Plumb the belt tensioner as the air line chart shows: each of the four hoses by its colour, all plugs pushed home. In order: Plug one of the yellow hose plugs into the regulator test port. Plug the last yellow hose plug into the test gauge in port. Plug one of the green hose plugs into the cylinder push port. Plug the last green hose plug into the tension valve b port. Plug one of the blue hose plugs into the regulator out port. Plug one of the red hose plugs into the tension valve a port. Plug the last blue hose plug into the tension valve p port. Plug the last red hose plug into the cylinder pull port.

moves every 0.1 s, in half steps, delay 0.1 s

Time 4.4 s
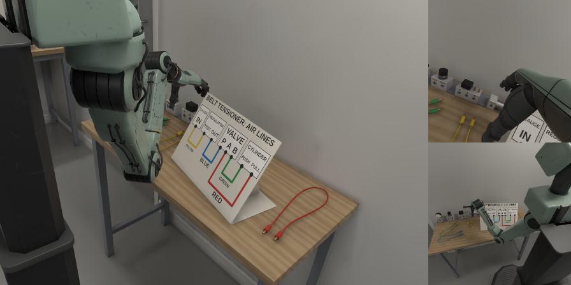C530 R482633557503595532577478559115t519487648i527625649m505626650r484626645e455651460

hold
Rm500498500
Ri497500500m500477498r500488501
Ri495500500m501448482r500451492
Ri493500499m502435455r502430465
Rm502452449r503439437
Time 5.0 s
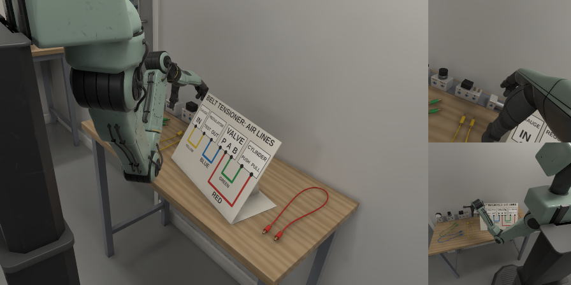C530 R482633557503595532577478559099t519487648i524624649m506587641r483594644e455651460

Rm502479463r504470444
hold
Rm501498492r500500491
Ri499500500m500499494
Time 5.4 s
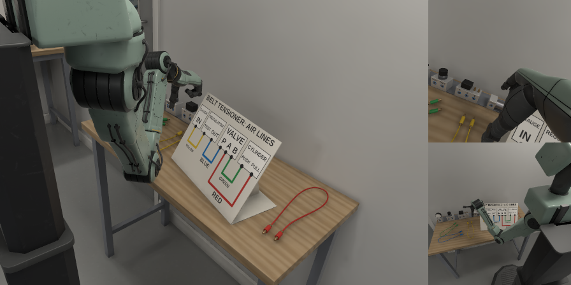C530 R482633557503595532577478559081t520487647i520621650m508553595r487548581e455651460

R498496505t500503501i500497500
R493492513t500507501i500494500
R484484526499498503500t500510501i500491500
R474476542500496504500t500511501i500491500
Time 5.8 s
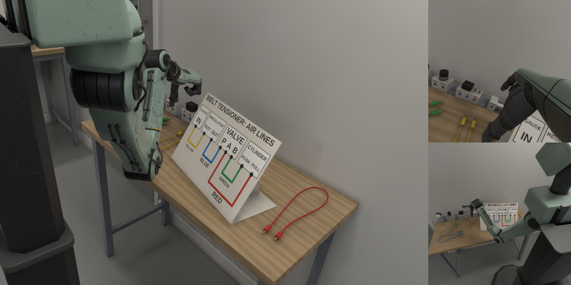C530 R481632559503595532577478560073t520492649i520615650m508552589r487548580e455650461

R466468557500496504500t500510500i500490500
R463462564501496506500t500511500i500489498
R463462564501496506500t500510500i500489492
R464464558500498504500t500509497i501490486
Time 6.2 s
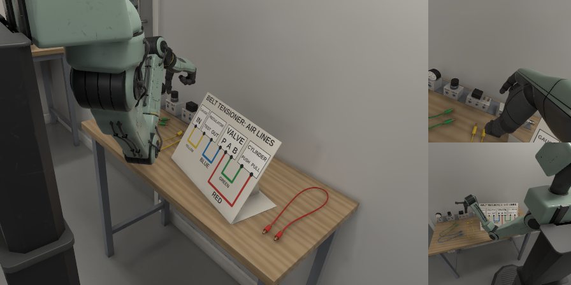C530 R474625572498595532576481562052t520505649i520602649m508552589r487548580e453642472

R472472543502498504500t500509491i502491483
R484482526502498504500t501510485i501497492
R493492513t502510484i501498496
R498496505t500510497i501493496m500500499r500500498
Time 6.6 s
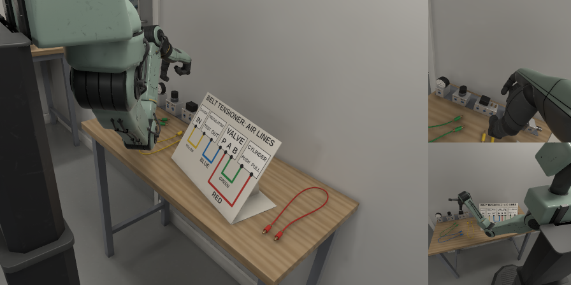C530 R468620580495595531576483563034t521518638i521592633m508552589r487548580e451635480

Rt499499502i500498497m500501500r500500499
R500500500t500500497i500501500
Rt501499493i500503500m500500501r500500501
Ri500501500
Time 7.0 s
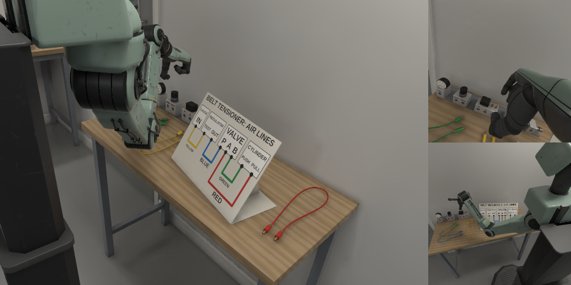C530 R468619581495595532576483563030t521522634i522590631m508553589r487548579e451634481

hold
Rt500500499 B500500499
B500500495
B500500489
B500500484
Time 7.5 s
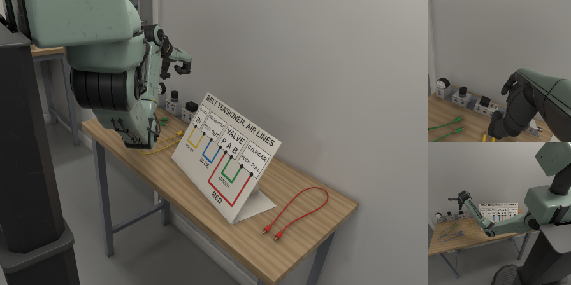C530 R469619580495595532576483562029t522523629i522590630m508552590r487548580e451634481

B501500480
R502500499 B501500475
B500500470
R502500499 B500500465
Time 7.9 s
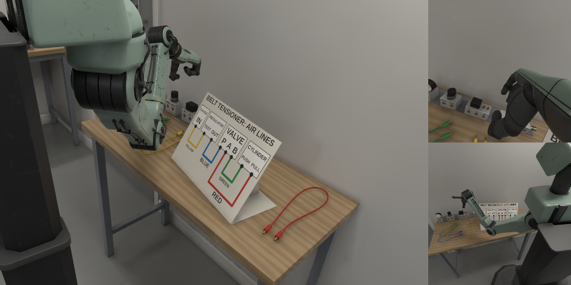C530 R480620578497595532580483558029t522523629i522590630m508552590r487548580e457634480

R502498499 B501500461
B501500457
B501500453
R502500499 B501500449
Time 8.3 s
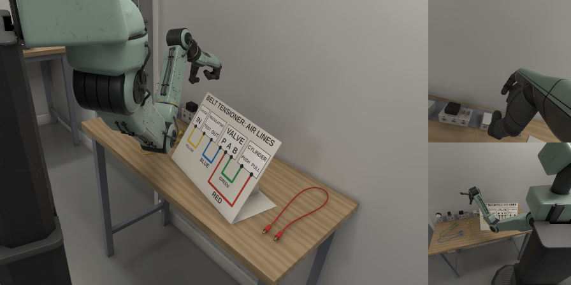C530 R502619572501595532586483548029t522523629i522590630m508552590r487548580e467634477

B501500446
B501500443
B501500440
B501500437
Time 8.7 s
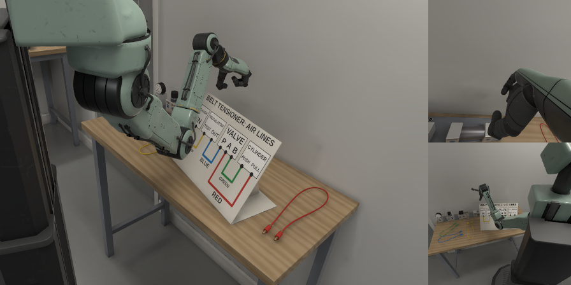C530 R531619558506595532593483533029t522523629i522590630m508552590r487548580e481634471

B501500435
B501500434
B501500433
B501500432
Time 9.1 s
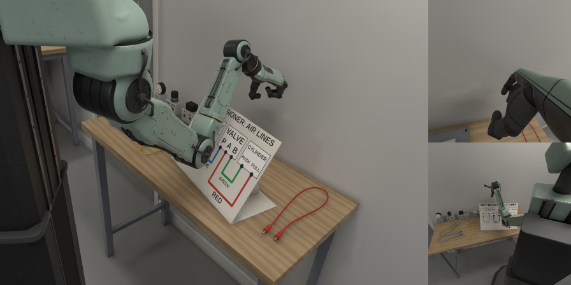C530 R562619536512595530598483514029t522523629i522590630m508552590r487548580e495634460

B502500430
R501500498 B502500430
B501500430
B501500431
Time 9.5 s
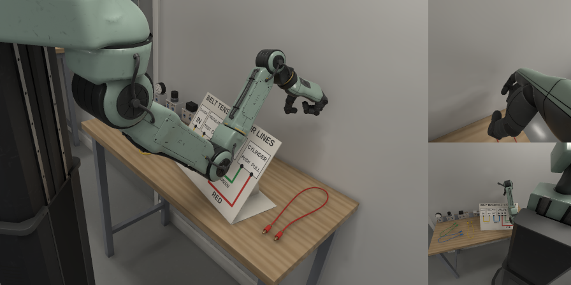C530 R590619506518595527598483493029t522523629i522590630m508552590r487548580e508634446

B501500432
B501500433
B501500434
B502500435
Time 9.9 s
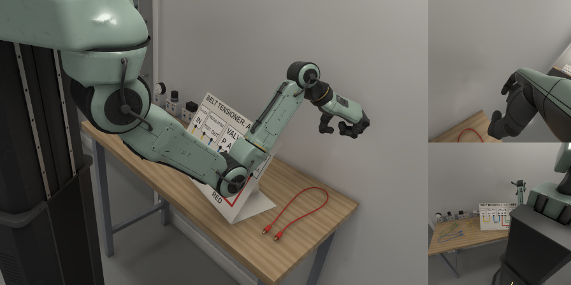C530 R610619472523595522595483473029t522523629i522590630m508552590r487548580e518634430

B502500438
B501500441
B501500444
R498498502 B501500447
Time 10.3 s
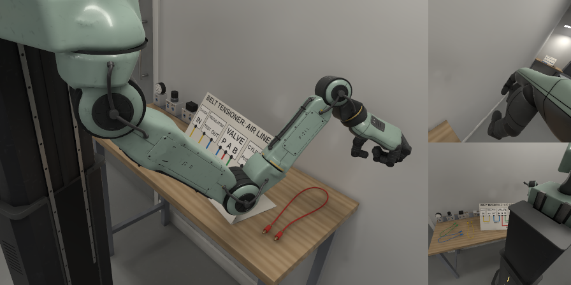C530 R622620437527595518588483455029t522523629i522590630m508552590r487548580e524634414

B501500450
B501500454
B501500458
B500500462
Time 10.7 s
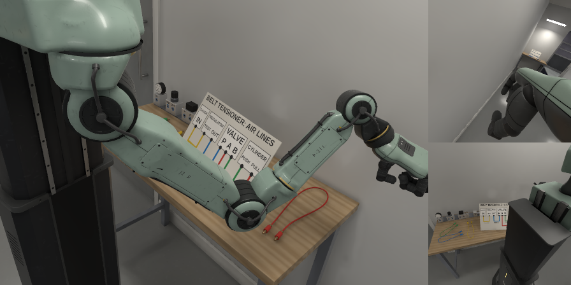C530 R627619408530595513580483442029t522523629i522590630m508552590r487548580e526634400

R499500502 B500500467
B501500471
B501500476
B500500481
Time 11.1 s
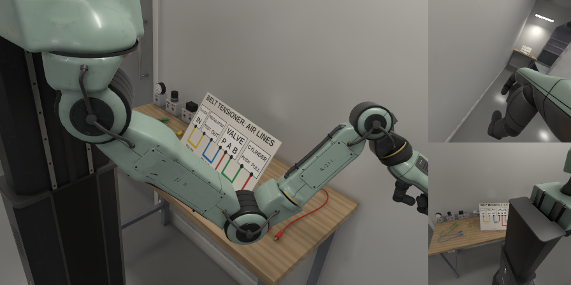C530 R627619388531595510573483434029t522523629i522590630m508552590r487548580e527634391

B500500486
R500498504 B500500491
B500500496
hold
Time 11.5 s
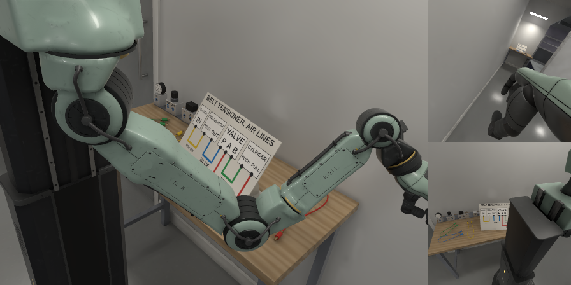C530 R627619379531595508570483431029t522523629i522590630m508552590r487548580e526634387

hold
hold
B496500500
B491500500
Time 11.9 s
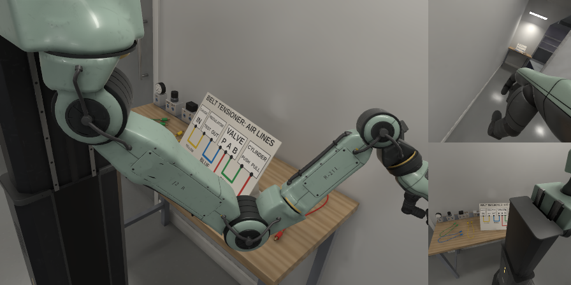C530 R627619379531595508570483430029t522523629i522590630m508552590r487548580e526634387

B487500500
B483500500
B477500500
B473500500
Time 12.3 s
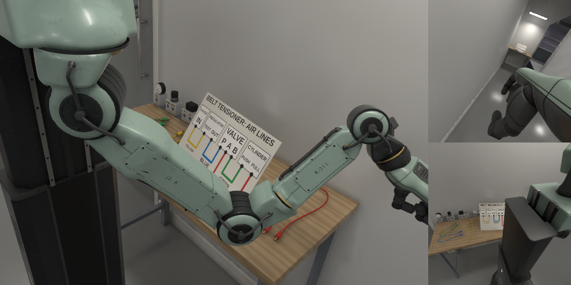C530 R623619384531595508570483430029t522523629i522590630m508552590r487548580e523634391

B469500500
B464500499
B460500499
B457500499
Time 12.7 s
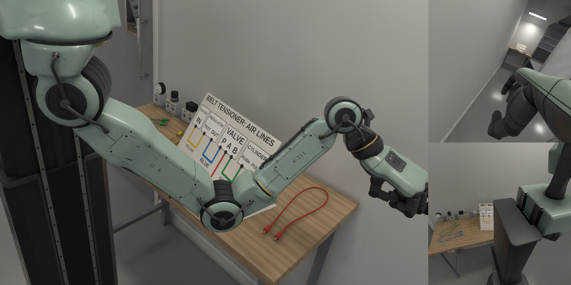C530 R612620394531595508570483430029t522523629i522590630m508552590r487548580e513634400

B453500499
B449500499
B446500499
B444500499
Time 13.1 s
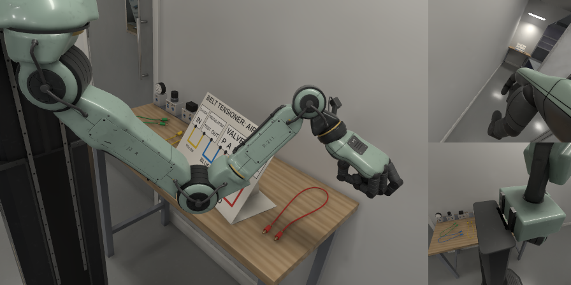C530 R597620409531595508569483430029t522523629i522590630m508552590r487548580e499634415

B442500499
B440500499
B438500499
B436500498
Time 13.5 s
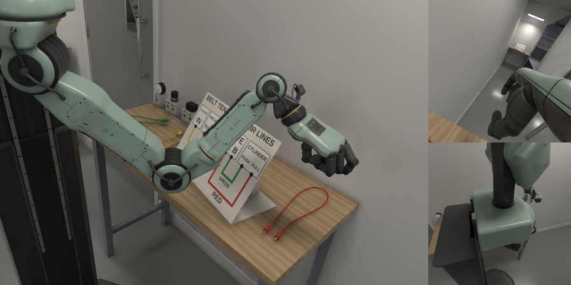C530 R579619427531595508569483430029t522523629i522590630m508552590r487548580e481634433

B435500498
B434500499
B434500499
B434500498
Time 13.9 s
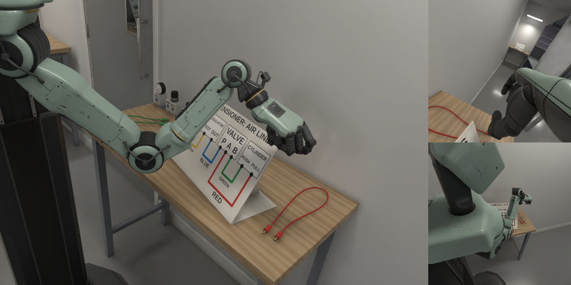C530 R559619447531595508569483430029t522523629i522590630m508552590r487548580e461634453

B435500498
B436500499
B436500499
B437500499
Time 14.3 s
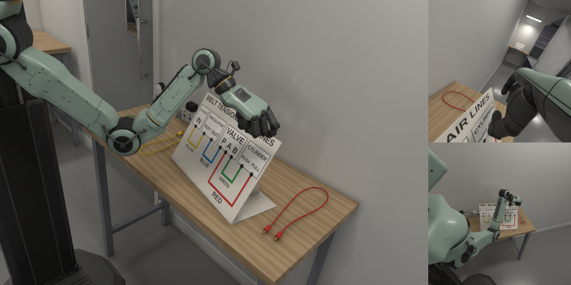C530 R539619467531595508569483429029t522523629i522590630m508552590r487548580e441634474

B440500499
B442500499
B444500498
B447500498
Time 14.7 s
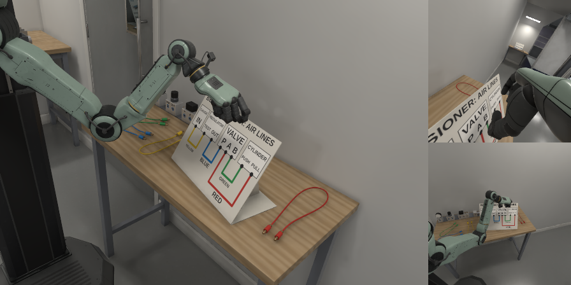C530 R521619486531595508568483429029t522523629i522590630m508552590r487548580e422634493

B450500499
B453500499
B457500499
B461500499
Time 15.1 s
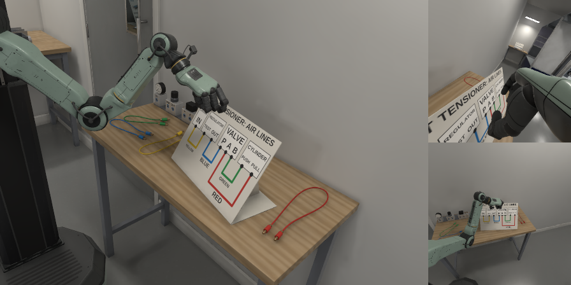C530 R506619501532595507568483429029t522523629i522590630m508552590r487548580e407634509

B464500500
B468500500
B473500500
B478500499
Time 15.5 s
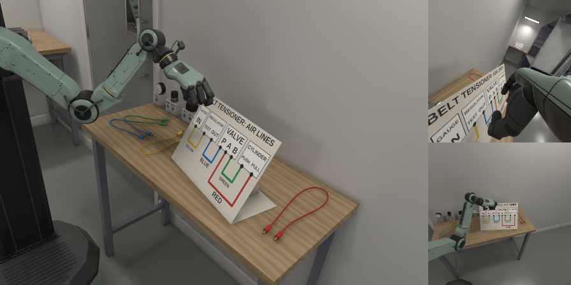C530 R495619512532595507568483429029t522523629i522590630m508552590r487548580e396634521

B482500499
B487500500
B492500500
hold
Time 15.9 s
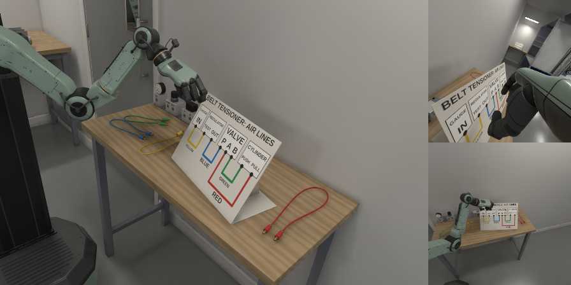C530 R490619517532595507568483429029t522523629i522590630m508552590r487548580e390634527

hold
hold
E506500
E526499
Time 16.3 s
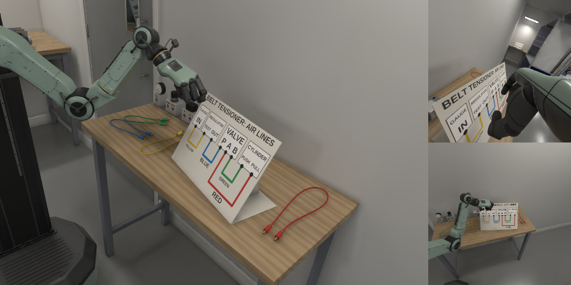C530 R490620517531595507568483429029t522523629i522590630m508552590r487548580e390634527

E556497
E589496
E617494
E635494
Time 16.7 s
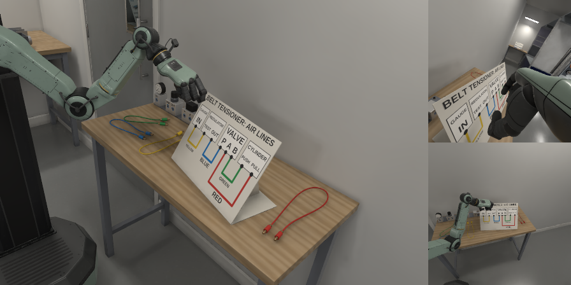C530 R490619517531595507568483429029t522523629i522590630m508552590r487548580e390634527

E639493
E630494
E609495
E578496
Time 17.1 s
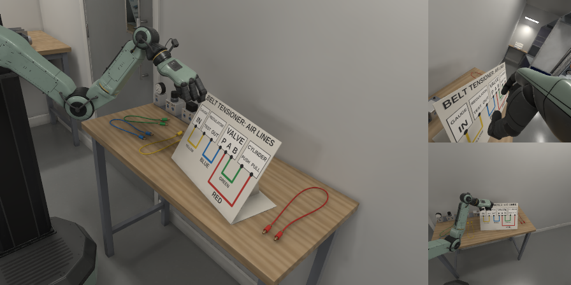C530 R490619517531595507568483429029t522523629i522590630m508552590r487548580e390634527

hold
hold
hold
hold
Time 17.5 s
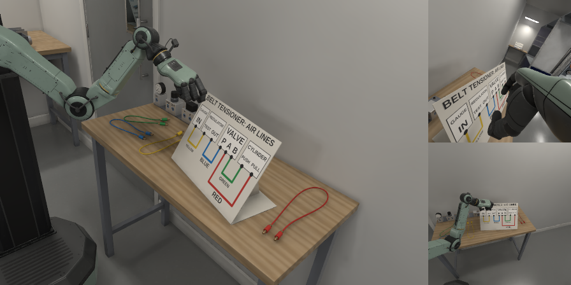C530 R490619517531595507568483429029t522523629i522590630m508552590r487548580e390634527

hold
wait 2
R494508508
R487520520503498500500
R478536538504496501500
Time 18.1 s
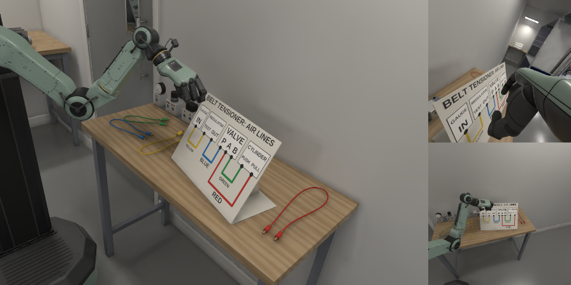C530 R490620518531595507568483429029t522523629i522590630m508552590r487548580e389635528

R470550555504496501500
R462560565506496499500
R460562568507494501500
R463564567509494502500
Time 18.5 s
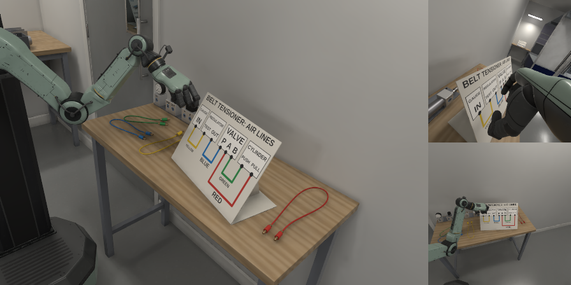C530 R484630529531594512570486430029t522523629i522590630m508552590r487548580e381642532

R464566566509494502500
R464568566509494502500
R466568567509494502500
R468570567509494502500
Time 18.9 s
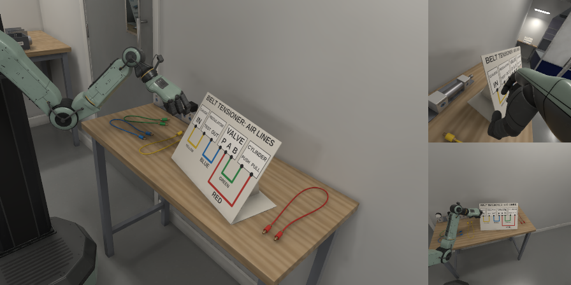C530 R475645544530594519573490432029t522523629i522590630m508552590r487548580e369650535

R474572566509494502500
R480574565509494502500
R484574563509494502500
R488574554509494502500
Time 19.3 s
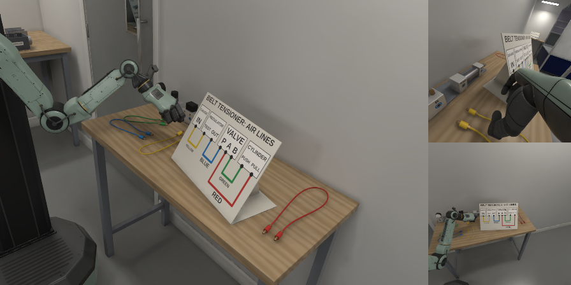C530 R469661559528593526576495435029t522523629i522590630m508552590r487548580e358655537

R491568544509496502500
R495550526
R498532509
R500518500
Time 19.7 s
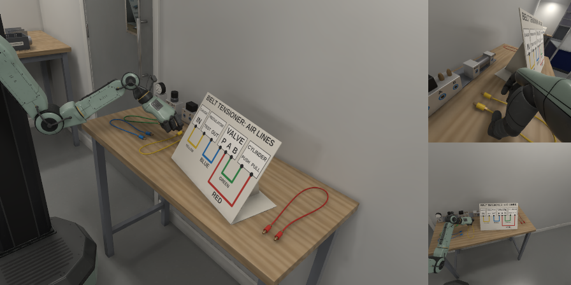C530 R467675569526591531578500437029t522523629i522590630m508552590r487548580e353658537

hold
R500502500
R500500500
hold
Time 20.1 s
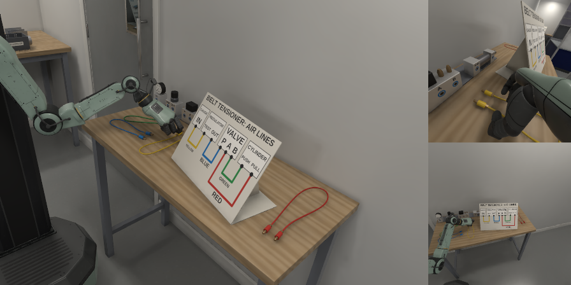C530 R467678569526591531578500437029t522523629i522590630m508552590r487548580e352658537

hold
hold
R505506506t500503500i500497500
R512516514t501506500i501493500
R519526525t501509500i501495500
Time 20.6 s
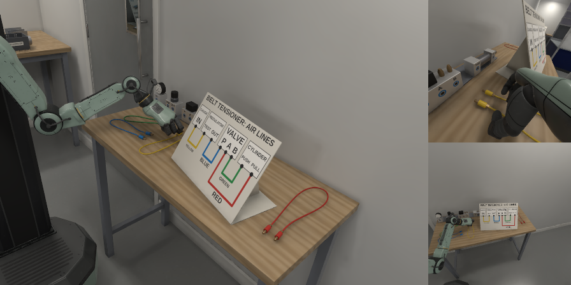C530 R468679570526591531578500437027t522524629i522588630m508552590r487548580e352658537

R524532531t501504500i501495500
R521534534t500502500i500496500
R515532532
R502524524t500501500
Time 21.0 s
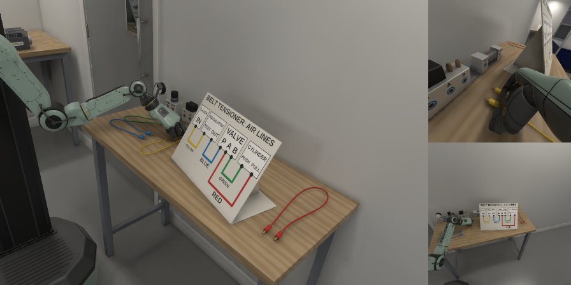C530 R473686577525591531578500437018t522530629i523582631m508552590r487548580e355656540

R489516517t500498500
R486520512t500502499i500496499m500500498r500500498
R491522505t500506498i501493498m500499496r500500496
Rt501509497i502491497
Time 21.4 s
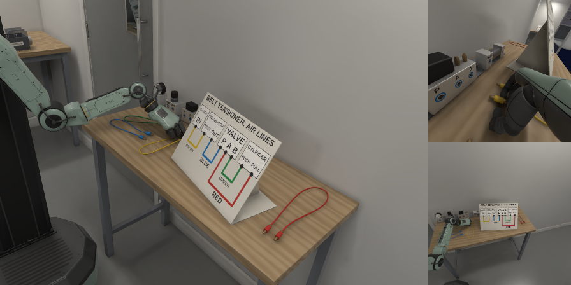C530 R471689581526591531578499437015t523531628i523578630m508552589r487549579e355656541

Rt499501501i499503501m500500502r500500502
Rt499498502i499506502m500500503
Rt499495503
Rt498495503m500501501
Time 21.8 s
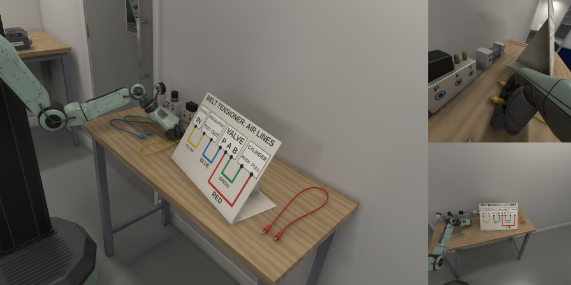C530 R471690581526591532578500437010t523536627i523578630m508552589r487548580e354656541

Ri499503501
Rt498495502
Rt498495502
R497508500t498495502
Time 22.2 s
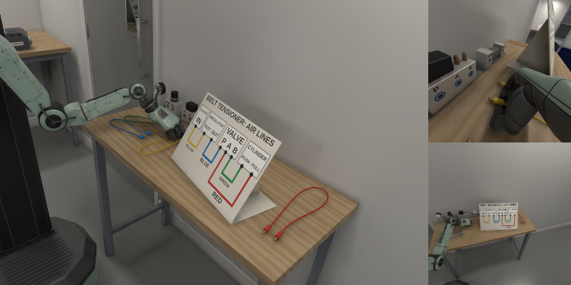C530 R471689581526591532578500437014t523534628i523580630m508553590r487549580e355656541

Rt499497502i500500501
R497506500t499502501i500496501
R497504500t500503500i501495500
Rt500503500i501495500
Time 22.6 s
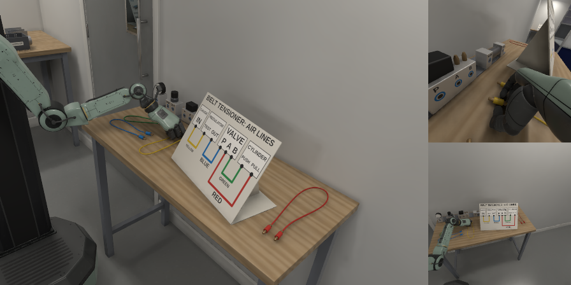C530 R471689581526591532578500437013t523534629i523579631m508553590r487549580e355656541

Rt500503500i501495500
Ri500495500
Rt499503500i500495500
Rt499503500i500495500
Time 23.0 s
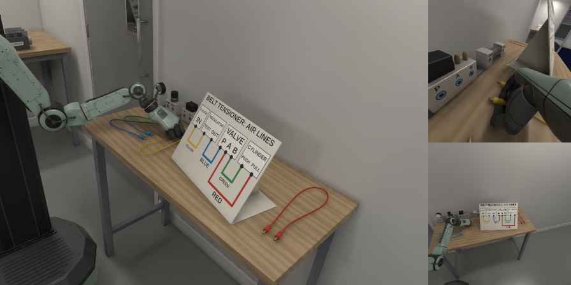C530 R471689581526591532578500437007t523537629i524573631m508553590r487549580e354656541

R500502500t499503500i501495500
Rt499503500i500495500
Rt500502499i501496498m500500499r500500499
R498498499t501507496i502492495m500500496r500500496
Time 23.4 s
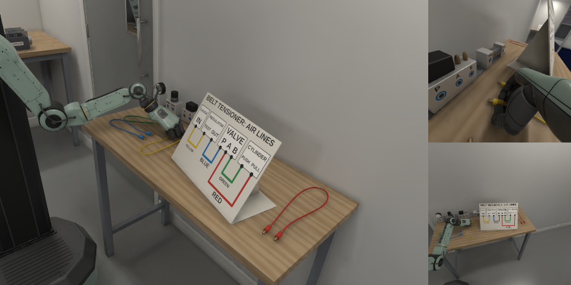C530 R471689581526591532578500437003t522539629i524569632m508553590r487549580e355656541

R498492499t502513494i503488492
R500482500t501510495i502491494m500500496r500500496
R500476500t500505498i500496498m500500496r500500497
R500464500t500504498m500500496r500500497
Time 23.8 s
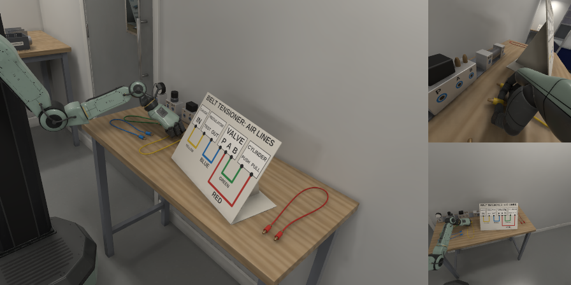C530 R471687581526591531578500437001t523540628i526567629m508553585r487549576e355656542

R500454500m500500496r500500497
R500458500m500500496r500501497
R500470500t501507498i501494498m500500496r500501497
R500484500
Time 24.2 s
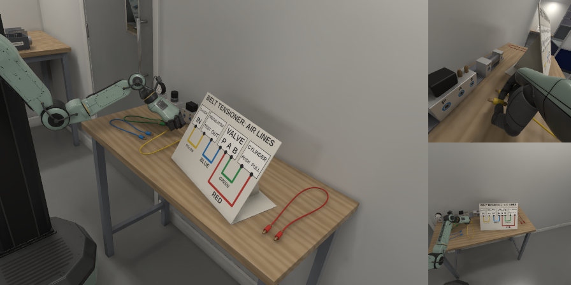C530 R471678581526591531578500437002t523539628i525568630m508553580r487549572e356655542

Rm500501497r500501497
hold
hold
R490492510500502500500r499502499
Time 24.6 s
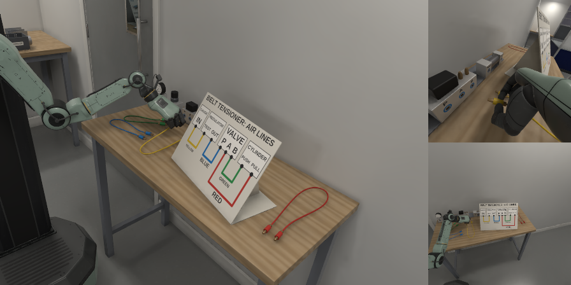C530 R471677581526591531578500437002t523540628i525568631m508554576r487550569e357655543

R477484523499504502500
R460472542498510503500
R445460558498516503500t501507497i501493497m500500499
R432466571496518505500t501509496i501491496
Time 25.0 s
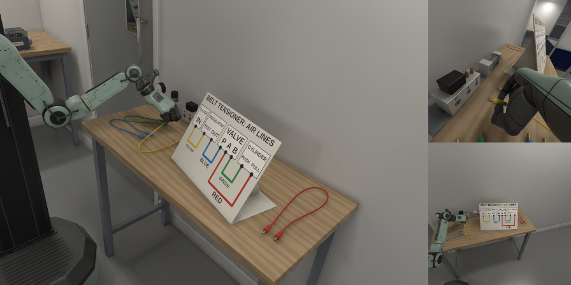C530 R464672587527592529574500433002t523540628i525568631m508554576r486552568e356654546

R427478577495518506500t501510495i501490495
R429500579495518506500t502512494i502489494
R430522577496520505500t502513494i503488494
R434540575496518505500t502515493i503487492
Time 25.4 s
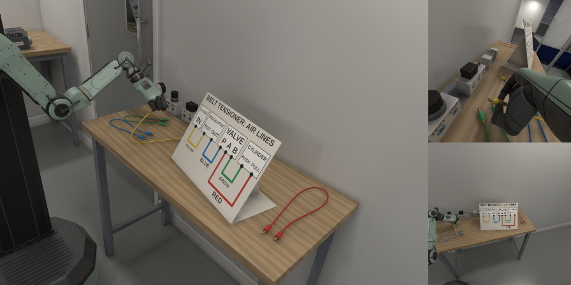C530 R449670604527593523564500423002t523540628i525567631m508554575r486552568e354652556

R445546571496516505500
R476540557499510504500
R507530543500504503500
R521520529
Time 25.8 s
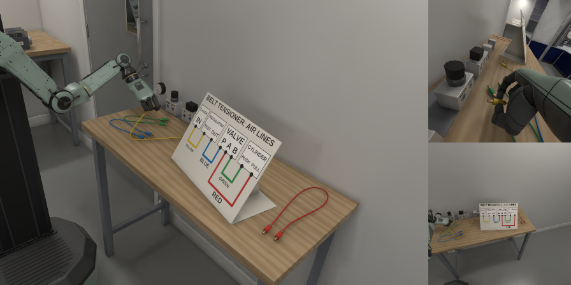C530 R440679618528594518555500417001t522540628i529566630m508554575r486552568e351649565

R518510519
R510504510
R505502504t504513493i498489494r500500499
R502500501500500500500t504509496i497493497
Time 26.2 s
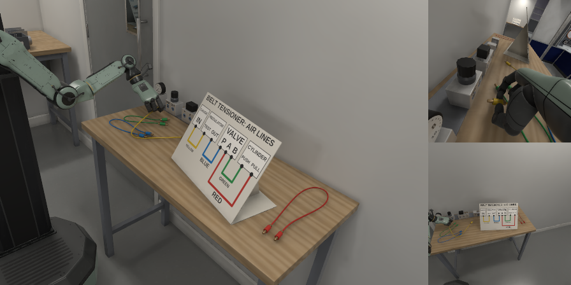C530 R444681621527595518555500417001t522540628i529566630m508554575r486552568e354646569

Rt503507497i497495498
R500500500
hold
hold
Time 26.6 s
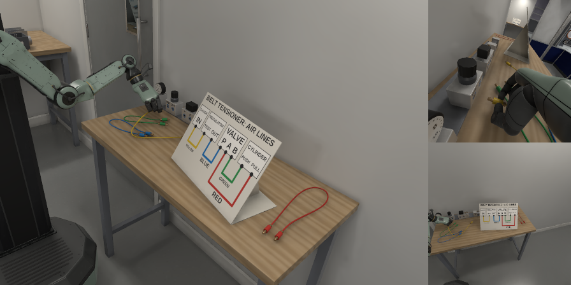C530 R444681622527595518555500417002t524540628i525568631m508554575r486552567e354646569

hold
hold
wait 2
R506500505499498502500
R513498513499494502500
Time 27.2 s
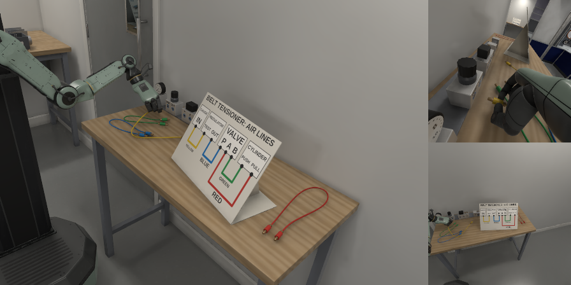C530 R444681622527595518556500417002t524540628i525568631m508554575r486552567e354646569

R519498518499492502500
R519498518499494502500
R519498515499494502500
R516498515499494502500t501507497
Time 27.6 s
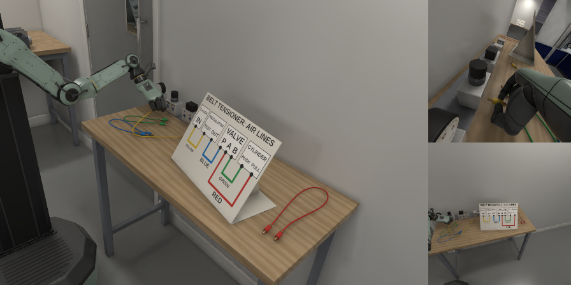C530 R448681625525595518560500420002t524540628i525568631m508554575r486552567e357643572

R511498511
R508498509
R505500506
R505500504
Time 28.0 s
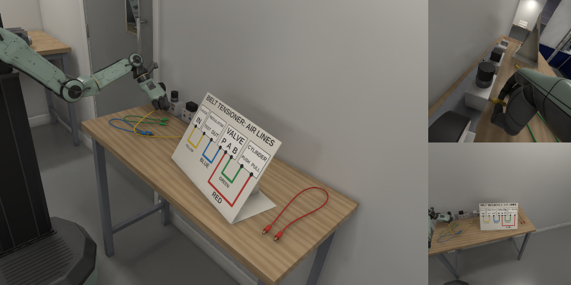C530 R450681628523596518561500421002t524540628i525568631m508554575r486552567e360640574

R503498502
Rt502509496i502492496
Rt502510496i502490495
Rt502512495i502489494
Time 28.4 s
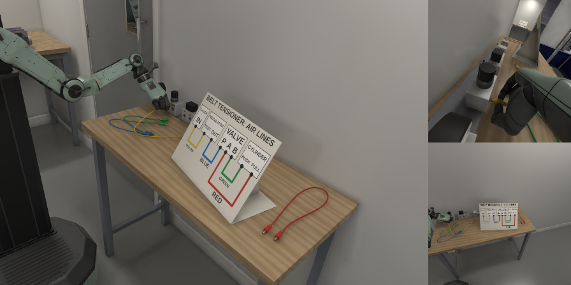C530 R451681628524595518561500421002t524540628i525568631m508554575r486552567e360640574

R502500504t502515493i502486492r500499501
R504500505t503520489i503481488
R505500506
R508498509t504521489i503480488
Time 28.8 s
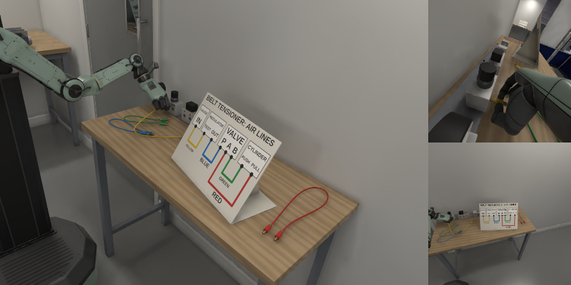C530 R451681628524595518561500421001t523541628i526567631m508554575r486551568e360639575

R510498510
R511498511
R511498511
R512498514
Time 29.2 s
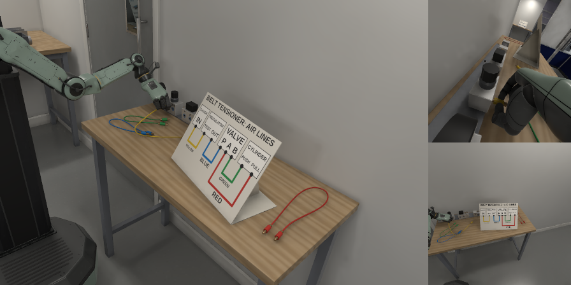C530 R452681629524596518561500421000t522541628i525567631m508554575r486551568e361638576

R511498516
R511498516t503520489i504480487
R512498517
R511498519
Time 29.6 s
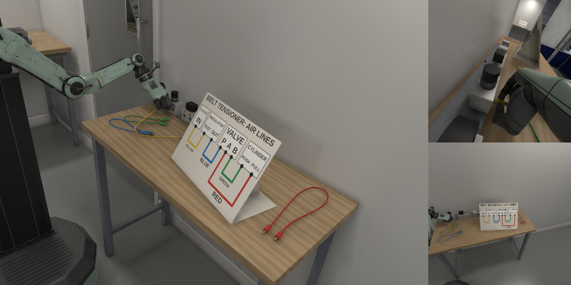C530 R452681629524596518561500421000t521541628i525567631m508554575r486551568e362637576

R508498519
R506496518500498500500
hold
R506496518
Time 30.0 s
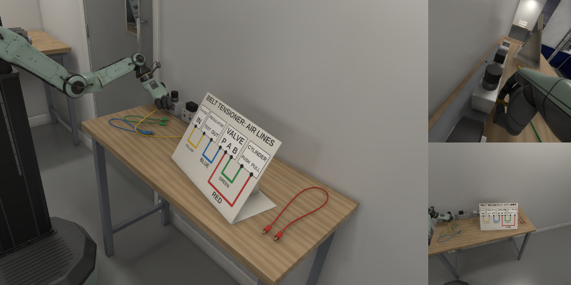C530 R453681630524595518561500421000t520542628i525567631m508554575r486551568e362636577

hold
R505496514
R503498510
R502498507
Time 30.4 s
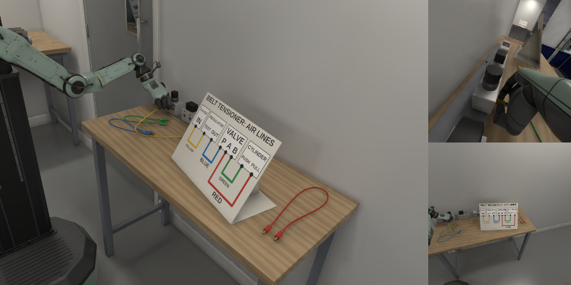C530 R453681630524595518561500421000t520542628i525567631m508554575r486551568e362636577

R502498504
R499500504
hold
R501498506
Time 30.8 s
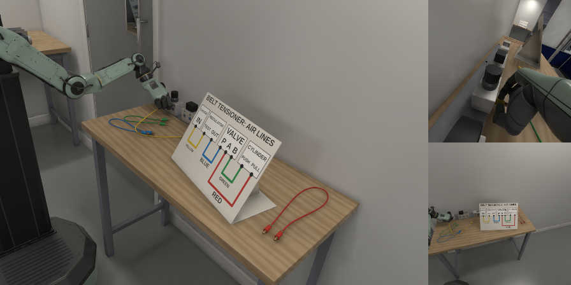C530 R453681630524595518561500421000t521541628i525567630m508554575r486551568e362637577

hold
R502498504t503515492i502484491
Rt501505498i501494498
R500500503t500499500i499500500
R500500503i499500500
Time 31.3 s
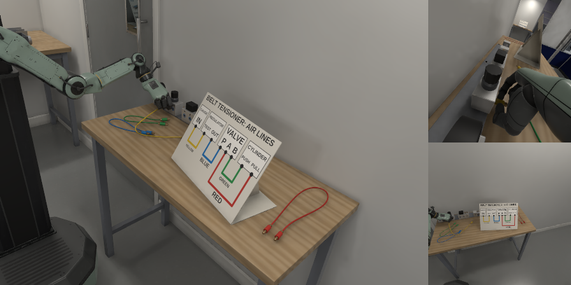C530 R453681630524595518561500421001t521541628i526568631m508554575r486551568e362637577

R499500502i499501499
R497492500t500500499
R495484496t500497499i500502499
R489472491t501493500i499508499m500499504r500499503
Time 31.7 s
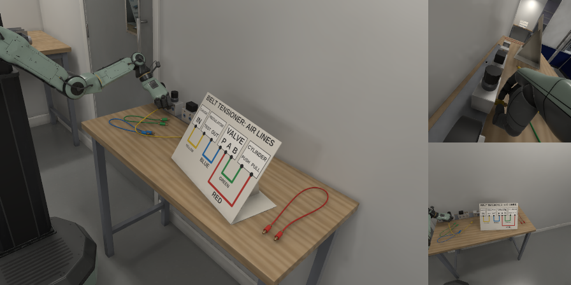C530 R453680630524595518561500421003t520539628i525570631m508554575r486551568e362637576

R486466482500502500500t501490503i498512500m500499507r501498507
R494456462501508498500t502489503i498513500m500501508r501497508
R505450438501516498500t501489502i498511500m500500507r500498508
R520454422502524497500t500491502i499509500m500500507
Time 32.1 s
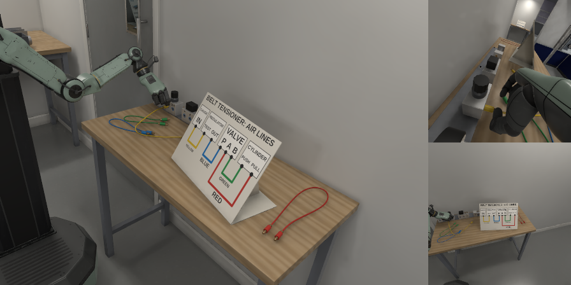C530 R451671624525595518558500419021t522528630i523582630m508553583r487548575e360640574

R533468412502530494500t499495500i499506500r500500503
R540482407502532494500t500499498m500500503
R540490407502534494500
R537500407502534494500m500500501r500500501
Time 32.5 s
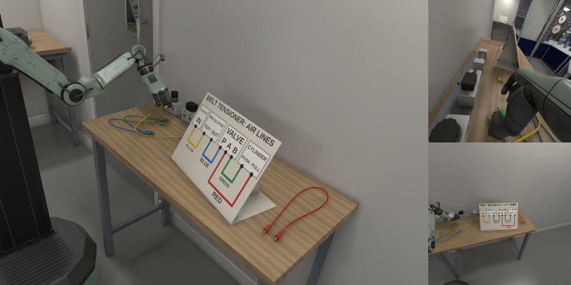C530 R459665604533593514539500408030t521522630i522590630m508553589r487548579e364641568

R537508407501534493500
R537520407499534494500
R533530412500534497500
R527538422500532497500
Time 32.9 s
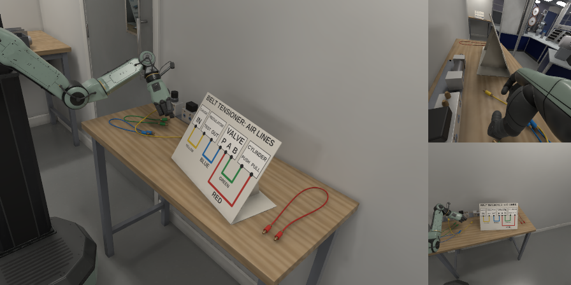C530 R467668583539592506514500401030t522523629i522590630m508553589r487548580e369641562

R520544435500526497500
R511540460498516499500
R504530485
R500516497
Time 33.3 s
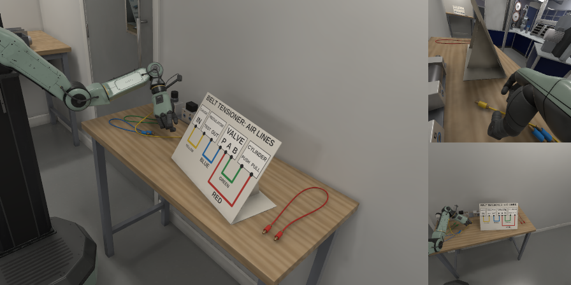C530 R471677572541591499498500400030t522523629i522590630m508553589r487548580e373641558

R500506500
R500502500
R500500500
hold
hold
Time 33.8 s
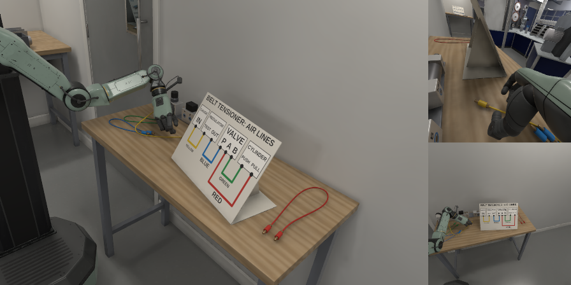C530 R471678571541591499498500400030t522523629i522590630m508553589r487548580e372641558

hold
R513508500t500501500i500498500
R527518498t501505500i501495500
R541526496
R546532496i500495500
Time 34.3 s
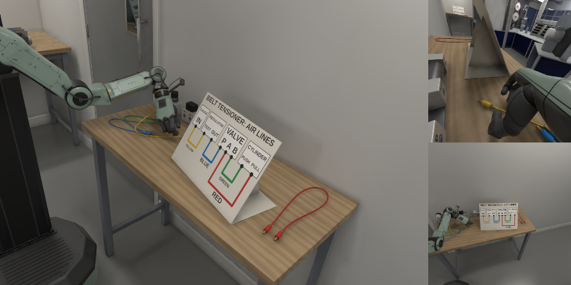C530 R475681571541591499498500400026t522525629i522587630m508553589r487548580e375639558

R535532497t500503500i500495500
R517530498t500503500i501495500
R506524499t500503500i501495500
R500518500t500503500i501495500
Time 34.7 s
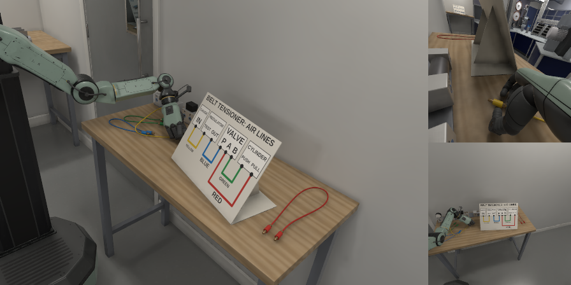C530 R482688571540591499497500400018t522529629i523581630m508553589r487548580e381633560

Rt500503500i500495500
Rt499503500i500495500
Rt499503500i500495500
Rt499504500i500495500
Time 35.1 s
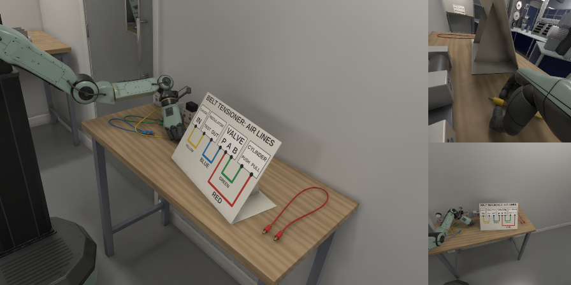C530 R482689571541591499498500400012t523533629i524575630m508553589r487548580e381633560

Rt500504500i501495500
Rt500504500i501495500
Rt500504500i501495500
Rt499504500i500495500
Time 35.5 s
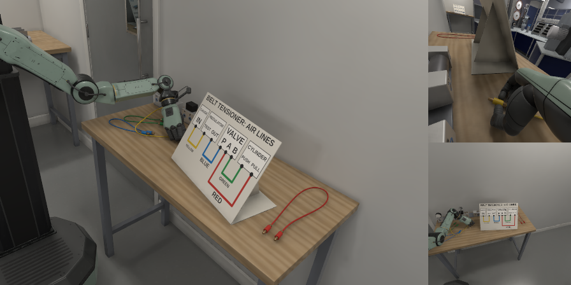C530 R482689571541591499498500400005t523537628i525569631m508553589r487548580e381633560

R498496499t500501500i500498499
R498486499t500506497i501494496m500500497r500501497
R500470500t501511494i502489493m500500496r500500496
R500454500t501507496i501493496
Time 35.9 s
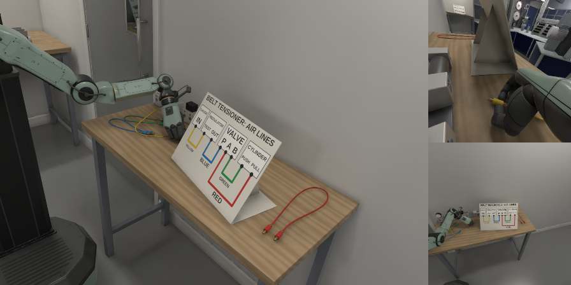C530 R481687571541591499498500400003t522538628i525567630m508553588r487549578e380634559

R500440500t501506498i501494497m500500496r500500497
R500428500i501494498m500500496r500500497
R500424500t501508498i501493497r500500497
R500428500t501509497i502491496m500500496r500501497
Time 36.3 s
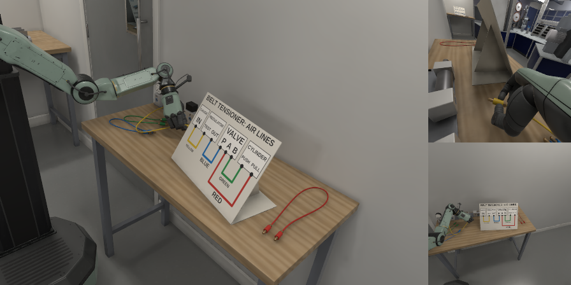C530 R481673571541591499498500400002t522539628i525567630m508553583r487548574e381633560

R500442500t501511495i502490494m500500496r500501497
R500460500t501512495i502488494r500501497
R501482498t502511495i502490494m500500497r500501497
R501496498t501506498i501494497m500500497r500501497
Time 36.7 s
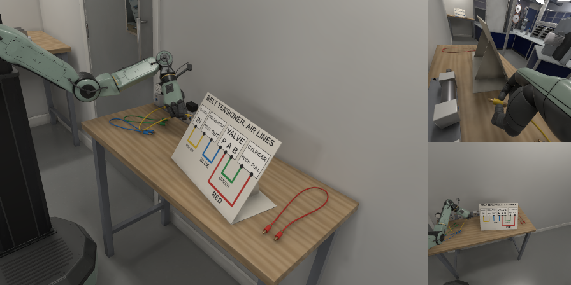C530 R481662571541591499498500400001t522539628i525566630m508553579r487550570e382631561

Rm500501497
Rr500501498
Rr500501499
R498500503
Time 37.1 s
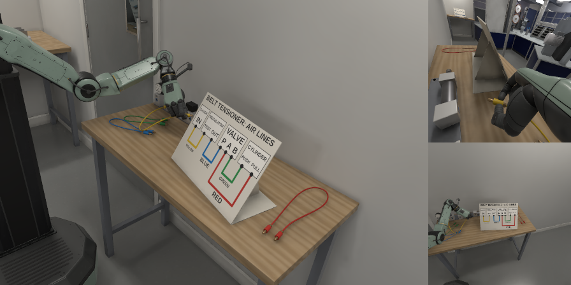C530 R482662571541591499498500400002t522539629i525566631m508554575r486551567e382631561

R487500513500496500500
R476500527503490500500
R458502551503482500500
R442504569504476501500
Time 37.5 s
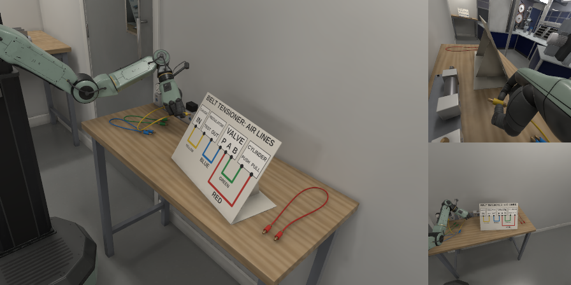C530 R478662575541591502503501400002t522539629i525566631m508554575r486551567e380633561

R434506578506472499500t501508497
R433504580506472499500t502509496i502492496
R432506581506472502500t502511495i502491495
R432508581505472504500t502512495i502490494
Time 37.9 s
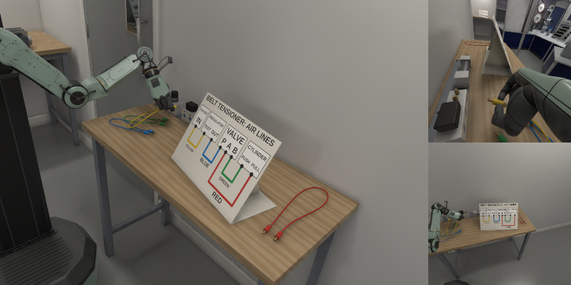C530 R463663593539591514524505403002t522539628i525566631m508554575r486551567e368641563

R430512580505472504500t502513494i502488493
R430514580506474505500t502514493i502487492
R430516577505476506500
R430520577505476506500t503516493i501486492
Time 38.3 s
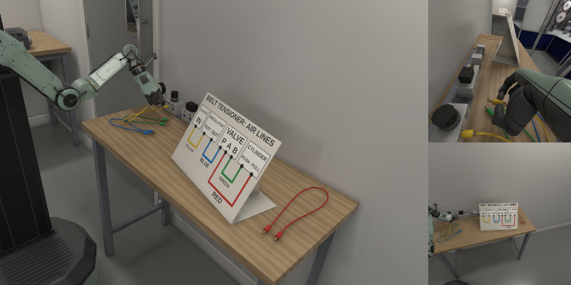C530 R448666612533591525543509410001t522539628i528566630m508554575r486551567e358646566

R429528574505476509500t503514494i498488494
R432534571505478509500t504515493i500487493
R438538570504480508500t503516493i503486492
R447542568502482507500
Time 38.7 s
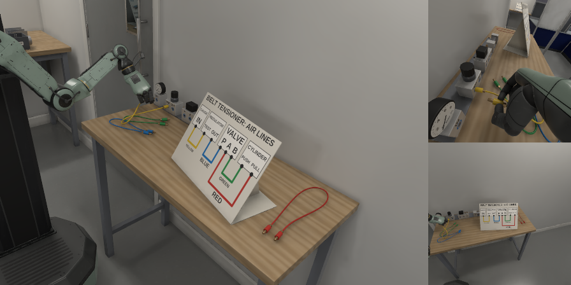C530 R432673628523592532557514419001t522539629i525566631m508554575r486551567e351648568

R478536554504488505500
R508528542502494504500
R521518529
R519510518
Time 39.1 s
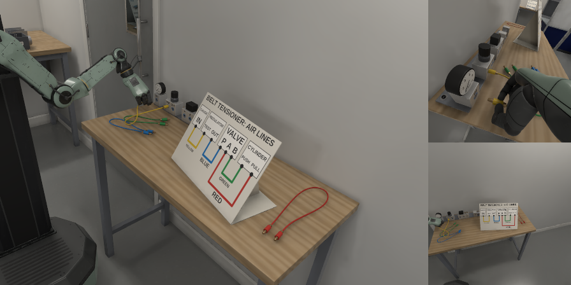C530 R428680640517592534562517424001t522540629i525566631m508554575r486551567e349646572

R513504510
hold
Rt503511495i502490495r500501500
R501500498t502507497i501493497
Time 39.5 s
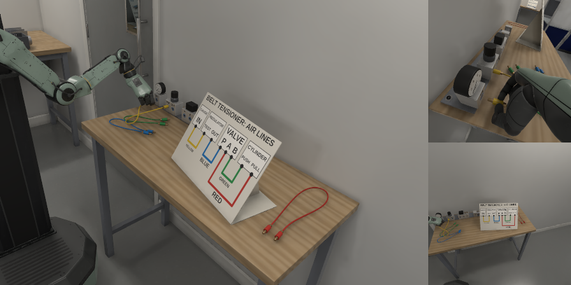C530 R430681642517592534562517424001t522540629i525566631m508554575r486551567e351644574

hold
hold
hold
R506500505
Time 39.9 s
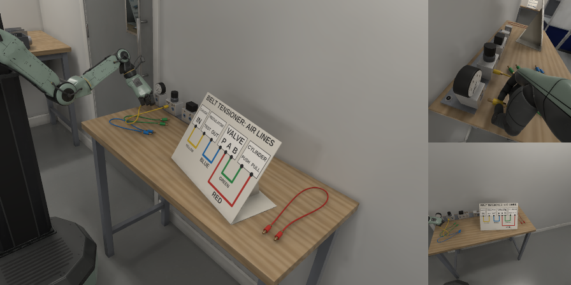C530 R431681642517592535562517424002t522539629i525566632m508554575r486552567e351644574

R513498510
R514498511499498502500
R514498511
R511500509
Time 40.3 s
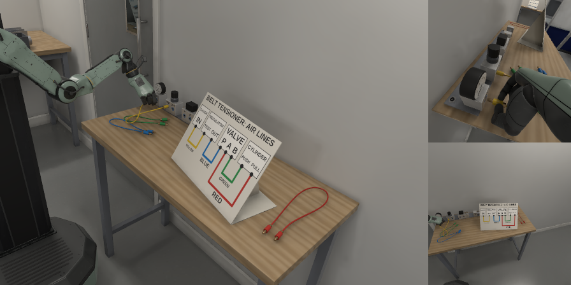C530 R433681644516593534563517424002t522539629i525566632m508554575r486552567e353642576

R507498508
R505498506
hold
R503500502t503509496i502491495
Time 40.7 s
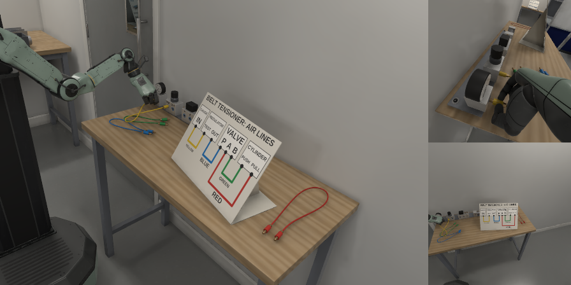C530 R434681645516593534563517424002t522539629i525566632m508554575r486552567e354640577

Rt503511495i502490494
Rt503512494i502489493
Rt503514494i502487493
R503500502t503517492i503484491
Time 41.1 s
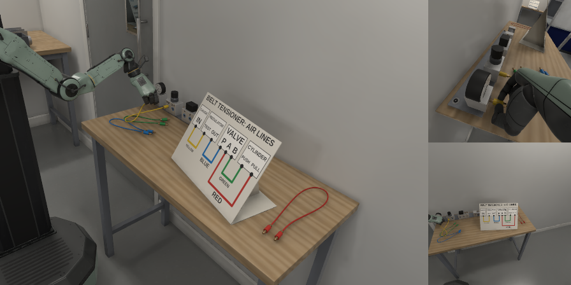C530 R435681645516593534563517424001t522539629i525566631m508554575r486552567e354640577

R505500504t504521489i504481488
R505500506t504522489i504480487
R508500509t504522488
R511500511i504479486
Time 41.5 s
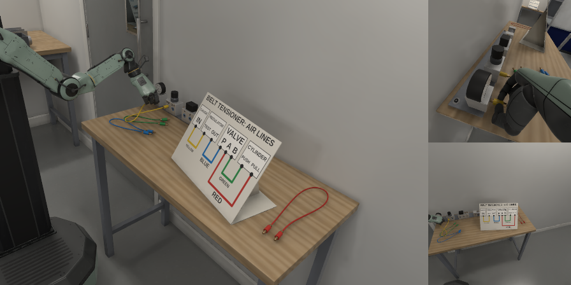C530 R435681646516593534563517424001t522540629i525566631m508554575r486552567e355640578

R511498511
R512498514
R513498515
R513498515
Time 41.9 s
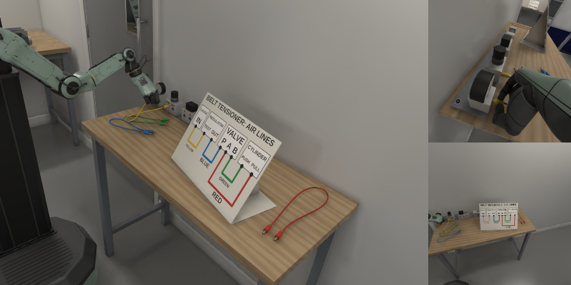C530 R436681647516593534563517424001t521540629i525566631m508554575r486552567e356639579

R512498517
R509498515
R509496515
hold
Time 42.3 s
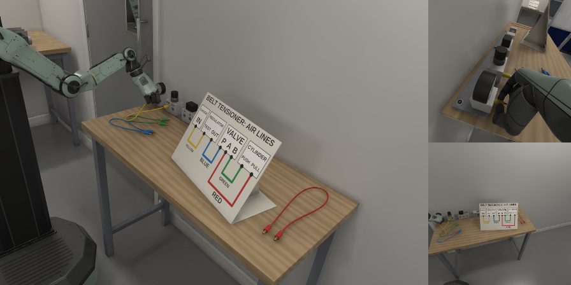C530 R437681647516593534562517424001t521540628i525566631m508554575r486552567e356638580

R509494517
hold
R511494519
hold
R508494516
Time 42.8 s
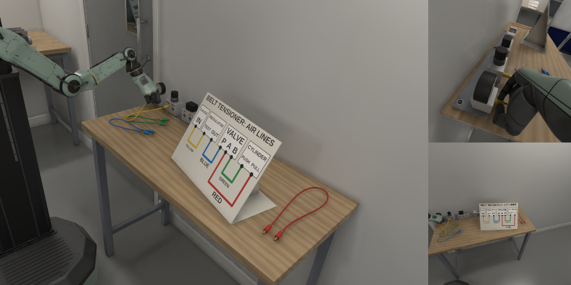C530 R437681648516593534562517424000t520541628i525566631m508554575r486552567e356637580

R507496513
R505498509
R505498506
R504498505
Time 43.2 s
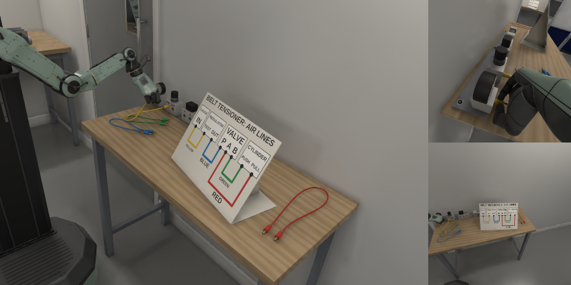C530 R437681648516593534562517424000t520541628i525566631m508554575r486552567e356638580

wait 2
R504498505t502511495i502489494
R502498504t499500500i500499500
R500500503t500499500i500501500
R499500502
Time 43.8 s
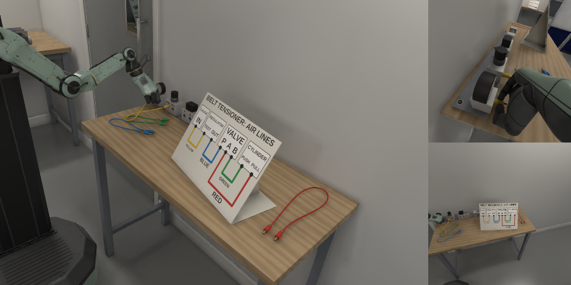C530 R437681648516593534563517424002t520540629i524567632m508554575r486552567e356638580

R498494499t501499500
R496486495i500500499
R493474487t500495499i499504499m500500501r500500501
R489468479500502500500t501492500i499512498m500499506r500498505
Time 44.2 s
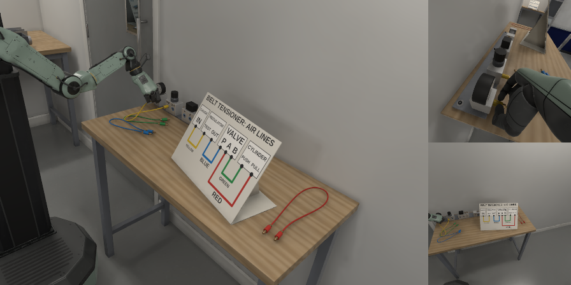C530 R436678647516593534563517424004t521538629i525568631m508554575r486552567e356638579

R491458460500506497500t501490501i498513500m500499507r500499506
R497450439496512495500t501490501i499512500m500500507r500499506
R507458422496518492500t500490502i499510500m500500507r500499506
R518470412496522489500t499491504i499509499m500500506r500498505
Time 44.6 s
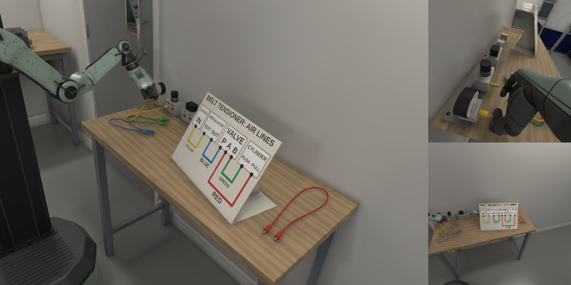C530 R435668636521592533558515420022t522527629i523583631m508553583r486551574e354642575

R521486405493526489500t499495503m500499505r500498505
R522498403490528490500t500499500
R518514405491530493500t501502497
R513528409491530493500t501502496m500500501
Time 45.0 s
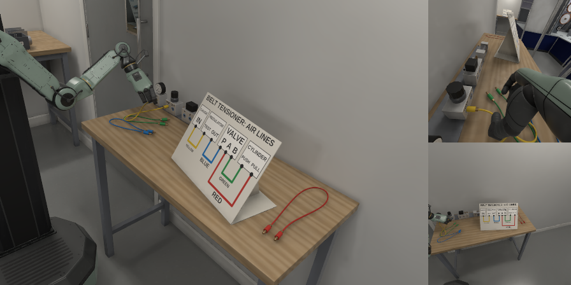C530 R440666615534591523543507410031t521521632i522590630m508552589r487548579e353647568

R508540418491528495500
R506546434491524498500t500500499
R504540460493516499500
R501530486
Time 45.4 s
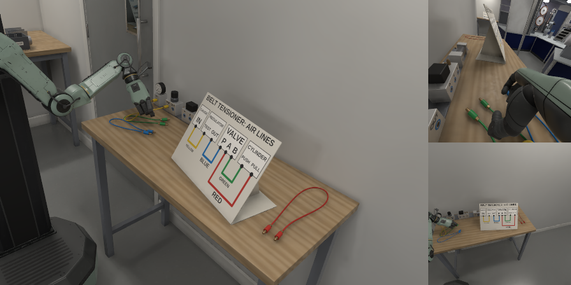C530 R442675598539591511525501403029t522523628i522590630m508552590r487548579e352650562

R500518497500502500500
hold
R501502498
hold
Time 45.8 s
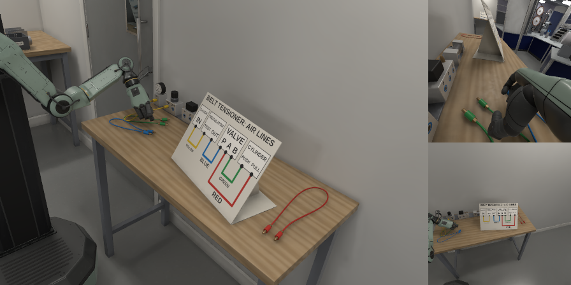C530 R442678598539591510523500403030t522523629i522590630m508552590r487548579e352651561

R500500500
hold
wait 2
R509506502t500503500i500496500
R519516505t501507500i501493500
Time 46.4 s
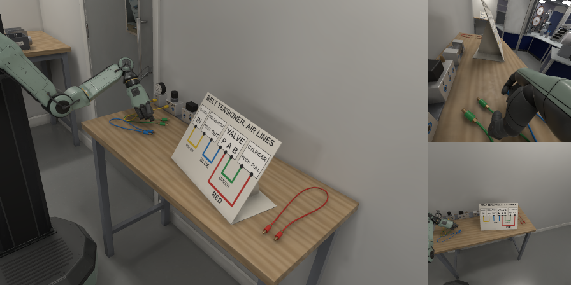C530 R442678598539591510523500403030t522523629i522590630m508552590r487548579e352651561

R531526506t500510500i501490501
R539532508t501504499i501496499m500500499r500500499
R537532501500498500500t500498500i500500501m499500500r500500501
R529528492t500499500i500499500
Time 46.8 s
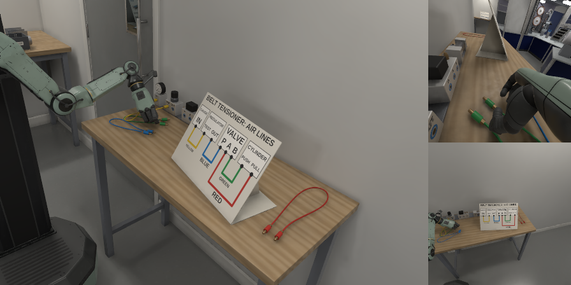C530 R448684599539591509523500403017t522531628i523582630m508552590r487548579e355649562

R515520481t500501501i500498501r500500501
R501512476t500504500
R496510479t500504499i500495499m501500499r500500499
R497510488t501511496i502489495m501500497r500500496
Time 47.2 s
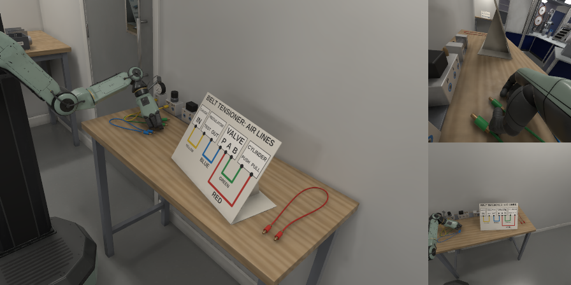C530 R452689596539592510524500403017t522530629i523581631m507552589r487548580e356649561

R499506494t500501500i500500499m501500500r500500499
R500502497i499503501m500500501r500500501
Rt499495502i499506503
Rt499496502
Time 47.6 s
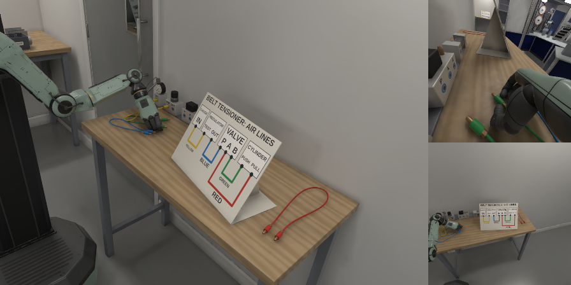C530 R452690594539591510524500403010t523536627i523578629m508552589r487548579e356650559

Rt499496502
Ri500502501
Rt499499501i500499500
Rt499504500i500495500
hold
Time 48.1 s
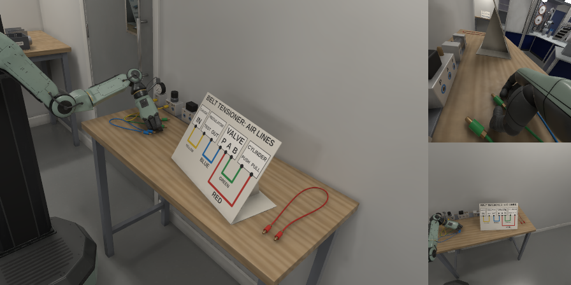C530 R452689594539591510524500403014t523533629i523579630m508552589r487548580e356650559

Rt500504500i501495500
R500502500t500503500i501495500
Ri501495500
Rt499502500i500495500
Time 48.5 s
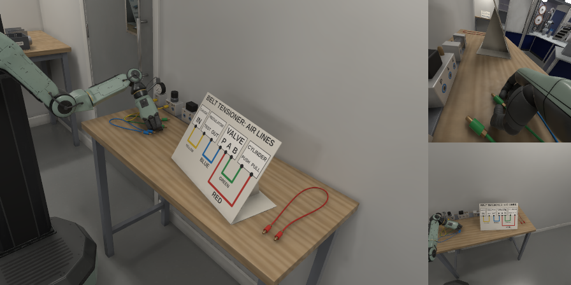C530 R452689594539591510524500403007t523537628i524573631m508552589r487548580e356650559

Rt500501499i500498499
Rt500506497i501494496m500500497r500500497
Rt501512494i502489493m500500496r500500496
Rt501511496i502490495
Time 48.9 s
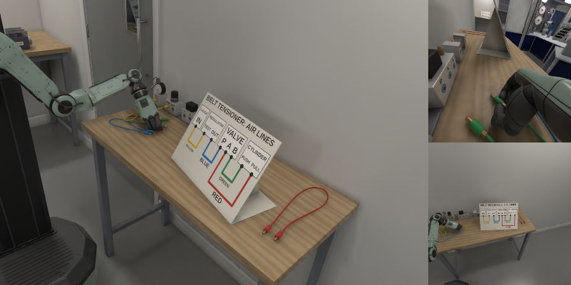C530 R452690594539591510524500403003t522538627i524570629m508552588r487549578e356650559

Rt501507498i501494498m500500496r500500496
Rt501504500i500496500m500500496
Rm500500496r500500497
Ri501496498m500500496r500501497
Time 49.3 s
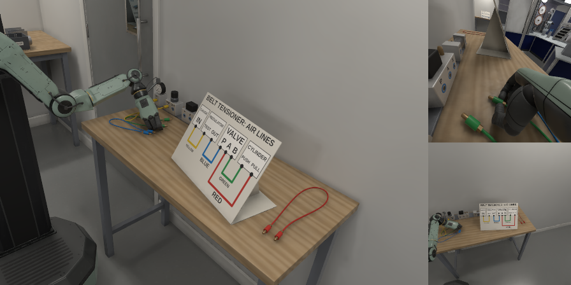C530 R452689594539591510524500403002t522540627i524569630m508552582r487549574e356650559

Rt501506498i501494497m500500496r500501497
Rt502507497i502493496r500501497
R500500500i501494497m500501497r500501497
Ri501493496r500501497
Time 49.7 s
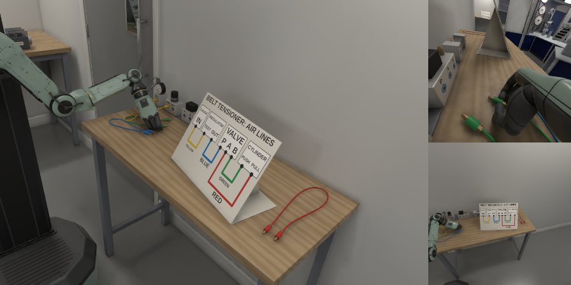C530 R452689594539591510524500403001t522540627i525569630m508552578r487550570e356650559

R500492500t501504499i500496498m500501498r500501498
R500484500m500501499r500502499
R500472500
R500460500t501506498i501494497
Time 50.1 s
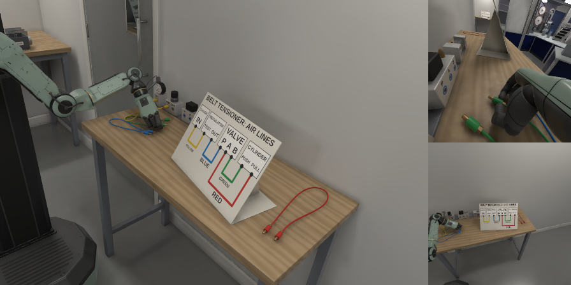C530 R452687594539591510524500403002t522540628i524569630m508554576r486552568e356650559

R500446500
R500438500
R500446500
R500464500
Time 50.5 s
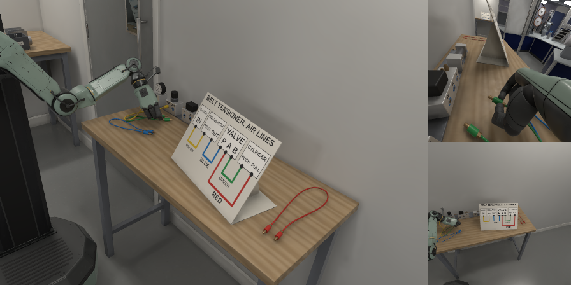C530 R452675594539591510524500403002t522540628i524569630m508554576r486552568e357649561

R501482498
Rt502506498
hold
hold
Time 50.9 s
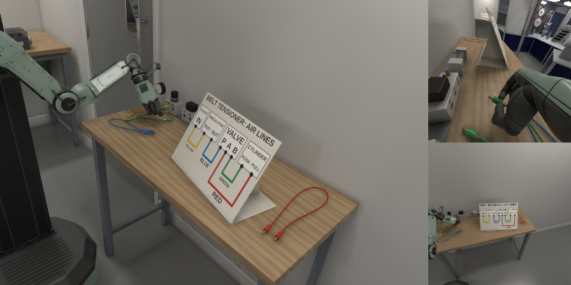C530 R452672594539591510524500403002t522540628i524569630m508554576r486552568e358648562

hold
hold
hold
R509494495497496500500
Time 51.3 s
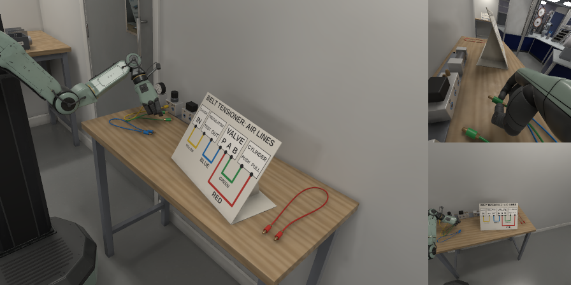C530 R452672594539591510524500403002t522540628i524569630m508554576r486552568e358648562

R525488487493490499500
R547480476490482500500
R564474464486476499500
R576474458482472496500t502507498i501493497
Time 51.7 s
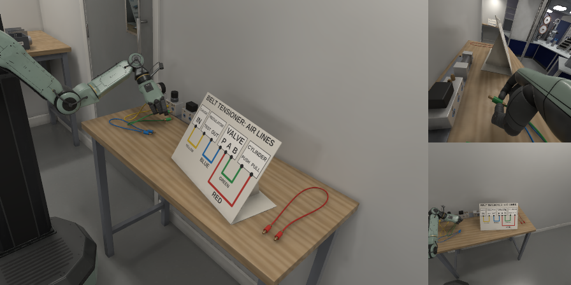C530 R460669590538592508534494406002t522540628i524569630m508554576r486552568e360647561

R580482456481470495500t502508497i502492496
R581490454482470494500t502510497i502490496
R580498453483470492500t502511496i502489495
R581508451482470491500t502513495i502488494
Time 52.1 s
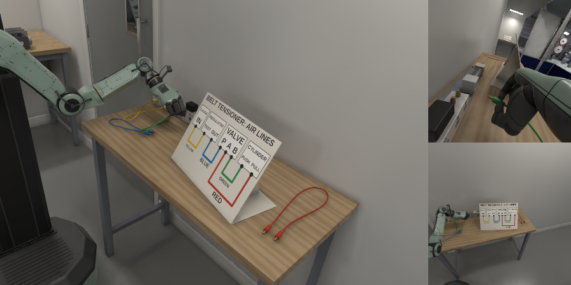C530 R477665580539592504553481418002t522540628i525568630m508554576r486552568e366646556

R581516454483470489500t502514493i502487492
R578528455484470488500
R572538460486472489500t503514494i503486492
R548546474492480491500
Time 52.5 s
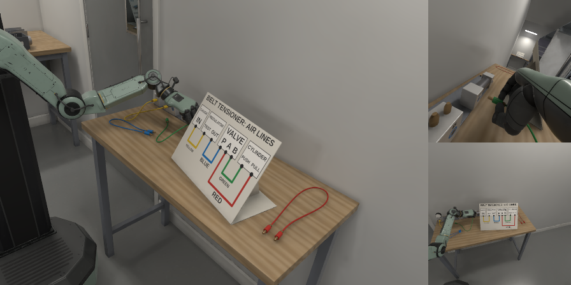C530 R495670570544590501568467435001t522541628i524568631m508554576r486552568e370646550

R526546490495490494500
R510540500t504514493i496486491
R503528502
R500516500501500498500t506513494i496488493
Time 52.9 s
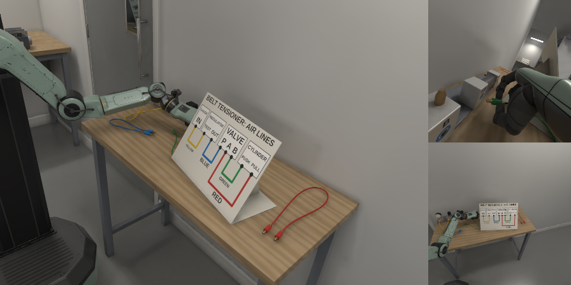C530 R501679568547588501572463441000t520541629i528567631m508554576r486552568e371646547

R500508500t505509496i502493496m500500499r500500499
Rt504507497i501494497
hold
hold
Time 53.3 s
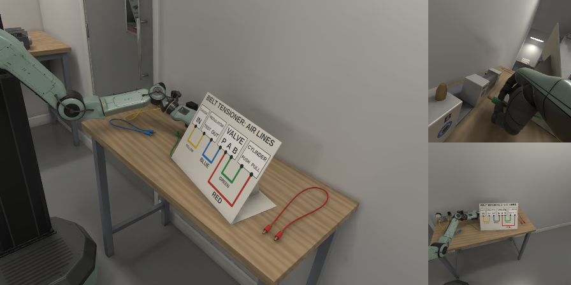C530 R501681568547588501572462441001t524541629i525568631m508554575r486552567e371646547

Rt501507497m500500501
hold
hold
R506498505499500502500
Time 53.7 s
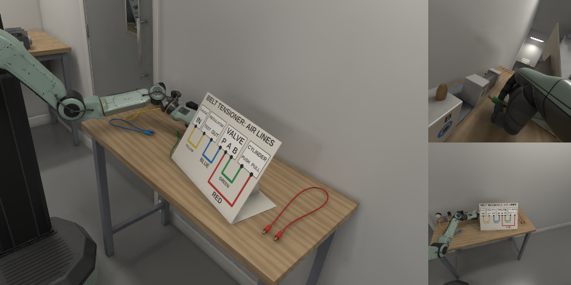C530 R501681568547588501572463441001t524541628i524568631m508554576r486552567e371646547

R510496510495502504500
R511496511495502504500
R511498511496500505500
R510498510
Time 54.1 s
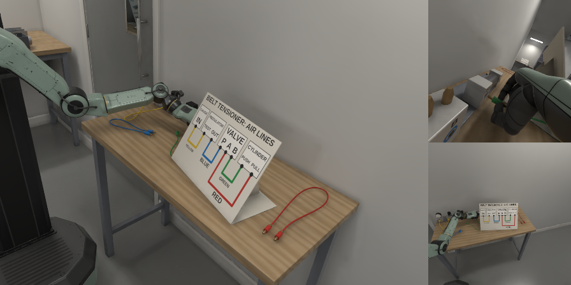C530 R503681570545589498572463441001t524541628i524568631m508554576r486552567e374643549

R507498508i501492495r500500501
R504500505t501507498i501493496
R504498505
hold
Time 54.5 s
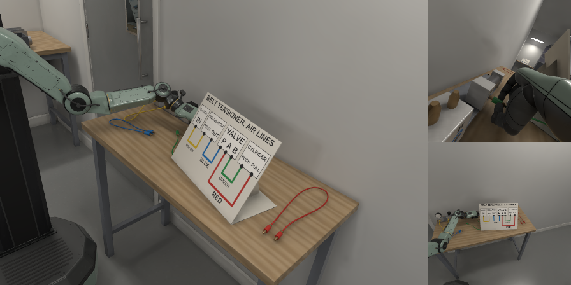C530 R504680571544590498572463442001t523540629i524568631m508554576r486552567e376641550

Rt502508497i502491495
Rt502510496i502490494
Rt502511495i502489493
Rt503515493i503486491
R504500505500504500500t503520490i504481488
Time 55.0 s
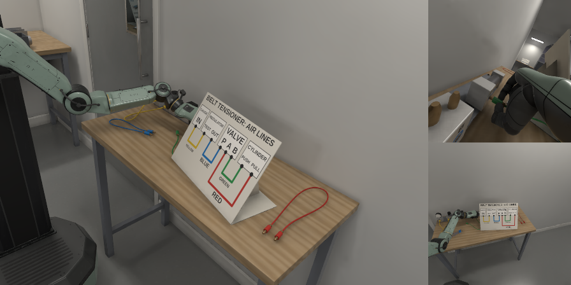C530 R504680571544590498572463442001t523541628i524568631m508554576r486552568e377641550

R505500506500510500500i504480487
R505500509500516500500t504520490
R506500515500518500500
R508498516498514499500
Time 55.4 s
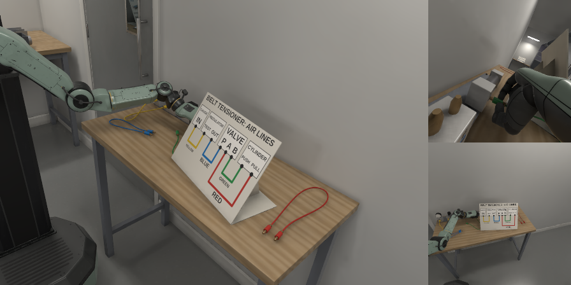C530 R505680571544590495568463437000t522542628i525568631m508554576r486552568e379638553

R509498515498508499500
R509498515500504500500
R511500516
R509500517
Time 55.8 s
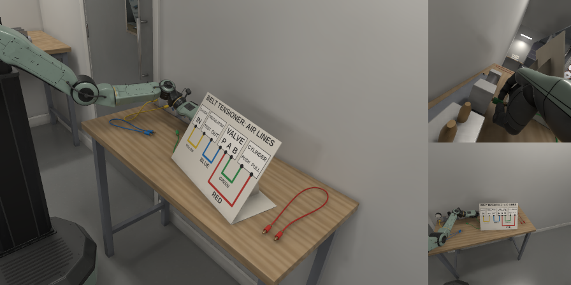C530 R506680572544589491563462432000t521542628i525568631m508554576r486552568e383633557

R509498517500500500500t504520489
R510500520
R510500520
R510500520
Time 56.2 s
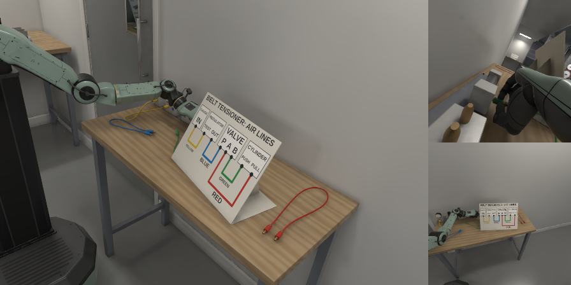C530 R506680573544589491562463431000t520542628i525568631m508554576r486552568e384632557

R507500518
R505498519
hold
R505498516
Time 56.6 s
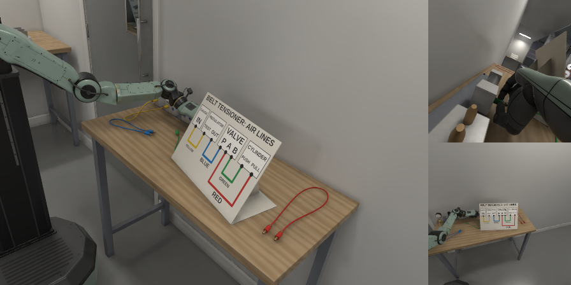C530 R506680574544589491562463431000t520543628i525568631m508554576r486552568e384630558

R503498512
R503498510
R501498506
hold
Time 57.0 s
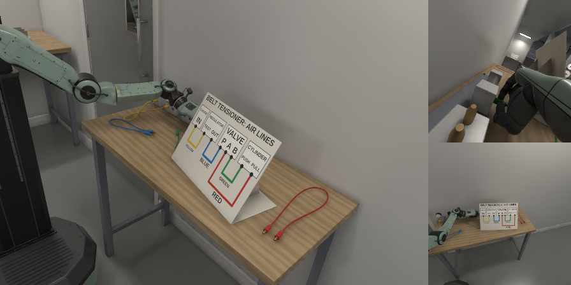C530 R506680574544589491562463431000t520543628i525568631m508554576r486552568e384631558

hold
R501500506t503515492i502484490
R500500503t501505498i501494497
Rt499500500i499500500
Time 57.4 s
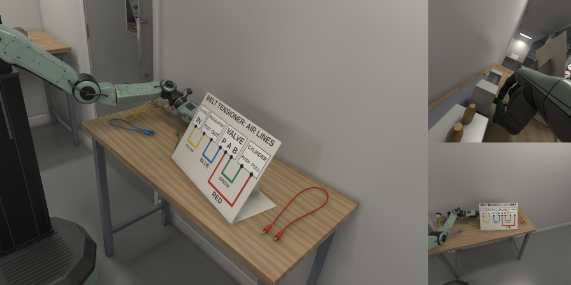C530 R506680573544589491562463431000t521542628i528568632m508554576r486552568e383632557

R502498504t499499500i497500500
R498492503i499500500
R492486501t501499499i500500499
R484478498t500497500i500503499
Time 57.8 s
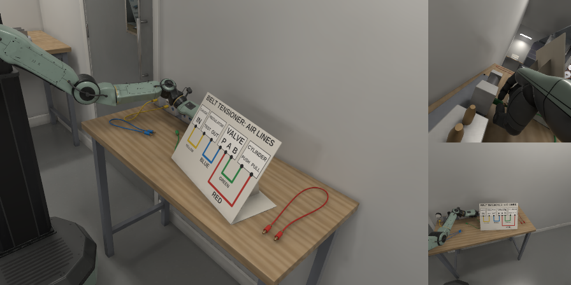C530 R506679574544589491562463431002t520541628i525570632m508554576r486552568e383632557

R478472496t501493500i499508498m500499504r500498503
R474470495503492502500t501491500i498510499m500499507r500497507
R471470492505484504500t501489500i498511499m500500507r500497508
R467472490508480503500t501489500i498510500m500500507r500498508
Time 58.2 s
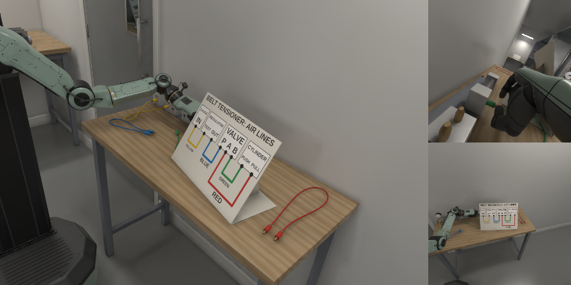C530 R501673573543590494566464434013t521534628i524578630m508553581r487550572e378638555

R466476491509472505500t500489503i499510500m500500506
R466480494511462509500t500494502i499507500m500499505r500500503
R466486494513456510500t500498500m500499503r500500502
R465490493514454511500m500500502
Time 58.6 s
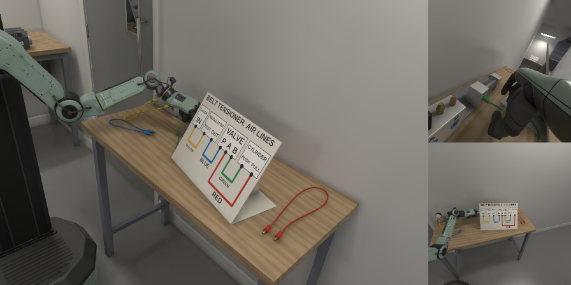C530 R493668572538592511582472449030t521522630i522590630m508553588r487548579e369647546

R465496490513452513500
R466502491512452514500
R466510491512452514500
R467516490512450517500
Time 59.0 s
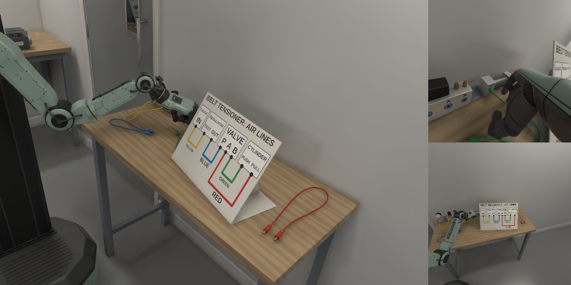C530 R484668571522593530597484480029t522523629i522590630m508553589r487548580e365652536

R469522488511448519500
R473530486508452519500
R477534487506458518500
R486532492503474512500
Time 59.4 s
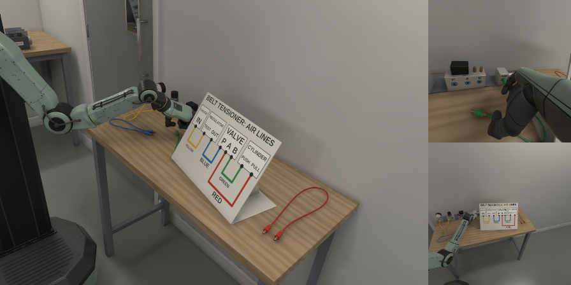C530 R477673569497592539599496516029t522523629i522590630m508553590r487548580e368651529

R495528496501490506500
R498518499
R498508499
hold
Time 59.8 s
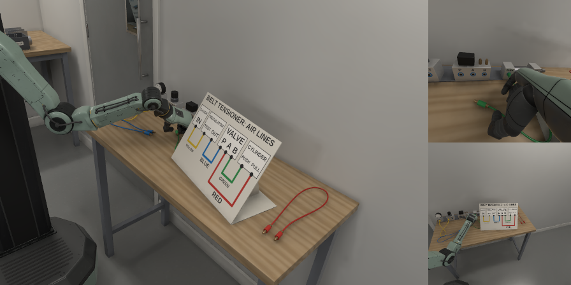C530 R475678569491592539597500524029t522523629i522590630m508553590r487548580e370650527

R500502500
hold
hold
hold
R497506513t500503500i500496500
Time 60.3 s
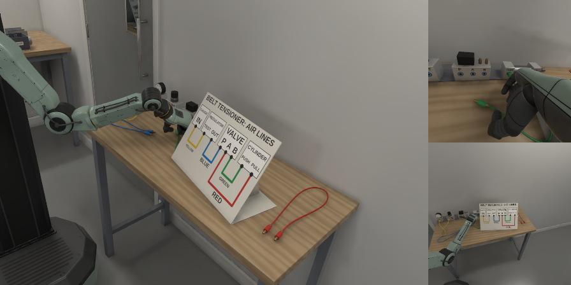C530 R475678569490591539597500524029t522523629i522590630m508553590r487548580e369650527

R494516528500498500500t501504500i501495500
R490528543
R489532550500498500500t500504500i500495500
R492534537t500503500i500495500
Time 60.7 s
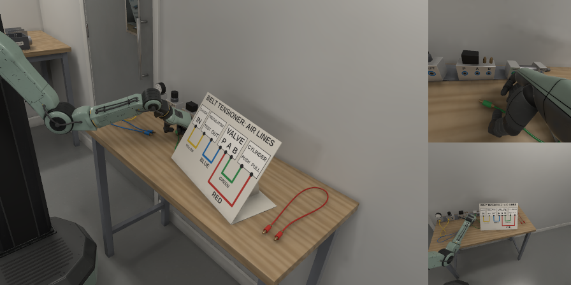C530 R474682574490591539597500524024t522526629i523586630m508553590r487548580e368651529

R495532519t500503500i500495500
R498526506t500503500i501495500
R499518502t500503500i501495500
Rt500503500i501495500
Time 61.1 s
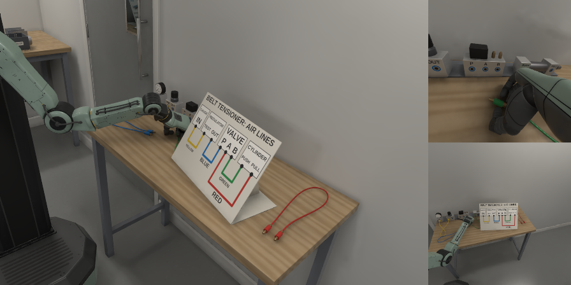C530 R473689580490591539597500525017t522530629i523580630m508553590r487548580e367652531

Rt500503500i500495500
R500504500t500503500i500495500
Rt499504500i500495500
R500502500t500504500i501495500
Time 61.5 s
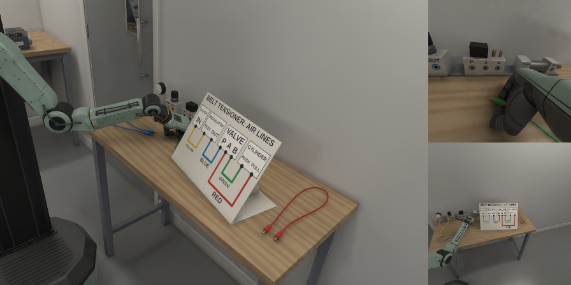C530 R472689580490591539597500525011t523533628i524574630m508553590r487548580e367652531

Rt499504500i500495500
Rt500504500i501495500
Rt499504500i500495500
R500496500t500501500i501498499
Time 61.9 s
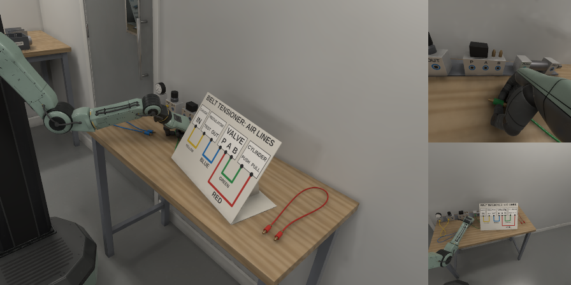C530 R472689580490591539597500525004t523537628i524569631m508553590r487548580e366652531

R500490500t500506497i501493496m500500497r500501497
R500482500t501511494i502489493m500499496r500500496
R500472500t501507496i501494496
R500460500t501507498i501494498m500500496r500500497
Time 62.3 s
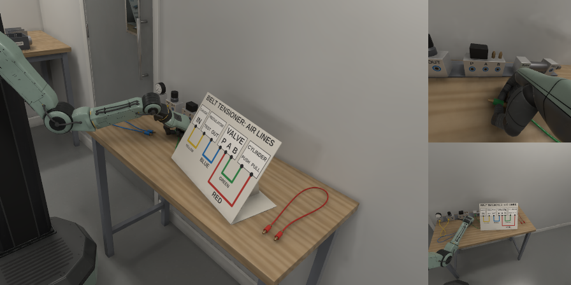C530 R472687580490591539597500525002t522539628i525567630m508553587r487549577e367652531

R500452500m500500496r500500497
R500460500m500500496r500500497
R500474500m500500496r500501497
R500488500m500500496r500501497
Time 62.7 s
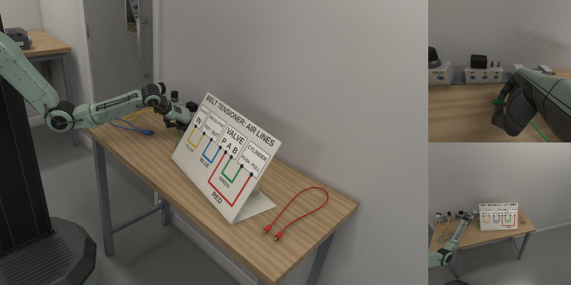C530 R472679580490591539597500525002t522539629i525567631m508552582r487549574e368651531

hold
Rm500500497r500501497
hold
Rm500501498r500501497
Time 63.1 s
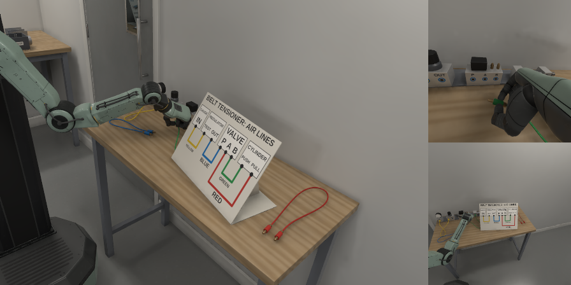C530 R472677580490591539597500525002t522539629i525567631m508552578r487550570e369651531

R501498498500502500500
R501498498500508500500
R502496501500520500500
R502494501500536500500
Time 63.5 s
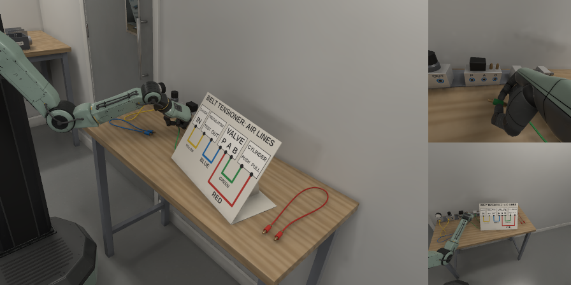C530 R473677580491591539597500522002t522539629i525567631m508553576r487551567e368651532

R502494501498546499500t501508497i501492496m500501499r500501500
R503496502498554499500t502510496i502491495
R505496504497558500500t502511495i502490494
R505498504497558500500t502513494i502489493
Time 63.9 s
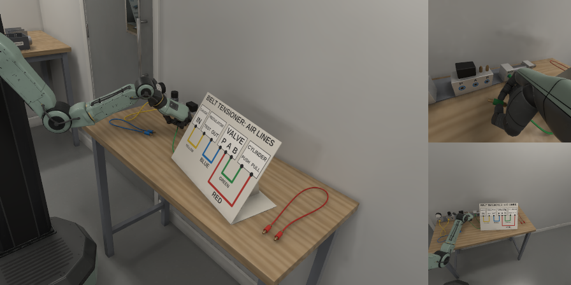C530 R474676580504591540599500489002t522539629i525567631m508554576r487551567e363653535

R505500504497558500500t502514494i503487493
R505502504497558500500t502515493i503487492
R506506505497558500500
R509510507496556502500
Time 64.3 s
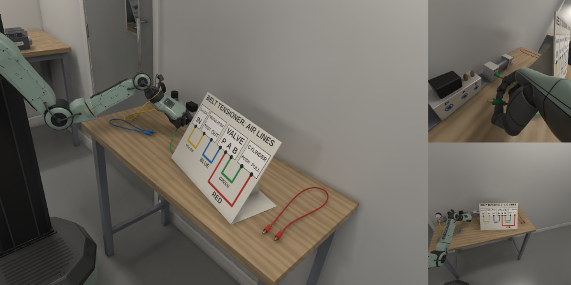C530 R476675580520592534585500448001t522539629i532565630m508554575r487552567e361653542

R516512512498548503500t504514492i494489493
R522514520499530502500
R526516525497512500500t506514493i494488493
R523514523
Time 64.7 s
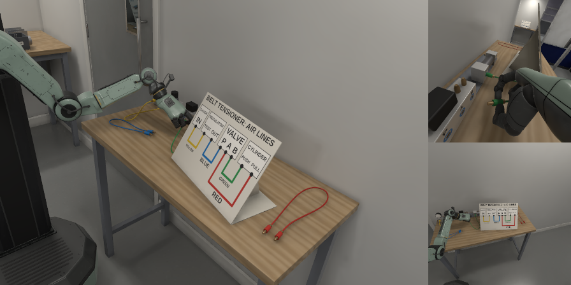C530 R480678583529592524563501422000t520540628i534564629m508554575r487552567e367647550

R516510515500500500500
R508504509t505514493i499487493
R505502504t504510495i499492495
R502500501t502506497i499495497
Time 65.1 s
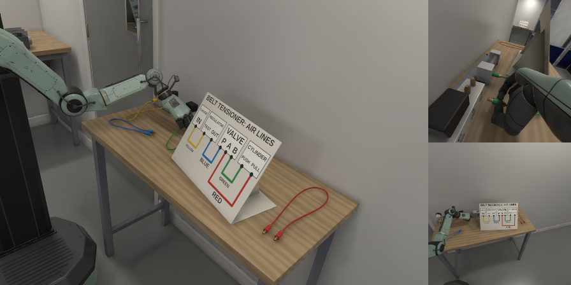C530 R484681587529593523562500421001t523540629i526566631m508554575r487552567e371644553

Rt501507497i501495497
Rt500506498
hold
hold
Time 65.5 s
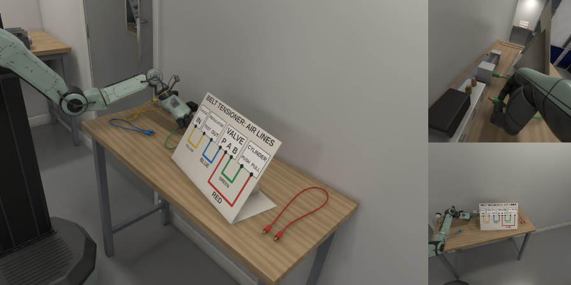C530 R484681587530593524562500422002t525540628i524567631m508554575r487552567e371644553

hold
R502500501499498502500
R503500502496494505500
R506498505494488508500
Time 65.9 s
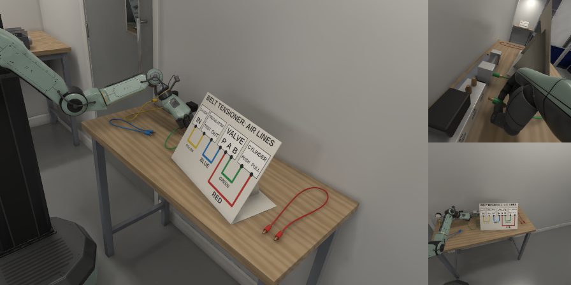C530 R484681587529593523563500422002t524539628i524567631m508554575r487552567e371644553

R509498507491484508500
R508500506492488507500
R504500505496492505500
R502498504498496503500
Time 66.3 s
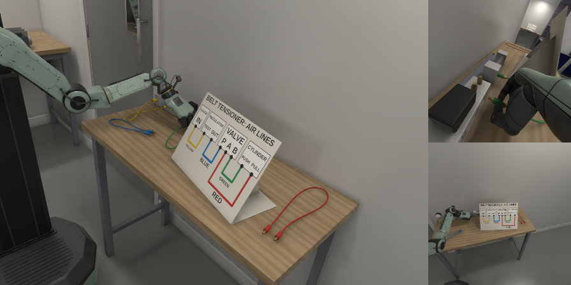C530 R485681588521596520570500428002t524539628i524567631m508554575r487552567e374641554

hold
hold
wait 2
R503500500
R506500502
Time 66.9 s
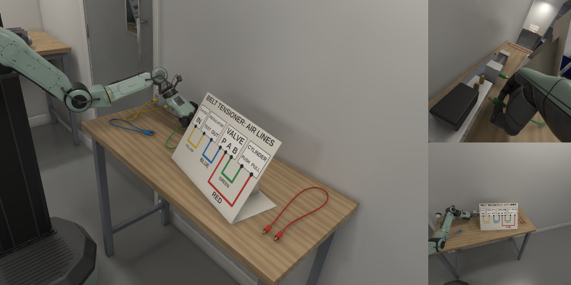C530 R486681589520596520571500429002t524539628i524567631m508554575r487552567e375640555

R508498506
R507498508
R505498506
R505498504
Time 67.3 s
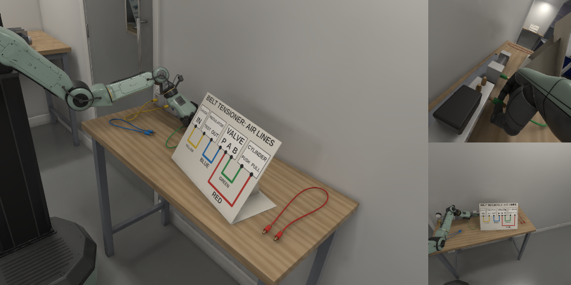C530 R487681590520596520571500429002t524539628i524567631m508554575r487552567e376639556

Rt500507497i501492496
Rt501508497i502491495
Rt501510496i502490494
Rt501511495i502488493
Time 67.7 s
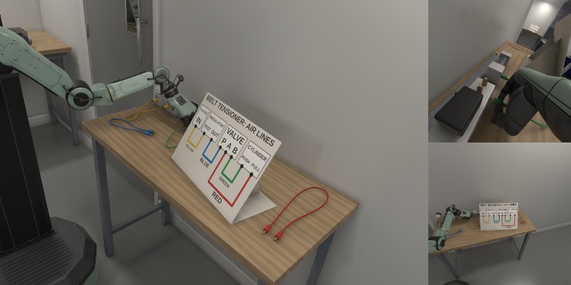C530 R487681590520596520571500429002t523540628i524567631m508554575r487552567e377638556

Rt502514493i503485491
R502500504t502519490i504481487
R504500508500502500500
R507498511500504500500t503521490i504480487
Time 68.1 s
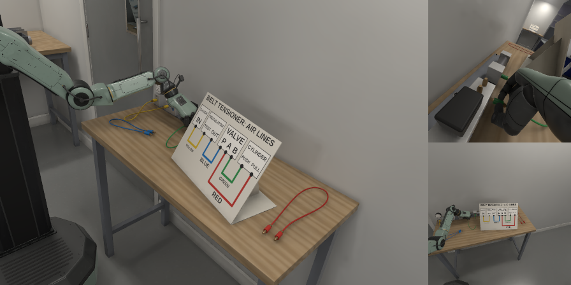C530 R488681590520596520571500429001t523540628i525566631m508554575r487552567e377638556

R507498513500506500500
R509498515
R509498515
R511498516501500498500
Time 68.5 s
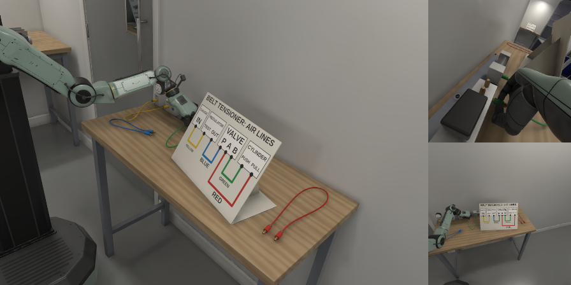C530 R488681591520596519568500427001t522541628i525567631m508554575r487552567e379636558

R511498516
R509498517500500500500
R509496517t504520489
R510496520
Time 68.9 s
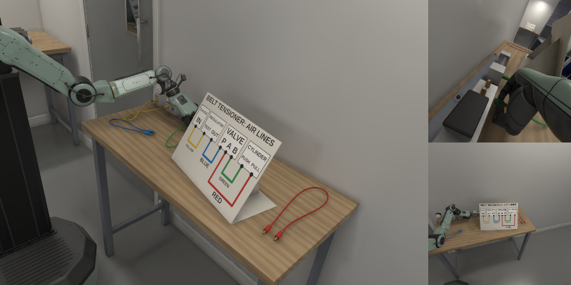C530 R489681591520596519567500426000t521541628i525567631m508554575r487552567e379635558

R510496520
R510496520
R508496522
R508496522
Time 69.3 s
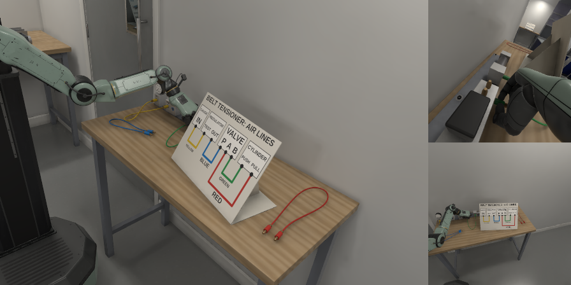C530 R489681592521596519567500426000t521541628i525567631m508554575r487552567e380635559

hold
R505496514
R504496511
R501498508
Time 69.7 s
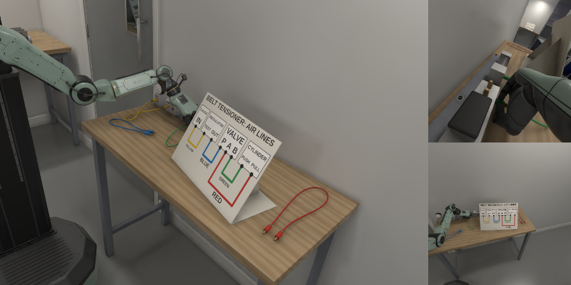C530 R489681592521596519567500426000t521541628i525567631m508554575r487552567e380634559

R501498506
R501498506
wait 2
R502498504t501510495i502489494
R500498503t499500500i500499500
R500500500t500499500i500501500
R500500500
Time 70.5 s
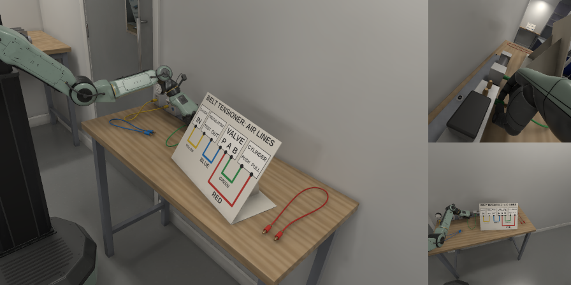C530 R489681592521596519568500426001t521540628i524567631m508554575r487552567e379635559

R498494499t501500499i500500499
R495484496t500499499i500501499
R491476493t500495499i499505499m500500501r500500501
R484470488t501492502i499511500m500499506r500498505
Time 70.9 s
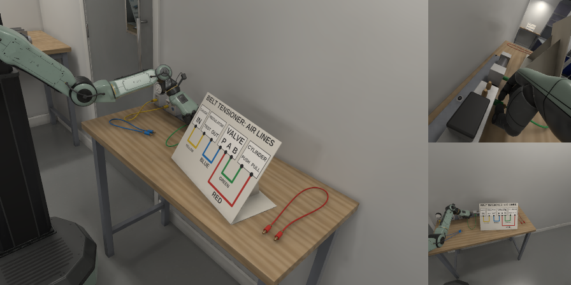C530 R489679592521596519568500427003t522539628i524569631m508554575r487552567e379635558

R468460485502502501500t501490502i499512500m500499507r500497508
R450452486503504500500t501489502i499512500m500500507r500497508
R427462496504508501500t499489502i499510500m500500507r500499506
R409480503506510502500t498489507i498510503m500499506r500500504
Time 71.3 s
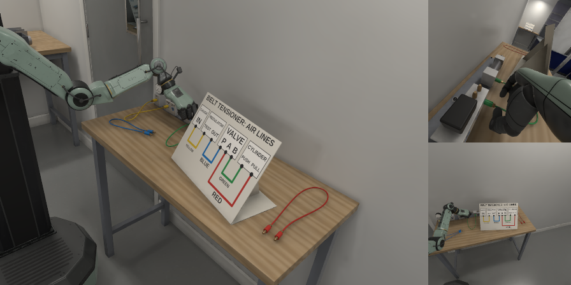C530 R482670589521596520567501426020t522529630i523582631m508553582r487549575e375640556

R407504506506510502500t496489512i498508507m500499505r500500503
R408526504506510502500t498491515i497511514
R411540504506510502500t502490512i498511516
R414546504506510502500t502494507
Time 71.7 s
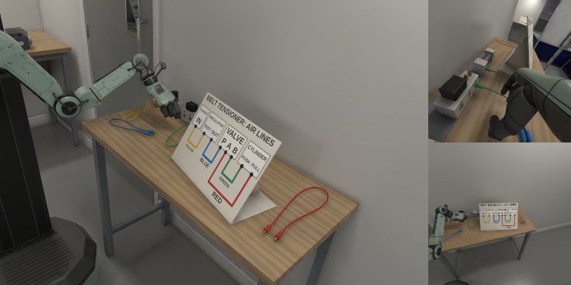C530 R462670590523595523561505421040t519515642i520594639m508552589r487548579e362649554

R421548504506510502500t501497502i500504504
R431546504506508502500t500500501i500501501
R449534503503506502500
R470520502502504501500
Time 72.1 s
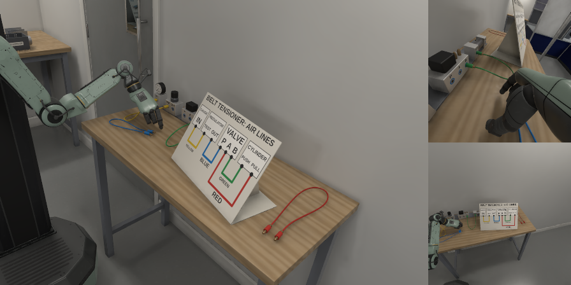C530 R445680591524593526555509417049t521509649i519603650m508552589r487548579e349657549

R487510500t498500500
R494506501
hold
R498500499
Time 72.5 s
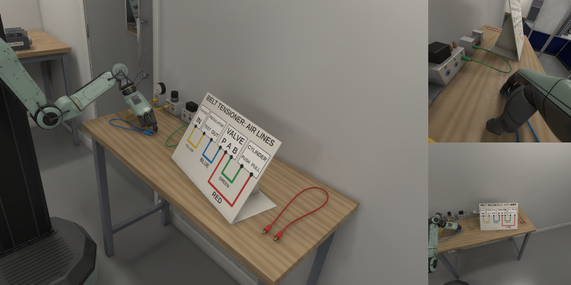C530 R441683591525593526554509416049t520509649i519603650m508552589r487548579e346658548

hold
hold
R500498500
R500490500e502490501
R500478500e502476501
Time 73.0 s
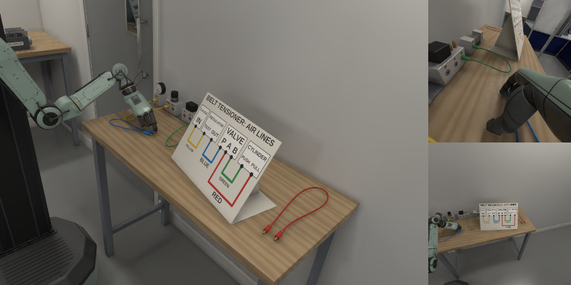C530 R441682591524593526554510416049t519509649i519603650m508552589r487548579e346658547

R500464500e502464501
R500452500e503458502
R500448500e503456502
R500454500e502458501
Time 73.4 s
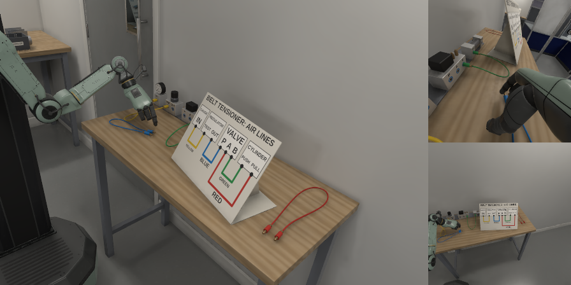C530 R441673591524593526554509416049t519509649i519603650m508552589r487548579e346651548

R500458500e502460501
R500462500e500460500
R500462500e500460500
R498462499e500460500
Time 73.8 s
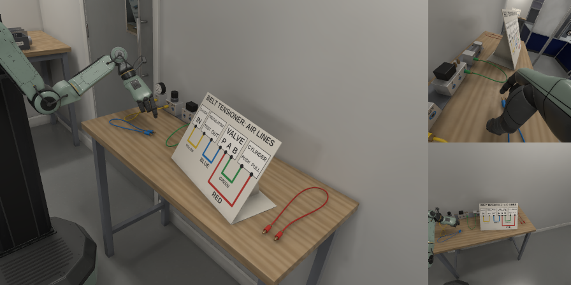C530 R441664591524593526554509416049t519509649i519603650m508552589r487548579e346642548

R500464500e498460499
R500476500e497466498
hold
hold
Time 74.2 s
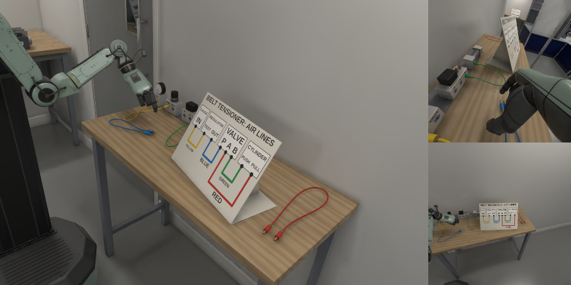C530 R441658591524593526554510416049t519509649i519603650m508552589r487548579e346633548

hold
hold
hold
R486504502503504500500
R469512504504506501500
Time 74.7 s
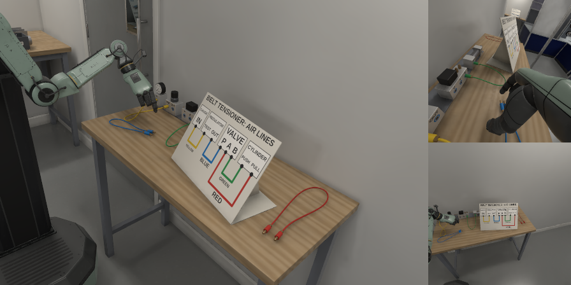C530 R441658591524593526554509416049t519509649i519603650m508552589r487548579e346633548

R443524509506512499500
R422534513508516499500
R413538514511518499500
R417536512511518499500
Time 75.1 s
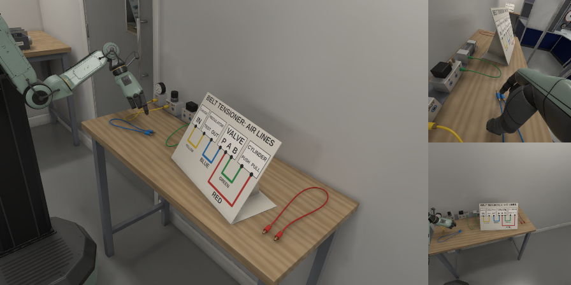C530 R429663593527592528546513412049t519509649i519603650m508552589r487548579e338636545

R440528509508512499500
R465518506504506501500
R483510502503504502500
R493504502
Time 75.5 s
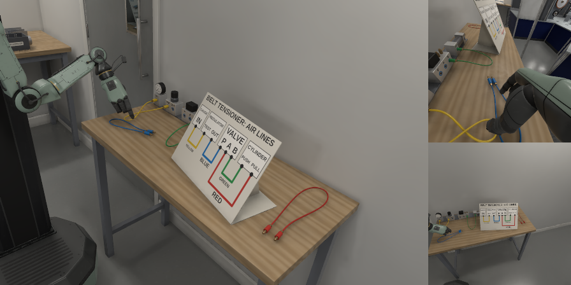C530 R416669595531590531538518409049t519509649i519603650m508552589r487548579e331638540

hold
hold
hold
R503504500500504500500
R507510501500510500500
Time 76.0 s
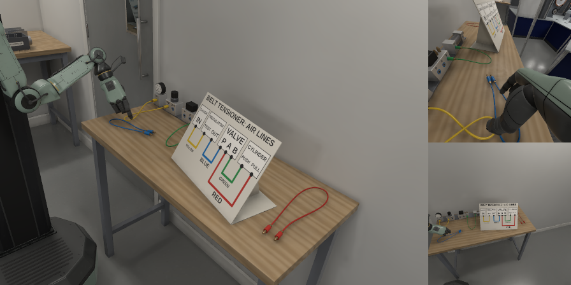C530 R415670595531590532537519409049t519509649i519603650m508552589r487548579e330638540

R513516500500520500500
R518524499500528500500
R520528500500530500500
R520528500500528500500
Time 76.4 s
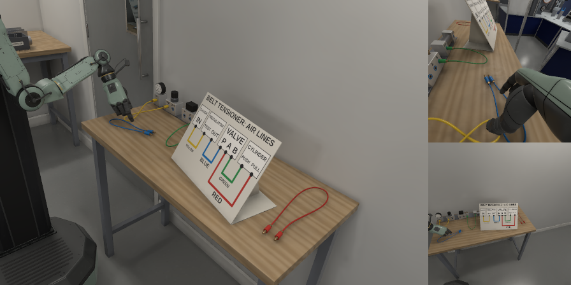C530 R418673595535590527524519405049t519509649i519603650m508552589r487548579e333637544

R513532500500518500500
R508534499500508500500
R515524494
R526510490
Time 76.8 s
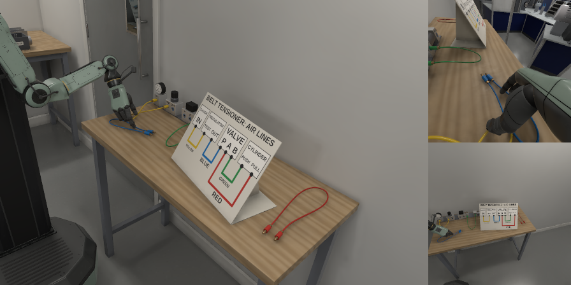C530 R421681595539590521509519402049t519509649i519603650m508552589r487548579e337636548

R534504486
R538502484
R536502483
R536502480
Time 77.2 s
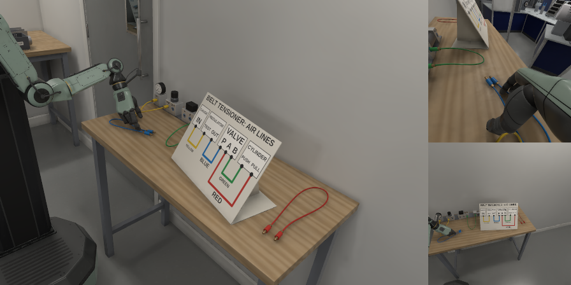C530 R428682592539590521509519402049t519509649i519602650m508552589r487548579e340635548

R528502474
R516502467
R504502460i500503500
R496502459
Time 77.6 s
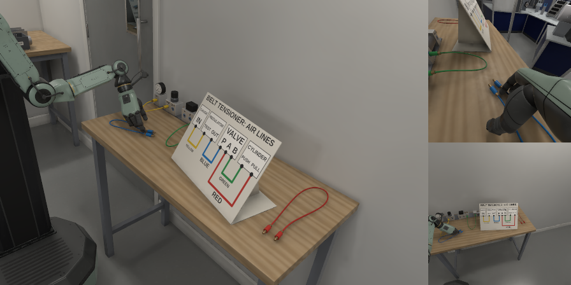C530 R434682586539590521510519402048t519509649i519601650m508552589r487548579e342635546

R494502465
R495502474i500504500
R495502484i500503499
Ri500503499
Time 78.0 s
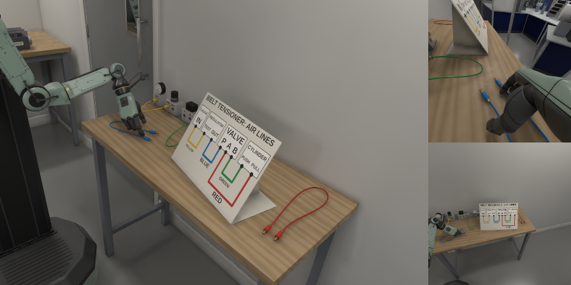C530 R434682579539590522510519402049t519509649i520602650m508552589r487548579e339636542

Ri500503499
R498500499
hold
hold
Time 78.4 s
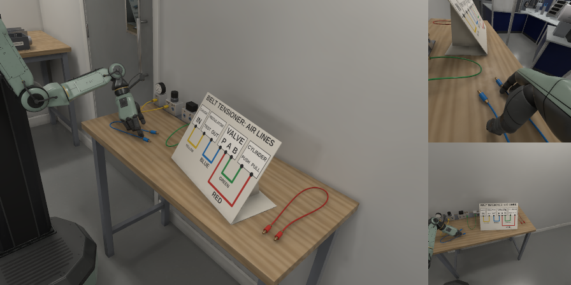C530 R433682578539590521510519402050t519509649i520604649m508552589r487548579e338637541

Ri499501501
R500498500t501502498i500495496
R500488500t501506492i500491490
R499478502498502499500t502510484i502488484
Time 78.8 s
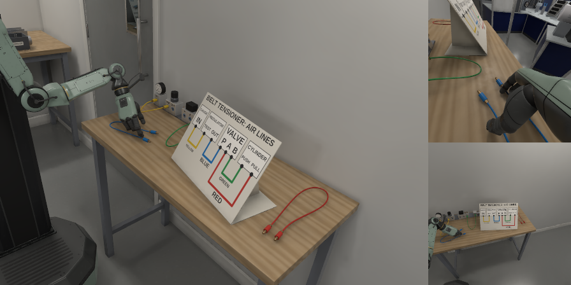C530 R433682578539590521510519402049t519510649i520604649m508552589r487548579e338637541

R497476508494510495500t502511484i501493490
R493482515489516491500t500510497i500492497m500500499r500500499
R490494520485520491500t500502497i501498495m500500501r500500501
R488504521483522492500t501500496i501499495
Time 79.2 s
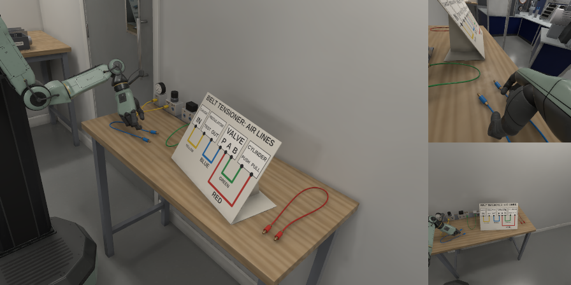C530 R432677579543589515504515401030t521523633i521591636m508553589r487548579e340636544

R490506520483522492500t501498493r500500501
R492504517486518492500
R494502511491512495500
R496502505494506498500
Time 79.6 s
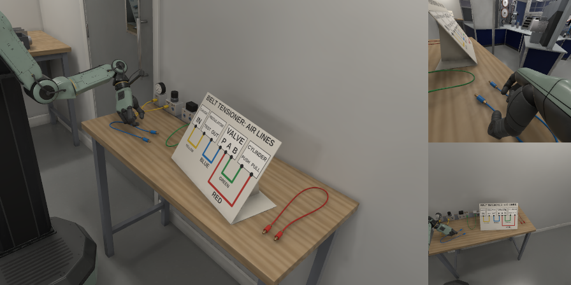C530 R431678583550586497489503401029t522523629i522590631m508552590r487548580e343633553

hold
R499500502500502500500
hold
hold
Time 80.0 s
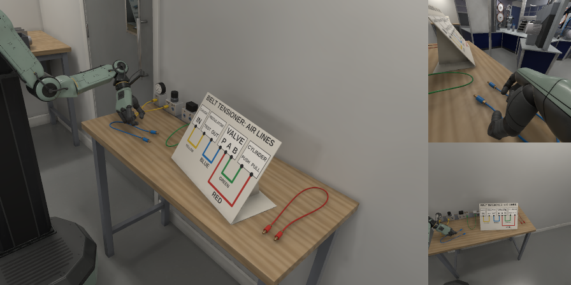C530 R430678583551586493485500401029t522523629i522590631m508552590r487548580e345631555

hold
R509504495500504503500t500502500i500498500
R522508492501508506500t500505500i500495500
R537516488501516508500
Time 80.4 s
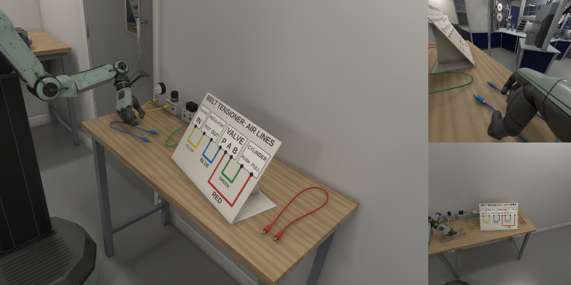C530 R431679583550586492484500401029t522523629i522590631m508552590r487548580e346631555

R551522484503522510500t501504500i501495500
R555524482504524511500t501503500i501495500
R549524482504522511500t500503500i500495500
R533522487504514508500i501495500
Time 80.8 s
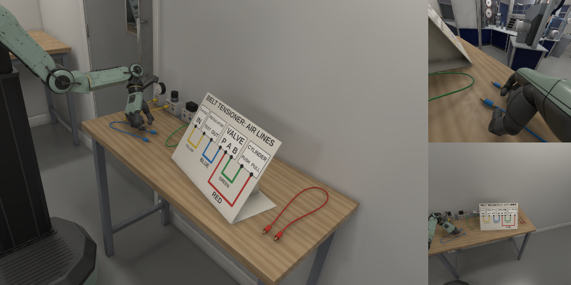C530 R440684579542589486469500405021t522528629i523583631m508552590r487548580e358623561

R515522494502508504500t500503500i501495500
R502522497t500503500i501495500
R500516500t500503500i500495500
R499508502t500503500i500495500
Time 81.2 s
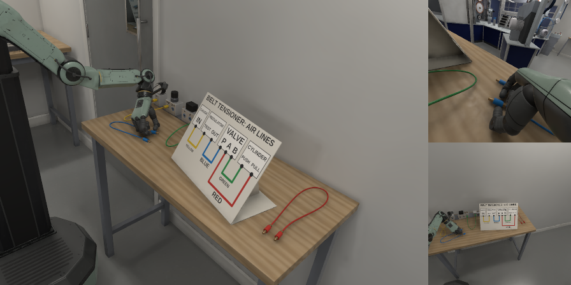C530 R445689578538591484462500408014t522532629i524577631m508552590r487548580e367617564

Rt499503500i500495500
Rt499503500i500495500
Rt499504500i500495500
Rt500504500i501495500
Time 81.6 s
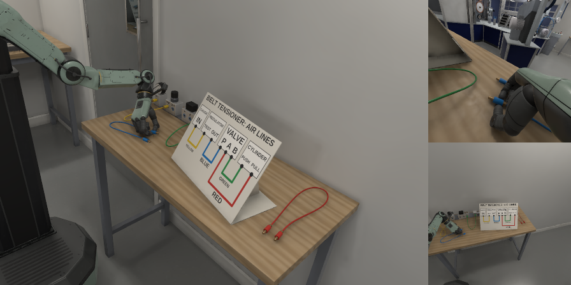C530 R445689578538591485462500408007t523535628i524571631m508552590r487548580e367617564

R498502499t500504500i501495500
R500498497t499501500i500498499m499500499
R501492498t500507497i501494496m500500497r500500497
R500484500498496499500t501512494i502489493m500499496r500500496
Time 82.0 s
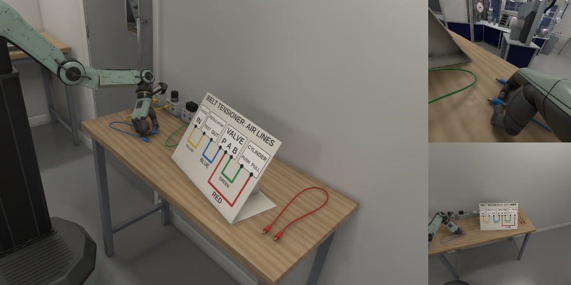C530 R445689578538591485462500408003t523538629i525567631m508552590r487548580e367617564

R497480500500492497500t501508496i501494496m500500496
R496476499498484493500t501505498i501495498m500500496r500500496
R498468499497478490500t501504498i501496498m500500496
R497466498496476489500t501505498m500500496r500500497
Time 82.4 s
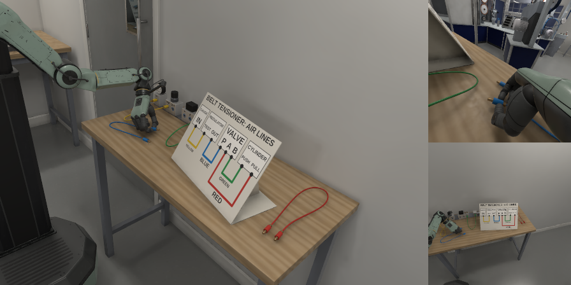C530 R445685578541590487468500405002t522539628i525567630m508552585r487548576e362621562

R497466498496476489500t501507497i501494497m500500496r500501497
R498476499499482492500t501509497i501492496m500500496r500501497
R500484500499490494500t501510496i501491495m500500496r500501497
Rt501509496i501492496m500500497r500501497
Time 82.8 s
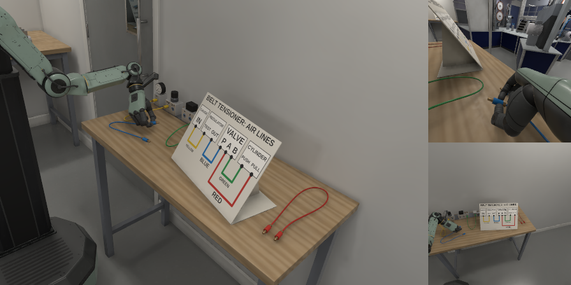C530 R445678578549587493484501401002t523539628i525567630m508552580r487549572e354628556

Rt501504498i501496498m500501497r500501497
R500500497498500499500
Rm500501499r500501498
Rr500502499
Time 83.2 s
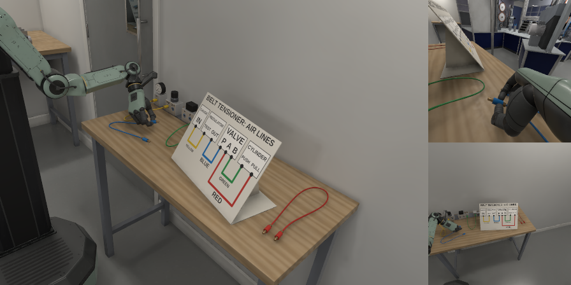C530 R445677578550586493486500401003t523538628i525567630m508553576r487550568e353628555

R499498502502498501500
R500494510503492502500t501507498i501493498
R501488518508484503500
R500476536515472509500
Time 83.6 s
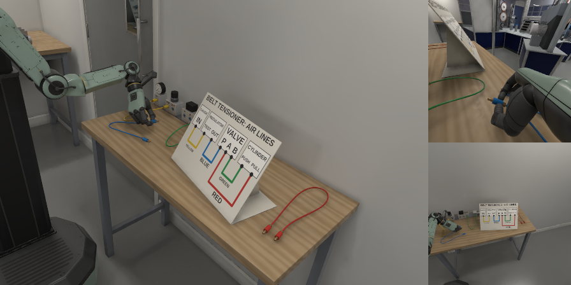C530 R445677578549587495489501401003t523538628i525567630m508554576r487552567e352629555

R502468550520460513500
R503474558522452517500
R503486561520448520500t501509496i501493496
R505502562518448522500t501511495i501491495
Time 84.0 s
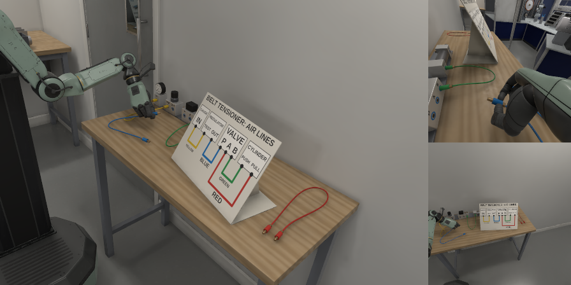C530 R444671590539590520516515402003t523538629i525566631m508554576r487552567e350631552

R506520563517448524500t501512495i502490494
R511532564514450524500t502513494i503489493
R513536561511454521500t502514493i503487492
R521530552507470513500t502515493
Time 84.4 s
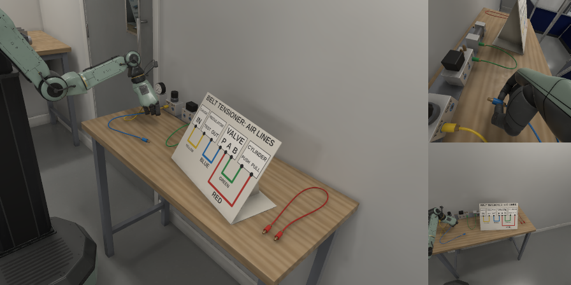C530 R445675605510591540547531418002t522539628i526566631m508554576r487552567e354629552

R526524538505486506500i499487492
R525518527
R516512518
R510506510
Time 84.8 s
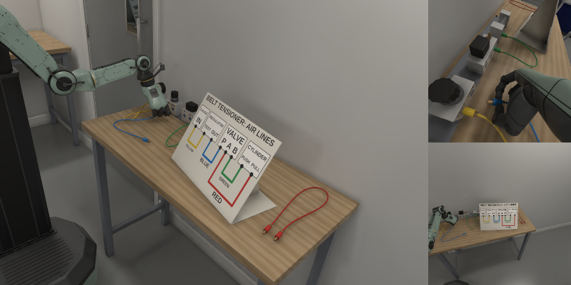C530 R449681614498590544557538427000t521540628i533564630m508554576r487552567e361624557

R505502504t506513494i494490494
Rt506508496i493493496m500501499
Rt505506497i493495497
R500500500
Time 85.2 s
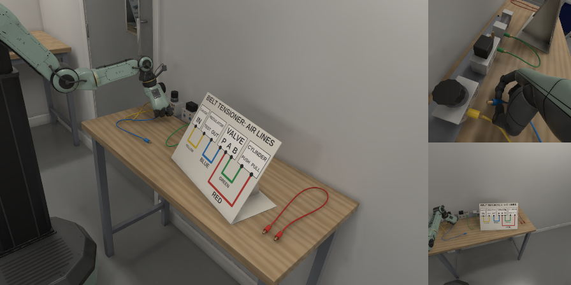C530 R451681615498590544557538427001t522540628i531565631m508554576r487552567e362622558

Ri499494497
Ri500495498m500500501
hold
hold
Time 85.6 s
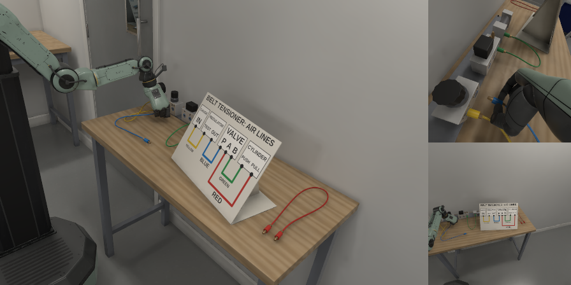C530 R451681616498590544557538427003t524538628i525566631m508555575r487552567e362623558

hold
hold
hold
hold
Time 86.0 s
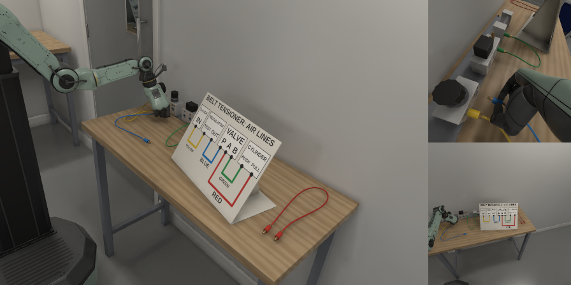C530 R451681616498590544557538427003t525539628i524567632m508555576r487552567e362623558

R505500504500496500500
R511500509500492500500
R516498512500488500500i501493496
R517498514500486500500
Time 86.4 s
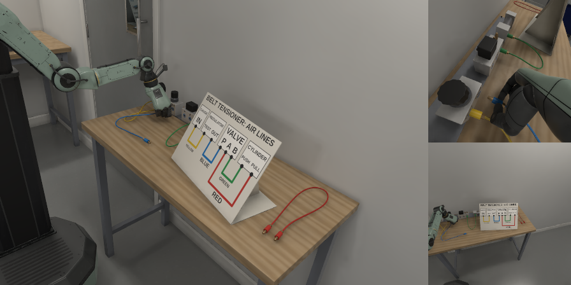C530 R452681617496590544560538429003t525539628i524567632m508555576r487552567e364622559

R516498512500488500500
R513498510500492500500
R506500505
R503500502501498498500
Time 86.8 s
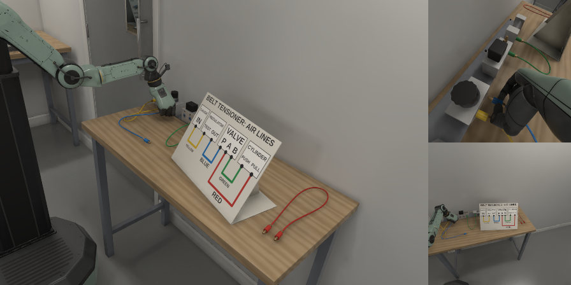C530 R455681619493590544565538434003t525539628i524567631m508555576r487552567e367619560

R500500500
hold
hold
Rt500507498
hold
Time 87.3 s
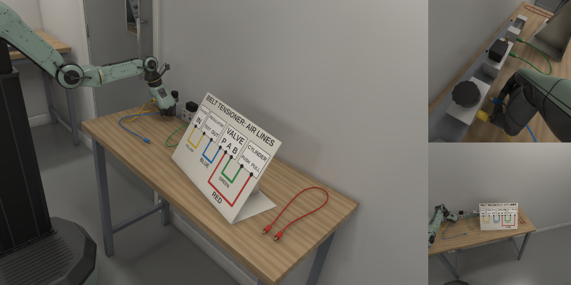C530 R455681620493589544565538434003t525539628i524567631m508555576r487552567e367619560

hold
R503500502
R505498504
R506498505
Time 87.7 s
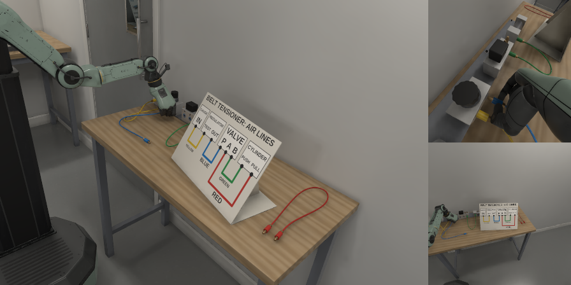C530 R456681620493589544565538434003t524539629i524567631m508555576r487552567e367618561

R506500505
R506500505
hold
R502498504t501508497i502492495
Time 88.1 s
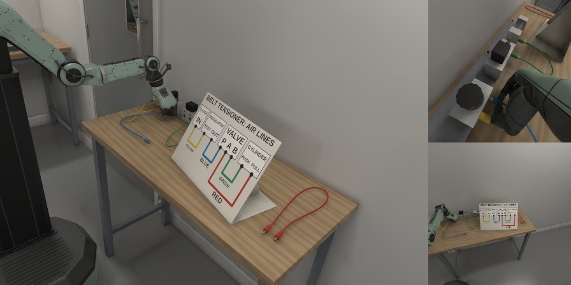C530 R457681621493589544565538434003t524539629i524567631m508555576r487552567e369617562

Rt501510496i502490494
Rt501511495i502489493
Rt501512494i502488492
Rt502516492i503484490
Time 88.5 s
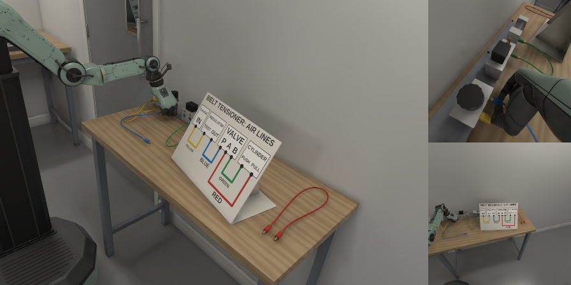C530 R457681621493589544565538434002t523539629i525567631m508555576r487552567e369617562

R504498505500502500500t502520490i504481487
R505498506500506500500t503520490
R507496511500506500500t503520490i504479487
R507496513500506500500
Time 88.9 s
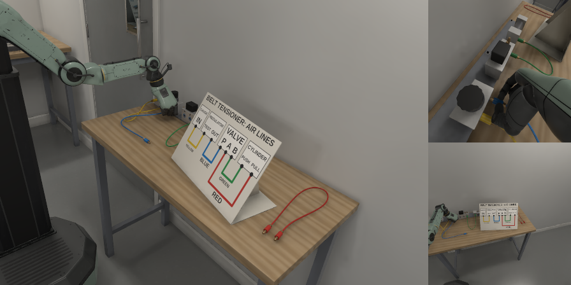C530 R457681621494589544564538433001t522540628i525566631m508555576r487552567e369616562

R511496516500506500500
R511496516
R511494516
R511494516
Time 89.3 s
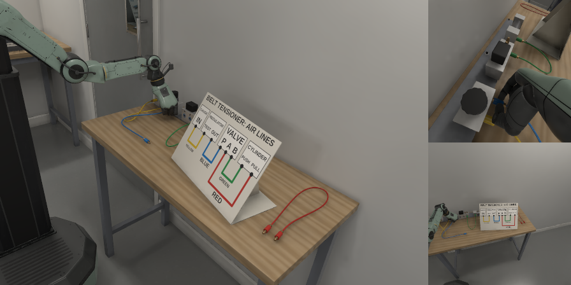C530 R458681622495590544561538430001t521540628i525566631m508555576r487552567e371614564

R511494519
R511494519t504521490
R511492519501500498500
R511492521
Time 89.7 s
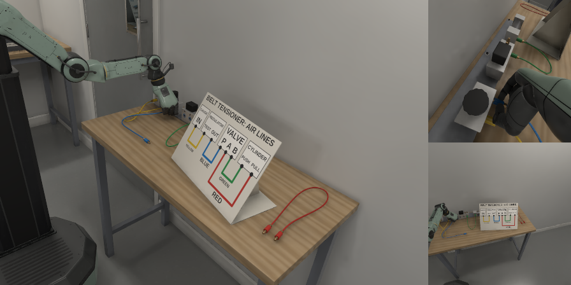C530 R459681622495590544561538430001t520541628i525566631m508555576r487552567e371613565

hold
R508494516
R508492516
hold
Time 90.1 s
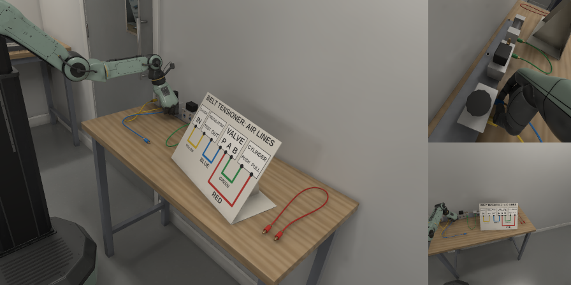C530 R459681623496590544560538430000t520541628i524567631m508555576r487552567e372613565

R506494515
R506496512
R504496508
R502498507
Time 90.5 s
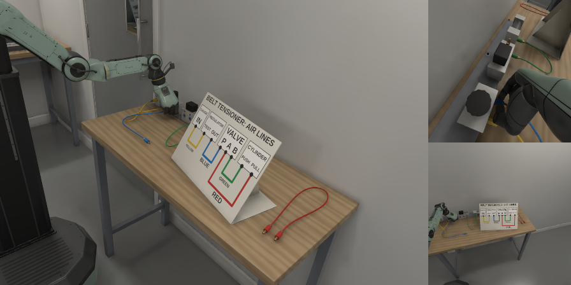C530 R459681623496589544560538430000t520541628i524567632m508555576r487552567e372613565

R502498507
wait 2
R501498506t502511495i502489494
R502498504t499500500i500499500
R500500503t500499500i500501500
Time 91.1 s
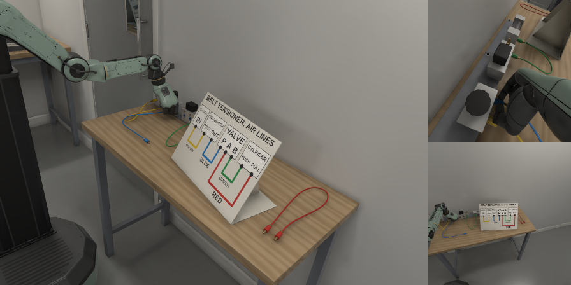C530 R459681623496589545560538430001t521541629i524567632m508555576r487552567e371613565

R500498500
R500492497t501500499i500500499
R499484492t500499499i500500499
R496472482t500495499i499504499m500500501r500500501
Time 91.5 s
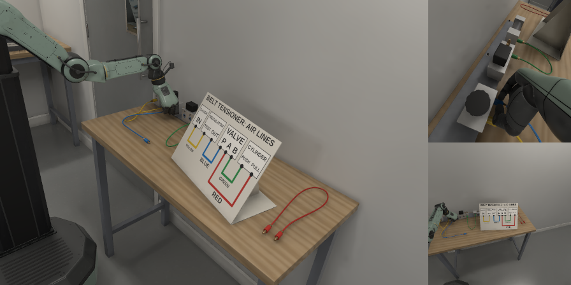C530 R459680623496589545561538430003t521539629i524569632m508555576r487552567e371614564

R490460477500496500500t501492501i499511499m500499506r500498505
R480440487498478499500t501490502i498512499m500500507r500499506
R470426502498460496500t501490502i498512500m500500507r500499506
R466418517498448493500t500490501i499510500m500500506r500499506
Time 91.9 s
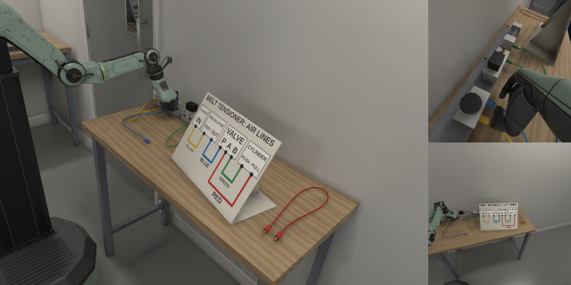C530 R457671619494590544566537434015t521532629i523578631m508554581r487551571e368618561

R463420527498442493500t499491503i499509500m500499505r500498505
R461420533499440494500t500495501m500498505r500498505
R463420535499438494500t500499499m500499503
R463420535501438493500t501501497
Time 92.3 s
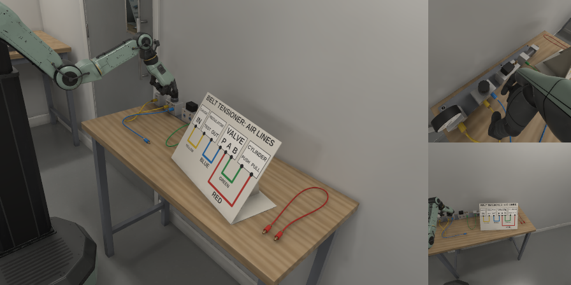C530 R449653624482591537589532466031t521521632i522589631m508553588r487549578e365620560

R461420533502438494500
R461420533504438495500
R463420535505438496500
R461420533505438496500
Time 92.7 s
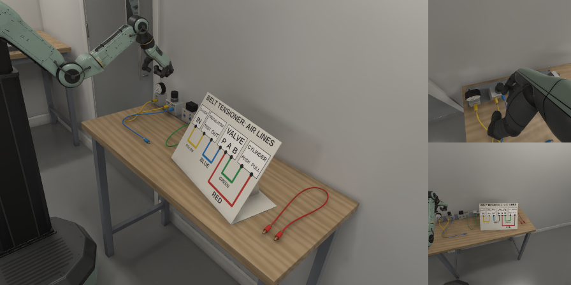C530 R440636631472592527596526510030t522522629i522590631m508553589r487548580e367618562

R461418533506440495500
R461422533505442496500
R465428531507446498500
R476446522506460499500
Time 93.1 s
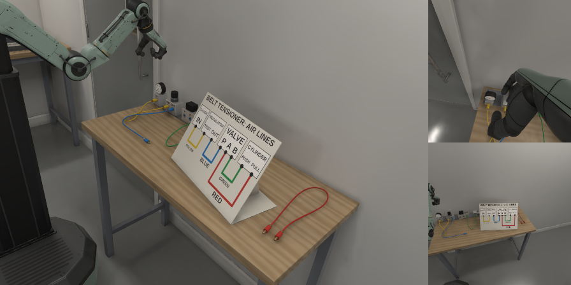C530 R431618638466593516582521552030t522522629i522590631m508553589r487548580e373611567

R486468512504476501500
R492484507502486501500
R498492503
hold
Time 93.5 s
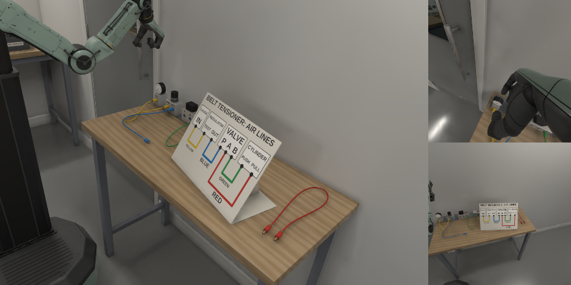C530 R427610641464593510569519570030t522522629i522590631m508553589r487548580e377606569

hold
hold
hold
B501500500
B505500500
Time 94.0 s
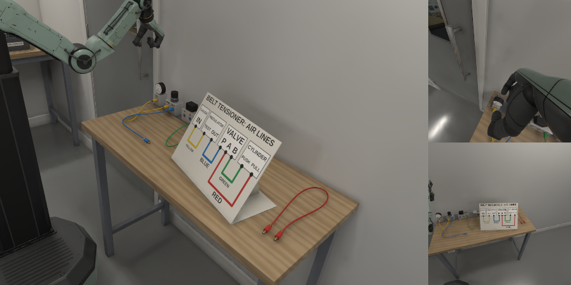C530 R427610641464593510569519570030t522522629i522590631m508553589r487548580e377606569

B509500500
B512500500
B516500500
B519500500
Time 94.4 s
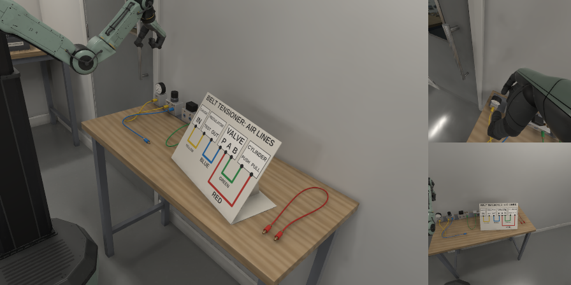C530 R430610638464593510569519570030t522522629i522590631m508553589r487548580e379606567

B523500500
B526500500
B529500500
B532500500
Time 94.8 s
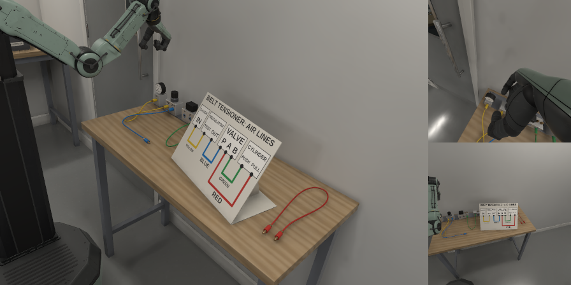C530 R437610631464593510569519570030t522522629i522590631m508553589r487548580e386606560

B536500500
B539500500
B542500500
B544500501
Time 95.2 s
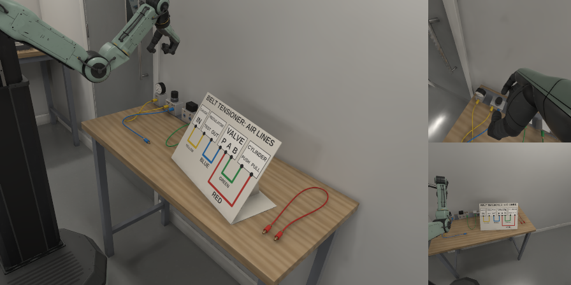C530 R448610619464593510569519570030t522522629i522590631m508553589r487548580e397606548

B547500501
B550500501
B552500500
B554500500
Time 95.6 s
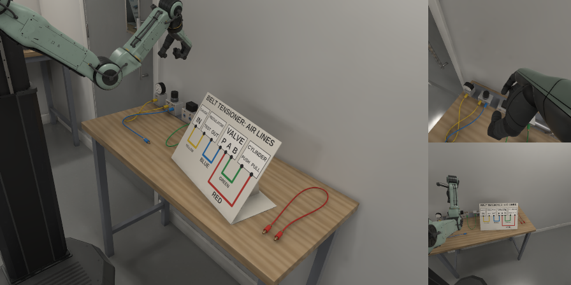C530 R462610603464593510569519570030t522522629i522590631m508553589r487548580e411606533

B556500501
B558500501
B560500501
B561500501
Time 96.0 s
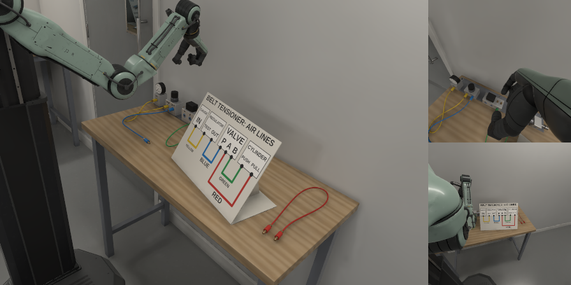C530 R479610585464593510569519570030t522522629i522590631m508553589r487548580e427606516

B563500501
B564500500
B565500500
B566500501
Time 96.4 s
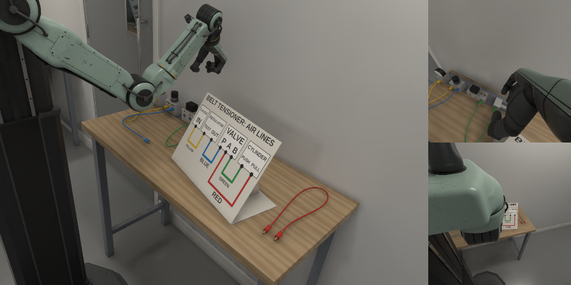C530 R499610565464593510568519570030t522522629i522590631m508553589r487548580e446606495

B567500501
B567500501
B567500501
B567500501
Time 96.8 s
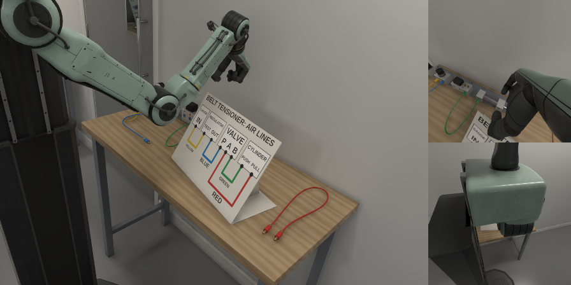C530 R519610544464593510568519571030t522522629i522590631m508553589r487548580e467606474

B567500501
B567500501
B566500501
B566500500
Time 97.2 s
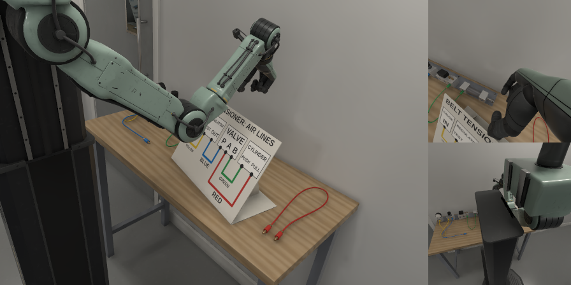C530 R539610522463593510568519571030t522522629i522590631m508553589r487548580e487606453

B565500500
B564500501
B562500501
B561500501
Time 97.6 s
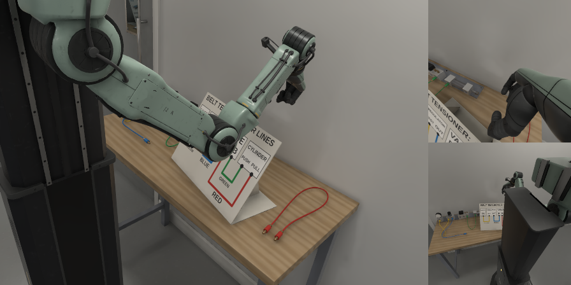C530 R558610502463593510568519571030t522522629i522590631m508553589r487548580e507606432

B559500501
B558500501
B556500500
B553500500
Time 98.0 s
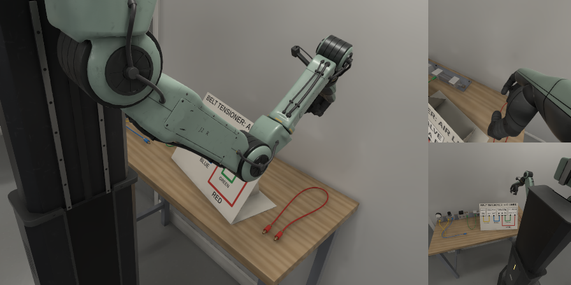C530 R576610483463593510568519571030t522522629i522590631m508553589r487548580e525606413

B551500500
B549500501
B547500501
B544500501
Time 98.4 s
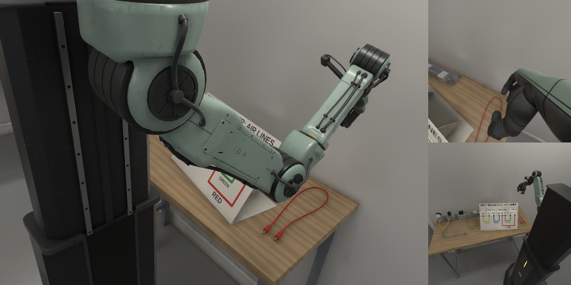C530 R592610467463593510568519571030t522522629i522590631m508553589r487548580e541606397

B541500500
B538500500
B534500500
B531500500
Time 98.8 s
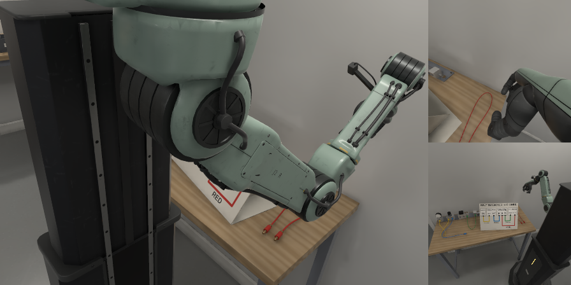C530 R604610454463593510568519571030t522522629i522590631m508553589r487548580e554606383

B529500500
B526500501
B522500501
B518500500
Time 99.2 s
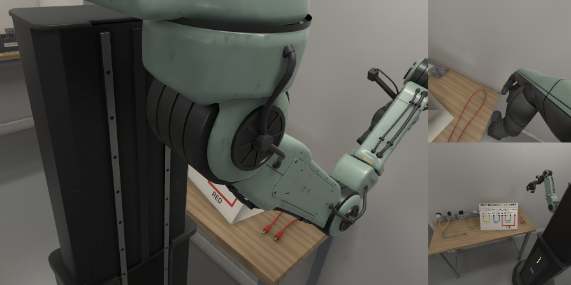C530 R612610446463593510567519571030t522522629i522590631m508553589r487548580e563606374

B515500500
B511500500
B508500500
hold
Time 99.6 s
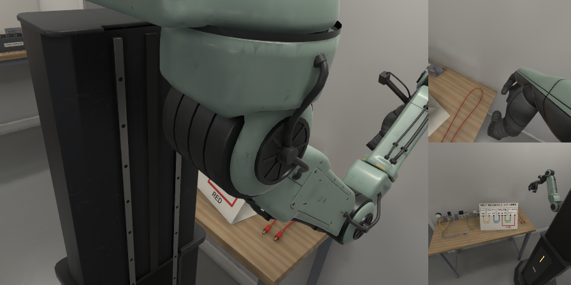C530 R616610442463593510567519571030t522522629i522590631m508553589r487548580e567606369

hold
hold
R490510502501492498500
R482526501503480500500
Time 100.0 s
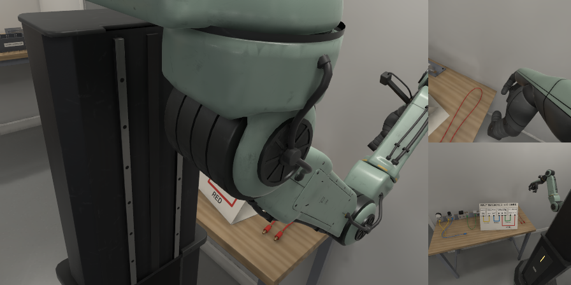C530 R616610441464593509567519572030t522522629i522590631m508553589r487548580e568606369

R467548499504466501500
R453566501506452499500
R443576503507444498500
R442578505508440499500
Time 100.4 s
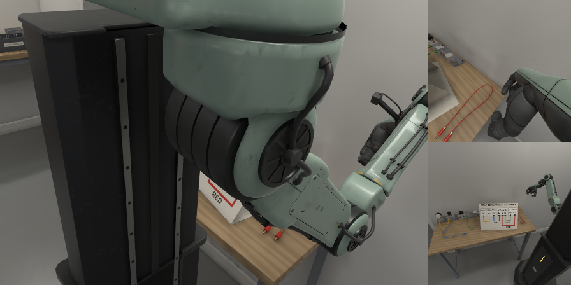C530 R608622441463593501543516589030t522522629i522590631m508553589r487548580e565610366

R441580503509440502500
R442580502507440503500
R442580502506440505500
R442578502506440505500
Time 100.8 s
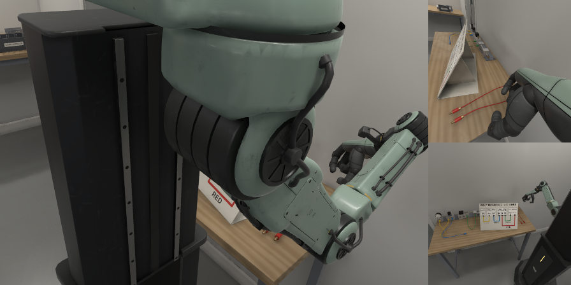C530 R595640442464593489497511599030t522522629i522590631m508553589r487548580e560615365

R441578503506442505500
R441578503506442505500
R443576503506442505500
R445574502506444505500
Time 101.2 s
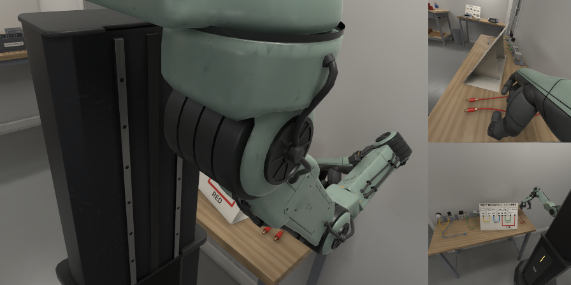C530 R582658442468592477453505588030t522522629i522590631m508553589r487548580e558613369

R452566502503452505500
R460560501502460504500
R468552502503468503500
R482542501502482501500
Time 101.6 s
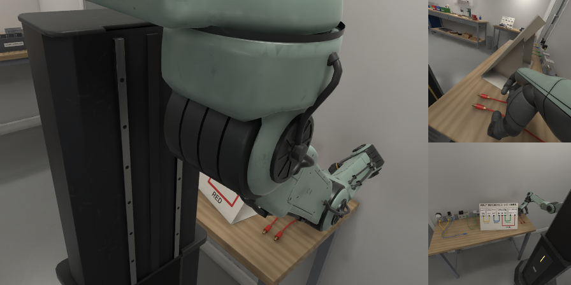C530 R572672442473591469425501567030t522522629i522590631m508553589r487548580e558607378

R493530499502492501500
R498518499
R502508501501500498500
hold
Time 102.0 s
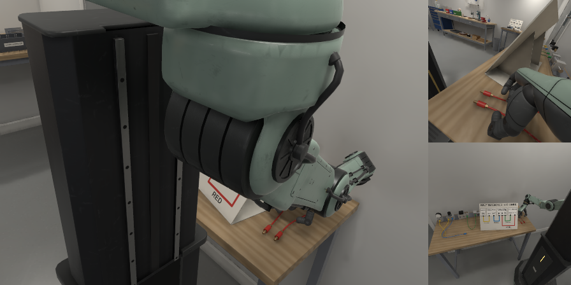C530 R570678442475591468421500562030t522522629i522590631m508553589r487548580e560602382

R500500500
hold
hold
R500500497
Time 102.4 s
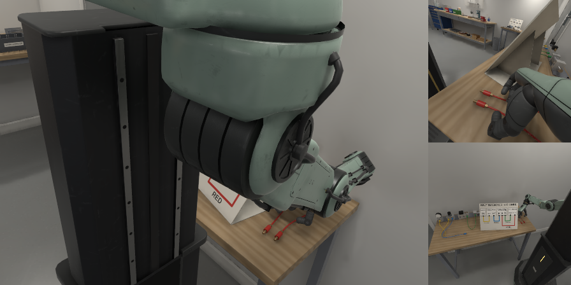C530 R571678442475591468421500562030t522522629i522590631m508553589r487548580e559602382

R493506492t500504500i500496500
R485516483t500507500i501493500
R477526471t500508500
R473532463t501505499i501495498m500500499r500500499
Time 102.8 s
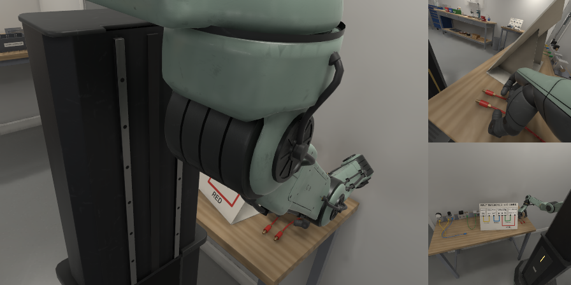C530 R569681439475591468421500562023t522527629i522585631m508553589r487548580e557606380

R477532461t500498500i500499500m500500501r500500501
R488528464t501500500i500497500r500500501
R503522471t500501500m500500501r500500501
R515514481t500504500
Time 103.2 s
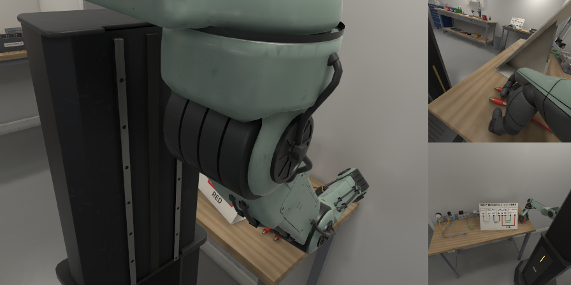C530 R565687431475592469421500562019t523529629i523582630m508552590r487548580e552616372

R514518486t500504499i501496499m500500499r500500499
R510518490t501510497i502490497m500500496r500500496
Rt501514495i502487494
Rt499499501i499503502m500500501r500500501
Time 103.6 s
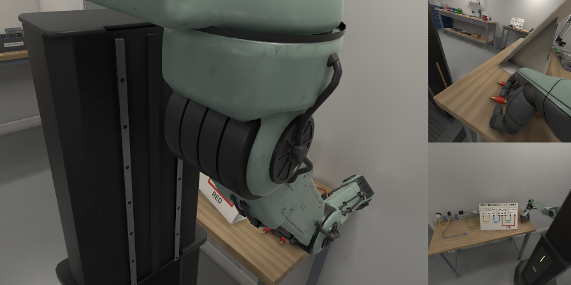C530 R568690429475591468422500562008t523536627i524574628m508553588r487549578e554615371

hold
Rt498490504i498511505
Rt499493503i499506502
Rt499494502i499505501
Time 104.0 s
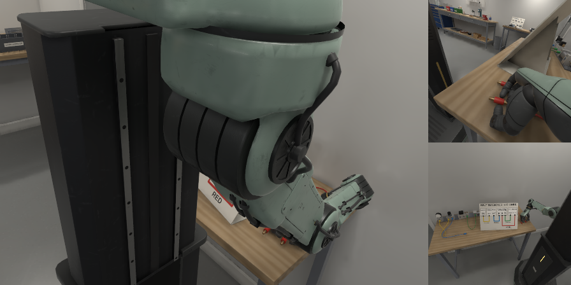C530 R568689429475592468421500562013t523534628i523579630m508552589r487548580e554615371

Rt499498501i500499501
Rt499503500i500495500
hold
Rt500504500i501495500
Rt500504500i501495500
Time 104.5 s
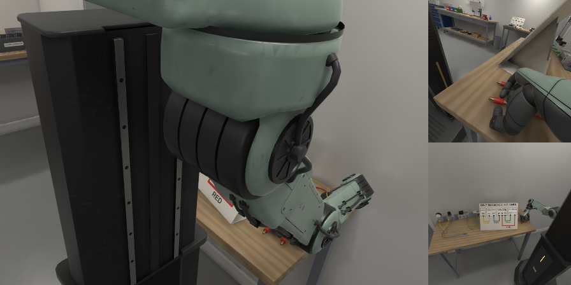C530 R568689429475592468421500562012t523533629i523577631m508553590r487549580e554615371

R498502499i501495500
Ri500495500
Rt499503500i500495500
Rt499503500i500495500
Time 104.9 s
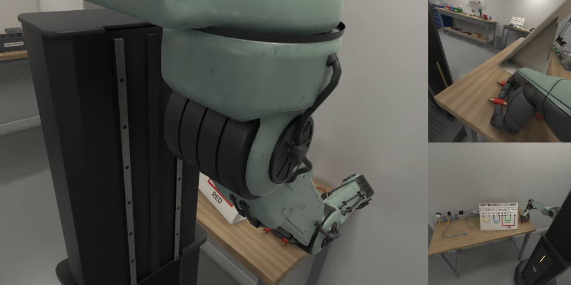C530 R568689429475592468421500562006t523537628i524571631m508553590r487549580e554615370

Rt499503500i500498500
Rt500501499i501498498r500500499
Rt501506497i502493496m500500497r500500497
Rt501512494i502488492m500499496r500500496
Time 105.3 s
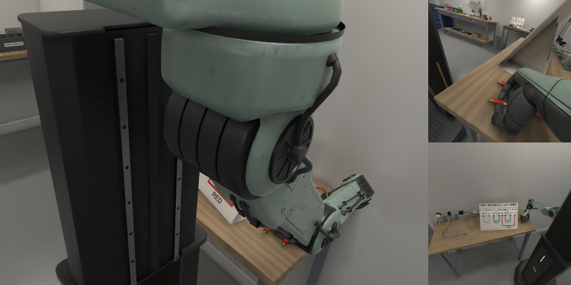C530 R568689429475592468421500562003t523539628i524569631m508553590r487549580e554615371

Rt501513494i502487493
Rt501511496i502490495m500500496r500500497
Rt500507497i501494497m500500496r500500497
Rt500504499i501496499m500500496r500500497
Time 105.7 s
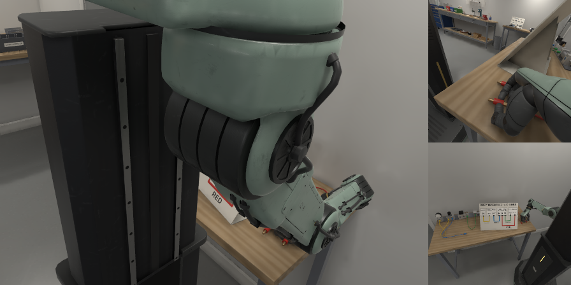C530 R568690428475591468421500562001t523539627i525567629m508552585r487549576e554615371

Rm500500496r500501497
Ri501496498m500500496r500501497
Rt501506498i501494497m500500496r500501497
Rt501507497i501493496m500501497r500501497
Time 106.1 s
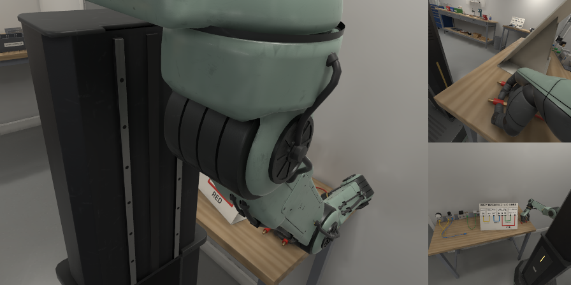C530 R568689429475592468421500562002t523539628i525568630m508552580r487549572e554615371

R500500500t501509496i502491495m500501498r500501497
Rt501510495i502490494m500501498r500501498
R500494500t501506498i501494497m500501498r500501498
R500488500t500504498i499496498r500501499
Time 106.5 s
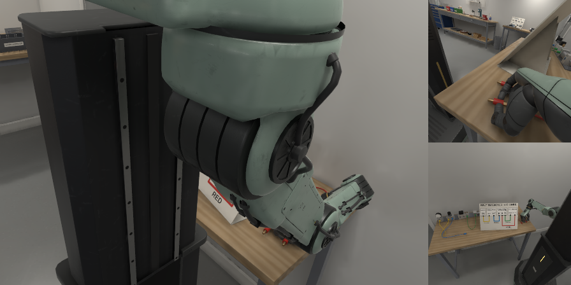C530 R568690429475591468421500562002t523539628i526567630m508553577r487551568e554615371

R498480499i500496498
R498474499
R500462500t501507498i501494498
R500454500
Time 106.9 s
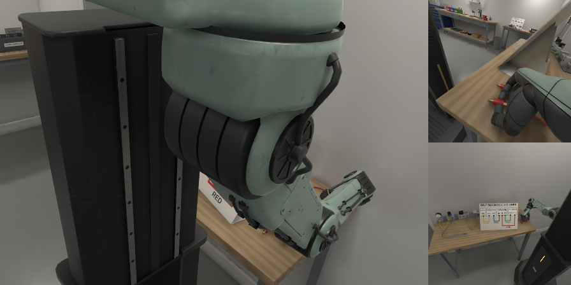C530 R568685428475592468421500562003t523539628i525567630m508554575r487552567e552617369

R500460500t501508498i501493497
R498474499t501509497i502491496
R500488500t501508497i502492496
R500498500t500506498i501493497
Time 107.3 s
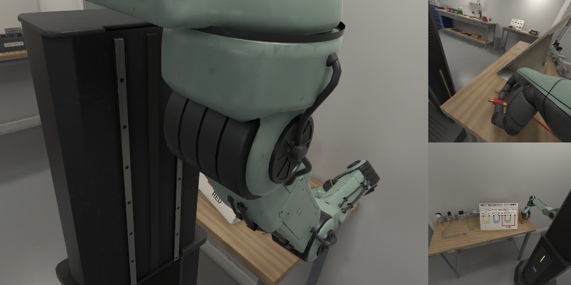C530 R568677428475592469421500562002t523540628i525567631m508554575r487552567e551618368

Rt501506497
hold
R498498499500502500500
R495496496500508500500
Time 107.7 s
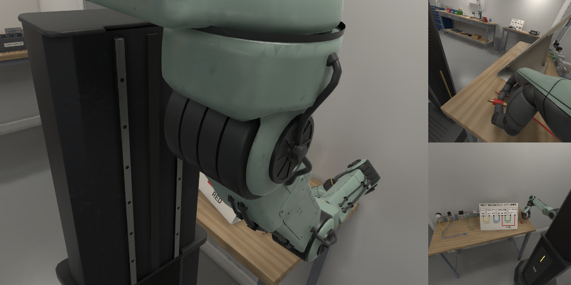C530 R568677429475591468421500562002t523539628i524567631m508554575r487552567e552618368

R491492492500516500500
R486484486500528500500
R481480479500538500500t501508497
R478476477500544500500t501509496i502492495
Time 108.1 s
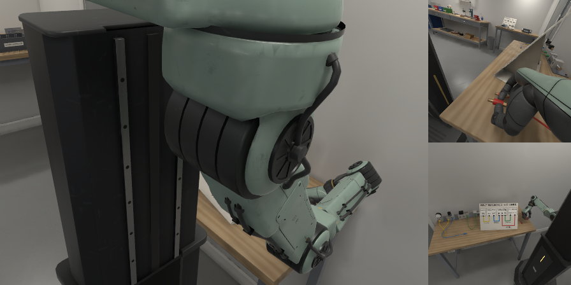C530 R566675427471592472430500571002t523539628i525567631m508554575r487552567e548623363

R473474476500546500500t501511495i502490494
R472474475500548503500t501512494i502488493
R472474475500552503500t501514494i502487493
R470474476499554502500t502515493i503487492
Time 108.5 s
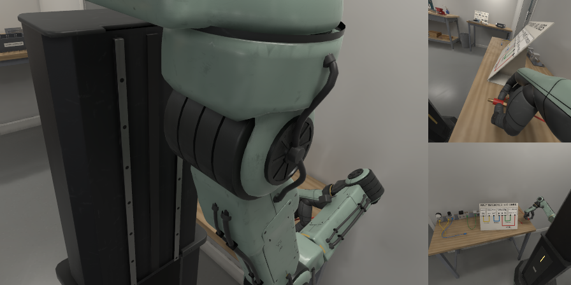C530 R560669422464592483459500591002t523539628i525567631m508554575r487552567e537633348

R468474476500556500500
R467476481500558500500
R466480485499558502500
R466484491502558501500
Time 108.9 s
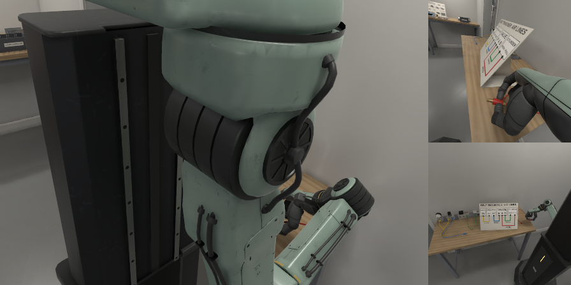C530 R553663418460592500500500600001t523540629i529566630m508554575r487552567e521640332

R465484495502556501500
R465484495500556500500
R467486494500554500500
R471488495500548500500
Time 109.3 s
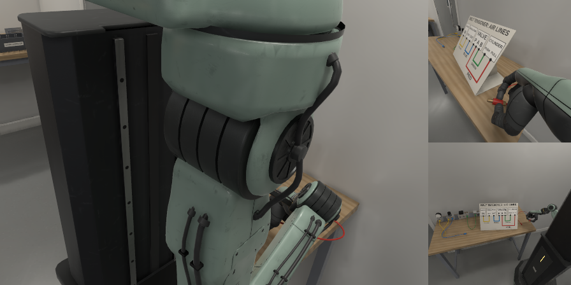C530 R546660418463591517543500590001t523540629i529566630m508554575r487552567e506641318

R478490498500534500500
R487494500500520500500
R494498501500510500500
Rt504515492
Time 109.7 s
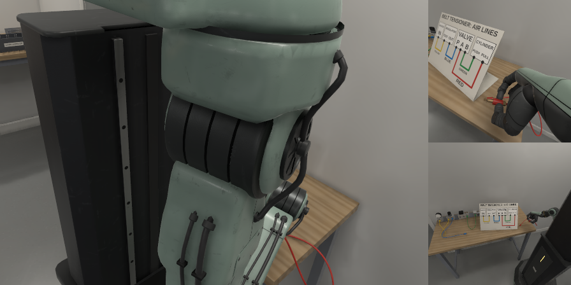C530 R541657417469591526566500575001t523540629i529566630m508554575r487552567e501640309

Rt503513493i498489494
Rt503508496i497493497
Rt502507497i498494498
Ri501495498
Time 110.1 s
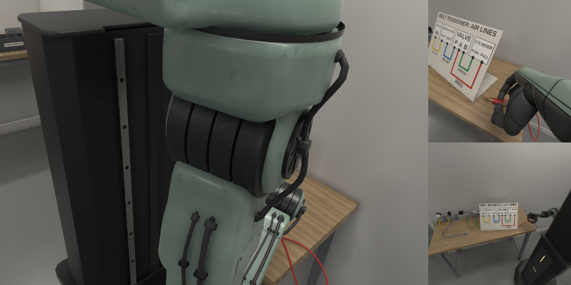C530 R541657417470591527567500574002t524540629i525566630m508554575r487552567e501640309

hold
hold
B496500500
B490500500
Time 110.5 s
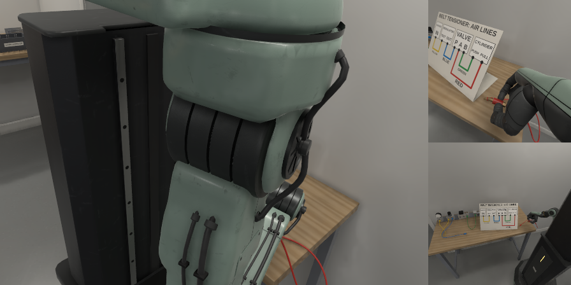C530 R541657417470591527567500574002t524539629i525567631m508554575r487552567e501640309

B484500500
B478500500
B472500499
B467500499
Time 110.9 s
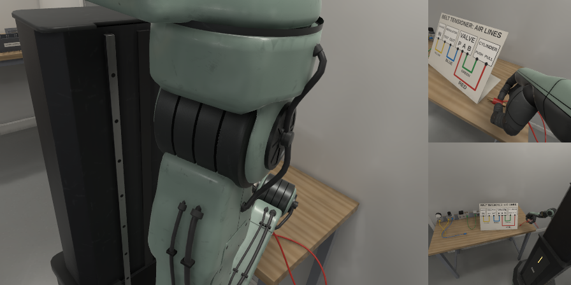C530 R537657422470591527567500574002t524539629i525567631m508554575r487552567e496640313

B462500499
B457500499
B453500499
B449500499
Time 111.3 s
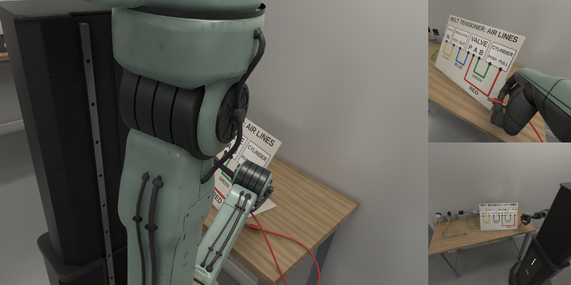C530 R525657434470591527567500574002t524539629i525567631m508554575r487552567e485640325

B445500499
B442500499
B440500499
B438500499
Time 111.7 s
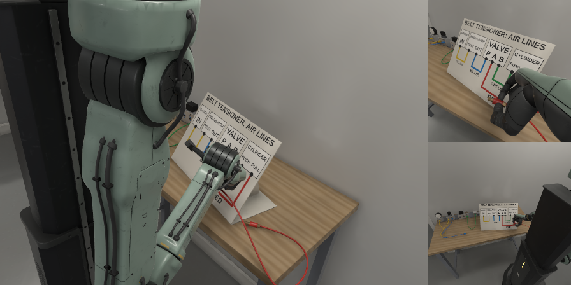C530 R509657451470591527567500574002t524540629i525567631m508554575r487552567e468640342

B437500499
B436500499
B435500499
B435500499
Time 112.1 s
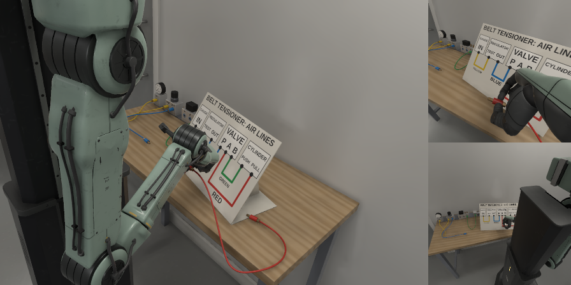C530 R490657471470591527568500574002t524540629i525567631m508554575r487552567e449640363

B436500499
B438500499
B440500499
B443500499
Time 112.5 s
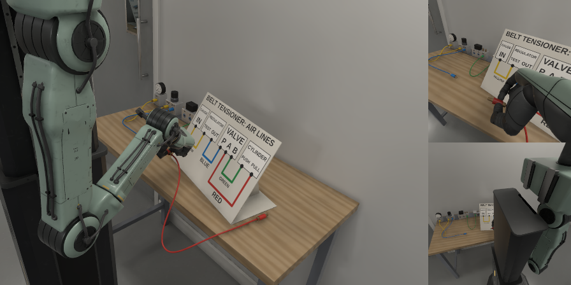C530 R470657492470592527568500574002t525539629i525567631m508554575r487552567e429640383

B445500499
B449500499
B453500499
B457500500
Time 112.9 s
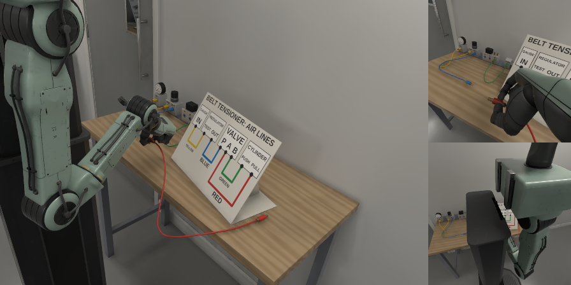C530 R454657509470592527568500573002t525539629i525567631m508554575r487552567e412640401

B461500500
B467500499
B472500499
B477500500
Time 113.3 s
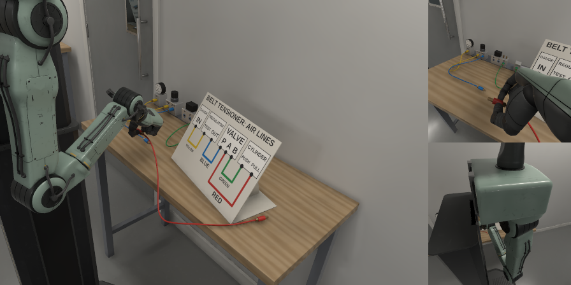C530 R442657522470592527568500573002t525539629i525567631m508554575r487552567e401640413

B483500500
B490500500
B495500500
hold
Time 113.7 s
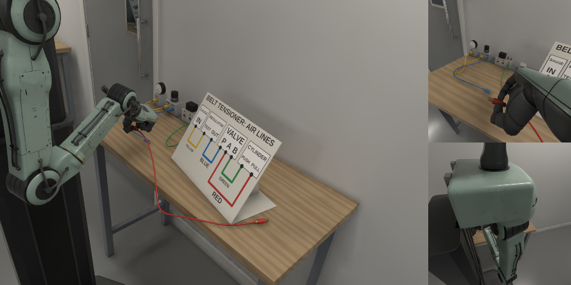C530 R437658528470592527568500573002t525539629i525567631m508554575r487552567e395640419

hold
hold
hold
hold
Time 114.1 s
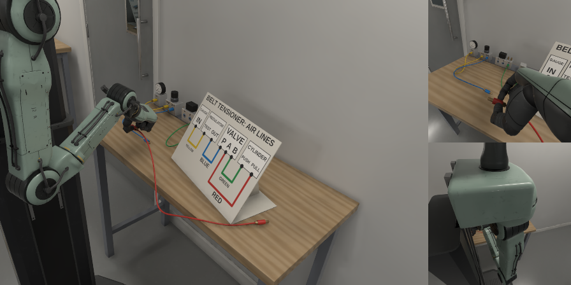C530 R437657527470591527568500573002t525539629i525567631m508554575r487552567e395640419

R507500511501502498500
R517502524502506497500
R528504539502510497500
R535504553505514497500
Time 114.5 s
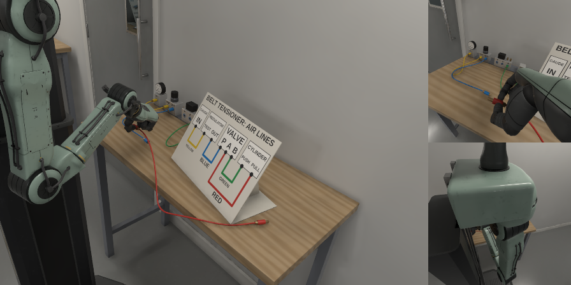C530 R439658530472592529570499572002t525539629i525567631m508554575r487552567e396640421

R540504559507516495500t500507497i501493496
R543504559506516492500t500509496i501491495
R540504559506516492500t500510495i501490494
R540504559506516492500t501512495i502489494
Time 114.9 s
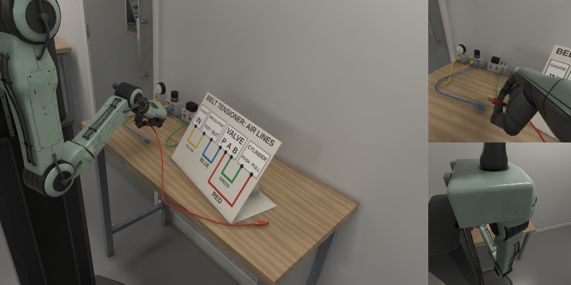C530 R448659543478591535577494564002t524540629i525567631m508554575r487552567e401641430

R540506559505516494500t501513494i502488493
R538506558505514494500t502514493i503487492
R529504543505512494500
R517500526504508495500
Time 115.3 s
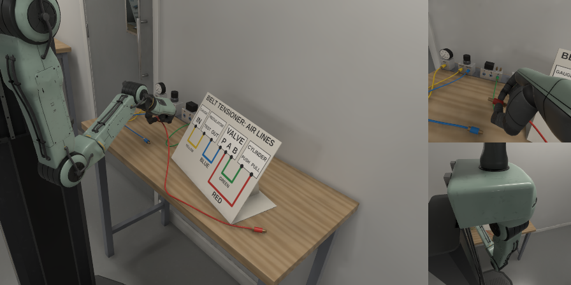C530 R457660556486591540583489554001t524540628i525567631m508554575r487552567e406641440

R509498512i498486492
R505500504501502498500t501511495i496490494
Rt502507497i495494497
hold
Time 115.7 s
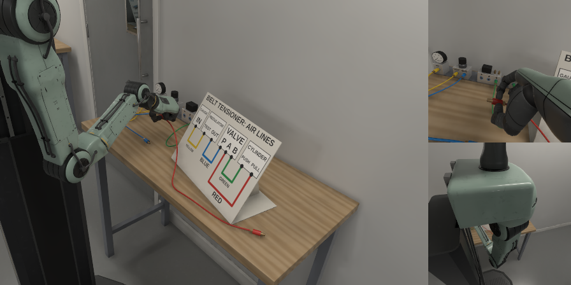C530 R460660560490590542585486551001t523540629i529566630m508554575r487552567e407640443

Ri500495498
hold
hold
hold
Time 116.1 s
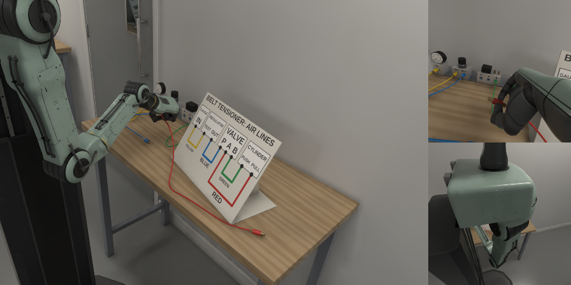C530 R460660560490590542585486551002t524539629i525567631m508554575r487552567e407640443

hold
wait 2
R501500498 B499500500
R502500497 B498500500
R502500497
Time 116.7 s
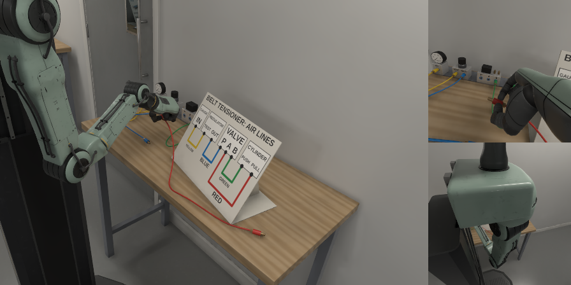C530 R460660560490590542585486551002t524539629i525567631m508554575r487552567e407640443

R502498497 B498500500
R504498495 B497500500
R504500495 B497500500
R504500495 B496500500
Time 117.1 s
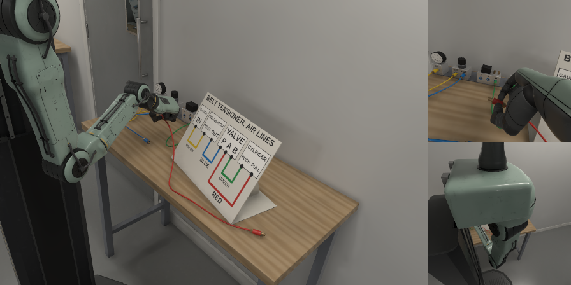C530 R460660560490590542585486551002t524539629i525567631m508554575r487552567e407640443

R505500494 B496500500
R507500495 B496500500
R508500493 B495500500
R509500492 B494500500
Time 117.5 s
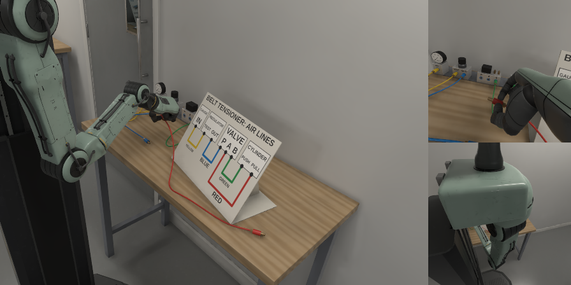C530 R460660560490590542585486551002t524539629i525567631m508554575r487552567e405640443

R507500491 B494500500
R506500492 B494500500
R507500491 B494500500
R510498490 B493500500
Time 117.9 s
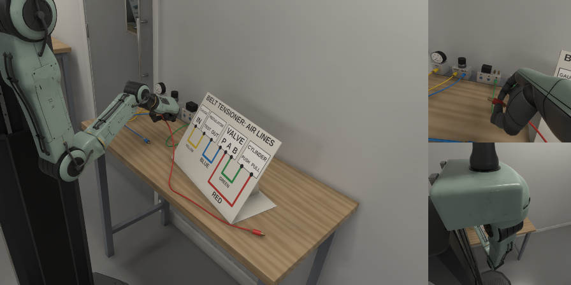C530 R460661560490590542585486551002t524539629i525567631m508554575r487552567e403641445

R511498489 B493500500
R511500489 B493500500
R510500487 B492500500
R511500486 B491500500
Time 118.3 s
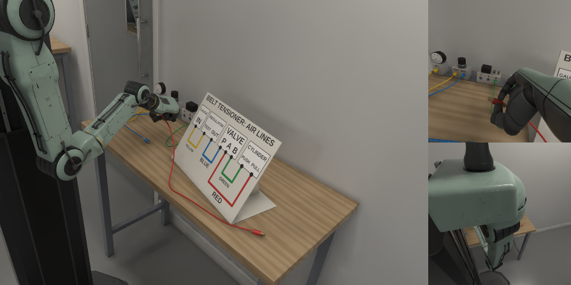C530 R460660560490590542585486551002t524539629i525567631m508554575r487552567e401641446

R513500487 B491500500
R513500487 B491500500
R514500485 B490500500
R514500485 B490500500
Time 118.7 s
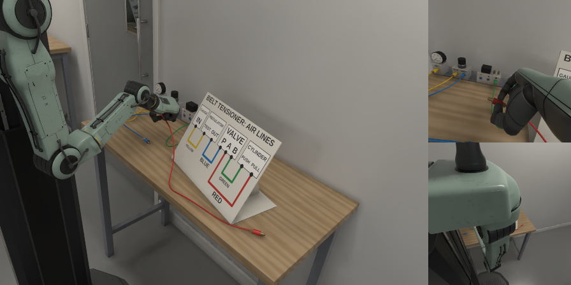C530 R460660560490590542585486551002t524539629i525567631m508554575r487552567e398641448

R514500485 B490500500
R515500484 B489500500
R515500484 B489500500
R515500484 B489500501
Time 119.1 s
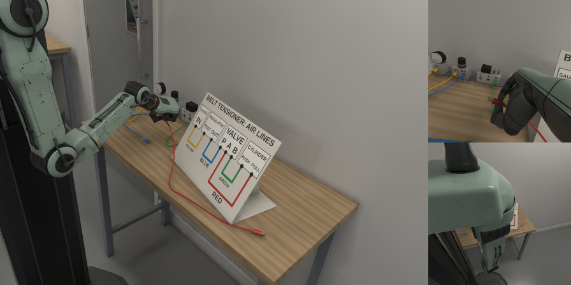C530 R460660560490590542585486551002t524539629i525567631m508554575r487552567e395641450

R516498482 B488500501
R518498481 B488500500
R516500482 B488500500
R518500481 B487500500
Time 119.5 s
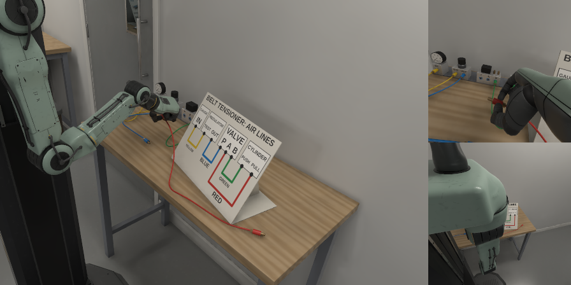C530 R460660560490590542585486551002t524539629i525567631m508554575r487552567e391641453

R519500479498502499500 B487500500
R518500481 B487500500
R518502481t500507496 B487500500
R519500479 B486500500
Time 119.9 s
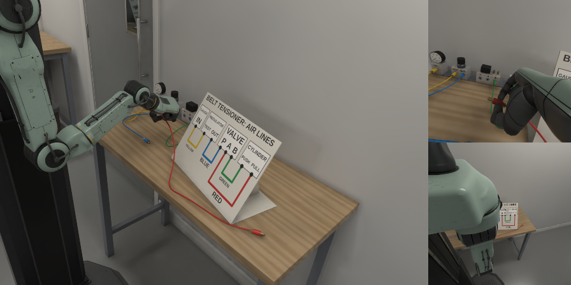C530 R460660560491590542585486550002t524539629i525567631m508554575r487552567e387641456

R520500478 B486500500
R520500478 B485500500
R519500479 B485500500
R520500478 B485500501
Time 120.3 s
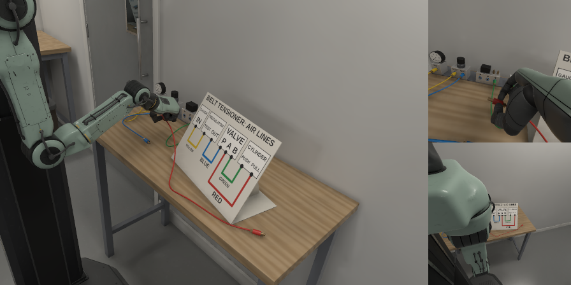C530 R460660559490590541585486550002t524540628i525567631m508554575r487552567e383641460

R520500478 B485500501
R523500477 B485500500
R523500477 B485500500
R521500476 B484500500
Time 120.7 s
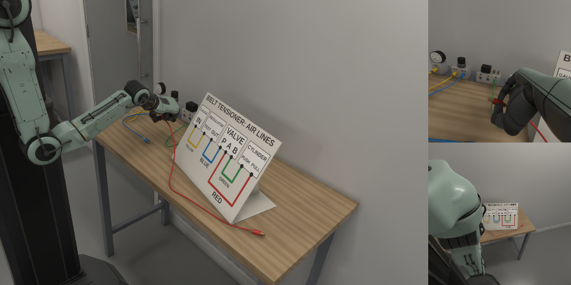C530 R460660559491590541585486551002t524540628i525567631m508554575r487552567e379641465

R521500476 B484500500
R521500476 B484500500
R523500477 B484500500
R524498476 B483500500
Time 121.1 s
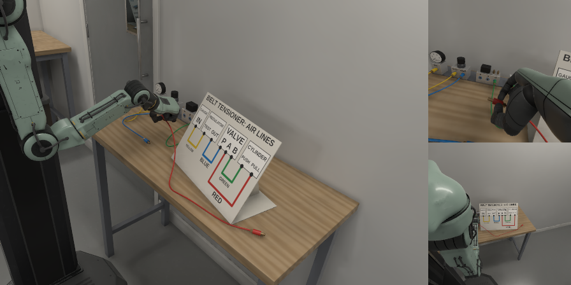C530 R460661559490590541585486551002t524540628i525567631m508554575r487552567e375641470

R523498475 B483500500
R523500475 B483500500
R524500476 B484500501
R524500476 B483500501
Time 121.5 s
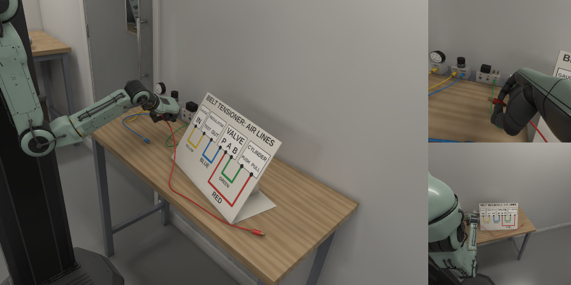C530 R460660559491590542585486551002t524540628i525567631m508554575r487552567e371641476

R523500475 B483500500
R523500475 B483500500
R523500475 B483500500
R524500473 B482500500
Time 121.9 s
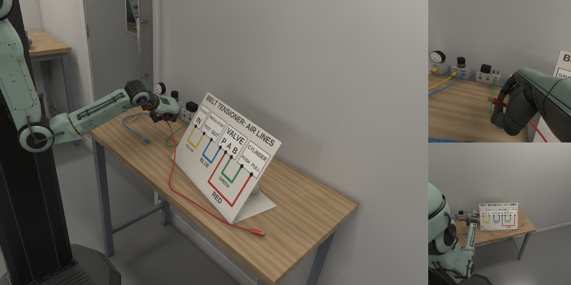C530 R460660559490590542585486551002t524540628i525567631m508554575r487552567e368641481

R525498474 B482500500
R525498474 B483500500
R524500476 B483500500
R524502473 B483500500
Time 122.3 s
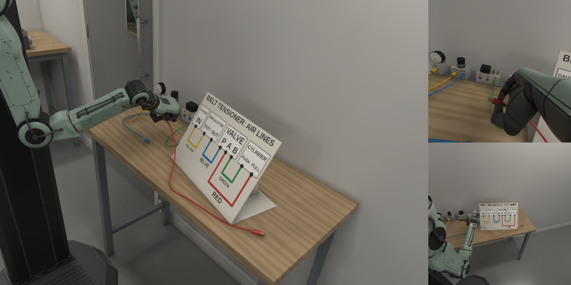C530 R460660559490590542585486551002t524540628i525567631m508554575r487552567e366640487

R524500473 B482500501
R524498473 B482500501
R524498476 B482500500
R524500476 B483500500
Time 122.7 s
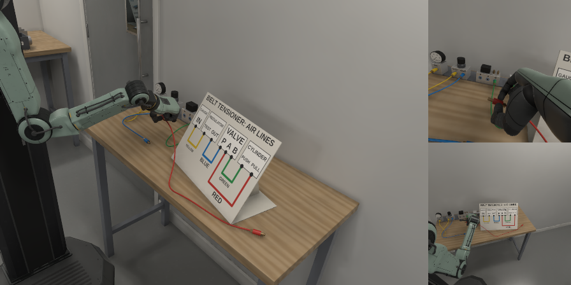C530 R460660559490590541585486551002t524540628i525567631m508554575r487552567e364640493

R524500473 B483500500
R525500471 B482500500
R524500473 B482500500
R523500475 B483500500
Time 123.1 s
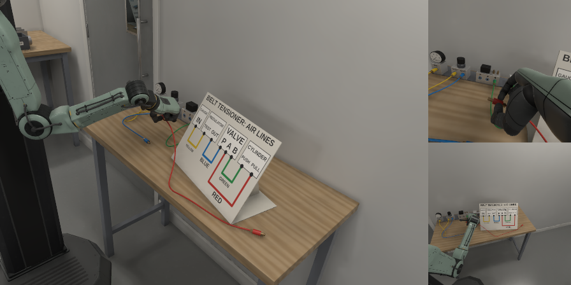C530 R461660559490590542585486551002t524540628i525567631m508554575r487552567e362639498

R526498474 B483500500
R526500474t500506497i500494496 B483500501
R524502473 B483500501
R523498475500502500500 B483500500
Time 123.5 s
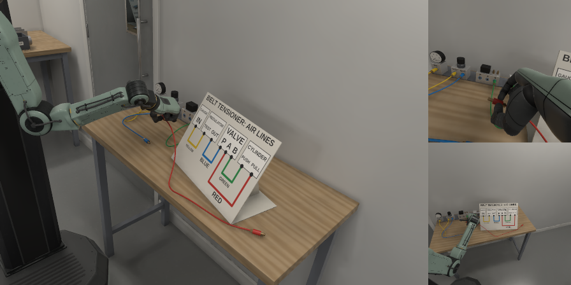C530 R461661559490590541585486551002t524540628i525567631m508554575r487552567e361638503

R523498475 B483500500
R521500476 B483500500
R523500475 B483500500
R523500475 B483500500
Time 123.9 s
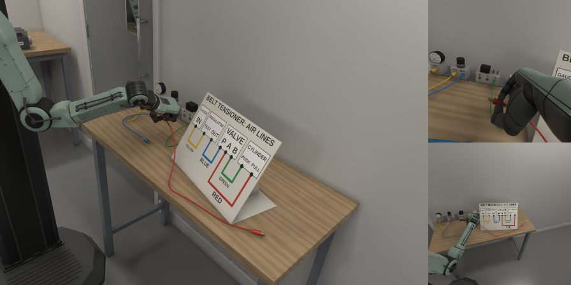C530 R460660559490590542585486550002t523539628i525567630m508554575r487552567e360637508

R523500475 B483500500
R523500475 B484500500
R523498477 B484500500
R523500477 B484500501
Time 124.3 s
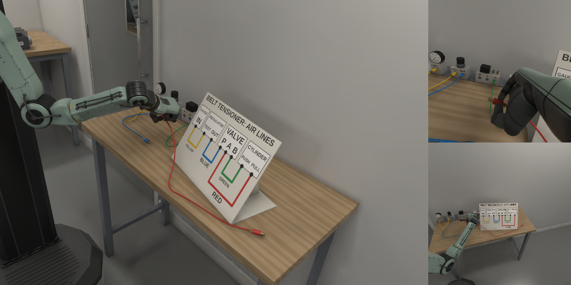C530 R461660559490590542585486550002t523539628i525567630m508554575r487552567e360636512

R522500476 B484500501
R522500476 B485500500
R522498476 B485500500
R520498478 B485500500
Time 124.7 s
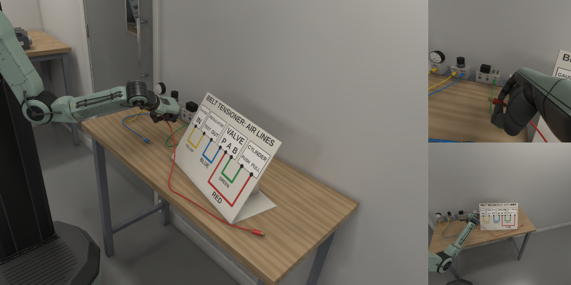C530 R461661559490590542585486550002t523539628i525567630m508554575r487552567e359634515

R520500478 B485500500
R520500478 B485500500
R519498479 B485500500
R519500479 B486500500
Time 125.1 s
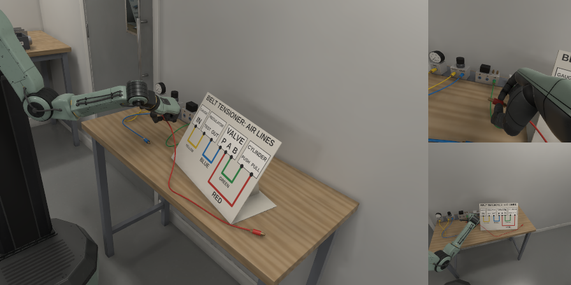C530 R461660559490590542585486550002t523539628i525567630m508554575r487552567e359633519

R519500479 B487500500
R519500479 B487500500
R517500478 B486500500
R518498481 B487500501
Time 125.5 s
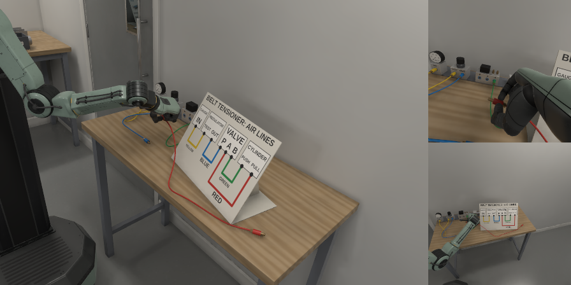C530 R461661559490590542585486550002t523539628i525567630m508554575r487552567e359631521

R517498482 B487500501
R518500481 B487500500
R518500481 B488500500
R517500483 B489500500
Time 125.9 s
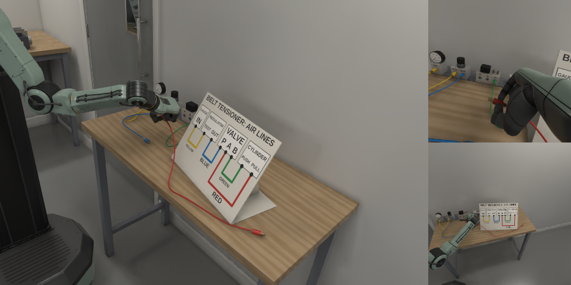C530 R461660559490590542585486551002t523539628i525567630m508554575r487552567e358629524

R515500481 B489500500
R515498481 B489500500
R515500484 B489500500
R514500486 B489500500
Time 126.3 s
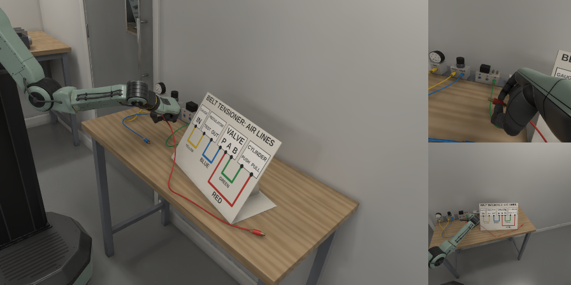C530 R461660558490590542585486550002t523539628i525567630m508554575r487552567e359627526

R514498486 B490500500
R513498484 B491500500
R511500486 B491500500
R513500487 B491500500
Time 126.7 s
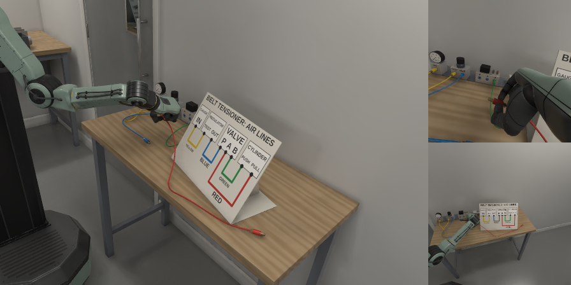C530 R461660558490590542585486551002t523539628i525567630m508554575r487552567e359625528

R512500489 B491500500
R510500488 B492500500
R510500488 B492500500
R512498489 B493500500
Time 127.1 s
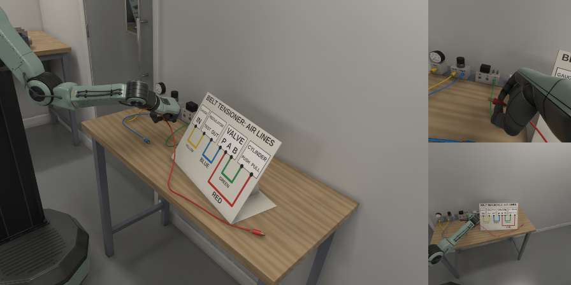C530 R461661559490590542585486551002t523539628i525567630m508554575r487552567e358623529

R510498490 B493500501
R508500491 B493500501
R508500491 B494500500
R508500491 B495500500
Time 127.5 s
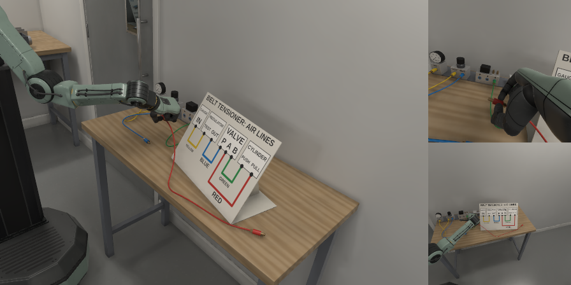C530 R461660559490590542585486551002t523539628i525567630m508554575r487552567e359621530

R508500491 B495500500
R506500492 B495500500
R505500494 B495500500
R505500494 B496500500
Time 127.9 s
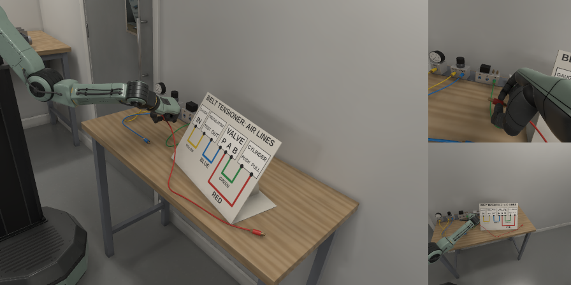C530 R461660558490590542585486551002t523539628i525567630m508554575r487552567e359620531

R504498495 B496500500
R504498495 B497500500
R504500495 B497500500
R504500495
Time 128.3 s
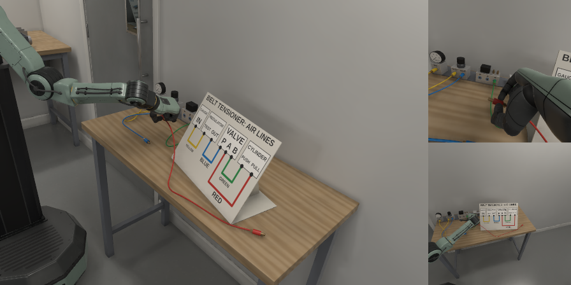C530 R460660559490590542585486551002t523539628i525567630m508554575r487552567e358619532

R503500497 B498500500
hold
R501500498
hold
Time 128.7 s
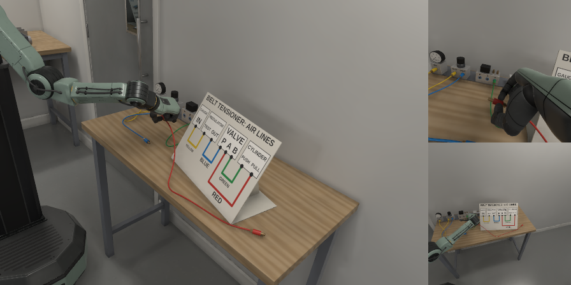C530 R461660559490590542585486551002t523539628i525567630m508554575r487552567e359618532

hold
hold
hold
hold
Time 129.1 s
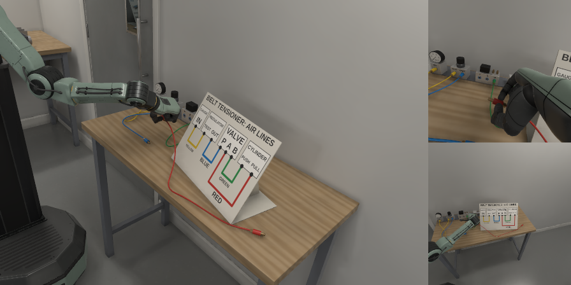C530 R461660558490590542585486551002t523539628i525567630m508554575r487552567e359618532

R500498500
Re500512500
Re501522498
Re503528500
Re503530500
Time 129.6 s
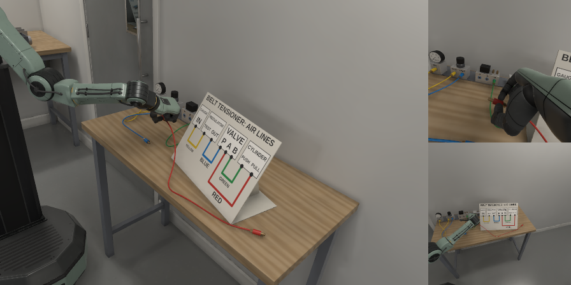C530 R461660558490590542585486550002t523539628i525567630m508554575r487552567e359621532

Re504532498
Re506532499
Re506530499
Re506524499
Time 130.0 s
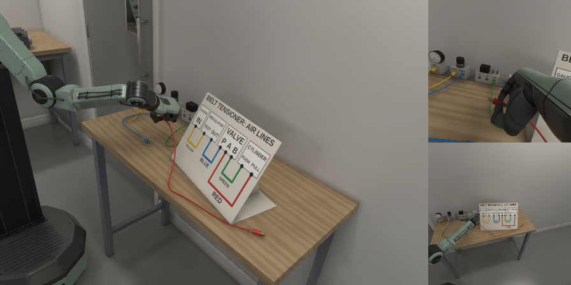C530 R461660558491591541585486550002t523539628i525567630m508554575r487552567e360628532

R500500500e504518498
Re503510500
hold
hold
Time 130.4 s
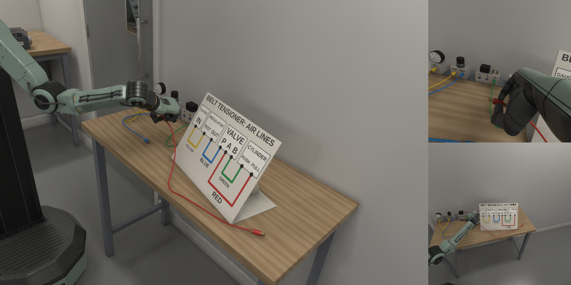C530 R461660558490591541585486551002t523539628i525567630m508554575r487552567e360632531

hold
R499502507501508498500
R500504516501520496500
R499510527499534494500t500508497i501494497
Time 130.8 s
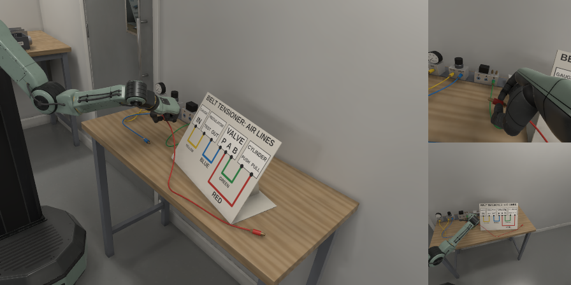C530 R461661559493590542587485547002t523539628i525567630m508554575r487552567e359633532

R500512538501548493500
R499512546500556490500t501509496i502492496m500500501
R498512547499558489500t501511495i502490495
R499512543498552490500t501513494i502489494
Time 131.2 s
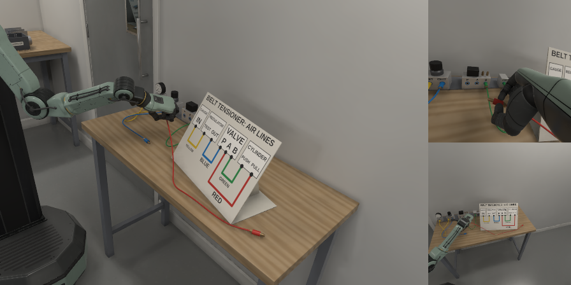C530 R462663568513590541597480512002t523540628i525567631m508554576r487552567e346643540

R501510537498546490500t502514493i502488493
R502510535498542490500t502515493i503487493
R504512534496540492500
R505514532495540493500i500487492
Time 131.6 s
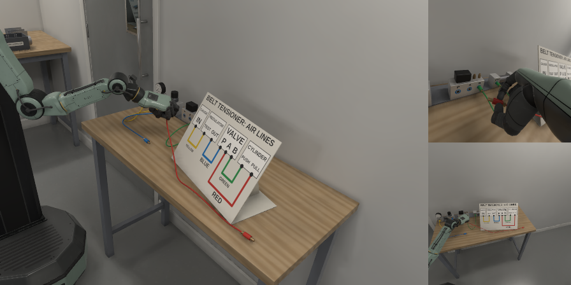C530 R463665575532589532594474479001t523540629i531566631m508554576r487552567e335648548

R506514531495540493500
R510518529494540495500
R516524528494540495500t505515492i495488493
R519526528494540495500
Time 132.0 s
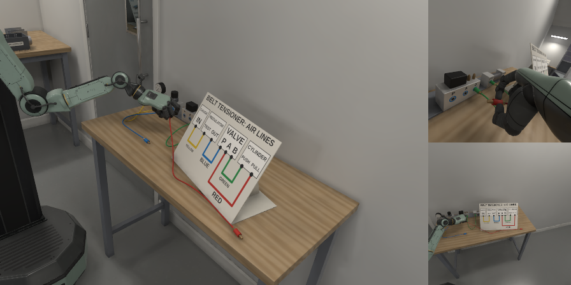C530 R465669581543589517583469453000t521540629i532565630m508554576r487552567e333648555

R520530526493540497500
R523528529493540497500
R525528530494532495500
R526526531495518496500t503515492i501488492
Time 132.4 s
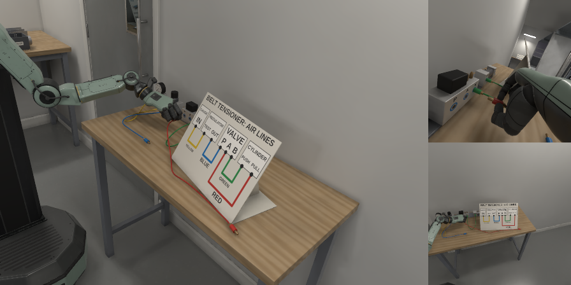C530 R471675586549587500565464433001t523540629i526566631m508554576r487552567e341643565

R526522528497508500500
R522516520
R516510515
R507506511t503513493i502489493
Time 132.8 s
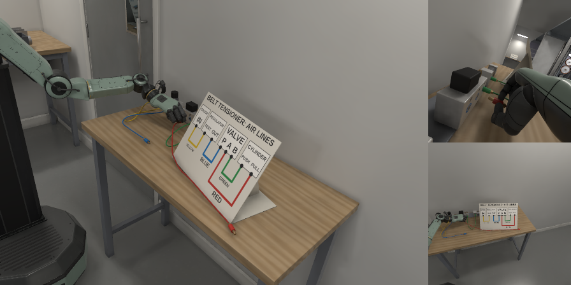C530 R476680591549587495560462430001t524540628i525567631m508554576r487552567e350636572

R502502504t503512494i502490494m500500499
Rt502508496i501494497
R501500498t501506498i501495498
hold
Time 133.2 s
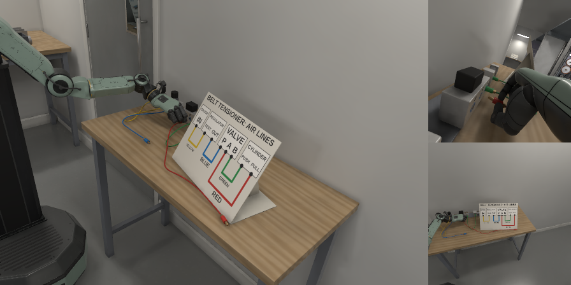C530 R477680592549587496560462430001t525540628i525567631m508554575r487552567e351634574

Rt501506497
hold
hold
hold
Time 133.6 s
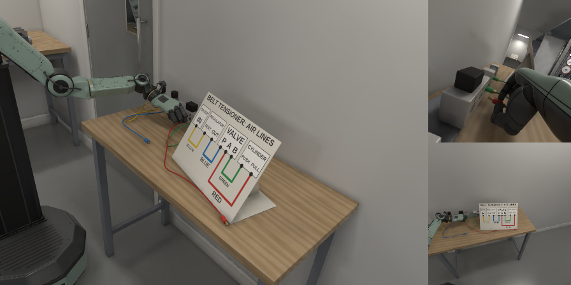C530 R477681592549587496560462430001t525540628i525567631m508554575r487552567e352634574

R500498503499498502500
R505498507496496505500
R510498510492494509500
R511498512491494511500
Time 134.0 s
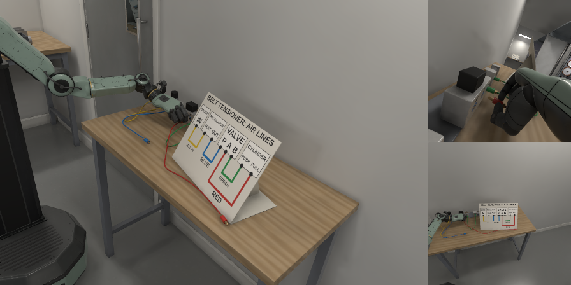C530 R477680593547588495563462432001t525540628i525567631m508554575r487552567e352633574

R508498512491496508500
R505496507493496505500
R503498503
hold
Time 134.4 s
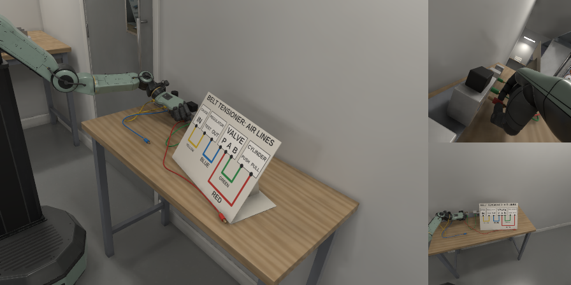C530 R479680595542590491567462436001t525540628i525567631m508554575r487552567e356630576

hold
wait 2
R499500502
R500500503
R505500504t500506498i501494497
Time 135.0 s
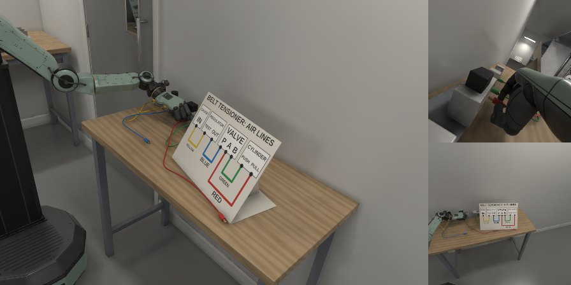C530 R479680595542590491567462436001t525540628i525567631m508554575r487552567e356629576

R508500506
R505500507
R503500505
R503500505t500507497i501492496
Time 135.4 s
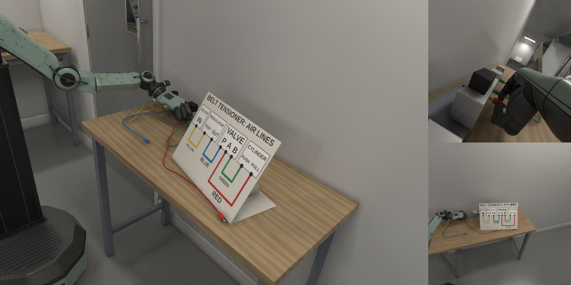C530 R480680596542590491567462436001t524540629i524567631m508554575r487552567e358628577

Rt501508497
Rt501510496i502490495
Rt501511495i502489494
Rt501512494i502487493
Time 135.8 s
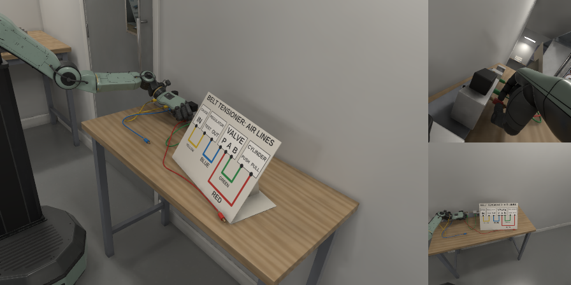C530 R481680597542590491567462436001t524540629i524567631m508554575r487552567e358627578

Rt502516492i504484491m500500501
R503500505500502500500t502521489i504480487
R507500508500506500500i505480487
R507498511500508500500t503522488i505479486
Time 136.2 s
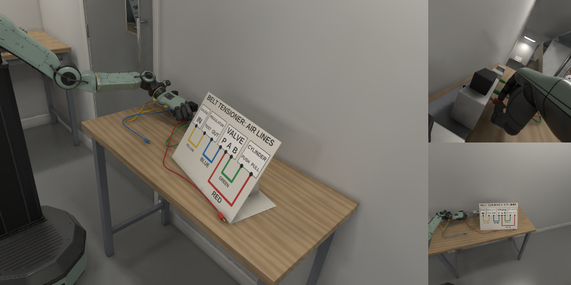C530 R481680597542590491567462436001t524540629i524567631m508554576r487552567e359626578

R508498512500510500500
R510498513
R510496516500504500500
R510498516
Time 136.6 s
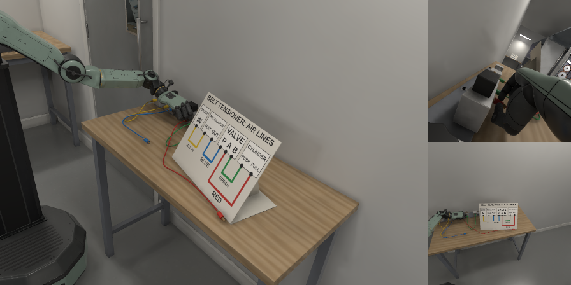C530 R481680598542590488563462432001t523541629i524567632m508554576r487552567e363621582

R510498516
R509498518
R508498519t503521489
R509498520
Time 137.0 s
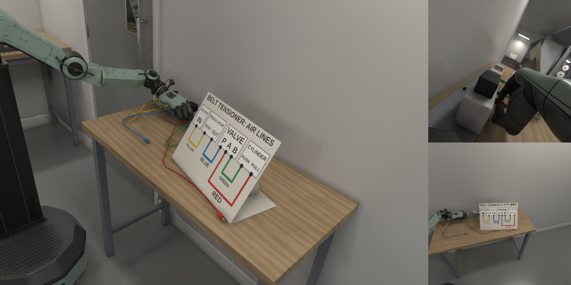C530 R482680598541590488562462431000t521541628i524567632m508554576r487552567e365618583

R509498520
R508498522
R505500519
hold
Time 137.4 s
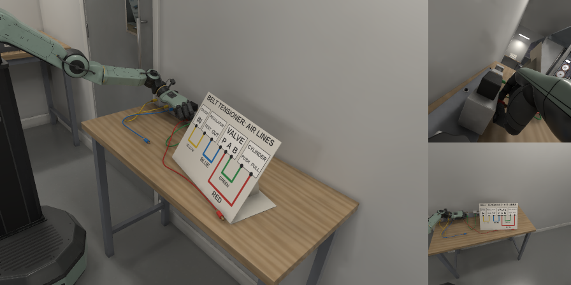C530 R483680599541590488561462431000t520542628i524568632m508554576r487552567e366616584

hold
R503500515
R503500512
R502500507
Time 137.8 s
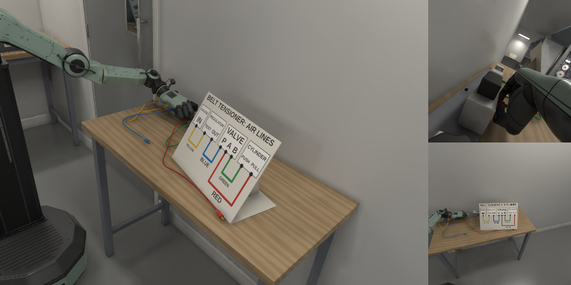C530 R483680599541590488561463431000t520542629i524568632m508554576r487552567e366616584

R499500504
hold
hold
R499500507t503515492i504482490
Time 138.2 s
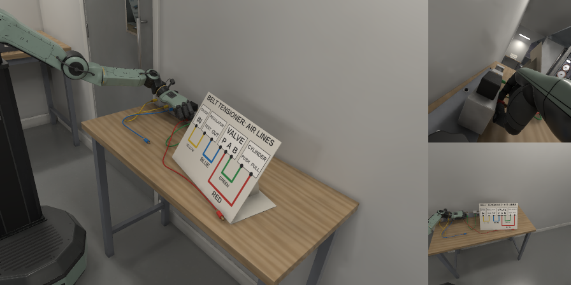C530 R483680599542590488562463431000t521542629i524568632m508554576r487552567e365618583

Rt501505498i501494497
R499500504t500499500i500500501
Ri500501500
Rt500499500
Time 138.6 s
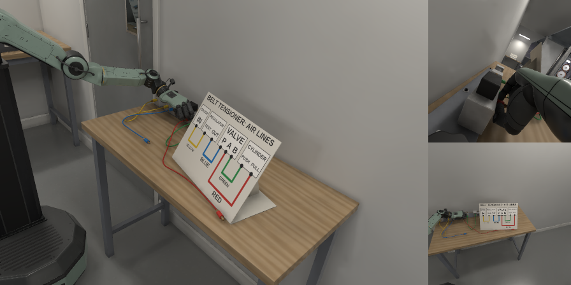C530 R482680599542590488562462431000t521542629i524569632m508554576r487552567e365618583

Rt500499500i500500499
Rt500496500i500502499
Rt500493500i499508499m500499504r500499504
Rt501491501i499511498m500500507r500499506
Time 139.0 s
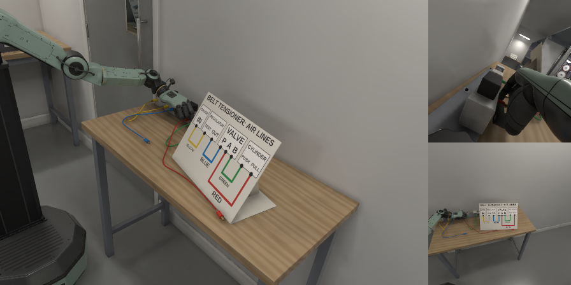C530 R483680600542590488562462431003t521540629i524571632m508554576r487552567e365618583

Rt502490501i499513498m500500507r500499506
Rt501490501i499510499m500500507r500499507
Rt500489502i499509500m500499506r500499506
Rm500499505r500498505
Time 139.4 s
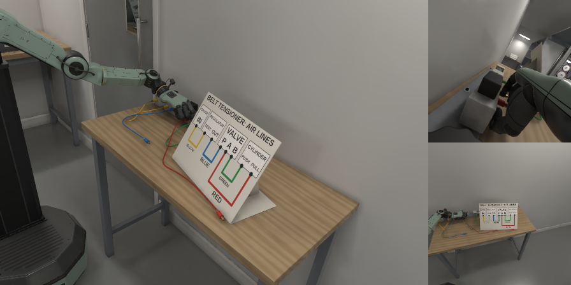C530 R483680600541590488562462431021t522528630i523585630m508553584r487550574e365618584

R500500500t500497499r500499503
Rm500500502
hold
R498498499
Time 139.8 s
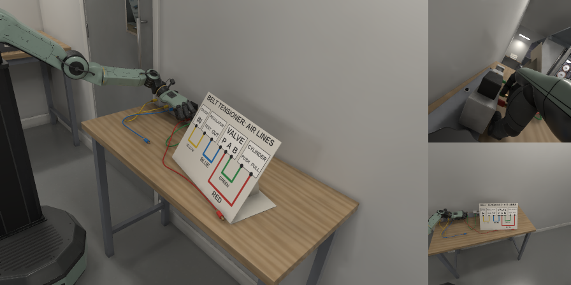C530 R483680600541590488562462431030t522522629i522590630m508552589r487549579e365617584

R496492499
R492484501
R484474500
R477468494
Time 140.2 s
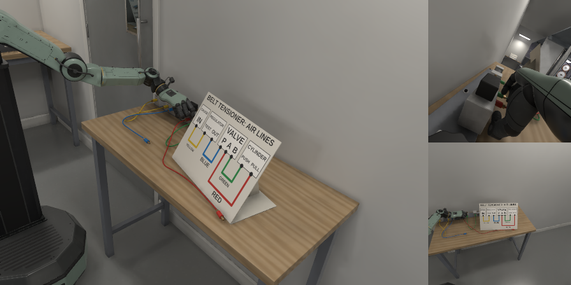C530 R481678600541590488562463431030t522522629i522590630m508552590r487549580e363620583

R464464484504508501500
R455462476507514501500
R451464471510520500500
R448470463513528500500
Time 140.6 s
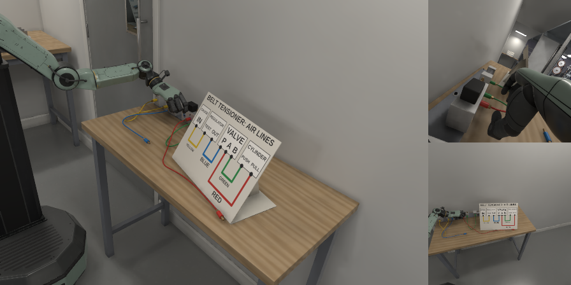C530 R473670596541591489557466426030t522522629i522590630m508552590r487549580e356629579

R447478457517532498500
R445486456517532498500
R445492456515532497500
R445496456514532496500
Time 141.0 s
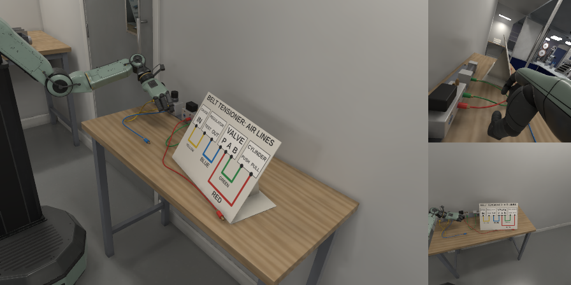C530 R461665587540591492538475411030t522522629i522590630m508552590r487549580e350635575

R445500456514534496500
R446506459515534494500
R447510460513534493500
R446514459513534493500
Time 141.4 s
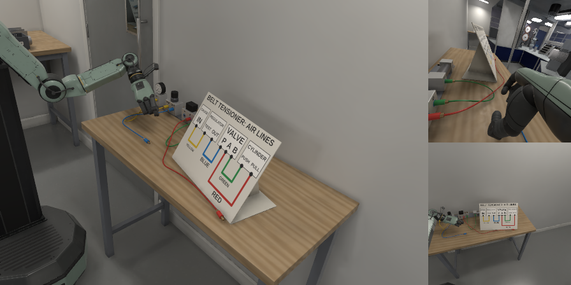C530 R449665578543590493514485402030t522522629i522590630m508552590r487549580e344640571

R446520459512532492500
R447524460510532490500
R449530461510532490500
R452538464510530490500
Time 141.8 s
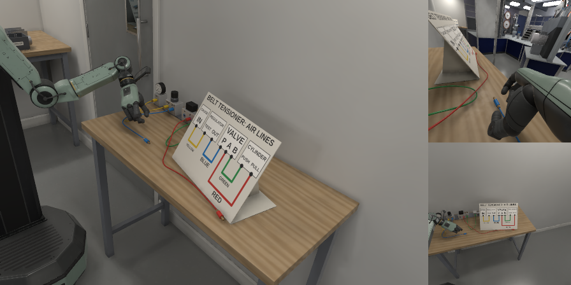C530 R437670570548587490490495401030t522522629i522590630m508552590r487549580e337644567

R464540474506524492500
R483534486503514497500
R494524495
R498512499
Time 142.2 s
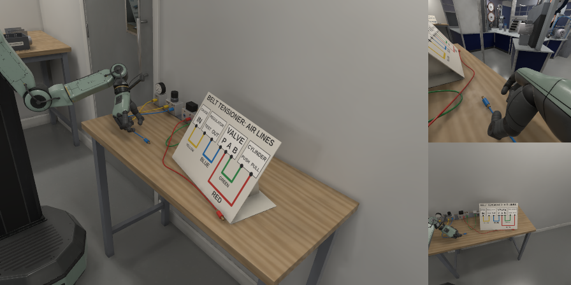C530 R431677565550586487475500403030t522522629i522590630m508552590r487549580e332647564

R500504500
hold
hold
hold
R505504497502504501500t500503500i500497500
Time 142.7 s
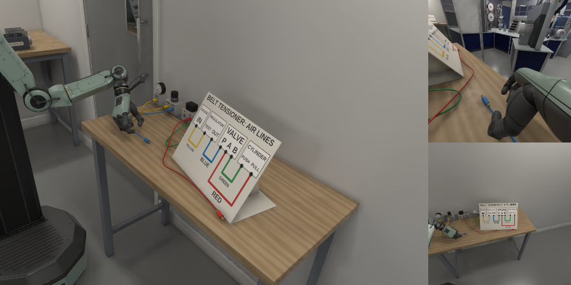C530 R431678565550586487475500403030t522522629i522590630m508552590r487549580e332648563

R513508493502510504500t500505500i500495500
R526516487504518508500
R537522483504526511500i501495500
R539524480504528511500t501504499i501495500
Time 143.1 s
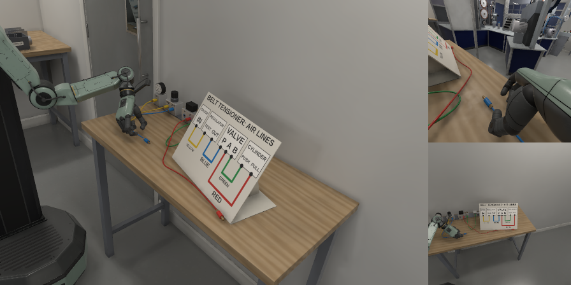C530 R435681562545588484465500406023t522527629i522585630m508552590r487549580e337645565

R535522482504524511500i501495500
R523522488504516508500t500503500i500495500
R511524493502508504500t500502500i500495500
R503524497502504501500t499502500i500495500
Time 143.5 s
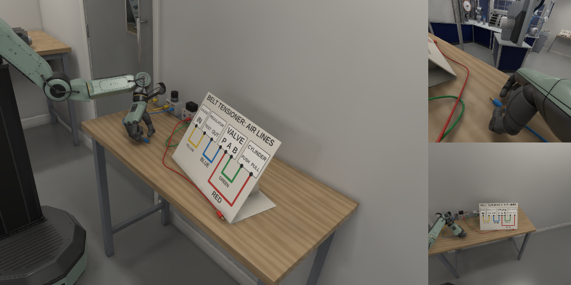C530 R441687559536591479451499413016t522530629i523579630m508552590r487549580e352636567

R500516500t500503500i501495500
Rt500504500i501495500
R498504499t500504500i501495500
Rt499504500i500495500
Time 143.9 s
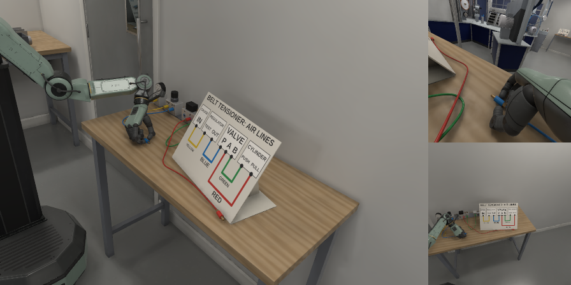C530 R441689559535591479450500414010t523534629i524573631m508552590r487549580e353635568

Rt499504500i500495500
Rt499504500i500495500
Rt500501499i501498498
R498498499t501506497i502493496m500500497r500500497
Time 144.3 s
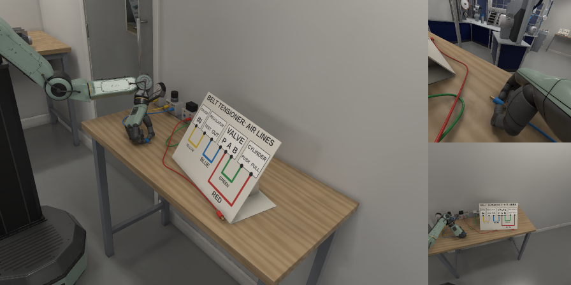C530 R441689559535591479450500414005t522537628i524569631m508552590r487549580e353635567

R500490500500498500500t501512495i502489493m500499496r500500496
R500484500500494497500t501511496
R497480500498490496500t501508498i501494498m500500496r500500497
R497474500497482495500t501505499i501495499m500500496r500500497
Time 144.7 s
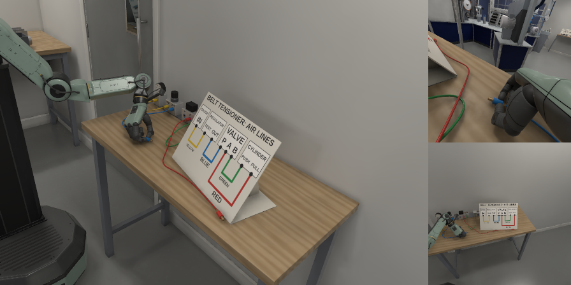C530 R441687559537591480452500412001t522539627i525567629m508552586r487549576e352636567

R497468500495476491500i501495498m500500496r500500497
R497466497494474488500t501506498i501493497m500500496r500501497
R497468497496476489500i501494497m500500496r500501497
R497476497498482490500t501507497i501493496m500500496r500501497
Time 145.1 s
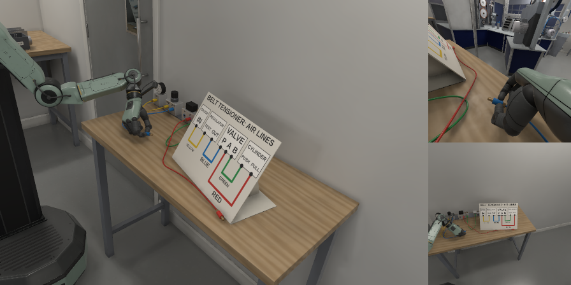C530 R441680559546588485469500405001t522539628i525567630m508552581r487549572e343642565

R498486499498488493500t501509496i501492495r500501497
R500494500t501508497m500501497r500501497
Rt501505498i501495497
Rm500502498r500502498
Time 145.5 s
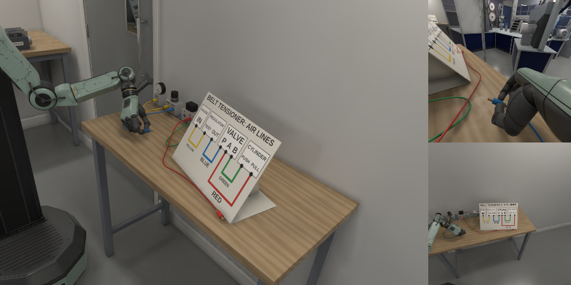C530 R441677559550586488476500403001t522540628i525567630m508553577r487551568e338645563

hold
R500500500500498500500
R503496505499494502500
R508490512496490502500
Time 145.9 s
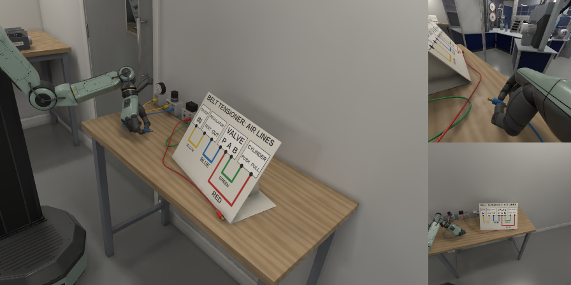C530 R441677559550586488477500403002t522539628i525567630m508554575r487552567e338645563

R517482524492480504500
R524476534489472507500
R527470540488468506500
R527472543488466506500
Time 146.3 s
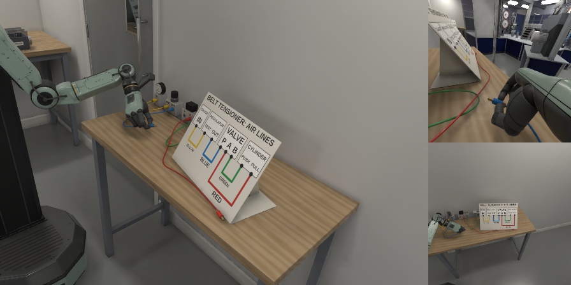C530 R445673565549587491494493400002t522539628i525567630m508554575r487552567e339644565

R526478544486464504500i501494497
R527484543486464504500
R527490543486464502500t501507497i501493496r500499501
R527498543487464500500t502509496i502492495
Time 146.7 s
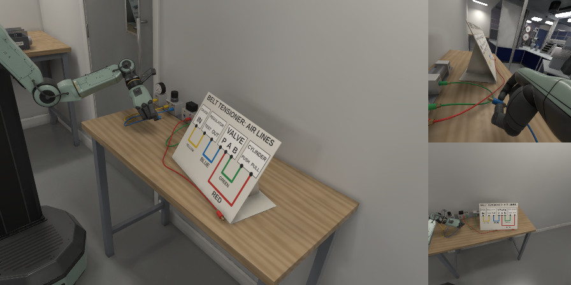C530 R451668575547588494521483404002t522539628i525567630m508554575r487552567e340643567

R527508543487466500500t502510495i502490494
R527514543486466499500t502511495i502489494
R526520544487464497500t502513495i502488493
R526526544487464497500
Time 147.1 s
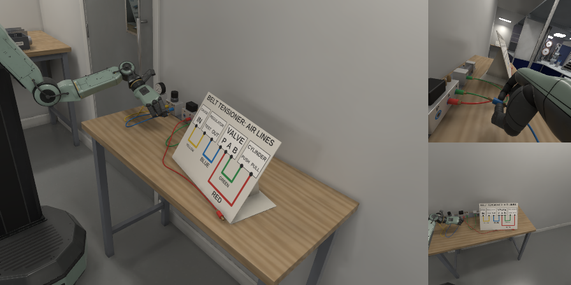C530 R458670585548588497545472415001t523540628i525567630m508554575r487551568e339643568

R528530545487466494500t502515494i503486492
R531532545488468496500t502514494
R531530541493478497500
R532524536498490496500
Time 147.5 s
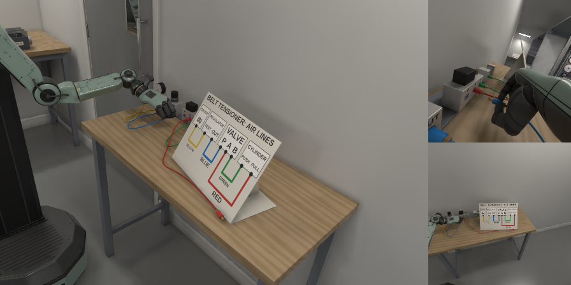C530 R464677595550587500563463432001t523540628i525567631m508554575r487551568e339643569

R527518527
R519512518
R510506510
R505502504t502512495i503487493
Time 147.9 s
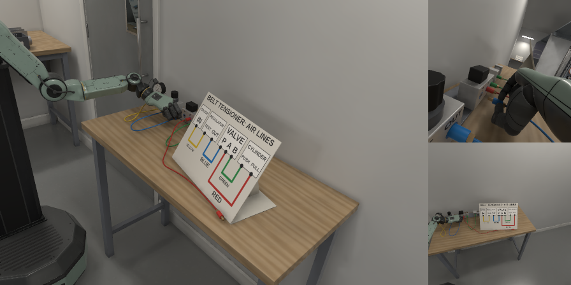C530 R470680600551586500564462433001t523540628i525567631m508554575r487551568e344639573

Rt502508497i502491496r500501499
Rt501506498i500493497
R500500500i497493496
hold
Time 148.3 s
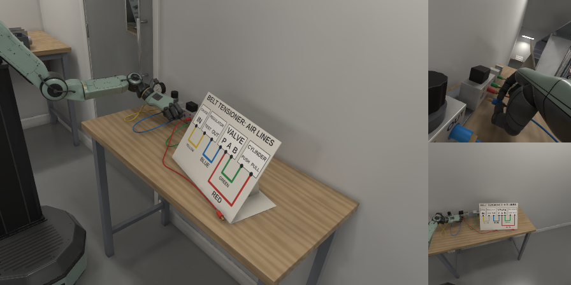C530 R470680601551586501564462433001t523540629i526566631m508554575r487552567e345639573

Rt502507497
hold
hold
R505498504497502503500
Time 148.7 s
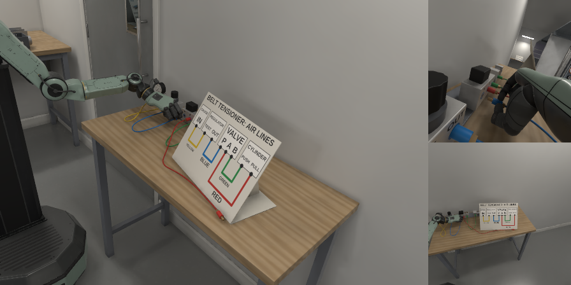C530 R470680601551586501564462433002t523540629i525566631m508554575r487552567e345638573

R510498510496506505500
R513496513497506503500t501508497
R511498512497504503500t501507497
R510496510
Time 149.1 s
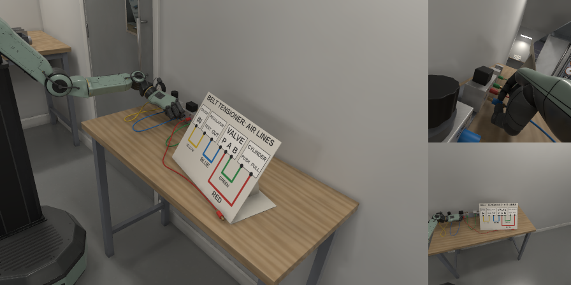C530 R472680602549587497563463432001t523540629i525566631m508554575r487552567e348635576

R507498508500502500500
R506498505
R505500504
Rt502508497
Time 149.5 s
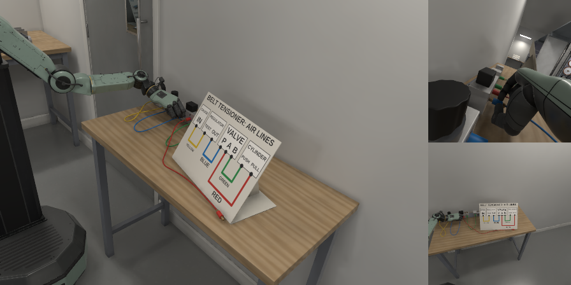C530 R474680604549587496562462431001t523540629i525566631m508554575r487552567e351632579

Rt502509496i501491495r500499501
Rt503511495i502490494
Rt502512495i502489493
Rt503516493i503485491m500500501
R505498504t504520489i504481487
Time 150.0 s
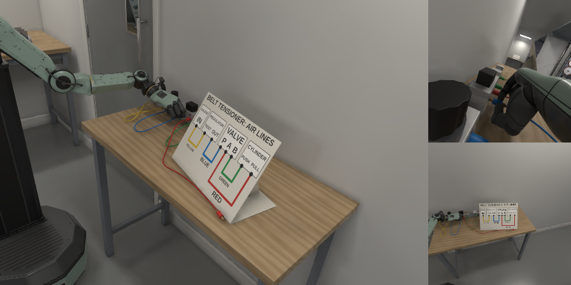C530 R474680604549587496562462431001t523540628i525566631m508554575r487551568e352632579

R506498505t504521489
R508498509t504522489i504479487
R510498510
R510498513
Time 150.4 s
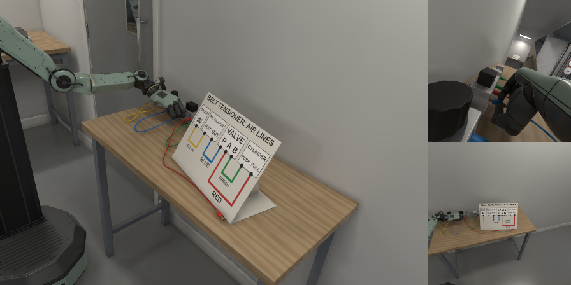C530 R474680604549587496562462431001t522540628i525566631m508554576r487551568e352631579

R512498514
R512498514
R510498516
R512500517
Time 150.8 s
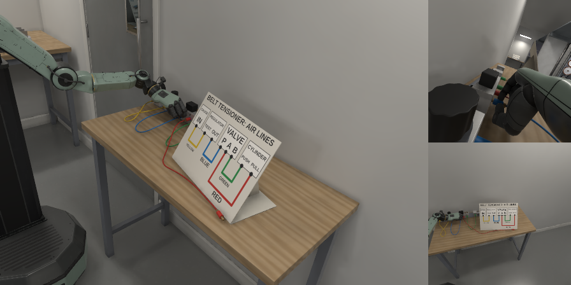C530 R475680605549587496562463431001t521541629i525566632m508554576r487551568e354629581

R511498519t504521488i505479485
R511498519
R507500516
R506498518
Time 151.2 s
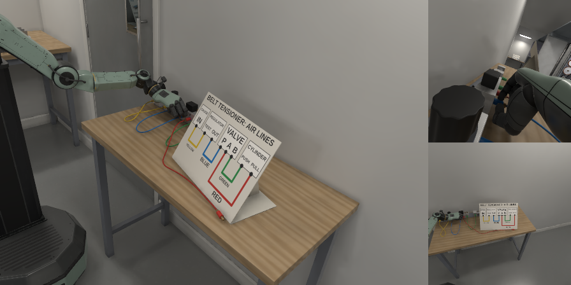C530 R476680606549587496562463431000t521541628i524567632m508554576r487551568e355628581

hold
R507498521
hold
R506498518
R504498514
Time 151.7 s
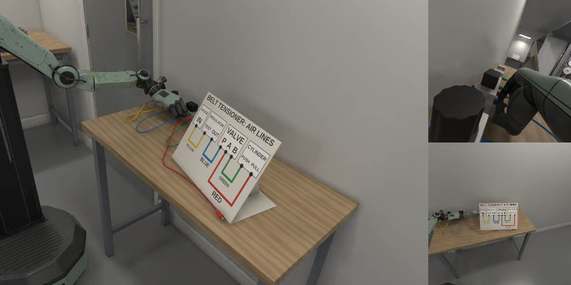C530 R476680606549587496562463431000t521541628i524567632m508554576r487551568e355628582

R502498510
R502498507
hold
R501498508
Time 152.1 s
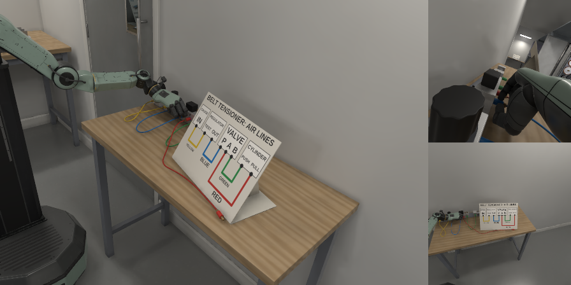C530 R476680606549587497562463431000t521541628i524567632m508554576r487551568e354629581

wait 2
R499498507t502511495i502488494
R501498506t499500500i500499500
R500500503t500499500i500501500
R499500502
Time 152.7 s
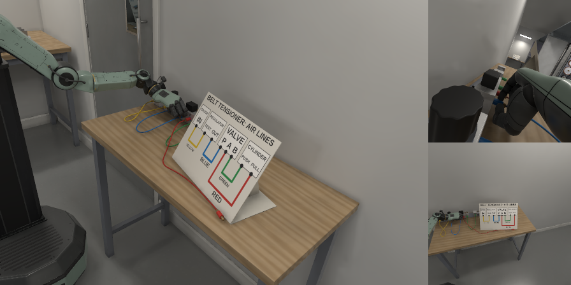C530 R476680606549587497562463431001t520540629i524567632m508554576r487551568e354629581

R496494502t501499499i500501499
R492486501
R488476498t500495500i499504499m500500501r500500501
R484466497t501492500i499510499m500499506r500498505
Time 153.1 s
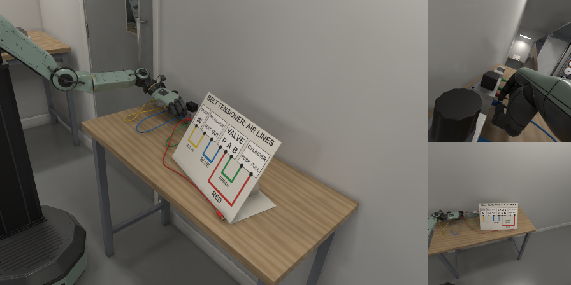C530 R474678606549587497562463431003t521539628i524569632m508554576r487551568e353630581

R479452494t501490501i499512499m500498509r500499506
R478442492t501490500i499512499m500498509r500499506
R481452495t500489502i499510499m499500507r500499506
R488470498t499491505i499509500r500499506
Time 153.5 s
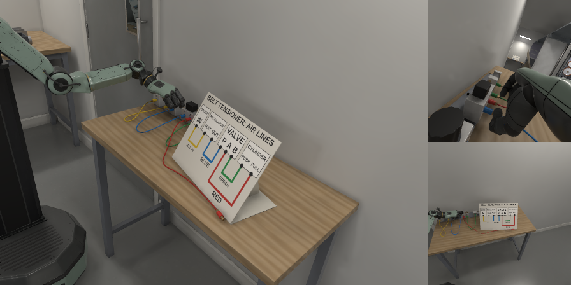C530 R470667605549587497562463431021t522528629i523583631m508552586r487550574e349634578

R494486498t499495503m500501503r500499504
R498494499t500499500
R500498500t501501497m500500501
Rt501501497r500500501
hold
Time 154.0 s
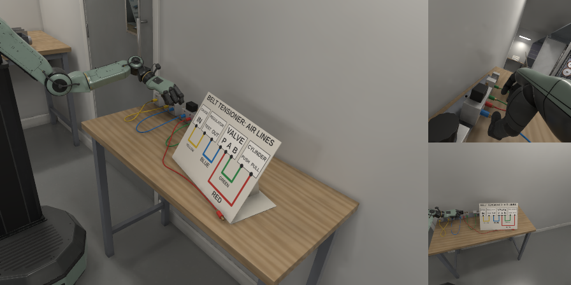C530 R469664605549587497562463431030t522522630i522590631m508553589r487549579e348635578

hold
Rt500500501i500501502m500500501
Rt500495509i500509511m500501513
Rt502483517i502522518m499512537
Rt499471517i504530515m499546555
Rt498471509i507524507m501569545
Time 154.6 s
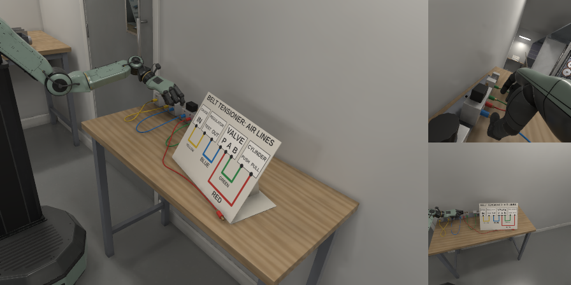C530 R469664605549587497562463431041t523517638i522601642m507553605r487549580e348635578

Rt498482502i507511501m502552522
Rt498493500i505504500m501529503
Rt499497500m500512500
hold
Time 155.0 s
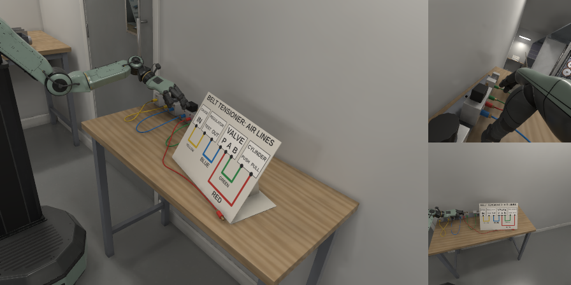C530 R469664605549587496562463431113t521488648i530624649m508617650r487549580e348635578

Rm500505500
R495496496499498502500t500503501i500498500m500493500
R490492490497494503500t500506501i500495500m500489500
R478482480497488507500t500509501i500492500m500488500
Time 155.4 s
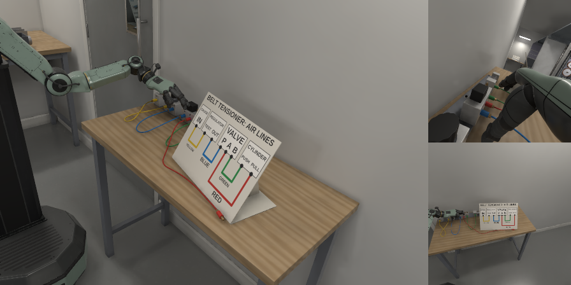C530 R469664605548588496563463432115t520488648i530623650m508624650r487549580e347635578

R463468470493482512500t500511500i501493499m500490500
R453460460489478514500t499511500m500490500
R448458456489476514500t499511500i500495499m500489500
R447456457487474516500t500511500i500493499m500489500
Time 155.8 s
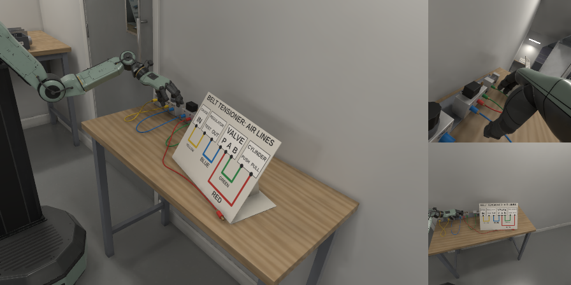C530 R461658599542591497574464443091t520500649i531611650m508609650r487549580e341641572

R448456456485472516500t500511500i500491500m500489500
R448458456483472515500t500510500i500490500m500489500
R447458457484474513500t500510500i500489500m500490500
R447458460483474512500t500510500i500489500m500495500
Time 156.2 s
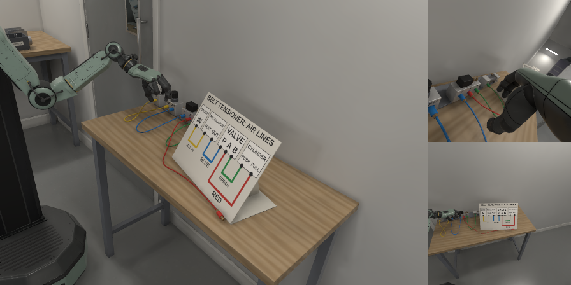C530 R449648589532594495587468463066t519513649i531602650m508595650r487549580e335646565

R452462461483476512500t500503500i500494500m501500500
R463470470485480509500t501506499i500496500m500495499r500500499
R475480480491488505500t500499500m500498500r500499500
R486490489495494503500t500502500i500496500
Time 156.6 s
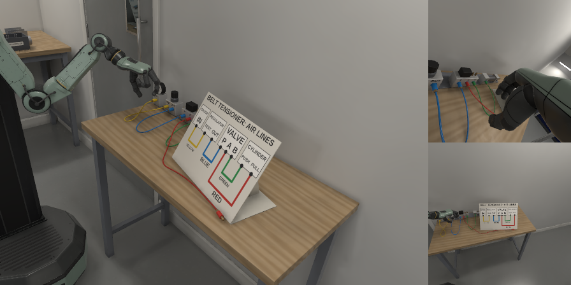C530 R438640581527596489594471483051t520521649i531592650m508590650r487549580e332648560

R495496496t500507499i500495499m500497499r500500499
R500498497t501520496i499490498m500491497r500500497
Rt500501500i500499500m500501500r500501500
Ri500502501r500500501
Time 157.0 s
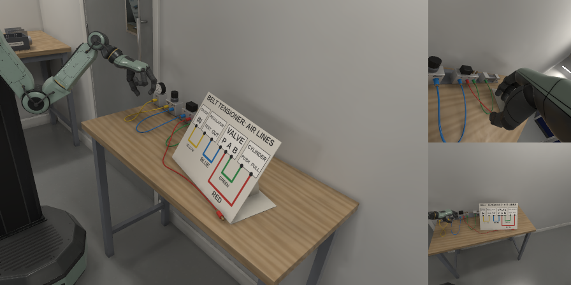C530 R436639579526596487595472487036t520530647i531586649m508584648r487548579e332648560

hold
hold
B502500500
B508500500
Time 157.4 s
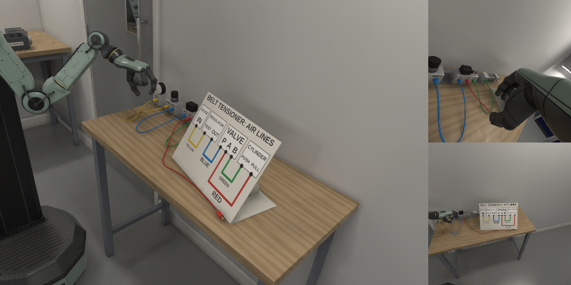C530 R436639579526596487595472487044t520525648i531588650m508588650r487548579e332648560

B517500500
B526500500
B534500499
B542500499
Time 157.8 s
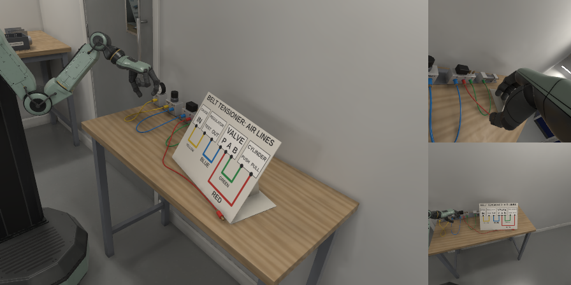C530 R441638574526596487595472487044t520525648i531588650m508588650r487548579e337648555

B548500499
B553500499
B557500499
B559500500
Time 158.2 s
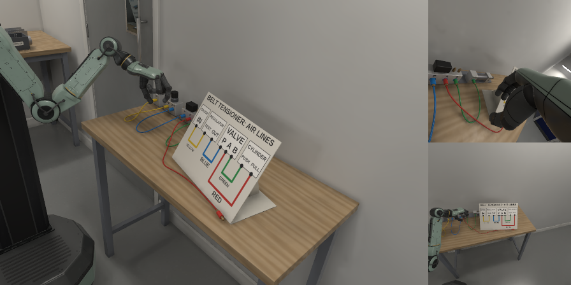C530 R455639559526596487595472486044t520525648i531588650m508588650r487548579e351648540

B560500500
B561500499
B559500499
B555500499
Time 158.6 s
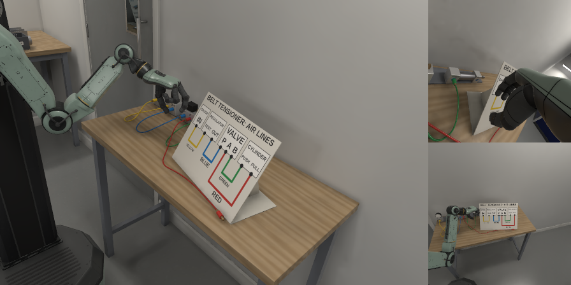C530 R474639539526596487595472486044t520525648i531588650m508588650r487548579e370648521

B551500499
B546500499
B539500500
B532500500
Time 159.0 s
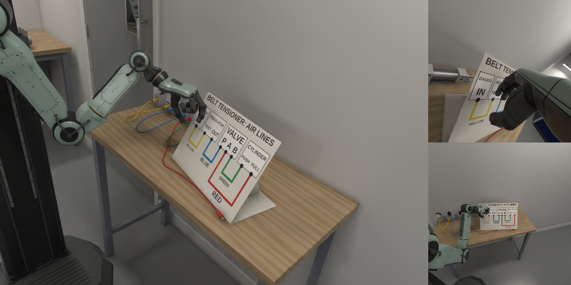C530 R490639522526596487595472486044t520525648i531588650m508588650r487548579e385648504

B524500500
B515500500
hold
hold
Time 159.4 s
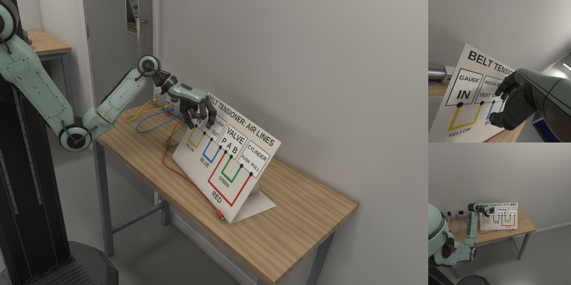C530 R498639514526596488595473486044t520525648i531588650m508588650r487548579e393648496

hold
hold
hold
hold
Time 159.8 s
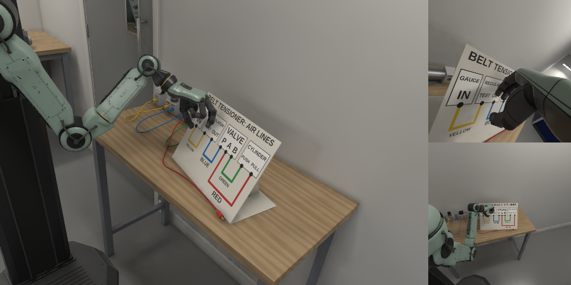C530 R497638514526596487595472486044t520525648i531588650m508588650r487548579e393648496

hold
hold
R504488498497496500500
R513476493494492501500
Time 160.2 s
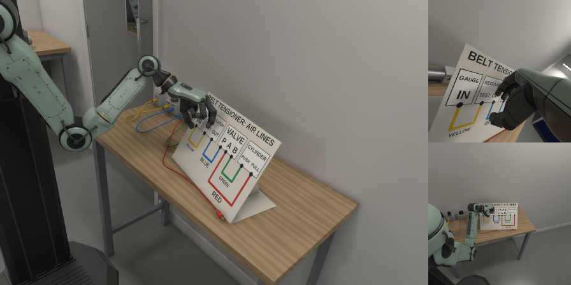C530 R497639514526596487595472486044t520525648i531588650m508588650r487548579e393648496

R524458486489484501500
R531444484483476502500
R536436483480472502500
R543440481480472502500
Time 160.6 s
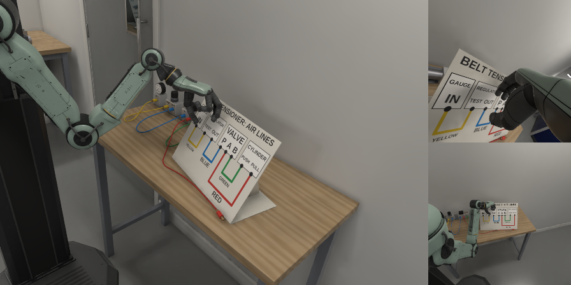C530 R502630512527595482596473500044t520525648i531588650m508588650r487548579e401644497

R549448483480472502500
R552456485480472499500
R557466489480472499500
R560474492480472499500
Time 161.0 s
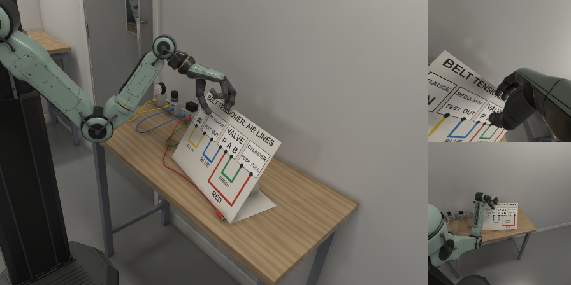C530 R513618508530592474594476525044t520525648i531588650m508588650r487548579e414637496

R561482494481474498500
R557490496482476496500
R541496500487482497500
R523498500492490497500
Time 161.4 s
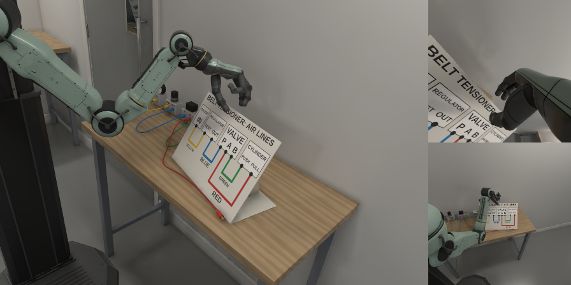C530 R526614506536587467587481546044t520525648i531588650m508588650r487548579e423630495

R511498499497496498500
R504500498498498499500
hold
hold
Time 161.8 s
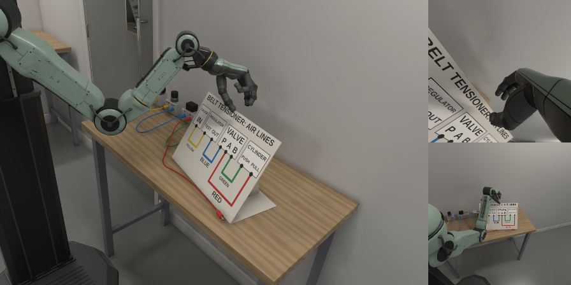C530 R530613506539585465584483551044t520525648i531588650m508588650r487548579e425628494

hold
R497514500t500502500i500498500m500499500
R496528499t500505500i500495500m500496500
R494542498i500495500
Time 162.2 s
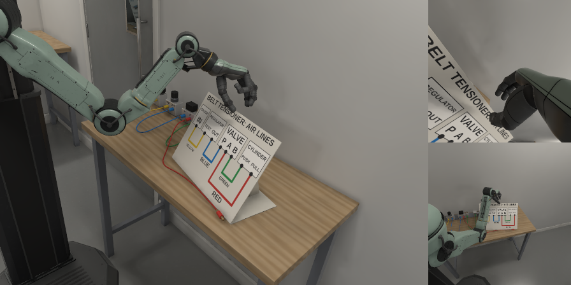C530 R530615506539585465584483551044t520525648i531587650m508588650r487548579e424629494

R492546497t500504500i500495500m500496500
R492542497t500503500i500495500m500496500
R495530496t500503500m500496500
R498516499t500503500m500496500
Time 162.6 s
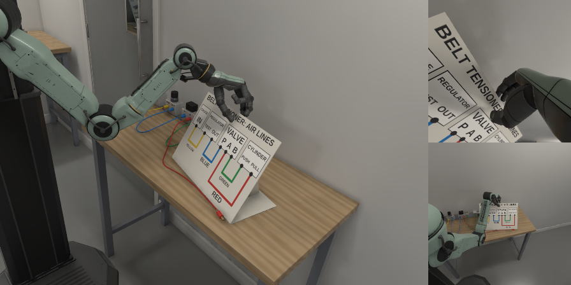C530 R528624505539585465584483551033t520530648i531581650m508583650r487548579e418634493

R498508499t500506499i500496499m500497499r500500499
Rt499500500i500499500m500499500r500500501
R500502500t500501500i500499500r500500501
Rt500507498i500497499m500496499r500500498
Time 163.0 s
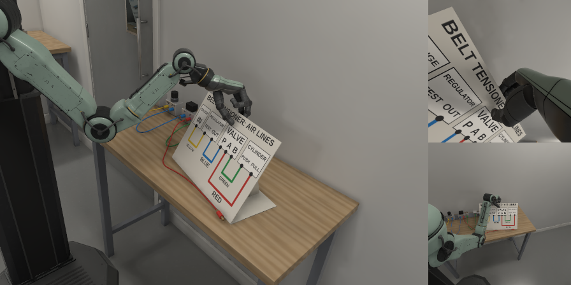C530 R528626505539585465584482551024t520535648i531577650m508579649r487548579e417635492

Rt500499500i500501500m500501500r500500499
Rt500499500i500499500m500500501r500500501
Rt500500501i500498501m500498501r500500501
Rt500502501r500500501
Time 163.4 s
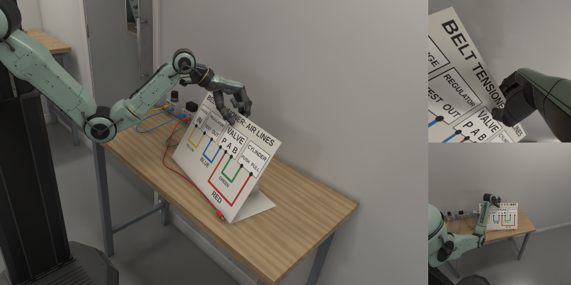C530 R528627505539585465584482551024t520535648i531577650m508579649r487548579e417635492

Rt500503501i500495500m500495500
Rt500504500i500494500m500495500
Rt500505500i500494500m500495500
Rt500505500i500495500m500495500
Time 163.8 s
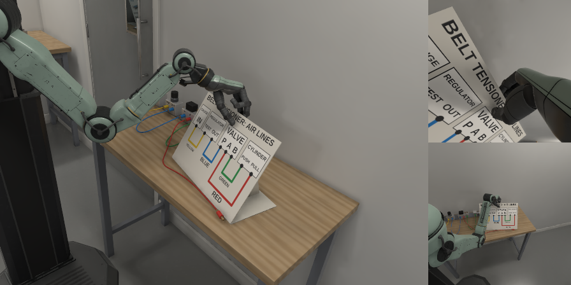C530 R528627505539585465584482551016t520538649i531572650m508574650r487548580e417635492

Rt500504500i500494500m500495500
Rt500499500i500494500m500500499
Rt500505499i499497499m500497499
R498500499t501516495i498493497m500494497r500500497
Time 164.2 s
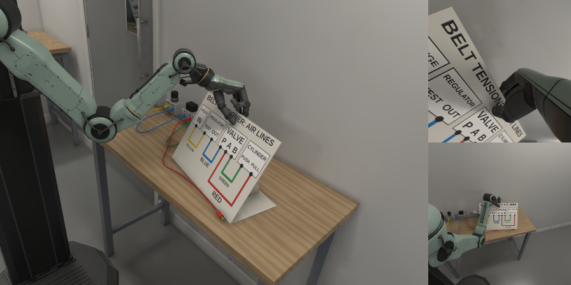C530 R528626505539585465584482551009t520540649i531567651m508570650r487548580e417635493

Rt503526491i497490495m499489495r500500496
R498498499t503526490i498490495m499488494
R489494494t504526490i498490496m499488494r500500496
R480488487i499492497
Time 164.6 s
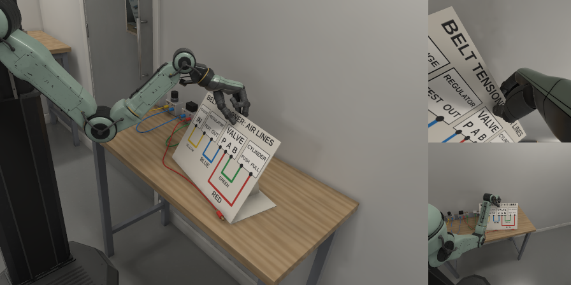C530 R528627505538585465584483551003t519543648i530563649m508569649r487548576e417635493

R468484480t504524491i499493498r500500497
R459480475m499487494r500501497
R456480472
R454480471r500501497
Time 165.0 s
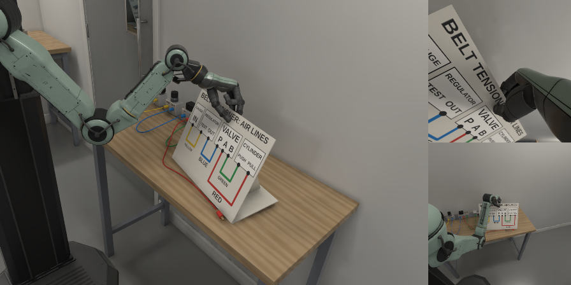C530 R521623501539585465584483551000t519546648i530562649m508568649r487549573e415637491

R454482471
R453486473i498492497r500501497
R454488471
R452486470
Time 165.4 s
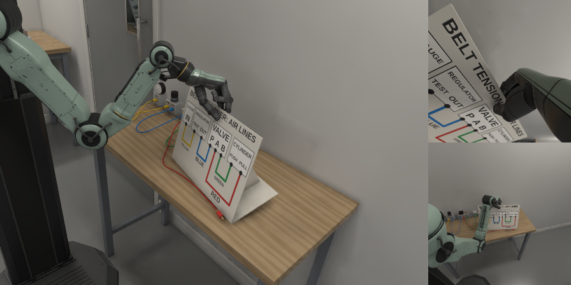C530 R511619495540585465584482552000t519546648i530562649m508567649r487550569e411640488

R453482473t503522491r500502499
R460474476
R474458484
R488448493
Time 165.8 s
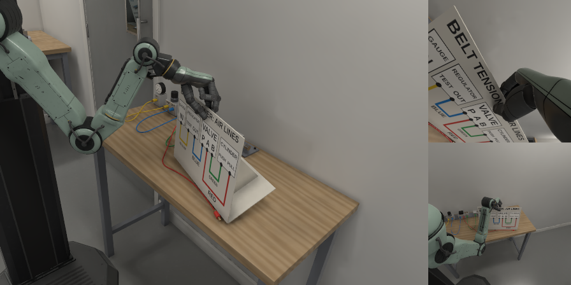C530 R501616489540585465584482552000t520546648i530562649m507564648r487552567e408642485

R497454498
R500468500
R500480500t502523491i498490496m500492496
R500488500
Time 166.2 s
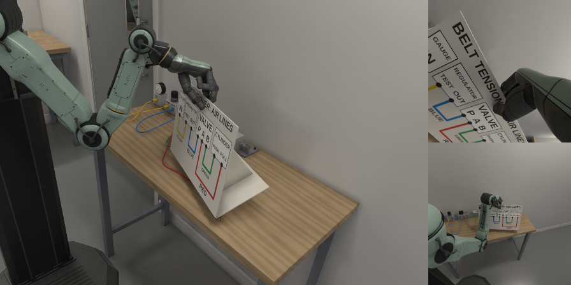C530 R500607488539585465584483552000t520546648i530563649m507565648r487552567e415637485

hold
hold
hold
R512498492
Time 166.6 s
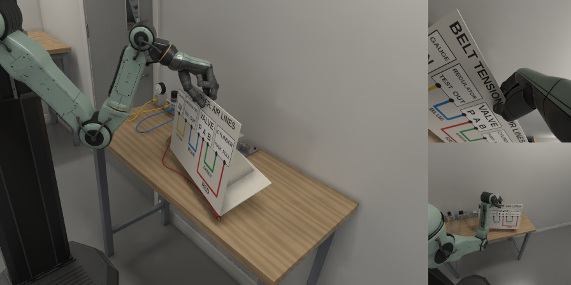C530 R500606488539585465584483551000t520547648i530563649m508565648r487552567e416637485

R529498480
R554498464
R577498451501498498500
R588498444
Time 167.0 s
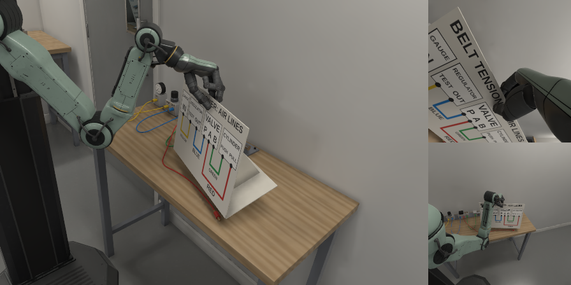C530 R506606484539585465584483551000t520547648i530563649m508565648r487552567e419634483

R591496440500498497500
R591496440500496497500
R590496441
R589496443500498497500
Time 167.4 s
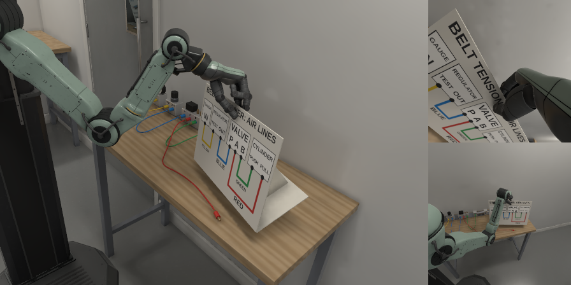C530 R527606471539586466583483553000t520547648i530563650m508565648r487552567e428627475

R586498446500498497500
R574506452500498497500
R558516462
R534530476501498496500
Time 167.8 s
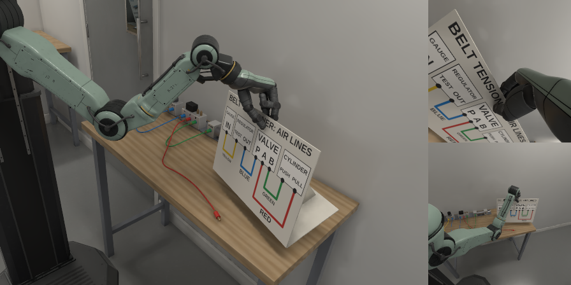C530 R545607459539586466583484554000t520547648i530563650m508565648r487552567e436616468

R513538493
R509538505
R517532514
R529522521
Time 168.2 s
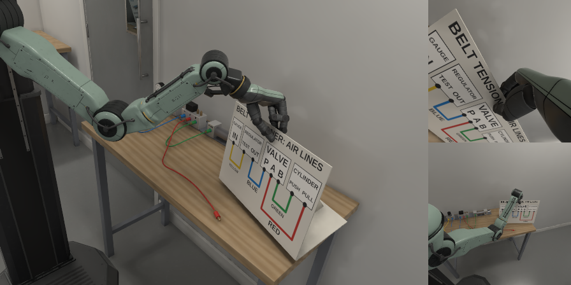C530 R551615456540586467582483555000t520547648i530563650m508565648r487552567e435617467

R539512528
R542506531
R540506530
R537508527
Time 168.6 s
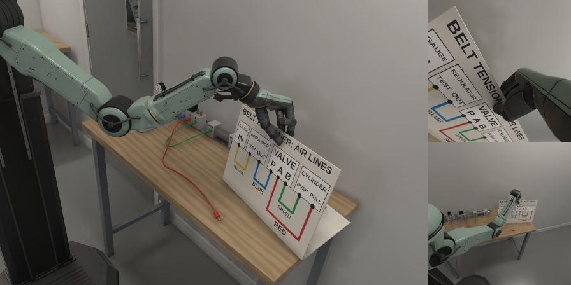C530 R559619462540586467582483555000t520547648i530562649m508566648r487552567e438614470

R534510527
R533512523
R530512524t502521492m499489495
R528514522
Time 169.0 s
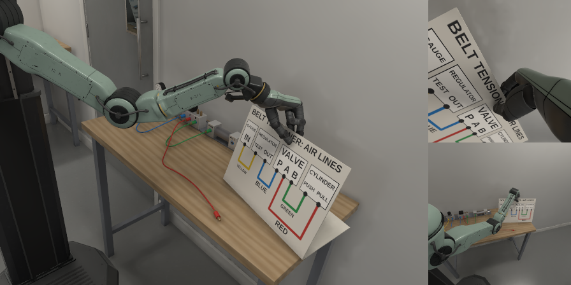C530 R567621467540585467582483554000t519547648i530563649m509567649r487552567e442608473

R528514520
R526516518
R525516520
R522516517
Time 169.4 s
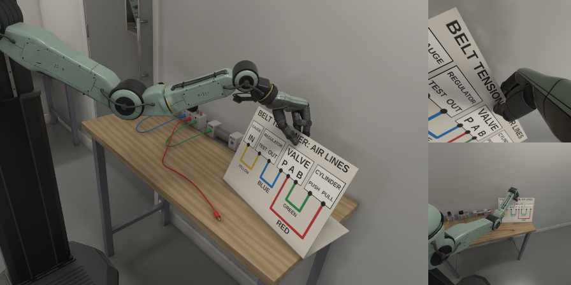C530 R573624471539585466583484554000t518546648i530563649m509567650r487552567e446602475

R517514514
R512510507t505522492m498487494
hold
R502504501
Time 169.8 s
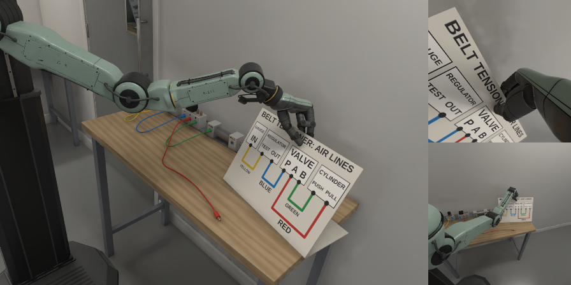C530 R577626474539585465583484554001t517546648i530564650m509568650r487552567e448598477

hold
hold
R503506500t503511497i499494498m500493497
Rt501500500i500499500m500499500
Rt500499500i499500500m500501500
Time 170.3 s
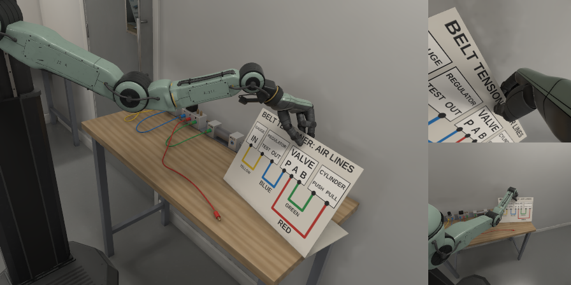C530 R578626474539585465583484554001t517546648i531565650m508568650r487552567e448598477

R500504497i499500500
Rt500499500m500501499
Ri500499499
Rt501495500i500504499m500505500r500500501
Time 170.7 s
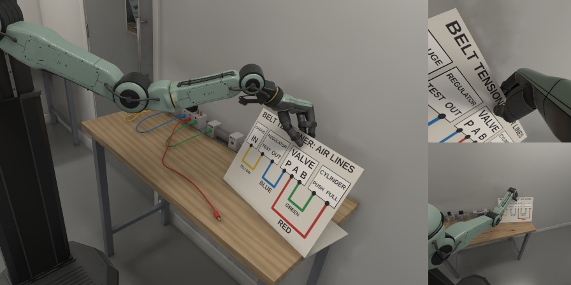C530 R578626475540585466582483554006t517544648i530568651m508570651r487552567e448598477

Rt502491500i500510498m500509499r500498505
Rt503486500i500515498m500511499r500499506
Rt502487500i500518498m500511499r500499506
Rt501489501i500512501m500512500r500499506
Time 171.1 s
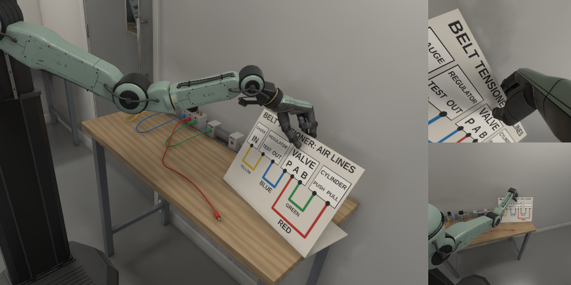C530 R578627474540585467582483555023t518535648i530576649m508579650r487551572e448599476

Rt500490500i500509501m500511500r500498505
Rt500494500m500506500r500498505
Ri500502501m500501500
hold
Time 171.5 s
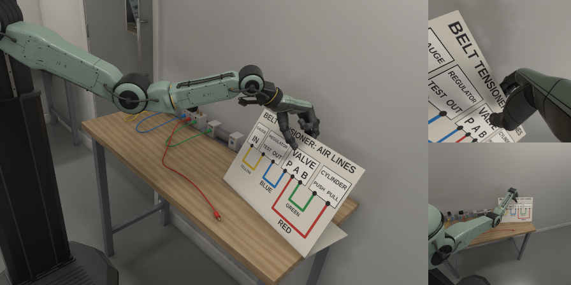C530 R578627474541585467582482555049t519523648i530590649m508592649r487549578e448599476

hold
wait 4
R500494500
R500486500
R500478500
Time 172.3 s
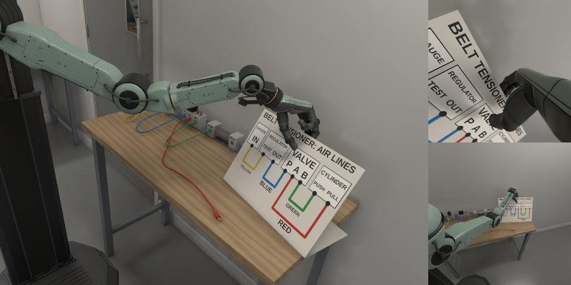C530 R578626474541585467582482555050t519522648i531591650m508591650r487548580e448599476

R499470502
R502456501
R506442505
R508444506
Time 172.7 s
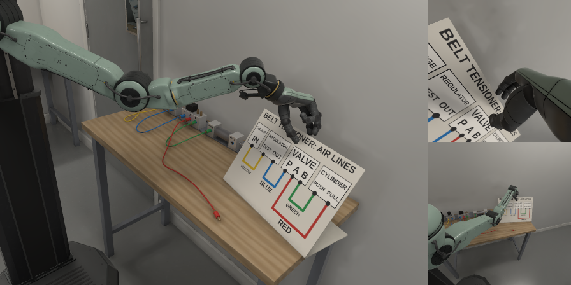C530 R578619474541585467582482555050t519522648i531591650m508591650r487548580e449596476

R505460504
R502478501
R502490501
hold
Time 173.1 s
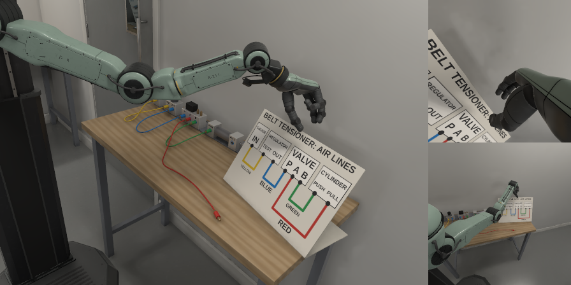C530 R579610475540585467582482555050t519522648i531591650m508591650r487548580e451591477

R500498500
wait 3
Rt500496501i499505501m500495498
Rt500486502i496516502m498477485
Rt500474501i494523501m498468466
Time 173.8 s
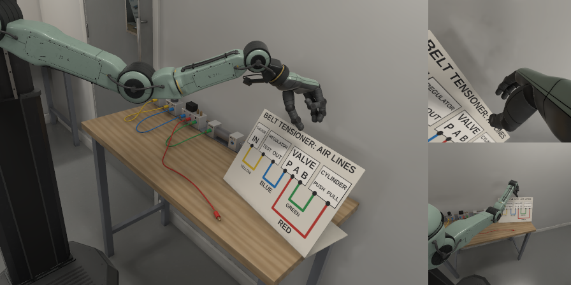C530 R579610475541585467582482555051t519521648i530592651m508590649r487548580e451590477

Rt500471498i491527497m500469448
Rt501479497i493519496m501483461
Rm501497479
Rm501498492
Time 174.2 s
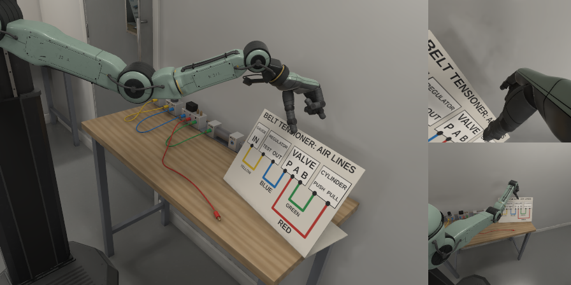C530 R579610475541585467582482555077t519491648i522622650m507553599r487548580e451590477

Rm500500494
hold
hold
R492504497502508501500t499508501i499492501
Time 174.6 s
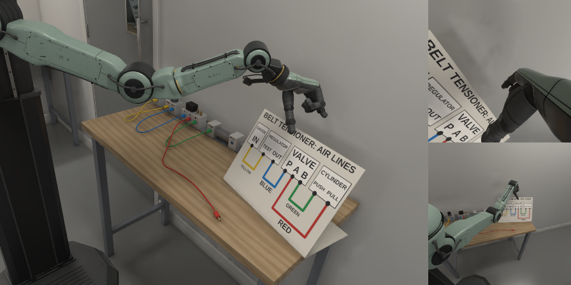C530 R579610475541585467582482555082t520487647i520625648m508552590r487548580e451590477

R482510494505518504500t499512501i499488501
R468522492509532507500t500514501i500487501
R456530488513544510500t500512500i500489500
R450534486514552508500t500511500i500490500
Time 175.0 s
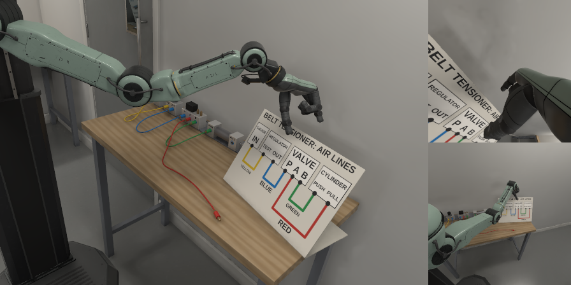C530 R575612474533588466589483542065t519499649i519613650m507552589r487548580e450594478

R448536482518556506500t500510498i500489496
R447540483519556505500t500510492i500489491
R448540482518558504500t501512484i501490486
R450540483518558504500t502510482i501495491
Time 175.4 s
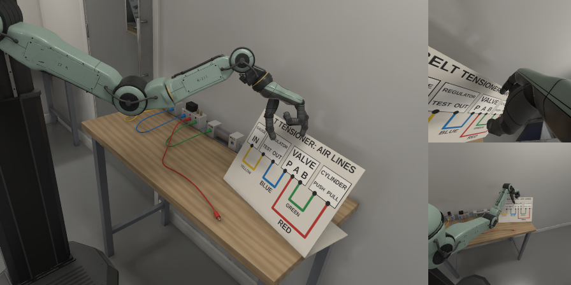C530 R563621471516594468599484501044t520512646i520598646m507552589r487548580e445604482

R450540486519558502500t501505490i501496492
R450544486518556499500t500502495i501497494
R451544484518556496500t500501498
R453544486517558495500
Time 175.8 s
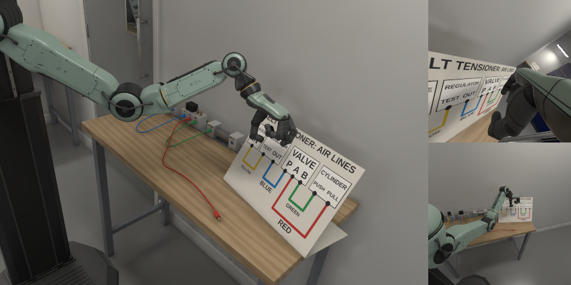C530 R552630468504598479590487458031t521522630i521591633m507552589r487548580e441610485

R452546487515558494500t502500499i500500499
R453546488515556491500t501500500
R453546488513556490500
R452546490513558487500
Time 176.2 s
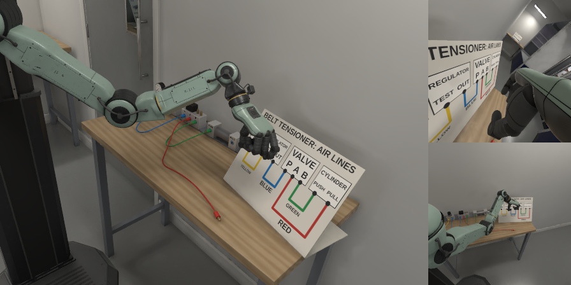C530 R541640465504599490562490423029t522523629i522590630m507552589r487548580e436617486

R452548490511558486500
R453548491508556486500
R453546491507556485500
R452548493505556484500
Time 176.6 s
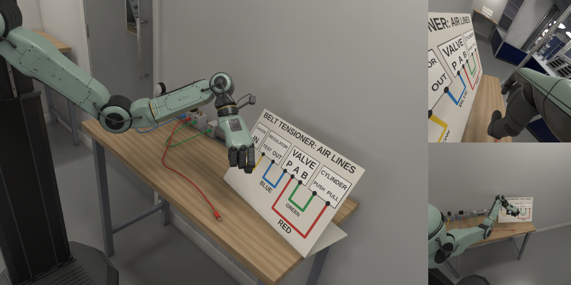C530 R531650463513599496523493403029t522523629i522590630m507552589r487548580e431622487

R454548494504558482500
R455548495502558484500
R455548495500556484500
R455548495498556483500
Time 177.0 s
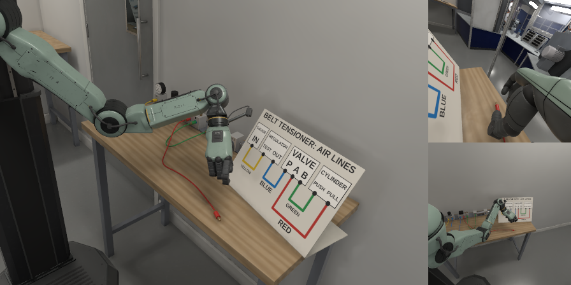C530 R522660462524597491479496402029t522523629i522590630m507552589r487548580e427627488

R457548496495556483500
R458550498494554485500
R464552497494548488500
R478542498496530492500
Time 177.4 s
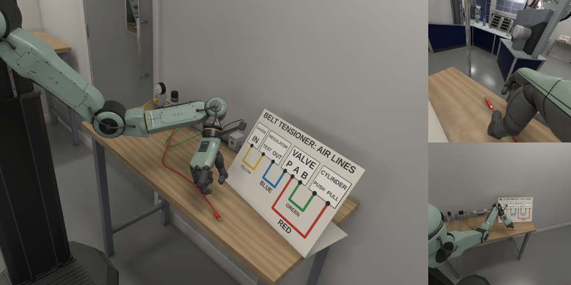C530 R512671460530592476440499420029t522523629i522590630m507552589r487548580e426628490

R491530498
R497518500500502500500
R498510499
hold
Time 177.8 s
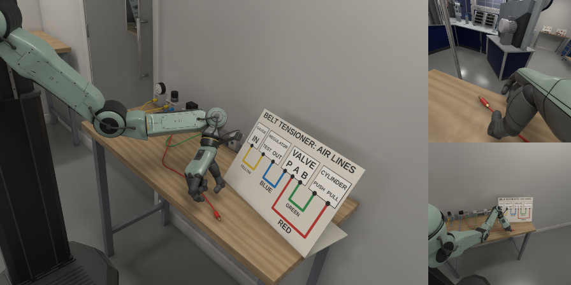C530 R509678460530591470430500429029t522523629i522590630m507552589r487548580e426628490

hold
hold
R509506489502504501500t500503500i500497500
R516516477502506501500t500504500i501495500
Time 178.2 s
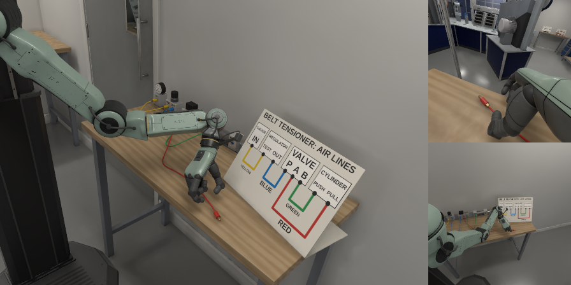C530 R510679459530591470429500429029t522523629i522590630m507552589r487548580e426628490

R521522471502508501500
R523524467502508501500t500504500i501495500
R522524469500508500500t500504500i500495500
R515526478500506500500i500495500
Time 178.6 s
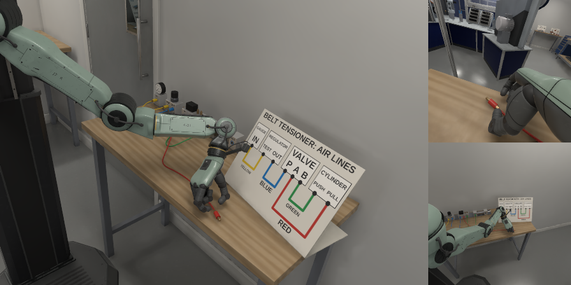C530 R514684453527591469425499434021t522528629i523584630m507552589r487548580e434620487

R507526488t500503500i500495500
R504524495t500502500i501495500
R500516500t500503500i501495500
R499508502t500503500i501495500
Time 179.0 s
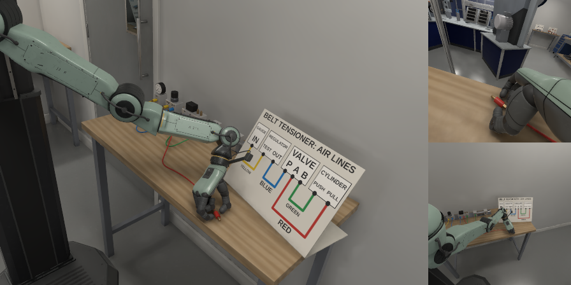C530 R516689450526591468424499435015t522531629i523578631m507552589r487548580e441611486

Rt500503500i500495500
R498502499t499504500i500495500
Rt499504500i500495500
Rt499504500i500495500
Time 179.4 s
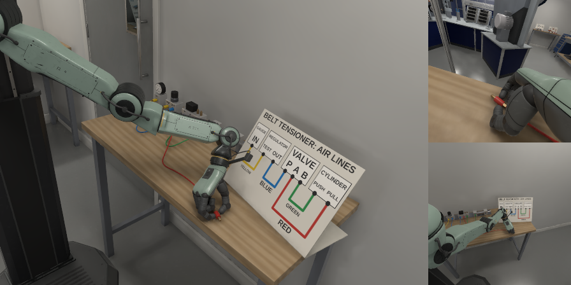C530 R516689450527591469424500435008t523535629i524572631m508552589r487548580e441610486

Rt500504500i501495500
Rt500499500i500499499
R498500499t500505498i501495497m500500498r500500498
R498496499t501510495i502490493m501500496r500500496
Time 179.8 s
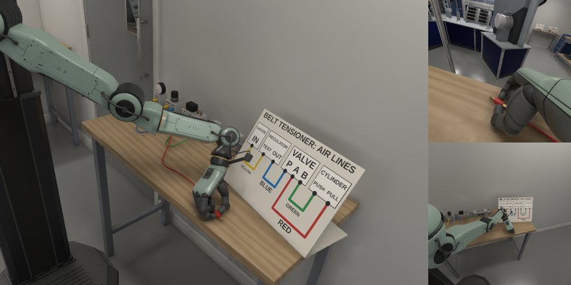C530 R516689450526591469424500435005t523537628i524569631m508552589r487548580e441610486

R500488500t501511495
R500480500t501506498i501494498m500500496r500500496
R499470502i501495499m500500496r500500497
R500458500t501504499m500500496r500500497
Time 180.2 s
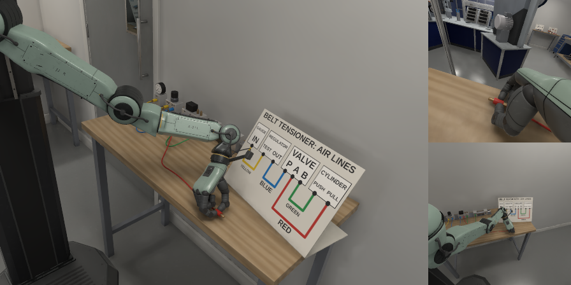C530 R516686450526591469424500435001t522540627i525567630m508552584r487548575e439613486

R500454500t501505498m500500496r500501497
R498464499t501507497i501493496m500500496r500501497
R498478499t501508497i501492496r500501497
R498490499t501509496i501491495m500500497r500501497
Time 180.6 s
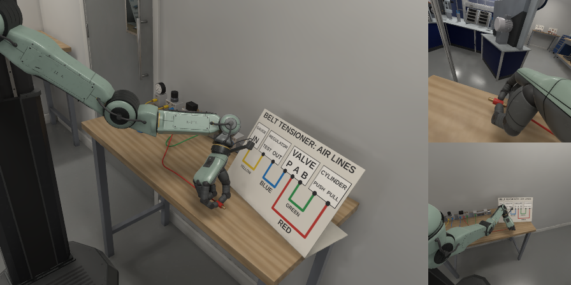C530 R516677450526591469424500435001t522540628i525567630m508552579r487549571e437617486

Rt501505498i501495497m500501497r500501497
hold
Rm500502499r500501498
R500498503500498500500
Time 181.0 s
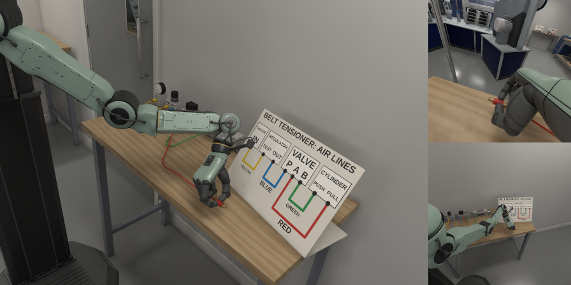C530 R516677450526591469424500435002t522539628i525567630m508553576r487550568e436617486

R502492514500492500500
R500486528500482497500
R501478544498470496500
R498474554497462498500t501506498i501494497
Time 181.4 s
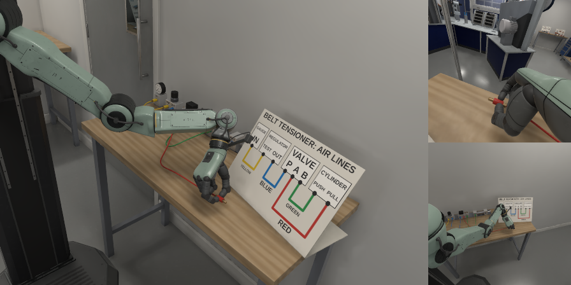C530 R516675455530591472431500428002t522539628i525567630m508555576r487551567e433620487

R496470566497456498500t501508497i501492496
R496468576498450496500t502509496i502491495
R494470585500446497500t502511495i502489494
R488476593500444500500t502513494i502488493
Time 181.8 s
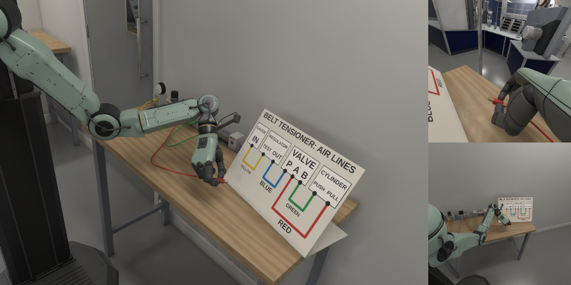C530 R516668471540590483460501408002t523540628i525567630m508555576r487551567e420632493

R484484597499444502500
R486492601499446502500t502515494i503486493
R490500602500446503500
R497508600500448503500
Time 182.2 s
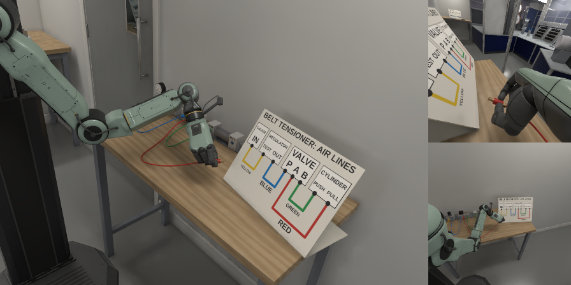C530 R513665493543590500501499400001t523540628i525567631m508555576r487551567e408640497

R504514601500450503500
R509520601500450503500
R513526600500452503500
R515532596499454504500
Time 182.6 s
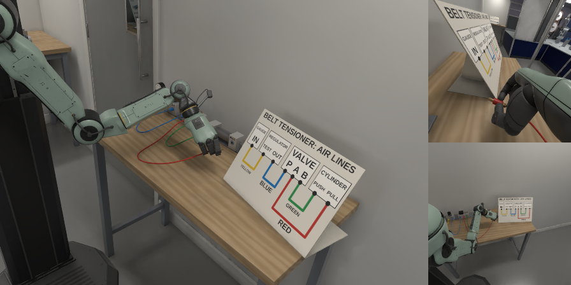C530 R514668516537592515538499408001t522540628i525566631m508555576r487551567e402643501

R519536592499456504500
R523538587500460503500
R526534574502470501500
R528526555502484501500
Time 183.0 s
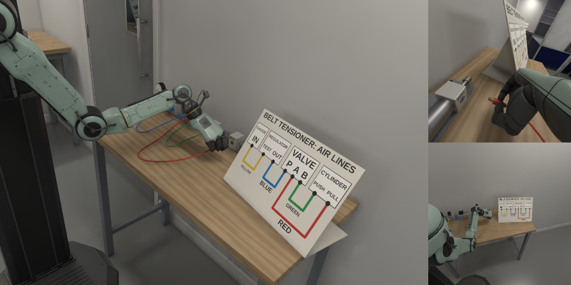C530 R518676536528593523565499424001t522540628i525566631m508555576r487551567e403641504

R527520537501494498500
R524514521501498498500
R516508512
R511502506
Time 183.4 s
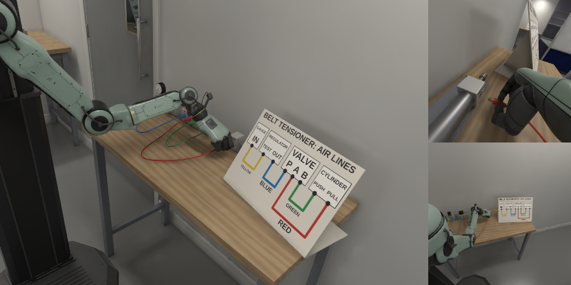C530 R523680544527593525569500427001t522540628i525566631m508555576r487551567e408637508

Rt502513494i502487492r500501500
Rt502508496i502491495m500500499
R500500500t501506497i501493496
hold
hold
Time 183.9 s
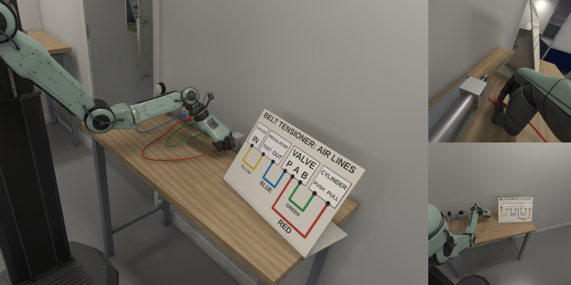C530 R524681545527593525569500427002t523540628i525566631m508555575r487552567e409636509

hold
R506500505
R513498510499500502500
R514498511
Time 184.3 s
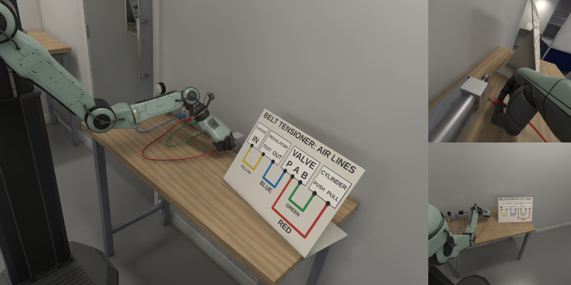C530 R525681545527593525569500427002t523540628i525566631m508555575r487552567e410636509

R513498510
R508500509
R507498508
R505500507
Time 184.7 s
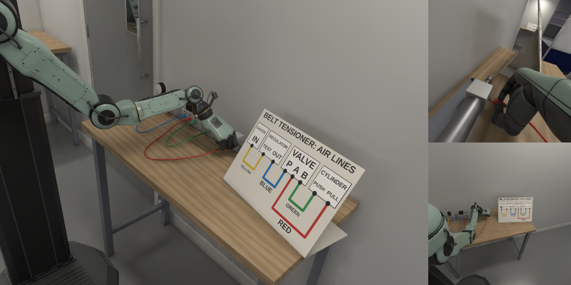C530 R528681547526593524569500427002t523540628i525566631m508555575r487552567e413633511

R505500504
Rt502507498m500500501
R502498504t503509497i502491495
Rt503511496i502490494
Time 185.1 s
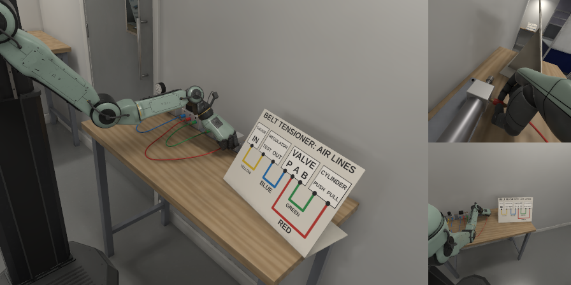C530 R528681548526593524569500427002t522539628i525566631m508555575r487552567e414632512

Rt503512495i503489493
Rt503513494i503487492
Rt503517491i503483489r500500501
R504498508t503520490i501479486
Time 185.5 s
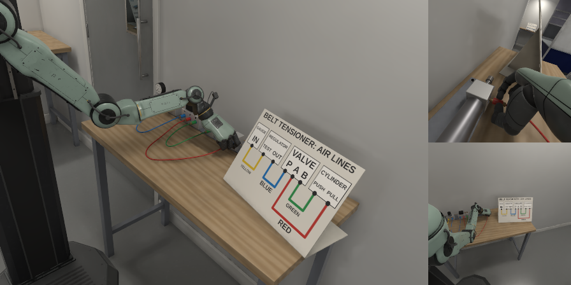C530 R528681547526593524568500427002t523540628i530567632m508555576r487552567e414632512

R504496511i499479485
R507498511t505521490i503479486
R508498512
R510498513
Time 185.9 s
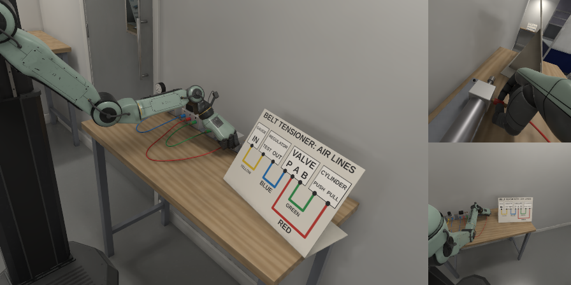C530 R529681549526593524569500427001t521541628i525567631m508555576r487552568e415631513

R512498514
R510498516
R509498517
R511496519
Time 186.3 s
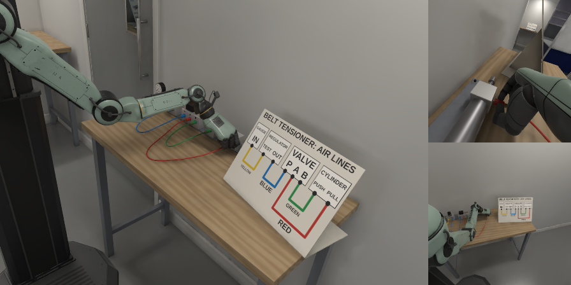C530 R529681549526593524568500427001t521541628i524567631m508555576r487552568e416630514

R511496519t505520489
R509496520
R508496519
hold
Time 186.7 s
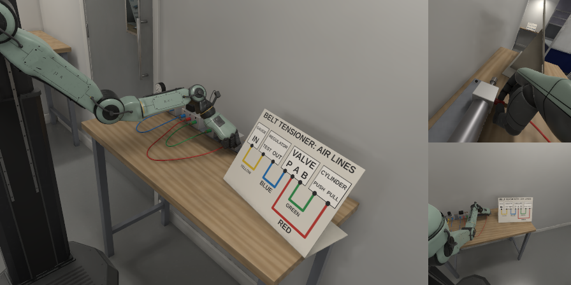C530 R530681550526593524568500427001t520541628i524567632m508555576r487552568e417629514

R506496518
R507494521
hold
R505496517
R504496514
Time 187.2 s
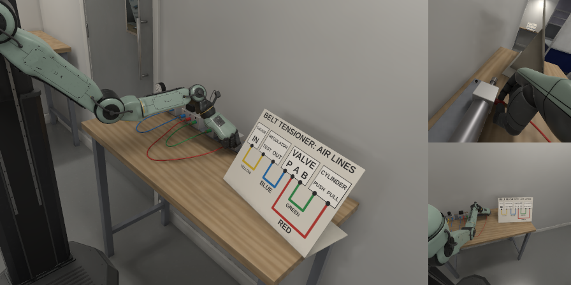C530 R530681550526593524568500427000t520541628i524567632m508555576r487552568e417629515

R503498510
R502498507
hold
hold
R502498507t503514493i503485491
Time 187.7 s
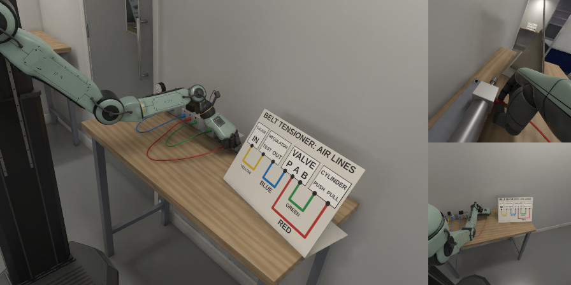C530 R530681550526593525568500427001t521541628i524567632m508555576r487552568e416629514

R501498506t501503499i501496499
R501498506t500499500i499500500
R502498504i499501500
R499494502t500499500
R495484496t500499500i500500499
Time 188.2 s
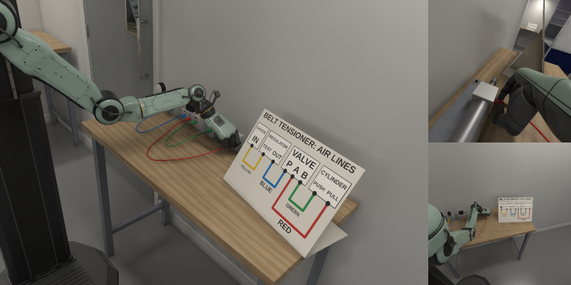C530 R530680550526593525568500427003t521540628i524569632m508555576r487552568e416629514

R492474494t500496500i500503499
R489464491t501493501i499510498m500499505r500498504
R486450486t501490502i499512499m500498509r500497507
R484440485t501489501i498512499m500498509r500497508
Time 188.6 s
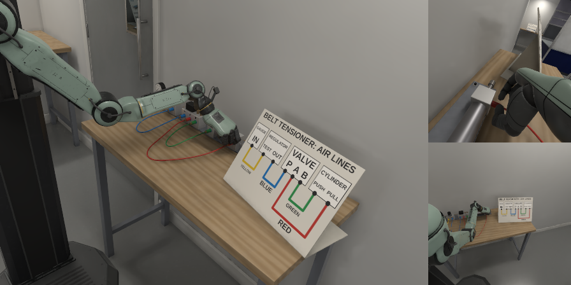C530 R529675549526593525569500427008t521536628i524572631m508554577r487552569e415631513

R489450488t500489501i498510500m500499508r500499507
R493468492499500502500t499490503i498509500r500499505
R497484495t499495502i499506500m500500503
Rt500499500r500500502
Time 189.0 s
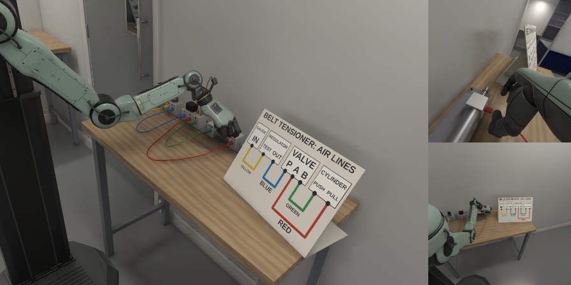C530 R526665546526593524569500427027t521523631i522587631m508552588r487549578e414632512

R498498499t501501497m500500501
Rt501501497
hold
R500500500
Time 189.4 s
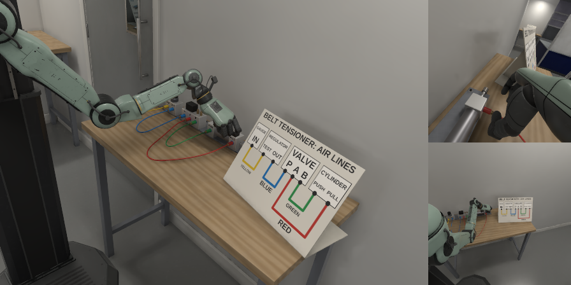C530 R526664546526594524569500427029t522522629i522590630m508552589r487549580e414632512

hold
Rt500498504i500504506m499500505
Rt501489514i502515516m499502524
Rt502476519i505527518m498526549
Rt501469514i507528511m500565553
Rt498476505i506515504m501563535
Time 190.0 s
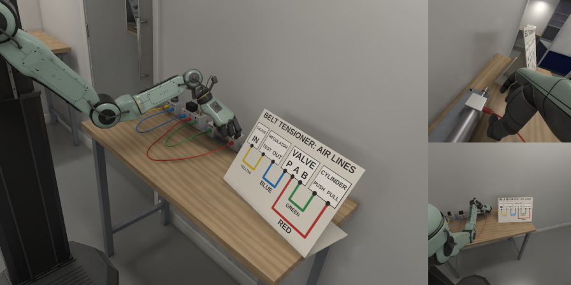C530 R526664546526594524569500427050t523512642i523606646m507555615r487549580e414632512

Rt496487500i505504501m502548511
Ri503503499m501521500
hold
Ri500503499
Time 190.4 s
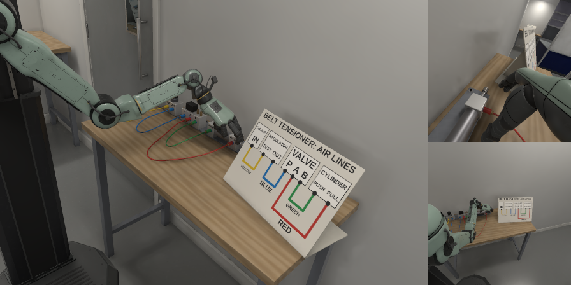C530 R526664546526594524569500427115t520487648i530622650m508622650r487549580e414632512

hold
Rt500503501i500499501m500499500
R502492497499498502500t500508501i500492501m500495500
R507480495496494502500t500511501i500488501m500492500
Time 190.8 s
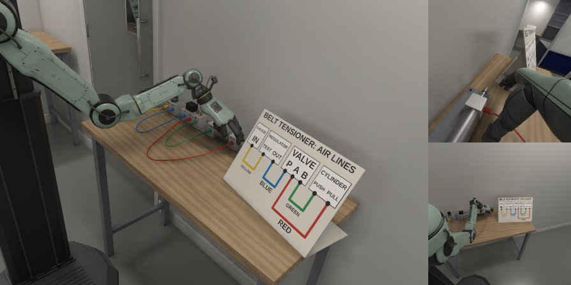C530 R526664546526594524569500427115t519488648i531625649m508626650r487549580e414632512

R515458491490486503500t500512500i500487500m500490500
R524436483486480504500t500511500i500490500m500489501
R530422478482474506500t500511500i500491500m500489500
R531416476479472507500t500511500i500490500m500489500
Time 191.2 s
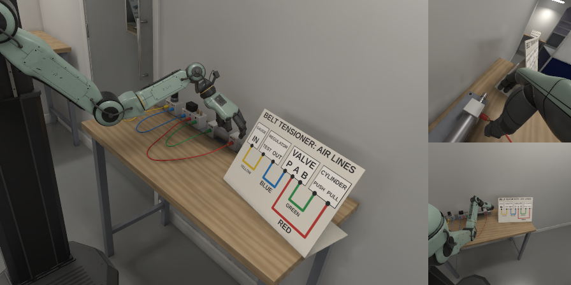C530 R529655544522596520575497434092t519502649i531610650m508615650r487549580e418629512

R533414475481472505500t500511500i500489500m501489500
R533414475479472504500t500511500i500489500m501489500
R535418472478470503500t500510500i500489500m500489500
R535422469479470501500t500509500i500495500m500489500
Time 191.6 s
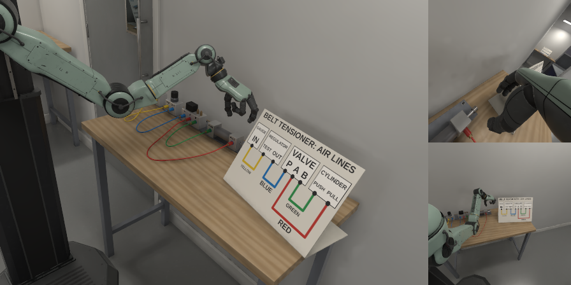C530 R536636538514599509588491453065t519515649i530597650m508601650r487549580e427620512

R537430463480472499500t500501500i500495500m500495500
R539438457480472499500t500502500i500496500m500495500
R542448454480472499500t500499500i500499500m500499500
R545456446478472498500t501508499i500496499m500495499r500500498
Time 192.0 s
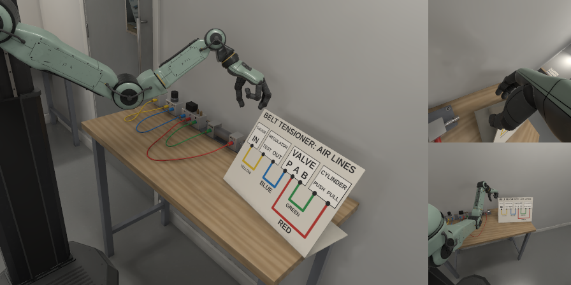C530 R544621529513599495596486476050t519521649i530590650m508591650r487549580e436611509

R547466440478470498500t500501500i500499500m500498500r500499500
R550474437480470497500t500503500i500498500
R550482430481472495500t500499500i500501500r500500501
R551490426481472495500
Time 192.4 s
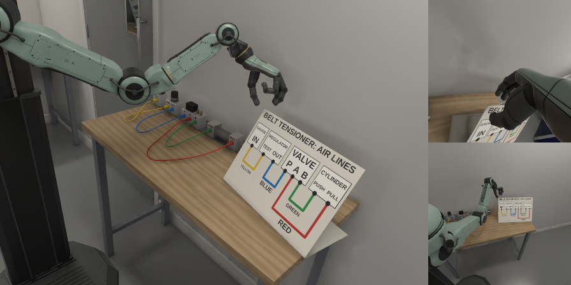C530 R555613516516597482599484501044t520525649i530587650m508588650r487548579e443603503

R552496421481470495500t500499500
R553502420482470494500
R551506420482472494500
R548506423483474492500
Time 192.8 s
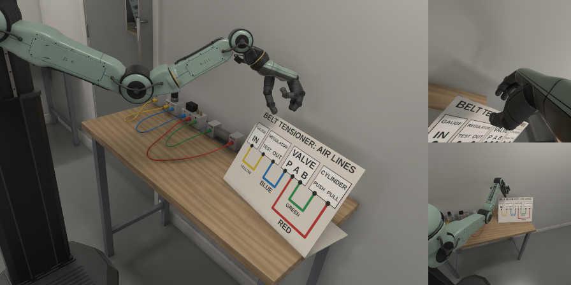C530 R567612499524593472595483526045t520524649i530588650m508588650r487548580e448597492

R546508426485474490500
R544508428485476490500
R534508441488480493500
R523506462494486495500
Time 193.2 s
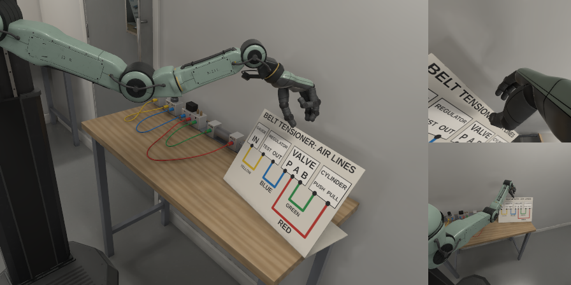C530 R578613482535587466587483546045t520524649i530588650m508588650r487548580e451591482

R511504480498492496500
R505500491
hold
R501500498498500499500
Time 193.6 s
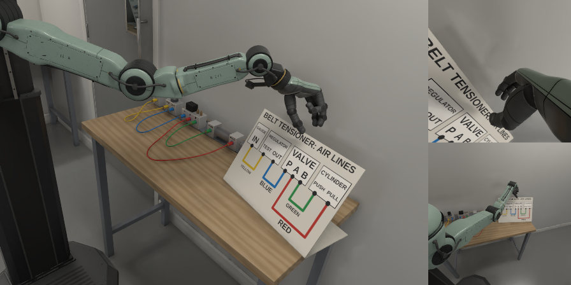C530 R581614476539585466583482552045t520524649i530588650m508588650r487548580e452588478

hold
R500500500500500500500
R499500502i500501500
R497508500t500504500i500497500m500496500
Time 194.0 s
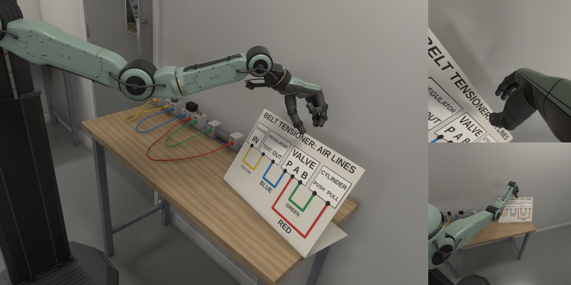C530 R582614476540585466583482553045t520524649i530588650m508588650r487548580e452588478

R496522499t500505500i500494500m500495500
R495536496i500490500m500495500
R494546495t500504500i500496500m500495500
R492546494t500504500i500496500m500495500
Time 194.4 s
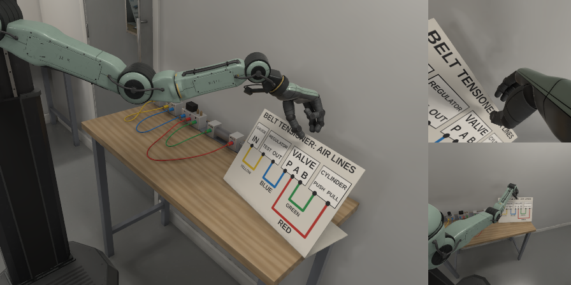C530 R581619476540585466583482553034t520529649i531581650m508583650r487548580e451591478

R494536495
R497520498t499500500i500500501m500499500
R497512500t500506499i500497500m500497499r500500499
Rt500501500i500499500m500499500r500500501
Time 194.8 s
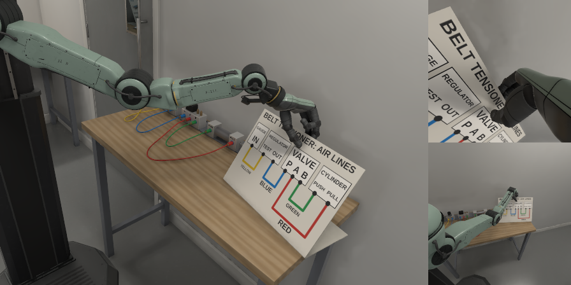C530 R580626475540585466583482553029t519531649i531580650m508579650r487548580e449596477

R500500500t500503499i500497499m500498499r500500499
Rt500499500i500501500m500501500r500500501
hold
Rt500498501m500501501
Rt500502501i500497500m500497501
Rt500504500i500495500m500496500
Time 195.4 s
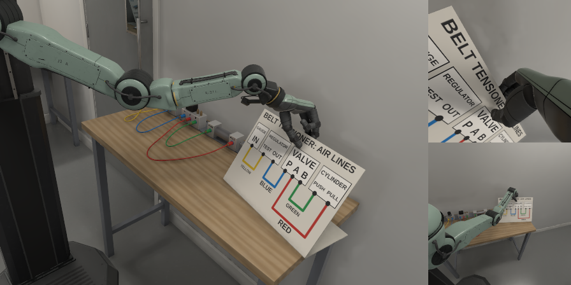C530 R580627475540585466583482553026t520533648i531579650m508578650r487548580e449596477

Rt500506500m500495500
Rt500505500i500495500m500495500
Rt500504500i500495500m500495500
Rt500504500i500495500m500495500
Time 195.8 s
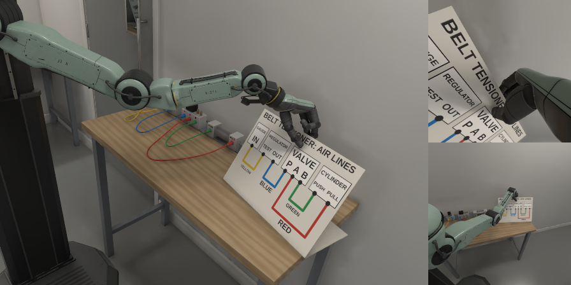C530 R580627475540585466583482553014t520539649i531573650m508572650r487548580e449596477

Rt500505500i500495500m500497500
Rt500502500i500495500m500500499
Rt500499500i500495500
Rt500502499i500499500m500498499
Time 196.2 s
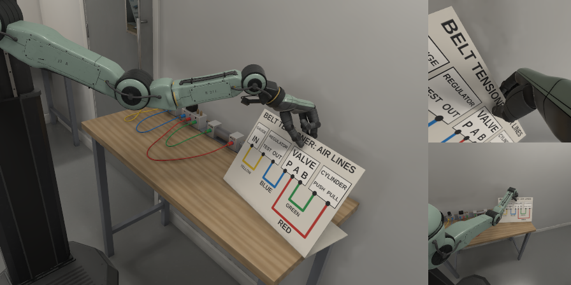C530 R580627475540585466583483553009t520541649i531567650m508571650r487548580e449596477

Rt501513497i499495498m499493498r500500498
Rt502523493i498492496m499489496r500500496
Rt503527490i497489495m499487494
Ri498490496m499487494r500500496
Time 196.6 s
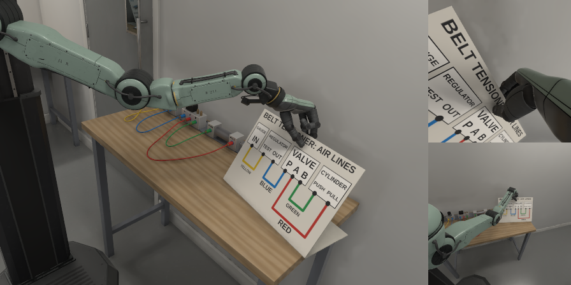C530 R580627475539585466583483552004t519543649i530564649m508569650r487549578e449596477

R495496496m499486494r500500497
R485492490i499492497r500500497
R472486483r500500497
R461482475
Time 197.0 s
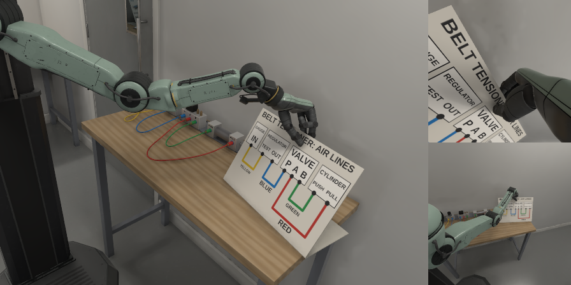C530 R577625474539585465583483552002t519545648i530563648m508569650r487549574e448598477

R457480471r500501497
R455480470
R454482471m499487493r500501497
R454484471
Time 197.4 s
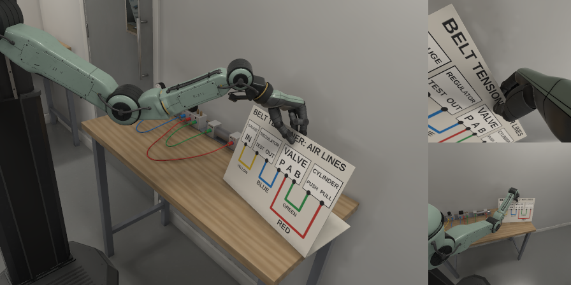C530 R568621468540585466583482553000t519547648i530562648m508567650r487549570e443607474

R452486470r500501498
R452488470
R454484468
R457478471m498489495r500501499
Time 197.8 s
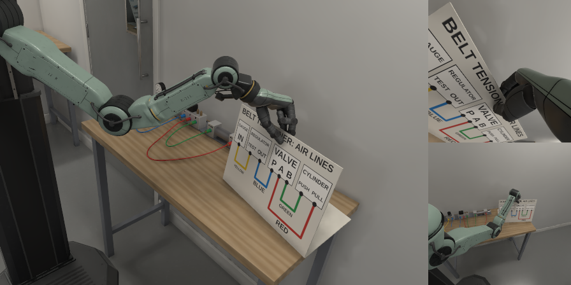C530 R557618461540585466583482553000t520547648i530563648m509566648r487550568e438614471

R468464480
R483450489
R494448495
R498462499
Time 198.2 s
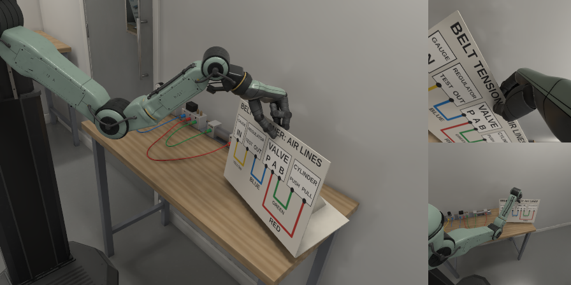C530 R552610457540585466583482553000t520547648i530563649m507565648r487551567e436616468

R500476500
R500486500
hold
hold
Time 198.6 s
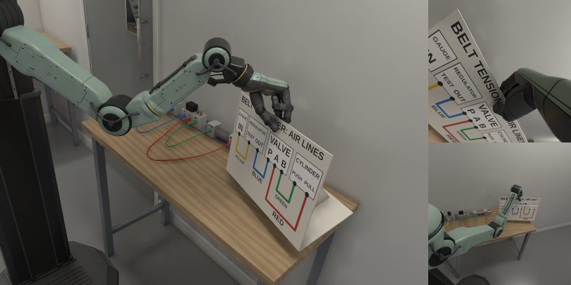C530 R552606457539585466583483553000t520547648i530563649m507564648r487551567e439613467

R496496502
R484496508
R467498512500498500500
R441498522500494500500
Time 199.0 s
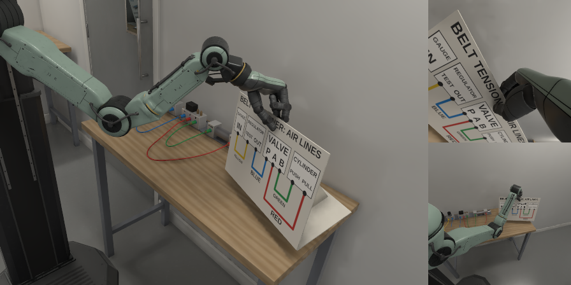C530 R549606458540585466583483553000t520547648i530563649m507564648r487551567e438613468

R417498531500492500500
R403498535500490500500
R398498539502490501500t501522492i498491497m500492496
R398500539500492503500
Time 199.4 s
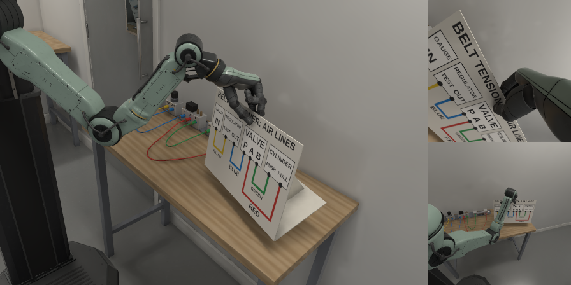C530 R531606465543585468579482558000t520547648i530563649m507564648r487551567e430623470

R401500539500492503500
R403500538500492503500
R409502535500492503500
R425512530500492503500
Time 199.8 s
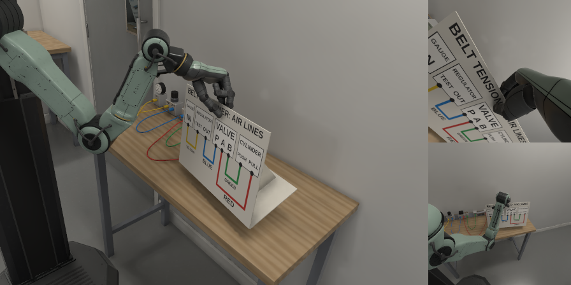C530 R510606474545585471576482563000t520547648i530563649m507565649r487551567e421633472

R445526521502494501500
R471538510
R492542504
R508538509
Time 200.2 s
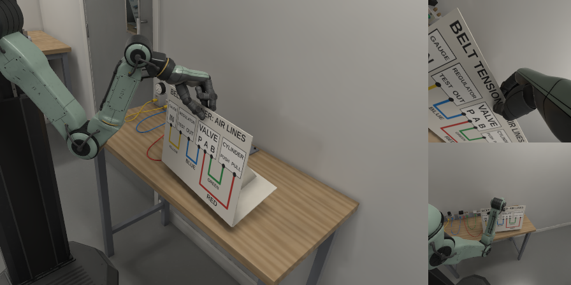C530 R500612478545585473573482565000t520547648i530563649m507565649r487551567e411640474

R519530518
R529518528
R535510536
R537506534500500500500
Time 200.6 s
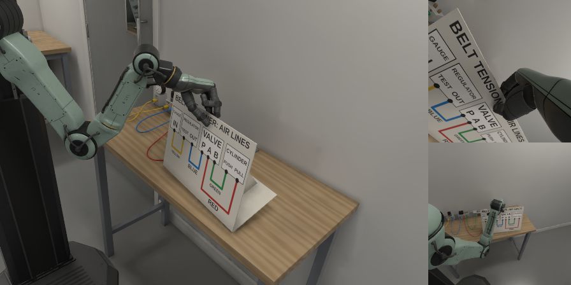C530 R505618482544585473574482565000t520547648i530563649m507565649r487551567e408642477

R535506533
R532508530t501521491m500489494
R530510529
R527512527
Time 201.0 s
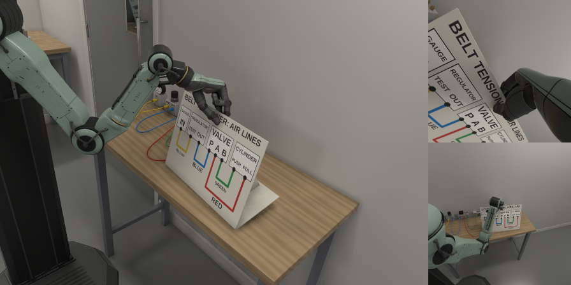C530 R513620489544586473574483565000t519547648i530563649m508567649r487551567e412639481

R527514524
R524514524
R523514523
R521516522
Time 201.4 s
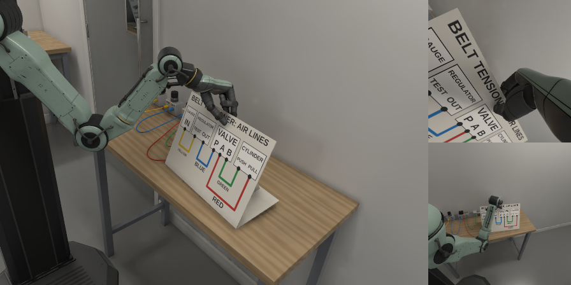C530 R519623495544586472574484565000t518547648i530563649m509567650r487551567e414638483

R522516520
R521514519
R516514515
R508512512t505521492m498486493
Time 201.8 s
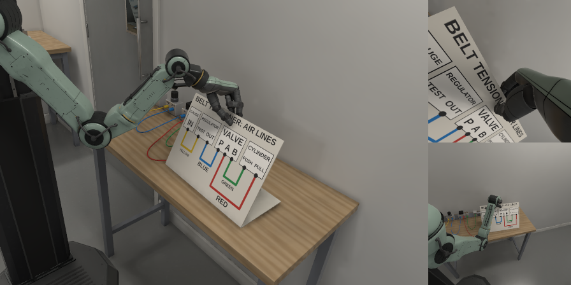C530 R524625499543585472574484565000t517547647i530563649m509568650r487551567e416637486

R502510507
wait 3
Rt505514496i499495498m499490495
Rt501503499i500499500m500497499
Rt500499500i500501500m500501500
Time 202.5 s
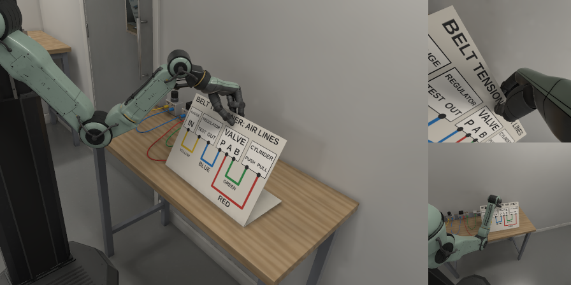C530 R525625500544585472574483565000t516546648i530563649m508568650r487551567e416636486

hold
R498508499t501499500i500500499m500501500
Ri500500499
Rt502496500i500503500m500503499
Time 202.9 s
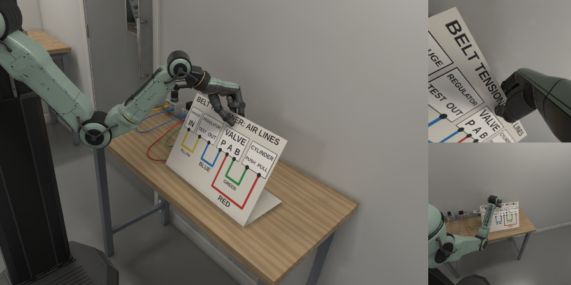C530 R525626500544585472574483565004t514545647i530565649m509570651r487551567e416637486

Rt503491500i500510500m500508499r500498504
Rt505486501i501516501m500510499r500497507
Rt503486501i500515501m500510500r500497508
Rt502488501i500512501m500510500r500499507
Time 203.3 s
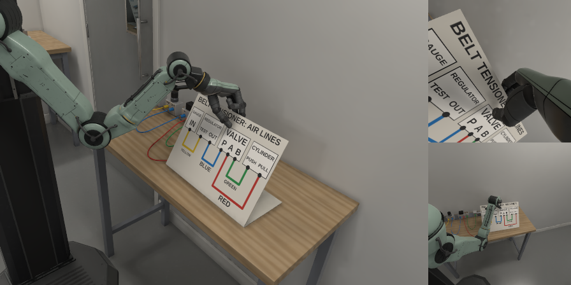C530 R525627500544585473574483565025t519534648i531577649m509579649r487549572e415637486

Rt500490500i500510500m499510500r500500505
Rt500493500i500508500m499508500r500500504
Ri500505500r500500502
Rm500502500
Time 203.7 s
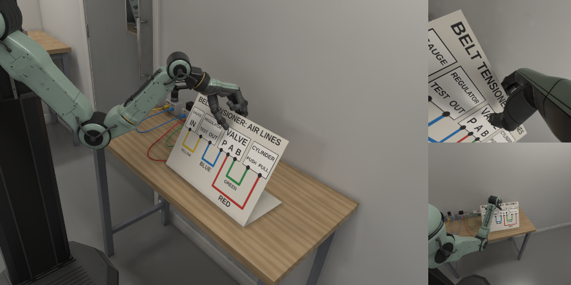C530 R525627500545585473574482565048t519523648i531590650m508590650r487548579e415637486

hold
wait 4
R500496500
R500490500
R500482500
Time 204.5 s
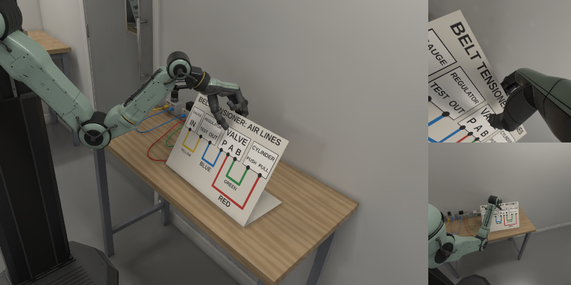C530 R525626500545585473574482565050t519522648i531591650m508591650r487548579e415637486

R500472500
R500460503
R503446505
R508442506
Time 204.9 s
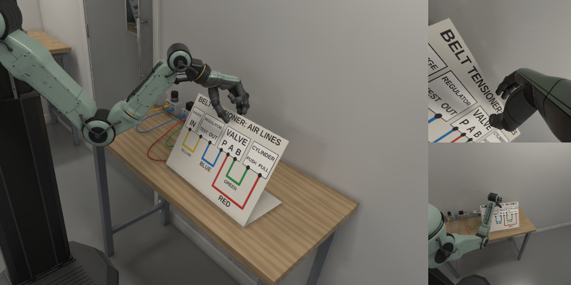C530 R525619500545585473574482565050t519522648i531591650m508591650r487548579e419635486

R506454505
R503474502
R502486501
hold
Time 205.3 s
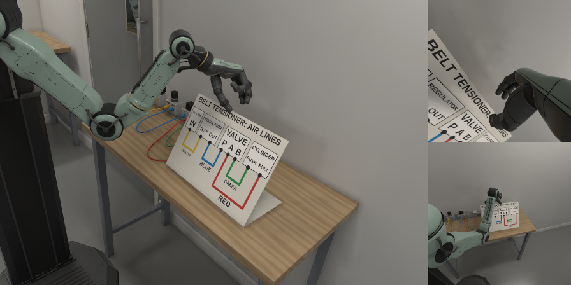C530 R526610501545585473574482565050t519522648i531591650m508591650r487548579e425629487

hold
hold
R492494494t500498500i500503500m500502500
R484484485t500494500i500506500m500506500
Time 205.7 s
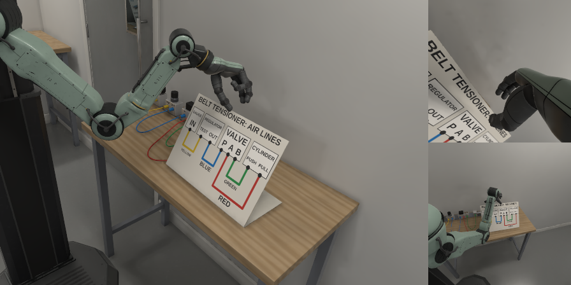C530 R526610501544585473574482565050t519522648i531591650m508591650r487548579e425629487

R471472472t500491500i500509500m500509500
R461462462t500492500
R458458456
R455456457i500502500
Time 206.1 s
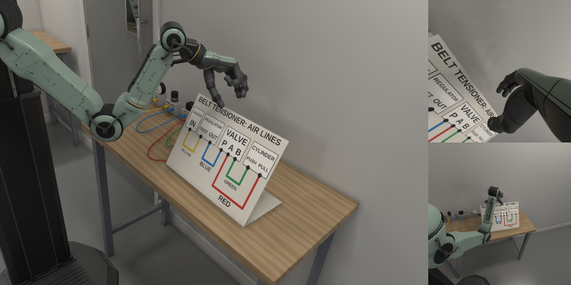C530 R519603495545585473573482565067t519513648i531599650m508600650r487548579e426629485

R455456457m500501500
R460460460
R471470469
R482482481
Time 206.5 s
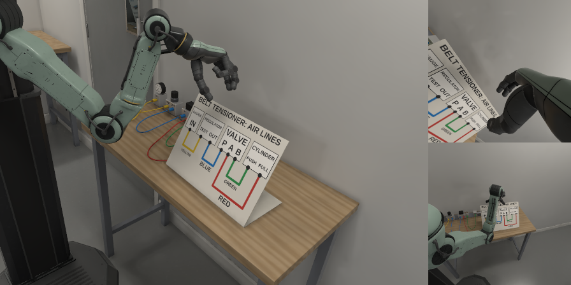C530 R510594486545585473573482566070t519512648i531601650m508601650r487548579e428627479

R490492490
R497496498
R498498499
hold
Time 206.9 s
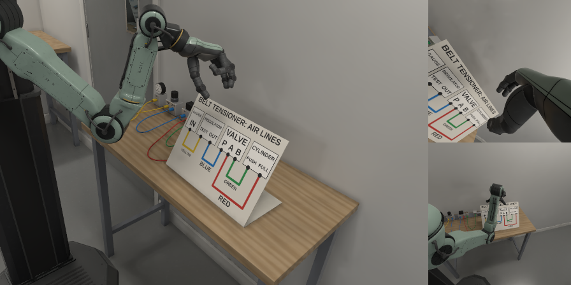C530 R508592484545585473573482565070t519512648i531601650m508601650r487548579e429625477

hold
hold
hold
hold
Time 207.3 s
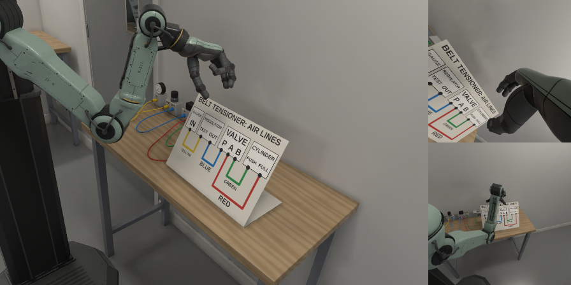C530 R508592484545585473574482565070t519512648i531601650m508601650r487548579e429625477

hold
hold
hold
hold
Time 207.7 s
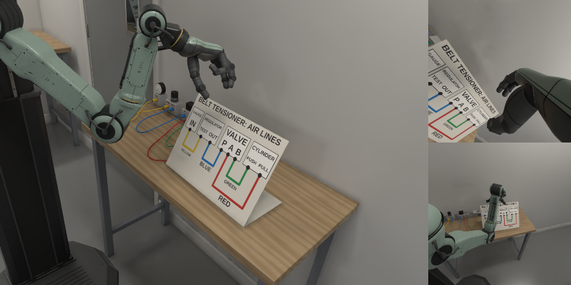C530 R508592484545585473574482565070t519512648i531601650m508601650r487548579e429625477

done
